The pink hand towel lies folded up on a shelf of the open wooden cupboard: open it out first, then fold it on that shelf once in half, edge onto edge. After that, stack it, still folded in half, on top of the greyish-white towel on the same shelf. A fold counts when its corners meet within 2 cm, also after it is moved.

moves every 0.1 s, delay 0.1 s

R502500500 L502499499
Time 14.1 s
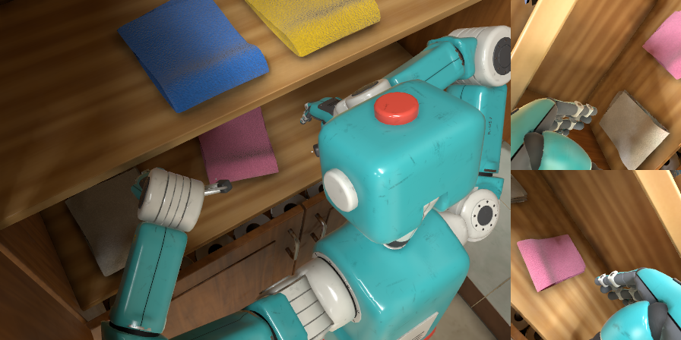C558 R525656362500600500448500585064t510492581i514569582m503570583r492570580l481569568e580626374 L469654331500600500552500415063t510508581i514431582m503430583r492430580l481431568e471641268

R501502500e496508505 L501502500
R501509500e490520510 L501509500e502506500
R500519501499500500500e490528511 L501518500e503513499
R500527502e494529509 L501524500e502519499
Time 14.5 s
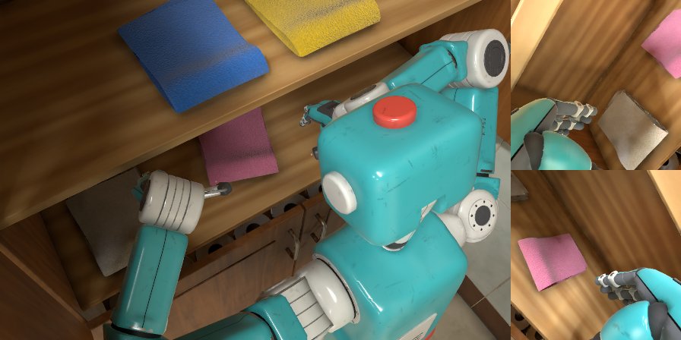C558 R525659362501600500448500585064t510492581i514569582m503570583r492570580l481569568e578630376 L469657332500600500552500415063t510508581i514431582m503430583r492430580l481431568e471642268

R500530503499500499500e496528507 L502526500e500523500
R500527503498500499500e497527506 L502524499e500522501
R500524503498500499500e497525505 L502521498e501521501
R500519502e497522503 L502516498e502517501
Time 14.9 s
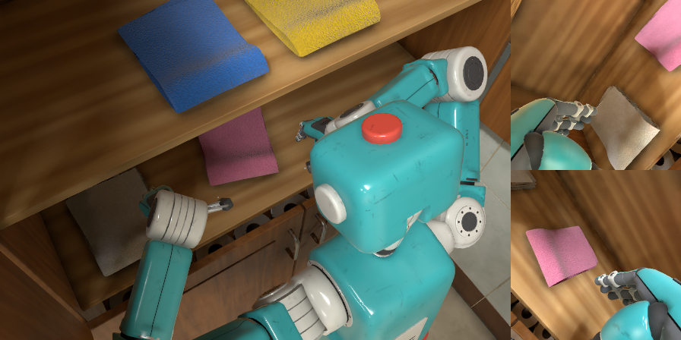C558 R524672363502600497448504585064t510492581i514569582m503570583r492570580l481569568e576644380 L469669332500600500553500415063t510508581i514431582m503430583r492430580l481431568e471654267

R500511501e498516501 L502508498e503510501
Le503502501
hold
hold
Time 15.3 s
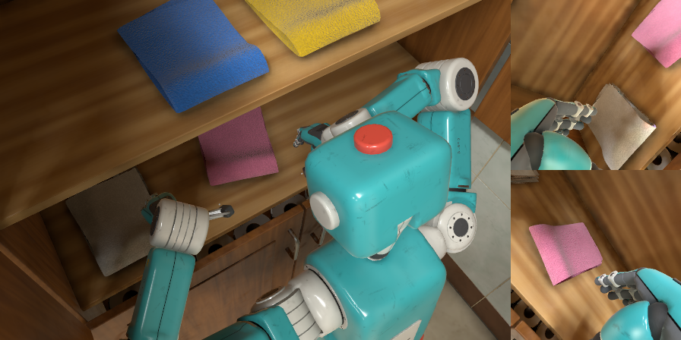C558 R524675364502600497448504585064t510492581i514569582m503570583r492570580l481569568e575648380 L469671331500600500553500415063t510508581i514431582m503430583r492430580l481431568e472656267

hold
R505506509t500502501i500498501m500498500r500498500l500498501 L501503501t500498501i500502501m500502500r500502500l500502501
R510513520501499501500t500505501i500495501m500495500r500495500l500497502 L501506502t500495501i500505501m500505500r500505500l500503502
R514519530501498501500m500495500r500495500 L501509504m500505500r500505500
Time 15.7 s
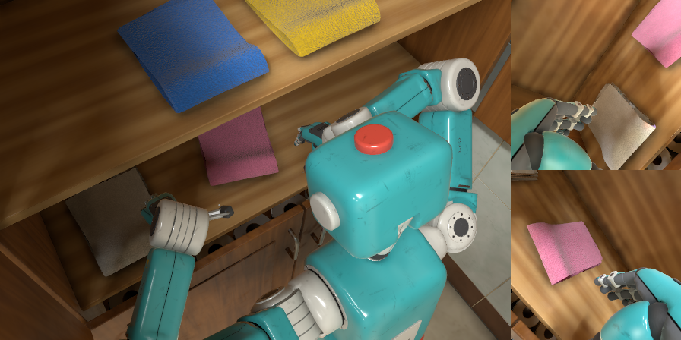C558 R525678368502600497447503585063t510495582i514567583m503568583r492568580l481567569e579651382 L469672332500600500552500415063t510505582i514433583m503432583r492432580l481433569e472657267

R516523536502497501500t500505500i500495500m500495500r500495500l500498501 L502511505i500502500m500501500r500504500l500503501
R516523539503497502500t500504500i500497500m500495500r500495500l500497502 L501512505t500487501i500506501m500503500
R516521541505497503500t500504500i500497500m500495500r500496500l500497502 L501511504t500499500i500501500m500502500
R516518542508497505500t500506500i500498500m500498500l500496502 L501511503t500489501i500505501m500504500
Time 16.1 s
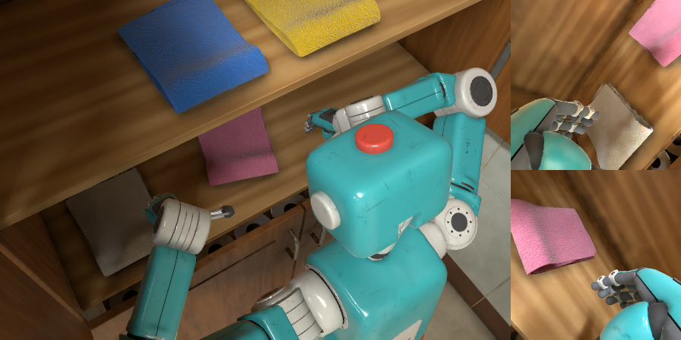C558 R531687384499600501443498582051t510500582i514562583m503561583r492561580l481563570e592664386 L469677334500600500552500415049t510497583i514439584m503436583r492436580l481436570e471658268

R516515543510497507500t501520499i500490500m500495500 L500510503t500505499i500498499m500501500
R515512544511496508500t500506500i500498500m500498500 L500510503l501501501
R514510544512497509500t500495500i500501500m500501500 L500509503m500499500
R512508541513497509500m500502500 L501508503
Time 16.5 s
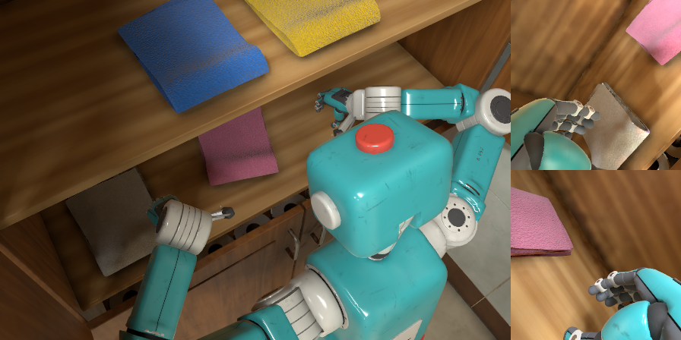C558 R536692401489598514441482578036t510511582i514557583m503558583r492561580l481561571e603672383 L469681336500600500552500415052t510500583i514437583m503438583r492436580l482436570e470659268

R510506537513497510500 L501507502l500499500
R508503533513498511500 L500506501
R507502530513498511500 L500505501
R505501528513498511500 L500505501
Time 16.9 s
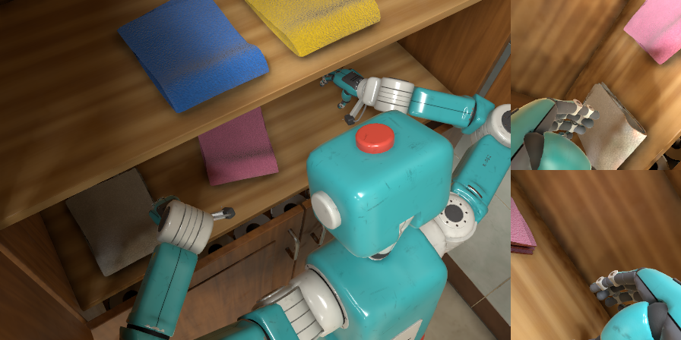C558 R540694419472590533443457570047t510502582i514559583m503560583r492561580l481561571e611678378 L469684337500600500552500415055t510501582i514437583m503437583r492436580l482436570e469659269

R504500527513498511500 L500505501
R504500526514499511500 L500504501
R504500525513499511500 L500504500
R503500520510498508500 L500503500
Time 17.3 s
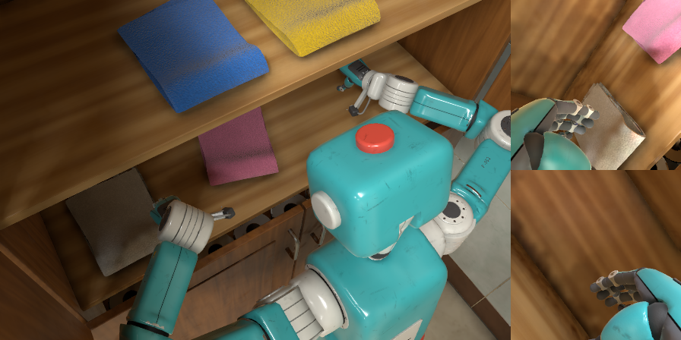C558 R542695431458577549450436558048t510502582i514559583m503560583r492561580l481561571e612681377 L469686338500600500552500415055t510501582i514437583m503437583r492436580l482436570e469659270

R502500513507499506500 L500502499
R501500506504499503500
R500499501
L501500499
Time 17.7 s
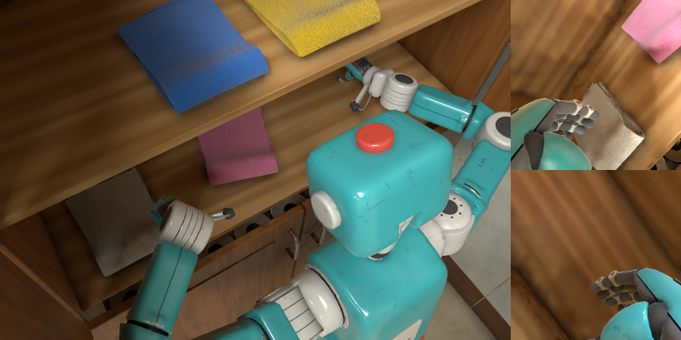C558 R542695435453571552453430553048t510502582i514559583m503560583r492561580l481561571e612682378 L469687338500600500552500415055t510501582i514437583m503437583r492436580l482436570e469659270

hold
hold
hold
hold
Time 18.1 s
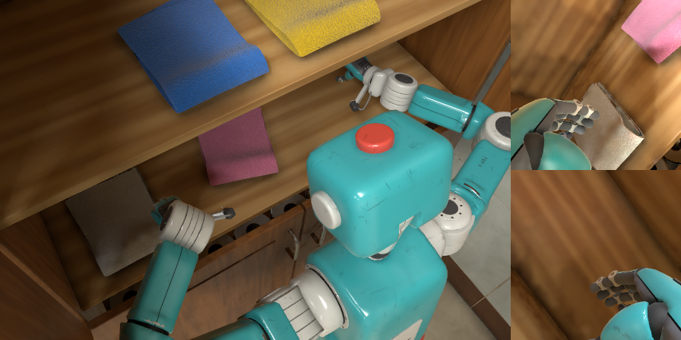C558 R542695435453571553453430553048t510502582i514559583m503560583r492561580l481561571e612682378 L469687339500600500552500415055t510501582i514437583m503437583r492436580l482436570e469659270

L500499497
R501499498
hold
hold
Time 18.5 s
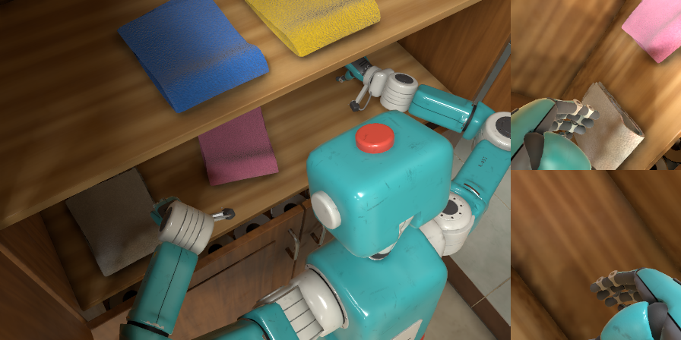C558 R542694435453571553453430553048t510502582i514559583m503560583r492561580l481561571e612682378 L469687338500600500552500415055t510501582i514437583m503437583r492436580l482436570e469659270

hold
hold
R499499498497500503500
R498500496493500506500
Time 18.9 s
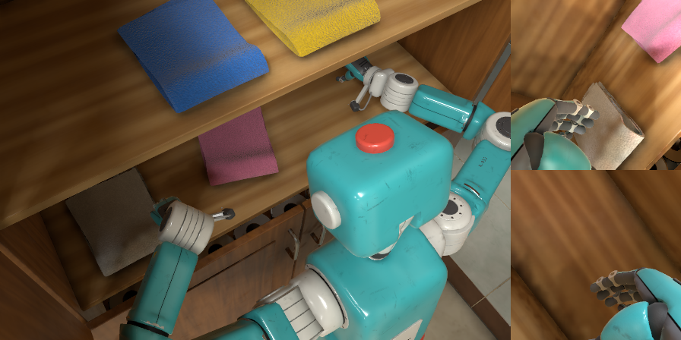C558 R542694435452571551454430554048t510502582i514559583m503560583r492561580l481561571e612682378 L469687338500600500552500415055t510501582i514437583m503437583r492436580l482436570e469659270

R496501494488500510500
R494501492483499514500
R492499491478499519500
R491498489472499523500
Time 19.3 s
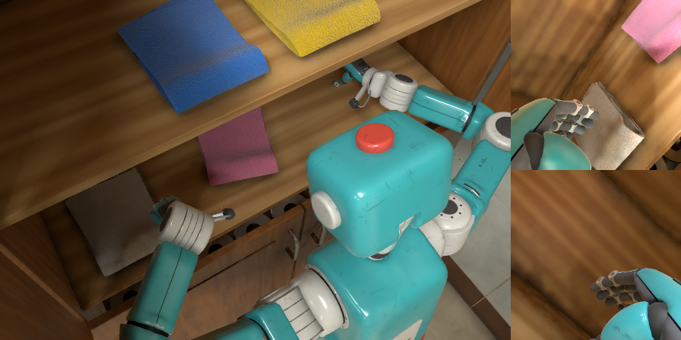C558 R539695432440571537464435567048t510502582i514559583m503560583r492561580l481561571e612682378 L469687338500600500552500415055t510501582i514437583m503437583r492436580l482436570e469659270

R490497488467499526500
R490494488463500530500
R490490488459501533500e499497502
R491486488454501536500
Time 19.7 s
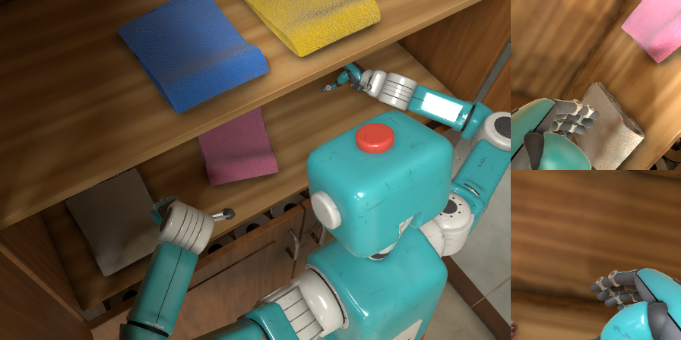C558 R534692426411546501487473595048t510502582i514559583m503560583r492561580l481561571e611682378 L469687338500600500552500415055t510501582i514437583m503437583r492436580l482436570e469659270

R492483491450501538500
R494481495447502540500
R496479499444503542500
R500480503440504543500
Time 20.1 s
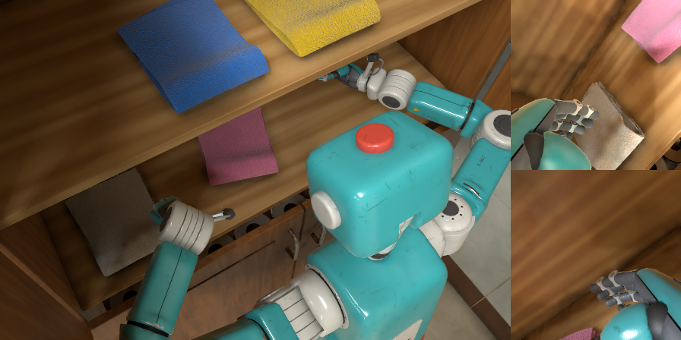C558 R531683424402484491485542590048t510502582i514559583m503560583r492561580l481561571e611682379 L469687338500600500552500415055t510501582i514437583m503437583r492436580l482436570e469659270

R503482507438504544500e497498503
R506485511437504545500e497497502
R508489514436505546500
R510495516435505546500
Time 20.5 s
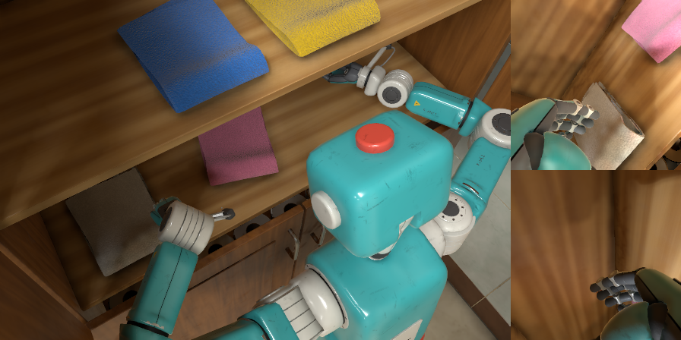C558 R533676429426440529451578539048t510502582i514559583m503560583r492561580l481561571e610682379 L469687338500600500552500415055t510501582i514437583m503437583r492436580l482436570e469659270

R510500517436505545500
R510506515437505544500
R509511513438506543500
R508515510440507542500
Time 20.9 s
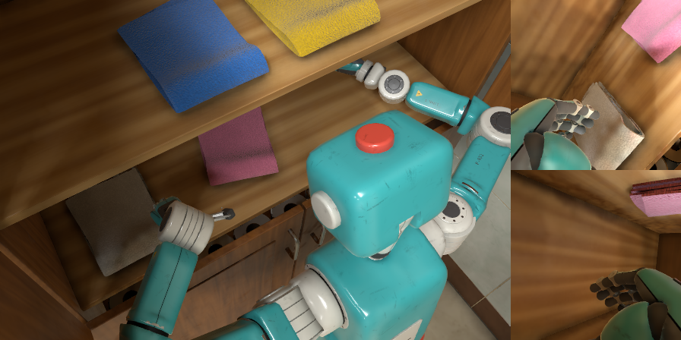C558 R539678439471469591406530481048t510502582i514559583m503560583r492561580l481561571e609681380 L469687338500600500552500415055t510501582i514437583m503437583r492436580l482436570e469659270

R506517506443508540500
R504518503446508538500
R502518500449508536500
R501518497452508532500
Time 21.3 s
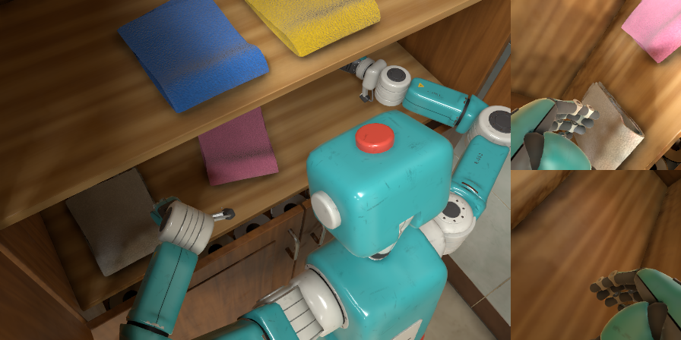C558 R541688441482534592407462496048t510502582i514559583m503560583r492561580l481561571e609681380 L469687338500600500552500415055t510501582i514437583m503437583r492436580l482436570e469659270

R500516494457508529500
R498513493461508525500
R498511492466508522500
R498509492471507518500
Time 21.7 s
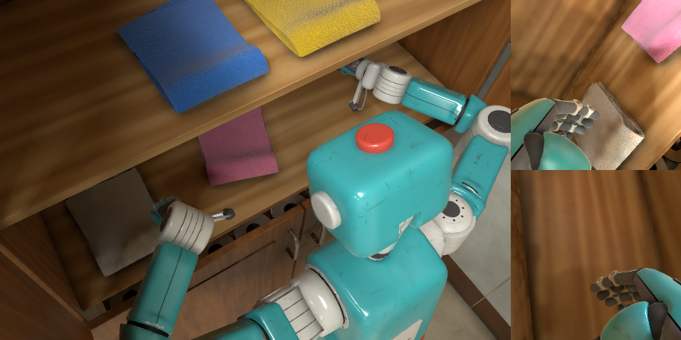C558 R540695438471572563429440536048t510502582i514559583m503560583r492561580l481561571e608681380 L469687338500600500552500415055t510501582i514437583m503437583r492436580l482436570e469659270

R498508493476506514500
R498505494482505511500
R499503496488503508500
R500501497493501504500
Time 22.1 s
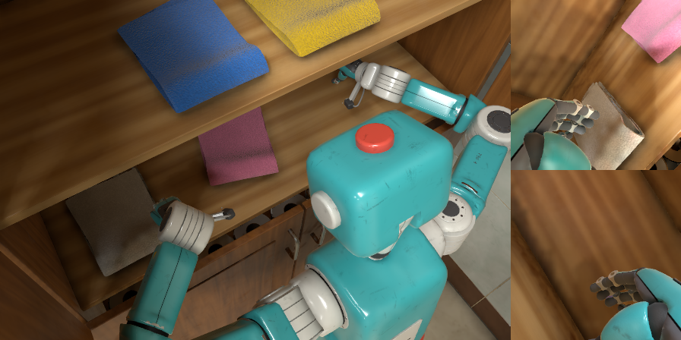C558 R539698435461581543443442558048t510502582i514559583m503560583r492561580l481561571e608682381 L469687338500600500552500415055t510501582i514437583m503437583r492436580l482436570e469659270

R500500498
hold
hold
hold
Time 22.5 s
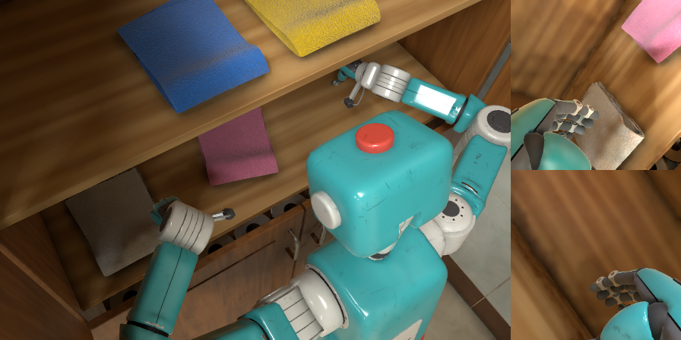C558 R539698435460582541443443559048t510502582i514559583m503560583r492561580l481561571e608681381 L469687338500600500552500415055t510501582i514437583m503437583r492436580l482436570e469659270

hold
L498499499502499499500
L493498501505497496500
L488497503508496493500
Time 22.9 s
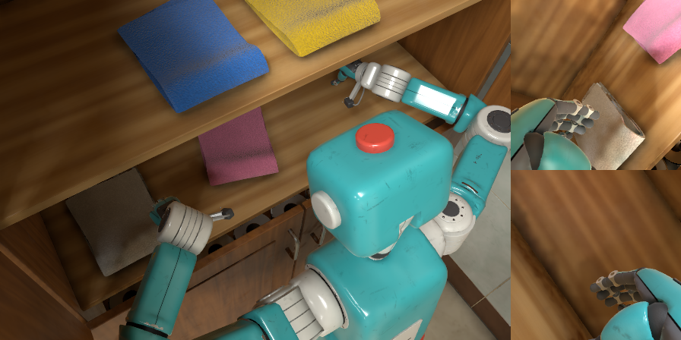C558 R539698435460582541443443559048t510502582i514559583m503560583r492561580l481561571e608681381 L468686339503600503554501416055t510501582i514437583m503437583r492436580l482436570e468661270

L483498504510495491500
L479500506512494489500e492524501
L476503509513493487500e491527505
L475507513514493485500e489531510
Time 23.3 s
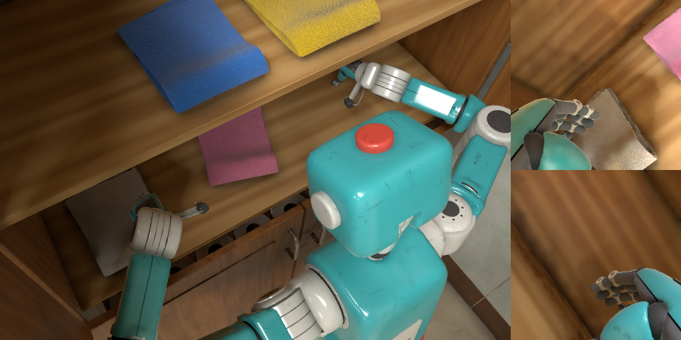C558 R538698435460582541443443559048t510502582i514559583m503560583r492561580l481561571e608681381 L459686343518596520562505421055t510501582i514437583m503437583r492436580l482436570e464672270

L476512518513495483500e488537515
L479518525512497483500e489539523
L486523534510499483500e490538534
L495526543507501484500e492536543
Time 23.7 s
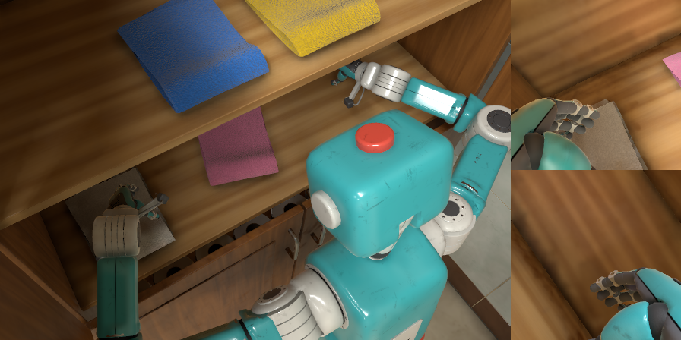C558 R538698435461582541443443559048t510502582i514559583m503560583r492561580l481561571e608681381 L451693354540584538567502426055t510501582i514437583m503437583r492436580l482436570e460687280

L506526552505504487500e495528552
L517525559502507490500e500521558
L529522562499510495500e505512563
L539518563497512500500e510502565
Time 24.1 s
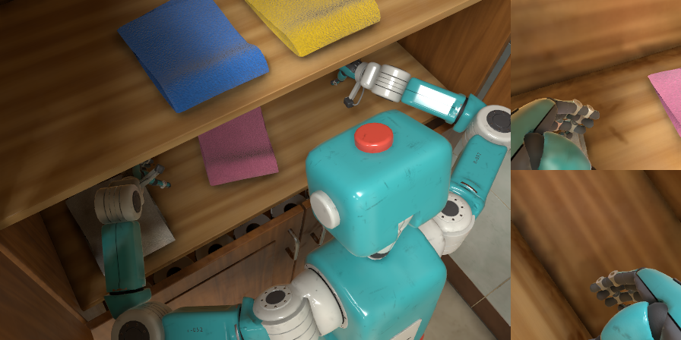C558 R538698435461582541443443559048t510502582i514559583m503560583r492561580l481561571e608681381 L457704379555576535559494419055t510501582i514437583m503437583r492436580l482436570e460696302

L547513560495513505500e516494564
L550507555495514511500e522487561
L550502548495513516500e526480555
L547499540496512519500e529477548
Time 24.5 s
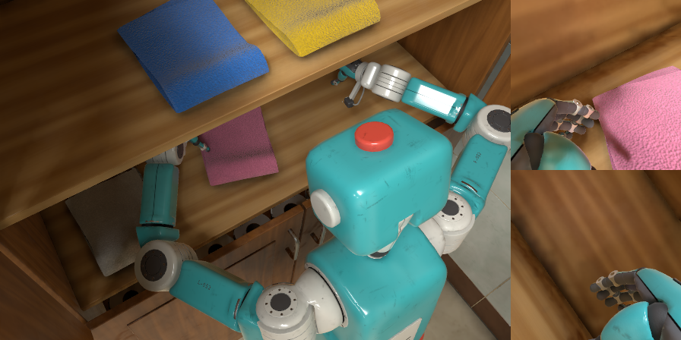C558 R539698435461582541443443559048t510502582i514559583m503560583r492561580l481561571e608681380 L477708403549585518543495410055t510501582i514437583m503437583r492436580l482436570e468691327

L541495533498511522500e532477541
L535492526499509523500e533477534
L529489521500507522500e533478528
L522488516501505521500e530480521
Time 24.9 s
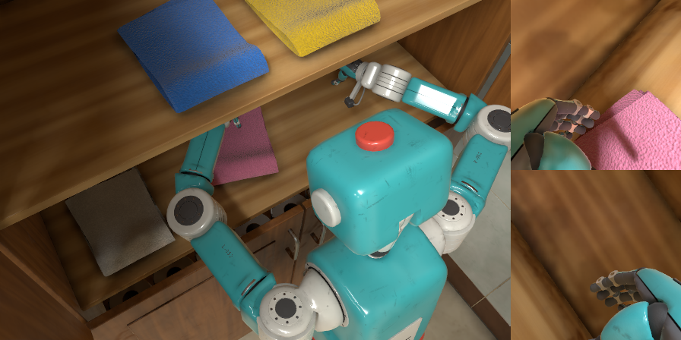C558 R539698435460582541443443559048t510502582i514559583m503560583r492561580l481561571e608681380 L491706415521597511530504405055t510501582i514437583m503437583r492436580l482436570e480681341

L517487511502504518500e525483515
L512488508502503515500
L508491505502502511500
L505494501501501506500
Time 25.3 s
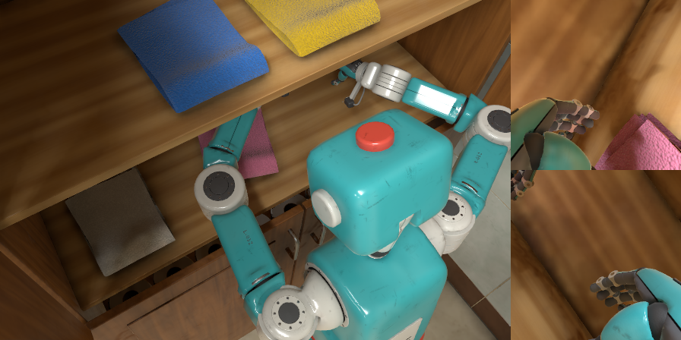C558 R539698435460582541443443559048t510502582i514559583m503560583r492561580l481561571e608681381 L496701421499599513524513404055t510501582i514437583m503437583r492436580l482436570e489675346

hold
hold
L500500497501500500500
hold
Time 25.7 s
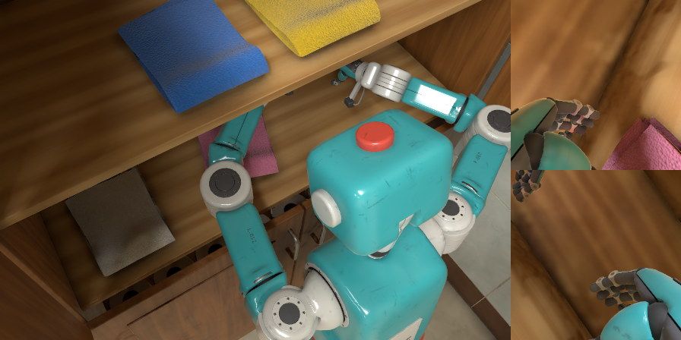C558 R539698435460582541443443559048t510502582i514559583m503560583r492561580l481561571e608681381 L497700421497599513523514404055t510501582i514437583m503437583r492436580l482436570e489675346

L500501497500500500500
L501511496496501499500
L502522495492502498500
L502526495491503498500
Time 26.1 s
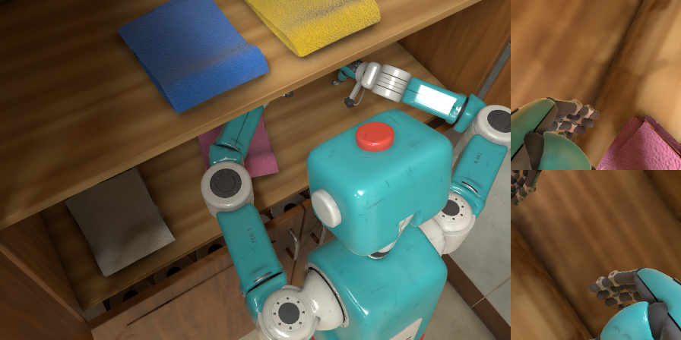C558 R539698435460582541443443559048t510502582i514559583m503560583r492561580l481561571e608681381 L497705420498600508522508403055t510501582i514437583m503437583r492436580l482436570e491677347

L502523495492502498500
L501514495
L500505495499501500500
hold
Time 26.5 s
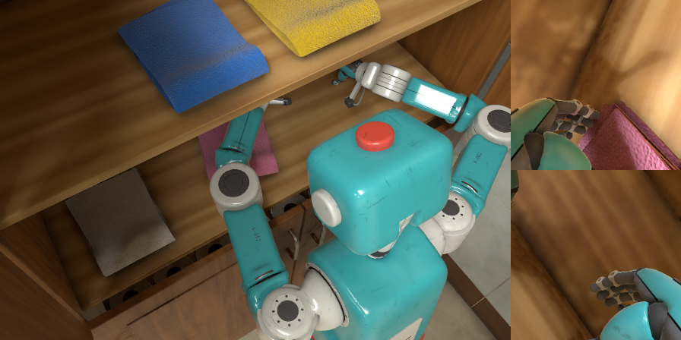C558 R539698435460582541443443559048t510502582i514559583m503560583r492561580l481561571e608681381 L498712420500600501520501402055t510501582i514437583m503437583r492436580l482436570e493680348

L500499496500500500500
hold
L500501497
L500504497
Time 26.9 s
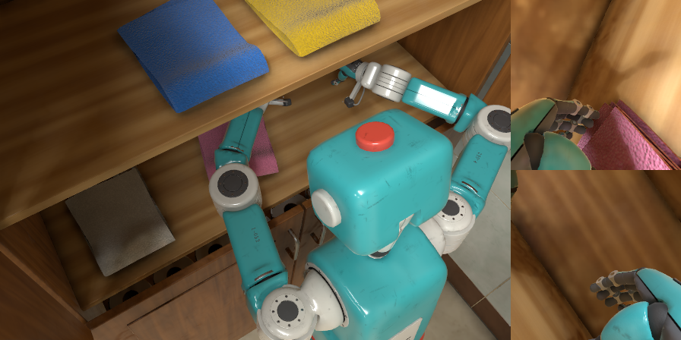C558 R539698435460582541443443559048t510502582i514559583m503560583r492561580l481561571e608681381 L498712420500600500520500402055t510501582i514437583m503437583r492436580l482436570e493680348

L500505497
L500505496
L500505496
L500506496
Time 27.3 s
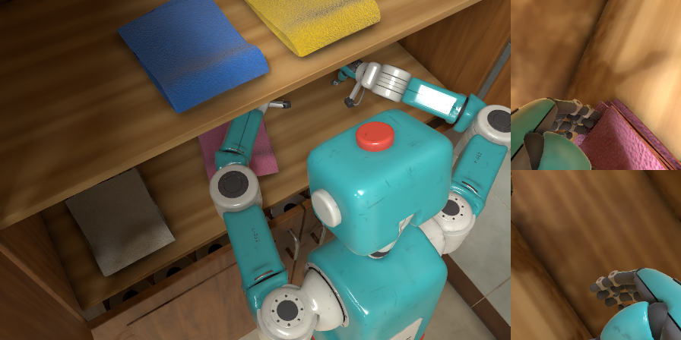C558 R539698435460582541443443559048t510502582i514559583m503560583r492561580l481561571e608681380 L498714420500600500520500402054t510501582i514437583m503437583r492436580l482436570e493681348

L500506496
L500499497
L500497497
Lt500501500
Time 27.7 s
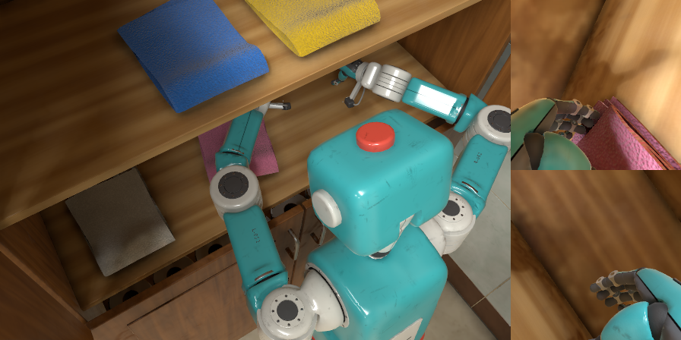C558 R539698435460582541443443559048t510502582i514559583m503560583r492561580l481561571e608681381 L498715420500600500520500402054t510501582i514436583m503437583r492436580l482436570e493681348

hold
Lt500501500
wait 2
L504501490500497500500
L508502481500493500500
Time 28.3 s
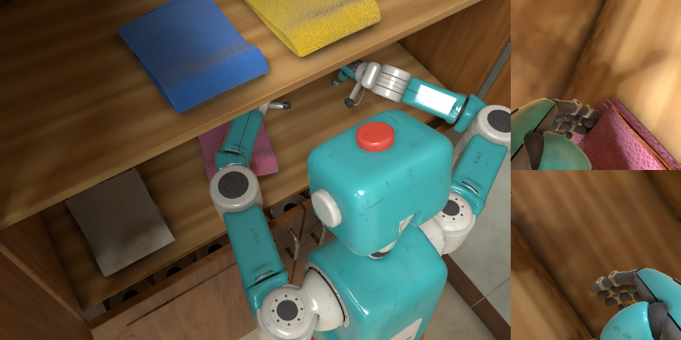C558 R539698435460582541443443559048t510502582i514559583m503560583r492561580l481561571e608681381 L498715419500600500521500402054t509501582i514436583m503437583r492436580l482436570e491681347

L511501473500488499500t501502500
L513500469500485499500t502503500
L512500474500486500500t503504499
L509501481500490500500
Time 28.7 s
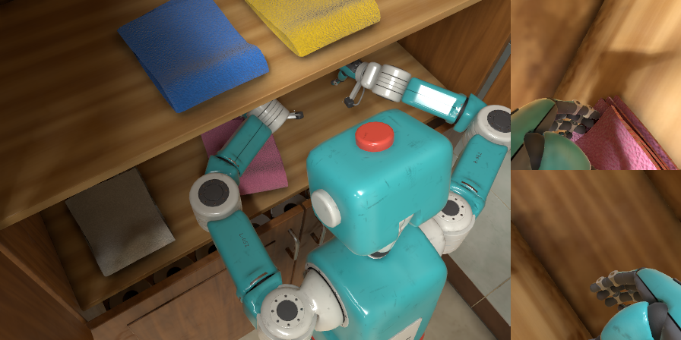C558 R539698435460582541443443559048t510502582i514559583m503560583r492561580l481561571e608681381 L503715408500600500539500408054t508500582i514436583m503437583r492436580l482436570e484681344

L505501489500494500500t503504499
Lt503504500
Lt503504500
Lt503503500
Lt502497500i500505500m500505500r500505500l500504502
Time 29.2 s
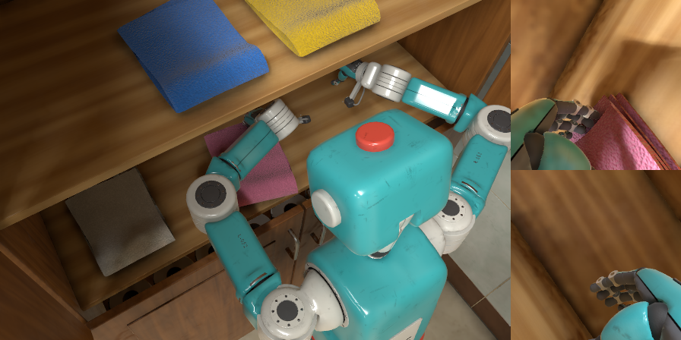C558 R539698435460582541443443559048t510502582i514559583m503560583r492561580l481561571e608681381 L504715406500600500543500410055t509501582i514436583m503437583r492436580l482436570e483681343

Lt501496500
Lt501495500i500505500m500505500r500505500l500504502
L500501498t501494500i500505500m500505500r500505500l500505501
Lt501494500i500505500m500505500r500505500l500505500
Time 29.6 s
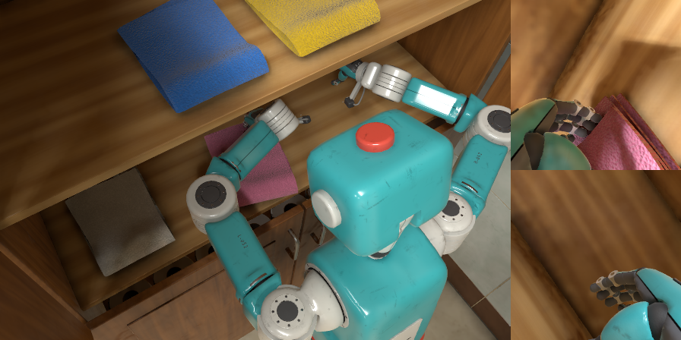C558 R539698435460582541443443559048t510502582i514559583m503560583r492561580l481561571e608681381 L504715406500600500543499410049t509500582i514442583m503441583r492441580l482441572e483681343

Lt501493500i500505500m500505500r500505500l500504500
L500501498i500505500m500505500r500505500l500504500
Lt501493500i500505500m500505500r500505500l500505500
Li500505500m500505500r500505500
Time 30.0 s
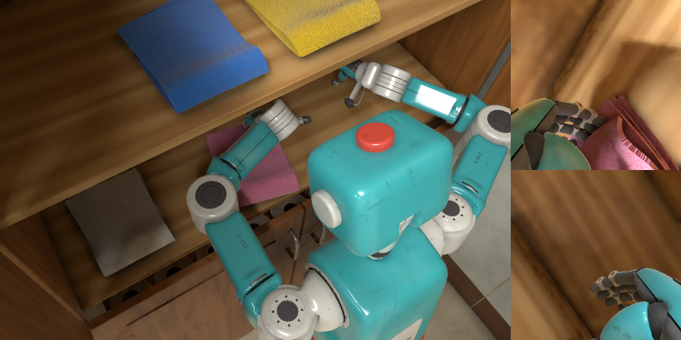C558 R539698435460582541443443559048t510502582i514559583m503560583r492561580l481561571e608681381 L504715406500600499543499410041t509498582i514449583m503446583r492445580l482448572e483681343

Lt501498501i500505500m500505500r500505500l500504500
Li500505500m500505500r500505500l500505500
Li500505500m500506500r500505500
L500501498t501499500i500505500m500506499r500505500l500505500
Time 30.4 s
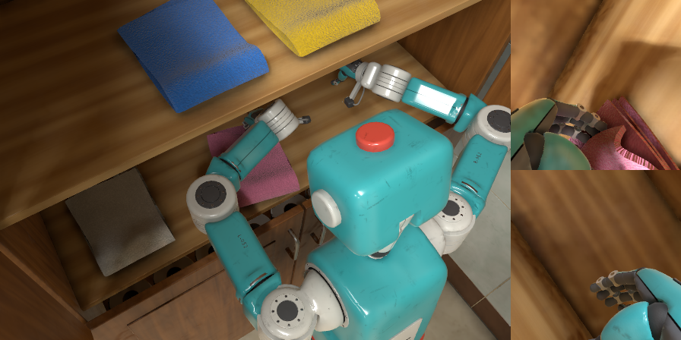C558 R539698435460582541443443559048t510502582i514559583m503560583r492561580l481561571e608681381 L504715406500600500543499410038t509499582i514454583m503449583r491447581l482454572e483681343

Lt501500500i500506500m500506499r500505500l500505500
Li500506500m500506499r500506500l500505500
Li500506500m500506500r500506500l500505500
Li500507499r500506499l500505500
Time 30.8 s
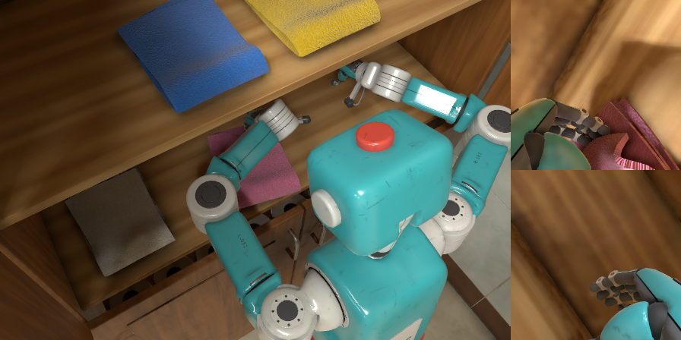C558 R539698435460582541443443559048t510502582i514559583m503560583r492561580l481561571e608681381 L504715406500600500544500410036t509502582i514459583m503453583r491451581l482459572e483681343

Li500508499m500506499r501507499l500505500
Lt500498500i500507499m500507499r501507499l500506500
Li500507498m500507499l500506500
Li500507498r500506500l501505500
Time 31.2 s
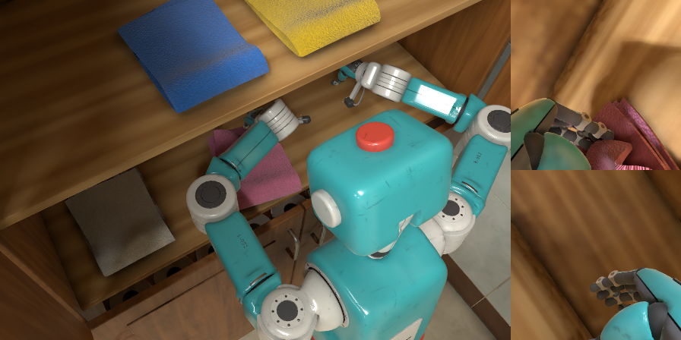C558 R539698435460582541443443559048t510502582i514559583m503560583r492561580l481561571e608681381 L504715406500600500544500410032t510503582i514465583m503457583r492455581l481466572e483681343

Lm500507499r500506500
Lr500507499
Lm500507499r501508499
Lm500508499r501508499
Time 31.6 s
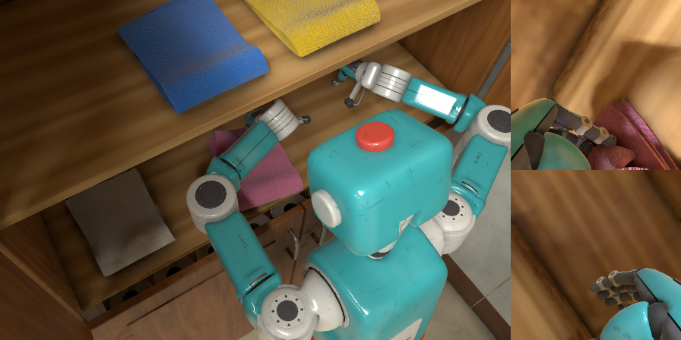C558 R539698435460582541443443559048t510502582i514559583m503560583r492561580l481561571e608681381 L504715406500600500543500410027t510503582i514471582m503460584r491459581l482470572e483681343

L500500498m500508499r501508499
Lm500508499r500508499
L500501498m500509498r500509499
Lt500488501i499505498m500506497r501509498
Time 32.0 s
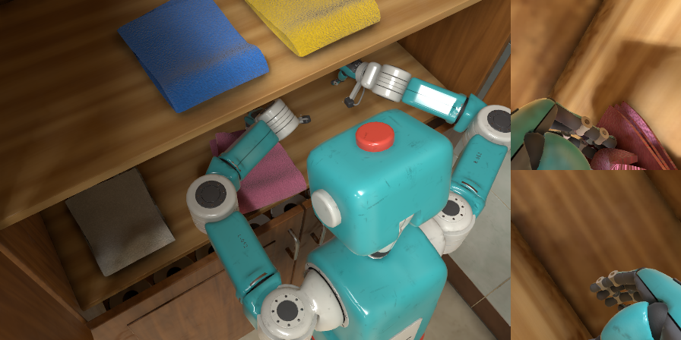C558 R539698435460582541443443559048t510502582i514559583m503560583r492561580l481561571e608681381 L504715406500600500543500410024t510503582i514471581m503466585r490464582l482470572e483681343

Lt502469497i497513493m500509494
Lt504454487i495518487m501512491r503510495
Lt505454482i497515488m502513491
Lt506458476m502510495
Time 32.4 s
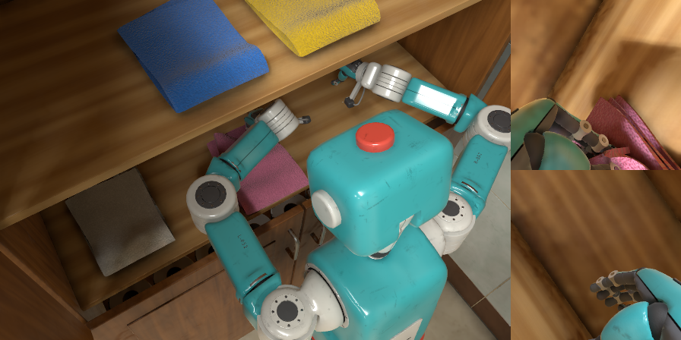C558 R539698435460582541443443559048t510502582i514559583m503560583r492561580l481561571e608681381 L504715406500600499543499410002t509489582i512479578m503475579r493474578l482470572e483681343

Lr501502499
Li497513489
L500501498t506459475
Lr500500499
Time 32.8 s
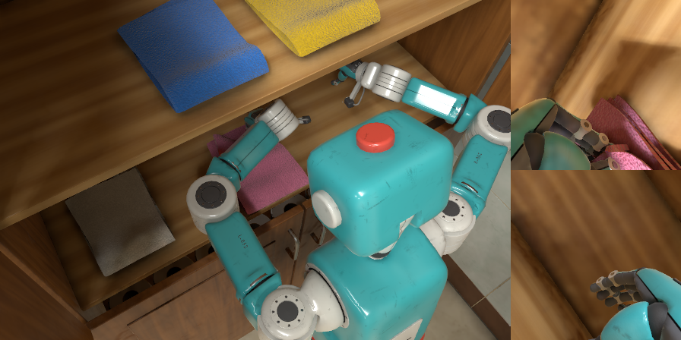C558 R539698435460582541443443559048t510502582i514559583m503560583r492561580l481561571e608681381 L504715406500600500543499410002t510488582i513478578m503476580r493475578l482470572e483681343

Lt506459475r500499500
R499499498 L499500498
R497500495497499497500 L497494494501501500500
R493500493494499494500 L494486488501502500500
R489500491492499491500 L491479483501503501500t506459475r499499500
R487501488490498489500 L489475479502504501500
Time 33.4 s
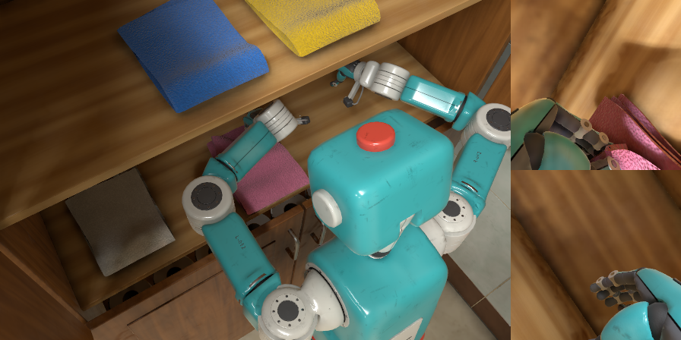C558 R537698434465586536440450562048t510502582i514559583m503560583r492561580l481561571e605680382 L503712403500600500542500409001t510488582i513477578m503476580r493474578l482470572e479679340

R486502486488497488500 L487477474502506501500
R484502485488497488500 L485483470501508500500r500501500
R482503483489496488500 L482489466501510500500
R481504482490496488500 L480494464501511500500
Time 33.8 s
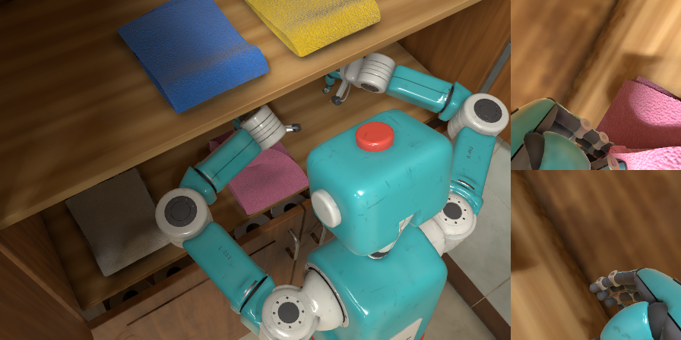C558 R531700428480596520430472566048t510502582i514559583m503560583r492561580l481561571e598677386 L497703393499600503533503405001t510488582i513477579m503476580r493474578l482470572e469677330

R481503482490496488500 L479496462501511501500r501502500
R482503483490496489500 L481497463501511501500e480501461
R485503486492496491500 L485497470501509500500r500501499e485500465
R490502490494497493500 L489498479501506500500
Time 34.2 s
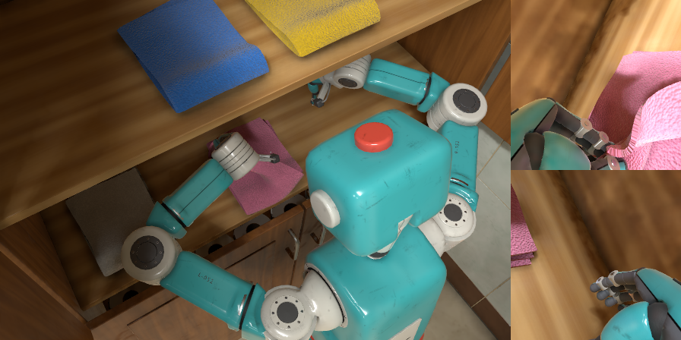C558 R524701422494600506424492564048t510502582i514559583m503560583r492561580l481561571e590675389 L489702379499600505519505402001t510488582i513477579m503476580r493475578l482470572e461677317

R496500494 L495499489
R499500497 L499499496r500501500
hold
hold
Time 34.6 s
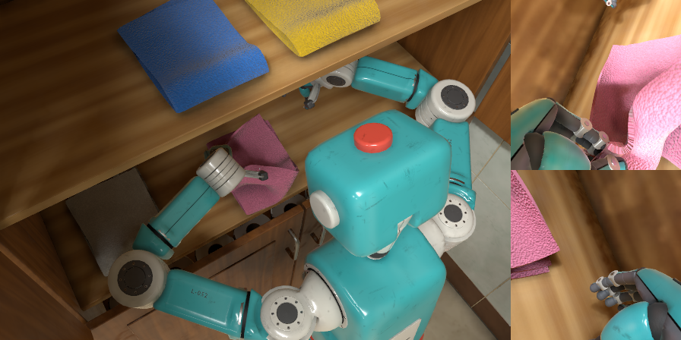C558 R522702419500600500422500562048t510502582i514559583m503560583r492561580l481561571e586674389 L486701374499600506513506401001t510488582i513477579m503476580r493475578l482470572e459677310

R501499499
hold
hold
hold
R492501496499502499500
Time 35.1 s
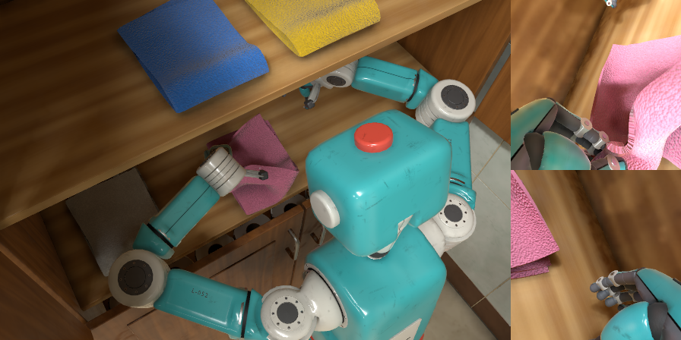C558 R522702419500600500422500562048t510502582i514559583m503560583r492561580l481561571e586674389 L486701374499600506514506401001t510487582i513477579m503476580r493476578l482470572e459677310

R482502493497504498500
R474502489496506496500 L500500499
R469503487496507495500e461493500
R467504487496507495500
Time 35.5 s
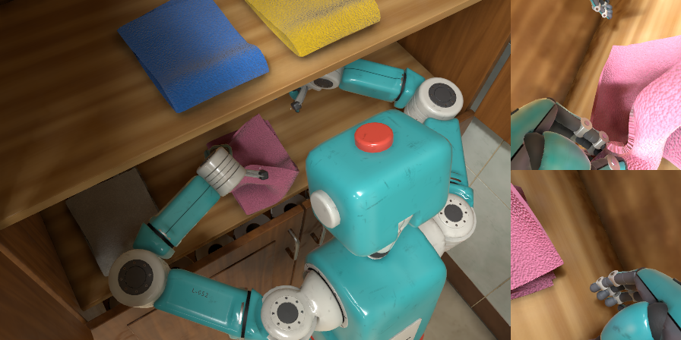C558 R513703416504600496426506567048t510502582i514559583m503560583r492561580l481561571e575672390 L486701374499600505514506401001t510487582i513477579m503476580r493476578l482470572e459677310

R469506487496507496500
R477516488497505497500
R487525491498503498500
R495524495
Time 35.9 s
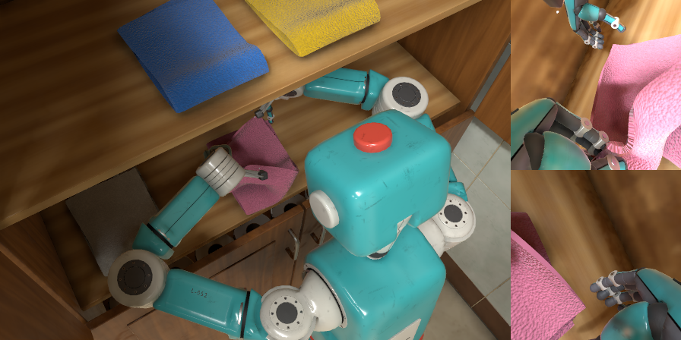C558 R502708411509599490433513573048t510502582i514559583m503560583r492561580l481561571e563674389 L486701374499600506514506401001t510487582i513477579m503476580r493476578l482470572e459677310

R499518496
R501510497
hold
hold
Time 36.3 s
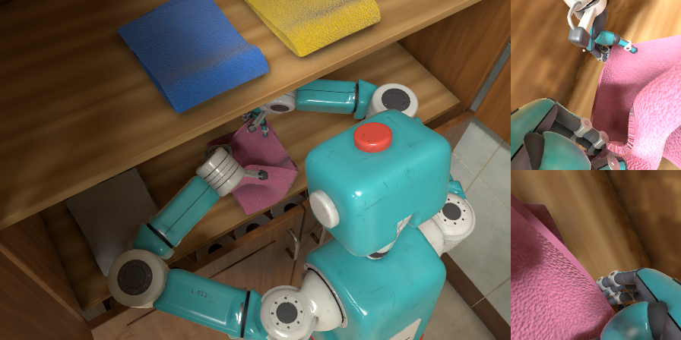C558 R501715410510599490433514573048t510502582i514559583m503560583r492561580l481561571e563676389 L486701374499600506514506401001t510487582i513476579m503476580r493476578l482470572e459677310

hold
hold
hold
R502499499
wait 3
Rt500503500i500497500m500495500r500495500l501495501
hold
Rt500503500m500495500r500495500l500495500
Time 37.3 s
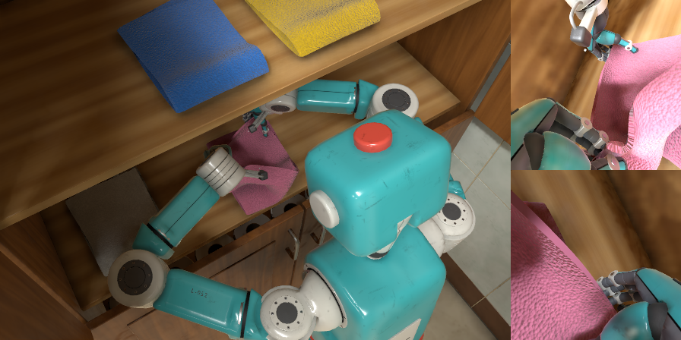C558 R501715410510599490433514573044t510504582i514558583m503557583r492558580l482558572e563676389 L486701374499600506514506401001t510487582i513476579m503476580r493476578l482470572e459677310

Rt500503500i500497500m500495500r500495500l500496500
Rt500503500m500495500r500495500l500497500
Rt500503500i500497500m500495500r500495500l500496500
Rt500503500i500497500m500495500r500495500
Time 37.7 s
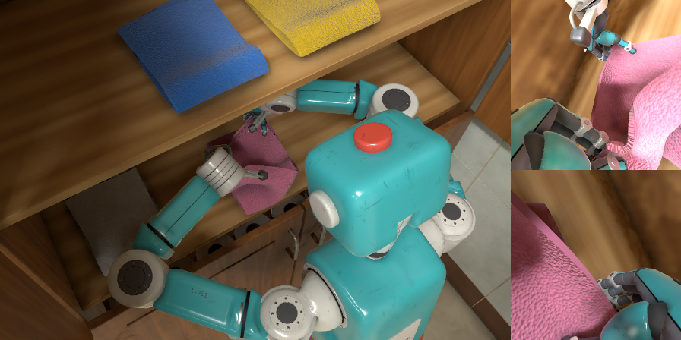C558 R501715410510599490433514573037t510507582i514555583m503552583r492553580l482553572e563676389 L486701374499600506514506401001t510487582i513476579m503476580r493476578l482470572e459677310

Rt500504500i500496500m500495500r500495500l500497500
Rt500504500i500495500m500495500r500495500l500496500
Rt500505500i500494500m500495500r500495500l500496500
Rt500505500i500493500m500495500r500495500l500496500
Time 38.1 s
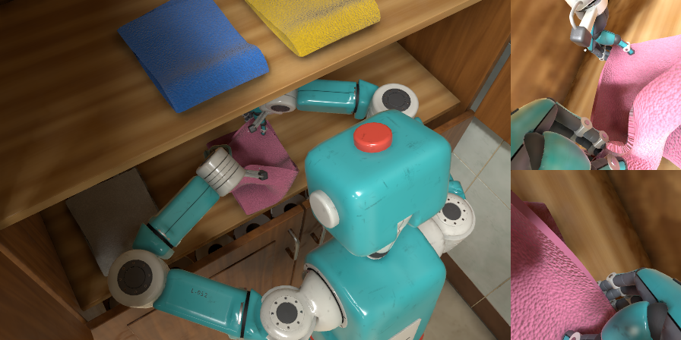C558 R501715410510599490433514573026t510511582i514549583m503545583r492546580l482548572e563676389 L486701374499600506514506401001t510487582i513476579m503476580r493476578l482470572e459677310

Rt500506500i500493500m500495500r500495500l500495500
Rt500506500i500493500m500495500r500495500l500495500
R501500499t500506500i500493500m500495500r500495500l500495500
R502501499t500506500i500493500m500495500r500495500l500494500
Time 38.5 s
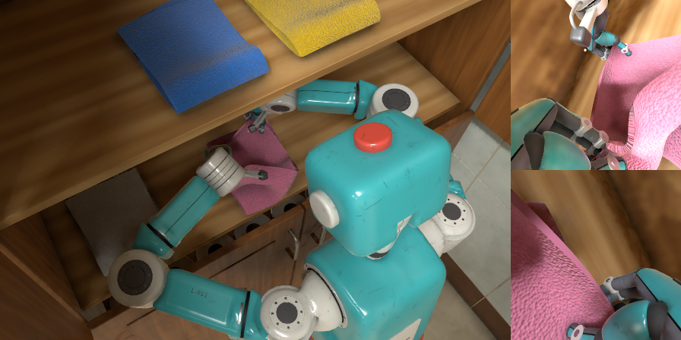C558 R501715410510599490433514573012t510518583i514541583m503539583r492539580l482542572e563677389 L486701374499600506514506401001t510487582i513476579m503476580r493476578l482470572e459677310

R502501499t500507500i500492499m500494500r500495500l500494500
R502501499t499507499i500492498m500494499r500494500l500494500
R501501499t499508500i500493498m500494500r500494500l500494500
R501501499t499509499i500495498m500495499r500494500l501494500
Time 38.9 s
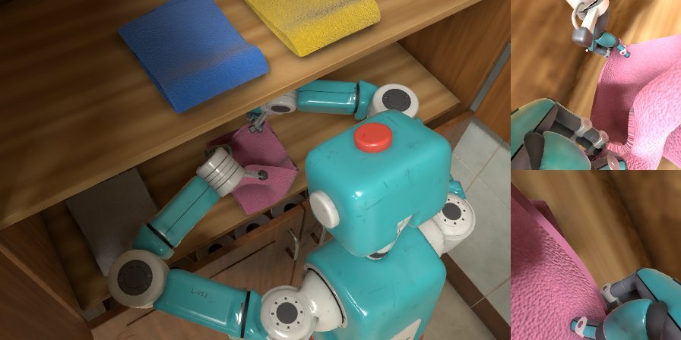C558 R501715410510599490433514573003t510521583i514534583m503534584r492533581l481535573e563677389 L486701374499600506514506401001t510487582i513476579m503476580r493476578l482470572e459677310

Rt502523490i498488495m501493496
Rt505539476i496479487m502487492
Rt508549462i494474481m502483489
Rt508548463
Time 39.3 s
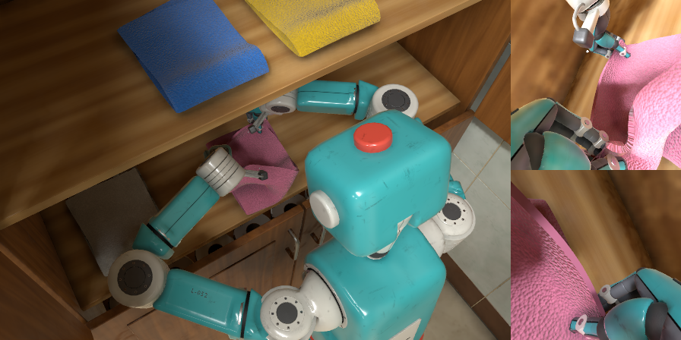C558 R501715410510599490433514573001t510522584i515533583m503532584r491531582l482530572e563677389 L486701374499600506514506401001t510487582i513476579m503476580r493476578l482470572e459677310

hold
hold
R506490495501496502500r501497498 L501496498499504500500
R511478491503492504500 L501493496498507500500
R515467487505489506500 L502490494498509500500
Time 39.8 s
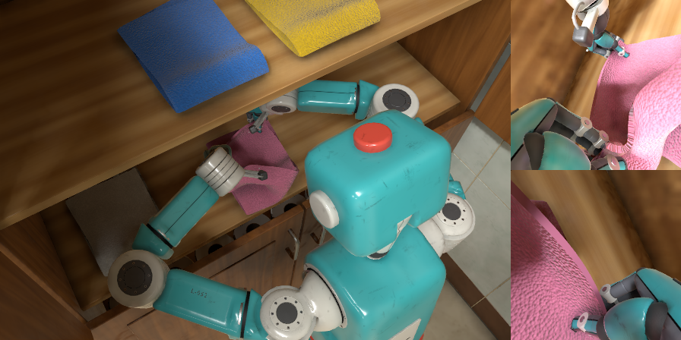C558 R502713409508599491430512570000t510522584i515533583m502531584r491531582l482530572e567675390 L486701373500600505510505401001t511487582i513476579m503476580r493476578l482470572e459677310

R518462485505486506500 L502489493497511500500
R520466484504484505500 L501489493497513500500
R521473483503483504500 L501490492498515500500
R521482482502483503500 L501493492499516500500
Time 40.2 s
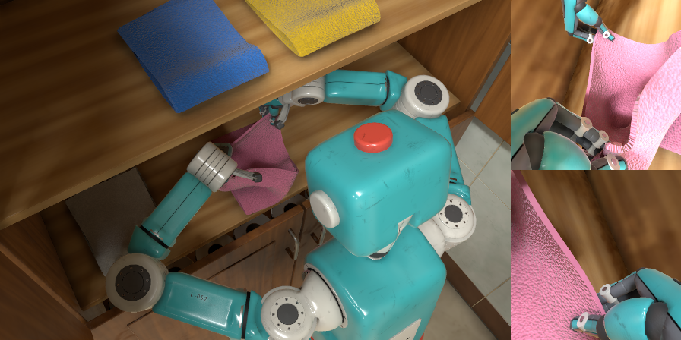C558 R509699404502600499416502555000t511522584i515533583m502531584r491531581l482530572e579671390 L486696371500600501493501400001t511487582i513476579m503476580r493476578l482470572e458676308

R522488482501483502500 L501494491499517500500
R522492482500483500500 L501495491500517501500
R522494481500483500500 L501495491500518501500
R523495480500482500500 L502495490500518500500
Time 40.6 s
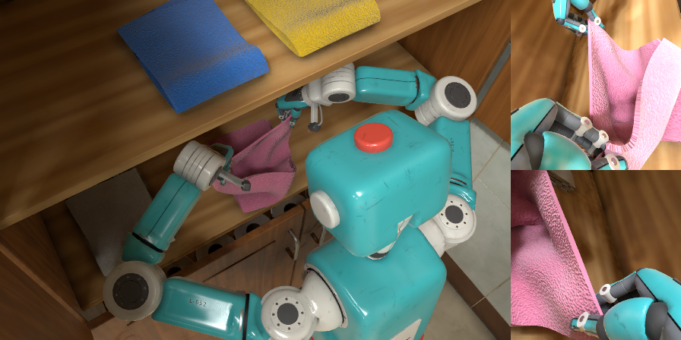C558 R518694396500600500405500532000t511522584i515533583m502531584r491531581l482530572e589672389 L487694367500600500469500405001t511487582i513476579m503476580r493476578l482470572e458676305

R524496479500482500500e521502494 L504495488500517500500
R526495475500483500500e521499492 L509495482500517500500
R528494470500483500500 L514494476500517500500r501502499
R530493465500485500500 L522494468499514500500
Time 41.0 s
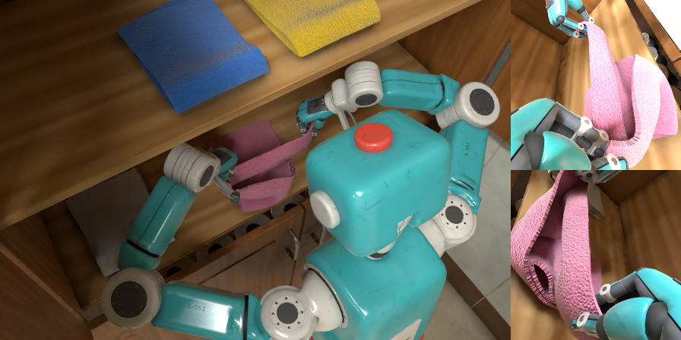C558 R528692387499600500400499507000t511522584i515533583m502531584r491530581l482530572e599672385 L489692362500600500445500416001t512487582i513476579m503476580r492474579l482470572e457677302

R531491462500487500500 L527491463500512500500
R528482464500491500500 L526481464501509501500e501489488
R523470470501496501500 L522470469501506502500e501484494
R516459478502501502500 L516460477502503502500e504478502
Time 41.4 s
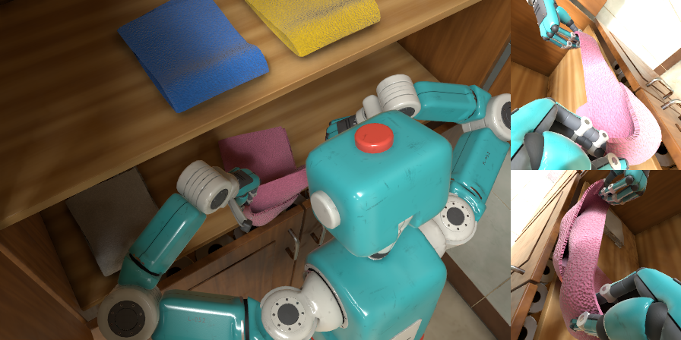C558 R539688374499600501400499491000t511522584i515533583m502531584r491530581l482530572e606672381 L498687349500600501433501426001t512487582i513476579m503476580r492473579l482470572e457674298

R510452486503505502500 L510453485503501502500
R505449491503507502500 L505450491503498502500
R504449493503507502500 L503449493503496502500
R503448496502508503500e484472497 L502448495503494501500i496516488
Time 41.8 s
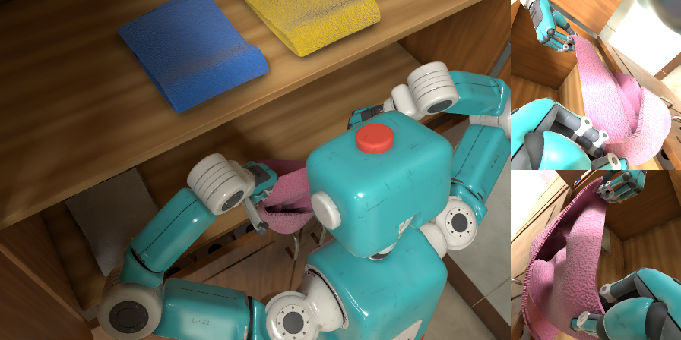C558 R544667367496600506400496497000t511522584i515533583m502531584r491530581l482530572e603661380 L503666342496600506432502427001t512487582i513476579m503476580r492473579l482470572e461662301

R502448498502508503500e483470494 L502448497503493501500
R501449499502508503500e481470491 L501449499503492501500
R500451500502508502500 L500451500503492501500
R500460500502506502500 L499461500503493501500
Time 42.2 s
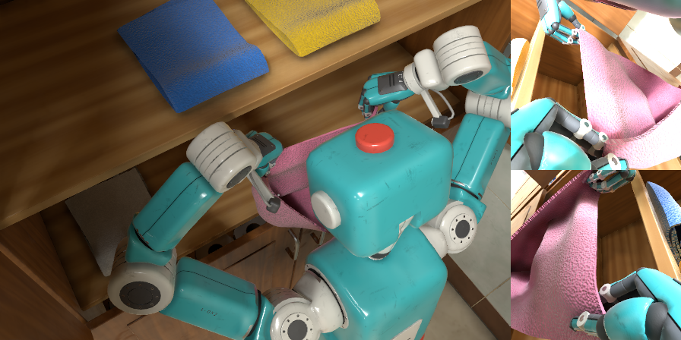C558 R544648366494599509401493507000t511522584i515533583m502531584r491530581l482530572e598652377 L503647342494599509438504421001t512487582i513476579m503476581r492473580l482470572e466652305

R500472500502504502500 L499473500502495501500
R501486499501502501500 L500486499
R501495499 L500495499
hold
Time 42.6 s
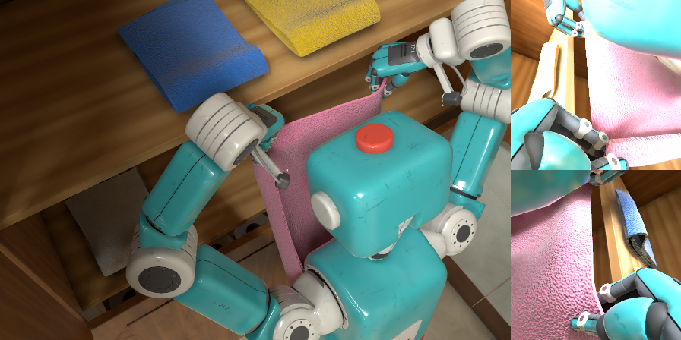C558 R544635367493599512401491514000t511522584i515533583m502531584r491530581l482530572e592644373 L503635342493599511444505417001t512487582i513476579m503476581r492473580l482470572e473644307

hold
hold
hold
hold
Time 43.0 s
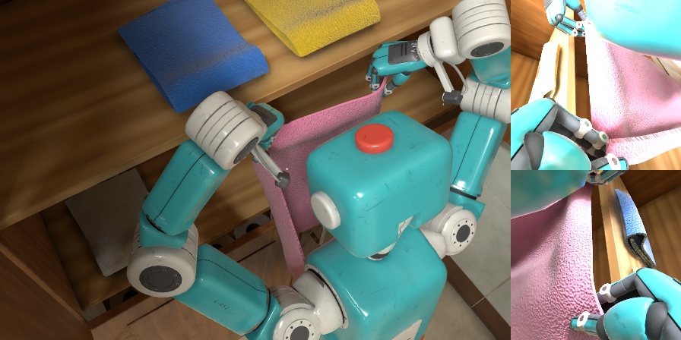C558 R544635367493599512401491514000t511522584i515533583m502531584r491530581l482530572e592644373 L503635342493599511444505417001t512487582i513476579m503476581r492473580l482470572e473644307

hold
hold
hold
hold
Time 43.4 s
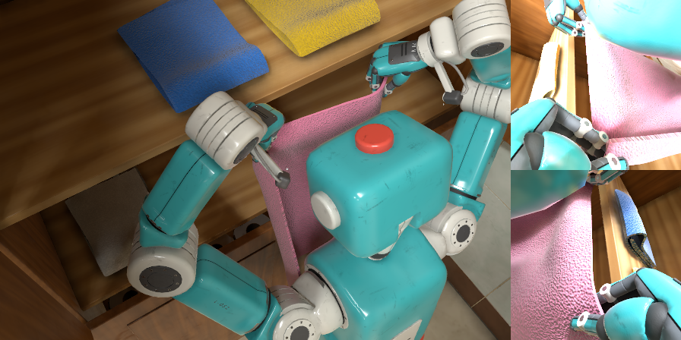C558 R544635367493599512401491514000t511522584i515533583m502531584r491530581l482530572e592644373 L503635342493599511444505417001t512487582i513476579m503476581r492473580l482470572e473644307

hold
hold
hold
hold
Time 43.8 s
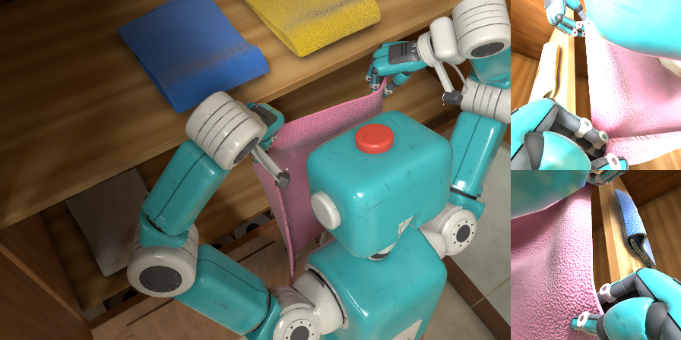C558 R544635367493599512401491514000t511522584i515533583m502531584r491530581l482530572e592644373 L503635342493599511444505417001t512487582i513476579m503476581r492473580l482470572e473644307

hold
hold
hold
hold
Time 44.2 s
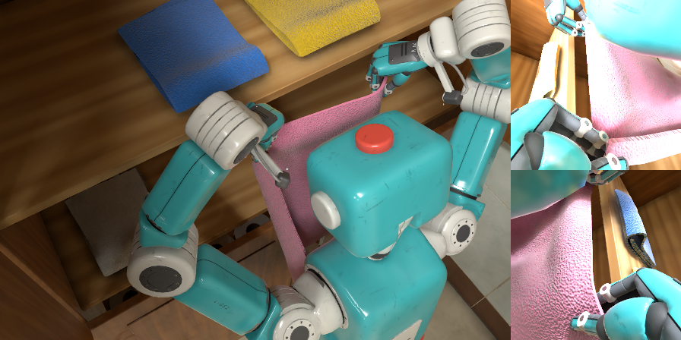C558 R544635367493599512401491514000t511522584i515533583m502531584r491530581l482530572e592644373 L503635342493599511444505417001t512487582i513476579m503476581r492473580l482470572e473644307

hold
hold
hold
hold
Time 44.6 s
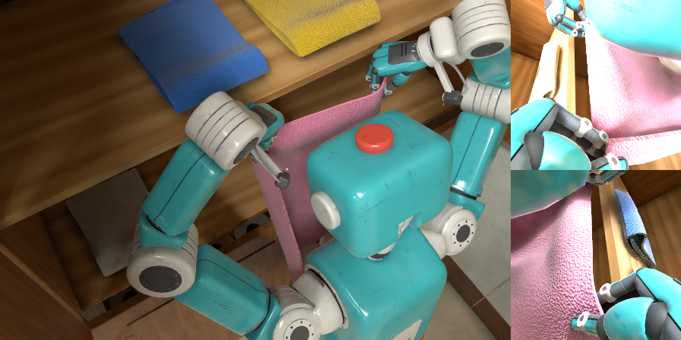C558 R544635367493599512401491514000t511522584i515533583m502531584r491530581l482530572e592644373 L503635342493599511444505417001t512487582i513476579m503476581r492473580l482470572e473644307

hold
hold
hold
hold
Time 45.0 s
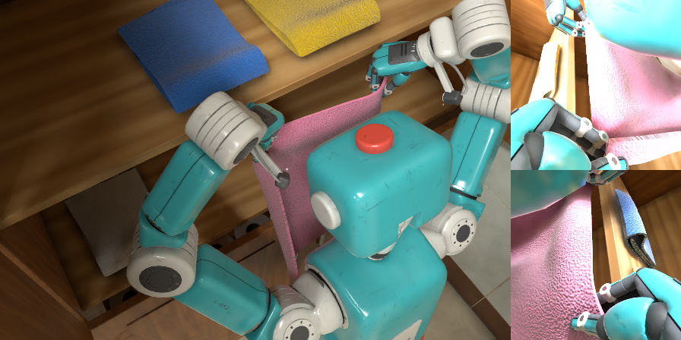C558 R544635367493599512401491514000t511522584i515533583m502531584r491530581l482530572e592644373 L503635342493599511444505417001t512487582i513476579m503476581r492473580l482470572e473644307

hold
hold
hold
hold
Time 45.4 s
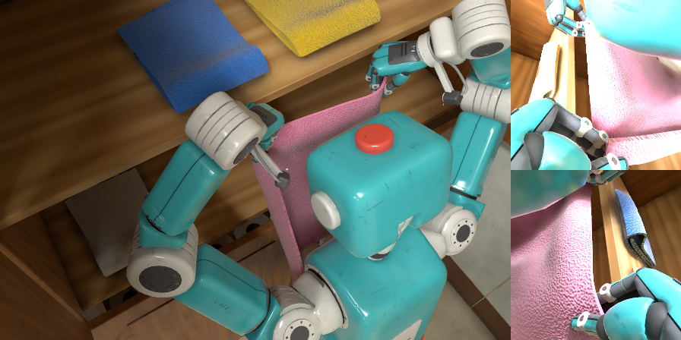C558 R544635367492599512401491514000t511522584i515533583m502531584r491530581l482530572e592644373 L503635342493599511444505417001t512487582i513476579m503476581r492473580l482470572e473644307

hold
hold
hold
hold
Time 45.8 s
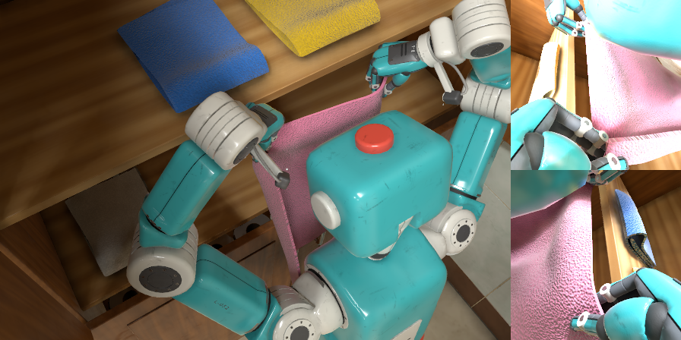C558 R544635367492599512401491514000t511522584i515533583m502531584r491530581l482530572e592644373 L503635342493599511444505417001t512487582i513476579m503476581r492473580l482470572e473644307

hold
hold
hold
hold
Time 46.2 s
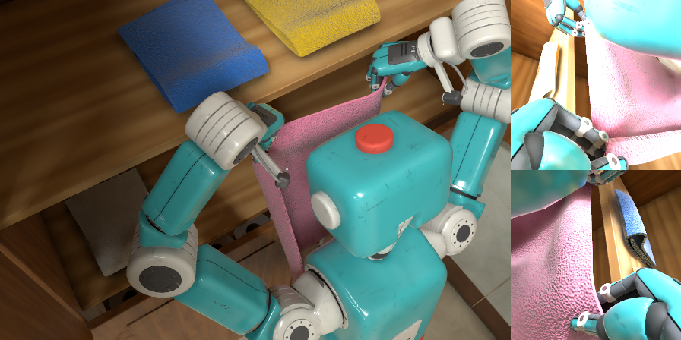C558 R544635367492599512401491514000t511522584i515533583m502531584r491530581l482530572e592644373 L503635342493599511444505417001t512487582i513476579m503476581r492473580l482470572e473644307

R501512499499499500500 L502512500500501500500
R501526499499498499500 L504526500499503499500
R501538499498497498500 L506539501498506499500e481523496
R501545498497497498500 L507547502497507499500
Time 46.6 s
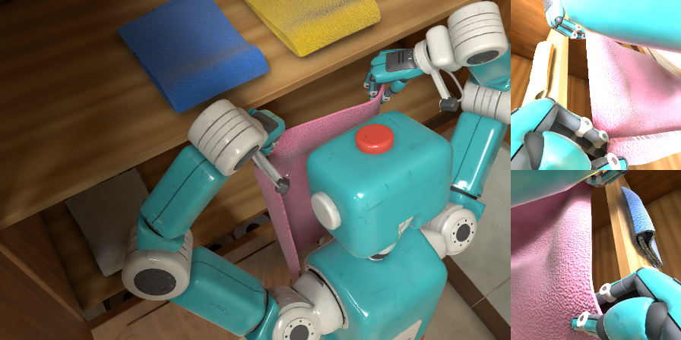C558 R544642367493599511401492512000t511522584i515533583m502531584r491530581l482530572e596650377 L504642343494599511441505419001t512487582i513476579m503476581r492473579l482470572e468650306

R501549498497496498500 L507551501497508499500
R500551499498495498500e520528505 L507551502497509499500
R499551501497495498500 L504551503497510499500
R499550503497494498500 L501551504497510499500
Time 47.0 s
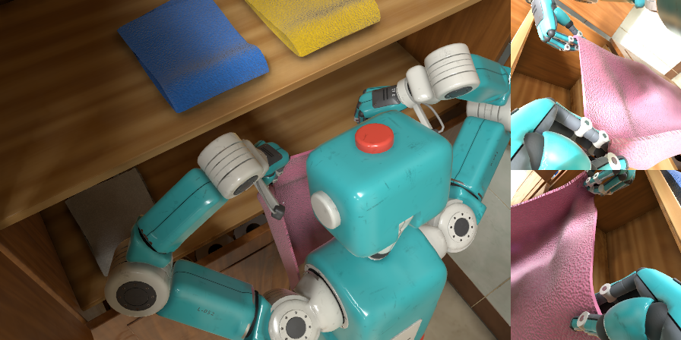C558 R544664367496600506400495506000t511522584i515533583m502531584r491530581l482530572e604662379 L507663344496600507432502427001t512487582i513476579m503476580r493475578l482470572e461662304

R497550505497494498500 L497551506496511498500
R495550508497494498500 L495550508496512498500
R492547514498498498500 L490546513497513499500e495526499
R488542520498503499500 L485542519498513499500
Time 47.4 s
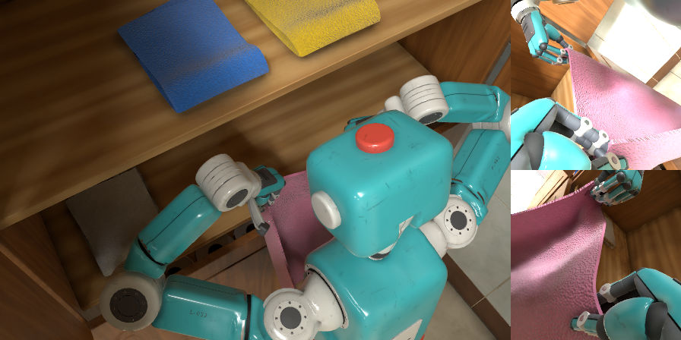C558 R542685370499600501400499498000t511522584i515533583m502531584r491530581l482530572e609672379 L505685347499600502420501440001t512487582i513476579m503476580r493476578l482470572e458674303

R482534528499509499500 L479534527499512500500
R478526534500515500500 L475526532500511500500
R477519536500518500500e481502512 L474519534501509501500
R477515536501518501500 L474515534501507501500
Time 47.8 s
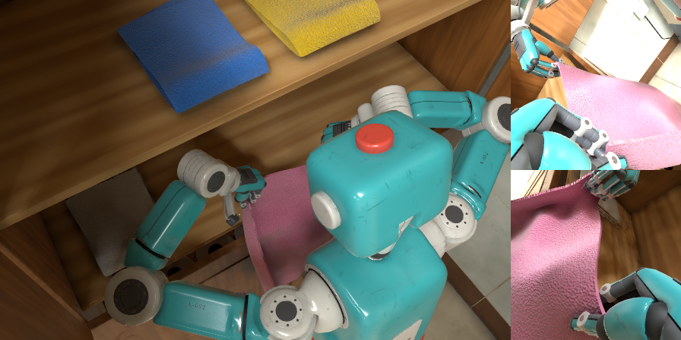C558 R536698381500600500401500511000t511522584i515533583m502531584r491530581l482530572e605676382 L497698357501600501412501453001t513487582i513476579m503476580r493476578l482470572e458681307

R477511535503518502500 L475511534502503502500
R477509535503517503500 L475509534503500502500
R478507535503517503500 L475507533504498503500i496516487
R478506534504517504500 L476505532505498503500
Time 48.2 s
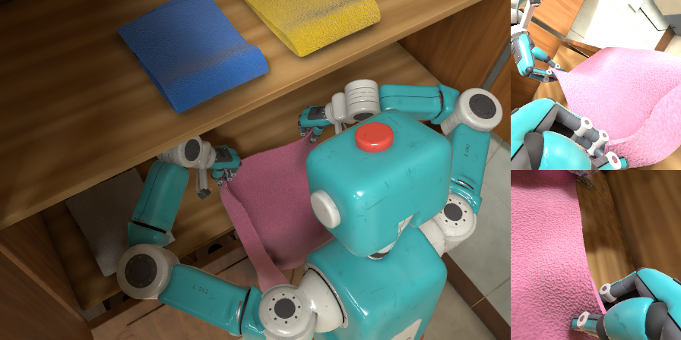C558 R526703396498600502407497536000t511522584i515533583m502531584r491530581l482530572e597676387 L486703373499600503409500458001t513487582i513475579m503476580r493476578l482470572e461683317

R479505533506516505500 L477504532507497504500
R480505532507515506500 L479504531509495505500
R481504529509513508500 L481504529511494506500
R483503527510512509500e483505503 L482504527512494506500
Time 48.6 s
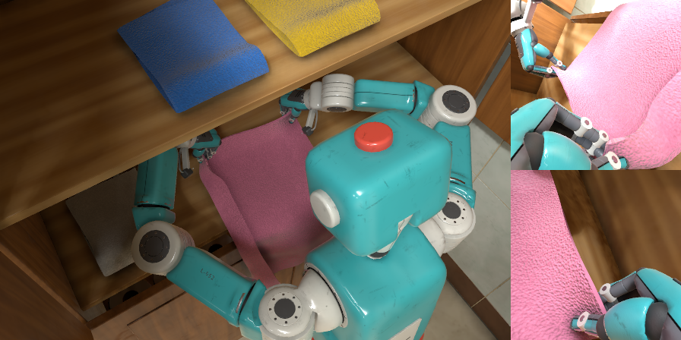C558 R515707413491599512420486558000t511522584i515533583m502531584r491531581l482530572e585679390 L475706389492599514412500452001t513487582i513475579m503476580r493476578l482470572e467683327

R484504526510511510500 L483504525513494506500
R484504526510511509500 L485504525514494506500
R485504525508510508500 L486504524515493506500
R485503523506510507500 L486504522516493506500
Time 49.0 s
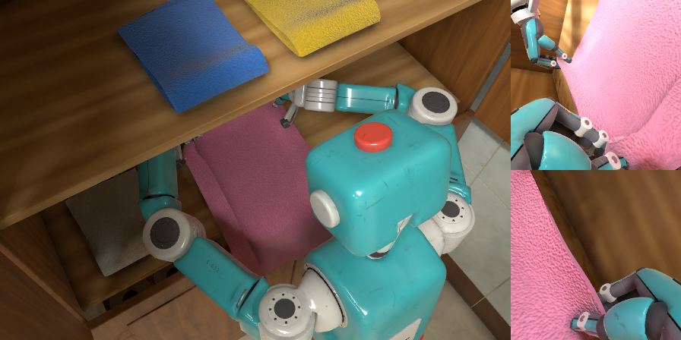C558 R508708425482594528433467567000t510522584i515533583m502531584r491531581l482530572e578682391 L467708401482593531416502445001t513487582i513475579m503476580r493476578l482470572e470684332

R487503521504509506500 L487503519516493505500
R488503520502508505500 L489503518516493505500
R488503520501508505500 L490503518516493505500
R488502518501508504500 L490503517516493504500
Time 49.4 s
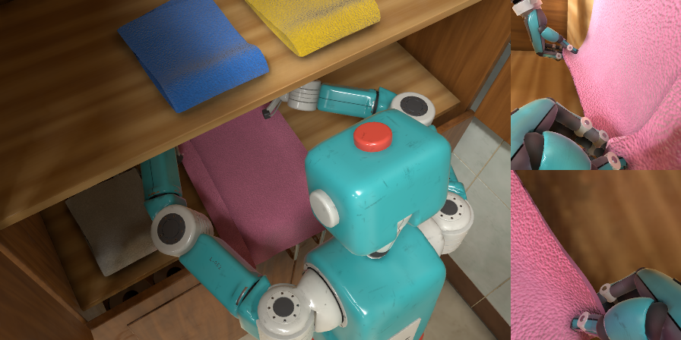C558 R502710435478591535445459573000t510522584i515533583m502531584r491531581l482530572e569685390 L461710411471582549422510438001t512486582i513475579m503476581r493476578l482470572e473687334

R491502514501506503500 L492503512513494503500
R494501509500504503500 L495502507509496502500
R498500504 L499500502505498501500
L502499498
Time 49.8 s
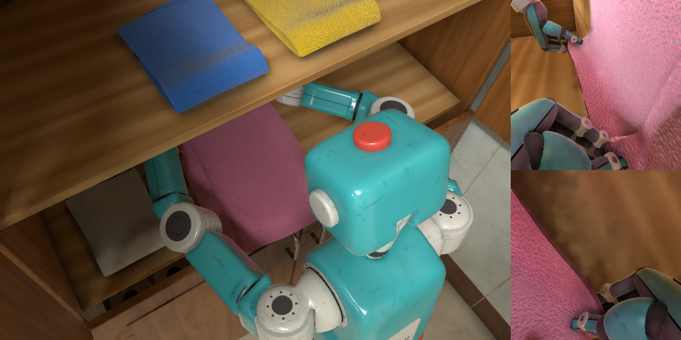C558 R497711441477590537453456577000t510522584i515533583m502531584r491531581l482530572e563686389 L457711417464572559426517435001t512486582i513475579m503475581r493476578l482470572e475689337

R502499498501500500500
hold
hold
hold
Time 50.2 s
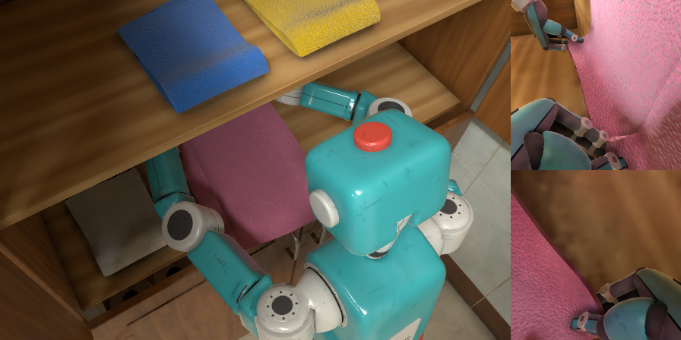C558 R498711441477590537453456577000t510522584i515533583m502531584r491531581l482530572e563686389 L457711417464572560426518435001t512486582i513475579m503475581r493476578l482470572e475689337

hold
hold
R501499497
hold
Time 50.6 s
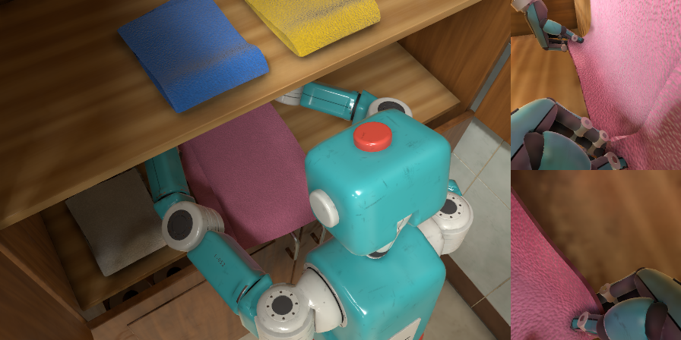C558 R497711441477590537453456577000t510522584i515533583m502531584r491531581l482530572e563686389 L457711417464572560426518435001t512486582i513475579m503475581r493476578l482470572e475689337

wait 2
Lt504461476
Lt502465483i498509494m500501498r499495502l498496501
Lt500483496i501491503m499483504r496480504l496485502
Lt498507500i502471504m499470502r498470503l499477501
Lt497513500i500470502m500471500r499475501l501477498
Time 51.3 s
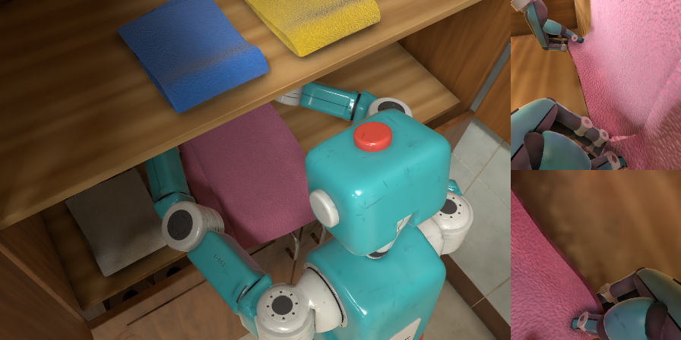C558 R497711441477590537453456577000t510522584i515533583m502531584r491531581l482530572e563686389 L457711417464572560426518435005t512482581i514468582m503466583r491464581l479461574e475689337

Lt498518501i499475499r501485498l502485497
Lt499509500i499489499m500492499r501493498l502493498
Lt500502500i500497499m500498500r501496499l501495499
Li500501500
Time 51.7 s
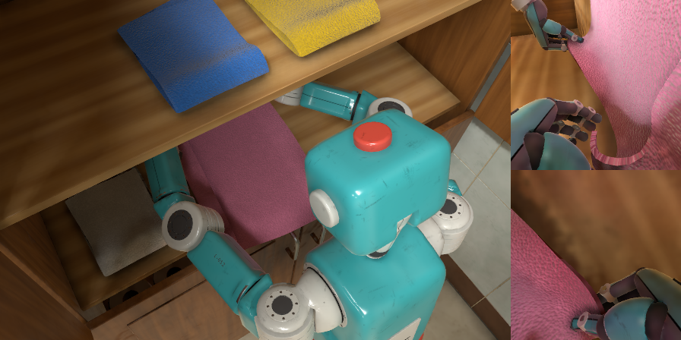C558 R497711441477590537453456577000t510522584i515533583m502531584r491531581l482530572e563686389 L457711417464572560426518435046t510497582i514440583m503442582r491443580l482443573e475689337

hold
hold
L500499493499499501500
L496500488497498501500
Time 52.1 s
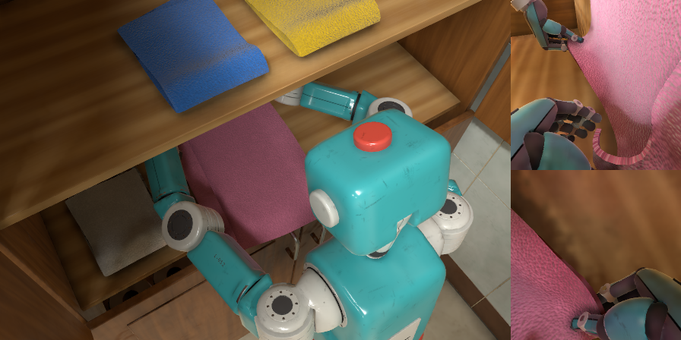C558 R497711441477590537453456577000t510522584i515533583m502531584r491531581l482530572e563686389 L457711417464572560426517435045t510497582i514442583m503442582r492441580l482440572e475689336

L491501484496497501500
L489502481495496502500e489497489
L490502480494495501500
L492501482494495500500
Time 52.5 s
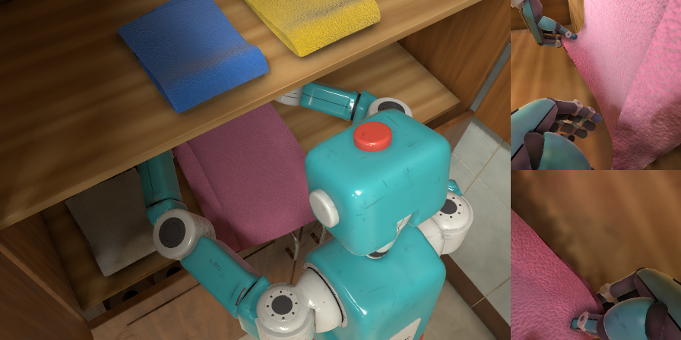C558 R497711441477590537453456577000t510522584i515533583m502531584r491531581l482530572e563686389 L452712411460575553429511430045t510497582i514442583m503442582r492441580l482440572e469688330

L495501485493495500500
L498502486493495500500
L499502487494495499500
L499501488494495499500
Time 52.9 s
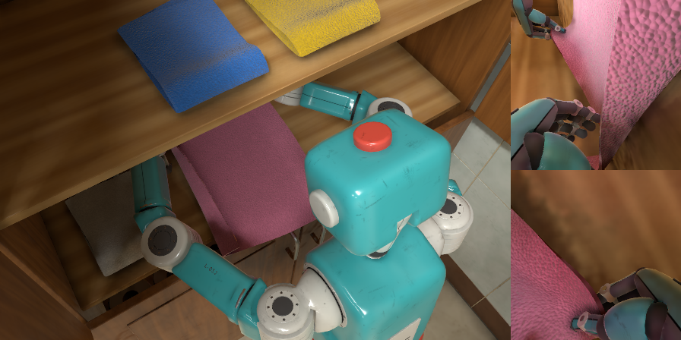C558 R497711441477590537453456577000t510522584i515533583m502531584r491531581l482530572e563686389 L450713405456579542435505424045t510497582i514442583m503442582r492441580l482440572e467687327

L499501488493495499500
Ri494474481 L499501489493495499500
L499502490495496499500
L500501492497498500500
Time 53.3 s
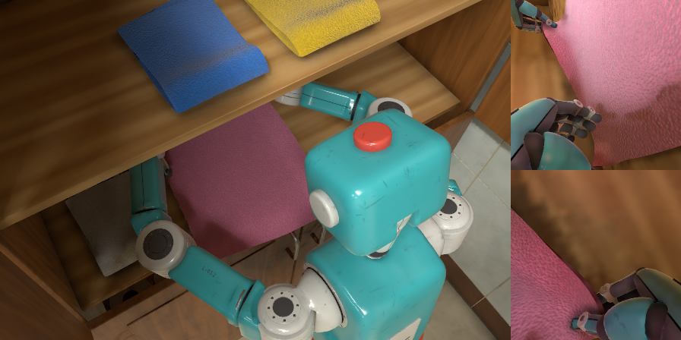C558 R497711441477590537453456577000t510522584i515533583m502531584r491531581l482530572e563686389 L448714402455583532440499420045t510497582i514442583m503442582r492441580l482440572e466686326

L501500495498499500500
hold
hold
hold
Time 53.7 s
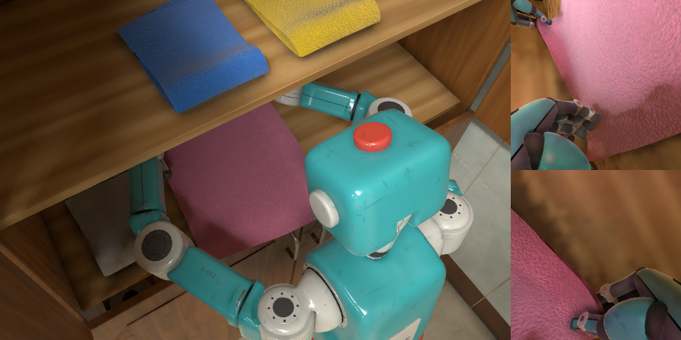C558 R497711441477590537453456577000t510522584i515533583m502531584r491531581l482530572e563686389 L448714400455585529442496419045t510497582i514442583m503442582r492441580l482440572e465686325

hold
L504498498
hold
hold
hold
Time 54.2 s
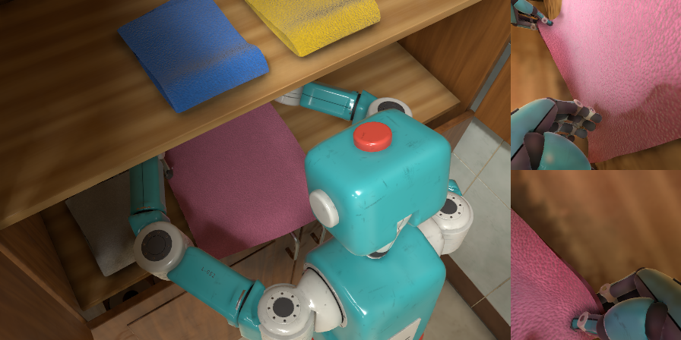C558 R497711441477590537453456577000t510522584i515533583m502531584r491531581l482530572e563686389 L448714400455585529442496419045t510497582i514442583m503442582r492441580l482440572e465686325

Rt507545468i495476484m502487491r501499500l499502500 Lt500508500i500492500m500491500r500491500l500493497
Rt503528488i498493497m500503499r498512503l495512502 Lt500511499i500490500m500488500r500489500l500492496
Rt500499500i500519502m499526501r498528502l496531499 Lr500491500l500493496
Rt500469498i500532500m500533499r501534498l499536495 Li500496499m500496500
Rt500461497i500534497m501528498r502526496
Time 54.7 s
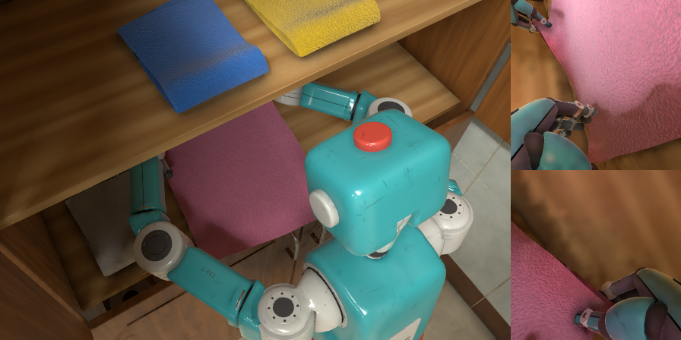C558 R497711441477590537453456577023t510519584i514550585m501553586r489556584l478555573e563686389 L448714400455585529442496419063t510507581i514431582m503430583r492430580l482434569e465686325

Rt500471496i499521496m501517497r503513497
Rt500490497i499507498r501506498l501505497 Ll499498499
Rt500499500r501502499l501503498
hold
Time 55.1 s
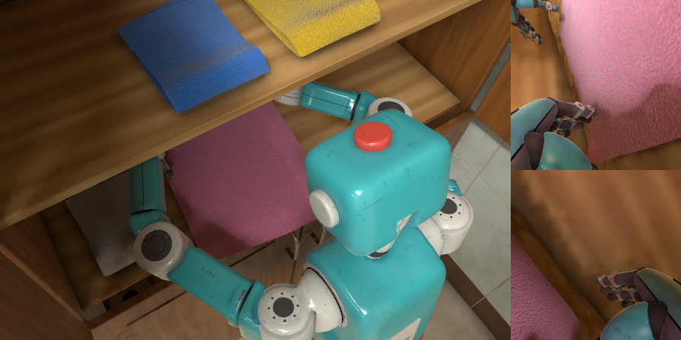C558 R497711441477590537453456577064t510492581i513570582m502570583r491570581l481566569e563686389 L448714400455585529442496419063t510507581i514432583m503430583r492430580l482433568e465686325

hold
hold
Ri500499500
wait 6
R502499497 L502499498501499499500
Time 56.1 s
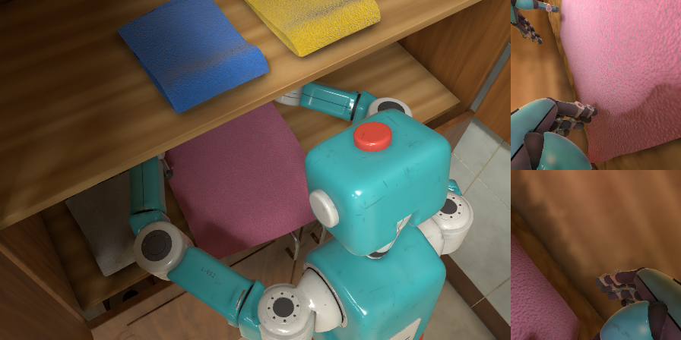C558 R497711441477590537453456577064t510492581i513569582m502570583r492570580l482567569e563686389 L448714400455585529442496419063t510507581i514431582m503430583r492430580l482432568e465686325

R503497497 L503496499502496497500
R504495498 L503494500504493494500
R505494498 L503492501506490492500
R505493497 L503491502507489490500
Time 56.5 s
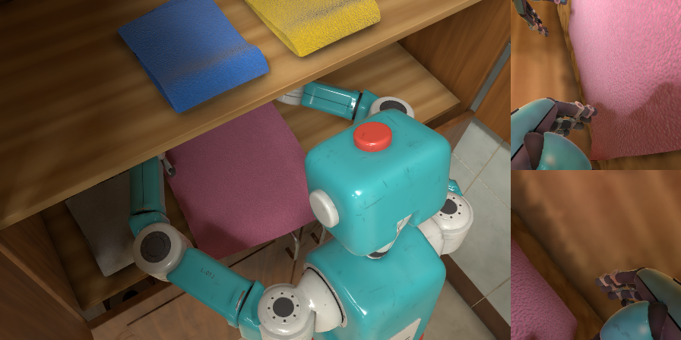C558 R498709441477590537453456577064t510492581i513569582m502570583r492570580l482567569e564686389 L449712401459586529450505414063t510507581i514431582m503430583r492430580l482432568e465686324

R504493497 L504490502508488490500
R505493497500500499500 L504491502507488490500
R505493497 L503492501507488490500
R505493496 L503493501507488490500
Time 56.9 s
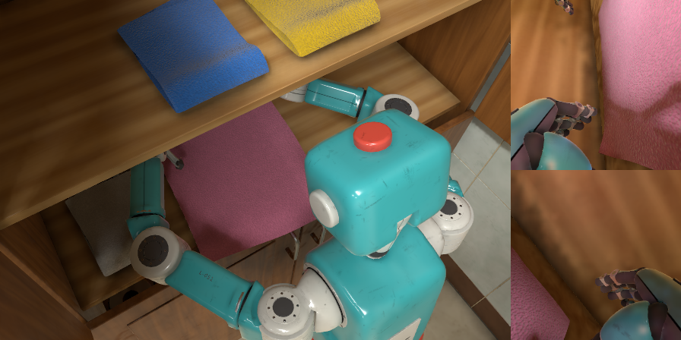C558 R500707440477590537453456577064t510492581i513569582m502570583r492570580l482567569e566684390 L450709402467589532467521408063t510507581i514431582m503430583r492430580l482432568e464686323

R505494495 L503494501507487491500
R505494495 L503495501507487491500
R505494495 L503495500507487491500
R505494495e502495501 L503495500507487491500e500499500
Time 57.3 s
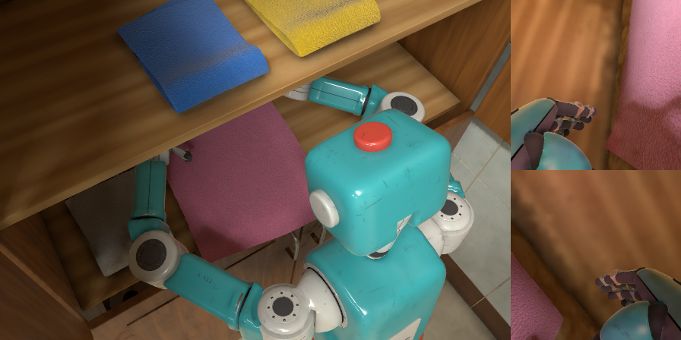C558 R501704439477590537453456577064t510492581i513569582m502570583r492570580l482567569e568683390 L450707403472589535489534406063t510507581i514431582m503430583r492430580l482432568e463687321

R505494495 L503495500506486491500
R505494495 L503495500506486491500
R505494495 L503496500507487491500
R505494495 L503496501507487491500
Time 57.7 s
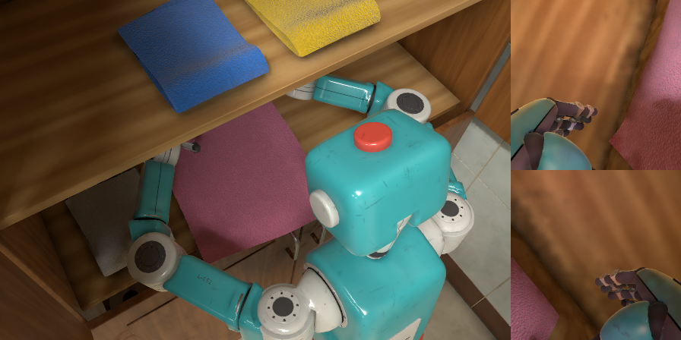C558 R503702438477590537453456577064t510492581i513569582m502570583r492570580l482567569e571681390 L451705404477589539512542410063t510507581i514431582m503430583r492430580l482432568e463687320

R505494495 L503495501506487490500
R505494495 L503496500506488491500
R504495496 L502497499505490494500
R503497497 L501498499503494496500
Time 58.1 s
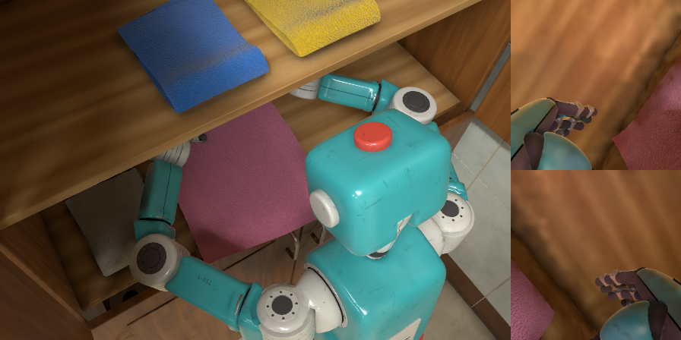C558 R504700436477590537453456577064t510492581i513569582m502570583r492570580l482567569e572681391 L452704405481588542531547417063t510507581i514431582m503430583r492430580l482432568e464689321

L501498499501497498500
R501499498
hold
hold
hold
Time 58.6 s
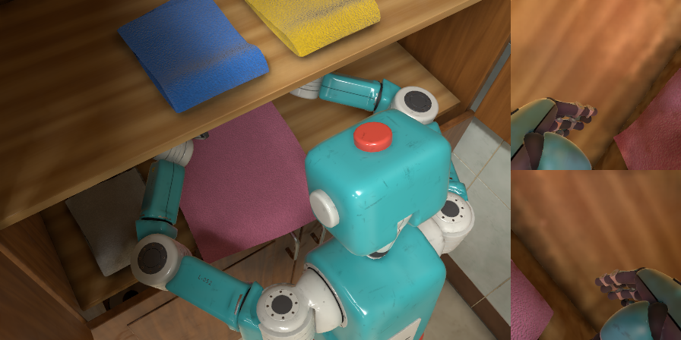C558 R505700436477590537453456577064t510492581i513569582m502570583r492570580l482567569e573680391 L452703405481588543535547419063t510507581i514431582m503430583r492430580l482432568e464690322

hold
R501500499 L501500499
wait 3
R493506503 L496502508502497501500
R486514508499500500500 L490505518504493501500
R480522512 L486512526504491502500
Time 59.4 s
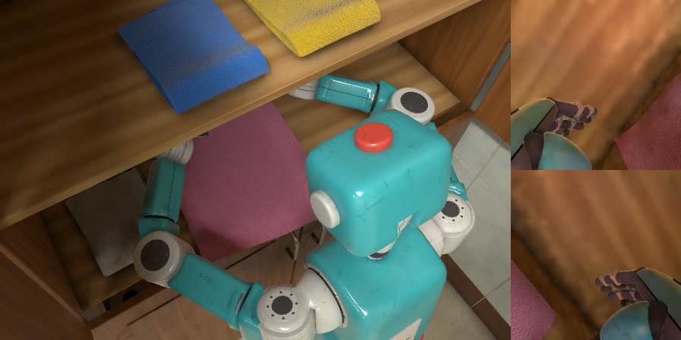C558 R503702437477590537453456577064t510492581i513569582m502570583r492570580l482567569e571681391 L450704408479587544537549421063t510507581i514431582m503430583r492430580l482432568e465690323

R479527513499500500500 L486517527504491502500
R486526508 L491519517503494502500
R495521502 L497517505
R501511499500500500500 L501510498
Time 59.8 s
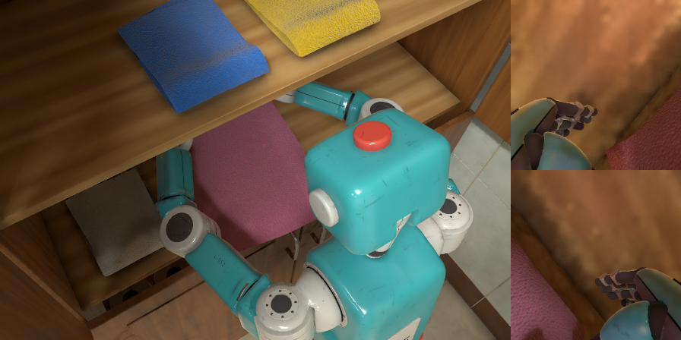C558 R495713442478591536453458577064t510492581i513569582m502570583r492570580l482567569e558687387 L445712418472585545544553428063t510507581i514431582m503430583r492430580l482432568e475692336

hold
R502501498
Rt499499500 Lt500502500
R502501498
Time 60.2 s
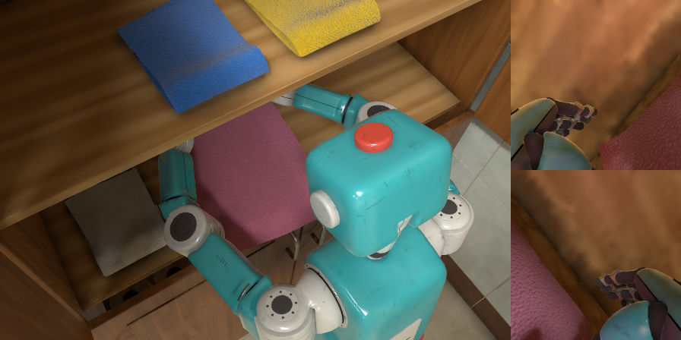C558 R495714442478591536453458577064t510493581i513569582m502570583r492570580l482567569e558687387 L445713418472585545544553428063t510506582i514431582m503430583r492430580l482432568e475692336

R503502496498500499500 L503501495497499498500
R505503494496500497500 L505502491494499496500t501503499
R507503492494500496500t500497499 L507503488492500495500t501505498
R508504491493500495500t500494498 L509504486490500494500
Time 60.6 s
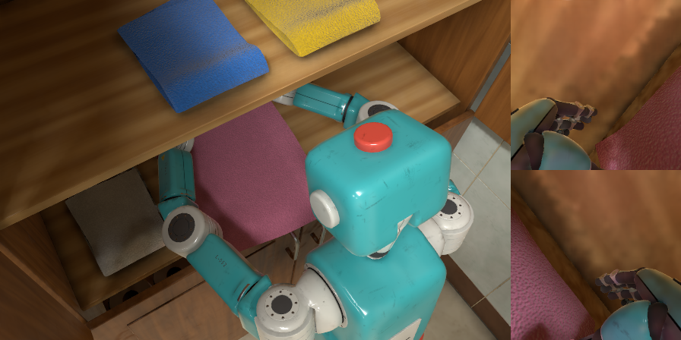C558 R496715441480593532452463579062t510498583i513569582m502570583r492570580l482567569e558687387 L446714416475588540547547425063t510504582i514431582m503430583r492430580l482432568e475692335

R508504490492500495500t500491497 L510504485489500493500t500507498
R507505489491500494500t499489497 L510504485489500493500t500508497
R507505489491500494500t499488496 L509504485489500493500
R507505489491500495500t500488496 L509505486489500493500
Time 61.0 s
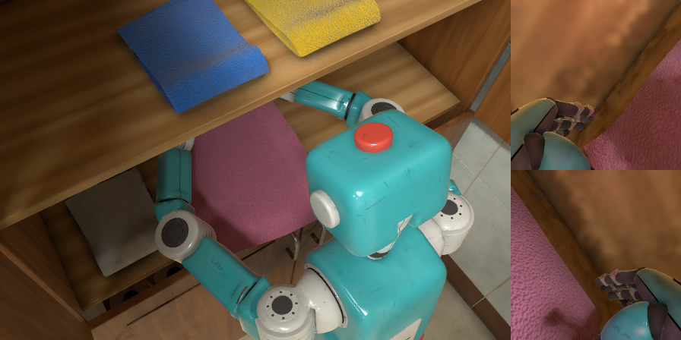C558 R499716437489598519449478583064t509496582i513569582m502570583r492570580l482567568e559685388 L450716410486596524551528419063t510506581i514431582m503430583r492430580l482432568e472691333

R507505490492500495500t501488496 L508505487489500493500t501506498
R506505491492500495500 L507504488489500493500
R505505492491500495500 L507504489489500493500t502503499
R505504493492500495500t502498499 L507504490489501494500t502501499
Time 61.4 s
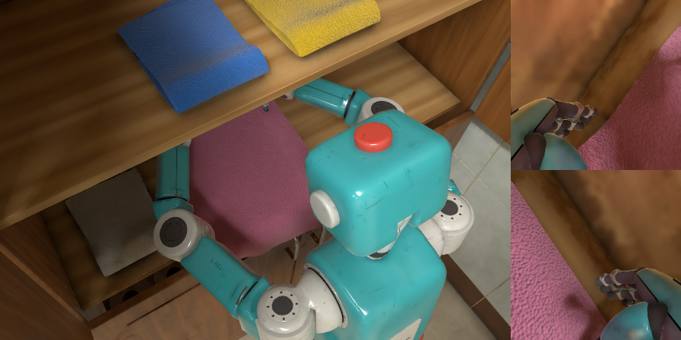C558 R500718434495600508448491585064t509487579i513569582m502570583r492570580l482568568e559685388 L452717405495599510553512416063t511510580i514431582m503430583r492430580l482432568e472690333

R505503493494500496500t502501500 L506503492491501495500
R504502494496500497500t502503501 L505502493494500497500t501499500
Rt501504502 L504501495497500498500
R503501497499500499500t501505502m500498500 L502500497t499498501
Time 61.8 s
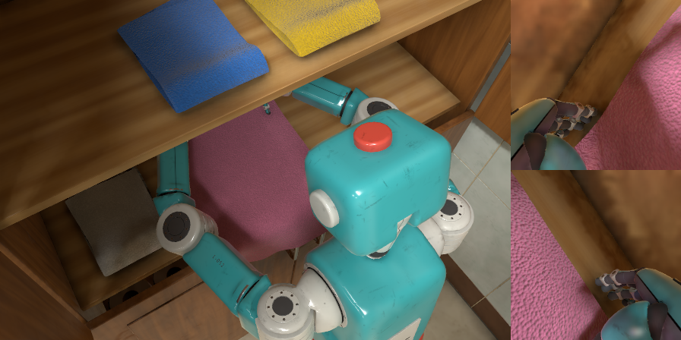C558 R502719432501600499448501585064t510487579i513569582m502572582r492570580l482568568e556684387 L454719403501600498552498415063t513510579i514431582m503429583r492430580l482432568e473688335

R503501497499500500500t501505502 Lt499498501
Rt501506502m500496501 Lt500497501
Rt501507502
Rt501508502m500495501
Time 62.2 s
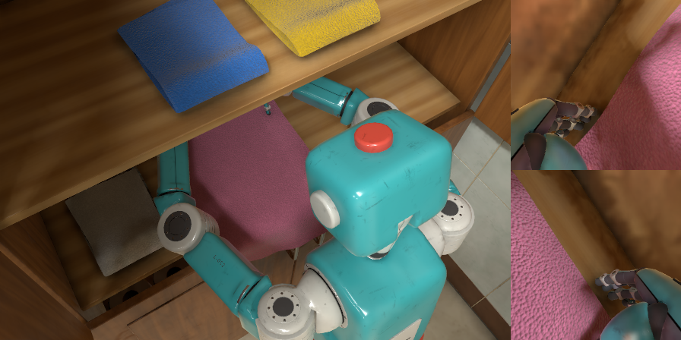C558 R502718432501600499448502585064t510489580i513569582m503572582r492570580l482568568e556684387 L454719403502600498552498415063t513508580i514431582m503429582r492430580l482432568e474688335

Rt501509502m500495501 Lt500497501m500502501
Rt501508502m500495501
Rt500508502 Lt500497501
Rt500508502
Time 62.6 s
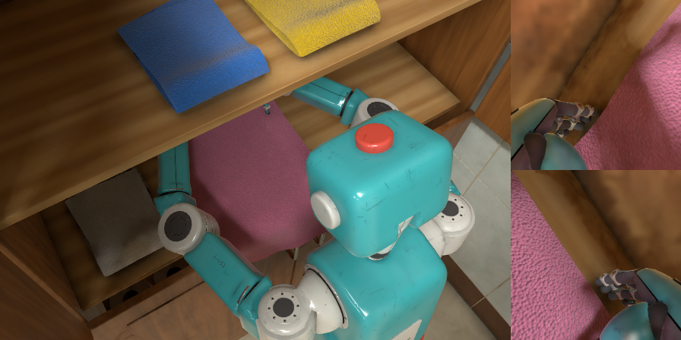C558 R502718432501600498448502585064t511491581i513569582m503570583r492570580l482568568e556684387 L454718403502600498552498415063t513508580i514431582m503429583r492430580l482432568e474688335

Rt500509502 Lm500503500
Rt500510502
Rt500511503
hold
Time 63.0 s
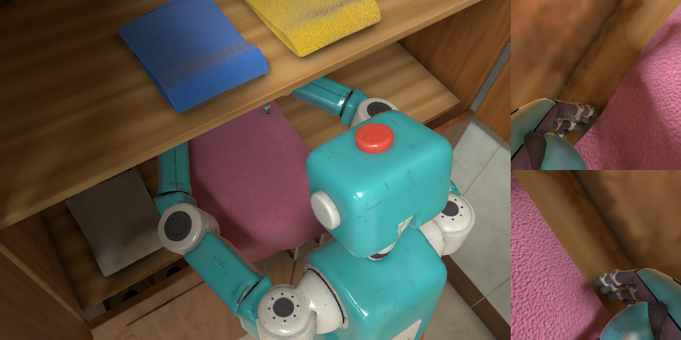C558 R502718432501600498448502585064t510492581i513569582m503569583r492570580l482568568e556684387 L454719403502600498552498415063t513508580i514431582m503431583r492430580l482432568e474688335

Rt500511502m500498501
hold
hold
Lm500501500
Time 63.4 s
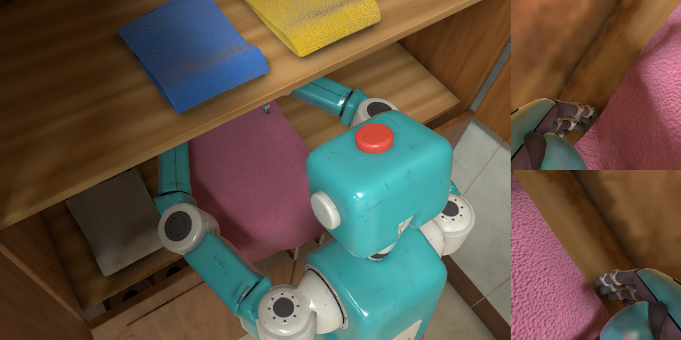C558 R502718432501600498448502585064t510493581i513569582m502569583r492570580l482568568e556684387 L454718403502600498552498415063t513507580i514431582m503431583r492430580l482432568e474688335

Rt500509502m500499500
Rt500507501
Rt500506501m501500500
R501502499502500501500t500505501 L501500498502500502500
Rt500504500 L501500498503500503500
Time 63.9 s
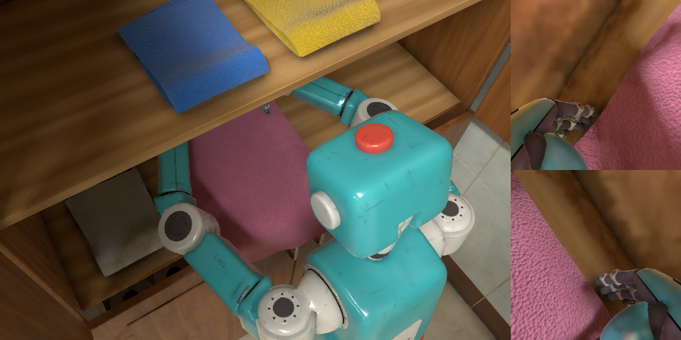C558 R502718432501600498448502585064t510493581i513569582m503568583r492570580l482568568e556684387 L454719403501600498552498415063t513508580i514431582m503431582r492430580l482432568e473688335

R502502498t500504500m500501500 Lm500499500
Rt500503500
hold
hold
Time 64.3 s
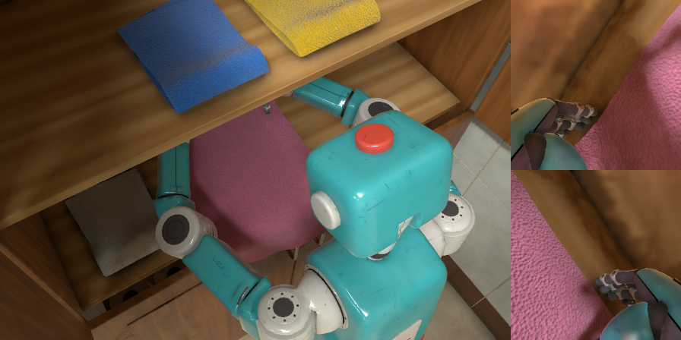C558 R502718432500600499448501585064t510493581i513569582m503569583r492570580l482568568e557684387 L454718403499600500552501415063t513508580i514431582m503430583r492430580l482432568e473689334

hold
Rt500507503i500496501m500496500r500495500l500496502 Lt498493503i500503500m500505500r500505500l500504502
Rt500511502i500492501 Lt497491502i500504500
Rt500510502m500496500r500495500l500496502 Lt497492502i500503500m500505500r500504500l500504502
Rt500507501i500495500m500496500r500495500l500495502 Li500501499m500505500r500504500l500505502
Rt500507501i500495500m500496500r500495500l500495502 L501502499t497492501i500500499m500505500r500505500l500505502
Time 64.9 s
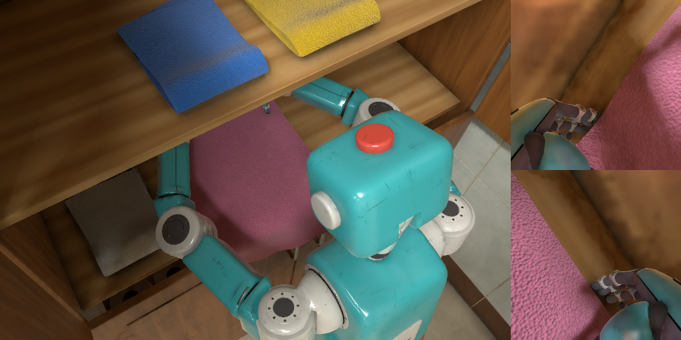C558 R502718432500600499448501585059t510494581i513562583m503565583r492564580l482563571e557684387 L454718402500600500552500415059t513506581i514438584m503436583r492435580l482437571e473688334

Ri500495500m500496500r500495500 Li500499499m500505500
Rt500503501i500495500m500495500r500495500l500495500 L500503499i500498498m500505500r500505500l500505500
Ri500495500r500495500 Lt498492501m500505500r500505500l500504500
Ri500495500m500495500r500495500l500497500 L500502499t498493501m500505500r500505500l500503500
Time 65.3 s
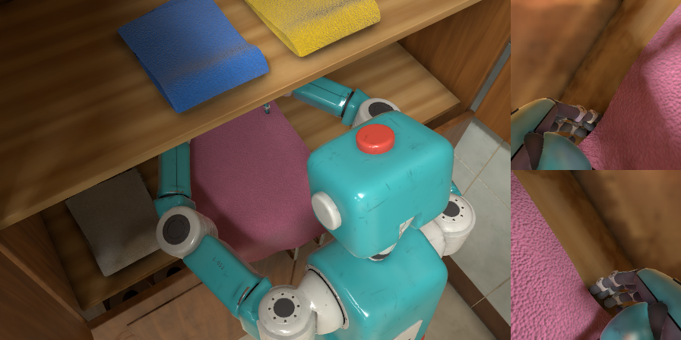C558 R502718432500600499448501585054t510494581i513556583m503559583r492558580l482556572e556684387 L454718402500600500552500415055t512506581i514439584m503442583r492441580l482444572e473688334

R501502499i500495500m500495500r500495500l500496500 Lt498496501i500502499m500505500r500505500l500504500
Ri500495500m500495500r500495500l500495500 Li500505500m500505500r500505500l500504500
Ri500495500m500495500r500495500 Lt498496501i500506500m500505500r500505500l500504500
R502501498i500495500m500495500r500495500l500496500 Lt498496501i500506500m500505500r500505500l500504500
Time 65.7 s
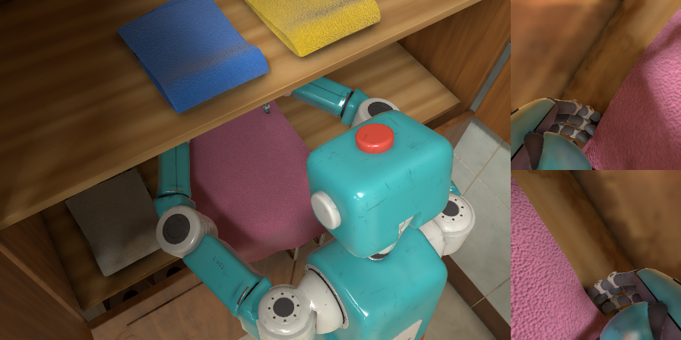C558 R502718432500600499448501585050t510493581i513551583m503554583r492552580l482550572e556684387 L454718403500600500552500415051t512506581i514441583m503448583r492448580l482449572e473688334

Ri500495500m499495500r500495500l500495500 Li500506500m500505500r500505500l500504500
Rt500503501i500494500m499494500r500495500 Li500505500m500505500r500505500l500504500
Ri500494500m500494500r500495500l500495500 Li500505500m500505500r500505500l500505500
Ri500493500m500494500r500495500l500495500 Li500505500m500505500r500505500l500505500
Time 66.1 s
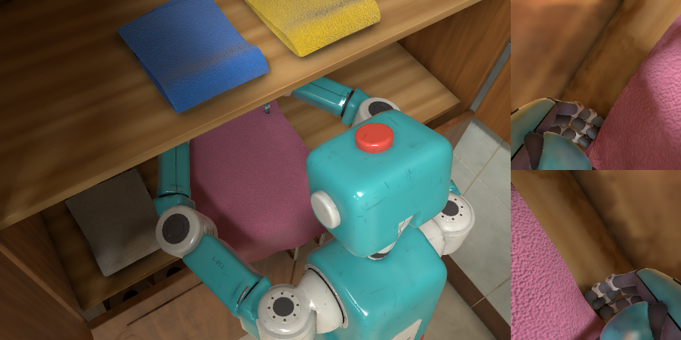C558 R502718432500600499448501585044t510493581i513546583m502547583r492546580l482545572e557684387 L454718403500600500552500415045t512506581i514448583m503454583r492454580l482454572e473688334

R502502499i500493500m500494500r500495500l500495500 Li500505500m500505500r500505500l500506500
Ri500492499m500494499r500495500l500495500 Li500505500m500505500r500506500l500506500
R501502498t500503501i500492499m500493499r500495500l500495500 L501503498t498497501i500504500m500505500r500506500l500506500
Ri500493499m500494499r500495500l500495500 Li500504500m500505500r500506500l500506500
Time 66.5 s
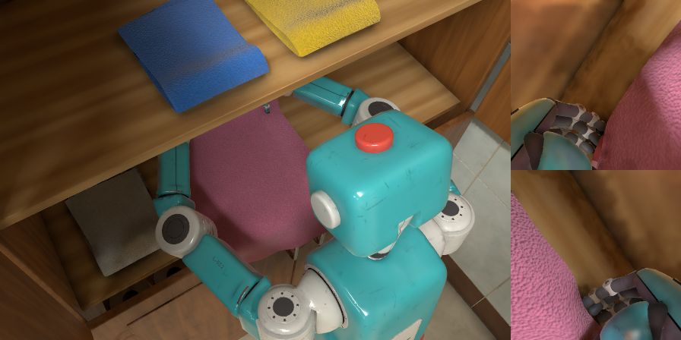C558 R502718432500600499448501585037t510492581i514538583m502540583r492541581l482539572e556684387 L454718403500600500552500415040t512506581i514453583m503460583r492460581l481461572e473688334

Rt500503501i500494499m500495500r500494500l500495500 Li500505500m500506500r500506500l500506500
Ri500494499m500494500r500494500l500495500 L500502498i500505500m500506499r500506500l501506500
Rt500501501i500495499m500494500r500494499l501495500 Lt498498500i500506500m500507499r500506500
Ri500495498m500494499r500494499 Li500506499m500506499r500505499
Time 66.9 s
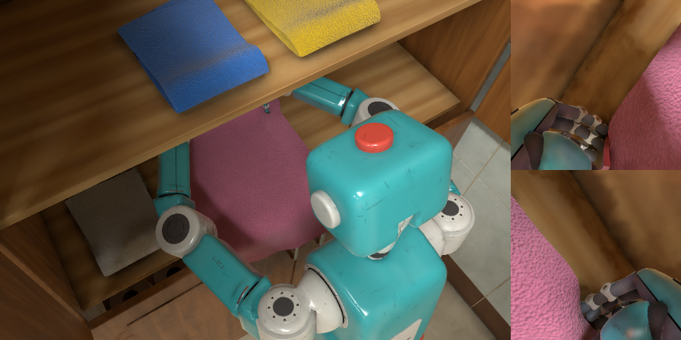C558 R502718432500600499448501585033t509492581i514534583m502535583r492535581l481534572e556684387 L454718403500600500552500415035t512506582i514457583m503465583r492467581l481467573e473688334

Rt501509502m501497498r500495500 Li500507500m500505500
Rt501530503i498488494m501493496 Li500506500
Rt503548495i497483488m502489493 L501503498i500506500
Rt504553490i497484487m501489493 L501503498i500508498
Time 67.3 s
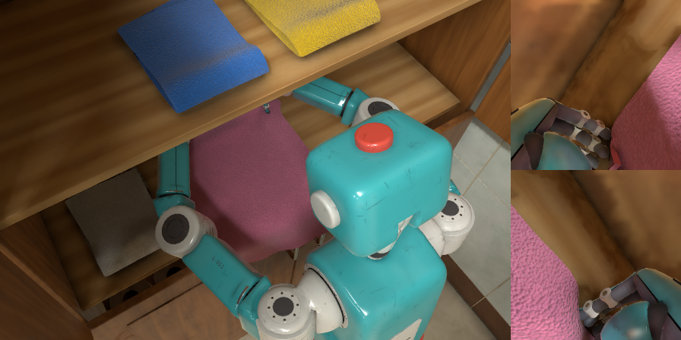C558 R502718432500600499448501585019t509496582i513522578m504528581r492528581l482530572e557684387 L454718403499600500552501415029t512506581i514463584m503471583r491472580l482470573e473688334

Rt505545487i499490491m501493495 Li500508498
R501503500t505540485 Lt498490502m500503499
Ri498490491 Lt500470499i498512493m501507495
Rt506544473i497489490m501492496 L500503499t502454490i498518488m502510492
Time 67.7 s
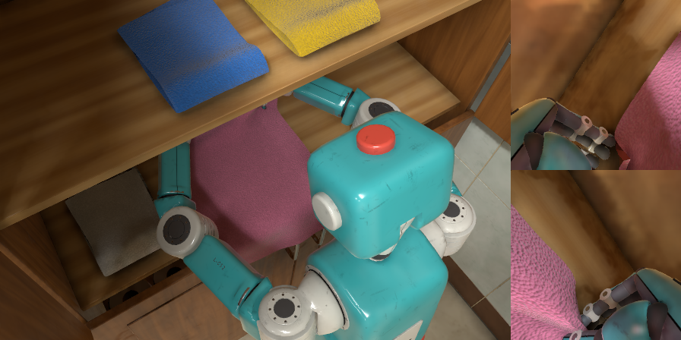C558 R502717432500600499448501585004t510509584i512521577m503524579r492528581l482530572e556684387 L455718402500600500552500415023t512505582i514471581m502473583r491472580l482470573e473688334

Lt503450486i498517488m502509493
R501502500501500500500 Lt504460478i498510492m501505497
Ri498489491 Lt504466478i497511491m500502499
R500500499500500500500 L501499499500500500500i497512489m500501499
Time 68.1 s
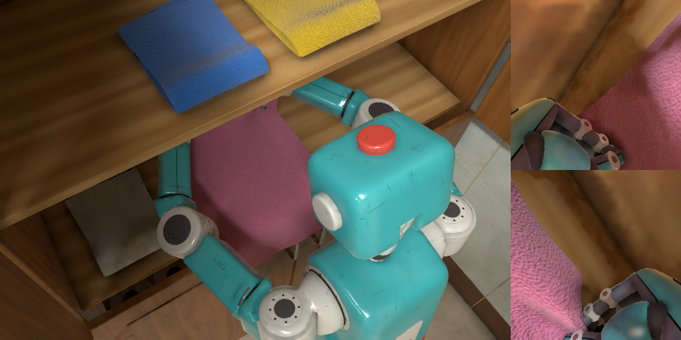C558 R502718432500600500448500585003t509509583i512520576m504523579r492528581l482530572e556684387 L454718402500600500552501415000t512481581i513478578m504481577r491472580l482470573e473688334

Li497514488
L500500499
Lt505469479
hold
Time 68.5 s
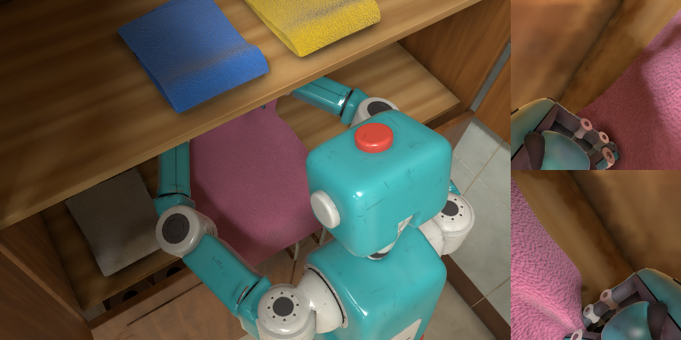C558 R501717432500600500448501585003t509508583i512520576m504522579r492528581l482530572e556684387 L454718403500600500552500415000t510479580i513477579m504481577r491472580l482470573e473688334

R502500498
hold
R502501498 L501501498
hold
L501501498
R502502498 L501501498
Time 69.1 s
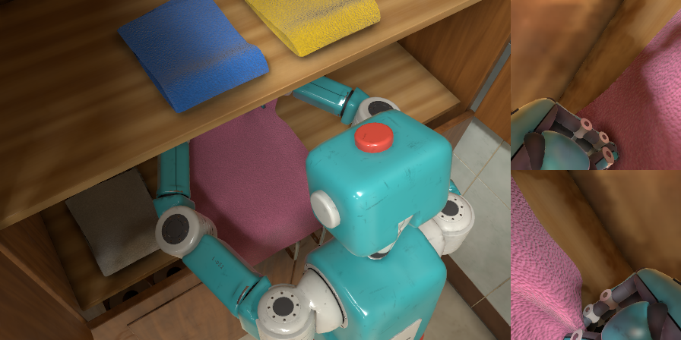C558 R502718432500600500448500585003t509509583i512520576m504522579r492528581l482530572e556684387 L454718403500600500552500415000t510478580i513477579m504480577r491472580l482470573e473688334

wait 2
R502501498 L501501498
L501499498t505470480
L501494499504500502500t503477489i499505497m499493504r498492503l498495501
L500490500507500504500t500503502i502481506m497471509r498475504l495479501
L499490501508500505500t500526502i503460504m497455506r498463501l498465497
L499493502507500504500t501530502i502461502m498459503r501471499
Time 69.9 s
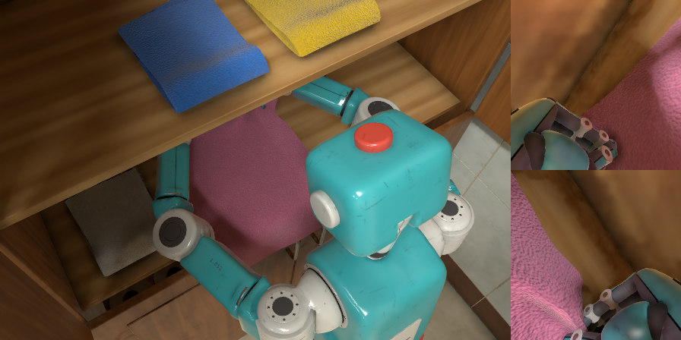C558 R502718432500600500448501585003t509509583i512520576m504522579r492528581l482530572e557684387 L454716403496600506552508415002t509477581i514466583m502464584r489456584l478457574e471689332

L499495503506500504500t500525499i499472498m501477498r502482497l504483494
L499496503506500504500m502490498r503492497l502493496
L499496503506500504500l501495497
L499496503506500503500r501498499
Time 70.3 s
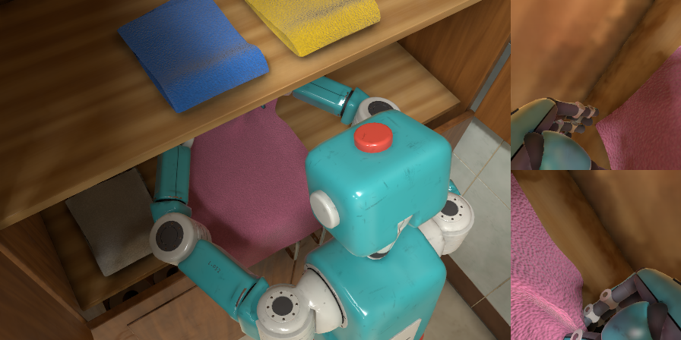C558 R502718432500600500448500585003t509509583i512520576m504522579r492528581l482530572e557684387 L453714405490598516552518416063t510506582i514433583m502431583r491431581l481435569e470690331

L498496503506500503500
L498497503506500504500
L499497502505500503500l500498499
L500498501504500502500
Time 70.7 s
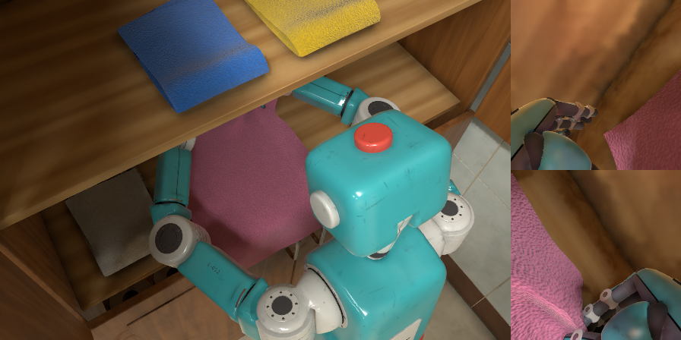C558 R502718432500600500448500585003t509509583i512520576m504522579r492528581l482530572e557684387 L451712407485596524550528418063t510507581i514432583m503430583r492430580l482433569e470691330

L500503501
L500508500
L502510498498500499500
L503509496495500497500
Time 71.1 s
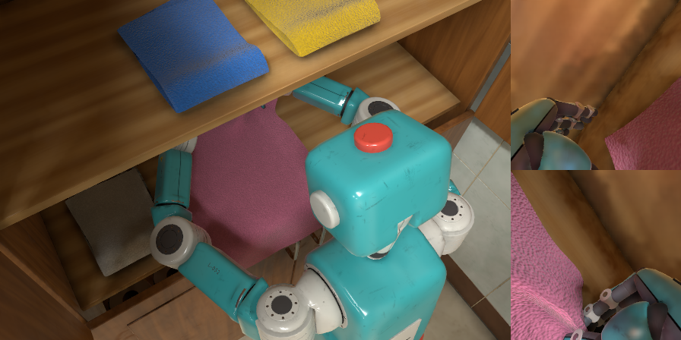C558 R502718432500600500448500585003t509509583i512520576m504522579r492528581l482530572e557684387 L451715408484595526550530419063t510507581i514432583m503430583r492430580l481431568e470692331

L504507494492500496500
L504506493491500495500t501503499
L505506493491500495500
L505506492491500494500t501508498
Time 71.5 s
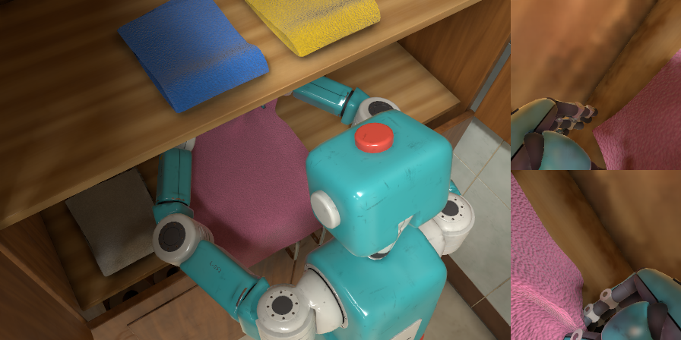C558 R502718432500600500448500585003t509509583i512520576m504522579r492528581l482530572e556684387 L452717406491598515551518416060t509501583i514432583m503430583r492430580l481431568e472690332

L505507492491500494500t502510498
L505507492491500495500t502510497
L504506493493500496500t502508497
L503505494495500497500t502506498
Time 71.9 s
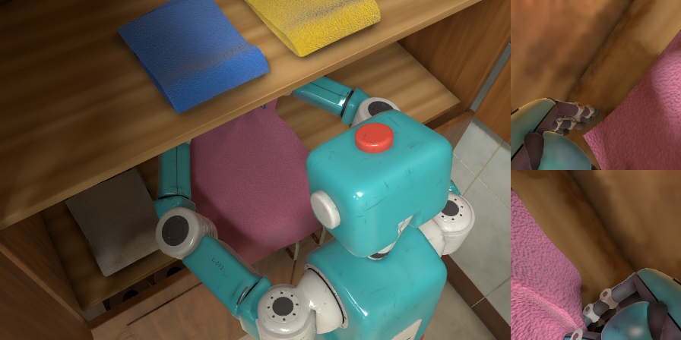C558 R502718432500600500448500585003t509509583i512520576m504522579r492528581l482530572e556684387 L454718403499600502552502415063t510509581i514432583m503430583r492430580l481431568e473689334

L503503496
Lt501501499m500501500
Lt501499500
Lt500498501m500503501
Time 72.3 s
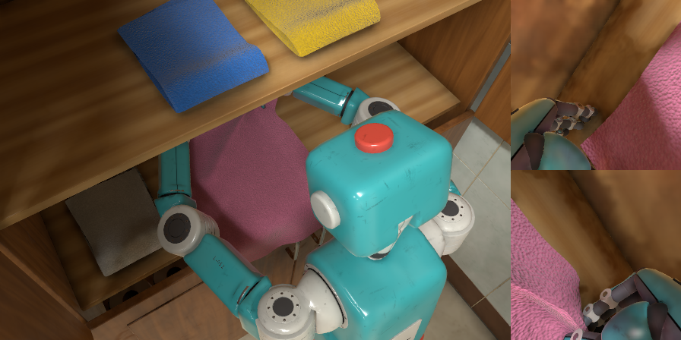C558 R502718432500600500448500585003t509509583i512520576m504522579r492528581l482530572e556684387 L454719403501600499552499415063t511513579i514432583m502428582r492430580l481431568e473689335

Lt502497502
Lt502496502
Lt500495502m501504501
Lt500494502
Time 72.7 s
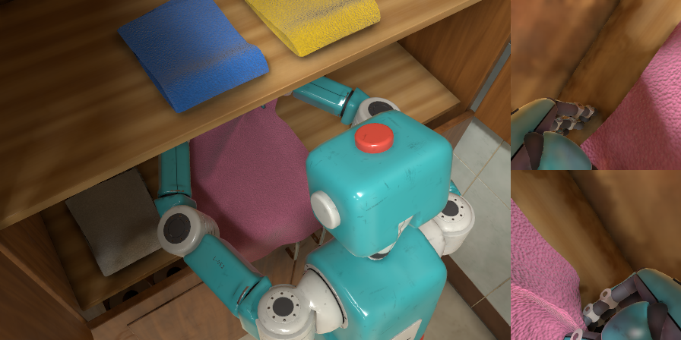C558 R502718432500600500448500585003t509509583i512520576m504522579r492528581l482530572e556684387 L455719403501600499552499415063t511513580i514432582m502428582r492430580l481431568e473689335

Lt499493502m501505501
Lt499492502
Lt499491502m501506501
Lt499491502
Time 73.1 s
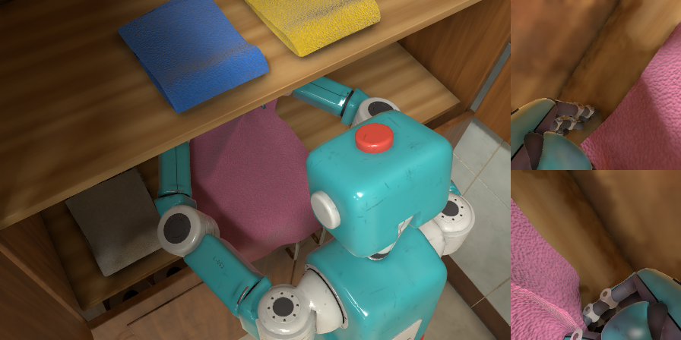C558 R502718432500600500448500585003t509509583i512520576m504522579r492528581l482530572e556684387 L455719403501600499552499415063t510510580i514432582m503429582r492430580l481431568e473689335

Lt500492502
Lt500492502
Lt500492502m500504501
Lt500490503i500501501m500506501r500502500l500502501
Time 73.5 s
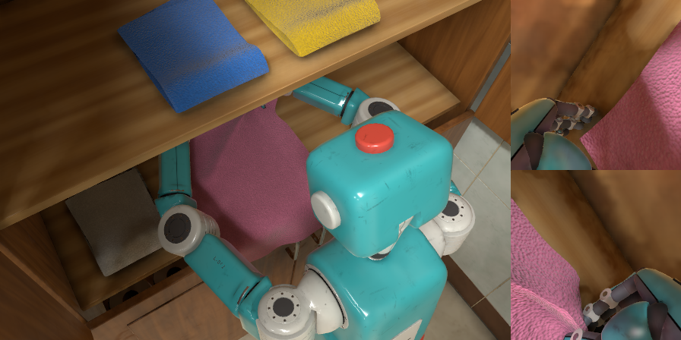C558 R502718432500600500448500585003t509509583i512520576m504522579r492528581l482530572e556684387 L455719403501600499552499415063t510509581i514432582m503430583r492430580l481431568e473689335

Lt500489502i500503500m500506500r500505500l500504502
Lt500491501i500504500r500505500
Lt500492501i500505500m500505500r500505500l500501501
Lt500491501i500505500m500506500r500505500l500501501
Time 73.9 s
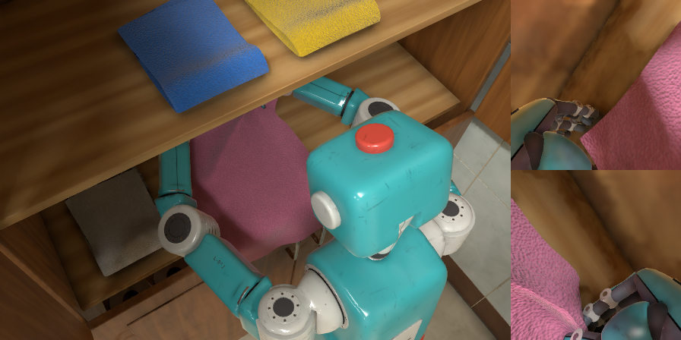C558 R502718432500600500448500585003t509509583i512520576m504522579r492528581l482530572e556684387 L455719403501600499552498415062t510507581i514436583m503434582r492435580l481435569e473689335

Lt500497501i500505500r500505500l500502501
Li500505500m500505500r500505500l500503502
Li500505500m500505500r500505500l500504502
Li500505500m500505500r500505500l500504502
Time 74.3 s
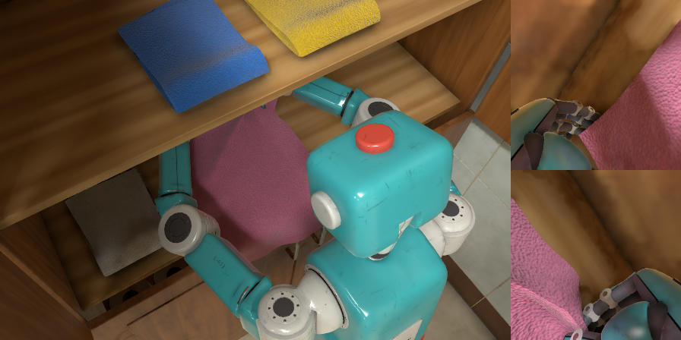C558 R502718432500600500448500585003t509509583i512520576m504522579r492528581l482530572e556684387 L455719403501600499552498415056t510507581i514442583m503440582r492441580l481438571e474688335

Li500505500m500505500r500505500l500505501
Li500505500m500505500r500505500l500505500
Li500505500m500505500r500505500l500505500
Li500505500m500505500r500505500l500504500
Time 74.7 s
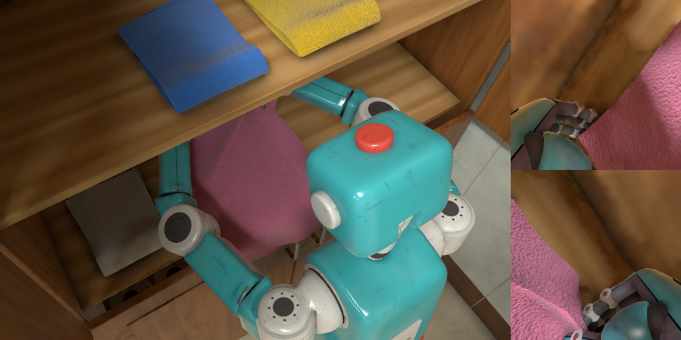C558 R502718432500600500448500585003t509509583i512520576m504522579r492528581l482530572e556684387 L455719403501600499552498415050t510507581i514447583m503447582r492447580l482445572e474688335

Li500505500m500505500r500505500l500505500
Li500505500m500504500r500505500l500505500
Li500505500m499504500r500505500l500505500
Li500506500m499504500r500505500l500505500
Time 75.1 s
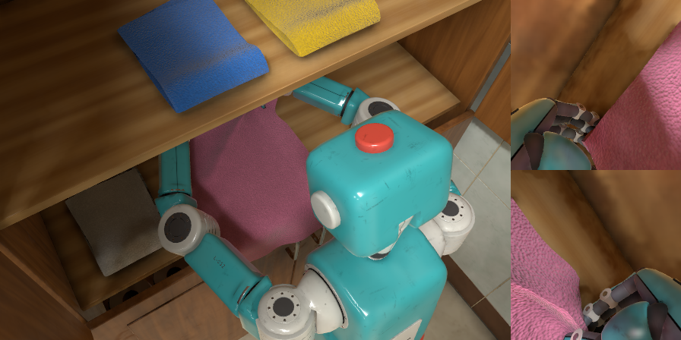C558 R502718432500600500448500585003t509509583i512520576m504522579r492528581l482530572e556684387 L455719403501600499552498415045t510507581i514452583m503452582r492453580l481450572e474689335

Li500506500m500504501r500505500l500505500
Li500507500m500504501r500505500l500505500
Li500507500m500505500r500505500l500505500
Li500509499m500506499r500505500l500505500
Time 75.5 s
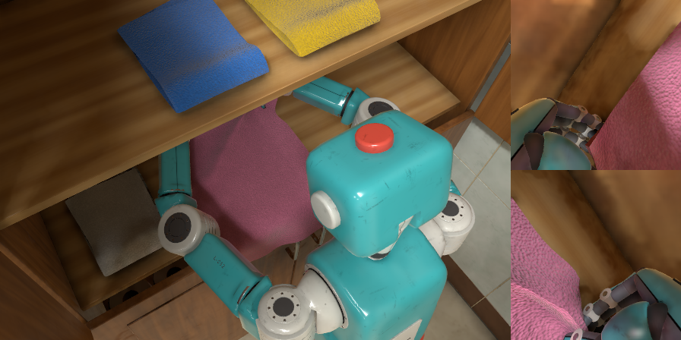C558 R502718432500600500448500585003t509509583i512520576m504522579r492528581l482530572e556684387 L455718403501600499552499415041t510507581i514455584m503457583r492460580l481457572e473688335

Lt500497501i500510499m500506500r500505500l501505500
Li500511499m500505500r500505500l501506500
Li500511498m500505500r500505500l500506500
L501503497499500500500t500497501i499512497m500506500r500505500l500505500
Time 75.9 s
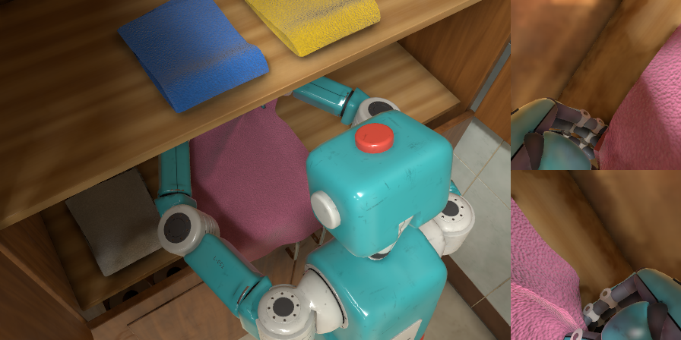C558 R502718432500600500448500585003t509509583i512520576m504522579r492528581l482530572e556684387 L455718403501600499552499415035t510507581i515461584m502464583r492466581l482463572e473689335

Lt500497501m500506500r500505500l501505500
Lt500496502i499504499l501504500
L501503498t500476502i499510495m501504497
Lt501458497i498517490m501506494
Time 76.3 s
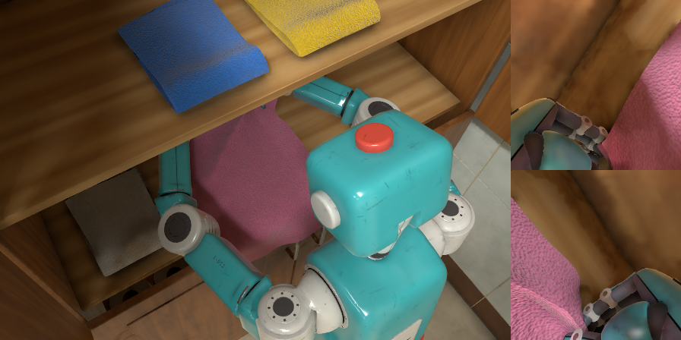C558 R502718432500600500448501585003t509509583i512520576m504522579r492528581l482530572e556684387 L455719403501600498552498415027t510507581i514470582m503471583r492471581l482469573e474688335

Lt503447489i497520486m501509493
Lt504453486i498512490
L499505499t506459482i497512490m501506498
Lt508457474
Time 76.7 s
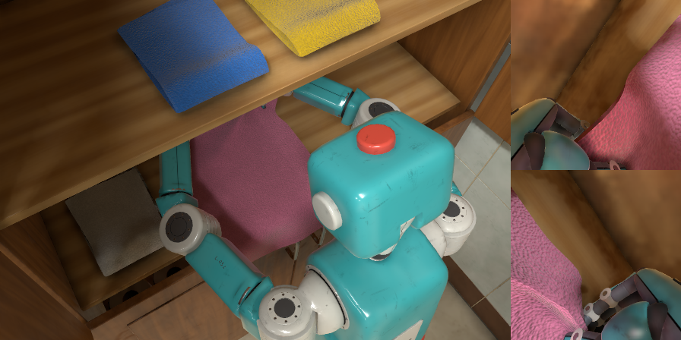C558 R502718432500600500448500585002t510509583i512520576m504522579r492528581l482530572e556684387 L455718402501600498552498415001t507490583i512479577m504478577r492472581l482470572e474688335

hold
hold
Rm501495496
Lt507461476i497514488
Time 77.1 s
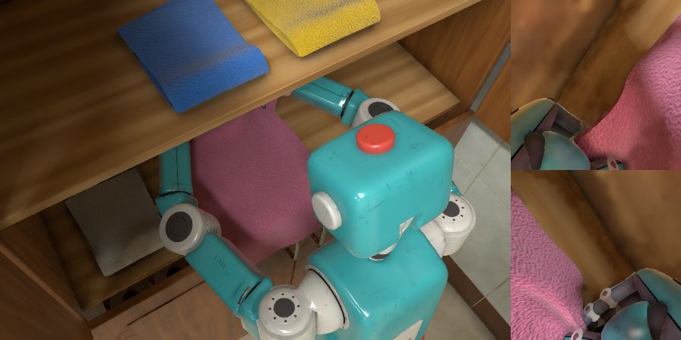C558 R502718432500600500448501585003t510509583i512520576m504522579r492528581l482530572e556684387 L455718403501600498552498415000t508487582i513478578m504478577r492472581l482470572e474688335

hold
hold
hold
hold
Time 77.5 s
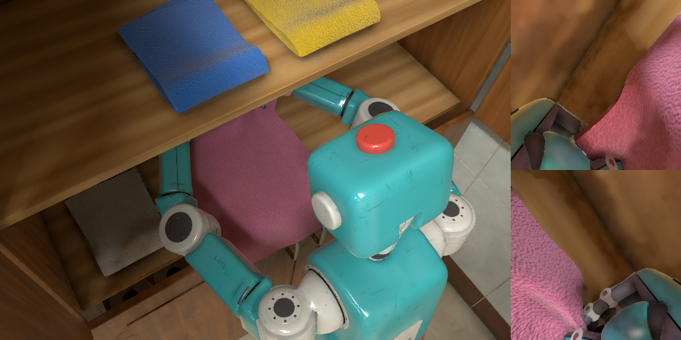C558 R502718432500600500448501585003t510509583i512520576m504523579r492528581l482530572e556684387 L455718403501600498552498415000t508485581i513477579m504478577r492472581l482470572e474688335

Lm501505498
hold
hold
hold
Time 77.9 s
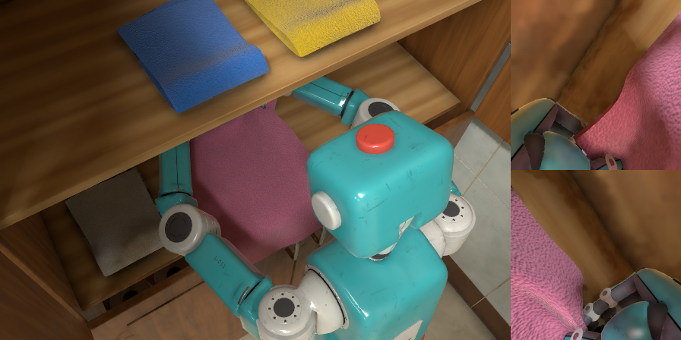C558 R502718432500600500448501585003t510509583i512520576m504523579r492528581l482530572e556684387 L455718403501600498552498415000t509485581i513477579m504477578r492472581l482470572e474688335

hold
hold
hold
hold
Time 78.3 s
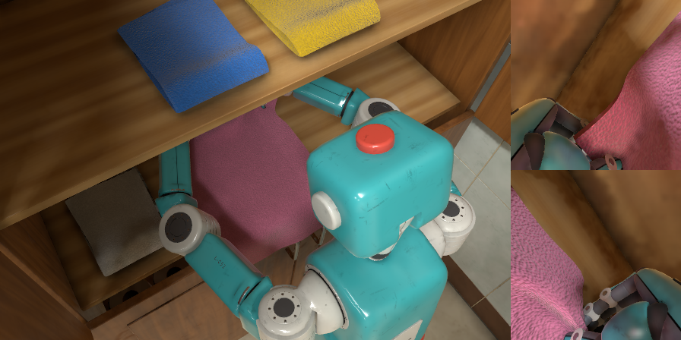C558 R502718432500600500448500585003t510509583i512520576m504523579r492528581l482530572e556684387 L455718403501600498552498415000t509485581i513477579m504477578r492472581l482470572e474688335

hold
hold
hold
hold
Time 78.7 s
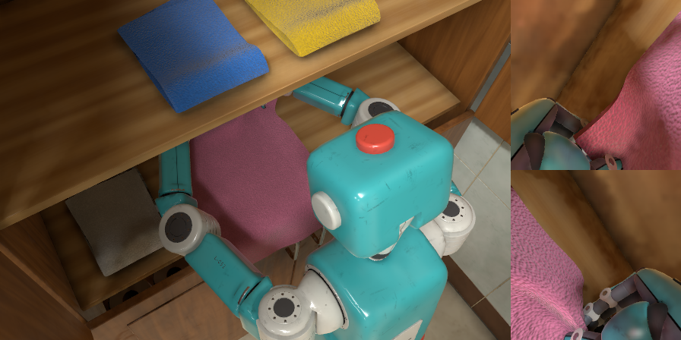C558 R502718432500600500448500585003t510509583i512520576m504523579r492528581l482530572e556684387 L455718403501600498552498415000t509485581i513477579m504477578r492472581l482470572e474688335

R501493500503500502500 L501495500504500502500
R501483501507500504500 L500486501508500505500
R500472502511500507500 L499476503512500507500m501507495
R500466503513500508500 L499469503514500508500t507465478m502509493
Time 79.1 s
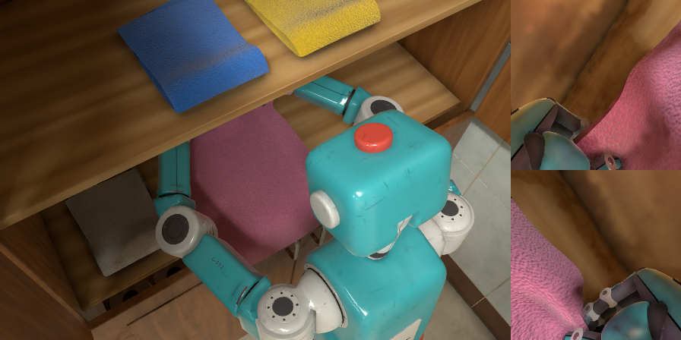C558 R501714433497600506448493585003t510510583i512521577m504523579r492528581l482530572e560682388 L454715404496600505552506415000t509484581i513477579m503475581r492472581l482470572e471688333

R499464506514500509500 L498466505515500509500
R497465509515500509500 L497467508515500509500
R496466510515500509500 L496468509515500509500
R496466511515500509500 L495468509515500509500
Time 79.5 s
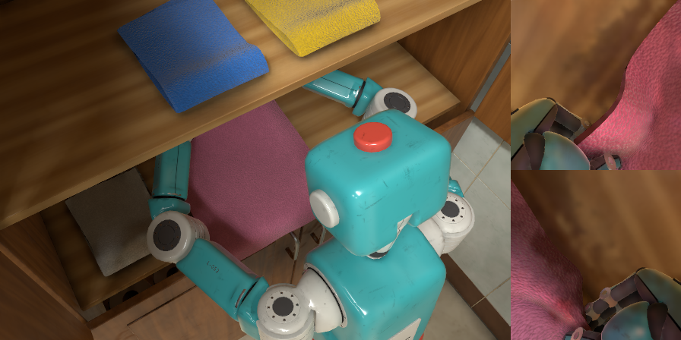C558 R499699437484595526450469581003t510510583i512521577m504523579r492528581l482530572e563678389 L452701408484595526550531419000t509483581i513477579m503474581r492471581l482470572e470686331

R496466510514500509500 L496469508515500509500
R496468509514500509500i497488490 L497469508515500509500
R496468508515500509500t506542475 L497470507515500509500
R496469507515500509500 L496471506514500509500
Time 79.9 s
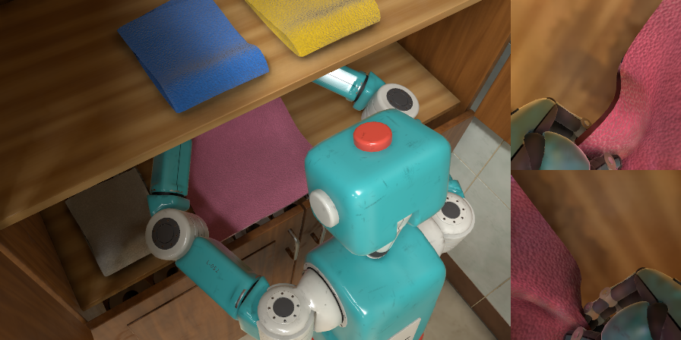C558 R497684443472585545456447572003t510511582i512522577m503524580r492528581l482530572e562676389 L450688413472584546544554428000t509483581i513477579m503474581r492471581l482470572e470684332

R496469506515500509500e493493497 L497471505514500509500
R497471506514500509500 L497472504514500509500
R498476504512500507500 L498478503511500507500
R499483502508500505500 L499485502508500505500i497514488
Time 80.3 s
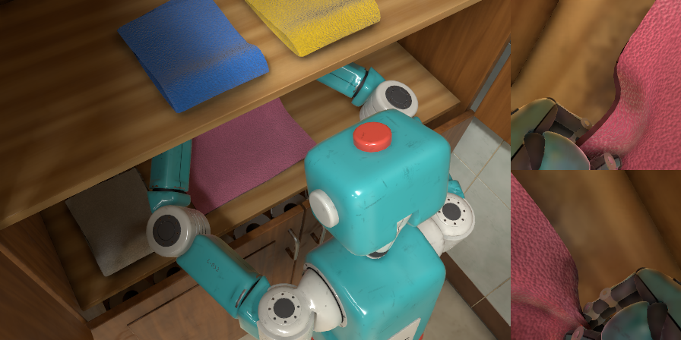C558 R494671447462569562464428559003t510511582i512522578m503524580r492528581l482530572e560673388 L448676416462570561536572441000t509483581i513477578m503474581r492471581l482470572e471683333

R500492500 L500492500
R501498498501500501500m502492494
hold
R502500498
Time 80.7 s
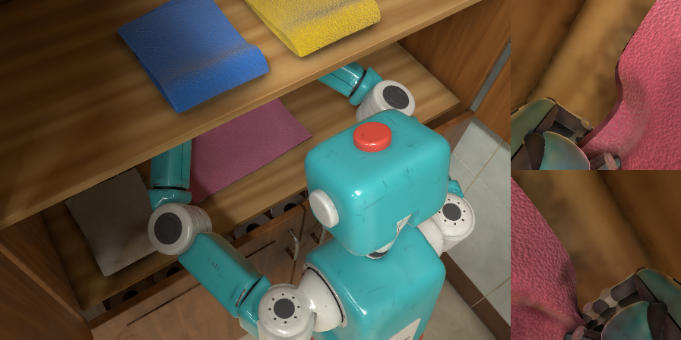C558 R494668448460564565466423555003t510511582i512522578m503525580r492528581l482530572e559673388 L447673417460565564534576444000t509483581i513477578m503474581r492471581l482470572e471682333

hold
hold
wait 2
R502500497
hold
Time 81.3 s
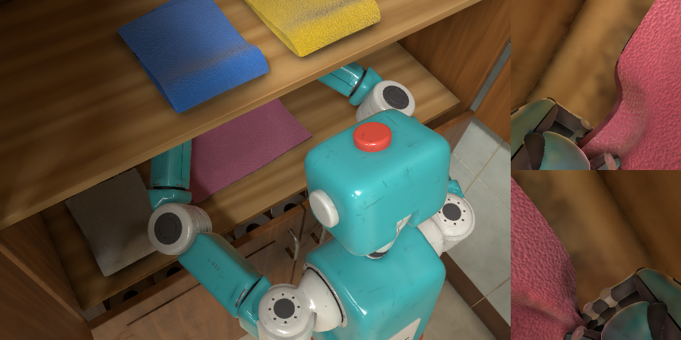C558 R494668448460564565466423555003t510511582i512522578m503525580r492528581l482530572e559673388 L447673417460565564534576444000t509483581i513477578m503474581r492471581l482470572e471682333

R503500497
hold
hold
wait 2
R502511497499500499500 L502507497499500499500
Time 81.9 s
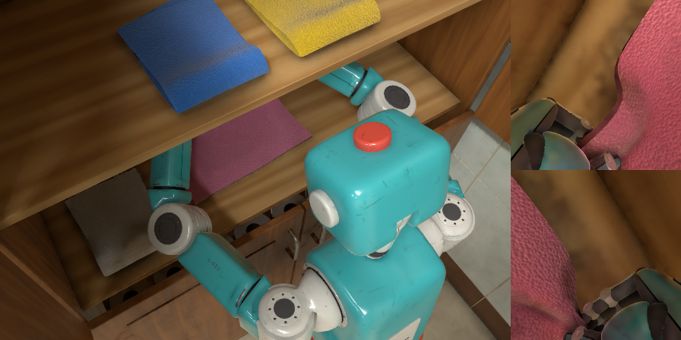C558 R494668448460564565466423555003t510511582i512522578m503525580r492528581l482530572e560673388 L447673417460565564534576444000t509483581i513477578m503474581r492471581l482470572e471682333

R502524496497499498500 L502517496498499498500e499504499
R503535495495498497500 L502526495496498497500e499509498
R505541493493498495500 L504531492494497497500
R509542487491498494500 L508535486492498495500
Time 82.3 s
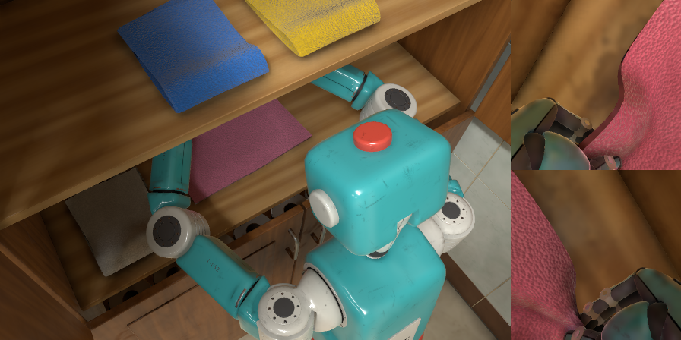C558 R494679447461569561463428558003t510511582i512522578m503524580r492528581l482530572e563679389 L448681416462570561538572442000t509483581i513477578m503474581r492471581l482470572e470686331

R513539481490498494500 L513535480490498494500
R517534475490499493500e521510503 L517532475490499493500
R520530471490499493500e523507502 L519529471491499494500
R522526467492499495500e525508501 L521526469492500495500
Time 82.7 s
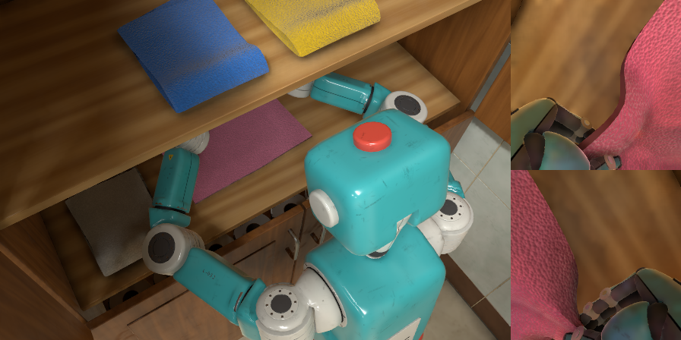C558 R500696438467580550455440567003t510511582i512522577m503524580r492528581l482530572e573684391 L453696407467580550545560434000t509483581i513477579m503474581r492471581l482470572e466693324

R523523465493500496500 L522524468493500495500
R524520464494500496500 L522521467494500496500
R524518463494500496500 L522517467494500496500e494506481
R524516463494500496500 L523515466494500496500e495504482
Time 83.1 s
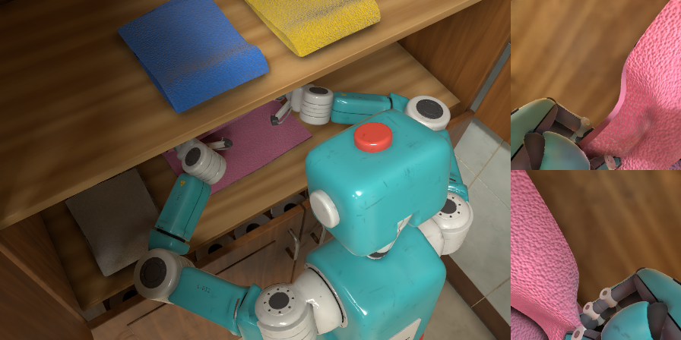C558 R509705426472586542452449571002t510511582i512522577m503524580r492528581l482530572e582687390 L461705395472586542548551429000t509482581i513476579m503474581r492471581l482470572e464698317

R524514464494500496500 L522514467494500496500e496504484
R520511471495500496500 L518512473495500497500
R514507479 L513508481497500498500
R507504489498500499500 L506503490
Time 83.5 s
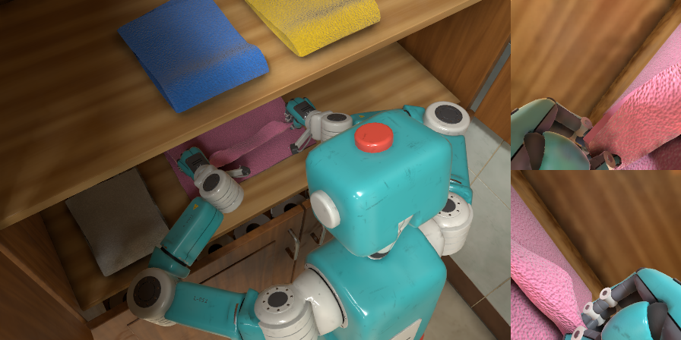C558 R519711410477591535449458575002t510511582i512522577m504524579r492528581l482530572e591689388 L471711381477591535551542425000t509482580i513476579m503474581r492471581l482470572e462699309

L502501496
hold
R500499499
hold
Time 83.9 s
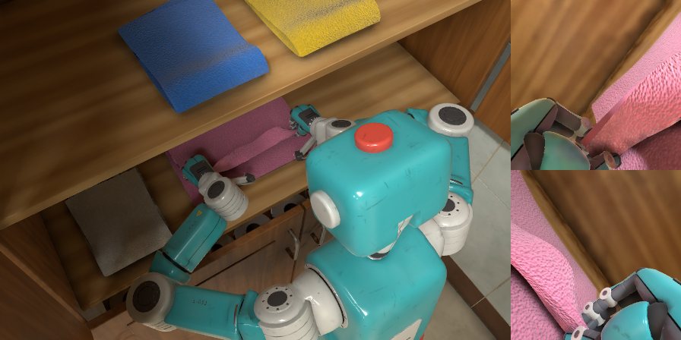C558 R520712409477591534449459576002t510511582i512522577m504524580r492528581l482530572e591689388 L472712380477591534551541425000t509482580i513476579m503474581r492471581l482470572e462700309

hold
R500499499 L500499500
R499499500
hold
L500499499
hold
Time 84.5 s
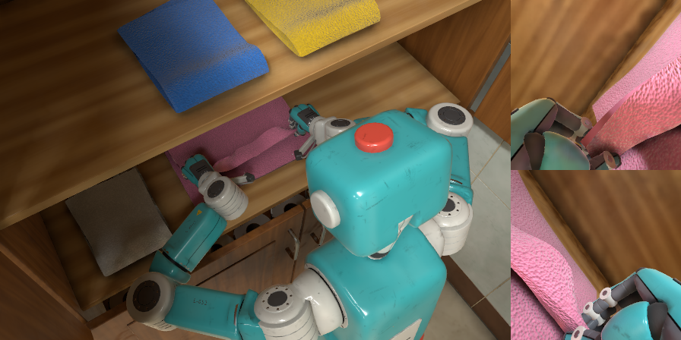C558 R520712409477591534449459576003t510511582i512522577m504524580r492528581l482530572e591689388 L472712380477591534551541425000t509482580i513476579m503474581r492471581l482470572e462700309

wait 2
Rt505540480i498491494m500497498r499504501l498503501 Lt505469483i498511492m501505496r499497501l498497501
Rt502523495i502511505m498516505r497519504l495515502 Lt502487498i501491504m499487503r497482504l495484502
Rt500492501i503536507m498538505r498534502l497530499 Lt501516503i503465506m499465503r498466502l497469499
Rt500479499i502540504m500538502r500535498l501533495 Lt501524501i501458502m499461500r501465498l501466494
Rt499472498i500534498r501521497 Lt501529499i499466498m501470498r501477496l504477493
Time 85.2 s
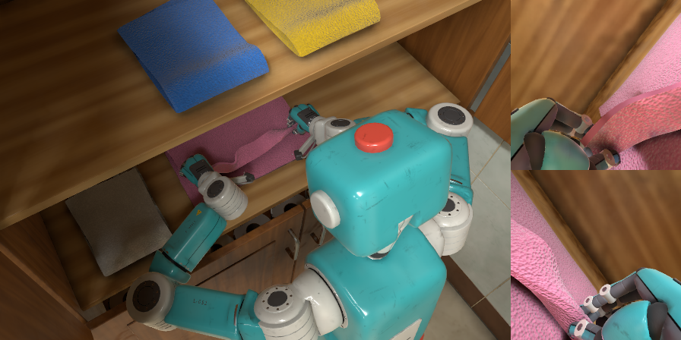C558 R520712409477591534449459576023t510514583i515545585m501549586r489553584l478552574e591689388 L471712380477591534551541425023t510486583i515455585m502451586r489447584l477448574e462700309

Rt500484497i498518496m501514497r502510497 Lt500516497m501486497r502489497
Rr502505498l501504498 Lt500506498i499495498
Rt500499500i499502500
hold
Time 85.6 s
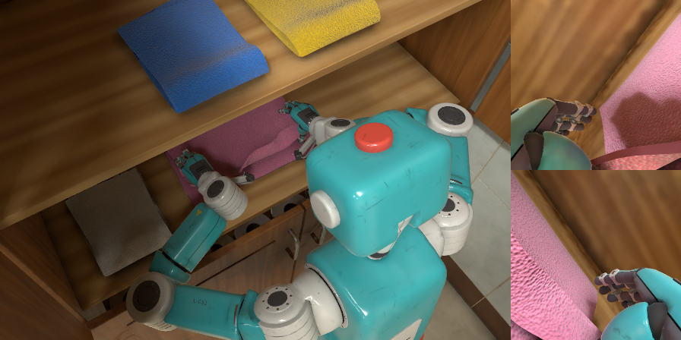C558 R520712409477591534449459576064t510492581i514570582m503569583r491569580l481568568e591689388 L471712380477591534551541425063t510508581i514431582m502430583r491430581l481432568e462700309

hold
hold
hold
hold
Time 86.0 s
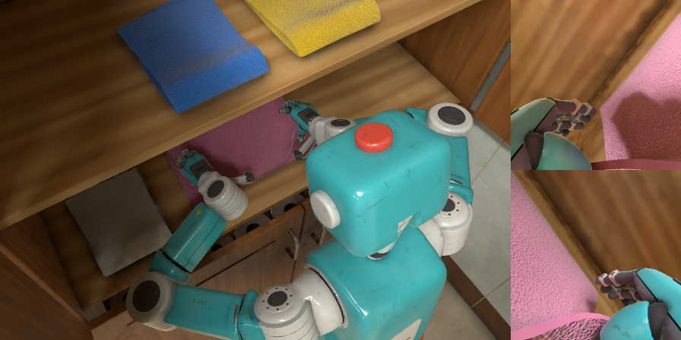C558 R520712409477591534449459576064t510492581i514570582m503570583r492570580l481568568e591689388 L471712380477591534551541425063t510508581i514430582m502430583r492430581l481431568e462700309

hold
hold
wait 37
R501500498 L501499498499500499500
R502500497498500499500 L502499497498500499500
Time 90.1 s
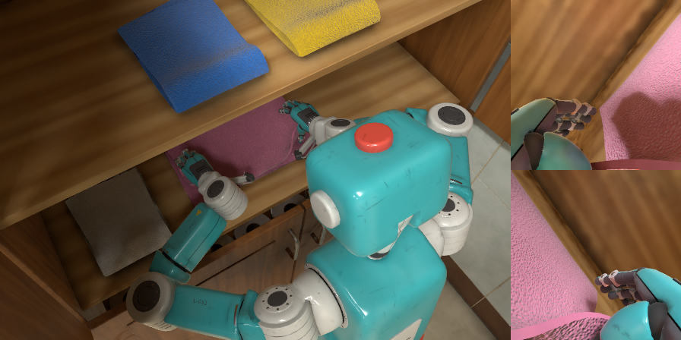C558 R520712409477591534449459576064t510492581i514570582m503570583r492570580l481568568e591689388 L472712380477591534551541424063t510508581i514430582m502430583r492430581l481431568e462699309

R503500495497500497500 L502500496496500498500
R503499494495500496500 L503500496495500497500
R503500493495500497500 L504500495495500496500
R504500493495500497500 L504500494494501496500
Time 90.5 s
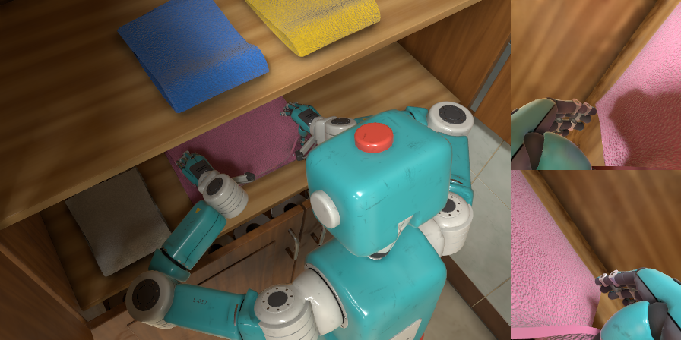C558 R521712407481594528447466578064t510492581i514570582m503570583r492570580l481568568e591688388 L473712378481594528553534422063t510508581i514430582m502430583r492430581l481431568e462699309

R505500493494500496500 L503500494494501496500
R504500494494500496500 L503500494494500497500
R504500493494500496500 L503500495495500497500
R504500493495500496500 L504500495495500496500
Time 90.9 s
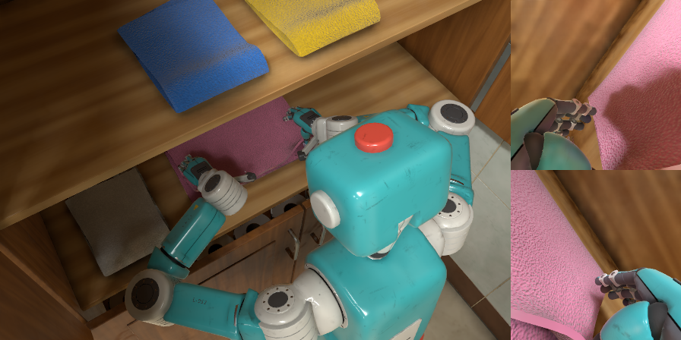C558 R523713404487597520446476581064t510492581i514570582m503570583r492570580l481568568e591687388 L474713376486597520554524419063t510508581i514430582m502430583r492430581l481431568e461698310

R505501493495500496500 L504500494494500496500
R504501492494500497500 L503501493494500496500
R505501492494500497500 L503501493494500496500
R505500492495500496500 L504501493494500496500
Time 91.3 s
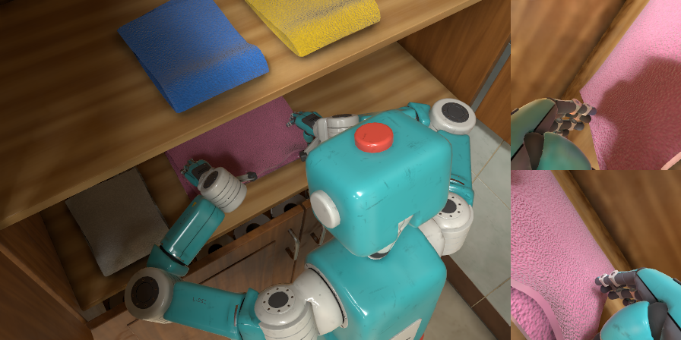C558 R525713401492599512445486582064t510492581i514570582m503570583r492570580l481568568e591686388 L475713373492599511555514418063t510508581i514430582m502430583r492430581l481431568e461697311

R506500491495500496500e500495501 L505500492495500497500
R507500488495500496500e499496500 L506500490495500497500
R508498486496500497500e503496500 L507498488496500497500
R509496485497500498500 L508496487497499498500
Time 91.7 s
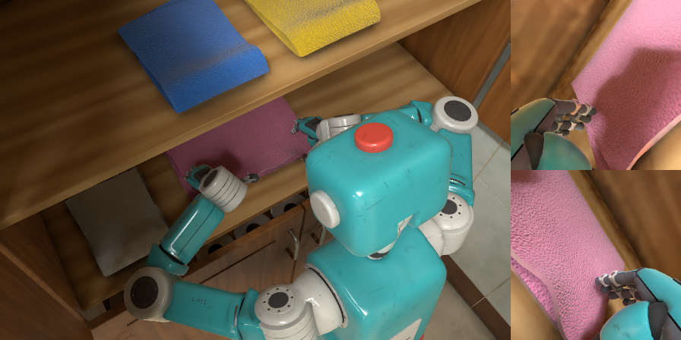C558 R527713397497600505444495583064t510492581i514570582m503570583r492570580l481568568e592684388 L478713370497600504555505417063t510508581i514430582m502430583r492430581l481431568e461696310

R507492488499499500500 L506492490500499500500
R504486494502498502500 L503486495503498502500
R501485498504498503500 L502485498504498503500
R500488499504498503500 L501488500503498502500
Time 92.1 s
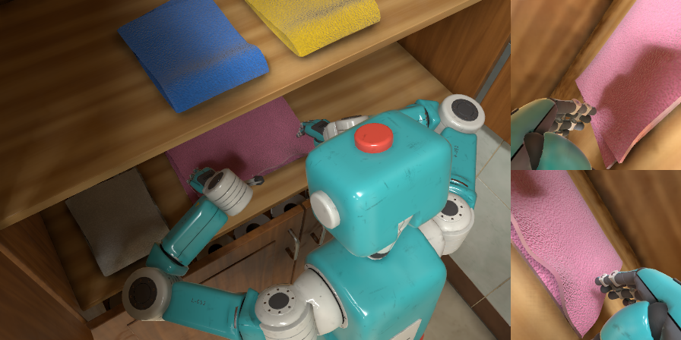C558 R529709394496600506443492582064t510492581i514570582m503570583r492570580l481568568e594682388 L479709367495600506557508418063t510508581i514430582m502430583r492430581l481431568e461695311

R500493499 L500493500502499501500
L500497499
hold
hold
hold
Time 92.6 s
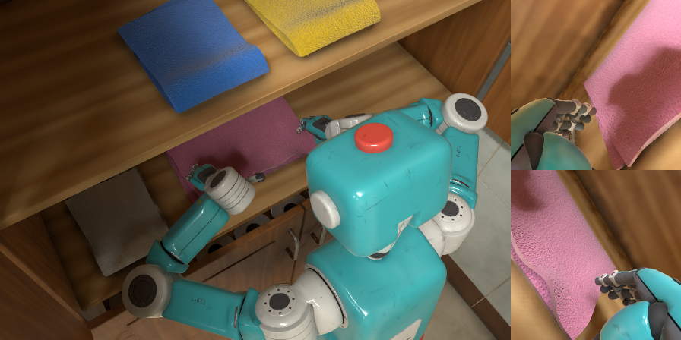C558 R529707394494599508442490581064t510492581i514570582m503570583r492570580l481568568e594682388 L479707367494600508558510419063t510508581i514430582m502430583r492430581l481431568e461694311

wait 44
R497501504502500501500 L499501504502500501500
R493502511503500502500 L498503511503500502500
R489504516504500503500 L496504516504500503500
R487506519505500503500 L495506519505500504500
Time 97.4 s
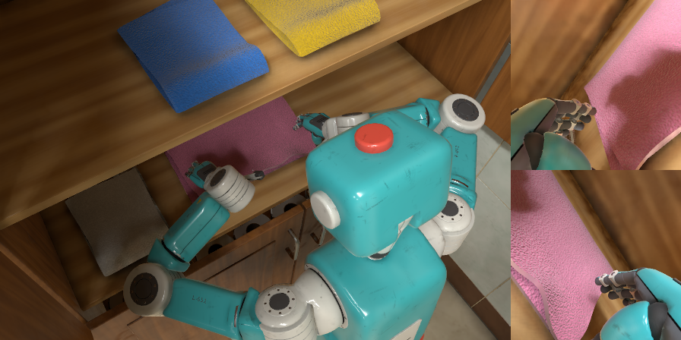C558 R527708397492599511442487580064t510492581i514570582m503570583r492570580l481568568e593682388 L478708371492599511558513419063t510508581i514430582m502430583r492430581l481431568e461695312

R487509519505500503500 L495509519505500504500
R489512517504500503500 L495513517504500503500e504504505
R493513511 L496513511
R497511505 L498511505
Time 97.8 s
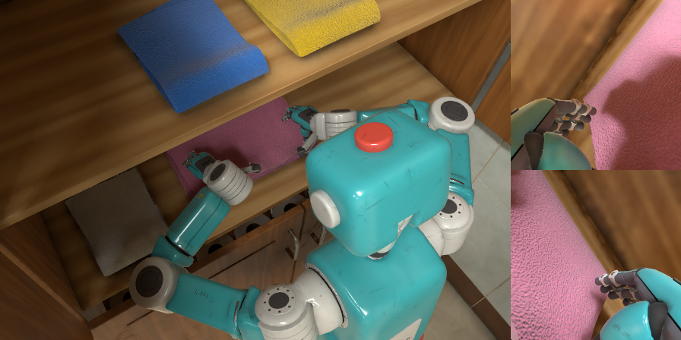C558 R521713406488598517443479579064t510492581i514570582m503570583r492570580l481568568e590686389 L476713379488598517557521420063t510508581i514430582m502430583r492430581l481431568e463697315

R499506501 L498506500
L497502498
L494500497
L492500497
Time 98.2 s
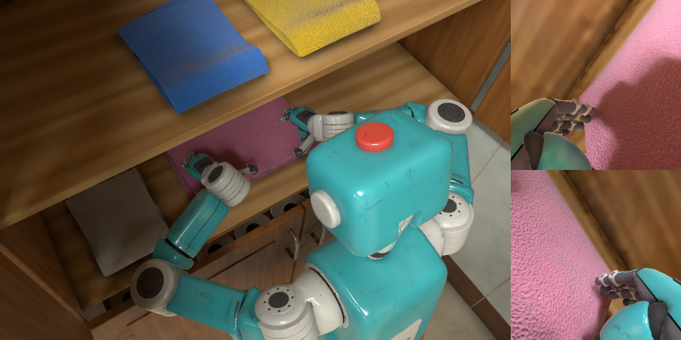C558 R521715406488598517443479579064t510492581i514570582m503570583r492570580l481568568e590687389 L474715379488598517557521420063t511508581i514430582m502430583r492430581l481431568e463698314

L492499496t499499500
L493499496
L494499496
L495500497
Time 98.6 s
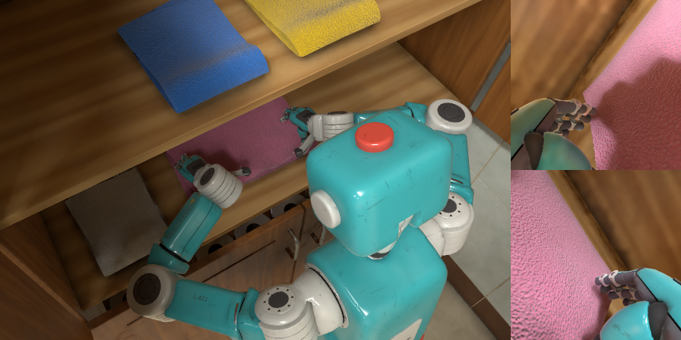C558 R521715406488598517443479579064t510492581i514570582m503570583r492570580l481568568e590687389 L471715378488598517557521420063t511508581i514430582m502430583r492430581l481431568e462697311

Lt498499500
Rt500501500 L499499499t498498500
L500499499
Lt499497500
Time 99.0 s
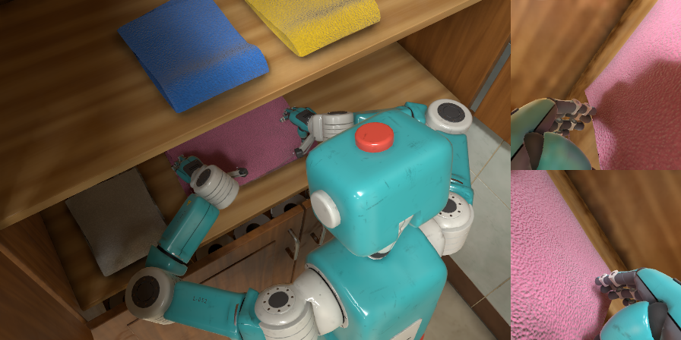C558 R521715406488598517443479579064t510492581i514570582m503570583r492570580l481568568e590687389 L470715378488598517557521420063t509506581i514430582m502430583r492430581l481431568e462697310

hold
Lt500497501
Lt500499500
hold
Rt500502500
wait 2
Rt500502500
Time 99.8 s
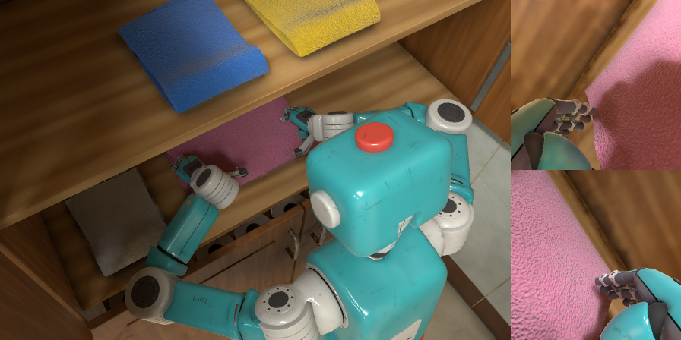C558 R521715406488598517443479579064t510494581i514570582m503570583r492570580l481568568e590687389 L470715378488598517557521420063t510504581i514430582m502430583r492430581l481431568e462697310

Rt500502501
Rt500502501 Lt501500500
Rt500503501
hold
Rt500502500
Rt500500499
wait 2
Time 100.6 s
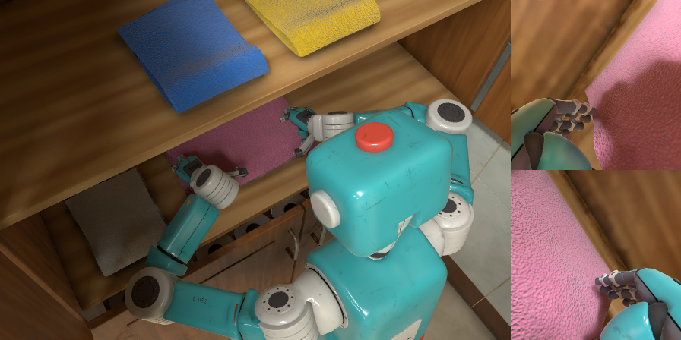C558 R521715406488598517443479579064t510495581i514570582m503570583r492570580l481568568e590687389 L470715378488598517557521420063t510505581i514430582m502430583r492430581l481431568e462697310

hold
Rt500501501
hold
hold
hold
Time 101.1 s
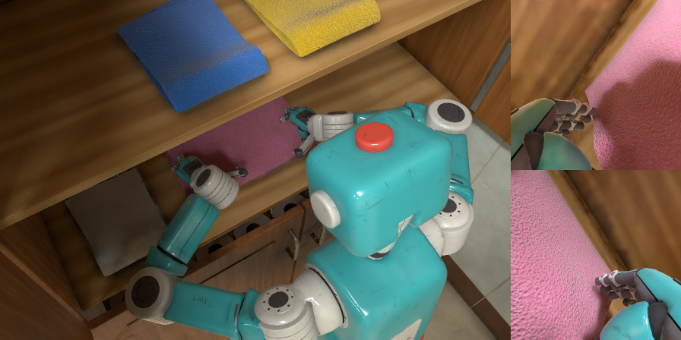C558 R521715406488598517443479579064t510495581i514570582m503570583r492570580l481568568e590687389 L470715378488598517557521420063t510505581i514430582m502430583r492430581l481431568e462697310

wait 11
Rt501500500
hold
hold
hold
hold
R502494496 L502494497
R504489493 L505489494500498500500
R505489488499498499500t500498500 L511488490499494499500t500502501
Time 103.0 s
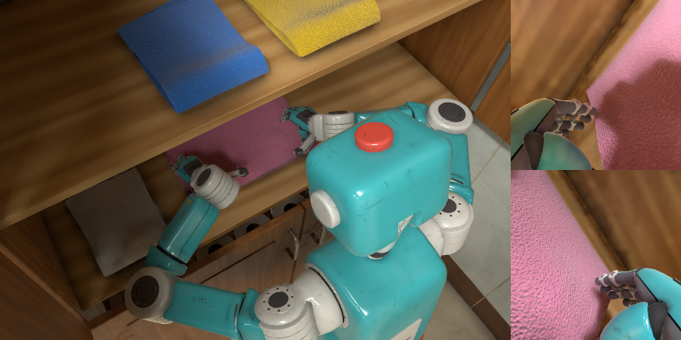C558 R522713405488598517443479579064t511495582i514570582m503570583r492570580l481568568e590686389 L471713377487598517558521421063t511505581i514430582m502430583r492430581l481431568e461697311

R506492484498496498500t499497500 L517492488497490497500
R505495485497496498500 L516495490497490497500t499502500
R504497489498497499500 L511497492498492499500
R502499494
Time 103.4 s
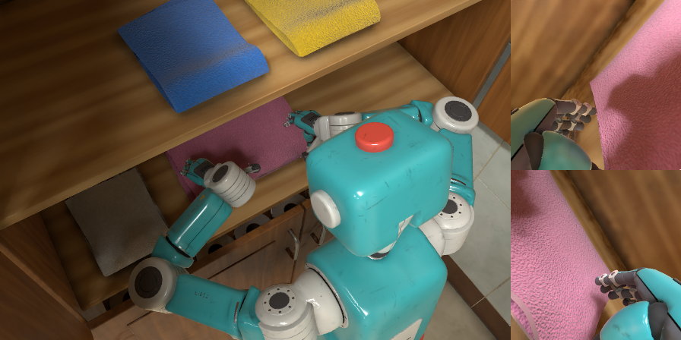C558 R523710400490599513439483577064t510492581i514570582m503570583r492570580l481568568e591685388 L476711373489599512567516428063t510507582i514430582m502430583r492430581l481431568e463696314

L502499498t500501500
hold
hold
L503500498498503498500
L505501497496506496500
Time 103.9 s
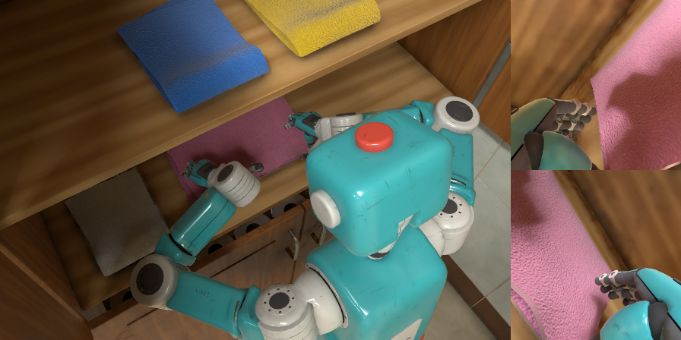C558 R524711399490599513438483577064t510492581i514570582m503570583r492570580l481568568e592685388 L477710373488599511569516429063t510508581i514430582m502430583r492430581l481431568e463696316

L507502496493509494500
L508503496492511493500
L509505496492511493500
L508508496492510494500
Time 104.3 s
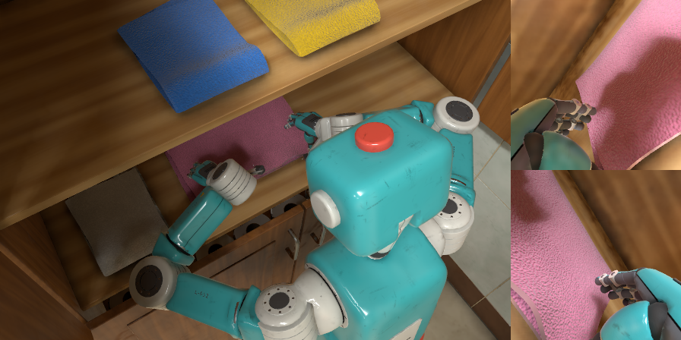C558 R524711399490599513438483577064t510492581i514570582m503570583r492570580l481568568e592685388 L480711372497600503561504421063t510508581i514430582m502430583r492430581l481431568e463696315

L506510496495507496500
L504510498
L500506499
L497502500
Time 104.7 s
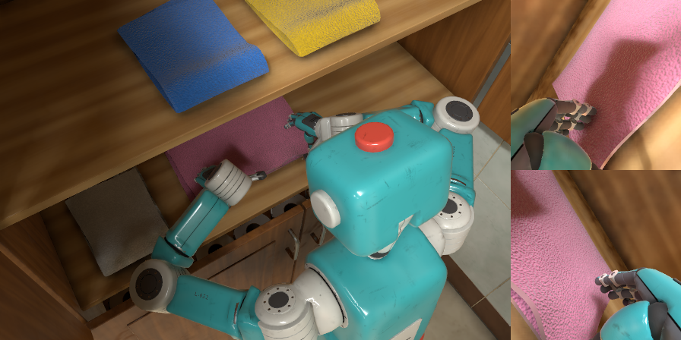C558 R524711399490599513438483577064t510492581i514570582m503570583r492570580l481568568e592685388 L482716371503600496552495415063t510508581i514430582m502430583r492430581l481431568e463698314

L495500500
L493500500
L492499500
L492499500
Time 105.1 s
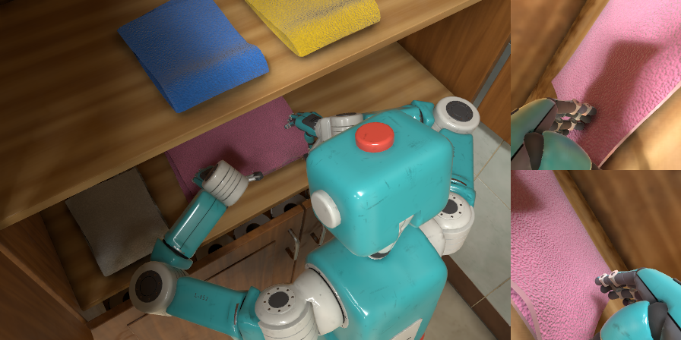C558 R524711399489599513438483577064t510492581i514570582m503570583r492570580l481568568e592685388 L480716371503600496552495415063t510508581i514430582m503430582r492430581l481431568e462698313

L493500500
L495499500
L498493500
L500487498501499501500
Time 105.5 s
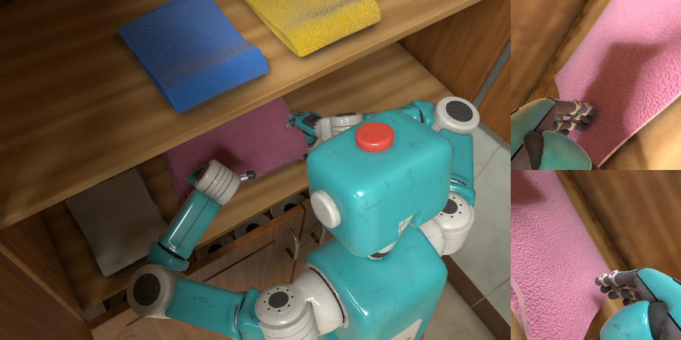C558 R524711399490599513438483577064t510492581i514570582m503570583r492570580l481568568e592685388 L477716371503600496552495415063t510508581i514430582m503430582r492430581l481431568e462697312

L503484494505496503500
L506484490509493506500
L506487490509492506500
L504491492507494504500e498496499
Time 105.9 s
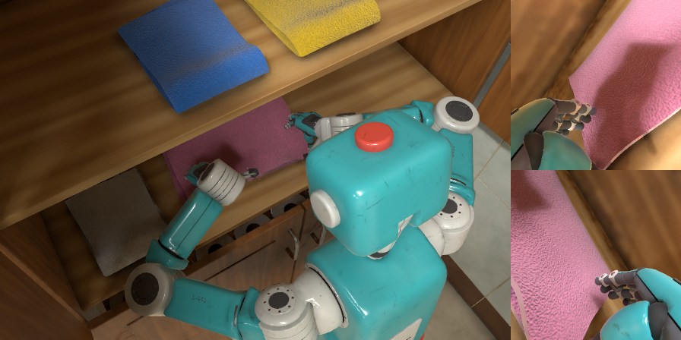C558 R524711399490599513438483577064t510493581i514570582m503570583r492570580l481568568e592685388 L478710370499600503557503418063t510508581i514430582m503430583r492430581l481431568e462696312

hold
L501498498501499501500
hold
hold
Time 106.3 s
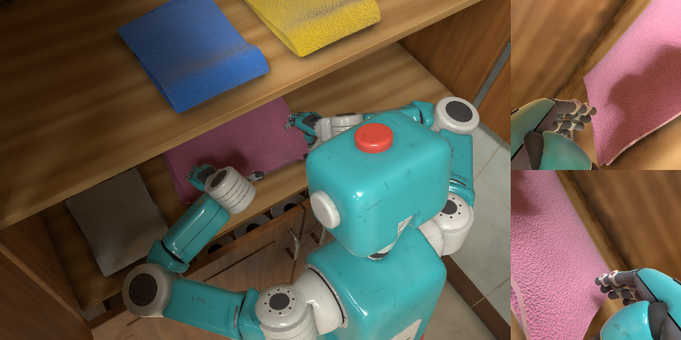C558 R524710399490599513438483577064t510492581i514570582m503570583r492570580l481568568e592685388 L479708368494599509561511422063t510508581i514430582m503430583r492430581l481431568e461694312

R499502497499502500500 L496505504500500501500
R498504495499504499500 L490510509501499502500
R497508494499505499500 L486515513502499502500
R497512494499505500500 L485518514503499503500
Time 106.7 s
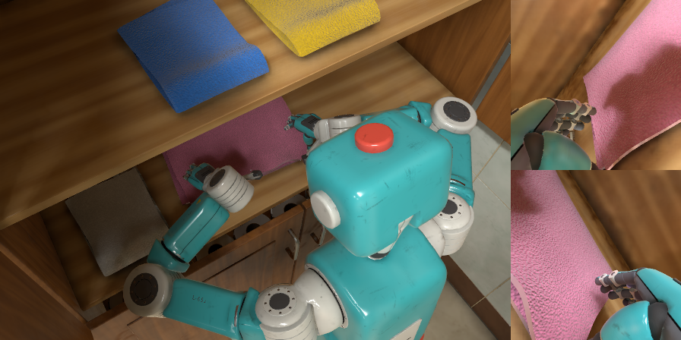C558 R523712398491599513441484579064t510493581i514570582m503570583r492570580l481568568e590686389 L476711371492599510562512422063t510508581i514430582m503430583r492430581l481431568e461696311

R498514495500504500500e493505501 L490518509502499502500
R500513497 L497515503
R500508499 L500508500
L501503499
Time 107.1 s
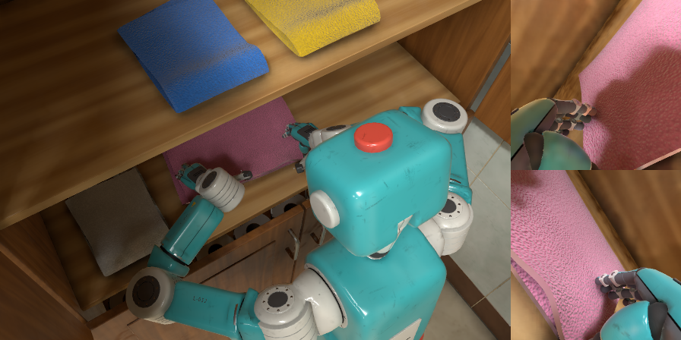C558 R522717397492599513444485582064t510492581i514570582m503570583r492570580l481568568e588688389 L472718375490599512562515423063t510508581i514430582m503430583r492430581l481431568e462699310

hold
R501500499
Rt500505501i500495501m500495500r500494500l501496502 Lt500495501i500506501m500506500r500505500l500503502
Ri500493501 Li500509501
Rt500507500i500494500m500495500r500494500 Lt500494501m500506500
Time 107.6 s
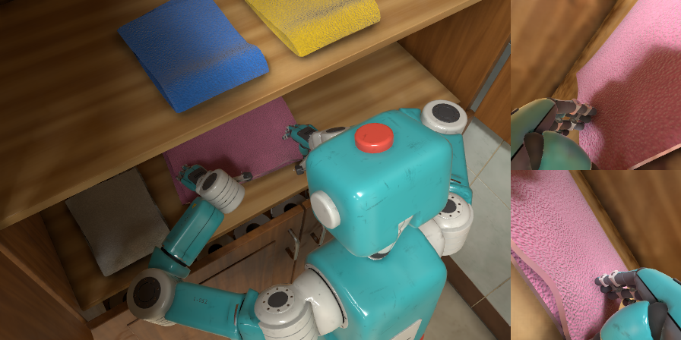C558 R522718397492599513444485582064t510493581i514568582m503569583r492569580l481568568e588688389 L472718374490599511562515423063t510508581i514432582m503430582r492431581l481432568e462699310

Rt500507501i500495500m500495500r500494500l500498501 Lt500493501i500506501m500506501r500504500l500503502
Rt500507501i500495500m500495500r500494500l500498501 Lt500493500i500506500m500506500l500504502
Rt500508501i500494500m500495500r500494500l500498501 Lt500493501r500504500
R500502500i500494500m500495500r500494500l500497501 L500502499t500492501i500504500m500505500r500504500l501503501
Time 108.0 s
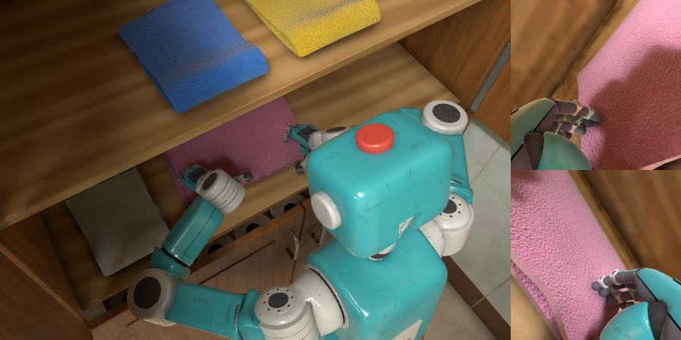C558 R522718397492599512444485582056t510497582i514561583m503563582r492559580l482563570e588688389 L473718374490599511562515423054t509504581i514441583m503438583r492438581l481437571e462699311

Ri500494500m500495500r500495500l500496501 Lt500492500i500505500m500505500r500504500l501504501
R500502499i500494500m500495500r500495500l500497501 Li500506500m500505500r500504500l500504501
Rt500507500i500494500m500495500r500495500l500493501 Lm500505500r500504500l500507501
Rm500495500r500495500l500493501 Lt500493500i500505500m500505500r500504500
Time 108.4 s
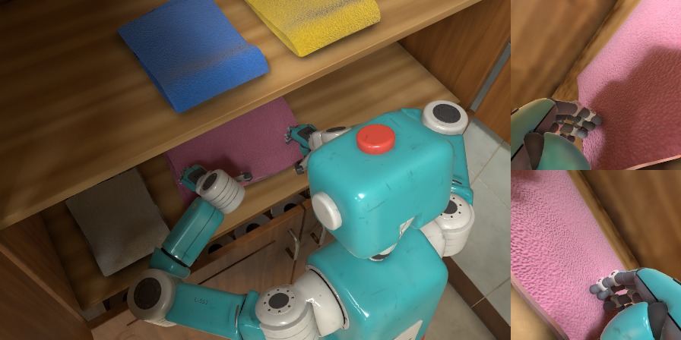C558 R522718397492599512444485582050t510498582i514556583m503559582r492553580l482559572e588688389 L473718374491599511562515423046t510500582i514445583m503442582r492443581l482442572e462699311

Rt500502500i500495500m500495500r500495500 Lt500493500i500505500m500505500r500505500l500505500
Ri500495500m500495500r500496500l500496500 Lt501493500i500505500m500505500r500505500l500503500
Ri500495500m500495500r500496500l500497500 Li500505500m500505500r500505500l500503500
Rt500510501i500496500m500498500r500502500l500499500 Lt501493501i500505500m500505500r500506500l500504500
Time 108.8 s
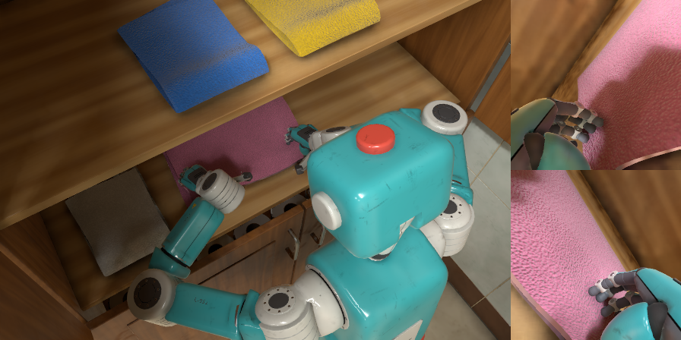C558 R522718397491599512444485582046t510499582i514554583m503556583r492547580l482551572e588688389 L472718374491599512562515423041t509497582i514447583m503445583r492448581l482448572e462699311

R501503499t502529497i500487498m500494499 L501502499t501493501i500505500m500505500r500506500
Rt504544487i500478494m500489497 Li500505500m500505500r500506500l500504500
R500502499t505547481i500477492m500486497l500499500 Lt501499500i500506500m500505500r500506499l500504500
Rt503536478i499475490m500484496r500493500l500492500 Lm500500499r500506499l500504500
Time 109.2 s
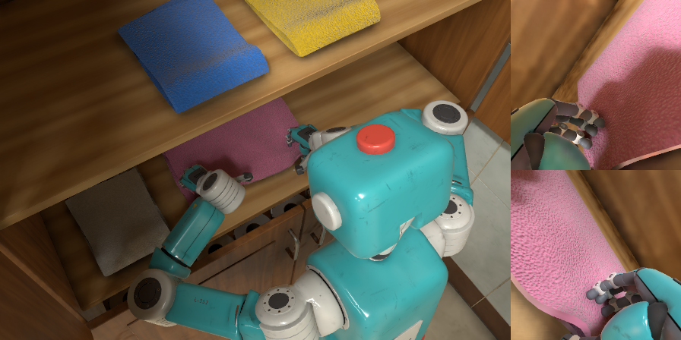C558 R522718397491599513444485582025t512516582i514548582m503552582r492549580l482551572e588688389 L473718374490599512562515423038t509496582i514449583m503448583r492455581l482452572e462699311

R501503499t501521485i499474490m500487497r500491500l500491500 Lt501500500i499507500m500499500r500506500l500505500
Rt501518487i498473490m500487497r500491500l500492500 Li499508499r500505500l500506500
Li500509499r500505500l500506500
R502503498t502520485i499472489m501486496r500494500l500496500 Lt502490500i499509498m500502500r500498499l500499500
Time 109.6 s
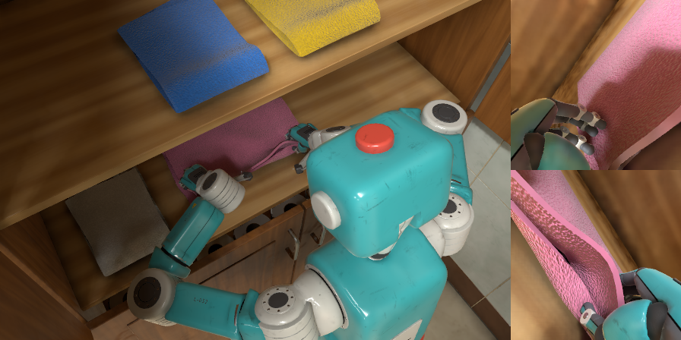C558 R522717397491599514445484582004t513532577i514546582m502546582r492542581l482542573e588688389 L472718375490599512562515423037t509497582i514451584m503449583r491461581l482460572e462699311

Rt502521484i499472488m501486495 Lt503472495i499517495m500507499l500496500
Rt502522483i499471487m501486495r500495499l500497499 Lt505457484i499525489m500511496
R501503498t503523482i499471486m500486494r500495499l500497499 Lt506458478i499528487m500514496r500501500l500501500
Ri499470486m500486494 L500502499t506468479i499527487m500512496r500505500l500505500
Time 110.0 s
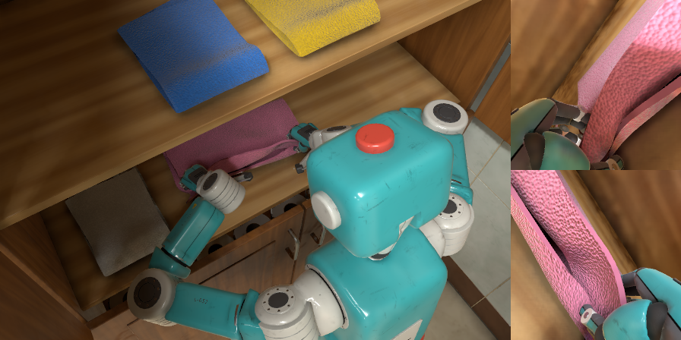C558 R522717397491599513445484582003t513531577i513546583m504543582r492539581l482538572e588687389 L473718375490599512562516423009t510477580i513459582m503457580r492457580l482457572e462699311

Li499524488m501509498r501505498l500507500
Rt503524481i499470486m500486494r500496499l500499500 Lt506471479i499524487m501509497r501506498l500506500
Rm500486494l500498500 Lt506469478i498525486m501510497r500506498l501505499
Rt503524480i499469485 Lt505469477i498526485r500505499l501504499
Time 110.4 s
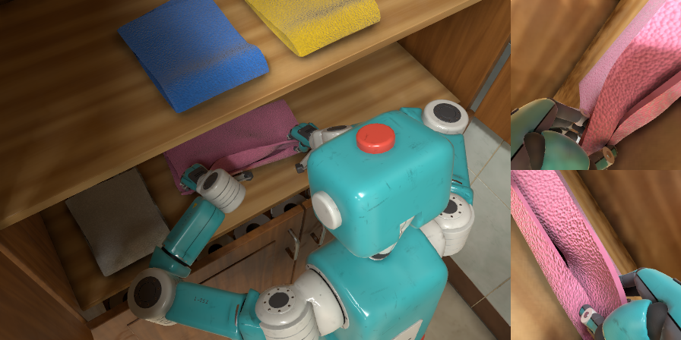C558 R522717397491599513445484582003t513531578i514545583m502542582r491537581l481536572e588687389 L473717375490599512562516423004t511476580i514463582m503461580r492458580l481464573e462699311

Rt503525480m502486494r501496499 Lt505468476i497527485m500511496l500503500
Lt506467475i497527484m499512495r500504499l500503500
Rt503525479i499469484l501499500 Lt506466474i496527483m499512495r500504499
Rt503526479i499468484m503487494r500496499 Lt506465473i496527482r500504499l501502500
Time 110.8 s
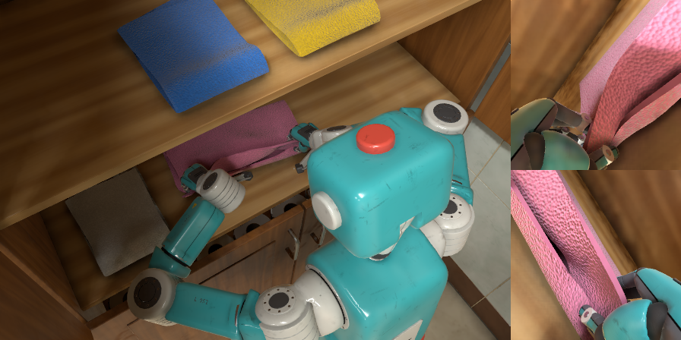C558 R522717397491599513445484582002t513531578i513545584m500540582r491535581l481534572e588687389 L472717375490599512562516423003t511478581i514466583m506464581r492462579l482469572e462699311

Lm499512495
Rl500499500 Lt507463472i495526481r501502499
Rt503527478m504487493r501496499 Lr500502500
hold
Rl500499500 Lt507462471m502512494r500501500
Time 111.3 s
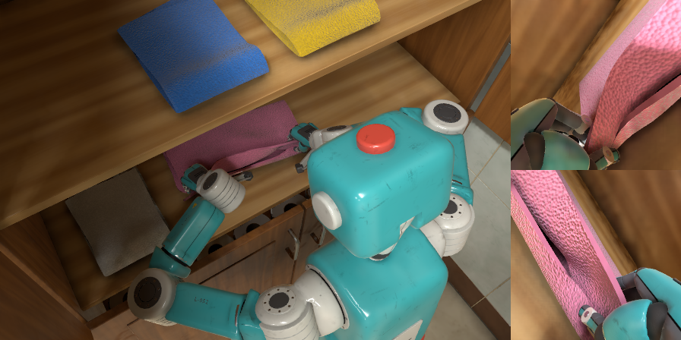C558 R522716397491599513445484582002t513531578i513545584m500539583r491535582l482533572e588687389 L473717375490599512562516423003t510479581i514468583m502465581r492466578l482470572e462699311

Ri499467483m504486493 Lr500502500
hold
Li494525482
Lr501502499
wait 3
R497492503501497501500i498467483 L499492502502498502500
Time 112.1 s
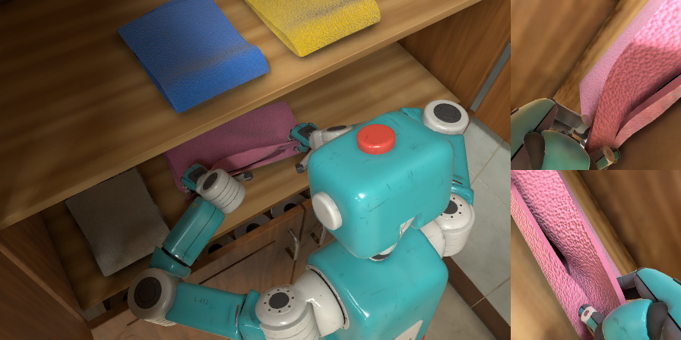C558 R522717397491599513444484582001t513531578i514545584m501539583r491535582l482532572e588687389 L472717375490599512562516423003t510479581i515468583m502465581r493469578l482470572e462699311

R494480509504494503500 L497479505504495504500
R491467516507492506500t503527477i498467483m502486493r501496499l500499500 L495466508507493506500
R490458518509490508500t503528477 L494457509508492507500t507462471
R489454519509490509500i498467482r501495498 L493453510509492509500
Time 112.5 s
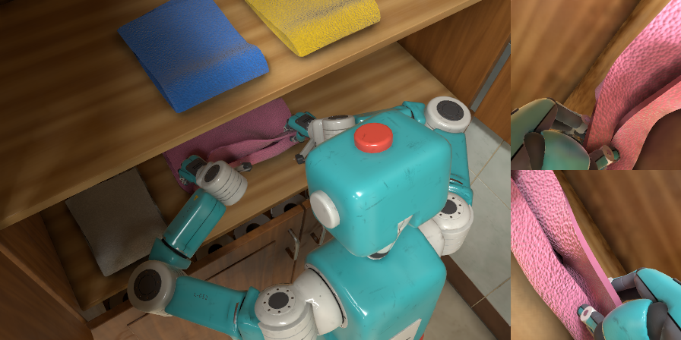C558 R519707403484597519438475575001t514531578i514544585m503539583r491534582l482532572e589683389 L470707378482597518566525429002t510478581i515467583m503466582r493469578l482470572e463695316

R487454520510491509500m501485492 L492453510510492509500m501512493
R484456518511493510500i497466482 L488455511511494510500
R481459516512495511500e488489502 L484458511511496512500e500481506
R479462513513497512500l500499500 L481462511512498513500
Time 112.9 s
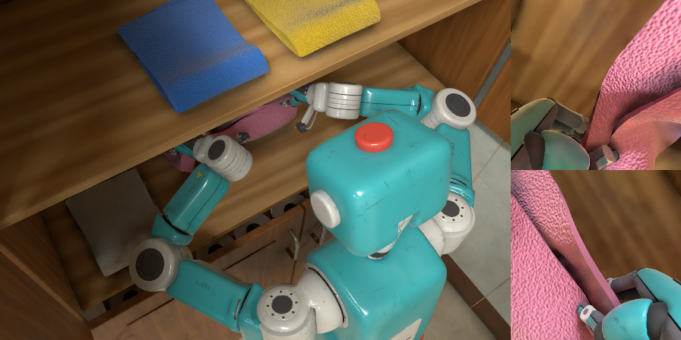C558 R513690410470591528434459563000t515531578i514544585m501538583r491533582l482531572e588680389 L466690382469591527568541440002t510478581i515467583m503465582r493469578l482470572e463689321

R477465510512499513500i497465482m503486492 L477465509512499514500
R471470505511500513500r501496499 L470469504511500513500
R463474498510500511500 L463474497509500511500
R457483488506500507500t502527477i497464481 L458483488506500507500
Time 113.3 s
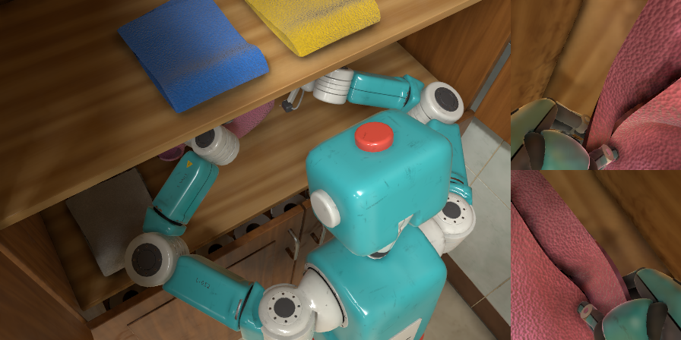C558 R502675415454578542442438553000t515532578i514545585m501538584r491533582l482531572e580677390 L456675387452578540559563450001t510478581i515467583m503465583r493469578l482470572e462683320

R455491480503500503500m502485491 L455491480
R454496476e452492490 L454496476
R454497475 L454497475
R455498475 L455498475
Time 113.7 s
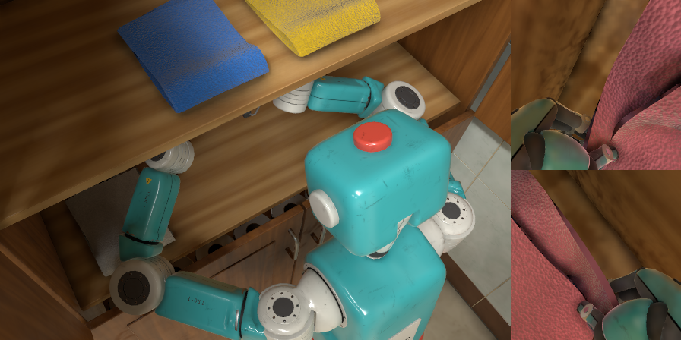C558 R480670408449573546446431549000t516532578i514546585m502538584r491532582l482531572e557673387 L434669379448573544556569453001t510477581i515467583m503465583r493469578l482470572e458682306

R456500475 L456499475
R456500474 L456499475
R458500475 L458499475
R467499479e470484465 L467499479
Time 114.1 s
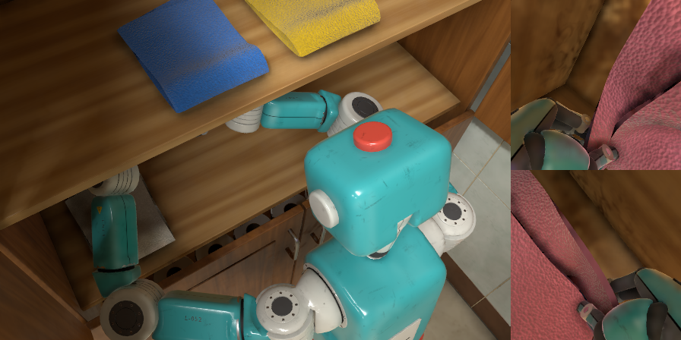C558 R461670397449573546446432549000t516532578i514546585m503538584r491532582l482531572e538672375 L414669369448573544556568453001t510477581i515467583m503465583r493469578l482470572e457682298

R479499486e479484470 L478499486501500501500e501497499
R492497494e488493482 L490499493e500497500
hold
hold
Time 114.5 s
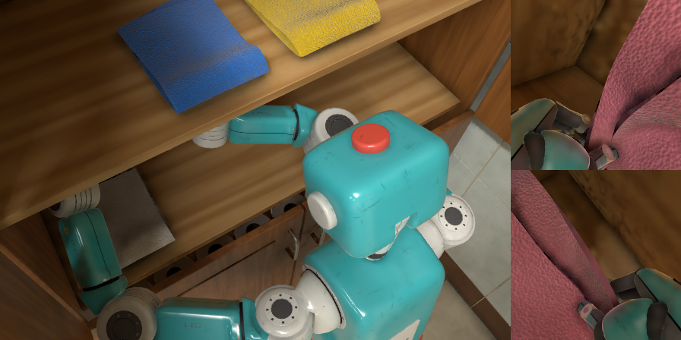C558 R452669392449573546446431549000t516532578i514546585m503538584r491532582l482531572e533667367 L405669363447572545555569454001t510477581i515467583m503465583r493469578l482470572e457681297

hold
hold
hold
R504500499 L503499499
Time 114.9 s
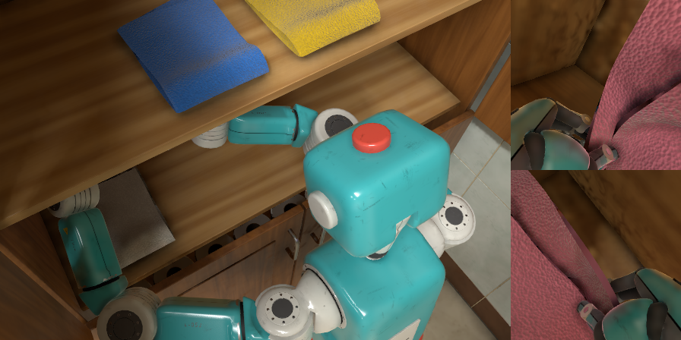C558 R452669392449573546446431549000t516532578i514546585m503538584r491532582l482531572e533667367 L405669364447572545555569454001t510477581i515467583m503465583r493469578l482470572e457681297

R505500499 L504499500
R505500499
hold
hold
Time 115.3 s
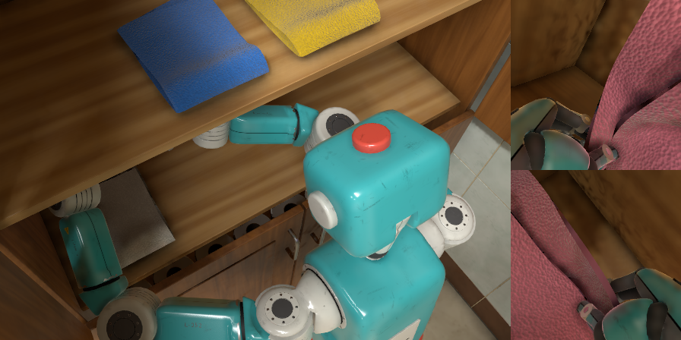C558 R452670392449573546446431549000t516532578i514546585m503538584r491532582l482531572e534667368 L406669364447572545555569454001t510477581i515467583m503465583r493469578l482470572e457681297

hold
hold
hold
hold
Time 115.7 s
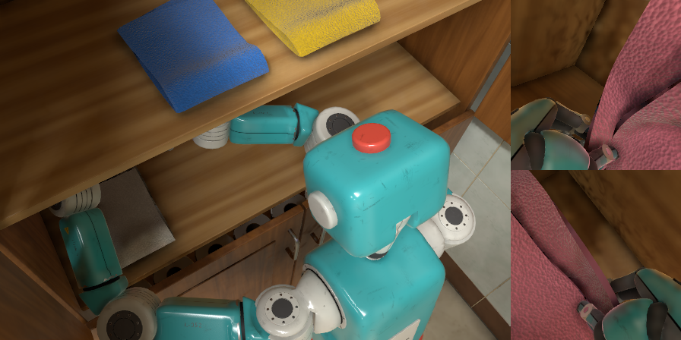C558 R452670392449573546446431549000t516532578i514546585m503538584r491532582l482531572e534667368 L406669364447572545555569454001t510477581i515467583m503465583r493469578l482470572e457681297

hold
hold
hold
hold
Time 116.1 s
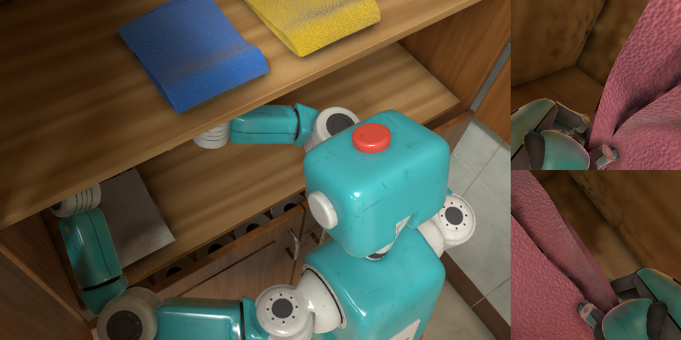C558 R452670392449573546446431549000t516532578i514546585m503538584r491532582l482531572e534667368 L406669364447572545555569454001t510477581i515467583m503465583r493469578l482470572e457681297

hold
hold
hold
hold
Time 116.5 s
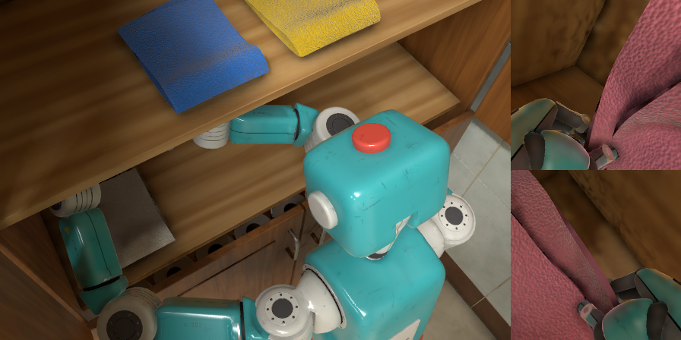C558 R452670392449573546446431549000t516532578i514546585m503538584r491532582l482531572e534667368 L406669364447572545555569454001t510477581i515467583m503465583r493469578l482470572e457681297

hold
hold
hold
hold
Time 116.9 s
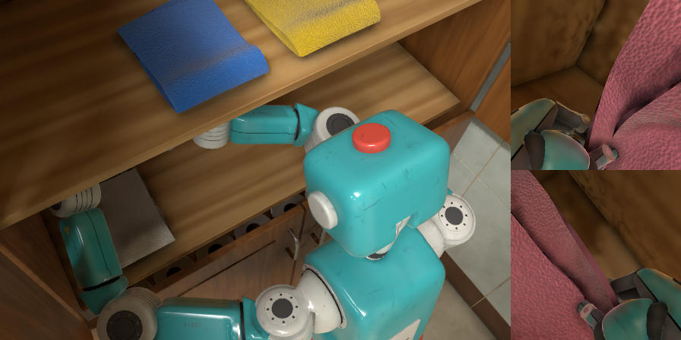C558 R452670392449573546446431549000t516532578i514546585m503538584r491532582l482531572e534667368 L406669364447572545555569454001t510477581i515467583m503465583r493469578l482470572e457681297

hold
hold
Li494526481
hold
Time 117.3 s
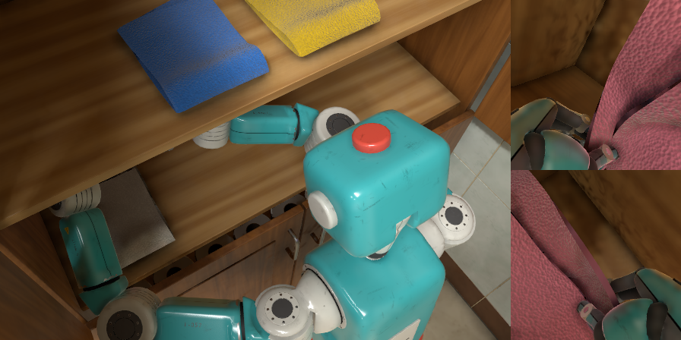C558 R452670392449573546446431549000t516532578i514546585m503538584r491532582l482531572e534667368 L406669364447572545555569454001t510477581i515467583m503465583r493469578l482470572e457681297

hold
hold
hold
R503509498498499499500 L502509498498499498500
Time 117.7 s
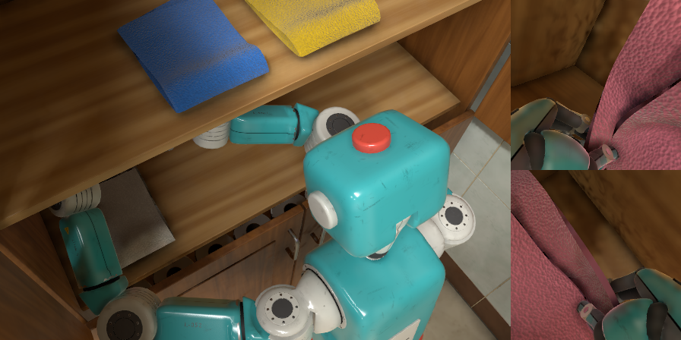C558 R452670392449573546446431549000t516532578i514546585m503538584r491532582l482531572e534667368 L406669364447572545555569454001t510477581i515467583m503465583r493469578l482470572e457681297

R504519497496497497500 L503519496496498496500
R506527493495496494500 L505527492495498494500
R509531488495496493500 L508531488494498493500
R512530482494497493500 L511531483494499492500
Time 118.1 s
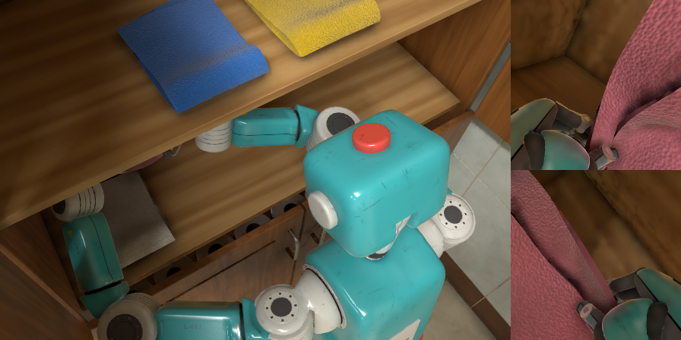C558 R453679390452578540440438550000t516532578i514546585m503538584r491532582l482531572e536671372 L407678362451578539561563451001t510477581i515467583m503465583r493469578l482470572e457683293

R514528478494499494500 L514528479494500493500
R516527476495500494500e503506505 L516526476495500493500
R517526475495500494500 L516525474495500494500
R517524474495500494500t501528476 L517524474495500494500
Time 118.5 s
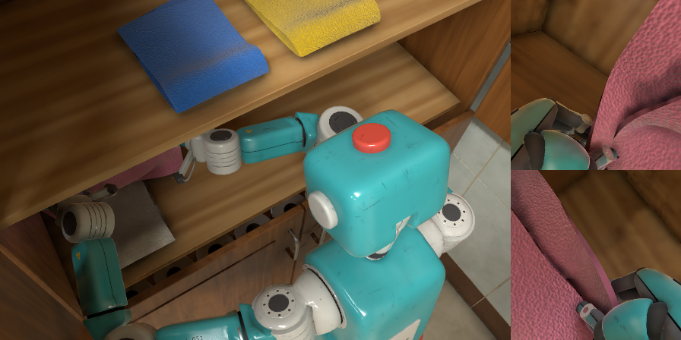C558 R459691381459585533434447553000t516532578i514545585m503538584r491532582l482531572e538674375 L412691352460586532567552447001t510478581i515467583m503465583r493469578l482470572e459683281

R517523473495500494500 L518523474495500494500
R518522473495500494500 L518522473495500494500
R518520474495500494500 L517520473495500494500
R514516478496500495500 L514516478496500495500
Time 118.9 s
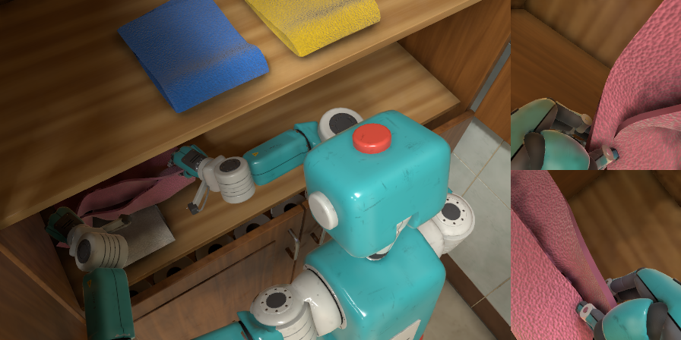C558 R466701370467591526429458557000t516531579i514545585m503537584r491531582l482531572e539678376 L419701341467591526571542443001t510478581i515467583m503465582r493469578l482470572e464678270

R510511485498500497500 L510511485498500497500
R506506492 L506505492499500498500
R503501497499500499500
hold
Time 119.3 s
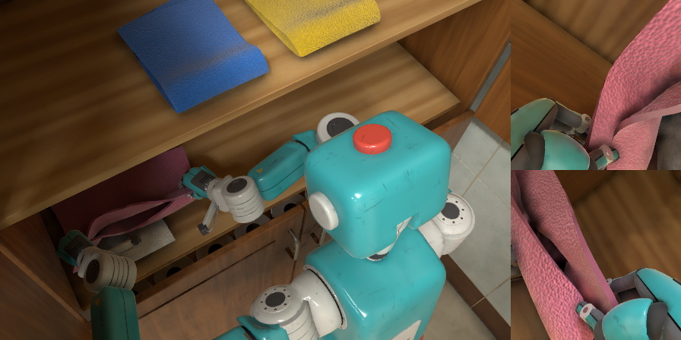C558 R469706364470593524428462558000t516531579i514545585m503537584r491531582l482531572e538680375 L423705336472593523573537442001t510478581i515467583m503465582r493469578l482470572e466676266

hold
hold
hold
R501499501
R500499501 L501499500
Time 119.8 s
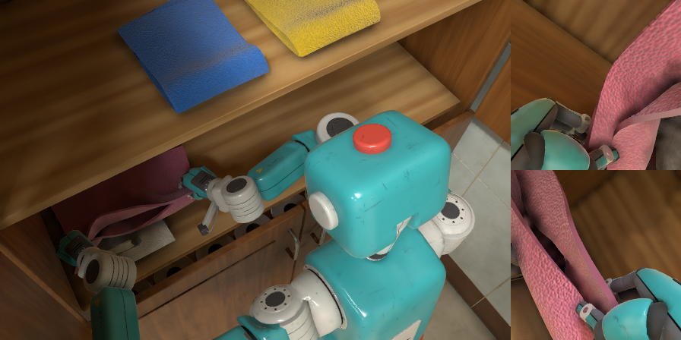C558 R469705364471593523427463558000t516531579i514545585m503537584r491531582l482531572e538680375 L423705336472593523573537442001t510478581i515467583m503465582r493469578l482470572e466676267

hold
hold
Li494526482
hold
Rt500525482i497468486m501489494r499501500l499502501 Lt506465476i495522486m501509495r499497502l498497501
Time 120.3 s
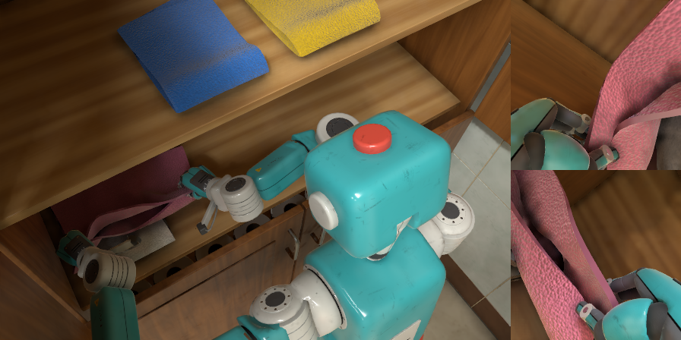C558 R469705364471593523427463558000t516531579i514545585m503537584r491531582l482531572e538680375 L422705336471593523573537442001t510478581i515467583m503465582r493469578l482470572e466676267

Rt496504500i499489498m500506500r498516502l496515503 Lt502485496i499502499m500492501r498483505l495484502
Rt494473505i500515499m499523501r498532501l496530499 Lt500518502i500475502m500475502r499472505l497469499
Rt493463502i500524497m498530499r500531499l501533495 Lt500530500i500466499m500471501r499469501l502466494
Rt495461497i500528495m498524498r502522497 Lt500534498i499466496m502473499r501479499l504478494
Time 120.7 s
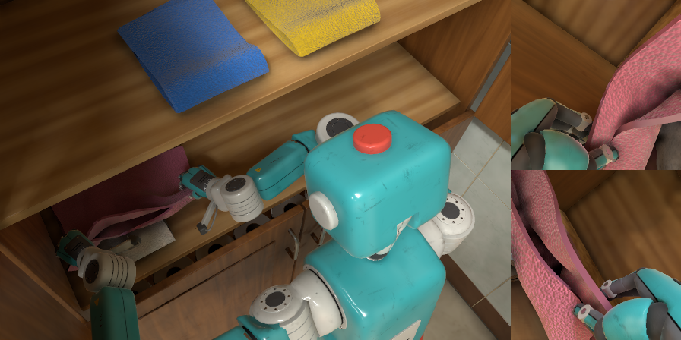C558 R469705365471593523427463558022t513519583i514550585m504552585r489554584l477552574e538680375 L422705336472593523573537442021t510483583i515454585m501450585r491448583l478447574e466676267

Rt498480497i499514497m499513498r503511497 L501499499500500501500t500518497i499483496m501485498r500487498l503490495
Rt499493498l501505497 Li499495499r500494498
Lm500499499
Rt500501501 Lt500499501
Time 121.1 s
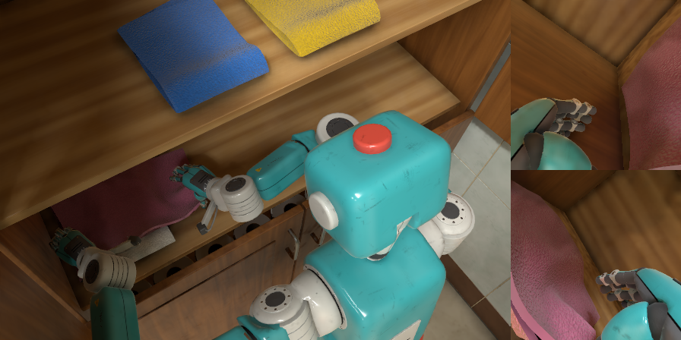C558 R469705364471593523427463558064t510491581i514571582m502570583r492569581l481567569e538680375 L422705336471593523573537442063t510508581i514430582m502430583r491431581l482433569e466676267

L502499500t500499500r500499500
hold
hold
hold
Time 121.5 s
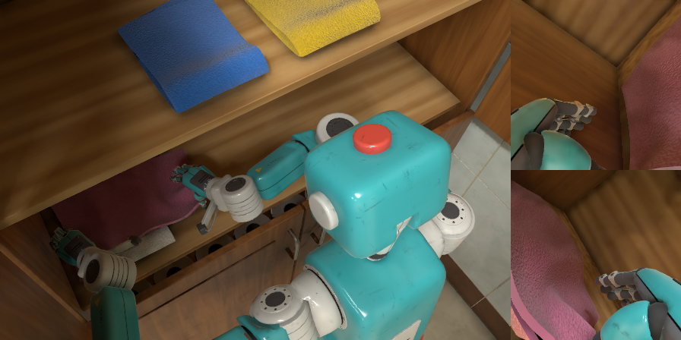C558 R469705365471593523427463558064t510492581i513570582m502570583r492570581l482567569e538680375 L422705336471593523573537442063t510508581i514430582m502430582r491430580l482433568e466676267

hold
R502499499 L502500498500500499500
R503499497499500499500 L503500497499500499500
R504499495498500498500 L504499495498500498500
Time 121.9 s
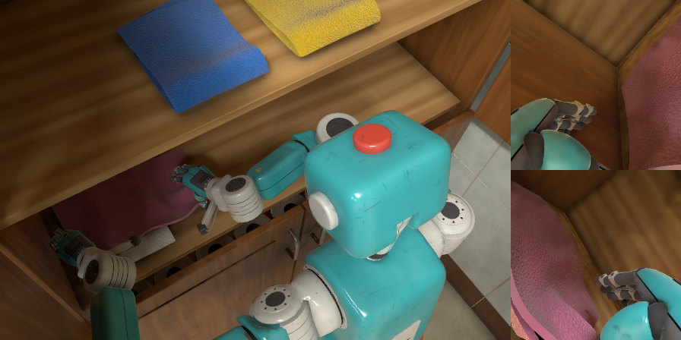C558 R469705364471593523427464558064t510492581i513570582m502570583r492570581l481567568e538680375 L423705335472593523573536442063t510508581i514430582m502430582r491430580l482432568e466675266

R505500494498500497500 L506499494497500497500
R505500493498500497500e498496498 L506500493497500497500
R506500493497500496500 L506500494497500497500
R506500493497500496500 L506500494497500497500
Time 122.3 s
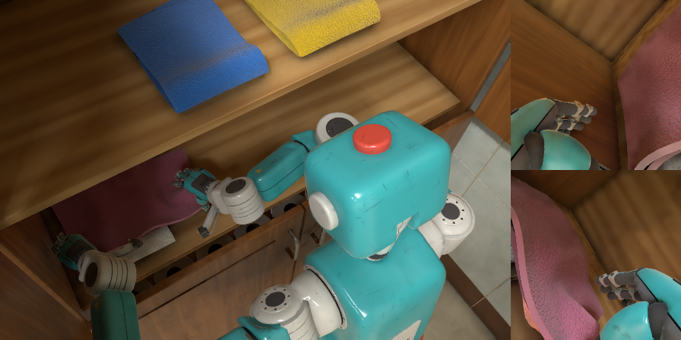C558 R470706362475595520426468559064t510492581i513570582m502570583r492570581l481567568e537679375 L424706333475595519574531441063t510508581i514430582m502430582r491430580l482432568e467675265

R505500493497500496500 L506500493497500496500
R505499493497499497500 L506499493497500496500
R505499493497500497500 L506499493497500497500
R506499493497500497500 L506498493497500497500
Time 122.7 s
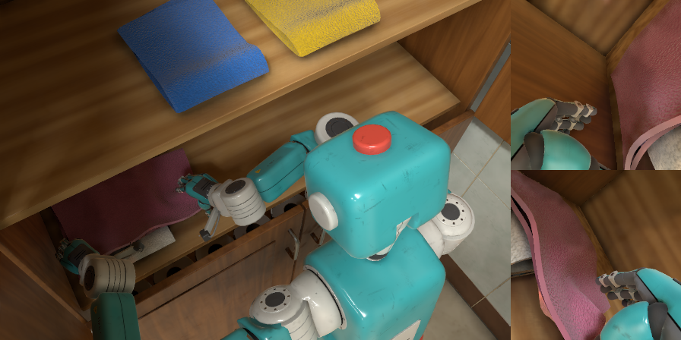C558 R472706359481597515424476560064t510492581i513570582m502570583r492570581l481567568e537678374 L427706330481597514576524439063t510508581i514430582m502430582r491430580l482432568e468673264

R506498493497500496500e497496497 L506498493497500496500
R505494494497500497500e498489497 L505494494498500497500
R504490495498500498500e499488497 L505490495498499498500e500502499
R504487495e499488497 L505487496e499503500
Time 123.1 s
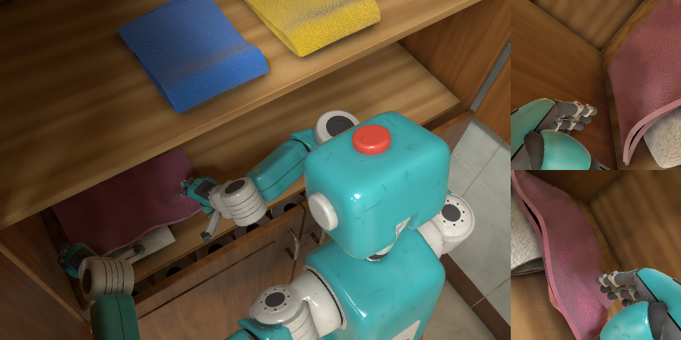C558 R474704356485598511423482561064t510492581i513570582m502570583r492570581l481567568e536675373 L428704327485598511577518439063t510508581i514430582m502430582r491430580l482432568e469672263

R504486496e500488497 L504486497e499503501
R503488497e501488498 L503487498
R502491498e501490498 L503491499
R502494499 L502494499
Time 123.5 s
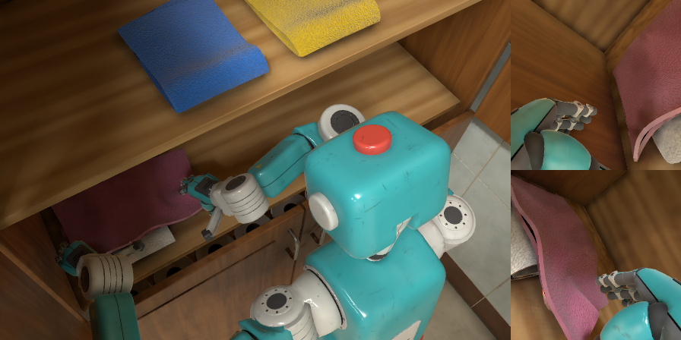C558 R475699355486598511423482561064t510492581i513570582m502570583r492570581l481567568e537669372 L429699327486598510577518439063t510508581i514430582m502430582r491430580l482432568e470672262

hold
hold
hold
R506499505500496501500
R512499510501492501500
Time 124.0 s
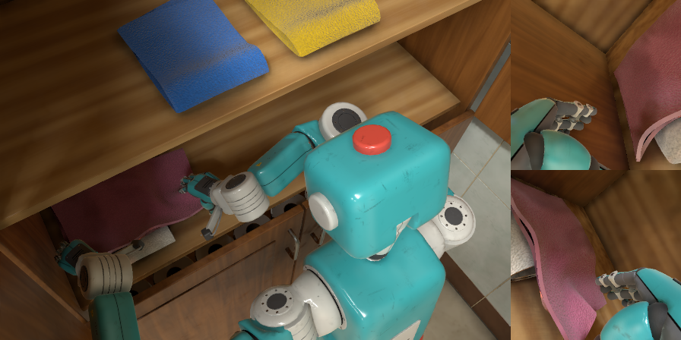C558 R475698355486598511423482561064t510492581i513570582m502570583r492570581l481567568e538669374 L429698326486598510577518439063t510508581i514430582m502430582r491430580l482432568e470673262

R517499515501488502500
R520499518502485503500
R521500520502483503500
R520502519501483503500
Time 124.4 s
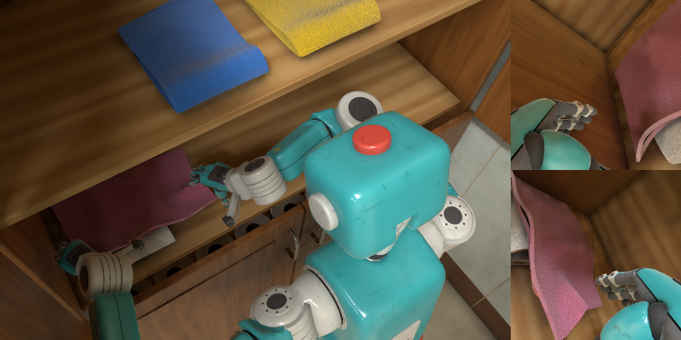C558 R481698362480598510413478545064t510492581i513570582m502570583r492570581l481567568e550671383 L429698327486598510577518439063t510508581i514430582m502430582r491430580l482432568e470673262

R517504519501484504500
R514505519501484505500
R512507519501484505500e528510509
R510508519501484506500e527509507
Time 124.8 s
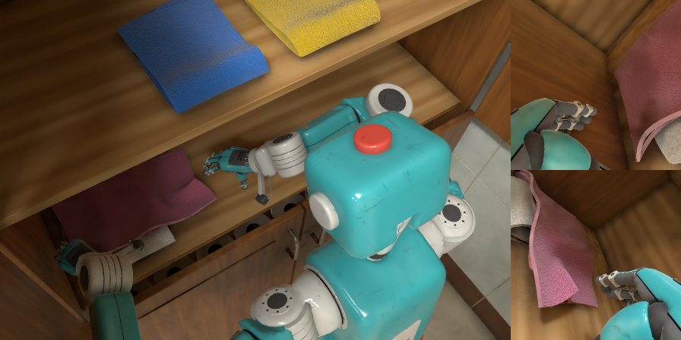C558 R487700369474596506407473525064t510492581i513570582m502570583r492570581l481567568e561675388 L429698327486598510577518439063t510508581i514430582m502430582r491430580l482432568e470673262

R509509519501484506500
R509510518501484506500
R509510518501484506500
R508509518500485506500
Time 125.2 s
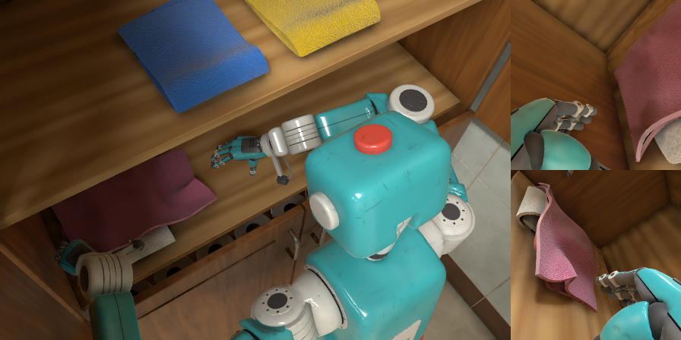C558 R491704378464593499407464500064t510492581i513570582m502570583r492570581l481567568e573680391 L429698327486598510577518439063t510508581i514430582m502430582r491430580l482432568e470673262

R506507515500488505500
R505504510501492504500
R503502504
hold
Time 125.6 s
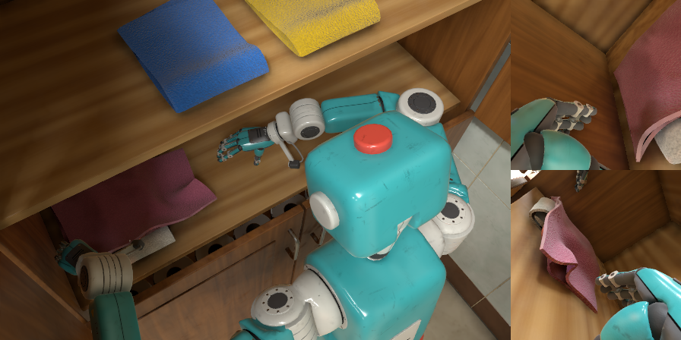C558 R492707384459591493410458486064t510492581i513570582m502570583r492570581l481567568e576682391 L429698327486598510577518439063t510508581i514430582m502430582r491430580l482432568e470673262

R501499499500499500500
hold
hold
R495500499501501498500
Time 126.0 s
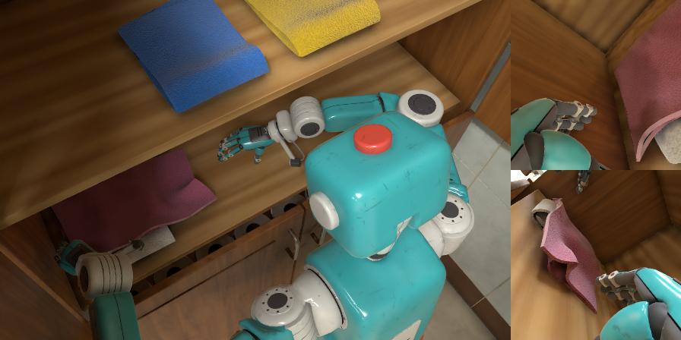C558 R492707384459591493411458485064t510492581i513570582m502570583r492570581l481567568e576682391 L429698326486598510577518439063t510508581i514430582m502430582r491430580l482432568e470673262

R487501500501503494500
R479501501501504491500e470488497
R475502501501504489500
R473502500502505489500
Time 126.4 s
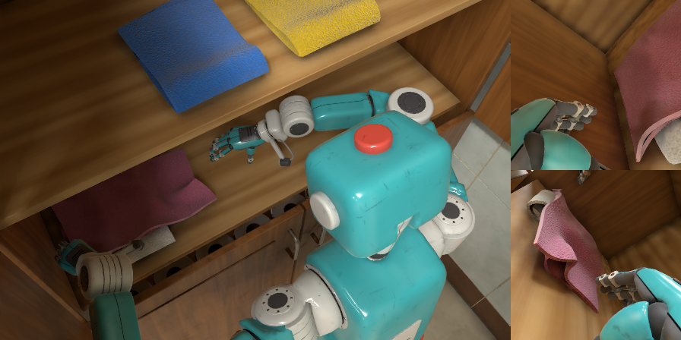C558 R487708384466594495407465487064t510492581i513570582m502570583r492570581l481567568e569680390 L429698327486598510577518439063t510508581i514430582m502430582r491430580l482432568e470672262

R474504498502505488500
R477508494501505488500
R481512490501505489500
R486511490501504491500
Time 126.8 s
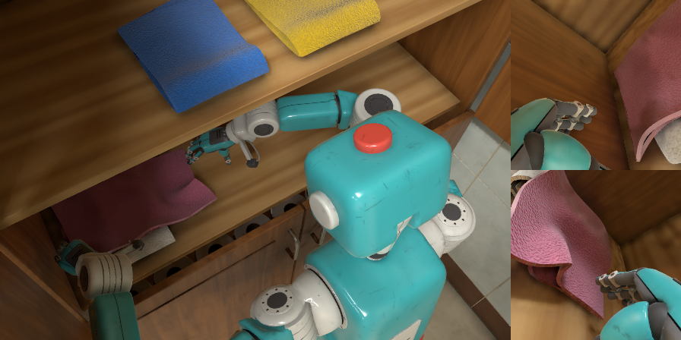C558 R475711383485599499401485494064t510492581i513570582m502570583r492570581l481567568e550676384 L429698327486598510577518439063t510508581i514430582m502430582r491430580l482432568e470672262

R491508492500502493500
R499504492500501497500
R506501489
R511500486
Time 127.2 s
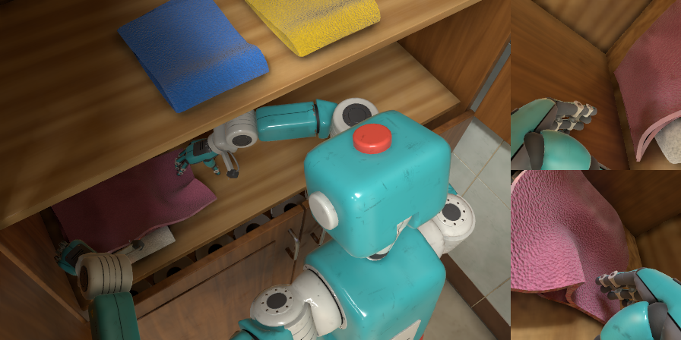C558 R472714380493600500400493497064t510492581i513570582m502570583r492570581l481567568e546677381 L429698326486598510577518439063t510508581i514430582m502430582r491430580l482432568e470672262

R513500483
R513500482
R513500482e504491502
R513501482
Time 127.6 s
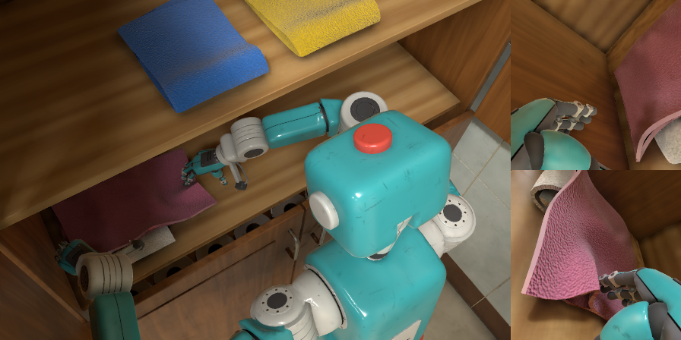C558 R476714373492600500400492498064t510492581i513570582m502570583r492570581l481567568e550673383 L429698326486598510577518439063t510508581i514430582m502430582r491430580l482432568e470672262

R513501482
R513502483
R513502483
R511501486
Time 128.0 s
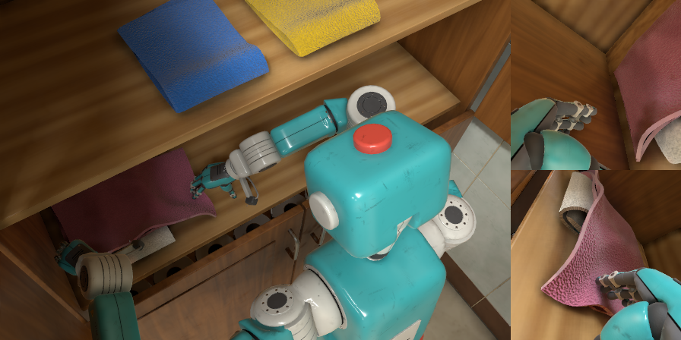C558 R481715366492600500400492498064t510492581i513570582m502570583r492570581l481567568e552671384 L429698327486598510577518439063t510508581i514430582m502430582r491430580l482432568e470672262

R509499490
R509491495
R511484499500500501500
R516483511500499505500
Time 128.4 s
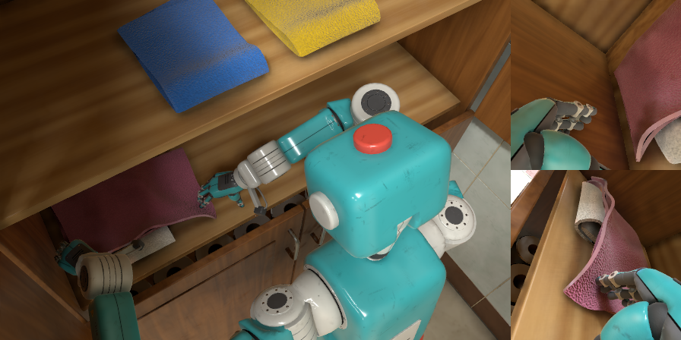C558 R485713363492600500400492498064t510492581i513570582m502570583r492570581l481567568e555669385 L429698327486598510577518439063t510508581i514430582m502430582r491430580l482432568e470672262

R521485523499498510500
R524489530499498513500
R523492530500498513500e540506508
R518494524500499511500
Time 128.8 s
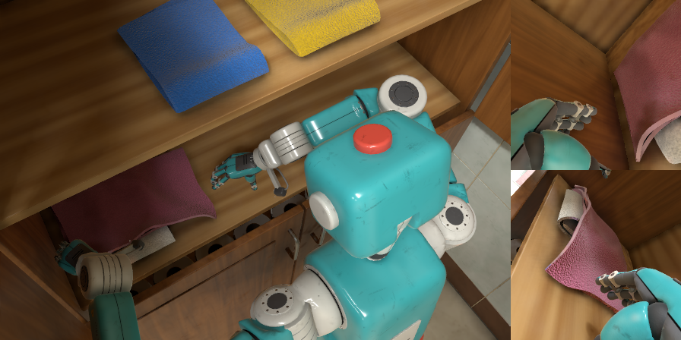C558 R493707372478598499403478495064t510492581i513570582m502570583r492570581l481567568e571671390 L429698327486598510577518439063t510508581i514430582m502430582r491430580l482432568e470672262

R513495517500499508500 L501499499
R507497509
hold
hold
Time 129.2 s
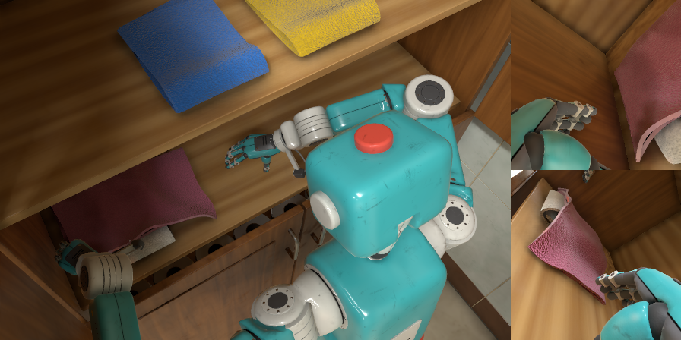C558 R497706379469595498405469494064t510492581i513570582m502570583r492570581l481567568e577672390 L429698327486598510577518439063t510508581i514430582m502430582r491430580l482432568e470672262

hold
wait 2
R501501498
hold
hold
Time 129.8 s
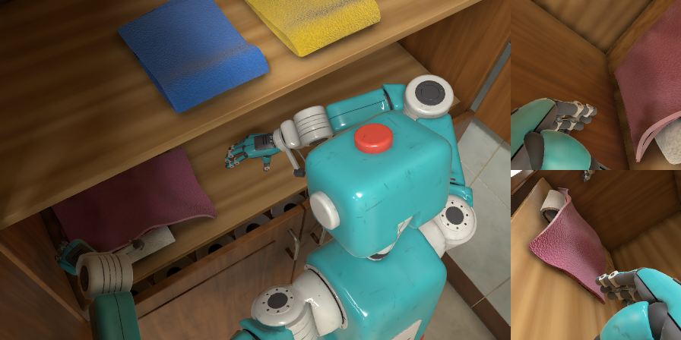C558 R497706379469595498405469494064t510492581i513570582m502570583r492570581l481567568e577672390 L429698327486598510577518439063t510508581i514430582m502430582r491430580l482432568e470672262

hold
R502500492502503502500t500508501i501489501m500489500r500489500l500496502
R501501484504507504500
R500502477507511506500i500495500m500494499r500497499l500495502
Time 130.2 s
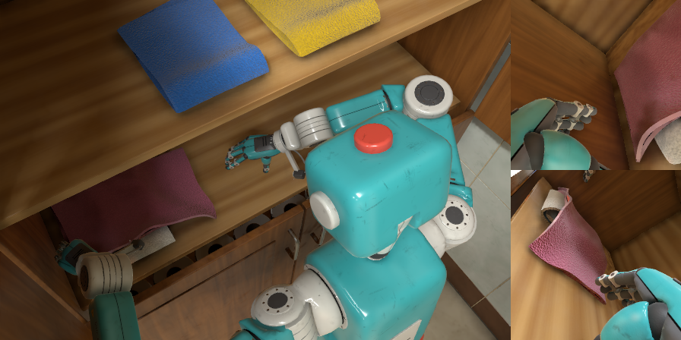C558 R497706378468595500405468495063t510494582i514567583m502568583r492567581l482566569e577672390 L429698327486598510577518439063t510508581i514430582m502430582r491430580l482432568e470672262

R499502474509513507500t500504500i500498500m500497500r500498500l500497501
R497500473509514508500t500505500i500498500l500498501
R495500474509514509500t501518499i500490500m500495500
R493501475509515508500t500506500i500497500m500498500
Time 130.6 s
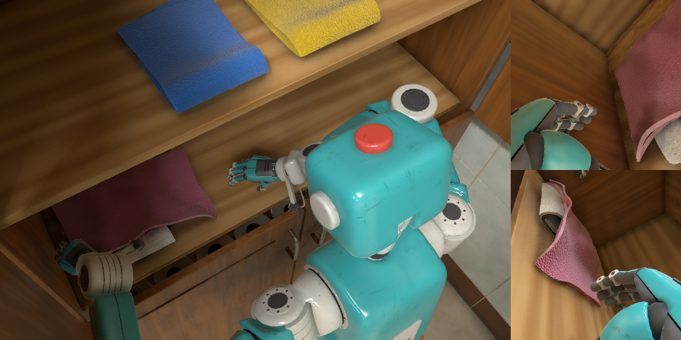C558 R495707366460590519410458509046t510504582i514559583m502559583r492560581l482559572e567681390 L429698327486598510577518439063t510508581i514430582m502430582r491430580l482432568e470672262

R490503477509515507500t500496500i500502500m500501500
R488503478510515506500m500502500e452508481
R488503479509515505500e454507476
R490503483507512504500e465506478
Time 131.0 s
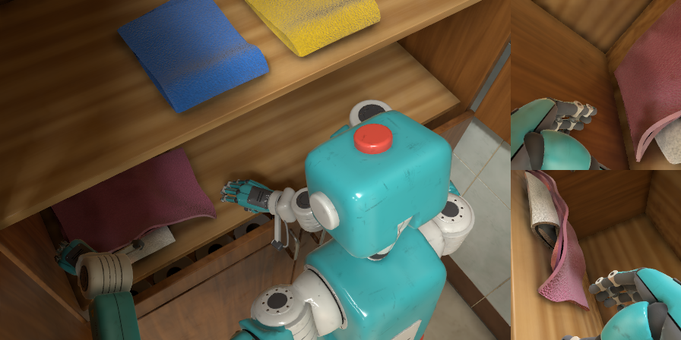C558 R490708357458582540418447521045t510504582i514558583m502559583r492559581l482560572e547685382 L429698327486598510577518439063t510508581i514430582m502430582r491430580l482432568e470672262

R494502489505508503500
R498500495503504502500
R500500498
hold
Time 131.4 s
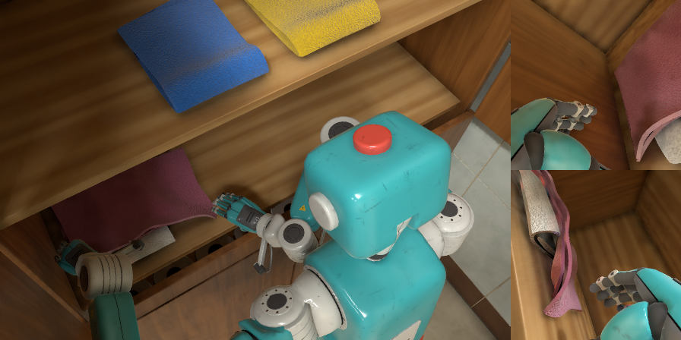C558 R487709353459577549422443526046t510503582i514559583m502559583r492559581l482560572e542686378 L429698326486598510577518439063t510508581i514430582m502430582r491430580l482432568e470672262

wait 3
R502499500
hold
hold
R501499500
hold
hold
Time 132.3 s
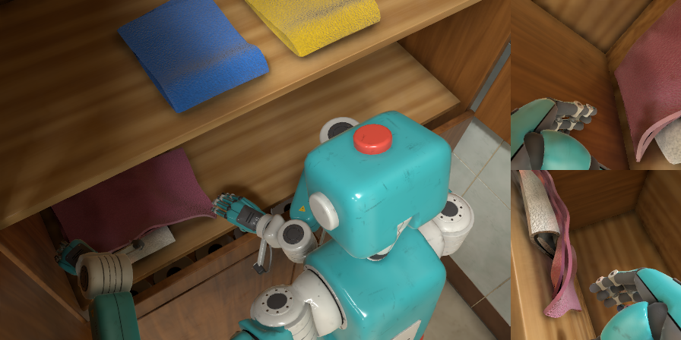C558 R487709354459577549422443526046t510503582i514559583m502559583r492559581l482560572e541686378 L429698327486598510577518439063t510508581i514430582m502430582r491430580l482432568e470672262

R498500501500501501500t500489499i500509500m500511500r500511500l500506497
R495502503501501502500
R491503503501500503500i500508499l500506497e500507499
R489504504500500503500l499505498e500514497
R488504504500501503500l499505498e500516497
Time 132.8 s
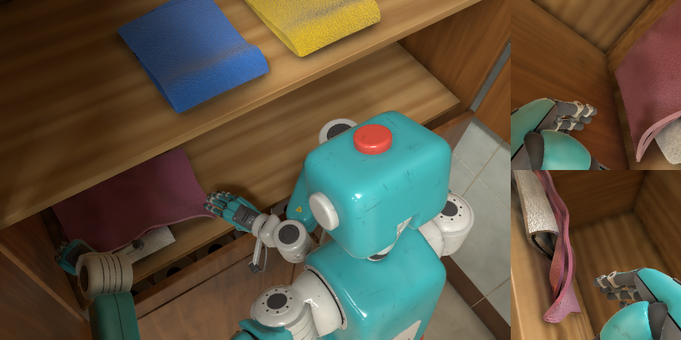C558 R484710355458576550424440526064t510492581i514568583m502570583r492570581l482564570e541689377 L429698327486598510577518439063t510508581i514430582m502430582r491430580l482432568e470672262

R489504505500501503500e501516497
R491503504500501503500e501513497
R495502503e501509498
R498501501500500502500
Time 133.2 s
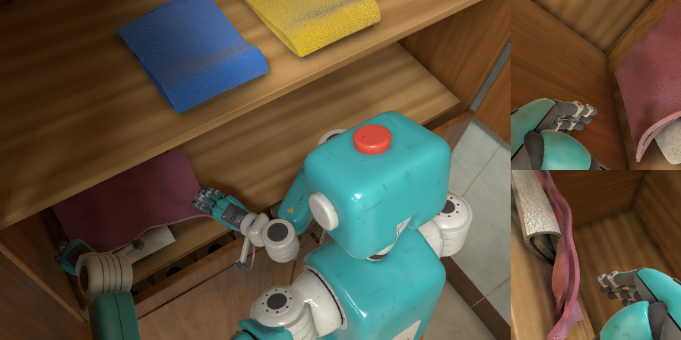C558 R479712357456574550427438528064t510492581i514569582m502570583r492570581l481568568e541695376 L429698327486598510577518439063t510508581i514430582m502430582r491430580l482432568e470672262

hold
hold
hold
R498499497501500501500
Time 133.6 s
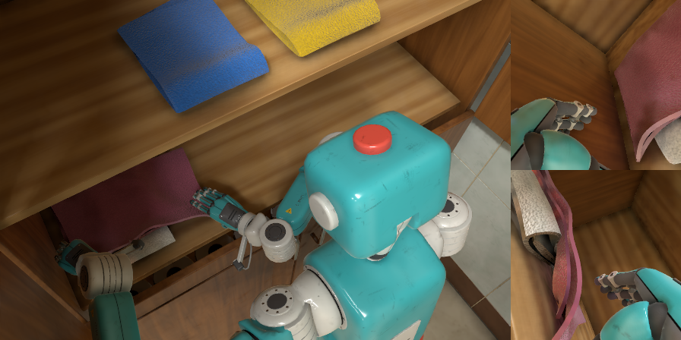C558 R478712357455574550428437527064t510492581i514569582m502570583r492570581l481568568e542695376 L429698327486598510577518439063t510508581i514430582m502430582r491430580l482432568e470672262

R493498494503501501500e493506492
R490498492504501502500e491511487
R488499490504501503500e491512485
R487499491504501504500e491512484
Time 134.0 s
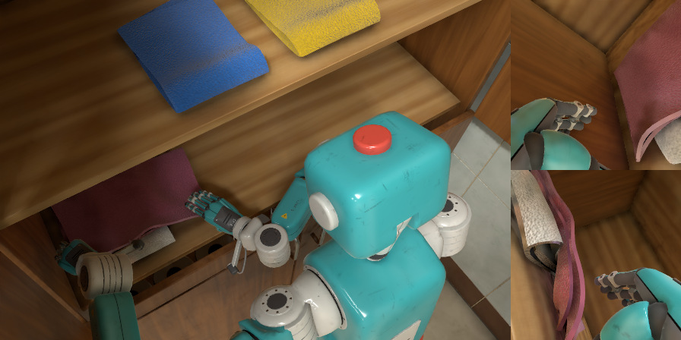C558 R476711355454571553429435526064t510492581i514569582m502570583r492570581l481568568e539697373 L429698327486598510577518439063t510508581i514430582m502430582r491430580l482432568e470673262

R487499493504501504500e492511485
R488499497504501504500e495509488
R490499500504501505500e496506491
R491499503505501505500e498505493
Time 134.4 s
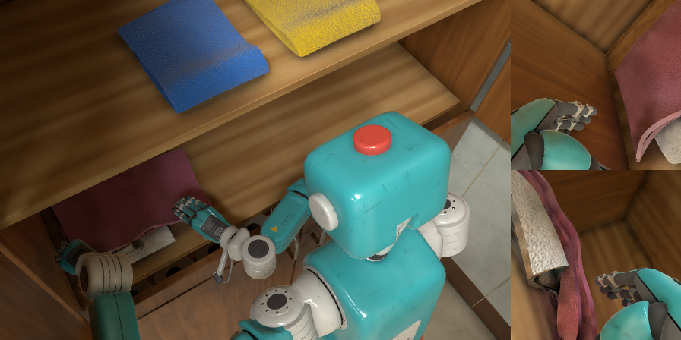C558 R469711353451564558434429523064t510492581i514569582m502570583r492570581l481568568e536702366 L429698327486598510577518439063t510508581i514430582m502430582r491430580l482432568e470672262

R491500505505501504500e498505494
R491500509503501503500e501506496
R493499512501500502500e502506498
R497497515
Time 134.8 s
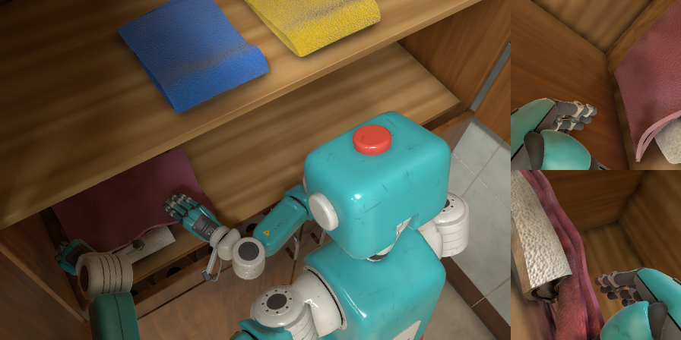C558 R464711356448559562438424520064t510492581i514569582m502570583r492570581l481568568e536705365 L429698327486598510577518439063t510508581i514430582m502430582r491430580l482432568e470672262

R501496515501500501500
R505492512
R508488508
R508488505
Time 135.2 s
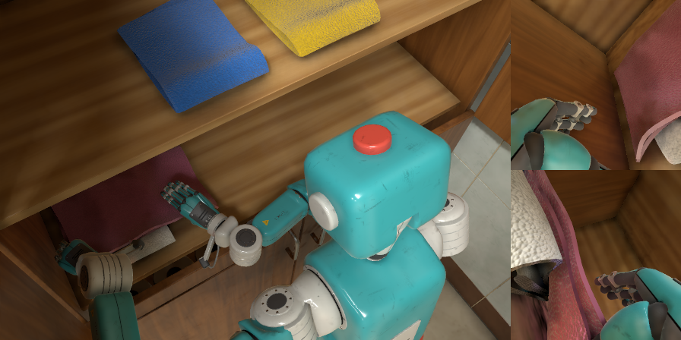C558 R465709361448558563438423519064t510492581i514569582m502570583r492570581l481568568e538704368 L429698327486598510577518439063t510508581i514430582m502430582r491430580l482432568e470672262

R506491503
hold
R502497500
hold
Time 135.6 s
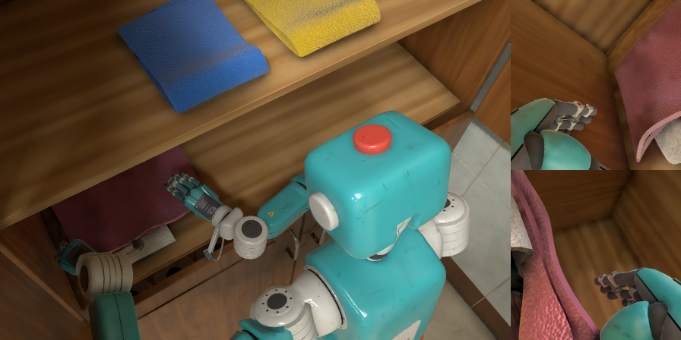C558 R466706363448558563438423519064t510492581i514569582m502570583r492570581l481568568e539703369 L429698327486598510577518439063t510508581i514430582m502430582r491430580l482432568e470672262

hold
hold
hold
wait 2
R503499498
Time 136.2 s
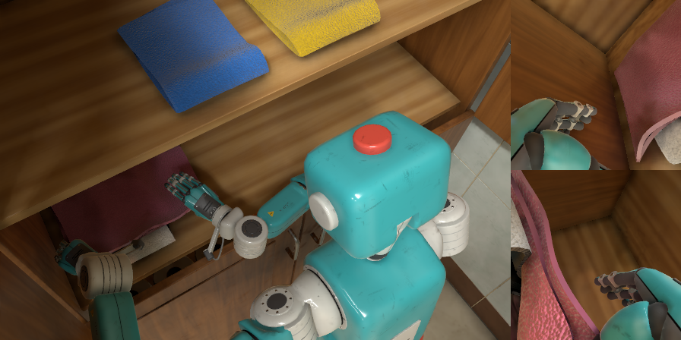C558 R466706363448558563438423519064t510492581i514569582m502570583r492570581l481568568e539703370 L429698327486598510577518439063t510508581i514430582m502430582r491430580l482432568e470672262

R506499496
R508498494499500500500
R509497494
R507497495
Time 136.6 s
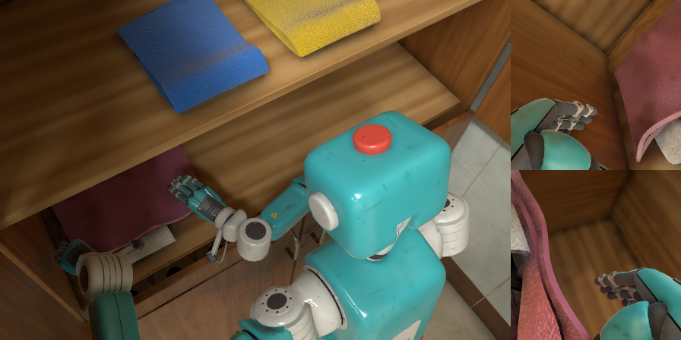C558 R469705361448558562438424520064t510492581i514569582m502570583r492570581l481568568e540704370 L429698327486598510577518439063t510508581i514430582m502430582r491430580l482432568e470672262

R506498496500500501500
hold
hold
hold
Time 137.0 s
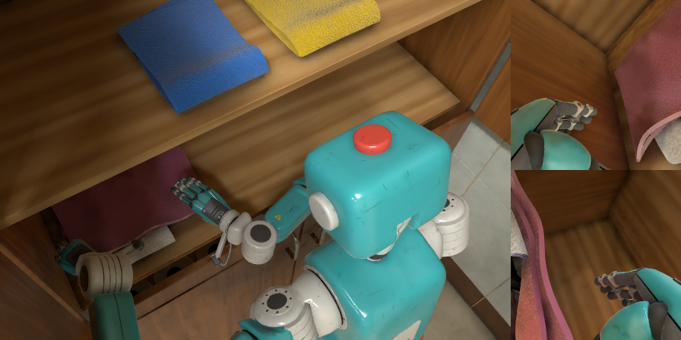C558 R470705360447558562439423520064t510492581i514569582m502570583r492570581l481568568e540704370 L429698327486598510577518439063t510508581i514430582m502430582r491430580l482432568e470672262

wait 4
Re497490503
Re495482506
Re495480506
hold
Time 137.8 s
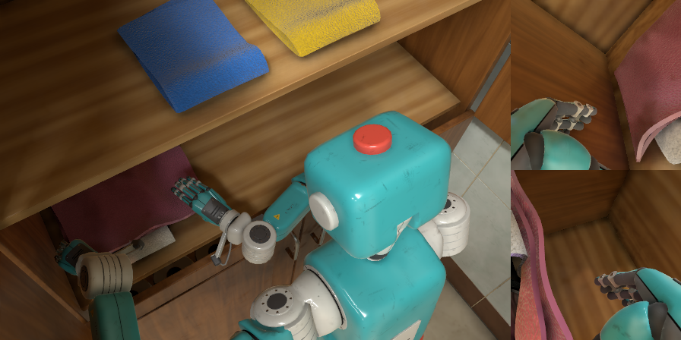C558 R470705360447558562439423520064t510492581i514569582m502570583r492570581l481568568e538698372 L429698327486598510577518439063t510508581i514430582m502430582r491430580l482432568e470672262

hold
hold
R501499501
R498499505
R495500510500499499500e503504501
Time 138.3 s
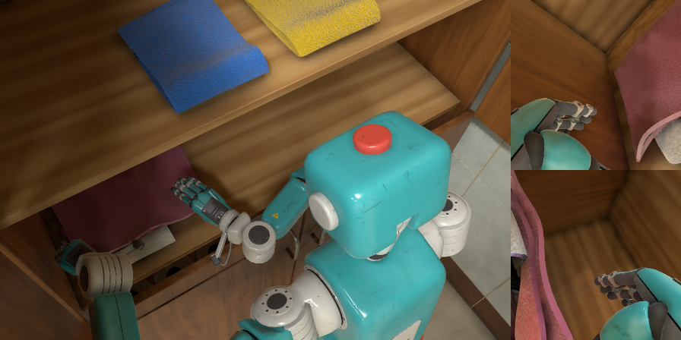C558 R469705360447558562439423520064t510492581i514569582m502570583r492570581l481568568e538698372 L429698327486598510577518439063t510508581i514430582m502430582r491430580l482432568e470672262

R494502510499497497500
R495504508498495495500
R496504505497494495500
R496505503497494495500
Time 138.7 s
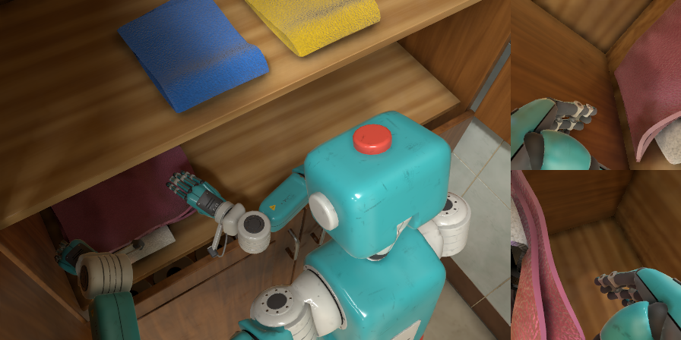C558 R466706364447562558434427518064t510492581i514569582m502570583r492570581l481568568e540698374 L429698327486598510577518439063t510508581i514430582m502430582r491430580l482432568e470672262

R496506502497494495500
R497507502497494495500
R498508501498496497500
R499508500
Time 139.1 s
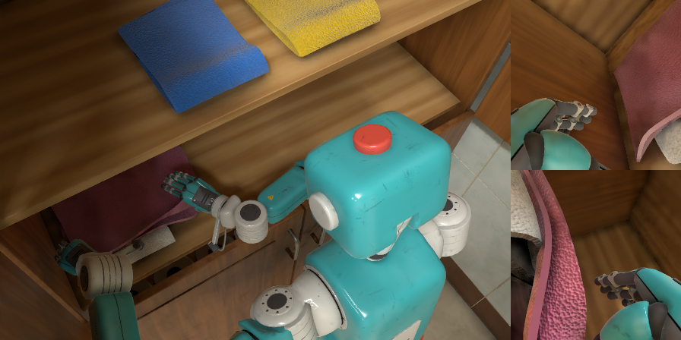C558 R464709365447568551428433515064t510492581i514569582m502570583r492570581l481568568e541698375 L429698327486598510577518439063t510508581i514430582m502430582r491430580l482432568e470672262

R500506499
R500502499500500500500t501500500
R500501500
Rt503498500
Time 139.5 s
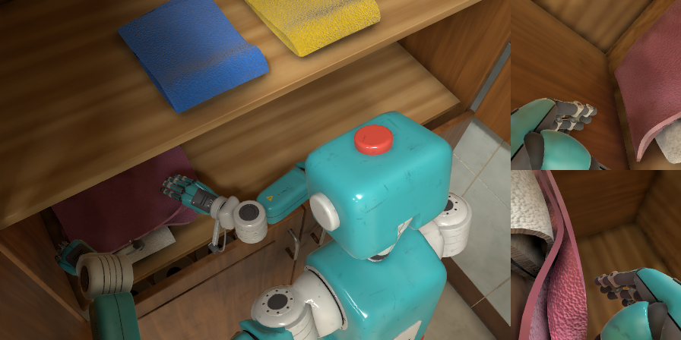C558 R464711364448569550427433515064t507494581i514569582m502570583r492570581l481568568e541698374 L429698326486598510577518439063t510508581i514430582m502430582r491430580l482432568e469672262

Rt504498500
hold
Rt505497499
R503500500t506496499
R504501499
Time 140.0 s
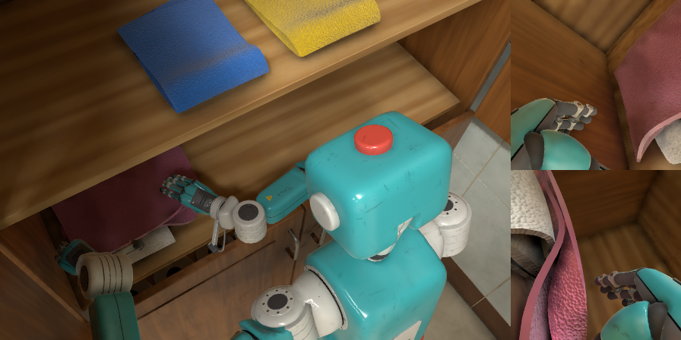C558 R464711364448569550427434515064t508494582i514569582m502570583r492570581l481568568e541699374 L429698327486598510577518439063t510508581i514430582m502430582r491430580l482432568e469672262

R506501498t506496499
R508500497t505495499
R509500496
R509500496t503495498
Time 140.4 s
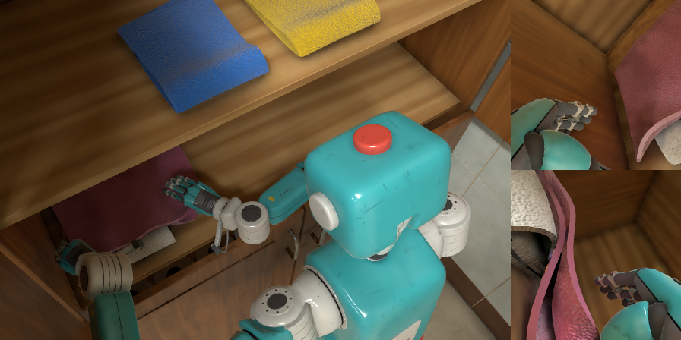C558 R466712364447569550427433515064t512493582i514569582m502570583r492570581l481568568e542699375 L429698327486598510577518439063t510508581i514430582m502430582r491430580l482432568e470672262

R508500497t502495498
R506501497t501494498
R504501498t500494498
hold
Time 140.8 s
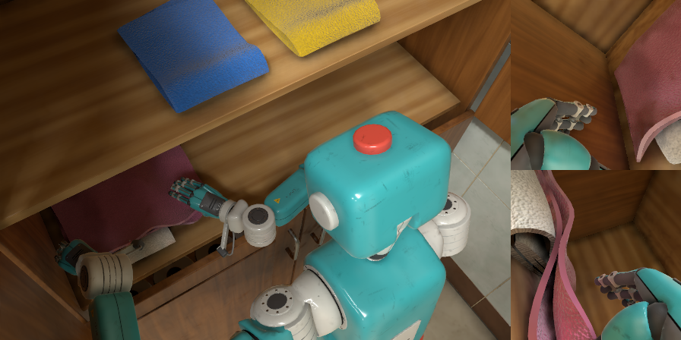C558 R468712362447569550427433515064t512495582i514569582m502570583r492570581l481568568e543700375 L429698327486598510577518439063t510508581i514430582m502430582r491430580l482432568e470672262

R502500500t500493497
hold
Rt500493497
Rt502493497
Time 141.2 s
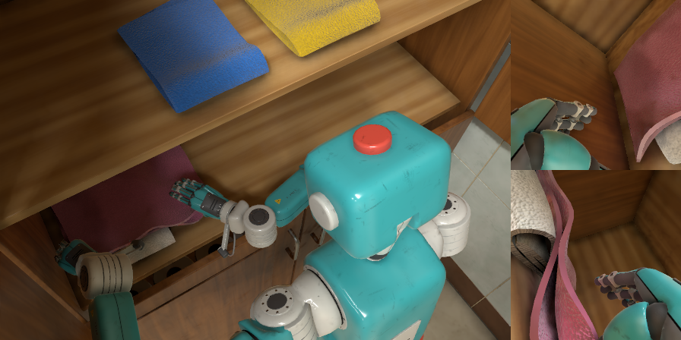C558 R468712363447569550427433515064t511493581i514569582m502570583r492570581l481568568e543700375 L429698327486598510577518439063t510508581i514430582m502430582r491430580l482432568e470672262

hold
R503500499
R504500497
R506500495
R508500494
R508500494
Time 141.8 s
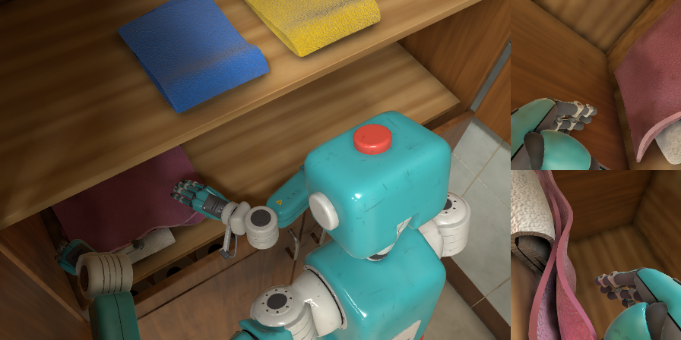C558 R470712361447569550427433515064t511492581i514569582m502570583r492570581l481568568e544701375 L429698327486598510577518439063t510508581i514430582m502430582r491430580l482432568e470672262

R508500495
R507500495
R506500496
R504500497e499498501
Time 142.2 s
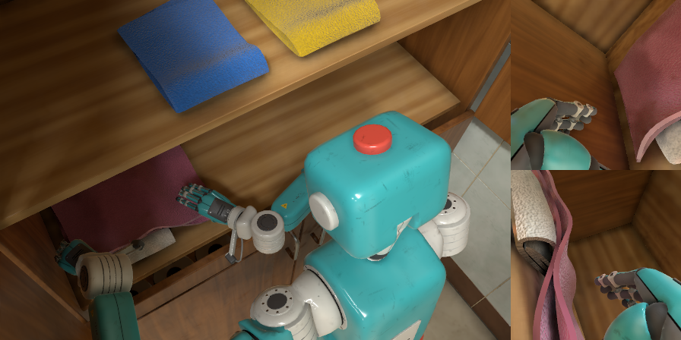C558 R472712359447569550427433515064t511492580i514569582m502570583r492570581l481568568e544701375 L429698327486598510577518439063t510508581i514430582m502430582r491430580l482432568e470672262

Rt502495498
hold
hold
R505496496501500501500
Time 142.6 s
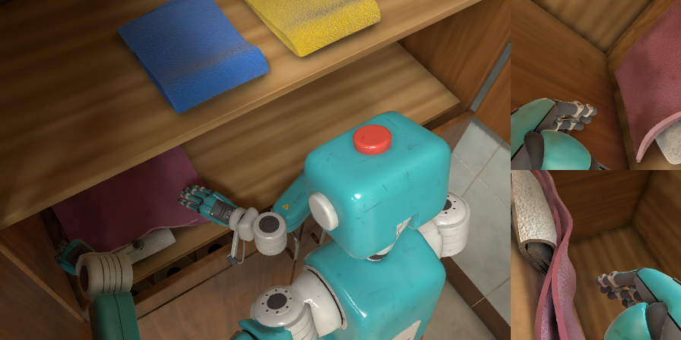C558 R473712359447569550427433515064t511492580i514569582m502570583r492570581l481568568e544701376 L429698327486598510577518439063t510508581i514430582m502430582r491430580l482432568e470673262

R510493493t502496498
R515491492499499499500
R519491493498498498500t499501501
R517492497497497497500t498503503
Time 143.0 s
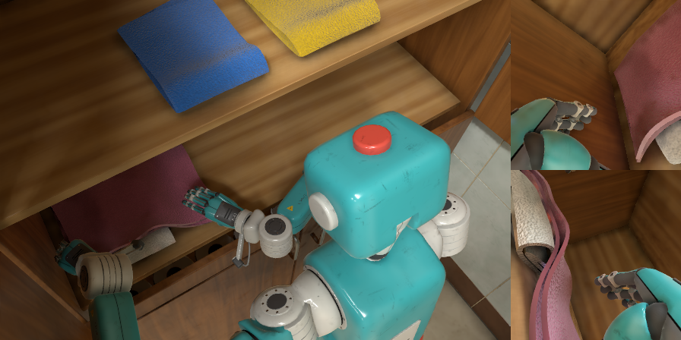C558 R477709356447569549426434514064t513488579i514569582m502570583r492570581l481568568e545700377 L429698327486598510577518439063t510508581i514430582m502430582r491430580l482432568e470673262

R514494500495496496500
R512495501495495495500t499502501
R512496501495495495500t498501501
R512496502495495495500
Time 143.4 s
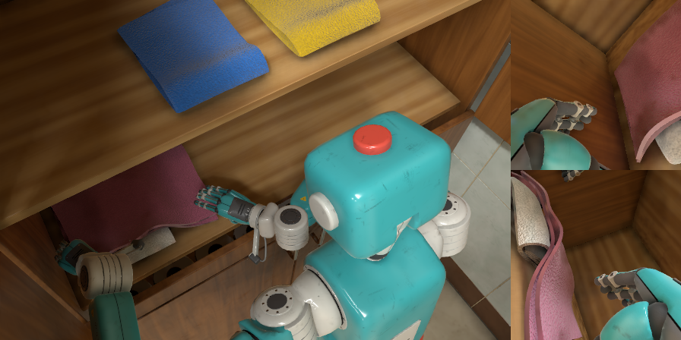C558 R483707356449575542422440514064t511491581i514569582m502570583r492570581l481568568e549699380 L429698327486598510577518439063t510508581i514430582m502430582r491430580l482432568e470673262

R512495501495495495500
R510496501496496496500
R507498500497497497500e506494505
R504499500
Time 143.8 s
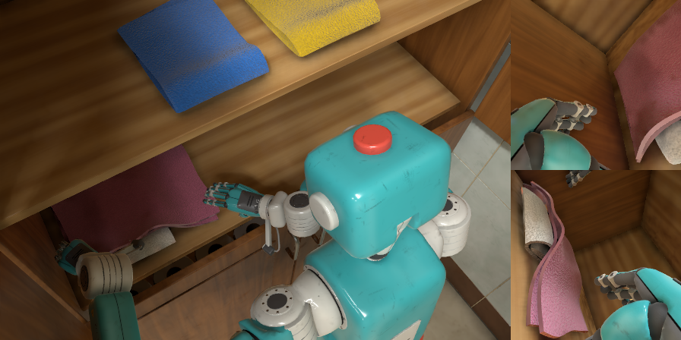C558 R487706356452581533417446512064t510492581i514569582m502570583r492570581l481568568e553697383 L429698327486598510577518439063t510508581i514430582m502430582r491430580l482432568e470673262

R502499500
hold
hold
R510492507497501497500 L510493504
R520485516494501494500 L519487509
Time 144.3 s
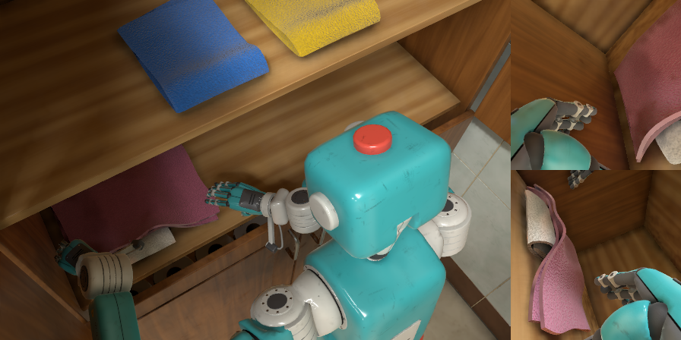C558 R487706357452582532416447512064t510492581i514569582m502570583r492570581l481568568e553696383 L429698327486598510577518439063t510508581i514430582m502430582r491430580l482432568e470673262

R529479525491502491500 L527481514501500500500
R534476530490503490500 L531479517501499499500
R536478534489505490500 L531481517
R536481536489506490500e544481507 L530485515500499500500
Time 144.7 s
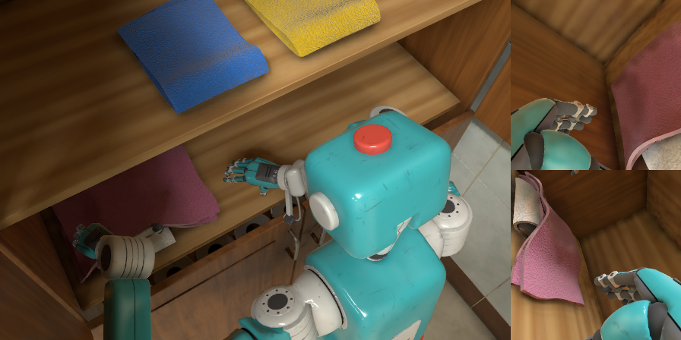C558 R500697368465591522411461522064t510492581i514569582m502570583r492570581l481568568e570688390 L441690333486598511578518440063t510508581i514430582m502430582r491430580l482432568e465675268

R536484537489507490500 L528487514
R535486537489507490500 L526489513500499500500
R528490530491506492500 L521492510
R520493521494505495500 L515494507
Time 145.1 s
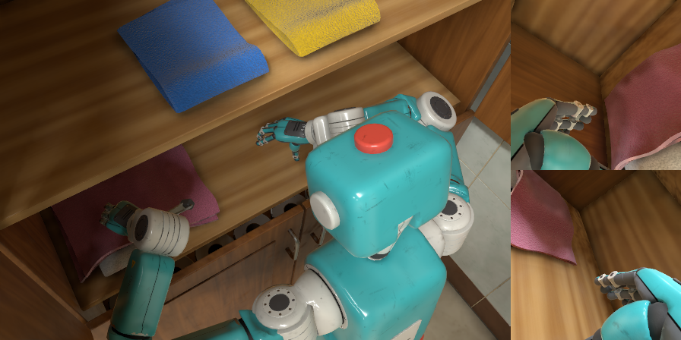C558 R514691383480598510409478536064t510492581i514569582m502570583r492570581l481568568e585682390 L452685339486598511579518441063t510508581i514430582m502430582r491430580l482432568e459680280

R511496510 L508497503
hold
hold
hold
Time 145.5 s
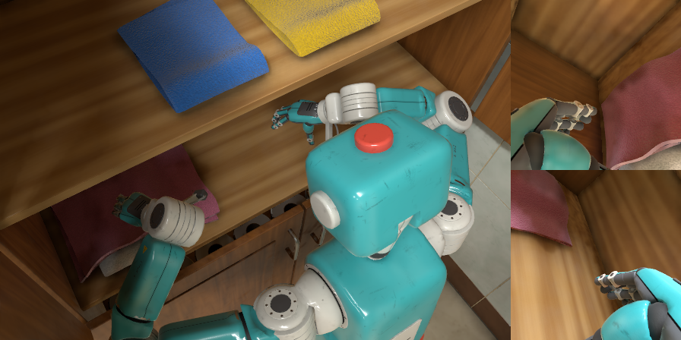C558 R518690387483598507410482539064t510492581i514569582m502570583r492570581l481568568e587682390 L454684341486598511579518441063t510508581i514430582m502430582r491430580l482432568e459681283

hold
hold
R500500499
hold
hold
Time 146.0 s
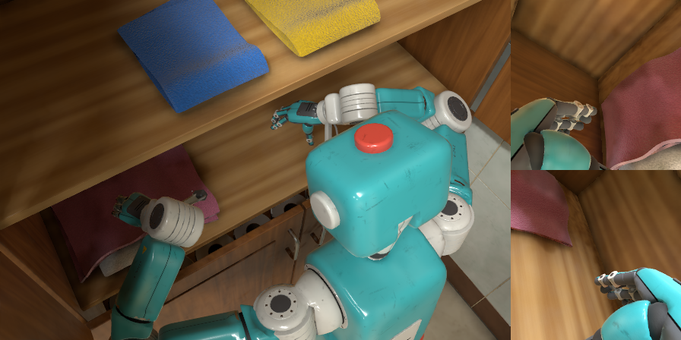C558 R518690387483598507410482539064t510492581i514569582m502570583r492570581l481568568e587682390 L454685341486598511579517441063t510508581i514430582m502430582r491430580l482432568e459681283

hold
R495503494501499501500 L499502498
R487506488503498503500 L497505497500502500500
R480509482505497504500 L496509495500503500500
R475510478505496505500 L495510494499504499500
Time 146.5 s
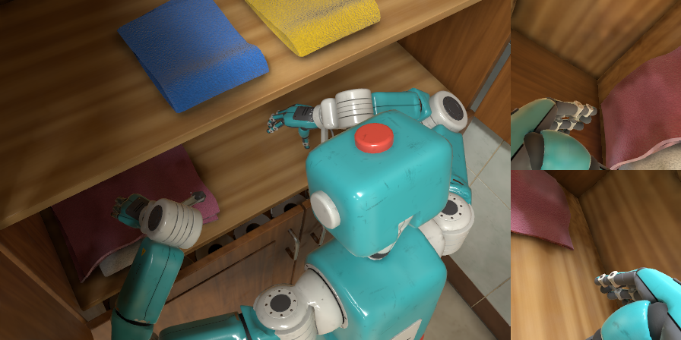C558 R514692384481598509410479537064t510492581i514569582m502570583r492570581l481568568e582683390 L453686340487599511578517439063t510508581i514430582m502430582r491430580l482432568e460680279

R473511476505495506500 L495510494499504499500
R473512476506495506500 L495510495500504500500
R474512476506496506500 L495511495500504500500
R474512477505496506500 L495511495499504500500
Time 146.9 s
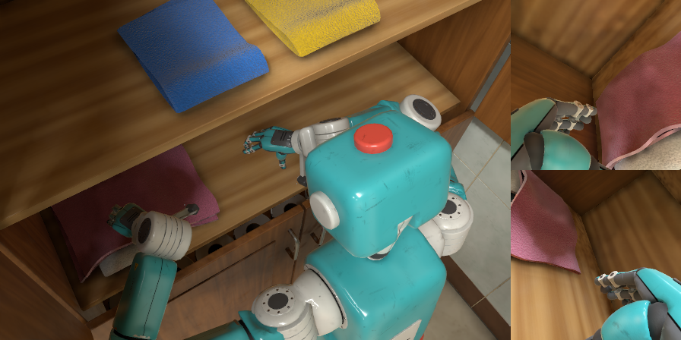C558 R502697375472595516409469529064t510492581i514569582m502570583r492570581l481568568e570687390 L451691338488599511574516435063t510508581i514430582m502430582r491430580l482432568e463677271

R474512477505496506500 L495510495499504499500
R474512477506496506500e473508492 L495510495500504499500
R474511478506496506500 L494511494500504500500
R473512479505495506500 L494512493500504500500
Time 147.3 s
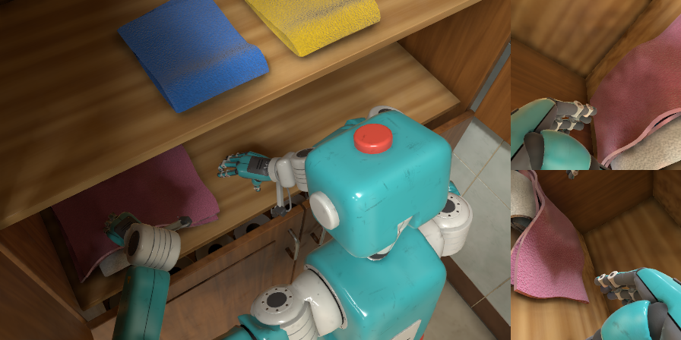C558 R491701366465591521411460522064t510492581i514569582m502570583r492570581l481568568e561691388 L448695336490599510571515431063t510508581i514430582m502430582r491430580l482432568e466674267

R472514481505496506500 L493516492499505500500
R472515484505496506500 L492519491500505500500
R474517488504497506500 L492523491500505500500
R478518491503497505500 L494525492500504500500
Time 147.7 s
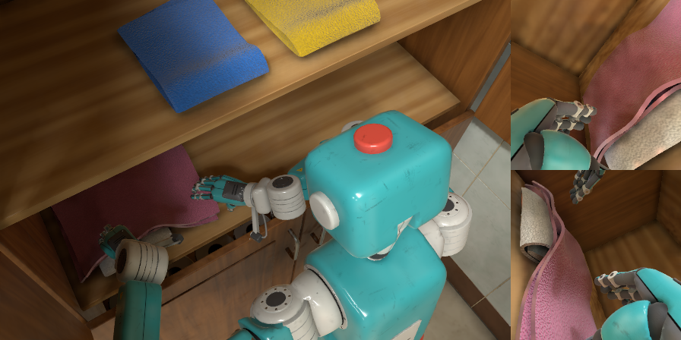C558 R477708358455585525414451512064t510492581i514569582m502570583r492570581l481568568e549697380 L444703333491599511566514426063t510508581i514430582m502430582r491430580l482432568e470670262

R488514494502498503500 L497521495
R497509498 L499514497
R501504500 L501506499
hold
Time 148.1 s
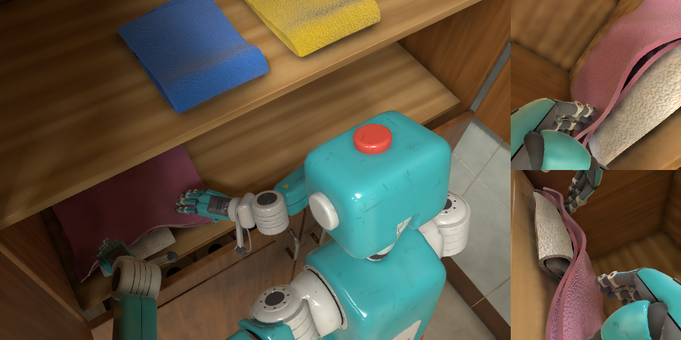C558 R472713356451583526416447509064t510492581i514569582m502570583r492570581l481568568e547700378 L442711331491599511563514424063t510508581i514430582m502430582r491430580l482432568e471670262

hold
R501500500
Rt501500500
hold
L499499499
L498500497
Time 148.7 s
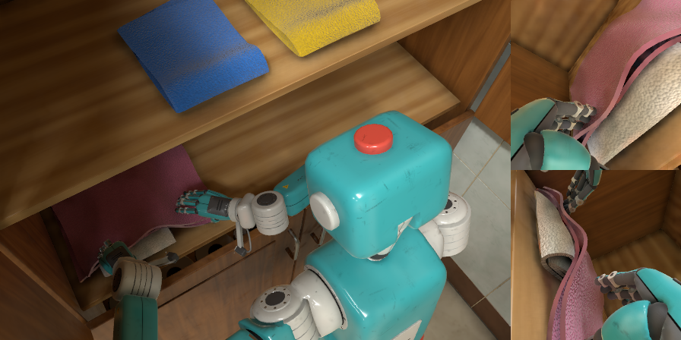C558 R472713356451583526415447509064t510493581i514569582m502570583r492570581l481568568e547700378 L442711331491599511563514424063t510508581i514430582m502430582r491430580l482432568e470670262

L496500496
L495499496
L495499496
Rt501499499 L495500496
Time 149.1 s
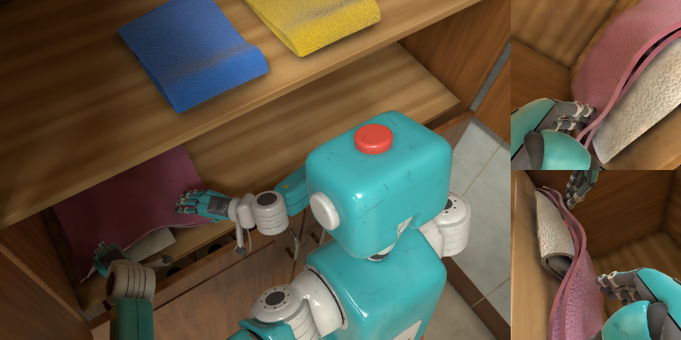C558 R472713356451583526415448509064t510492581i514569582m502570583r492570581l481568568e547700378 L440711329491599511563514424063t510508581i514430582m503430582r491430580l482432568e471670261

Rt501498499 L496500497500501500500
Rt501497499 L498499498
Rt501496498 L500499498
hold
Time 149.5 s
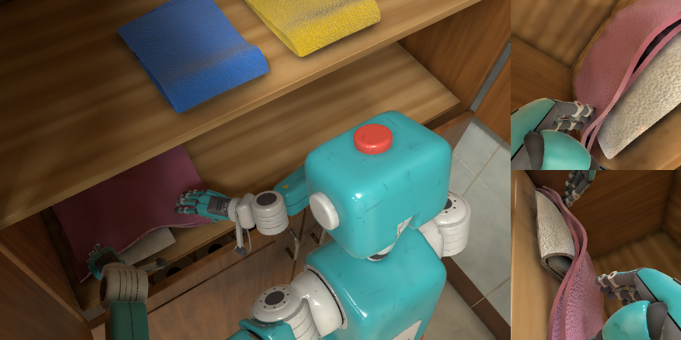C558 R472713356451583526415447509064t510492581i514569582m502570583r492570581l481568568e547700378 L438711329491599511563514423063t510508581i514430582m503430582r491430580l482432568e471669261

Rt502497498
hold
Rt502499499
hold
L502499500
Rt500499500
hold
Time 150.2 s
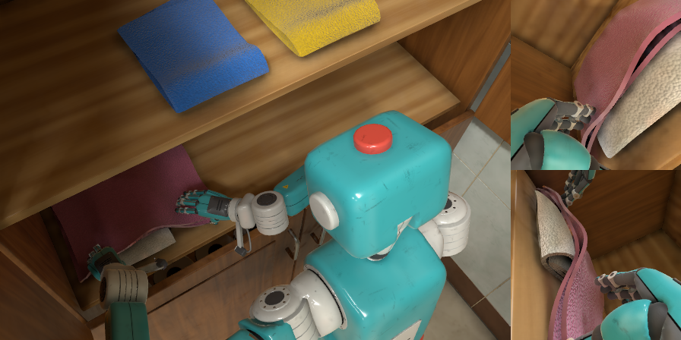C558 R472713356451583526415447509064t512490579i514569582m502570583r492570581l481568568e547700378 L438711329491599511563514423063t510508581i514430582m502430582r491430580l482432568e471669261

hold
R501497499 L502496500
R501495500t499500500 L503492501e498505501
R501493500t499501502 L505489501
R501493500t499502502 L506489502
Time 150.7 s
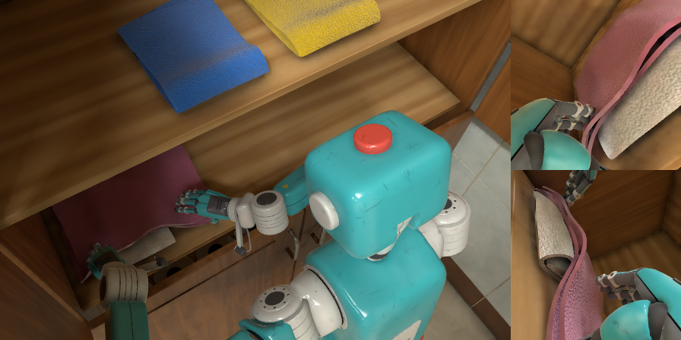C558 R472712356451583526415447509064t511489579i514569582m502570583r492570581l481568568e547699378 L439709329491599511563514423063t510508581i514430582m502430582r491430580l482432568e471670261

R500495501t499503502 L509492505
R500498502 L511497507
R500500502500501501500 L511502507
R500502502 L509506505
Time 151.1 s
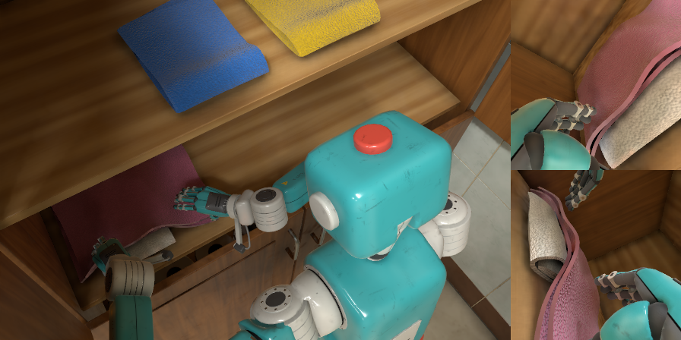C558 R472711357451583526416447509064t510492581i514569582m502570583r492570581l481568568e547699378 L442707331491599511563514423063t510508581i514430582m502430582r491430580l482432568e470671262

R501504501500500500500 L506509503
R501504500e500499501 L504512501
R501504499 L503511500
R501503499 L502508499
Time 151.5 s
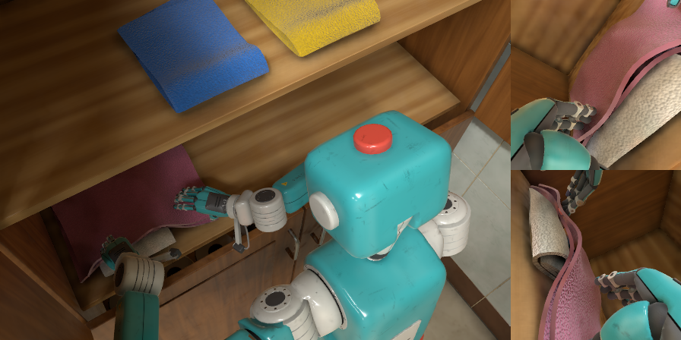C558 R471713357451583526416447510064t510492581i514569582m502570583r492570581l481568568e547699378 L444712333491599511563514424063t510508581i514430582m502430582r491430580l482432568e470672262

hold
L501501500
Rt501499500
hold
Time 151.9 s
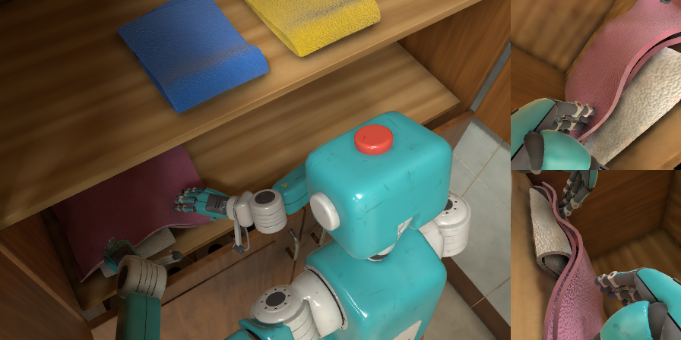C558 R471713357451583526416447510064t509493581i514569582m502570583r492570581l481568568e547699378 L444713333491599511563514424063t510508581i514430582m502430583r491430580l482432568e469672263

Lm500500501
hold
Rt502499500 Li501501500
L499500499m501500500
L497500497
L495500496
Rt502498500 L494500495499499500500
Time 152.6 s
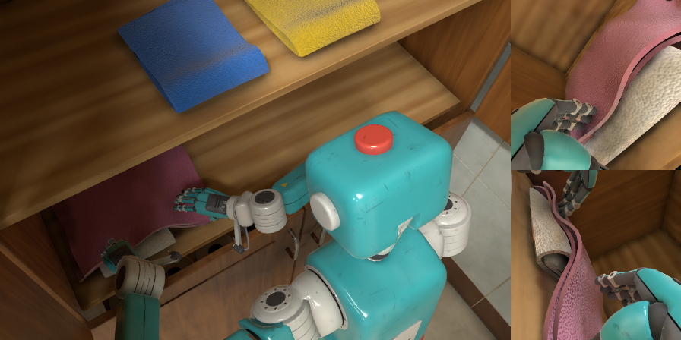C558 R471713357451583526416447510064t510493581i514569582m502570583r492570581l481568568e547699378 L443713332491599511563514423063t510508581i515430582m504430583r491430580l482432568e470672262

L493500495m499500500
L494500495i499501500m498500500
L495500496
L497500497m498500500
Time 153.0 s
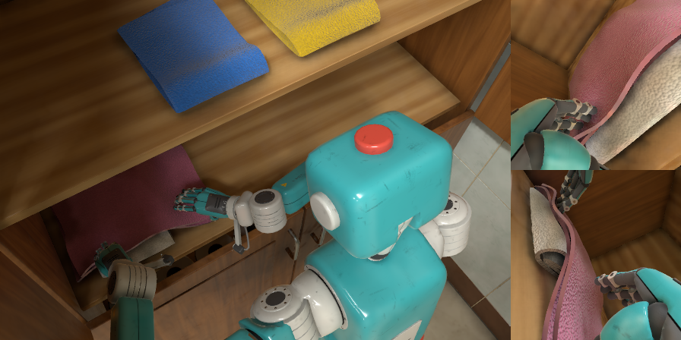C558 R471713357451583526416447510064t510492581i514569582m502570583r492570581l481568568e547699378 L440713330491599510563514424063t510508581i515431582m503430583r491430580l482432568e470671262

Li499501500
Li499502500
L501500499i498504501
Li499505502
Li499506502
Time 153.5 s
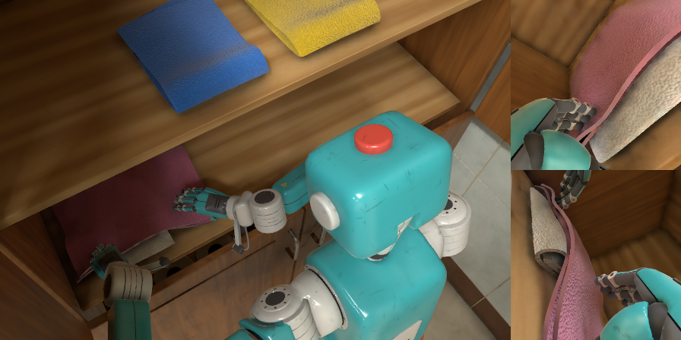C558 R471713357451583526416447510064t510492581i514569582m502570583r492570581l481568568e547699378 L439713330491599510563514424063t510508581i514432582m502430583r491430580l482432568e470671262

L500500498i499507502
L498500497i499507501
L497499496i499507501m501500500
L496499496
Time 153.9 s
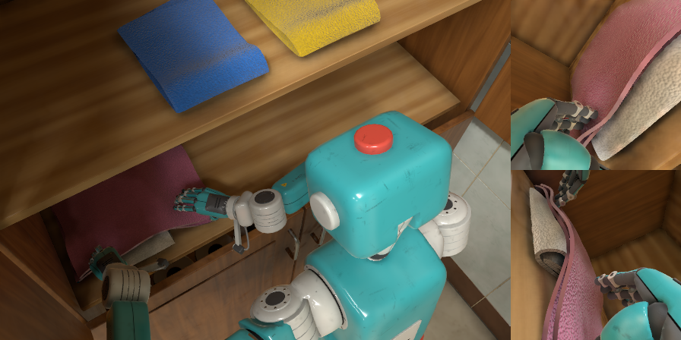C558 R471713357451583526416447510064t510492581i514569582m502570583r492570581l481568568e547699378 L438713329491599510563514424063t510508581i513437583m502430583r491430580l482432568e471671262

Rt503499499 L496500496
L497500497
Li500503501
Rt504499500
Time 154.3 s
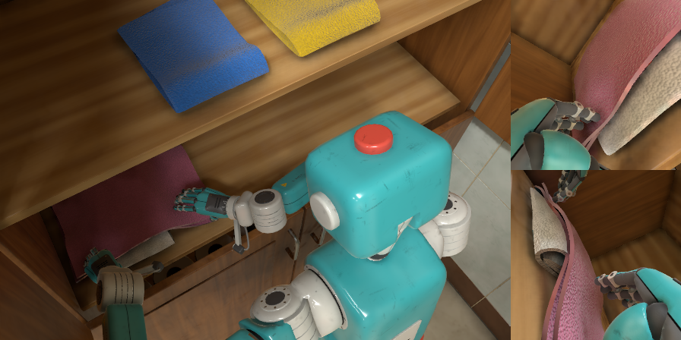C558 R471713357451583526416447510064t510492581i514569582m502570583r492570581l481568568e547699378 L436713328491599510563514424063t510508581i513439584m503430583r491430580l482432568e471670261

Rt503500500
Li500501500
R502499500t504500500 L501498499
R503494499 L502489499i499500500
R505488498t502500499 L502480500i499499500
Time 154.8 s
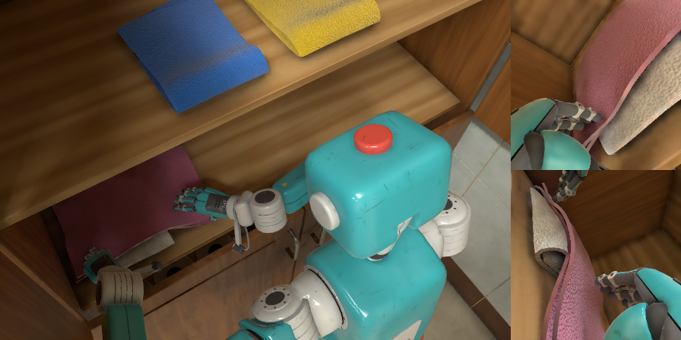C558 R472712357451583526416447510064t513493581i514569582m502570583r492570581l481568568e547699379 L436711328491599510563514424063t510508581i514439584m503430583r491430580l482432568e471670261

R511486499t499500500 L505476501500495500500
R518487500500501500500t497499501 L508476502501490500500i501494499
R521490501 L511479502501487501500i501493498
R520492502500501499500 L511484502501486501500i501494498
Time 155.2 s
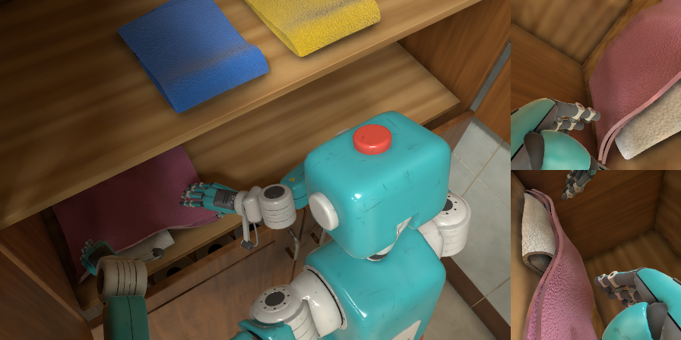C558 R477707357451583527416447510064t511492581i514569582m502570583r492570581l481568568e550697381 L439702328490599510572514432063t510508581i514434583m503430583r491430580l482432568e471669261

R519493502500501499500t499500500 L510486503501485501500i500497499
R520494501500501499500 L510487503501485501500
R520494501500501499500e511494507 L510487502500485501500
R519494502500501499500 L510487502500486501500
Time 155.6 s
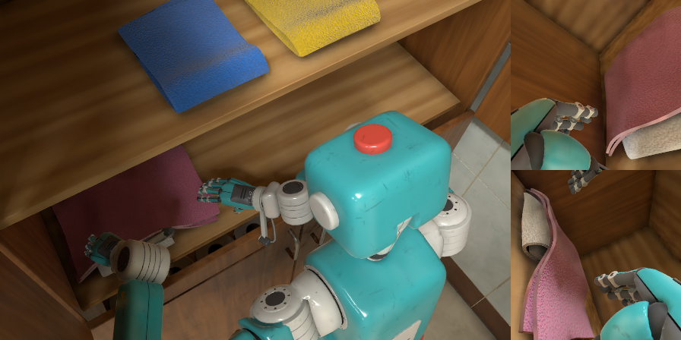C558 R484705358453584527415448511064t510492581i514569582m502570583r492570581l481568568e553697383 L442697330487599509583516447063t510508581i514432583m503430583r491430580l482432568e470670263

R516495502500501499500 L508490502501489501500
R512497501 L506493501501492501500
L504496499
L502498499
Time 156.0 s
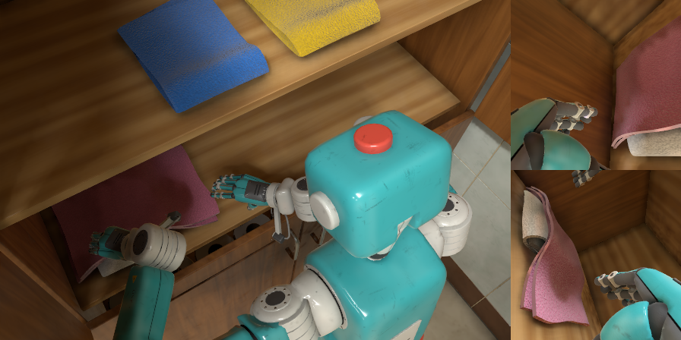C558 R490704359454584528415449512064t510492581i514569582m502570583r492570581l481568568e557695385 L444694331484598507590517460063t510508581i514432582m503430583r491430580l482432568e466674268

hold
hold
R509493507498501497500 L505496503500502500500
R518486515496502495500 L509491507500504500500
R525481523494504493500 L513487510499506500500
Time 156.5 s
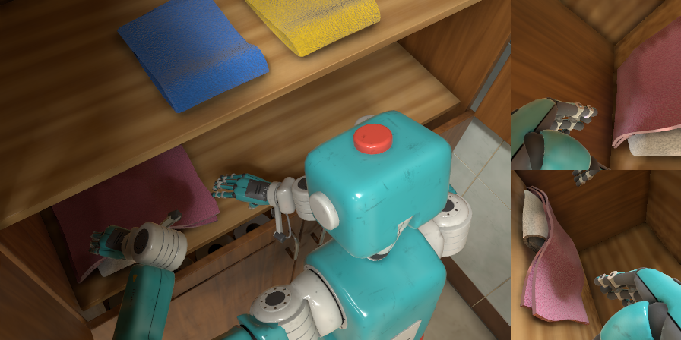C558 R491703360456585527414451513064t510492581i514569582m502570583r492570581l481568568e558694386 L445693331484599507590517459063t510508581i514432582m503430583r491430580l482432568e465675269

R530479528492505491500 L514485512499508500500
R533480532491505490500 L513487512500508500500
R533483533490506491500 L512489511500508501500
R533486534490508491500 L511492510500507501500
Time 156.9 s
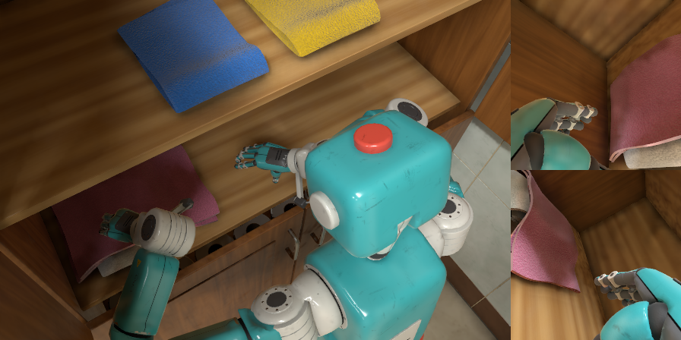C558 R505694373470594519409466525064t510492581i514569582m502570583r492570581l481568568e575685391 L450687337485599508584517449063t510508581i514432582m503430583r491430580l482432568e460681280

R532489534490508490500 L510494509500506500500
R526491527491506492500 L508496507500505500500
R519494518494504495500e516494498 L506497505500503500500
R510497509e508495499 Le500498504
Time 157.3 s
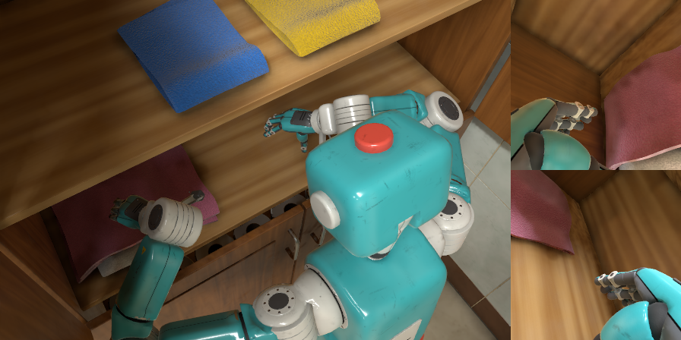C558 R516690385482598509409480537064t510492581i514569582m502570583r492570581l481568568e585682390 L453685340486599509580517443063t510508581i514432582m503430583r491430580l482432568e458683284

R504498503499501499500 L502499500
hold
L501500499500501500500
hold
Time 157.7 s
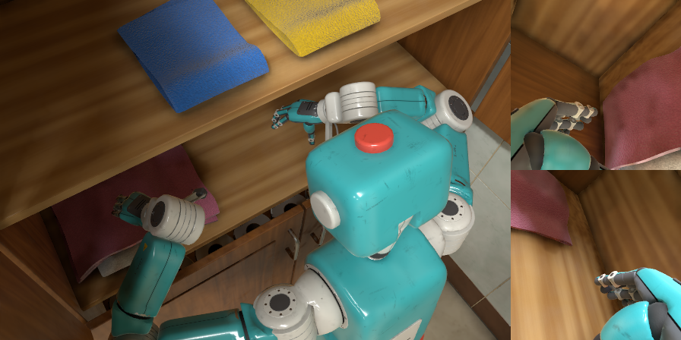C558 R518689387484599506410483539064t510492581i514569582m502570583r492570581l481568568e587681390 L454685341486599510580517442063t510508581i514432582m503430583r491430580l482432568e458682285

hold
R501500499
hold
hold
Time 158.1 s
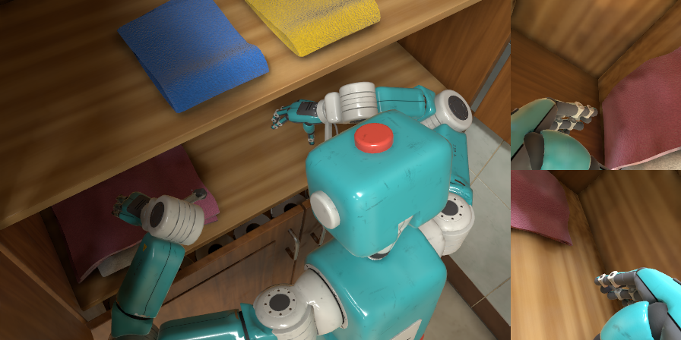C558 R518689387484599506410483539064t510492581i514569582m502570583r492570581l481568568e587681390 L454685341486599510579517441063t510508581i514432582m503430583r491430580l482432568e458682285

hold
hold
hold
hold
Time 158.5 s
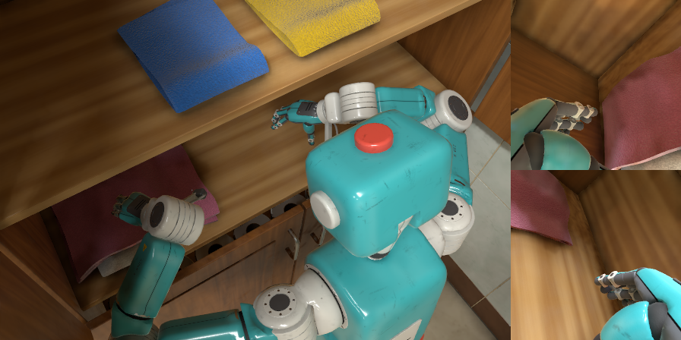C558 R518689387484599506410483539064t510492581i514569582m502570583r492570581l481568568e587681390 L454685341486599510579517441063t510508581i514432582m503430583r491430580l482432568e458682285

done
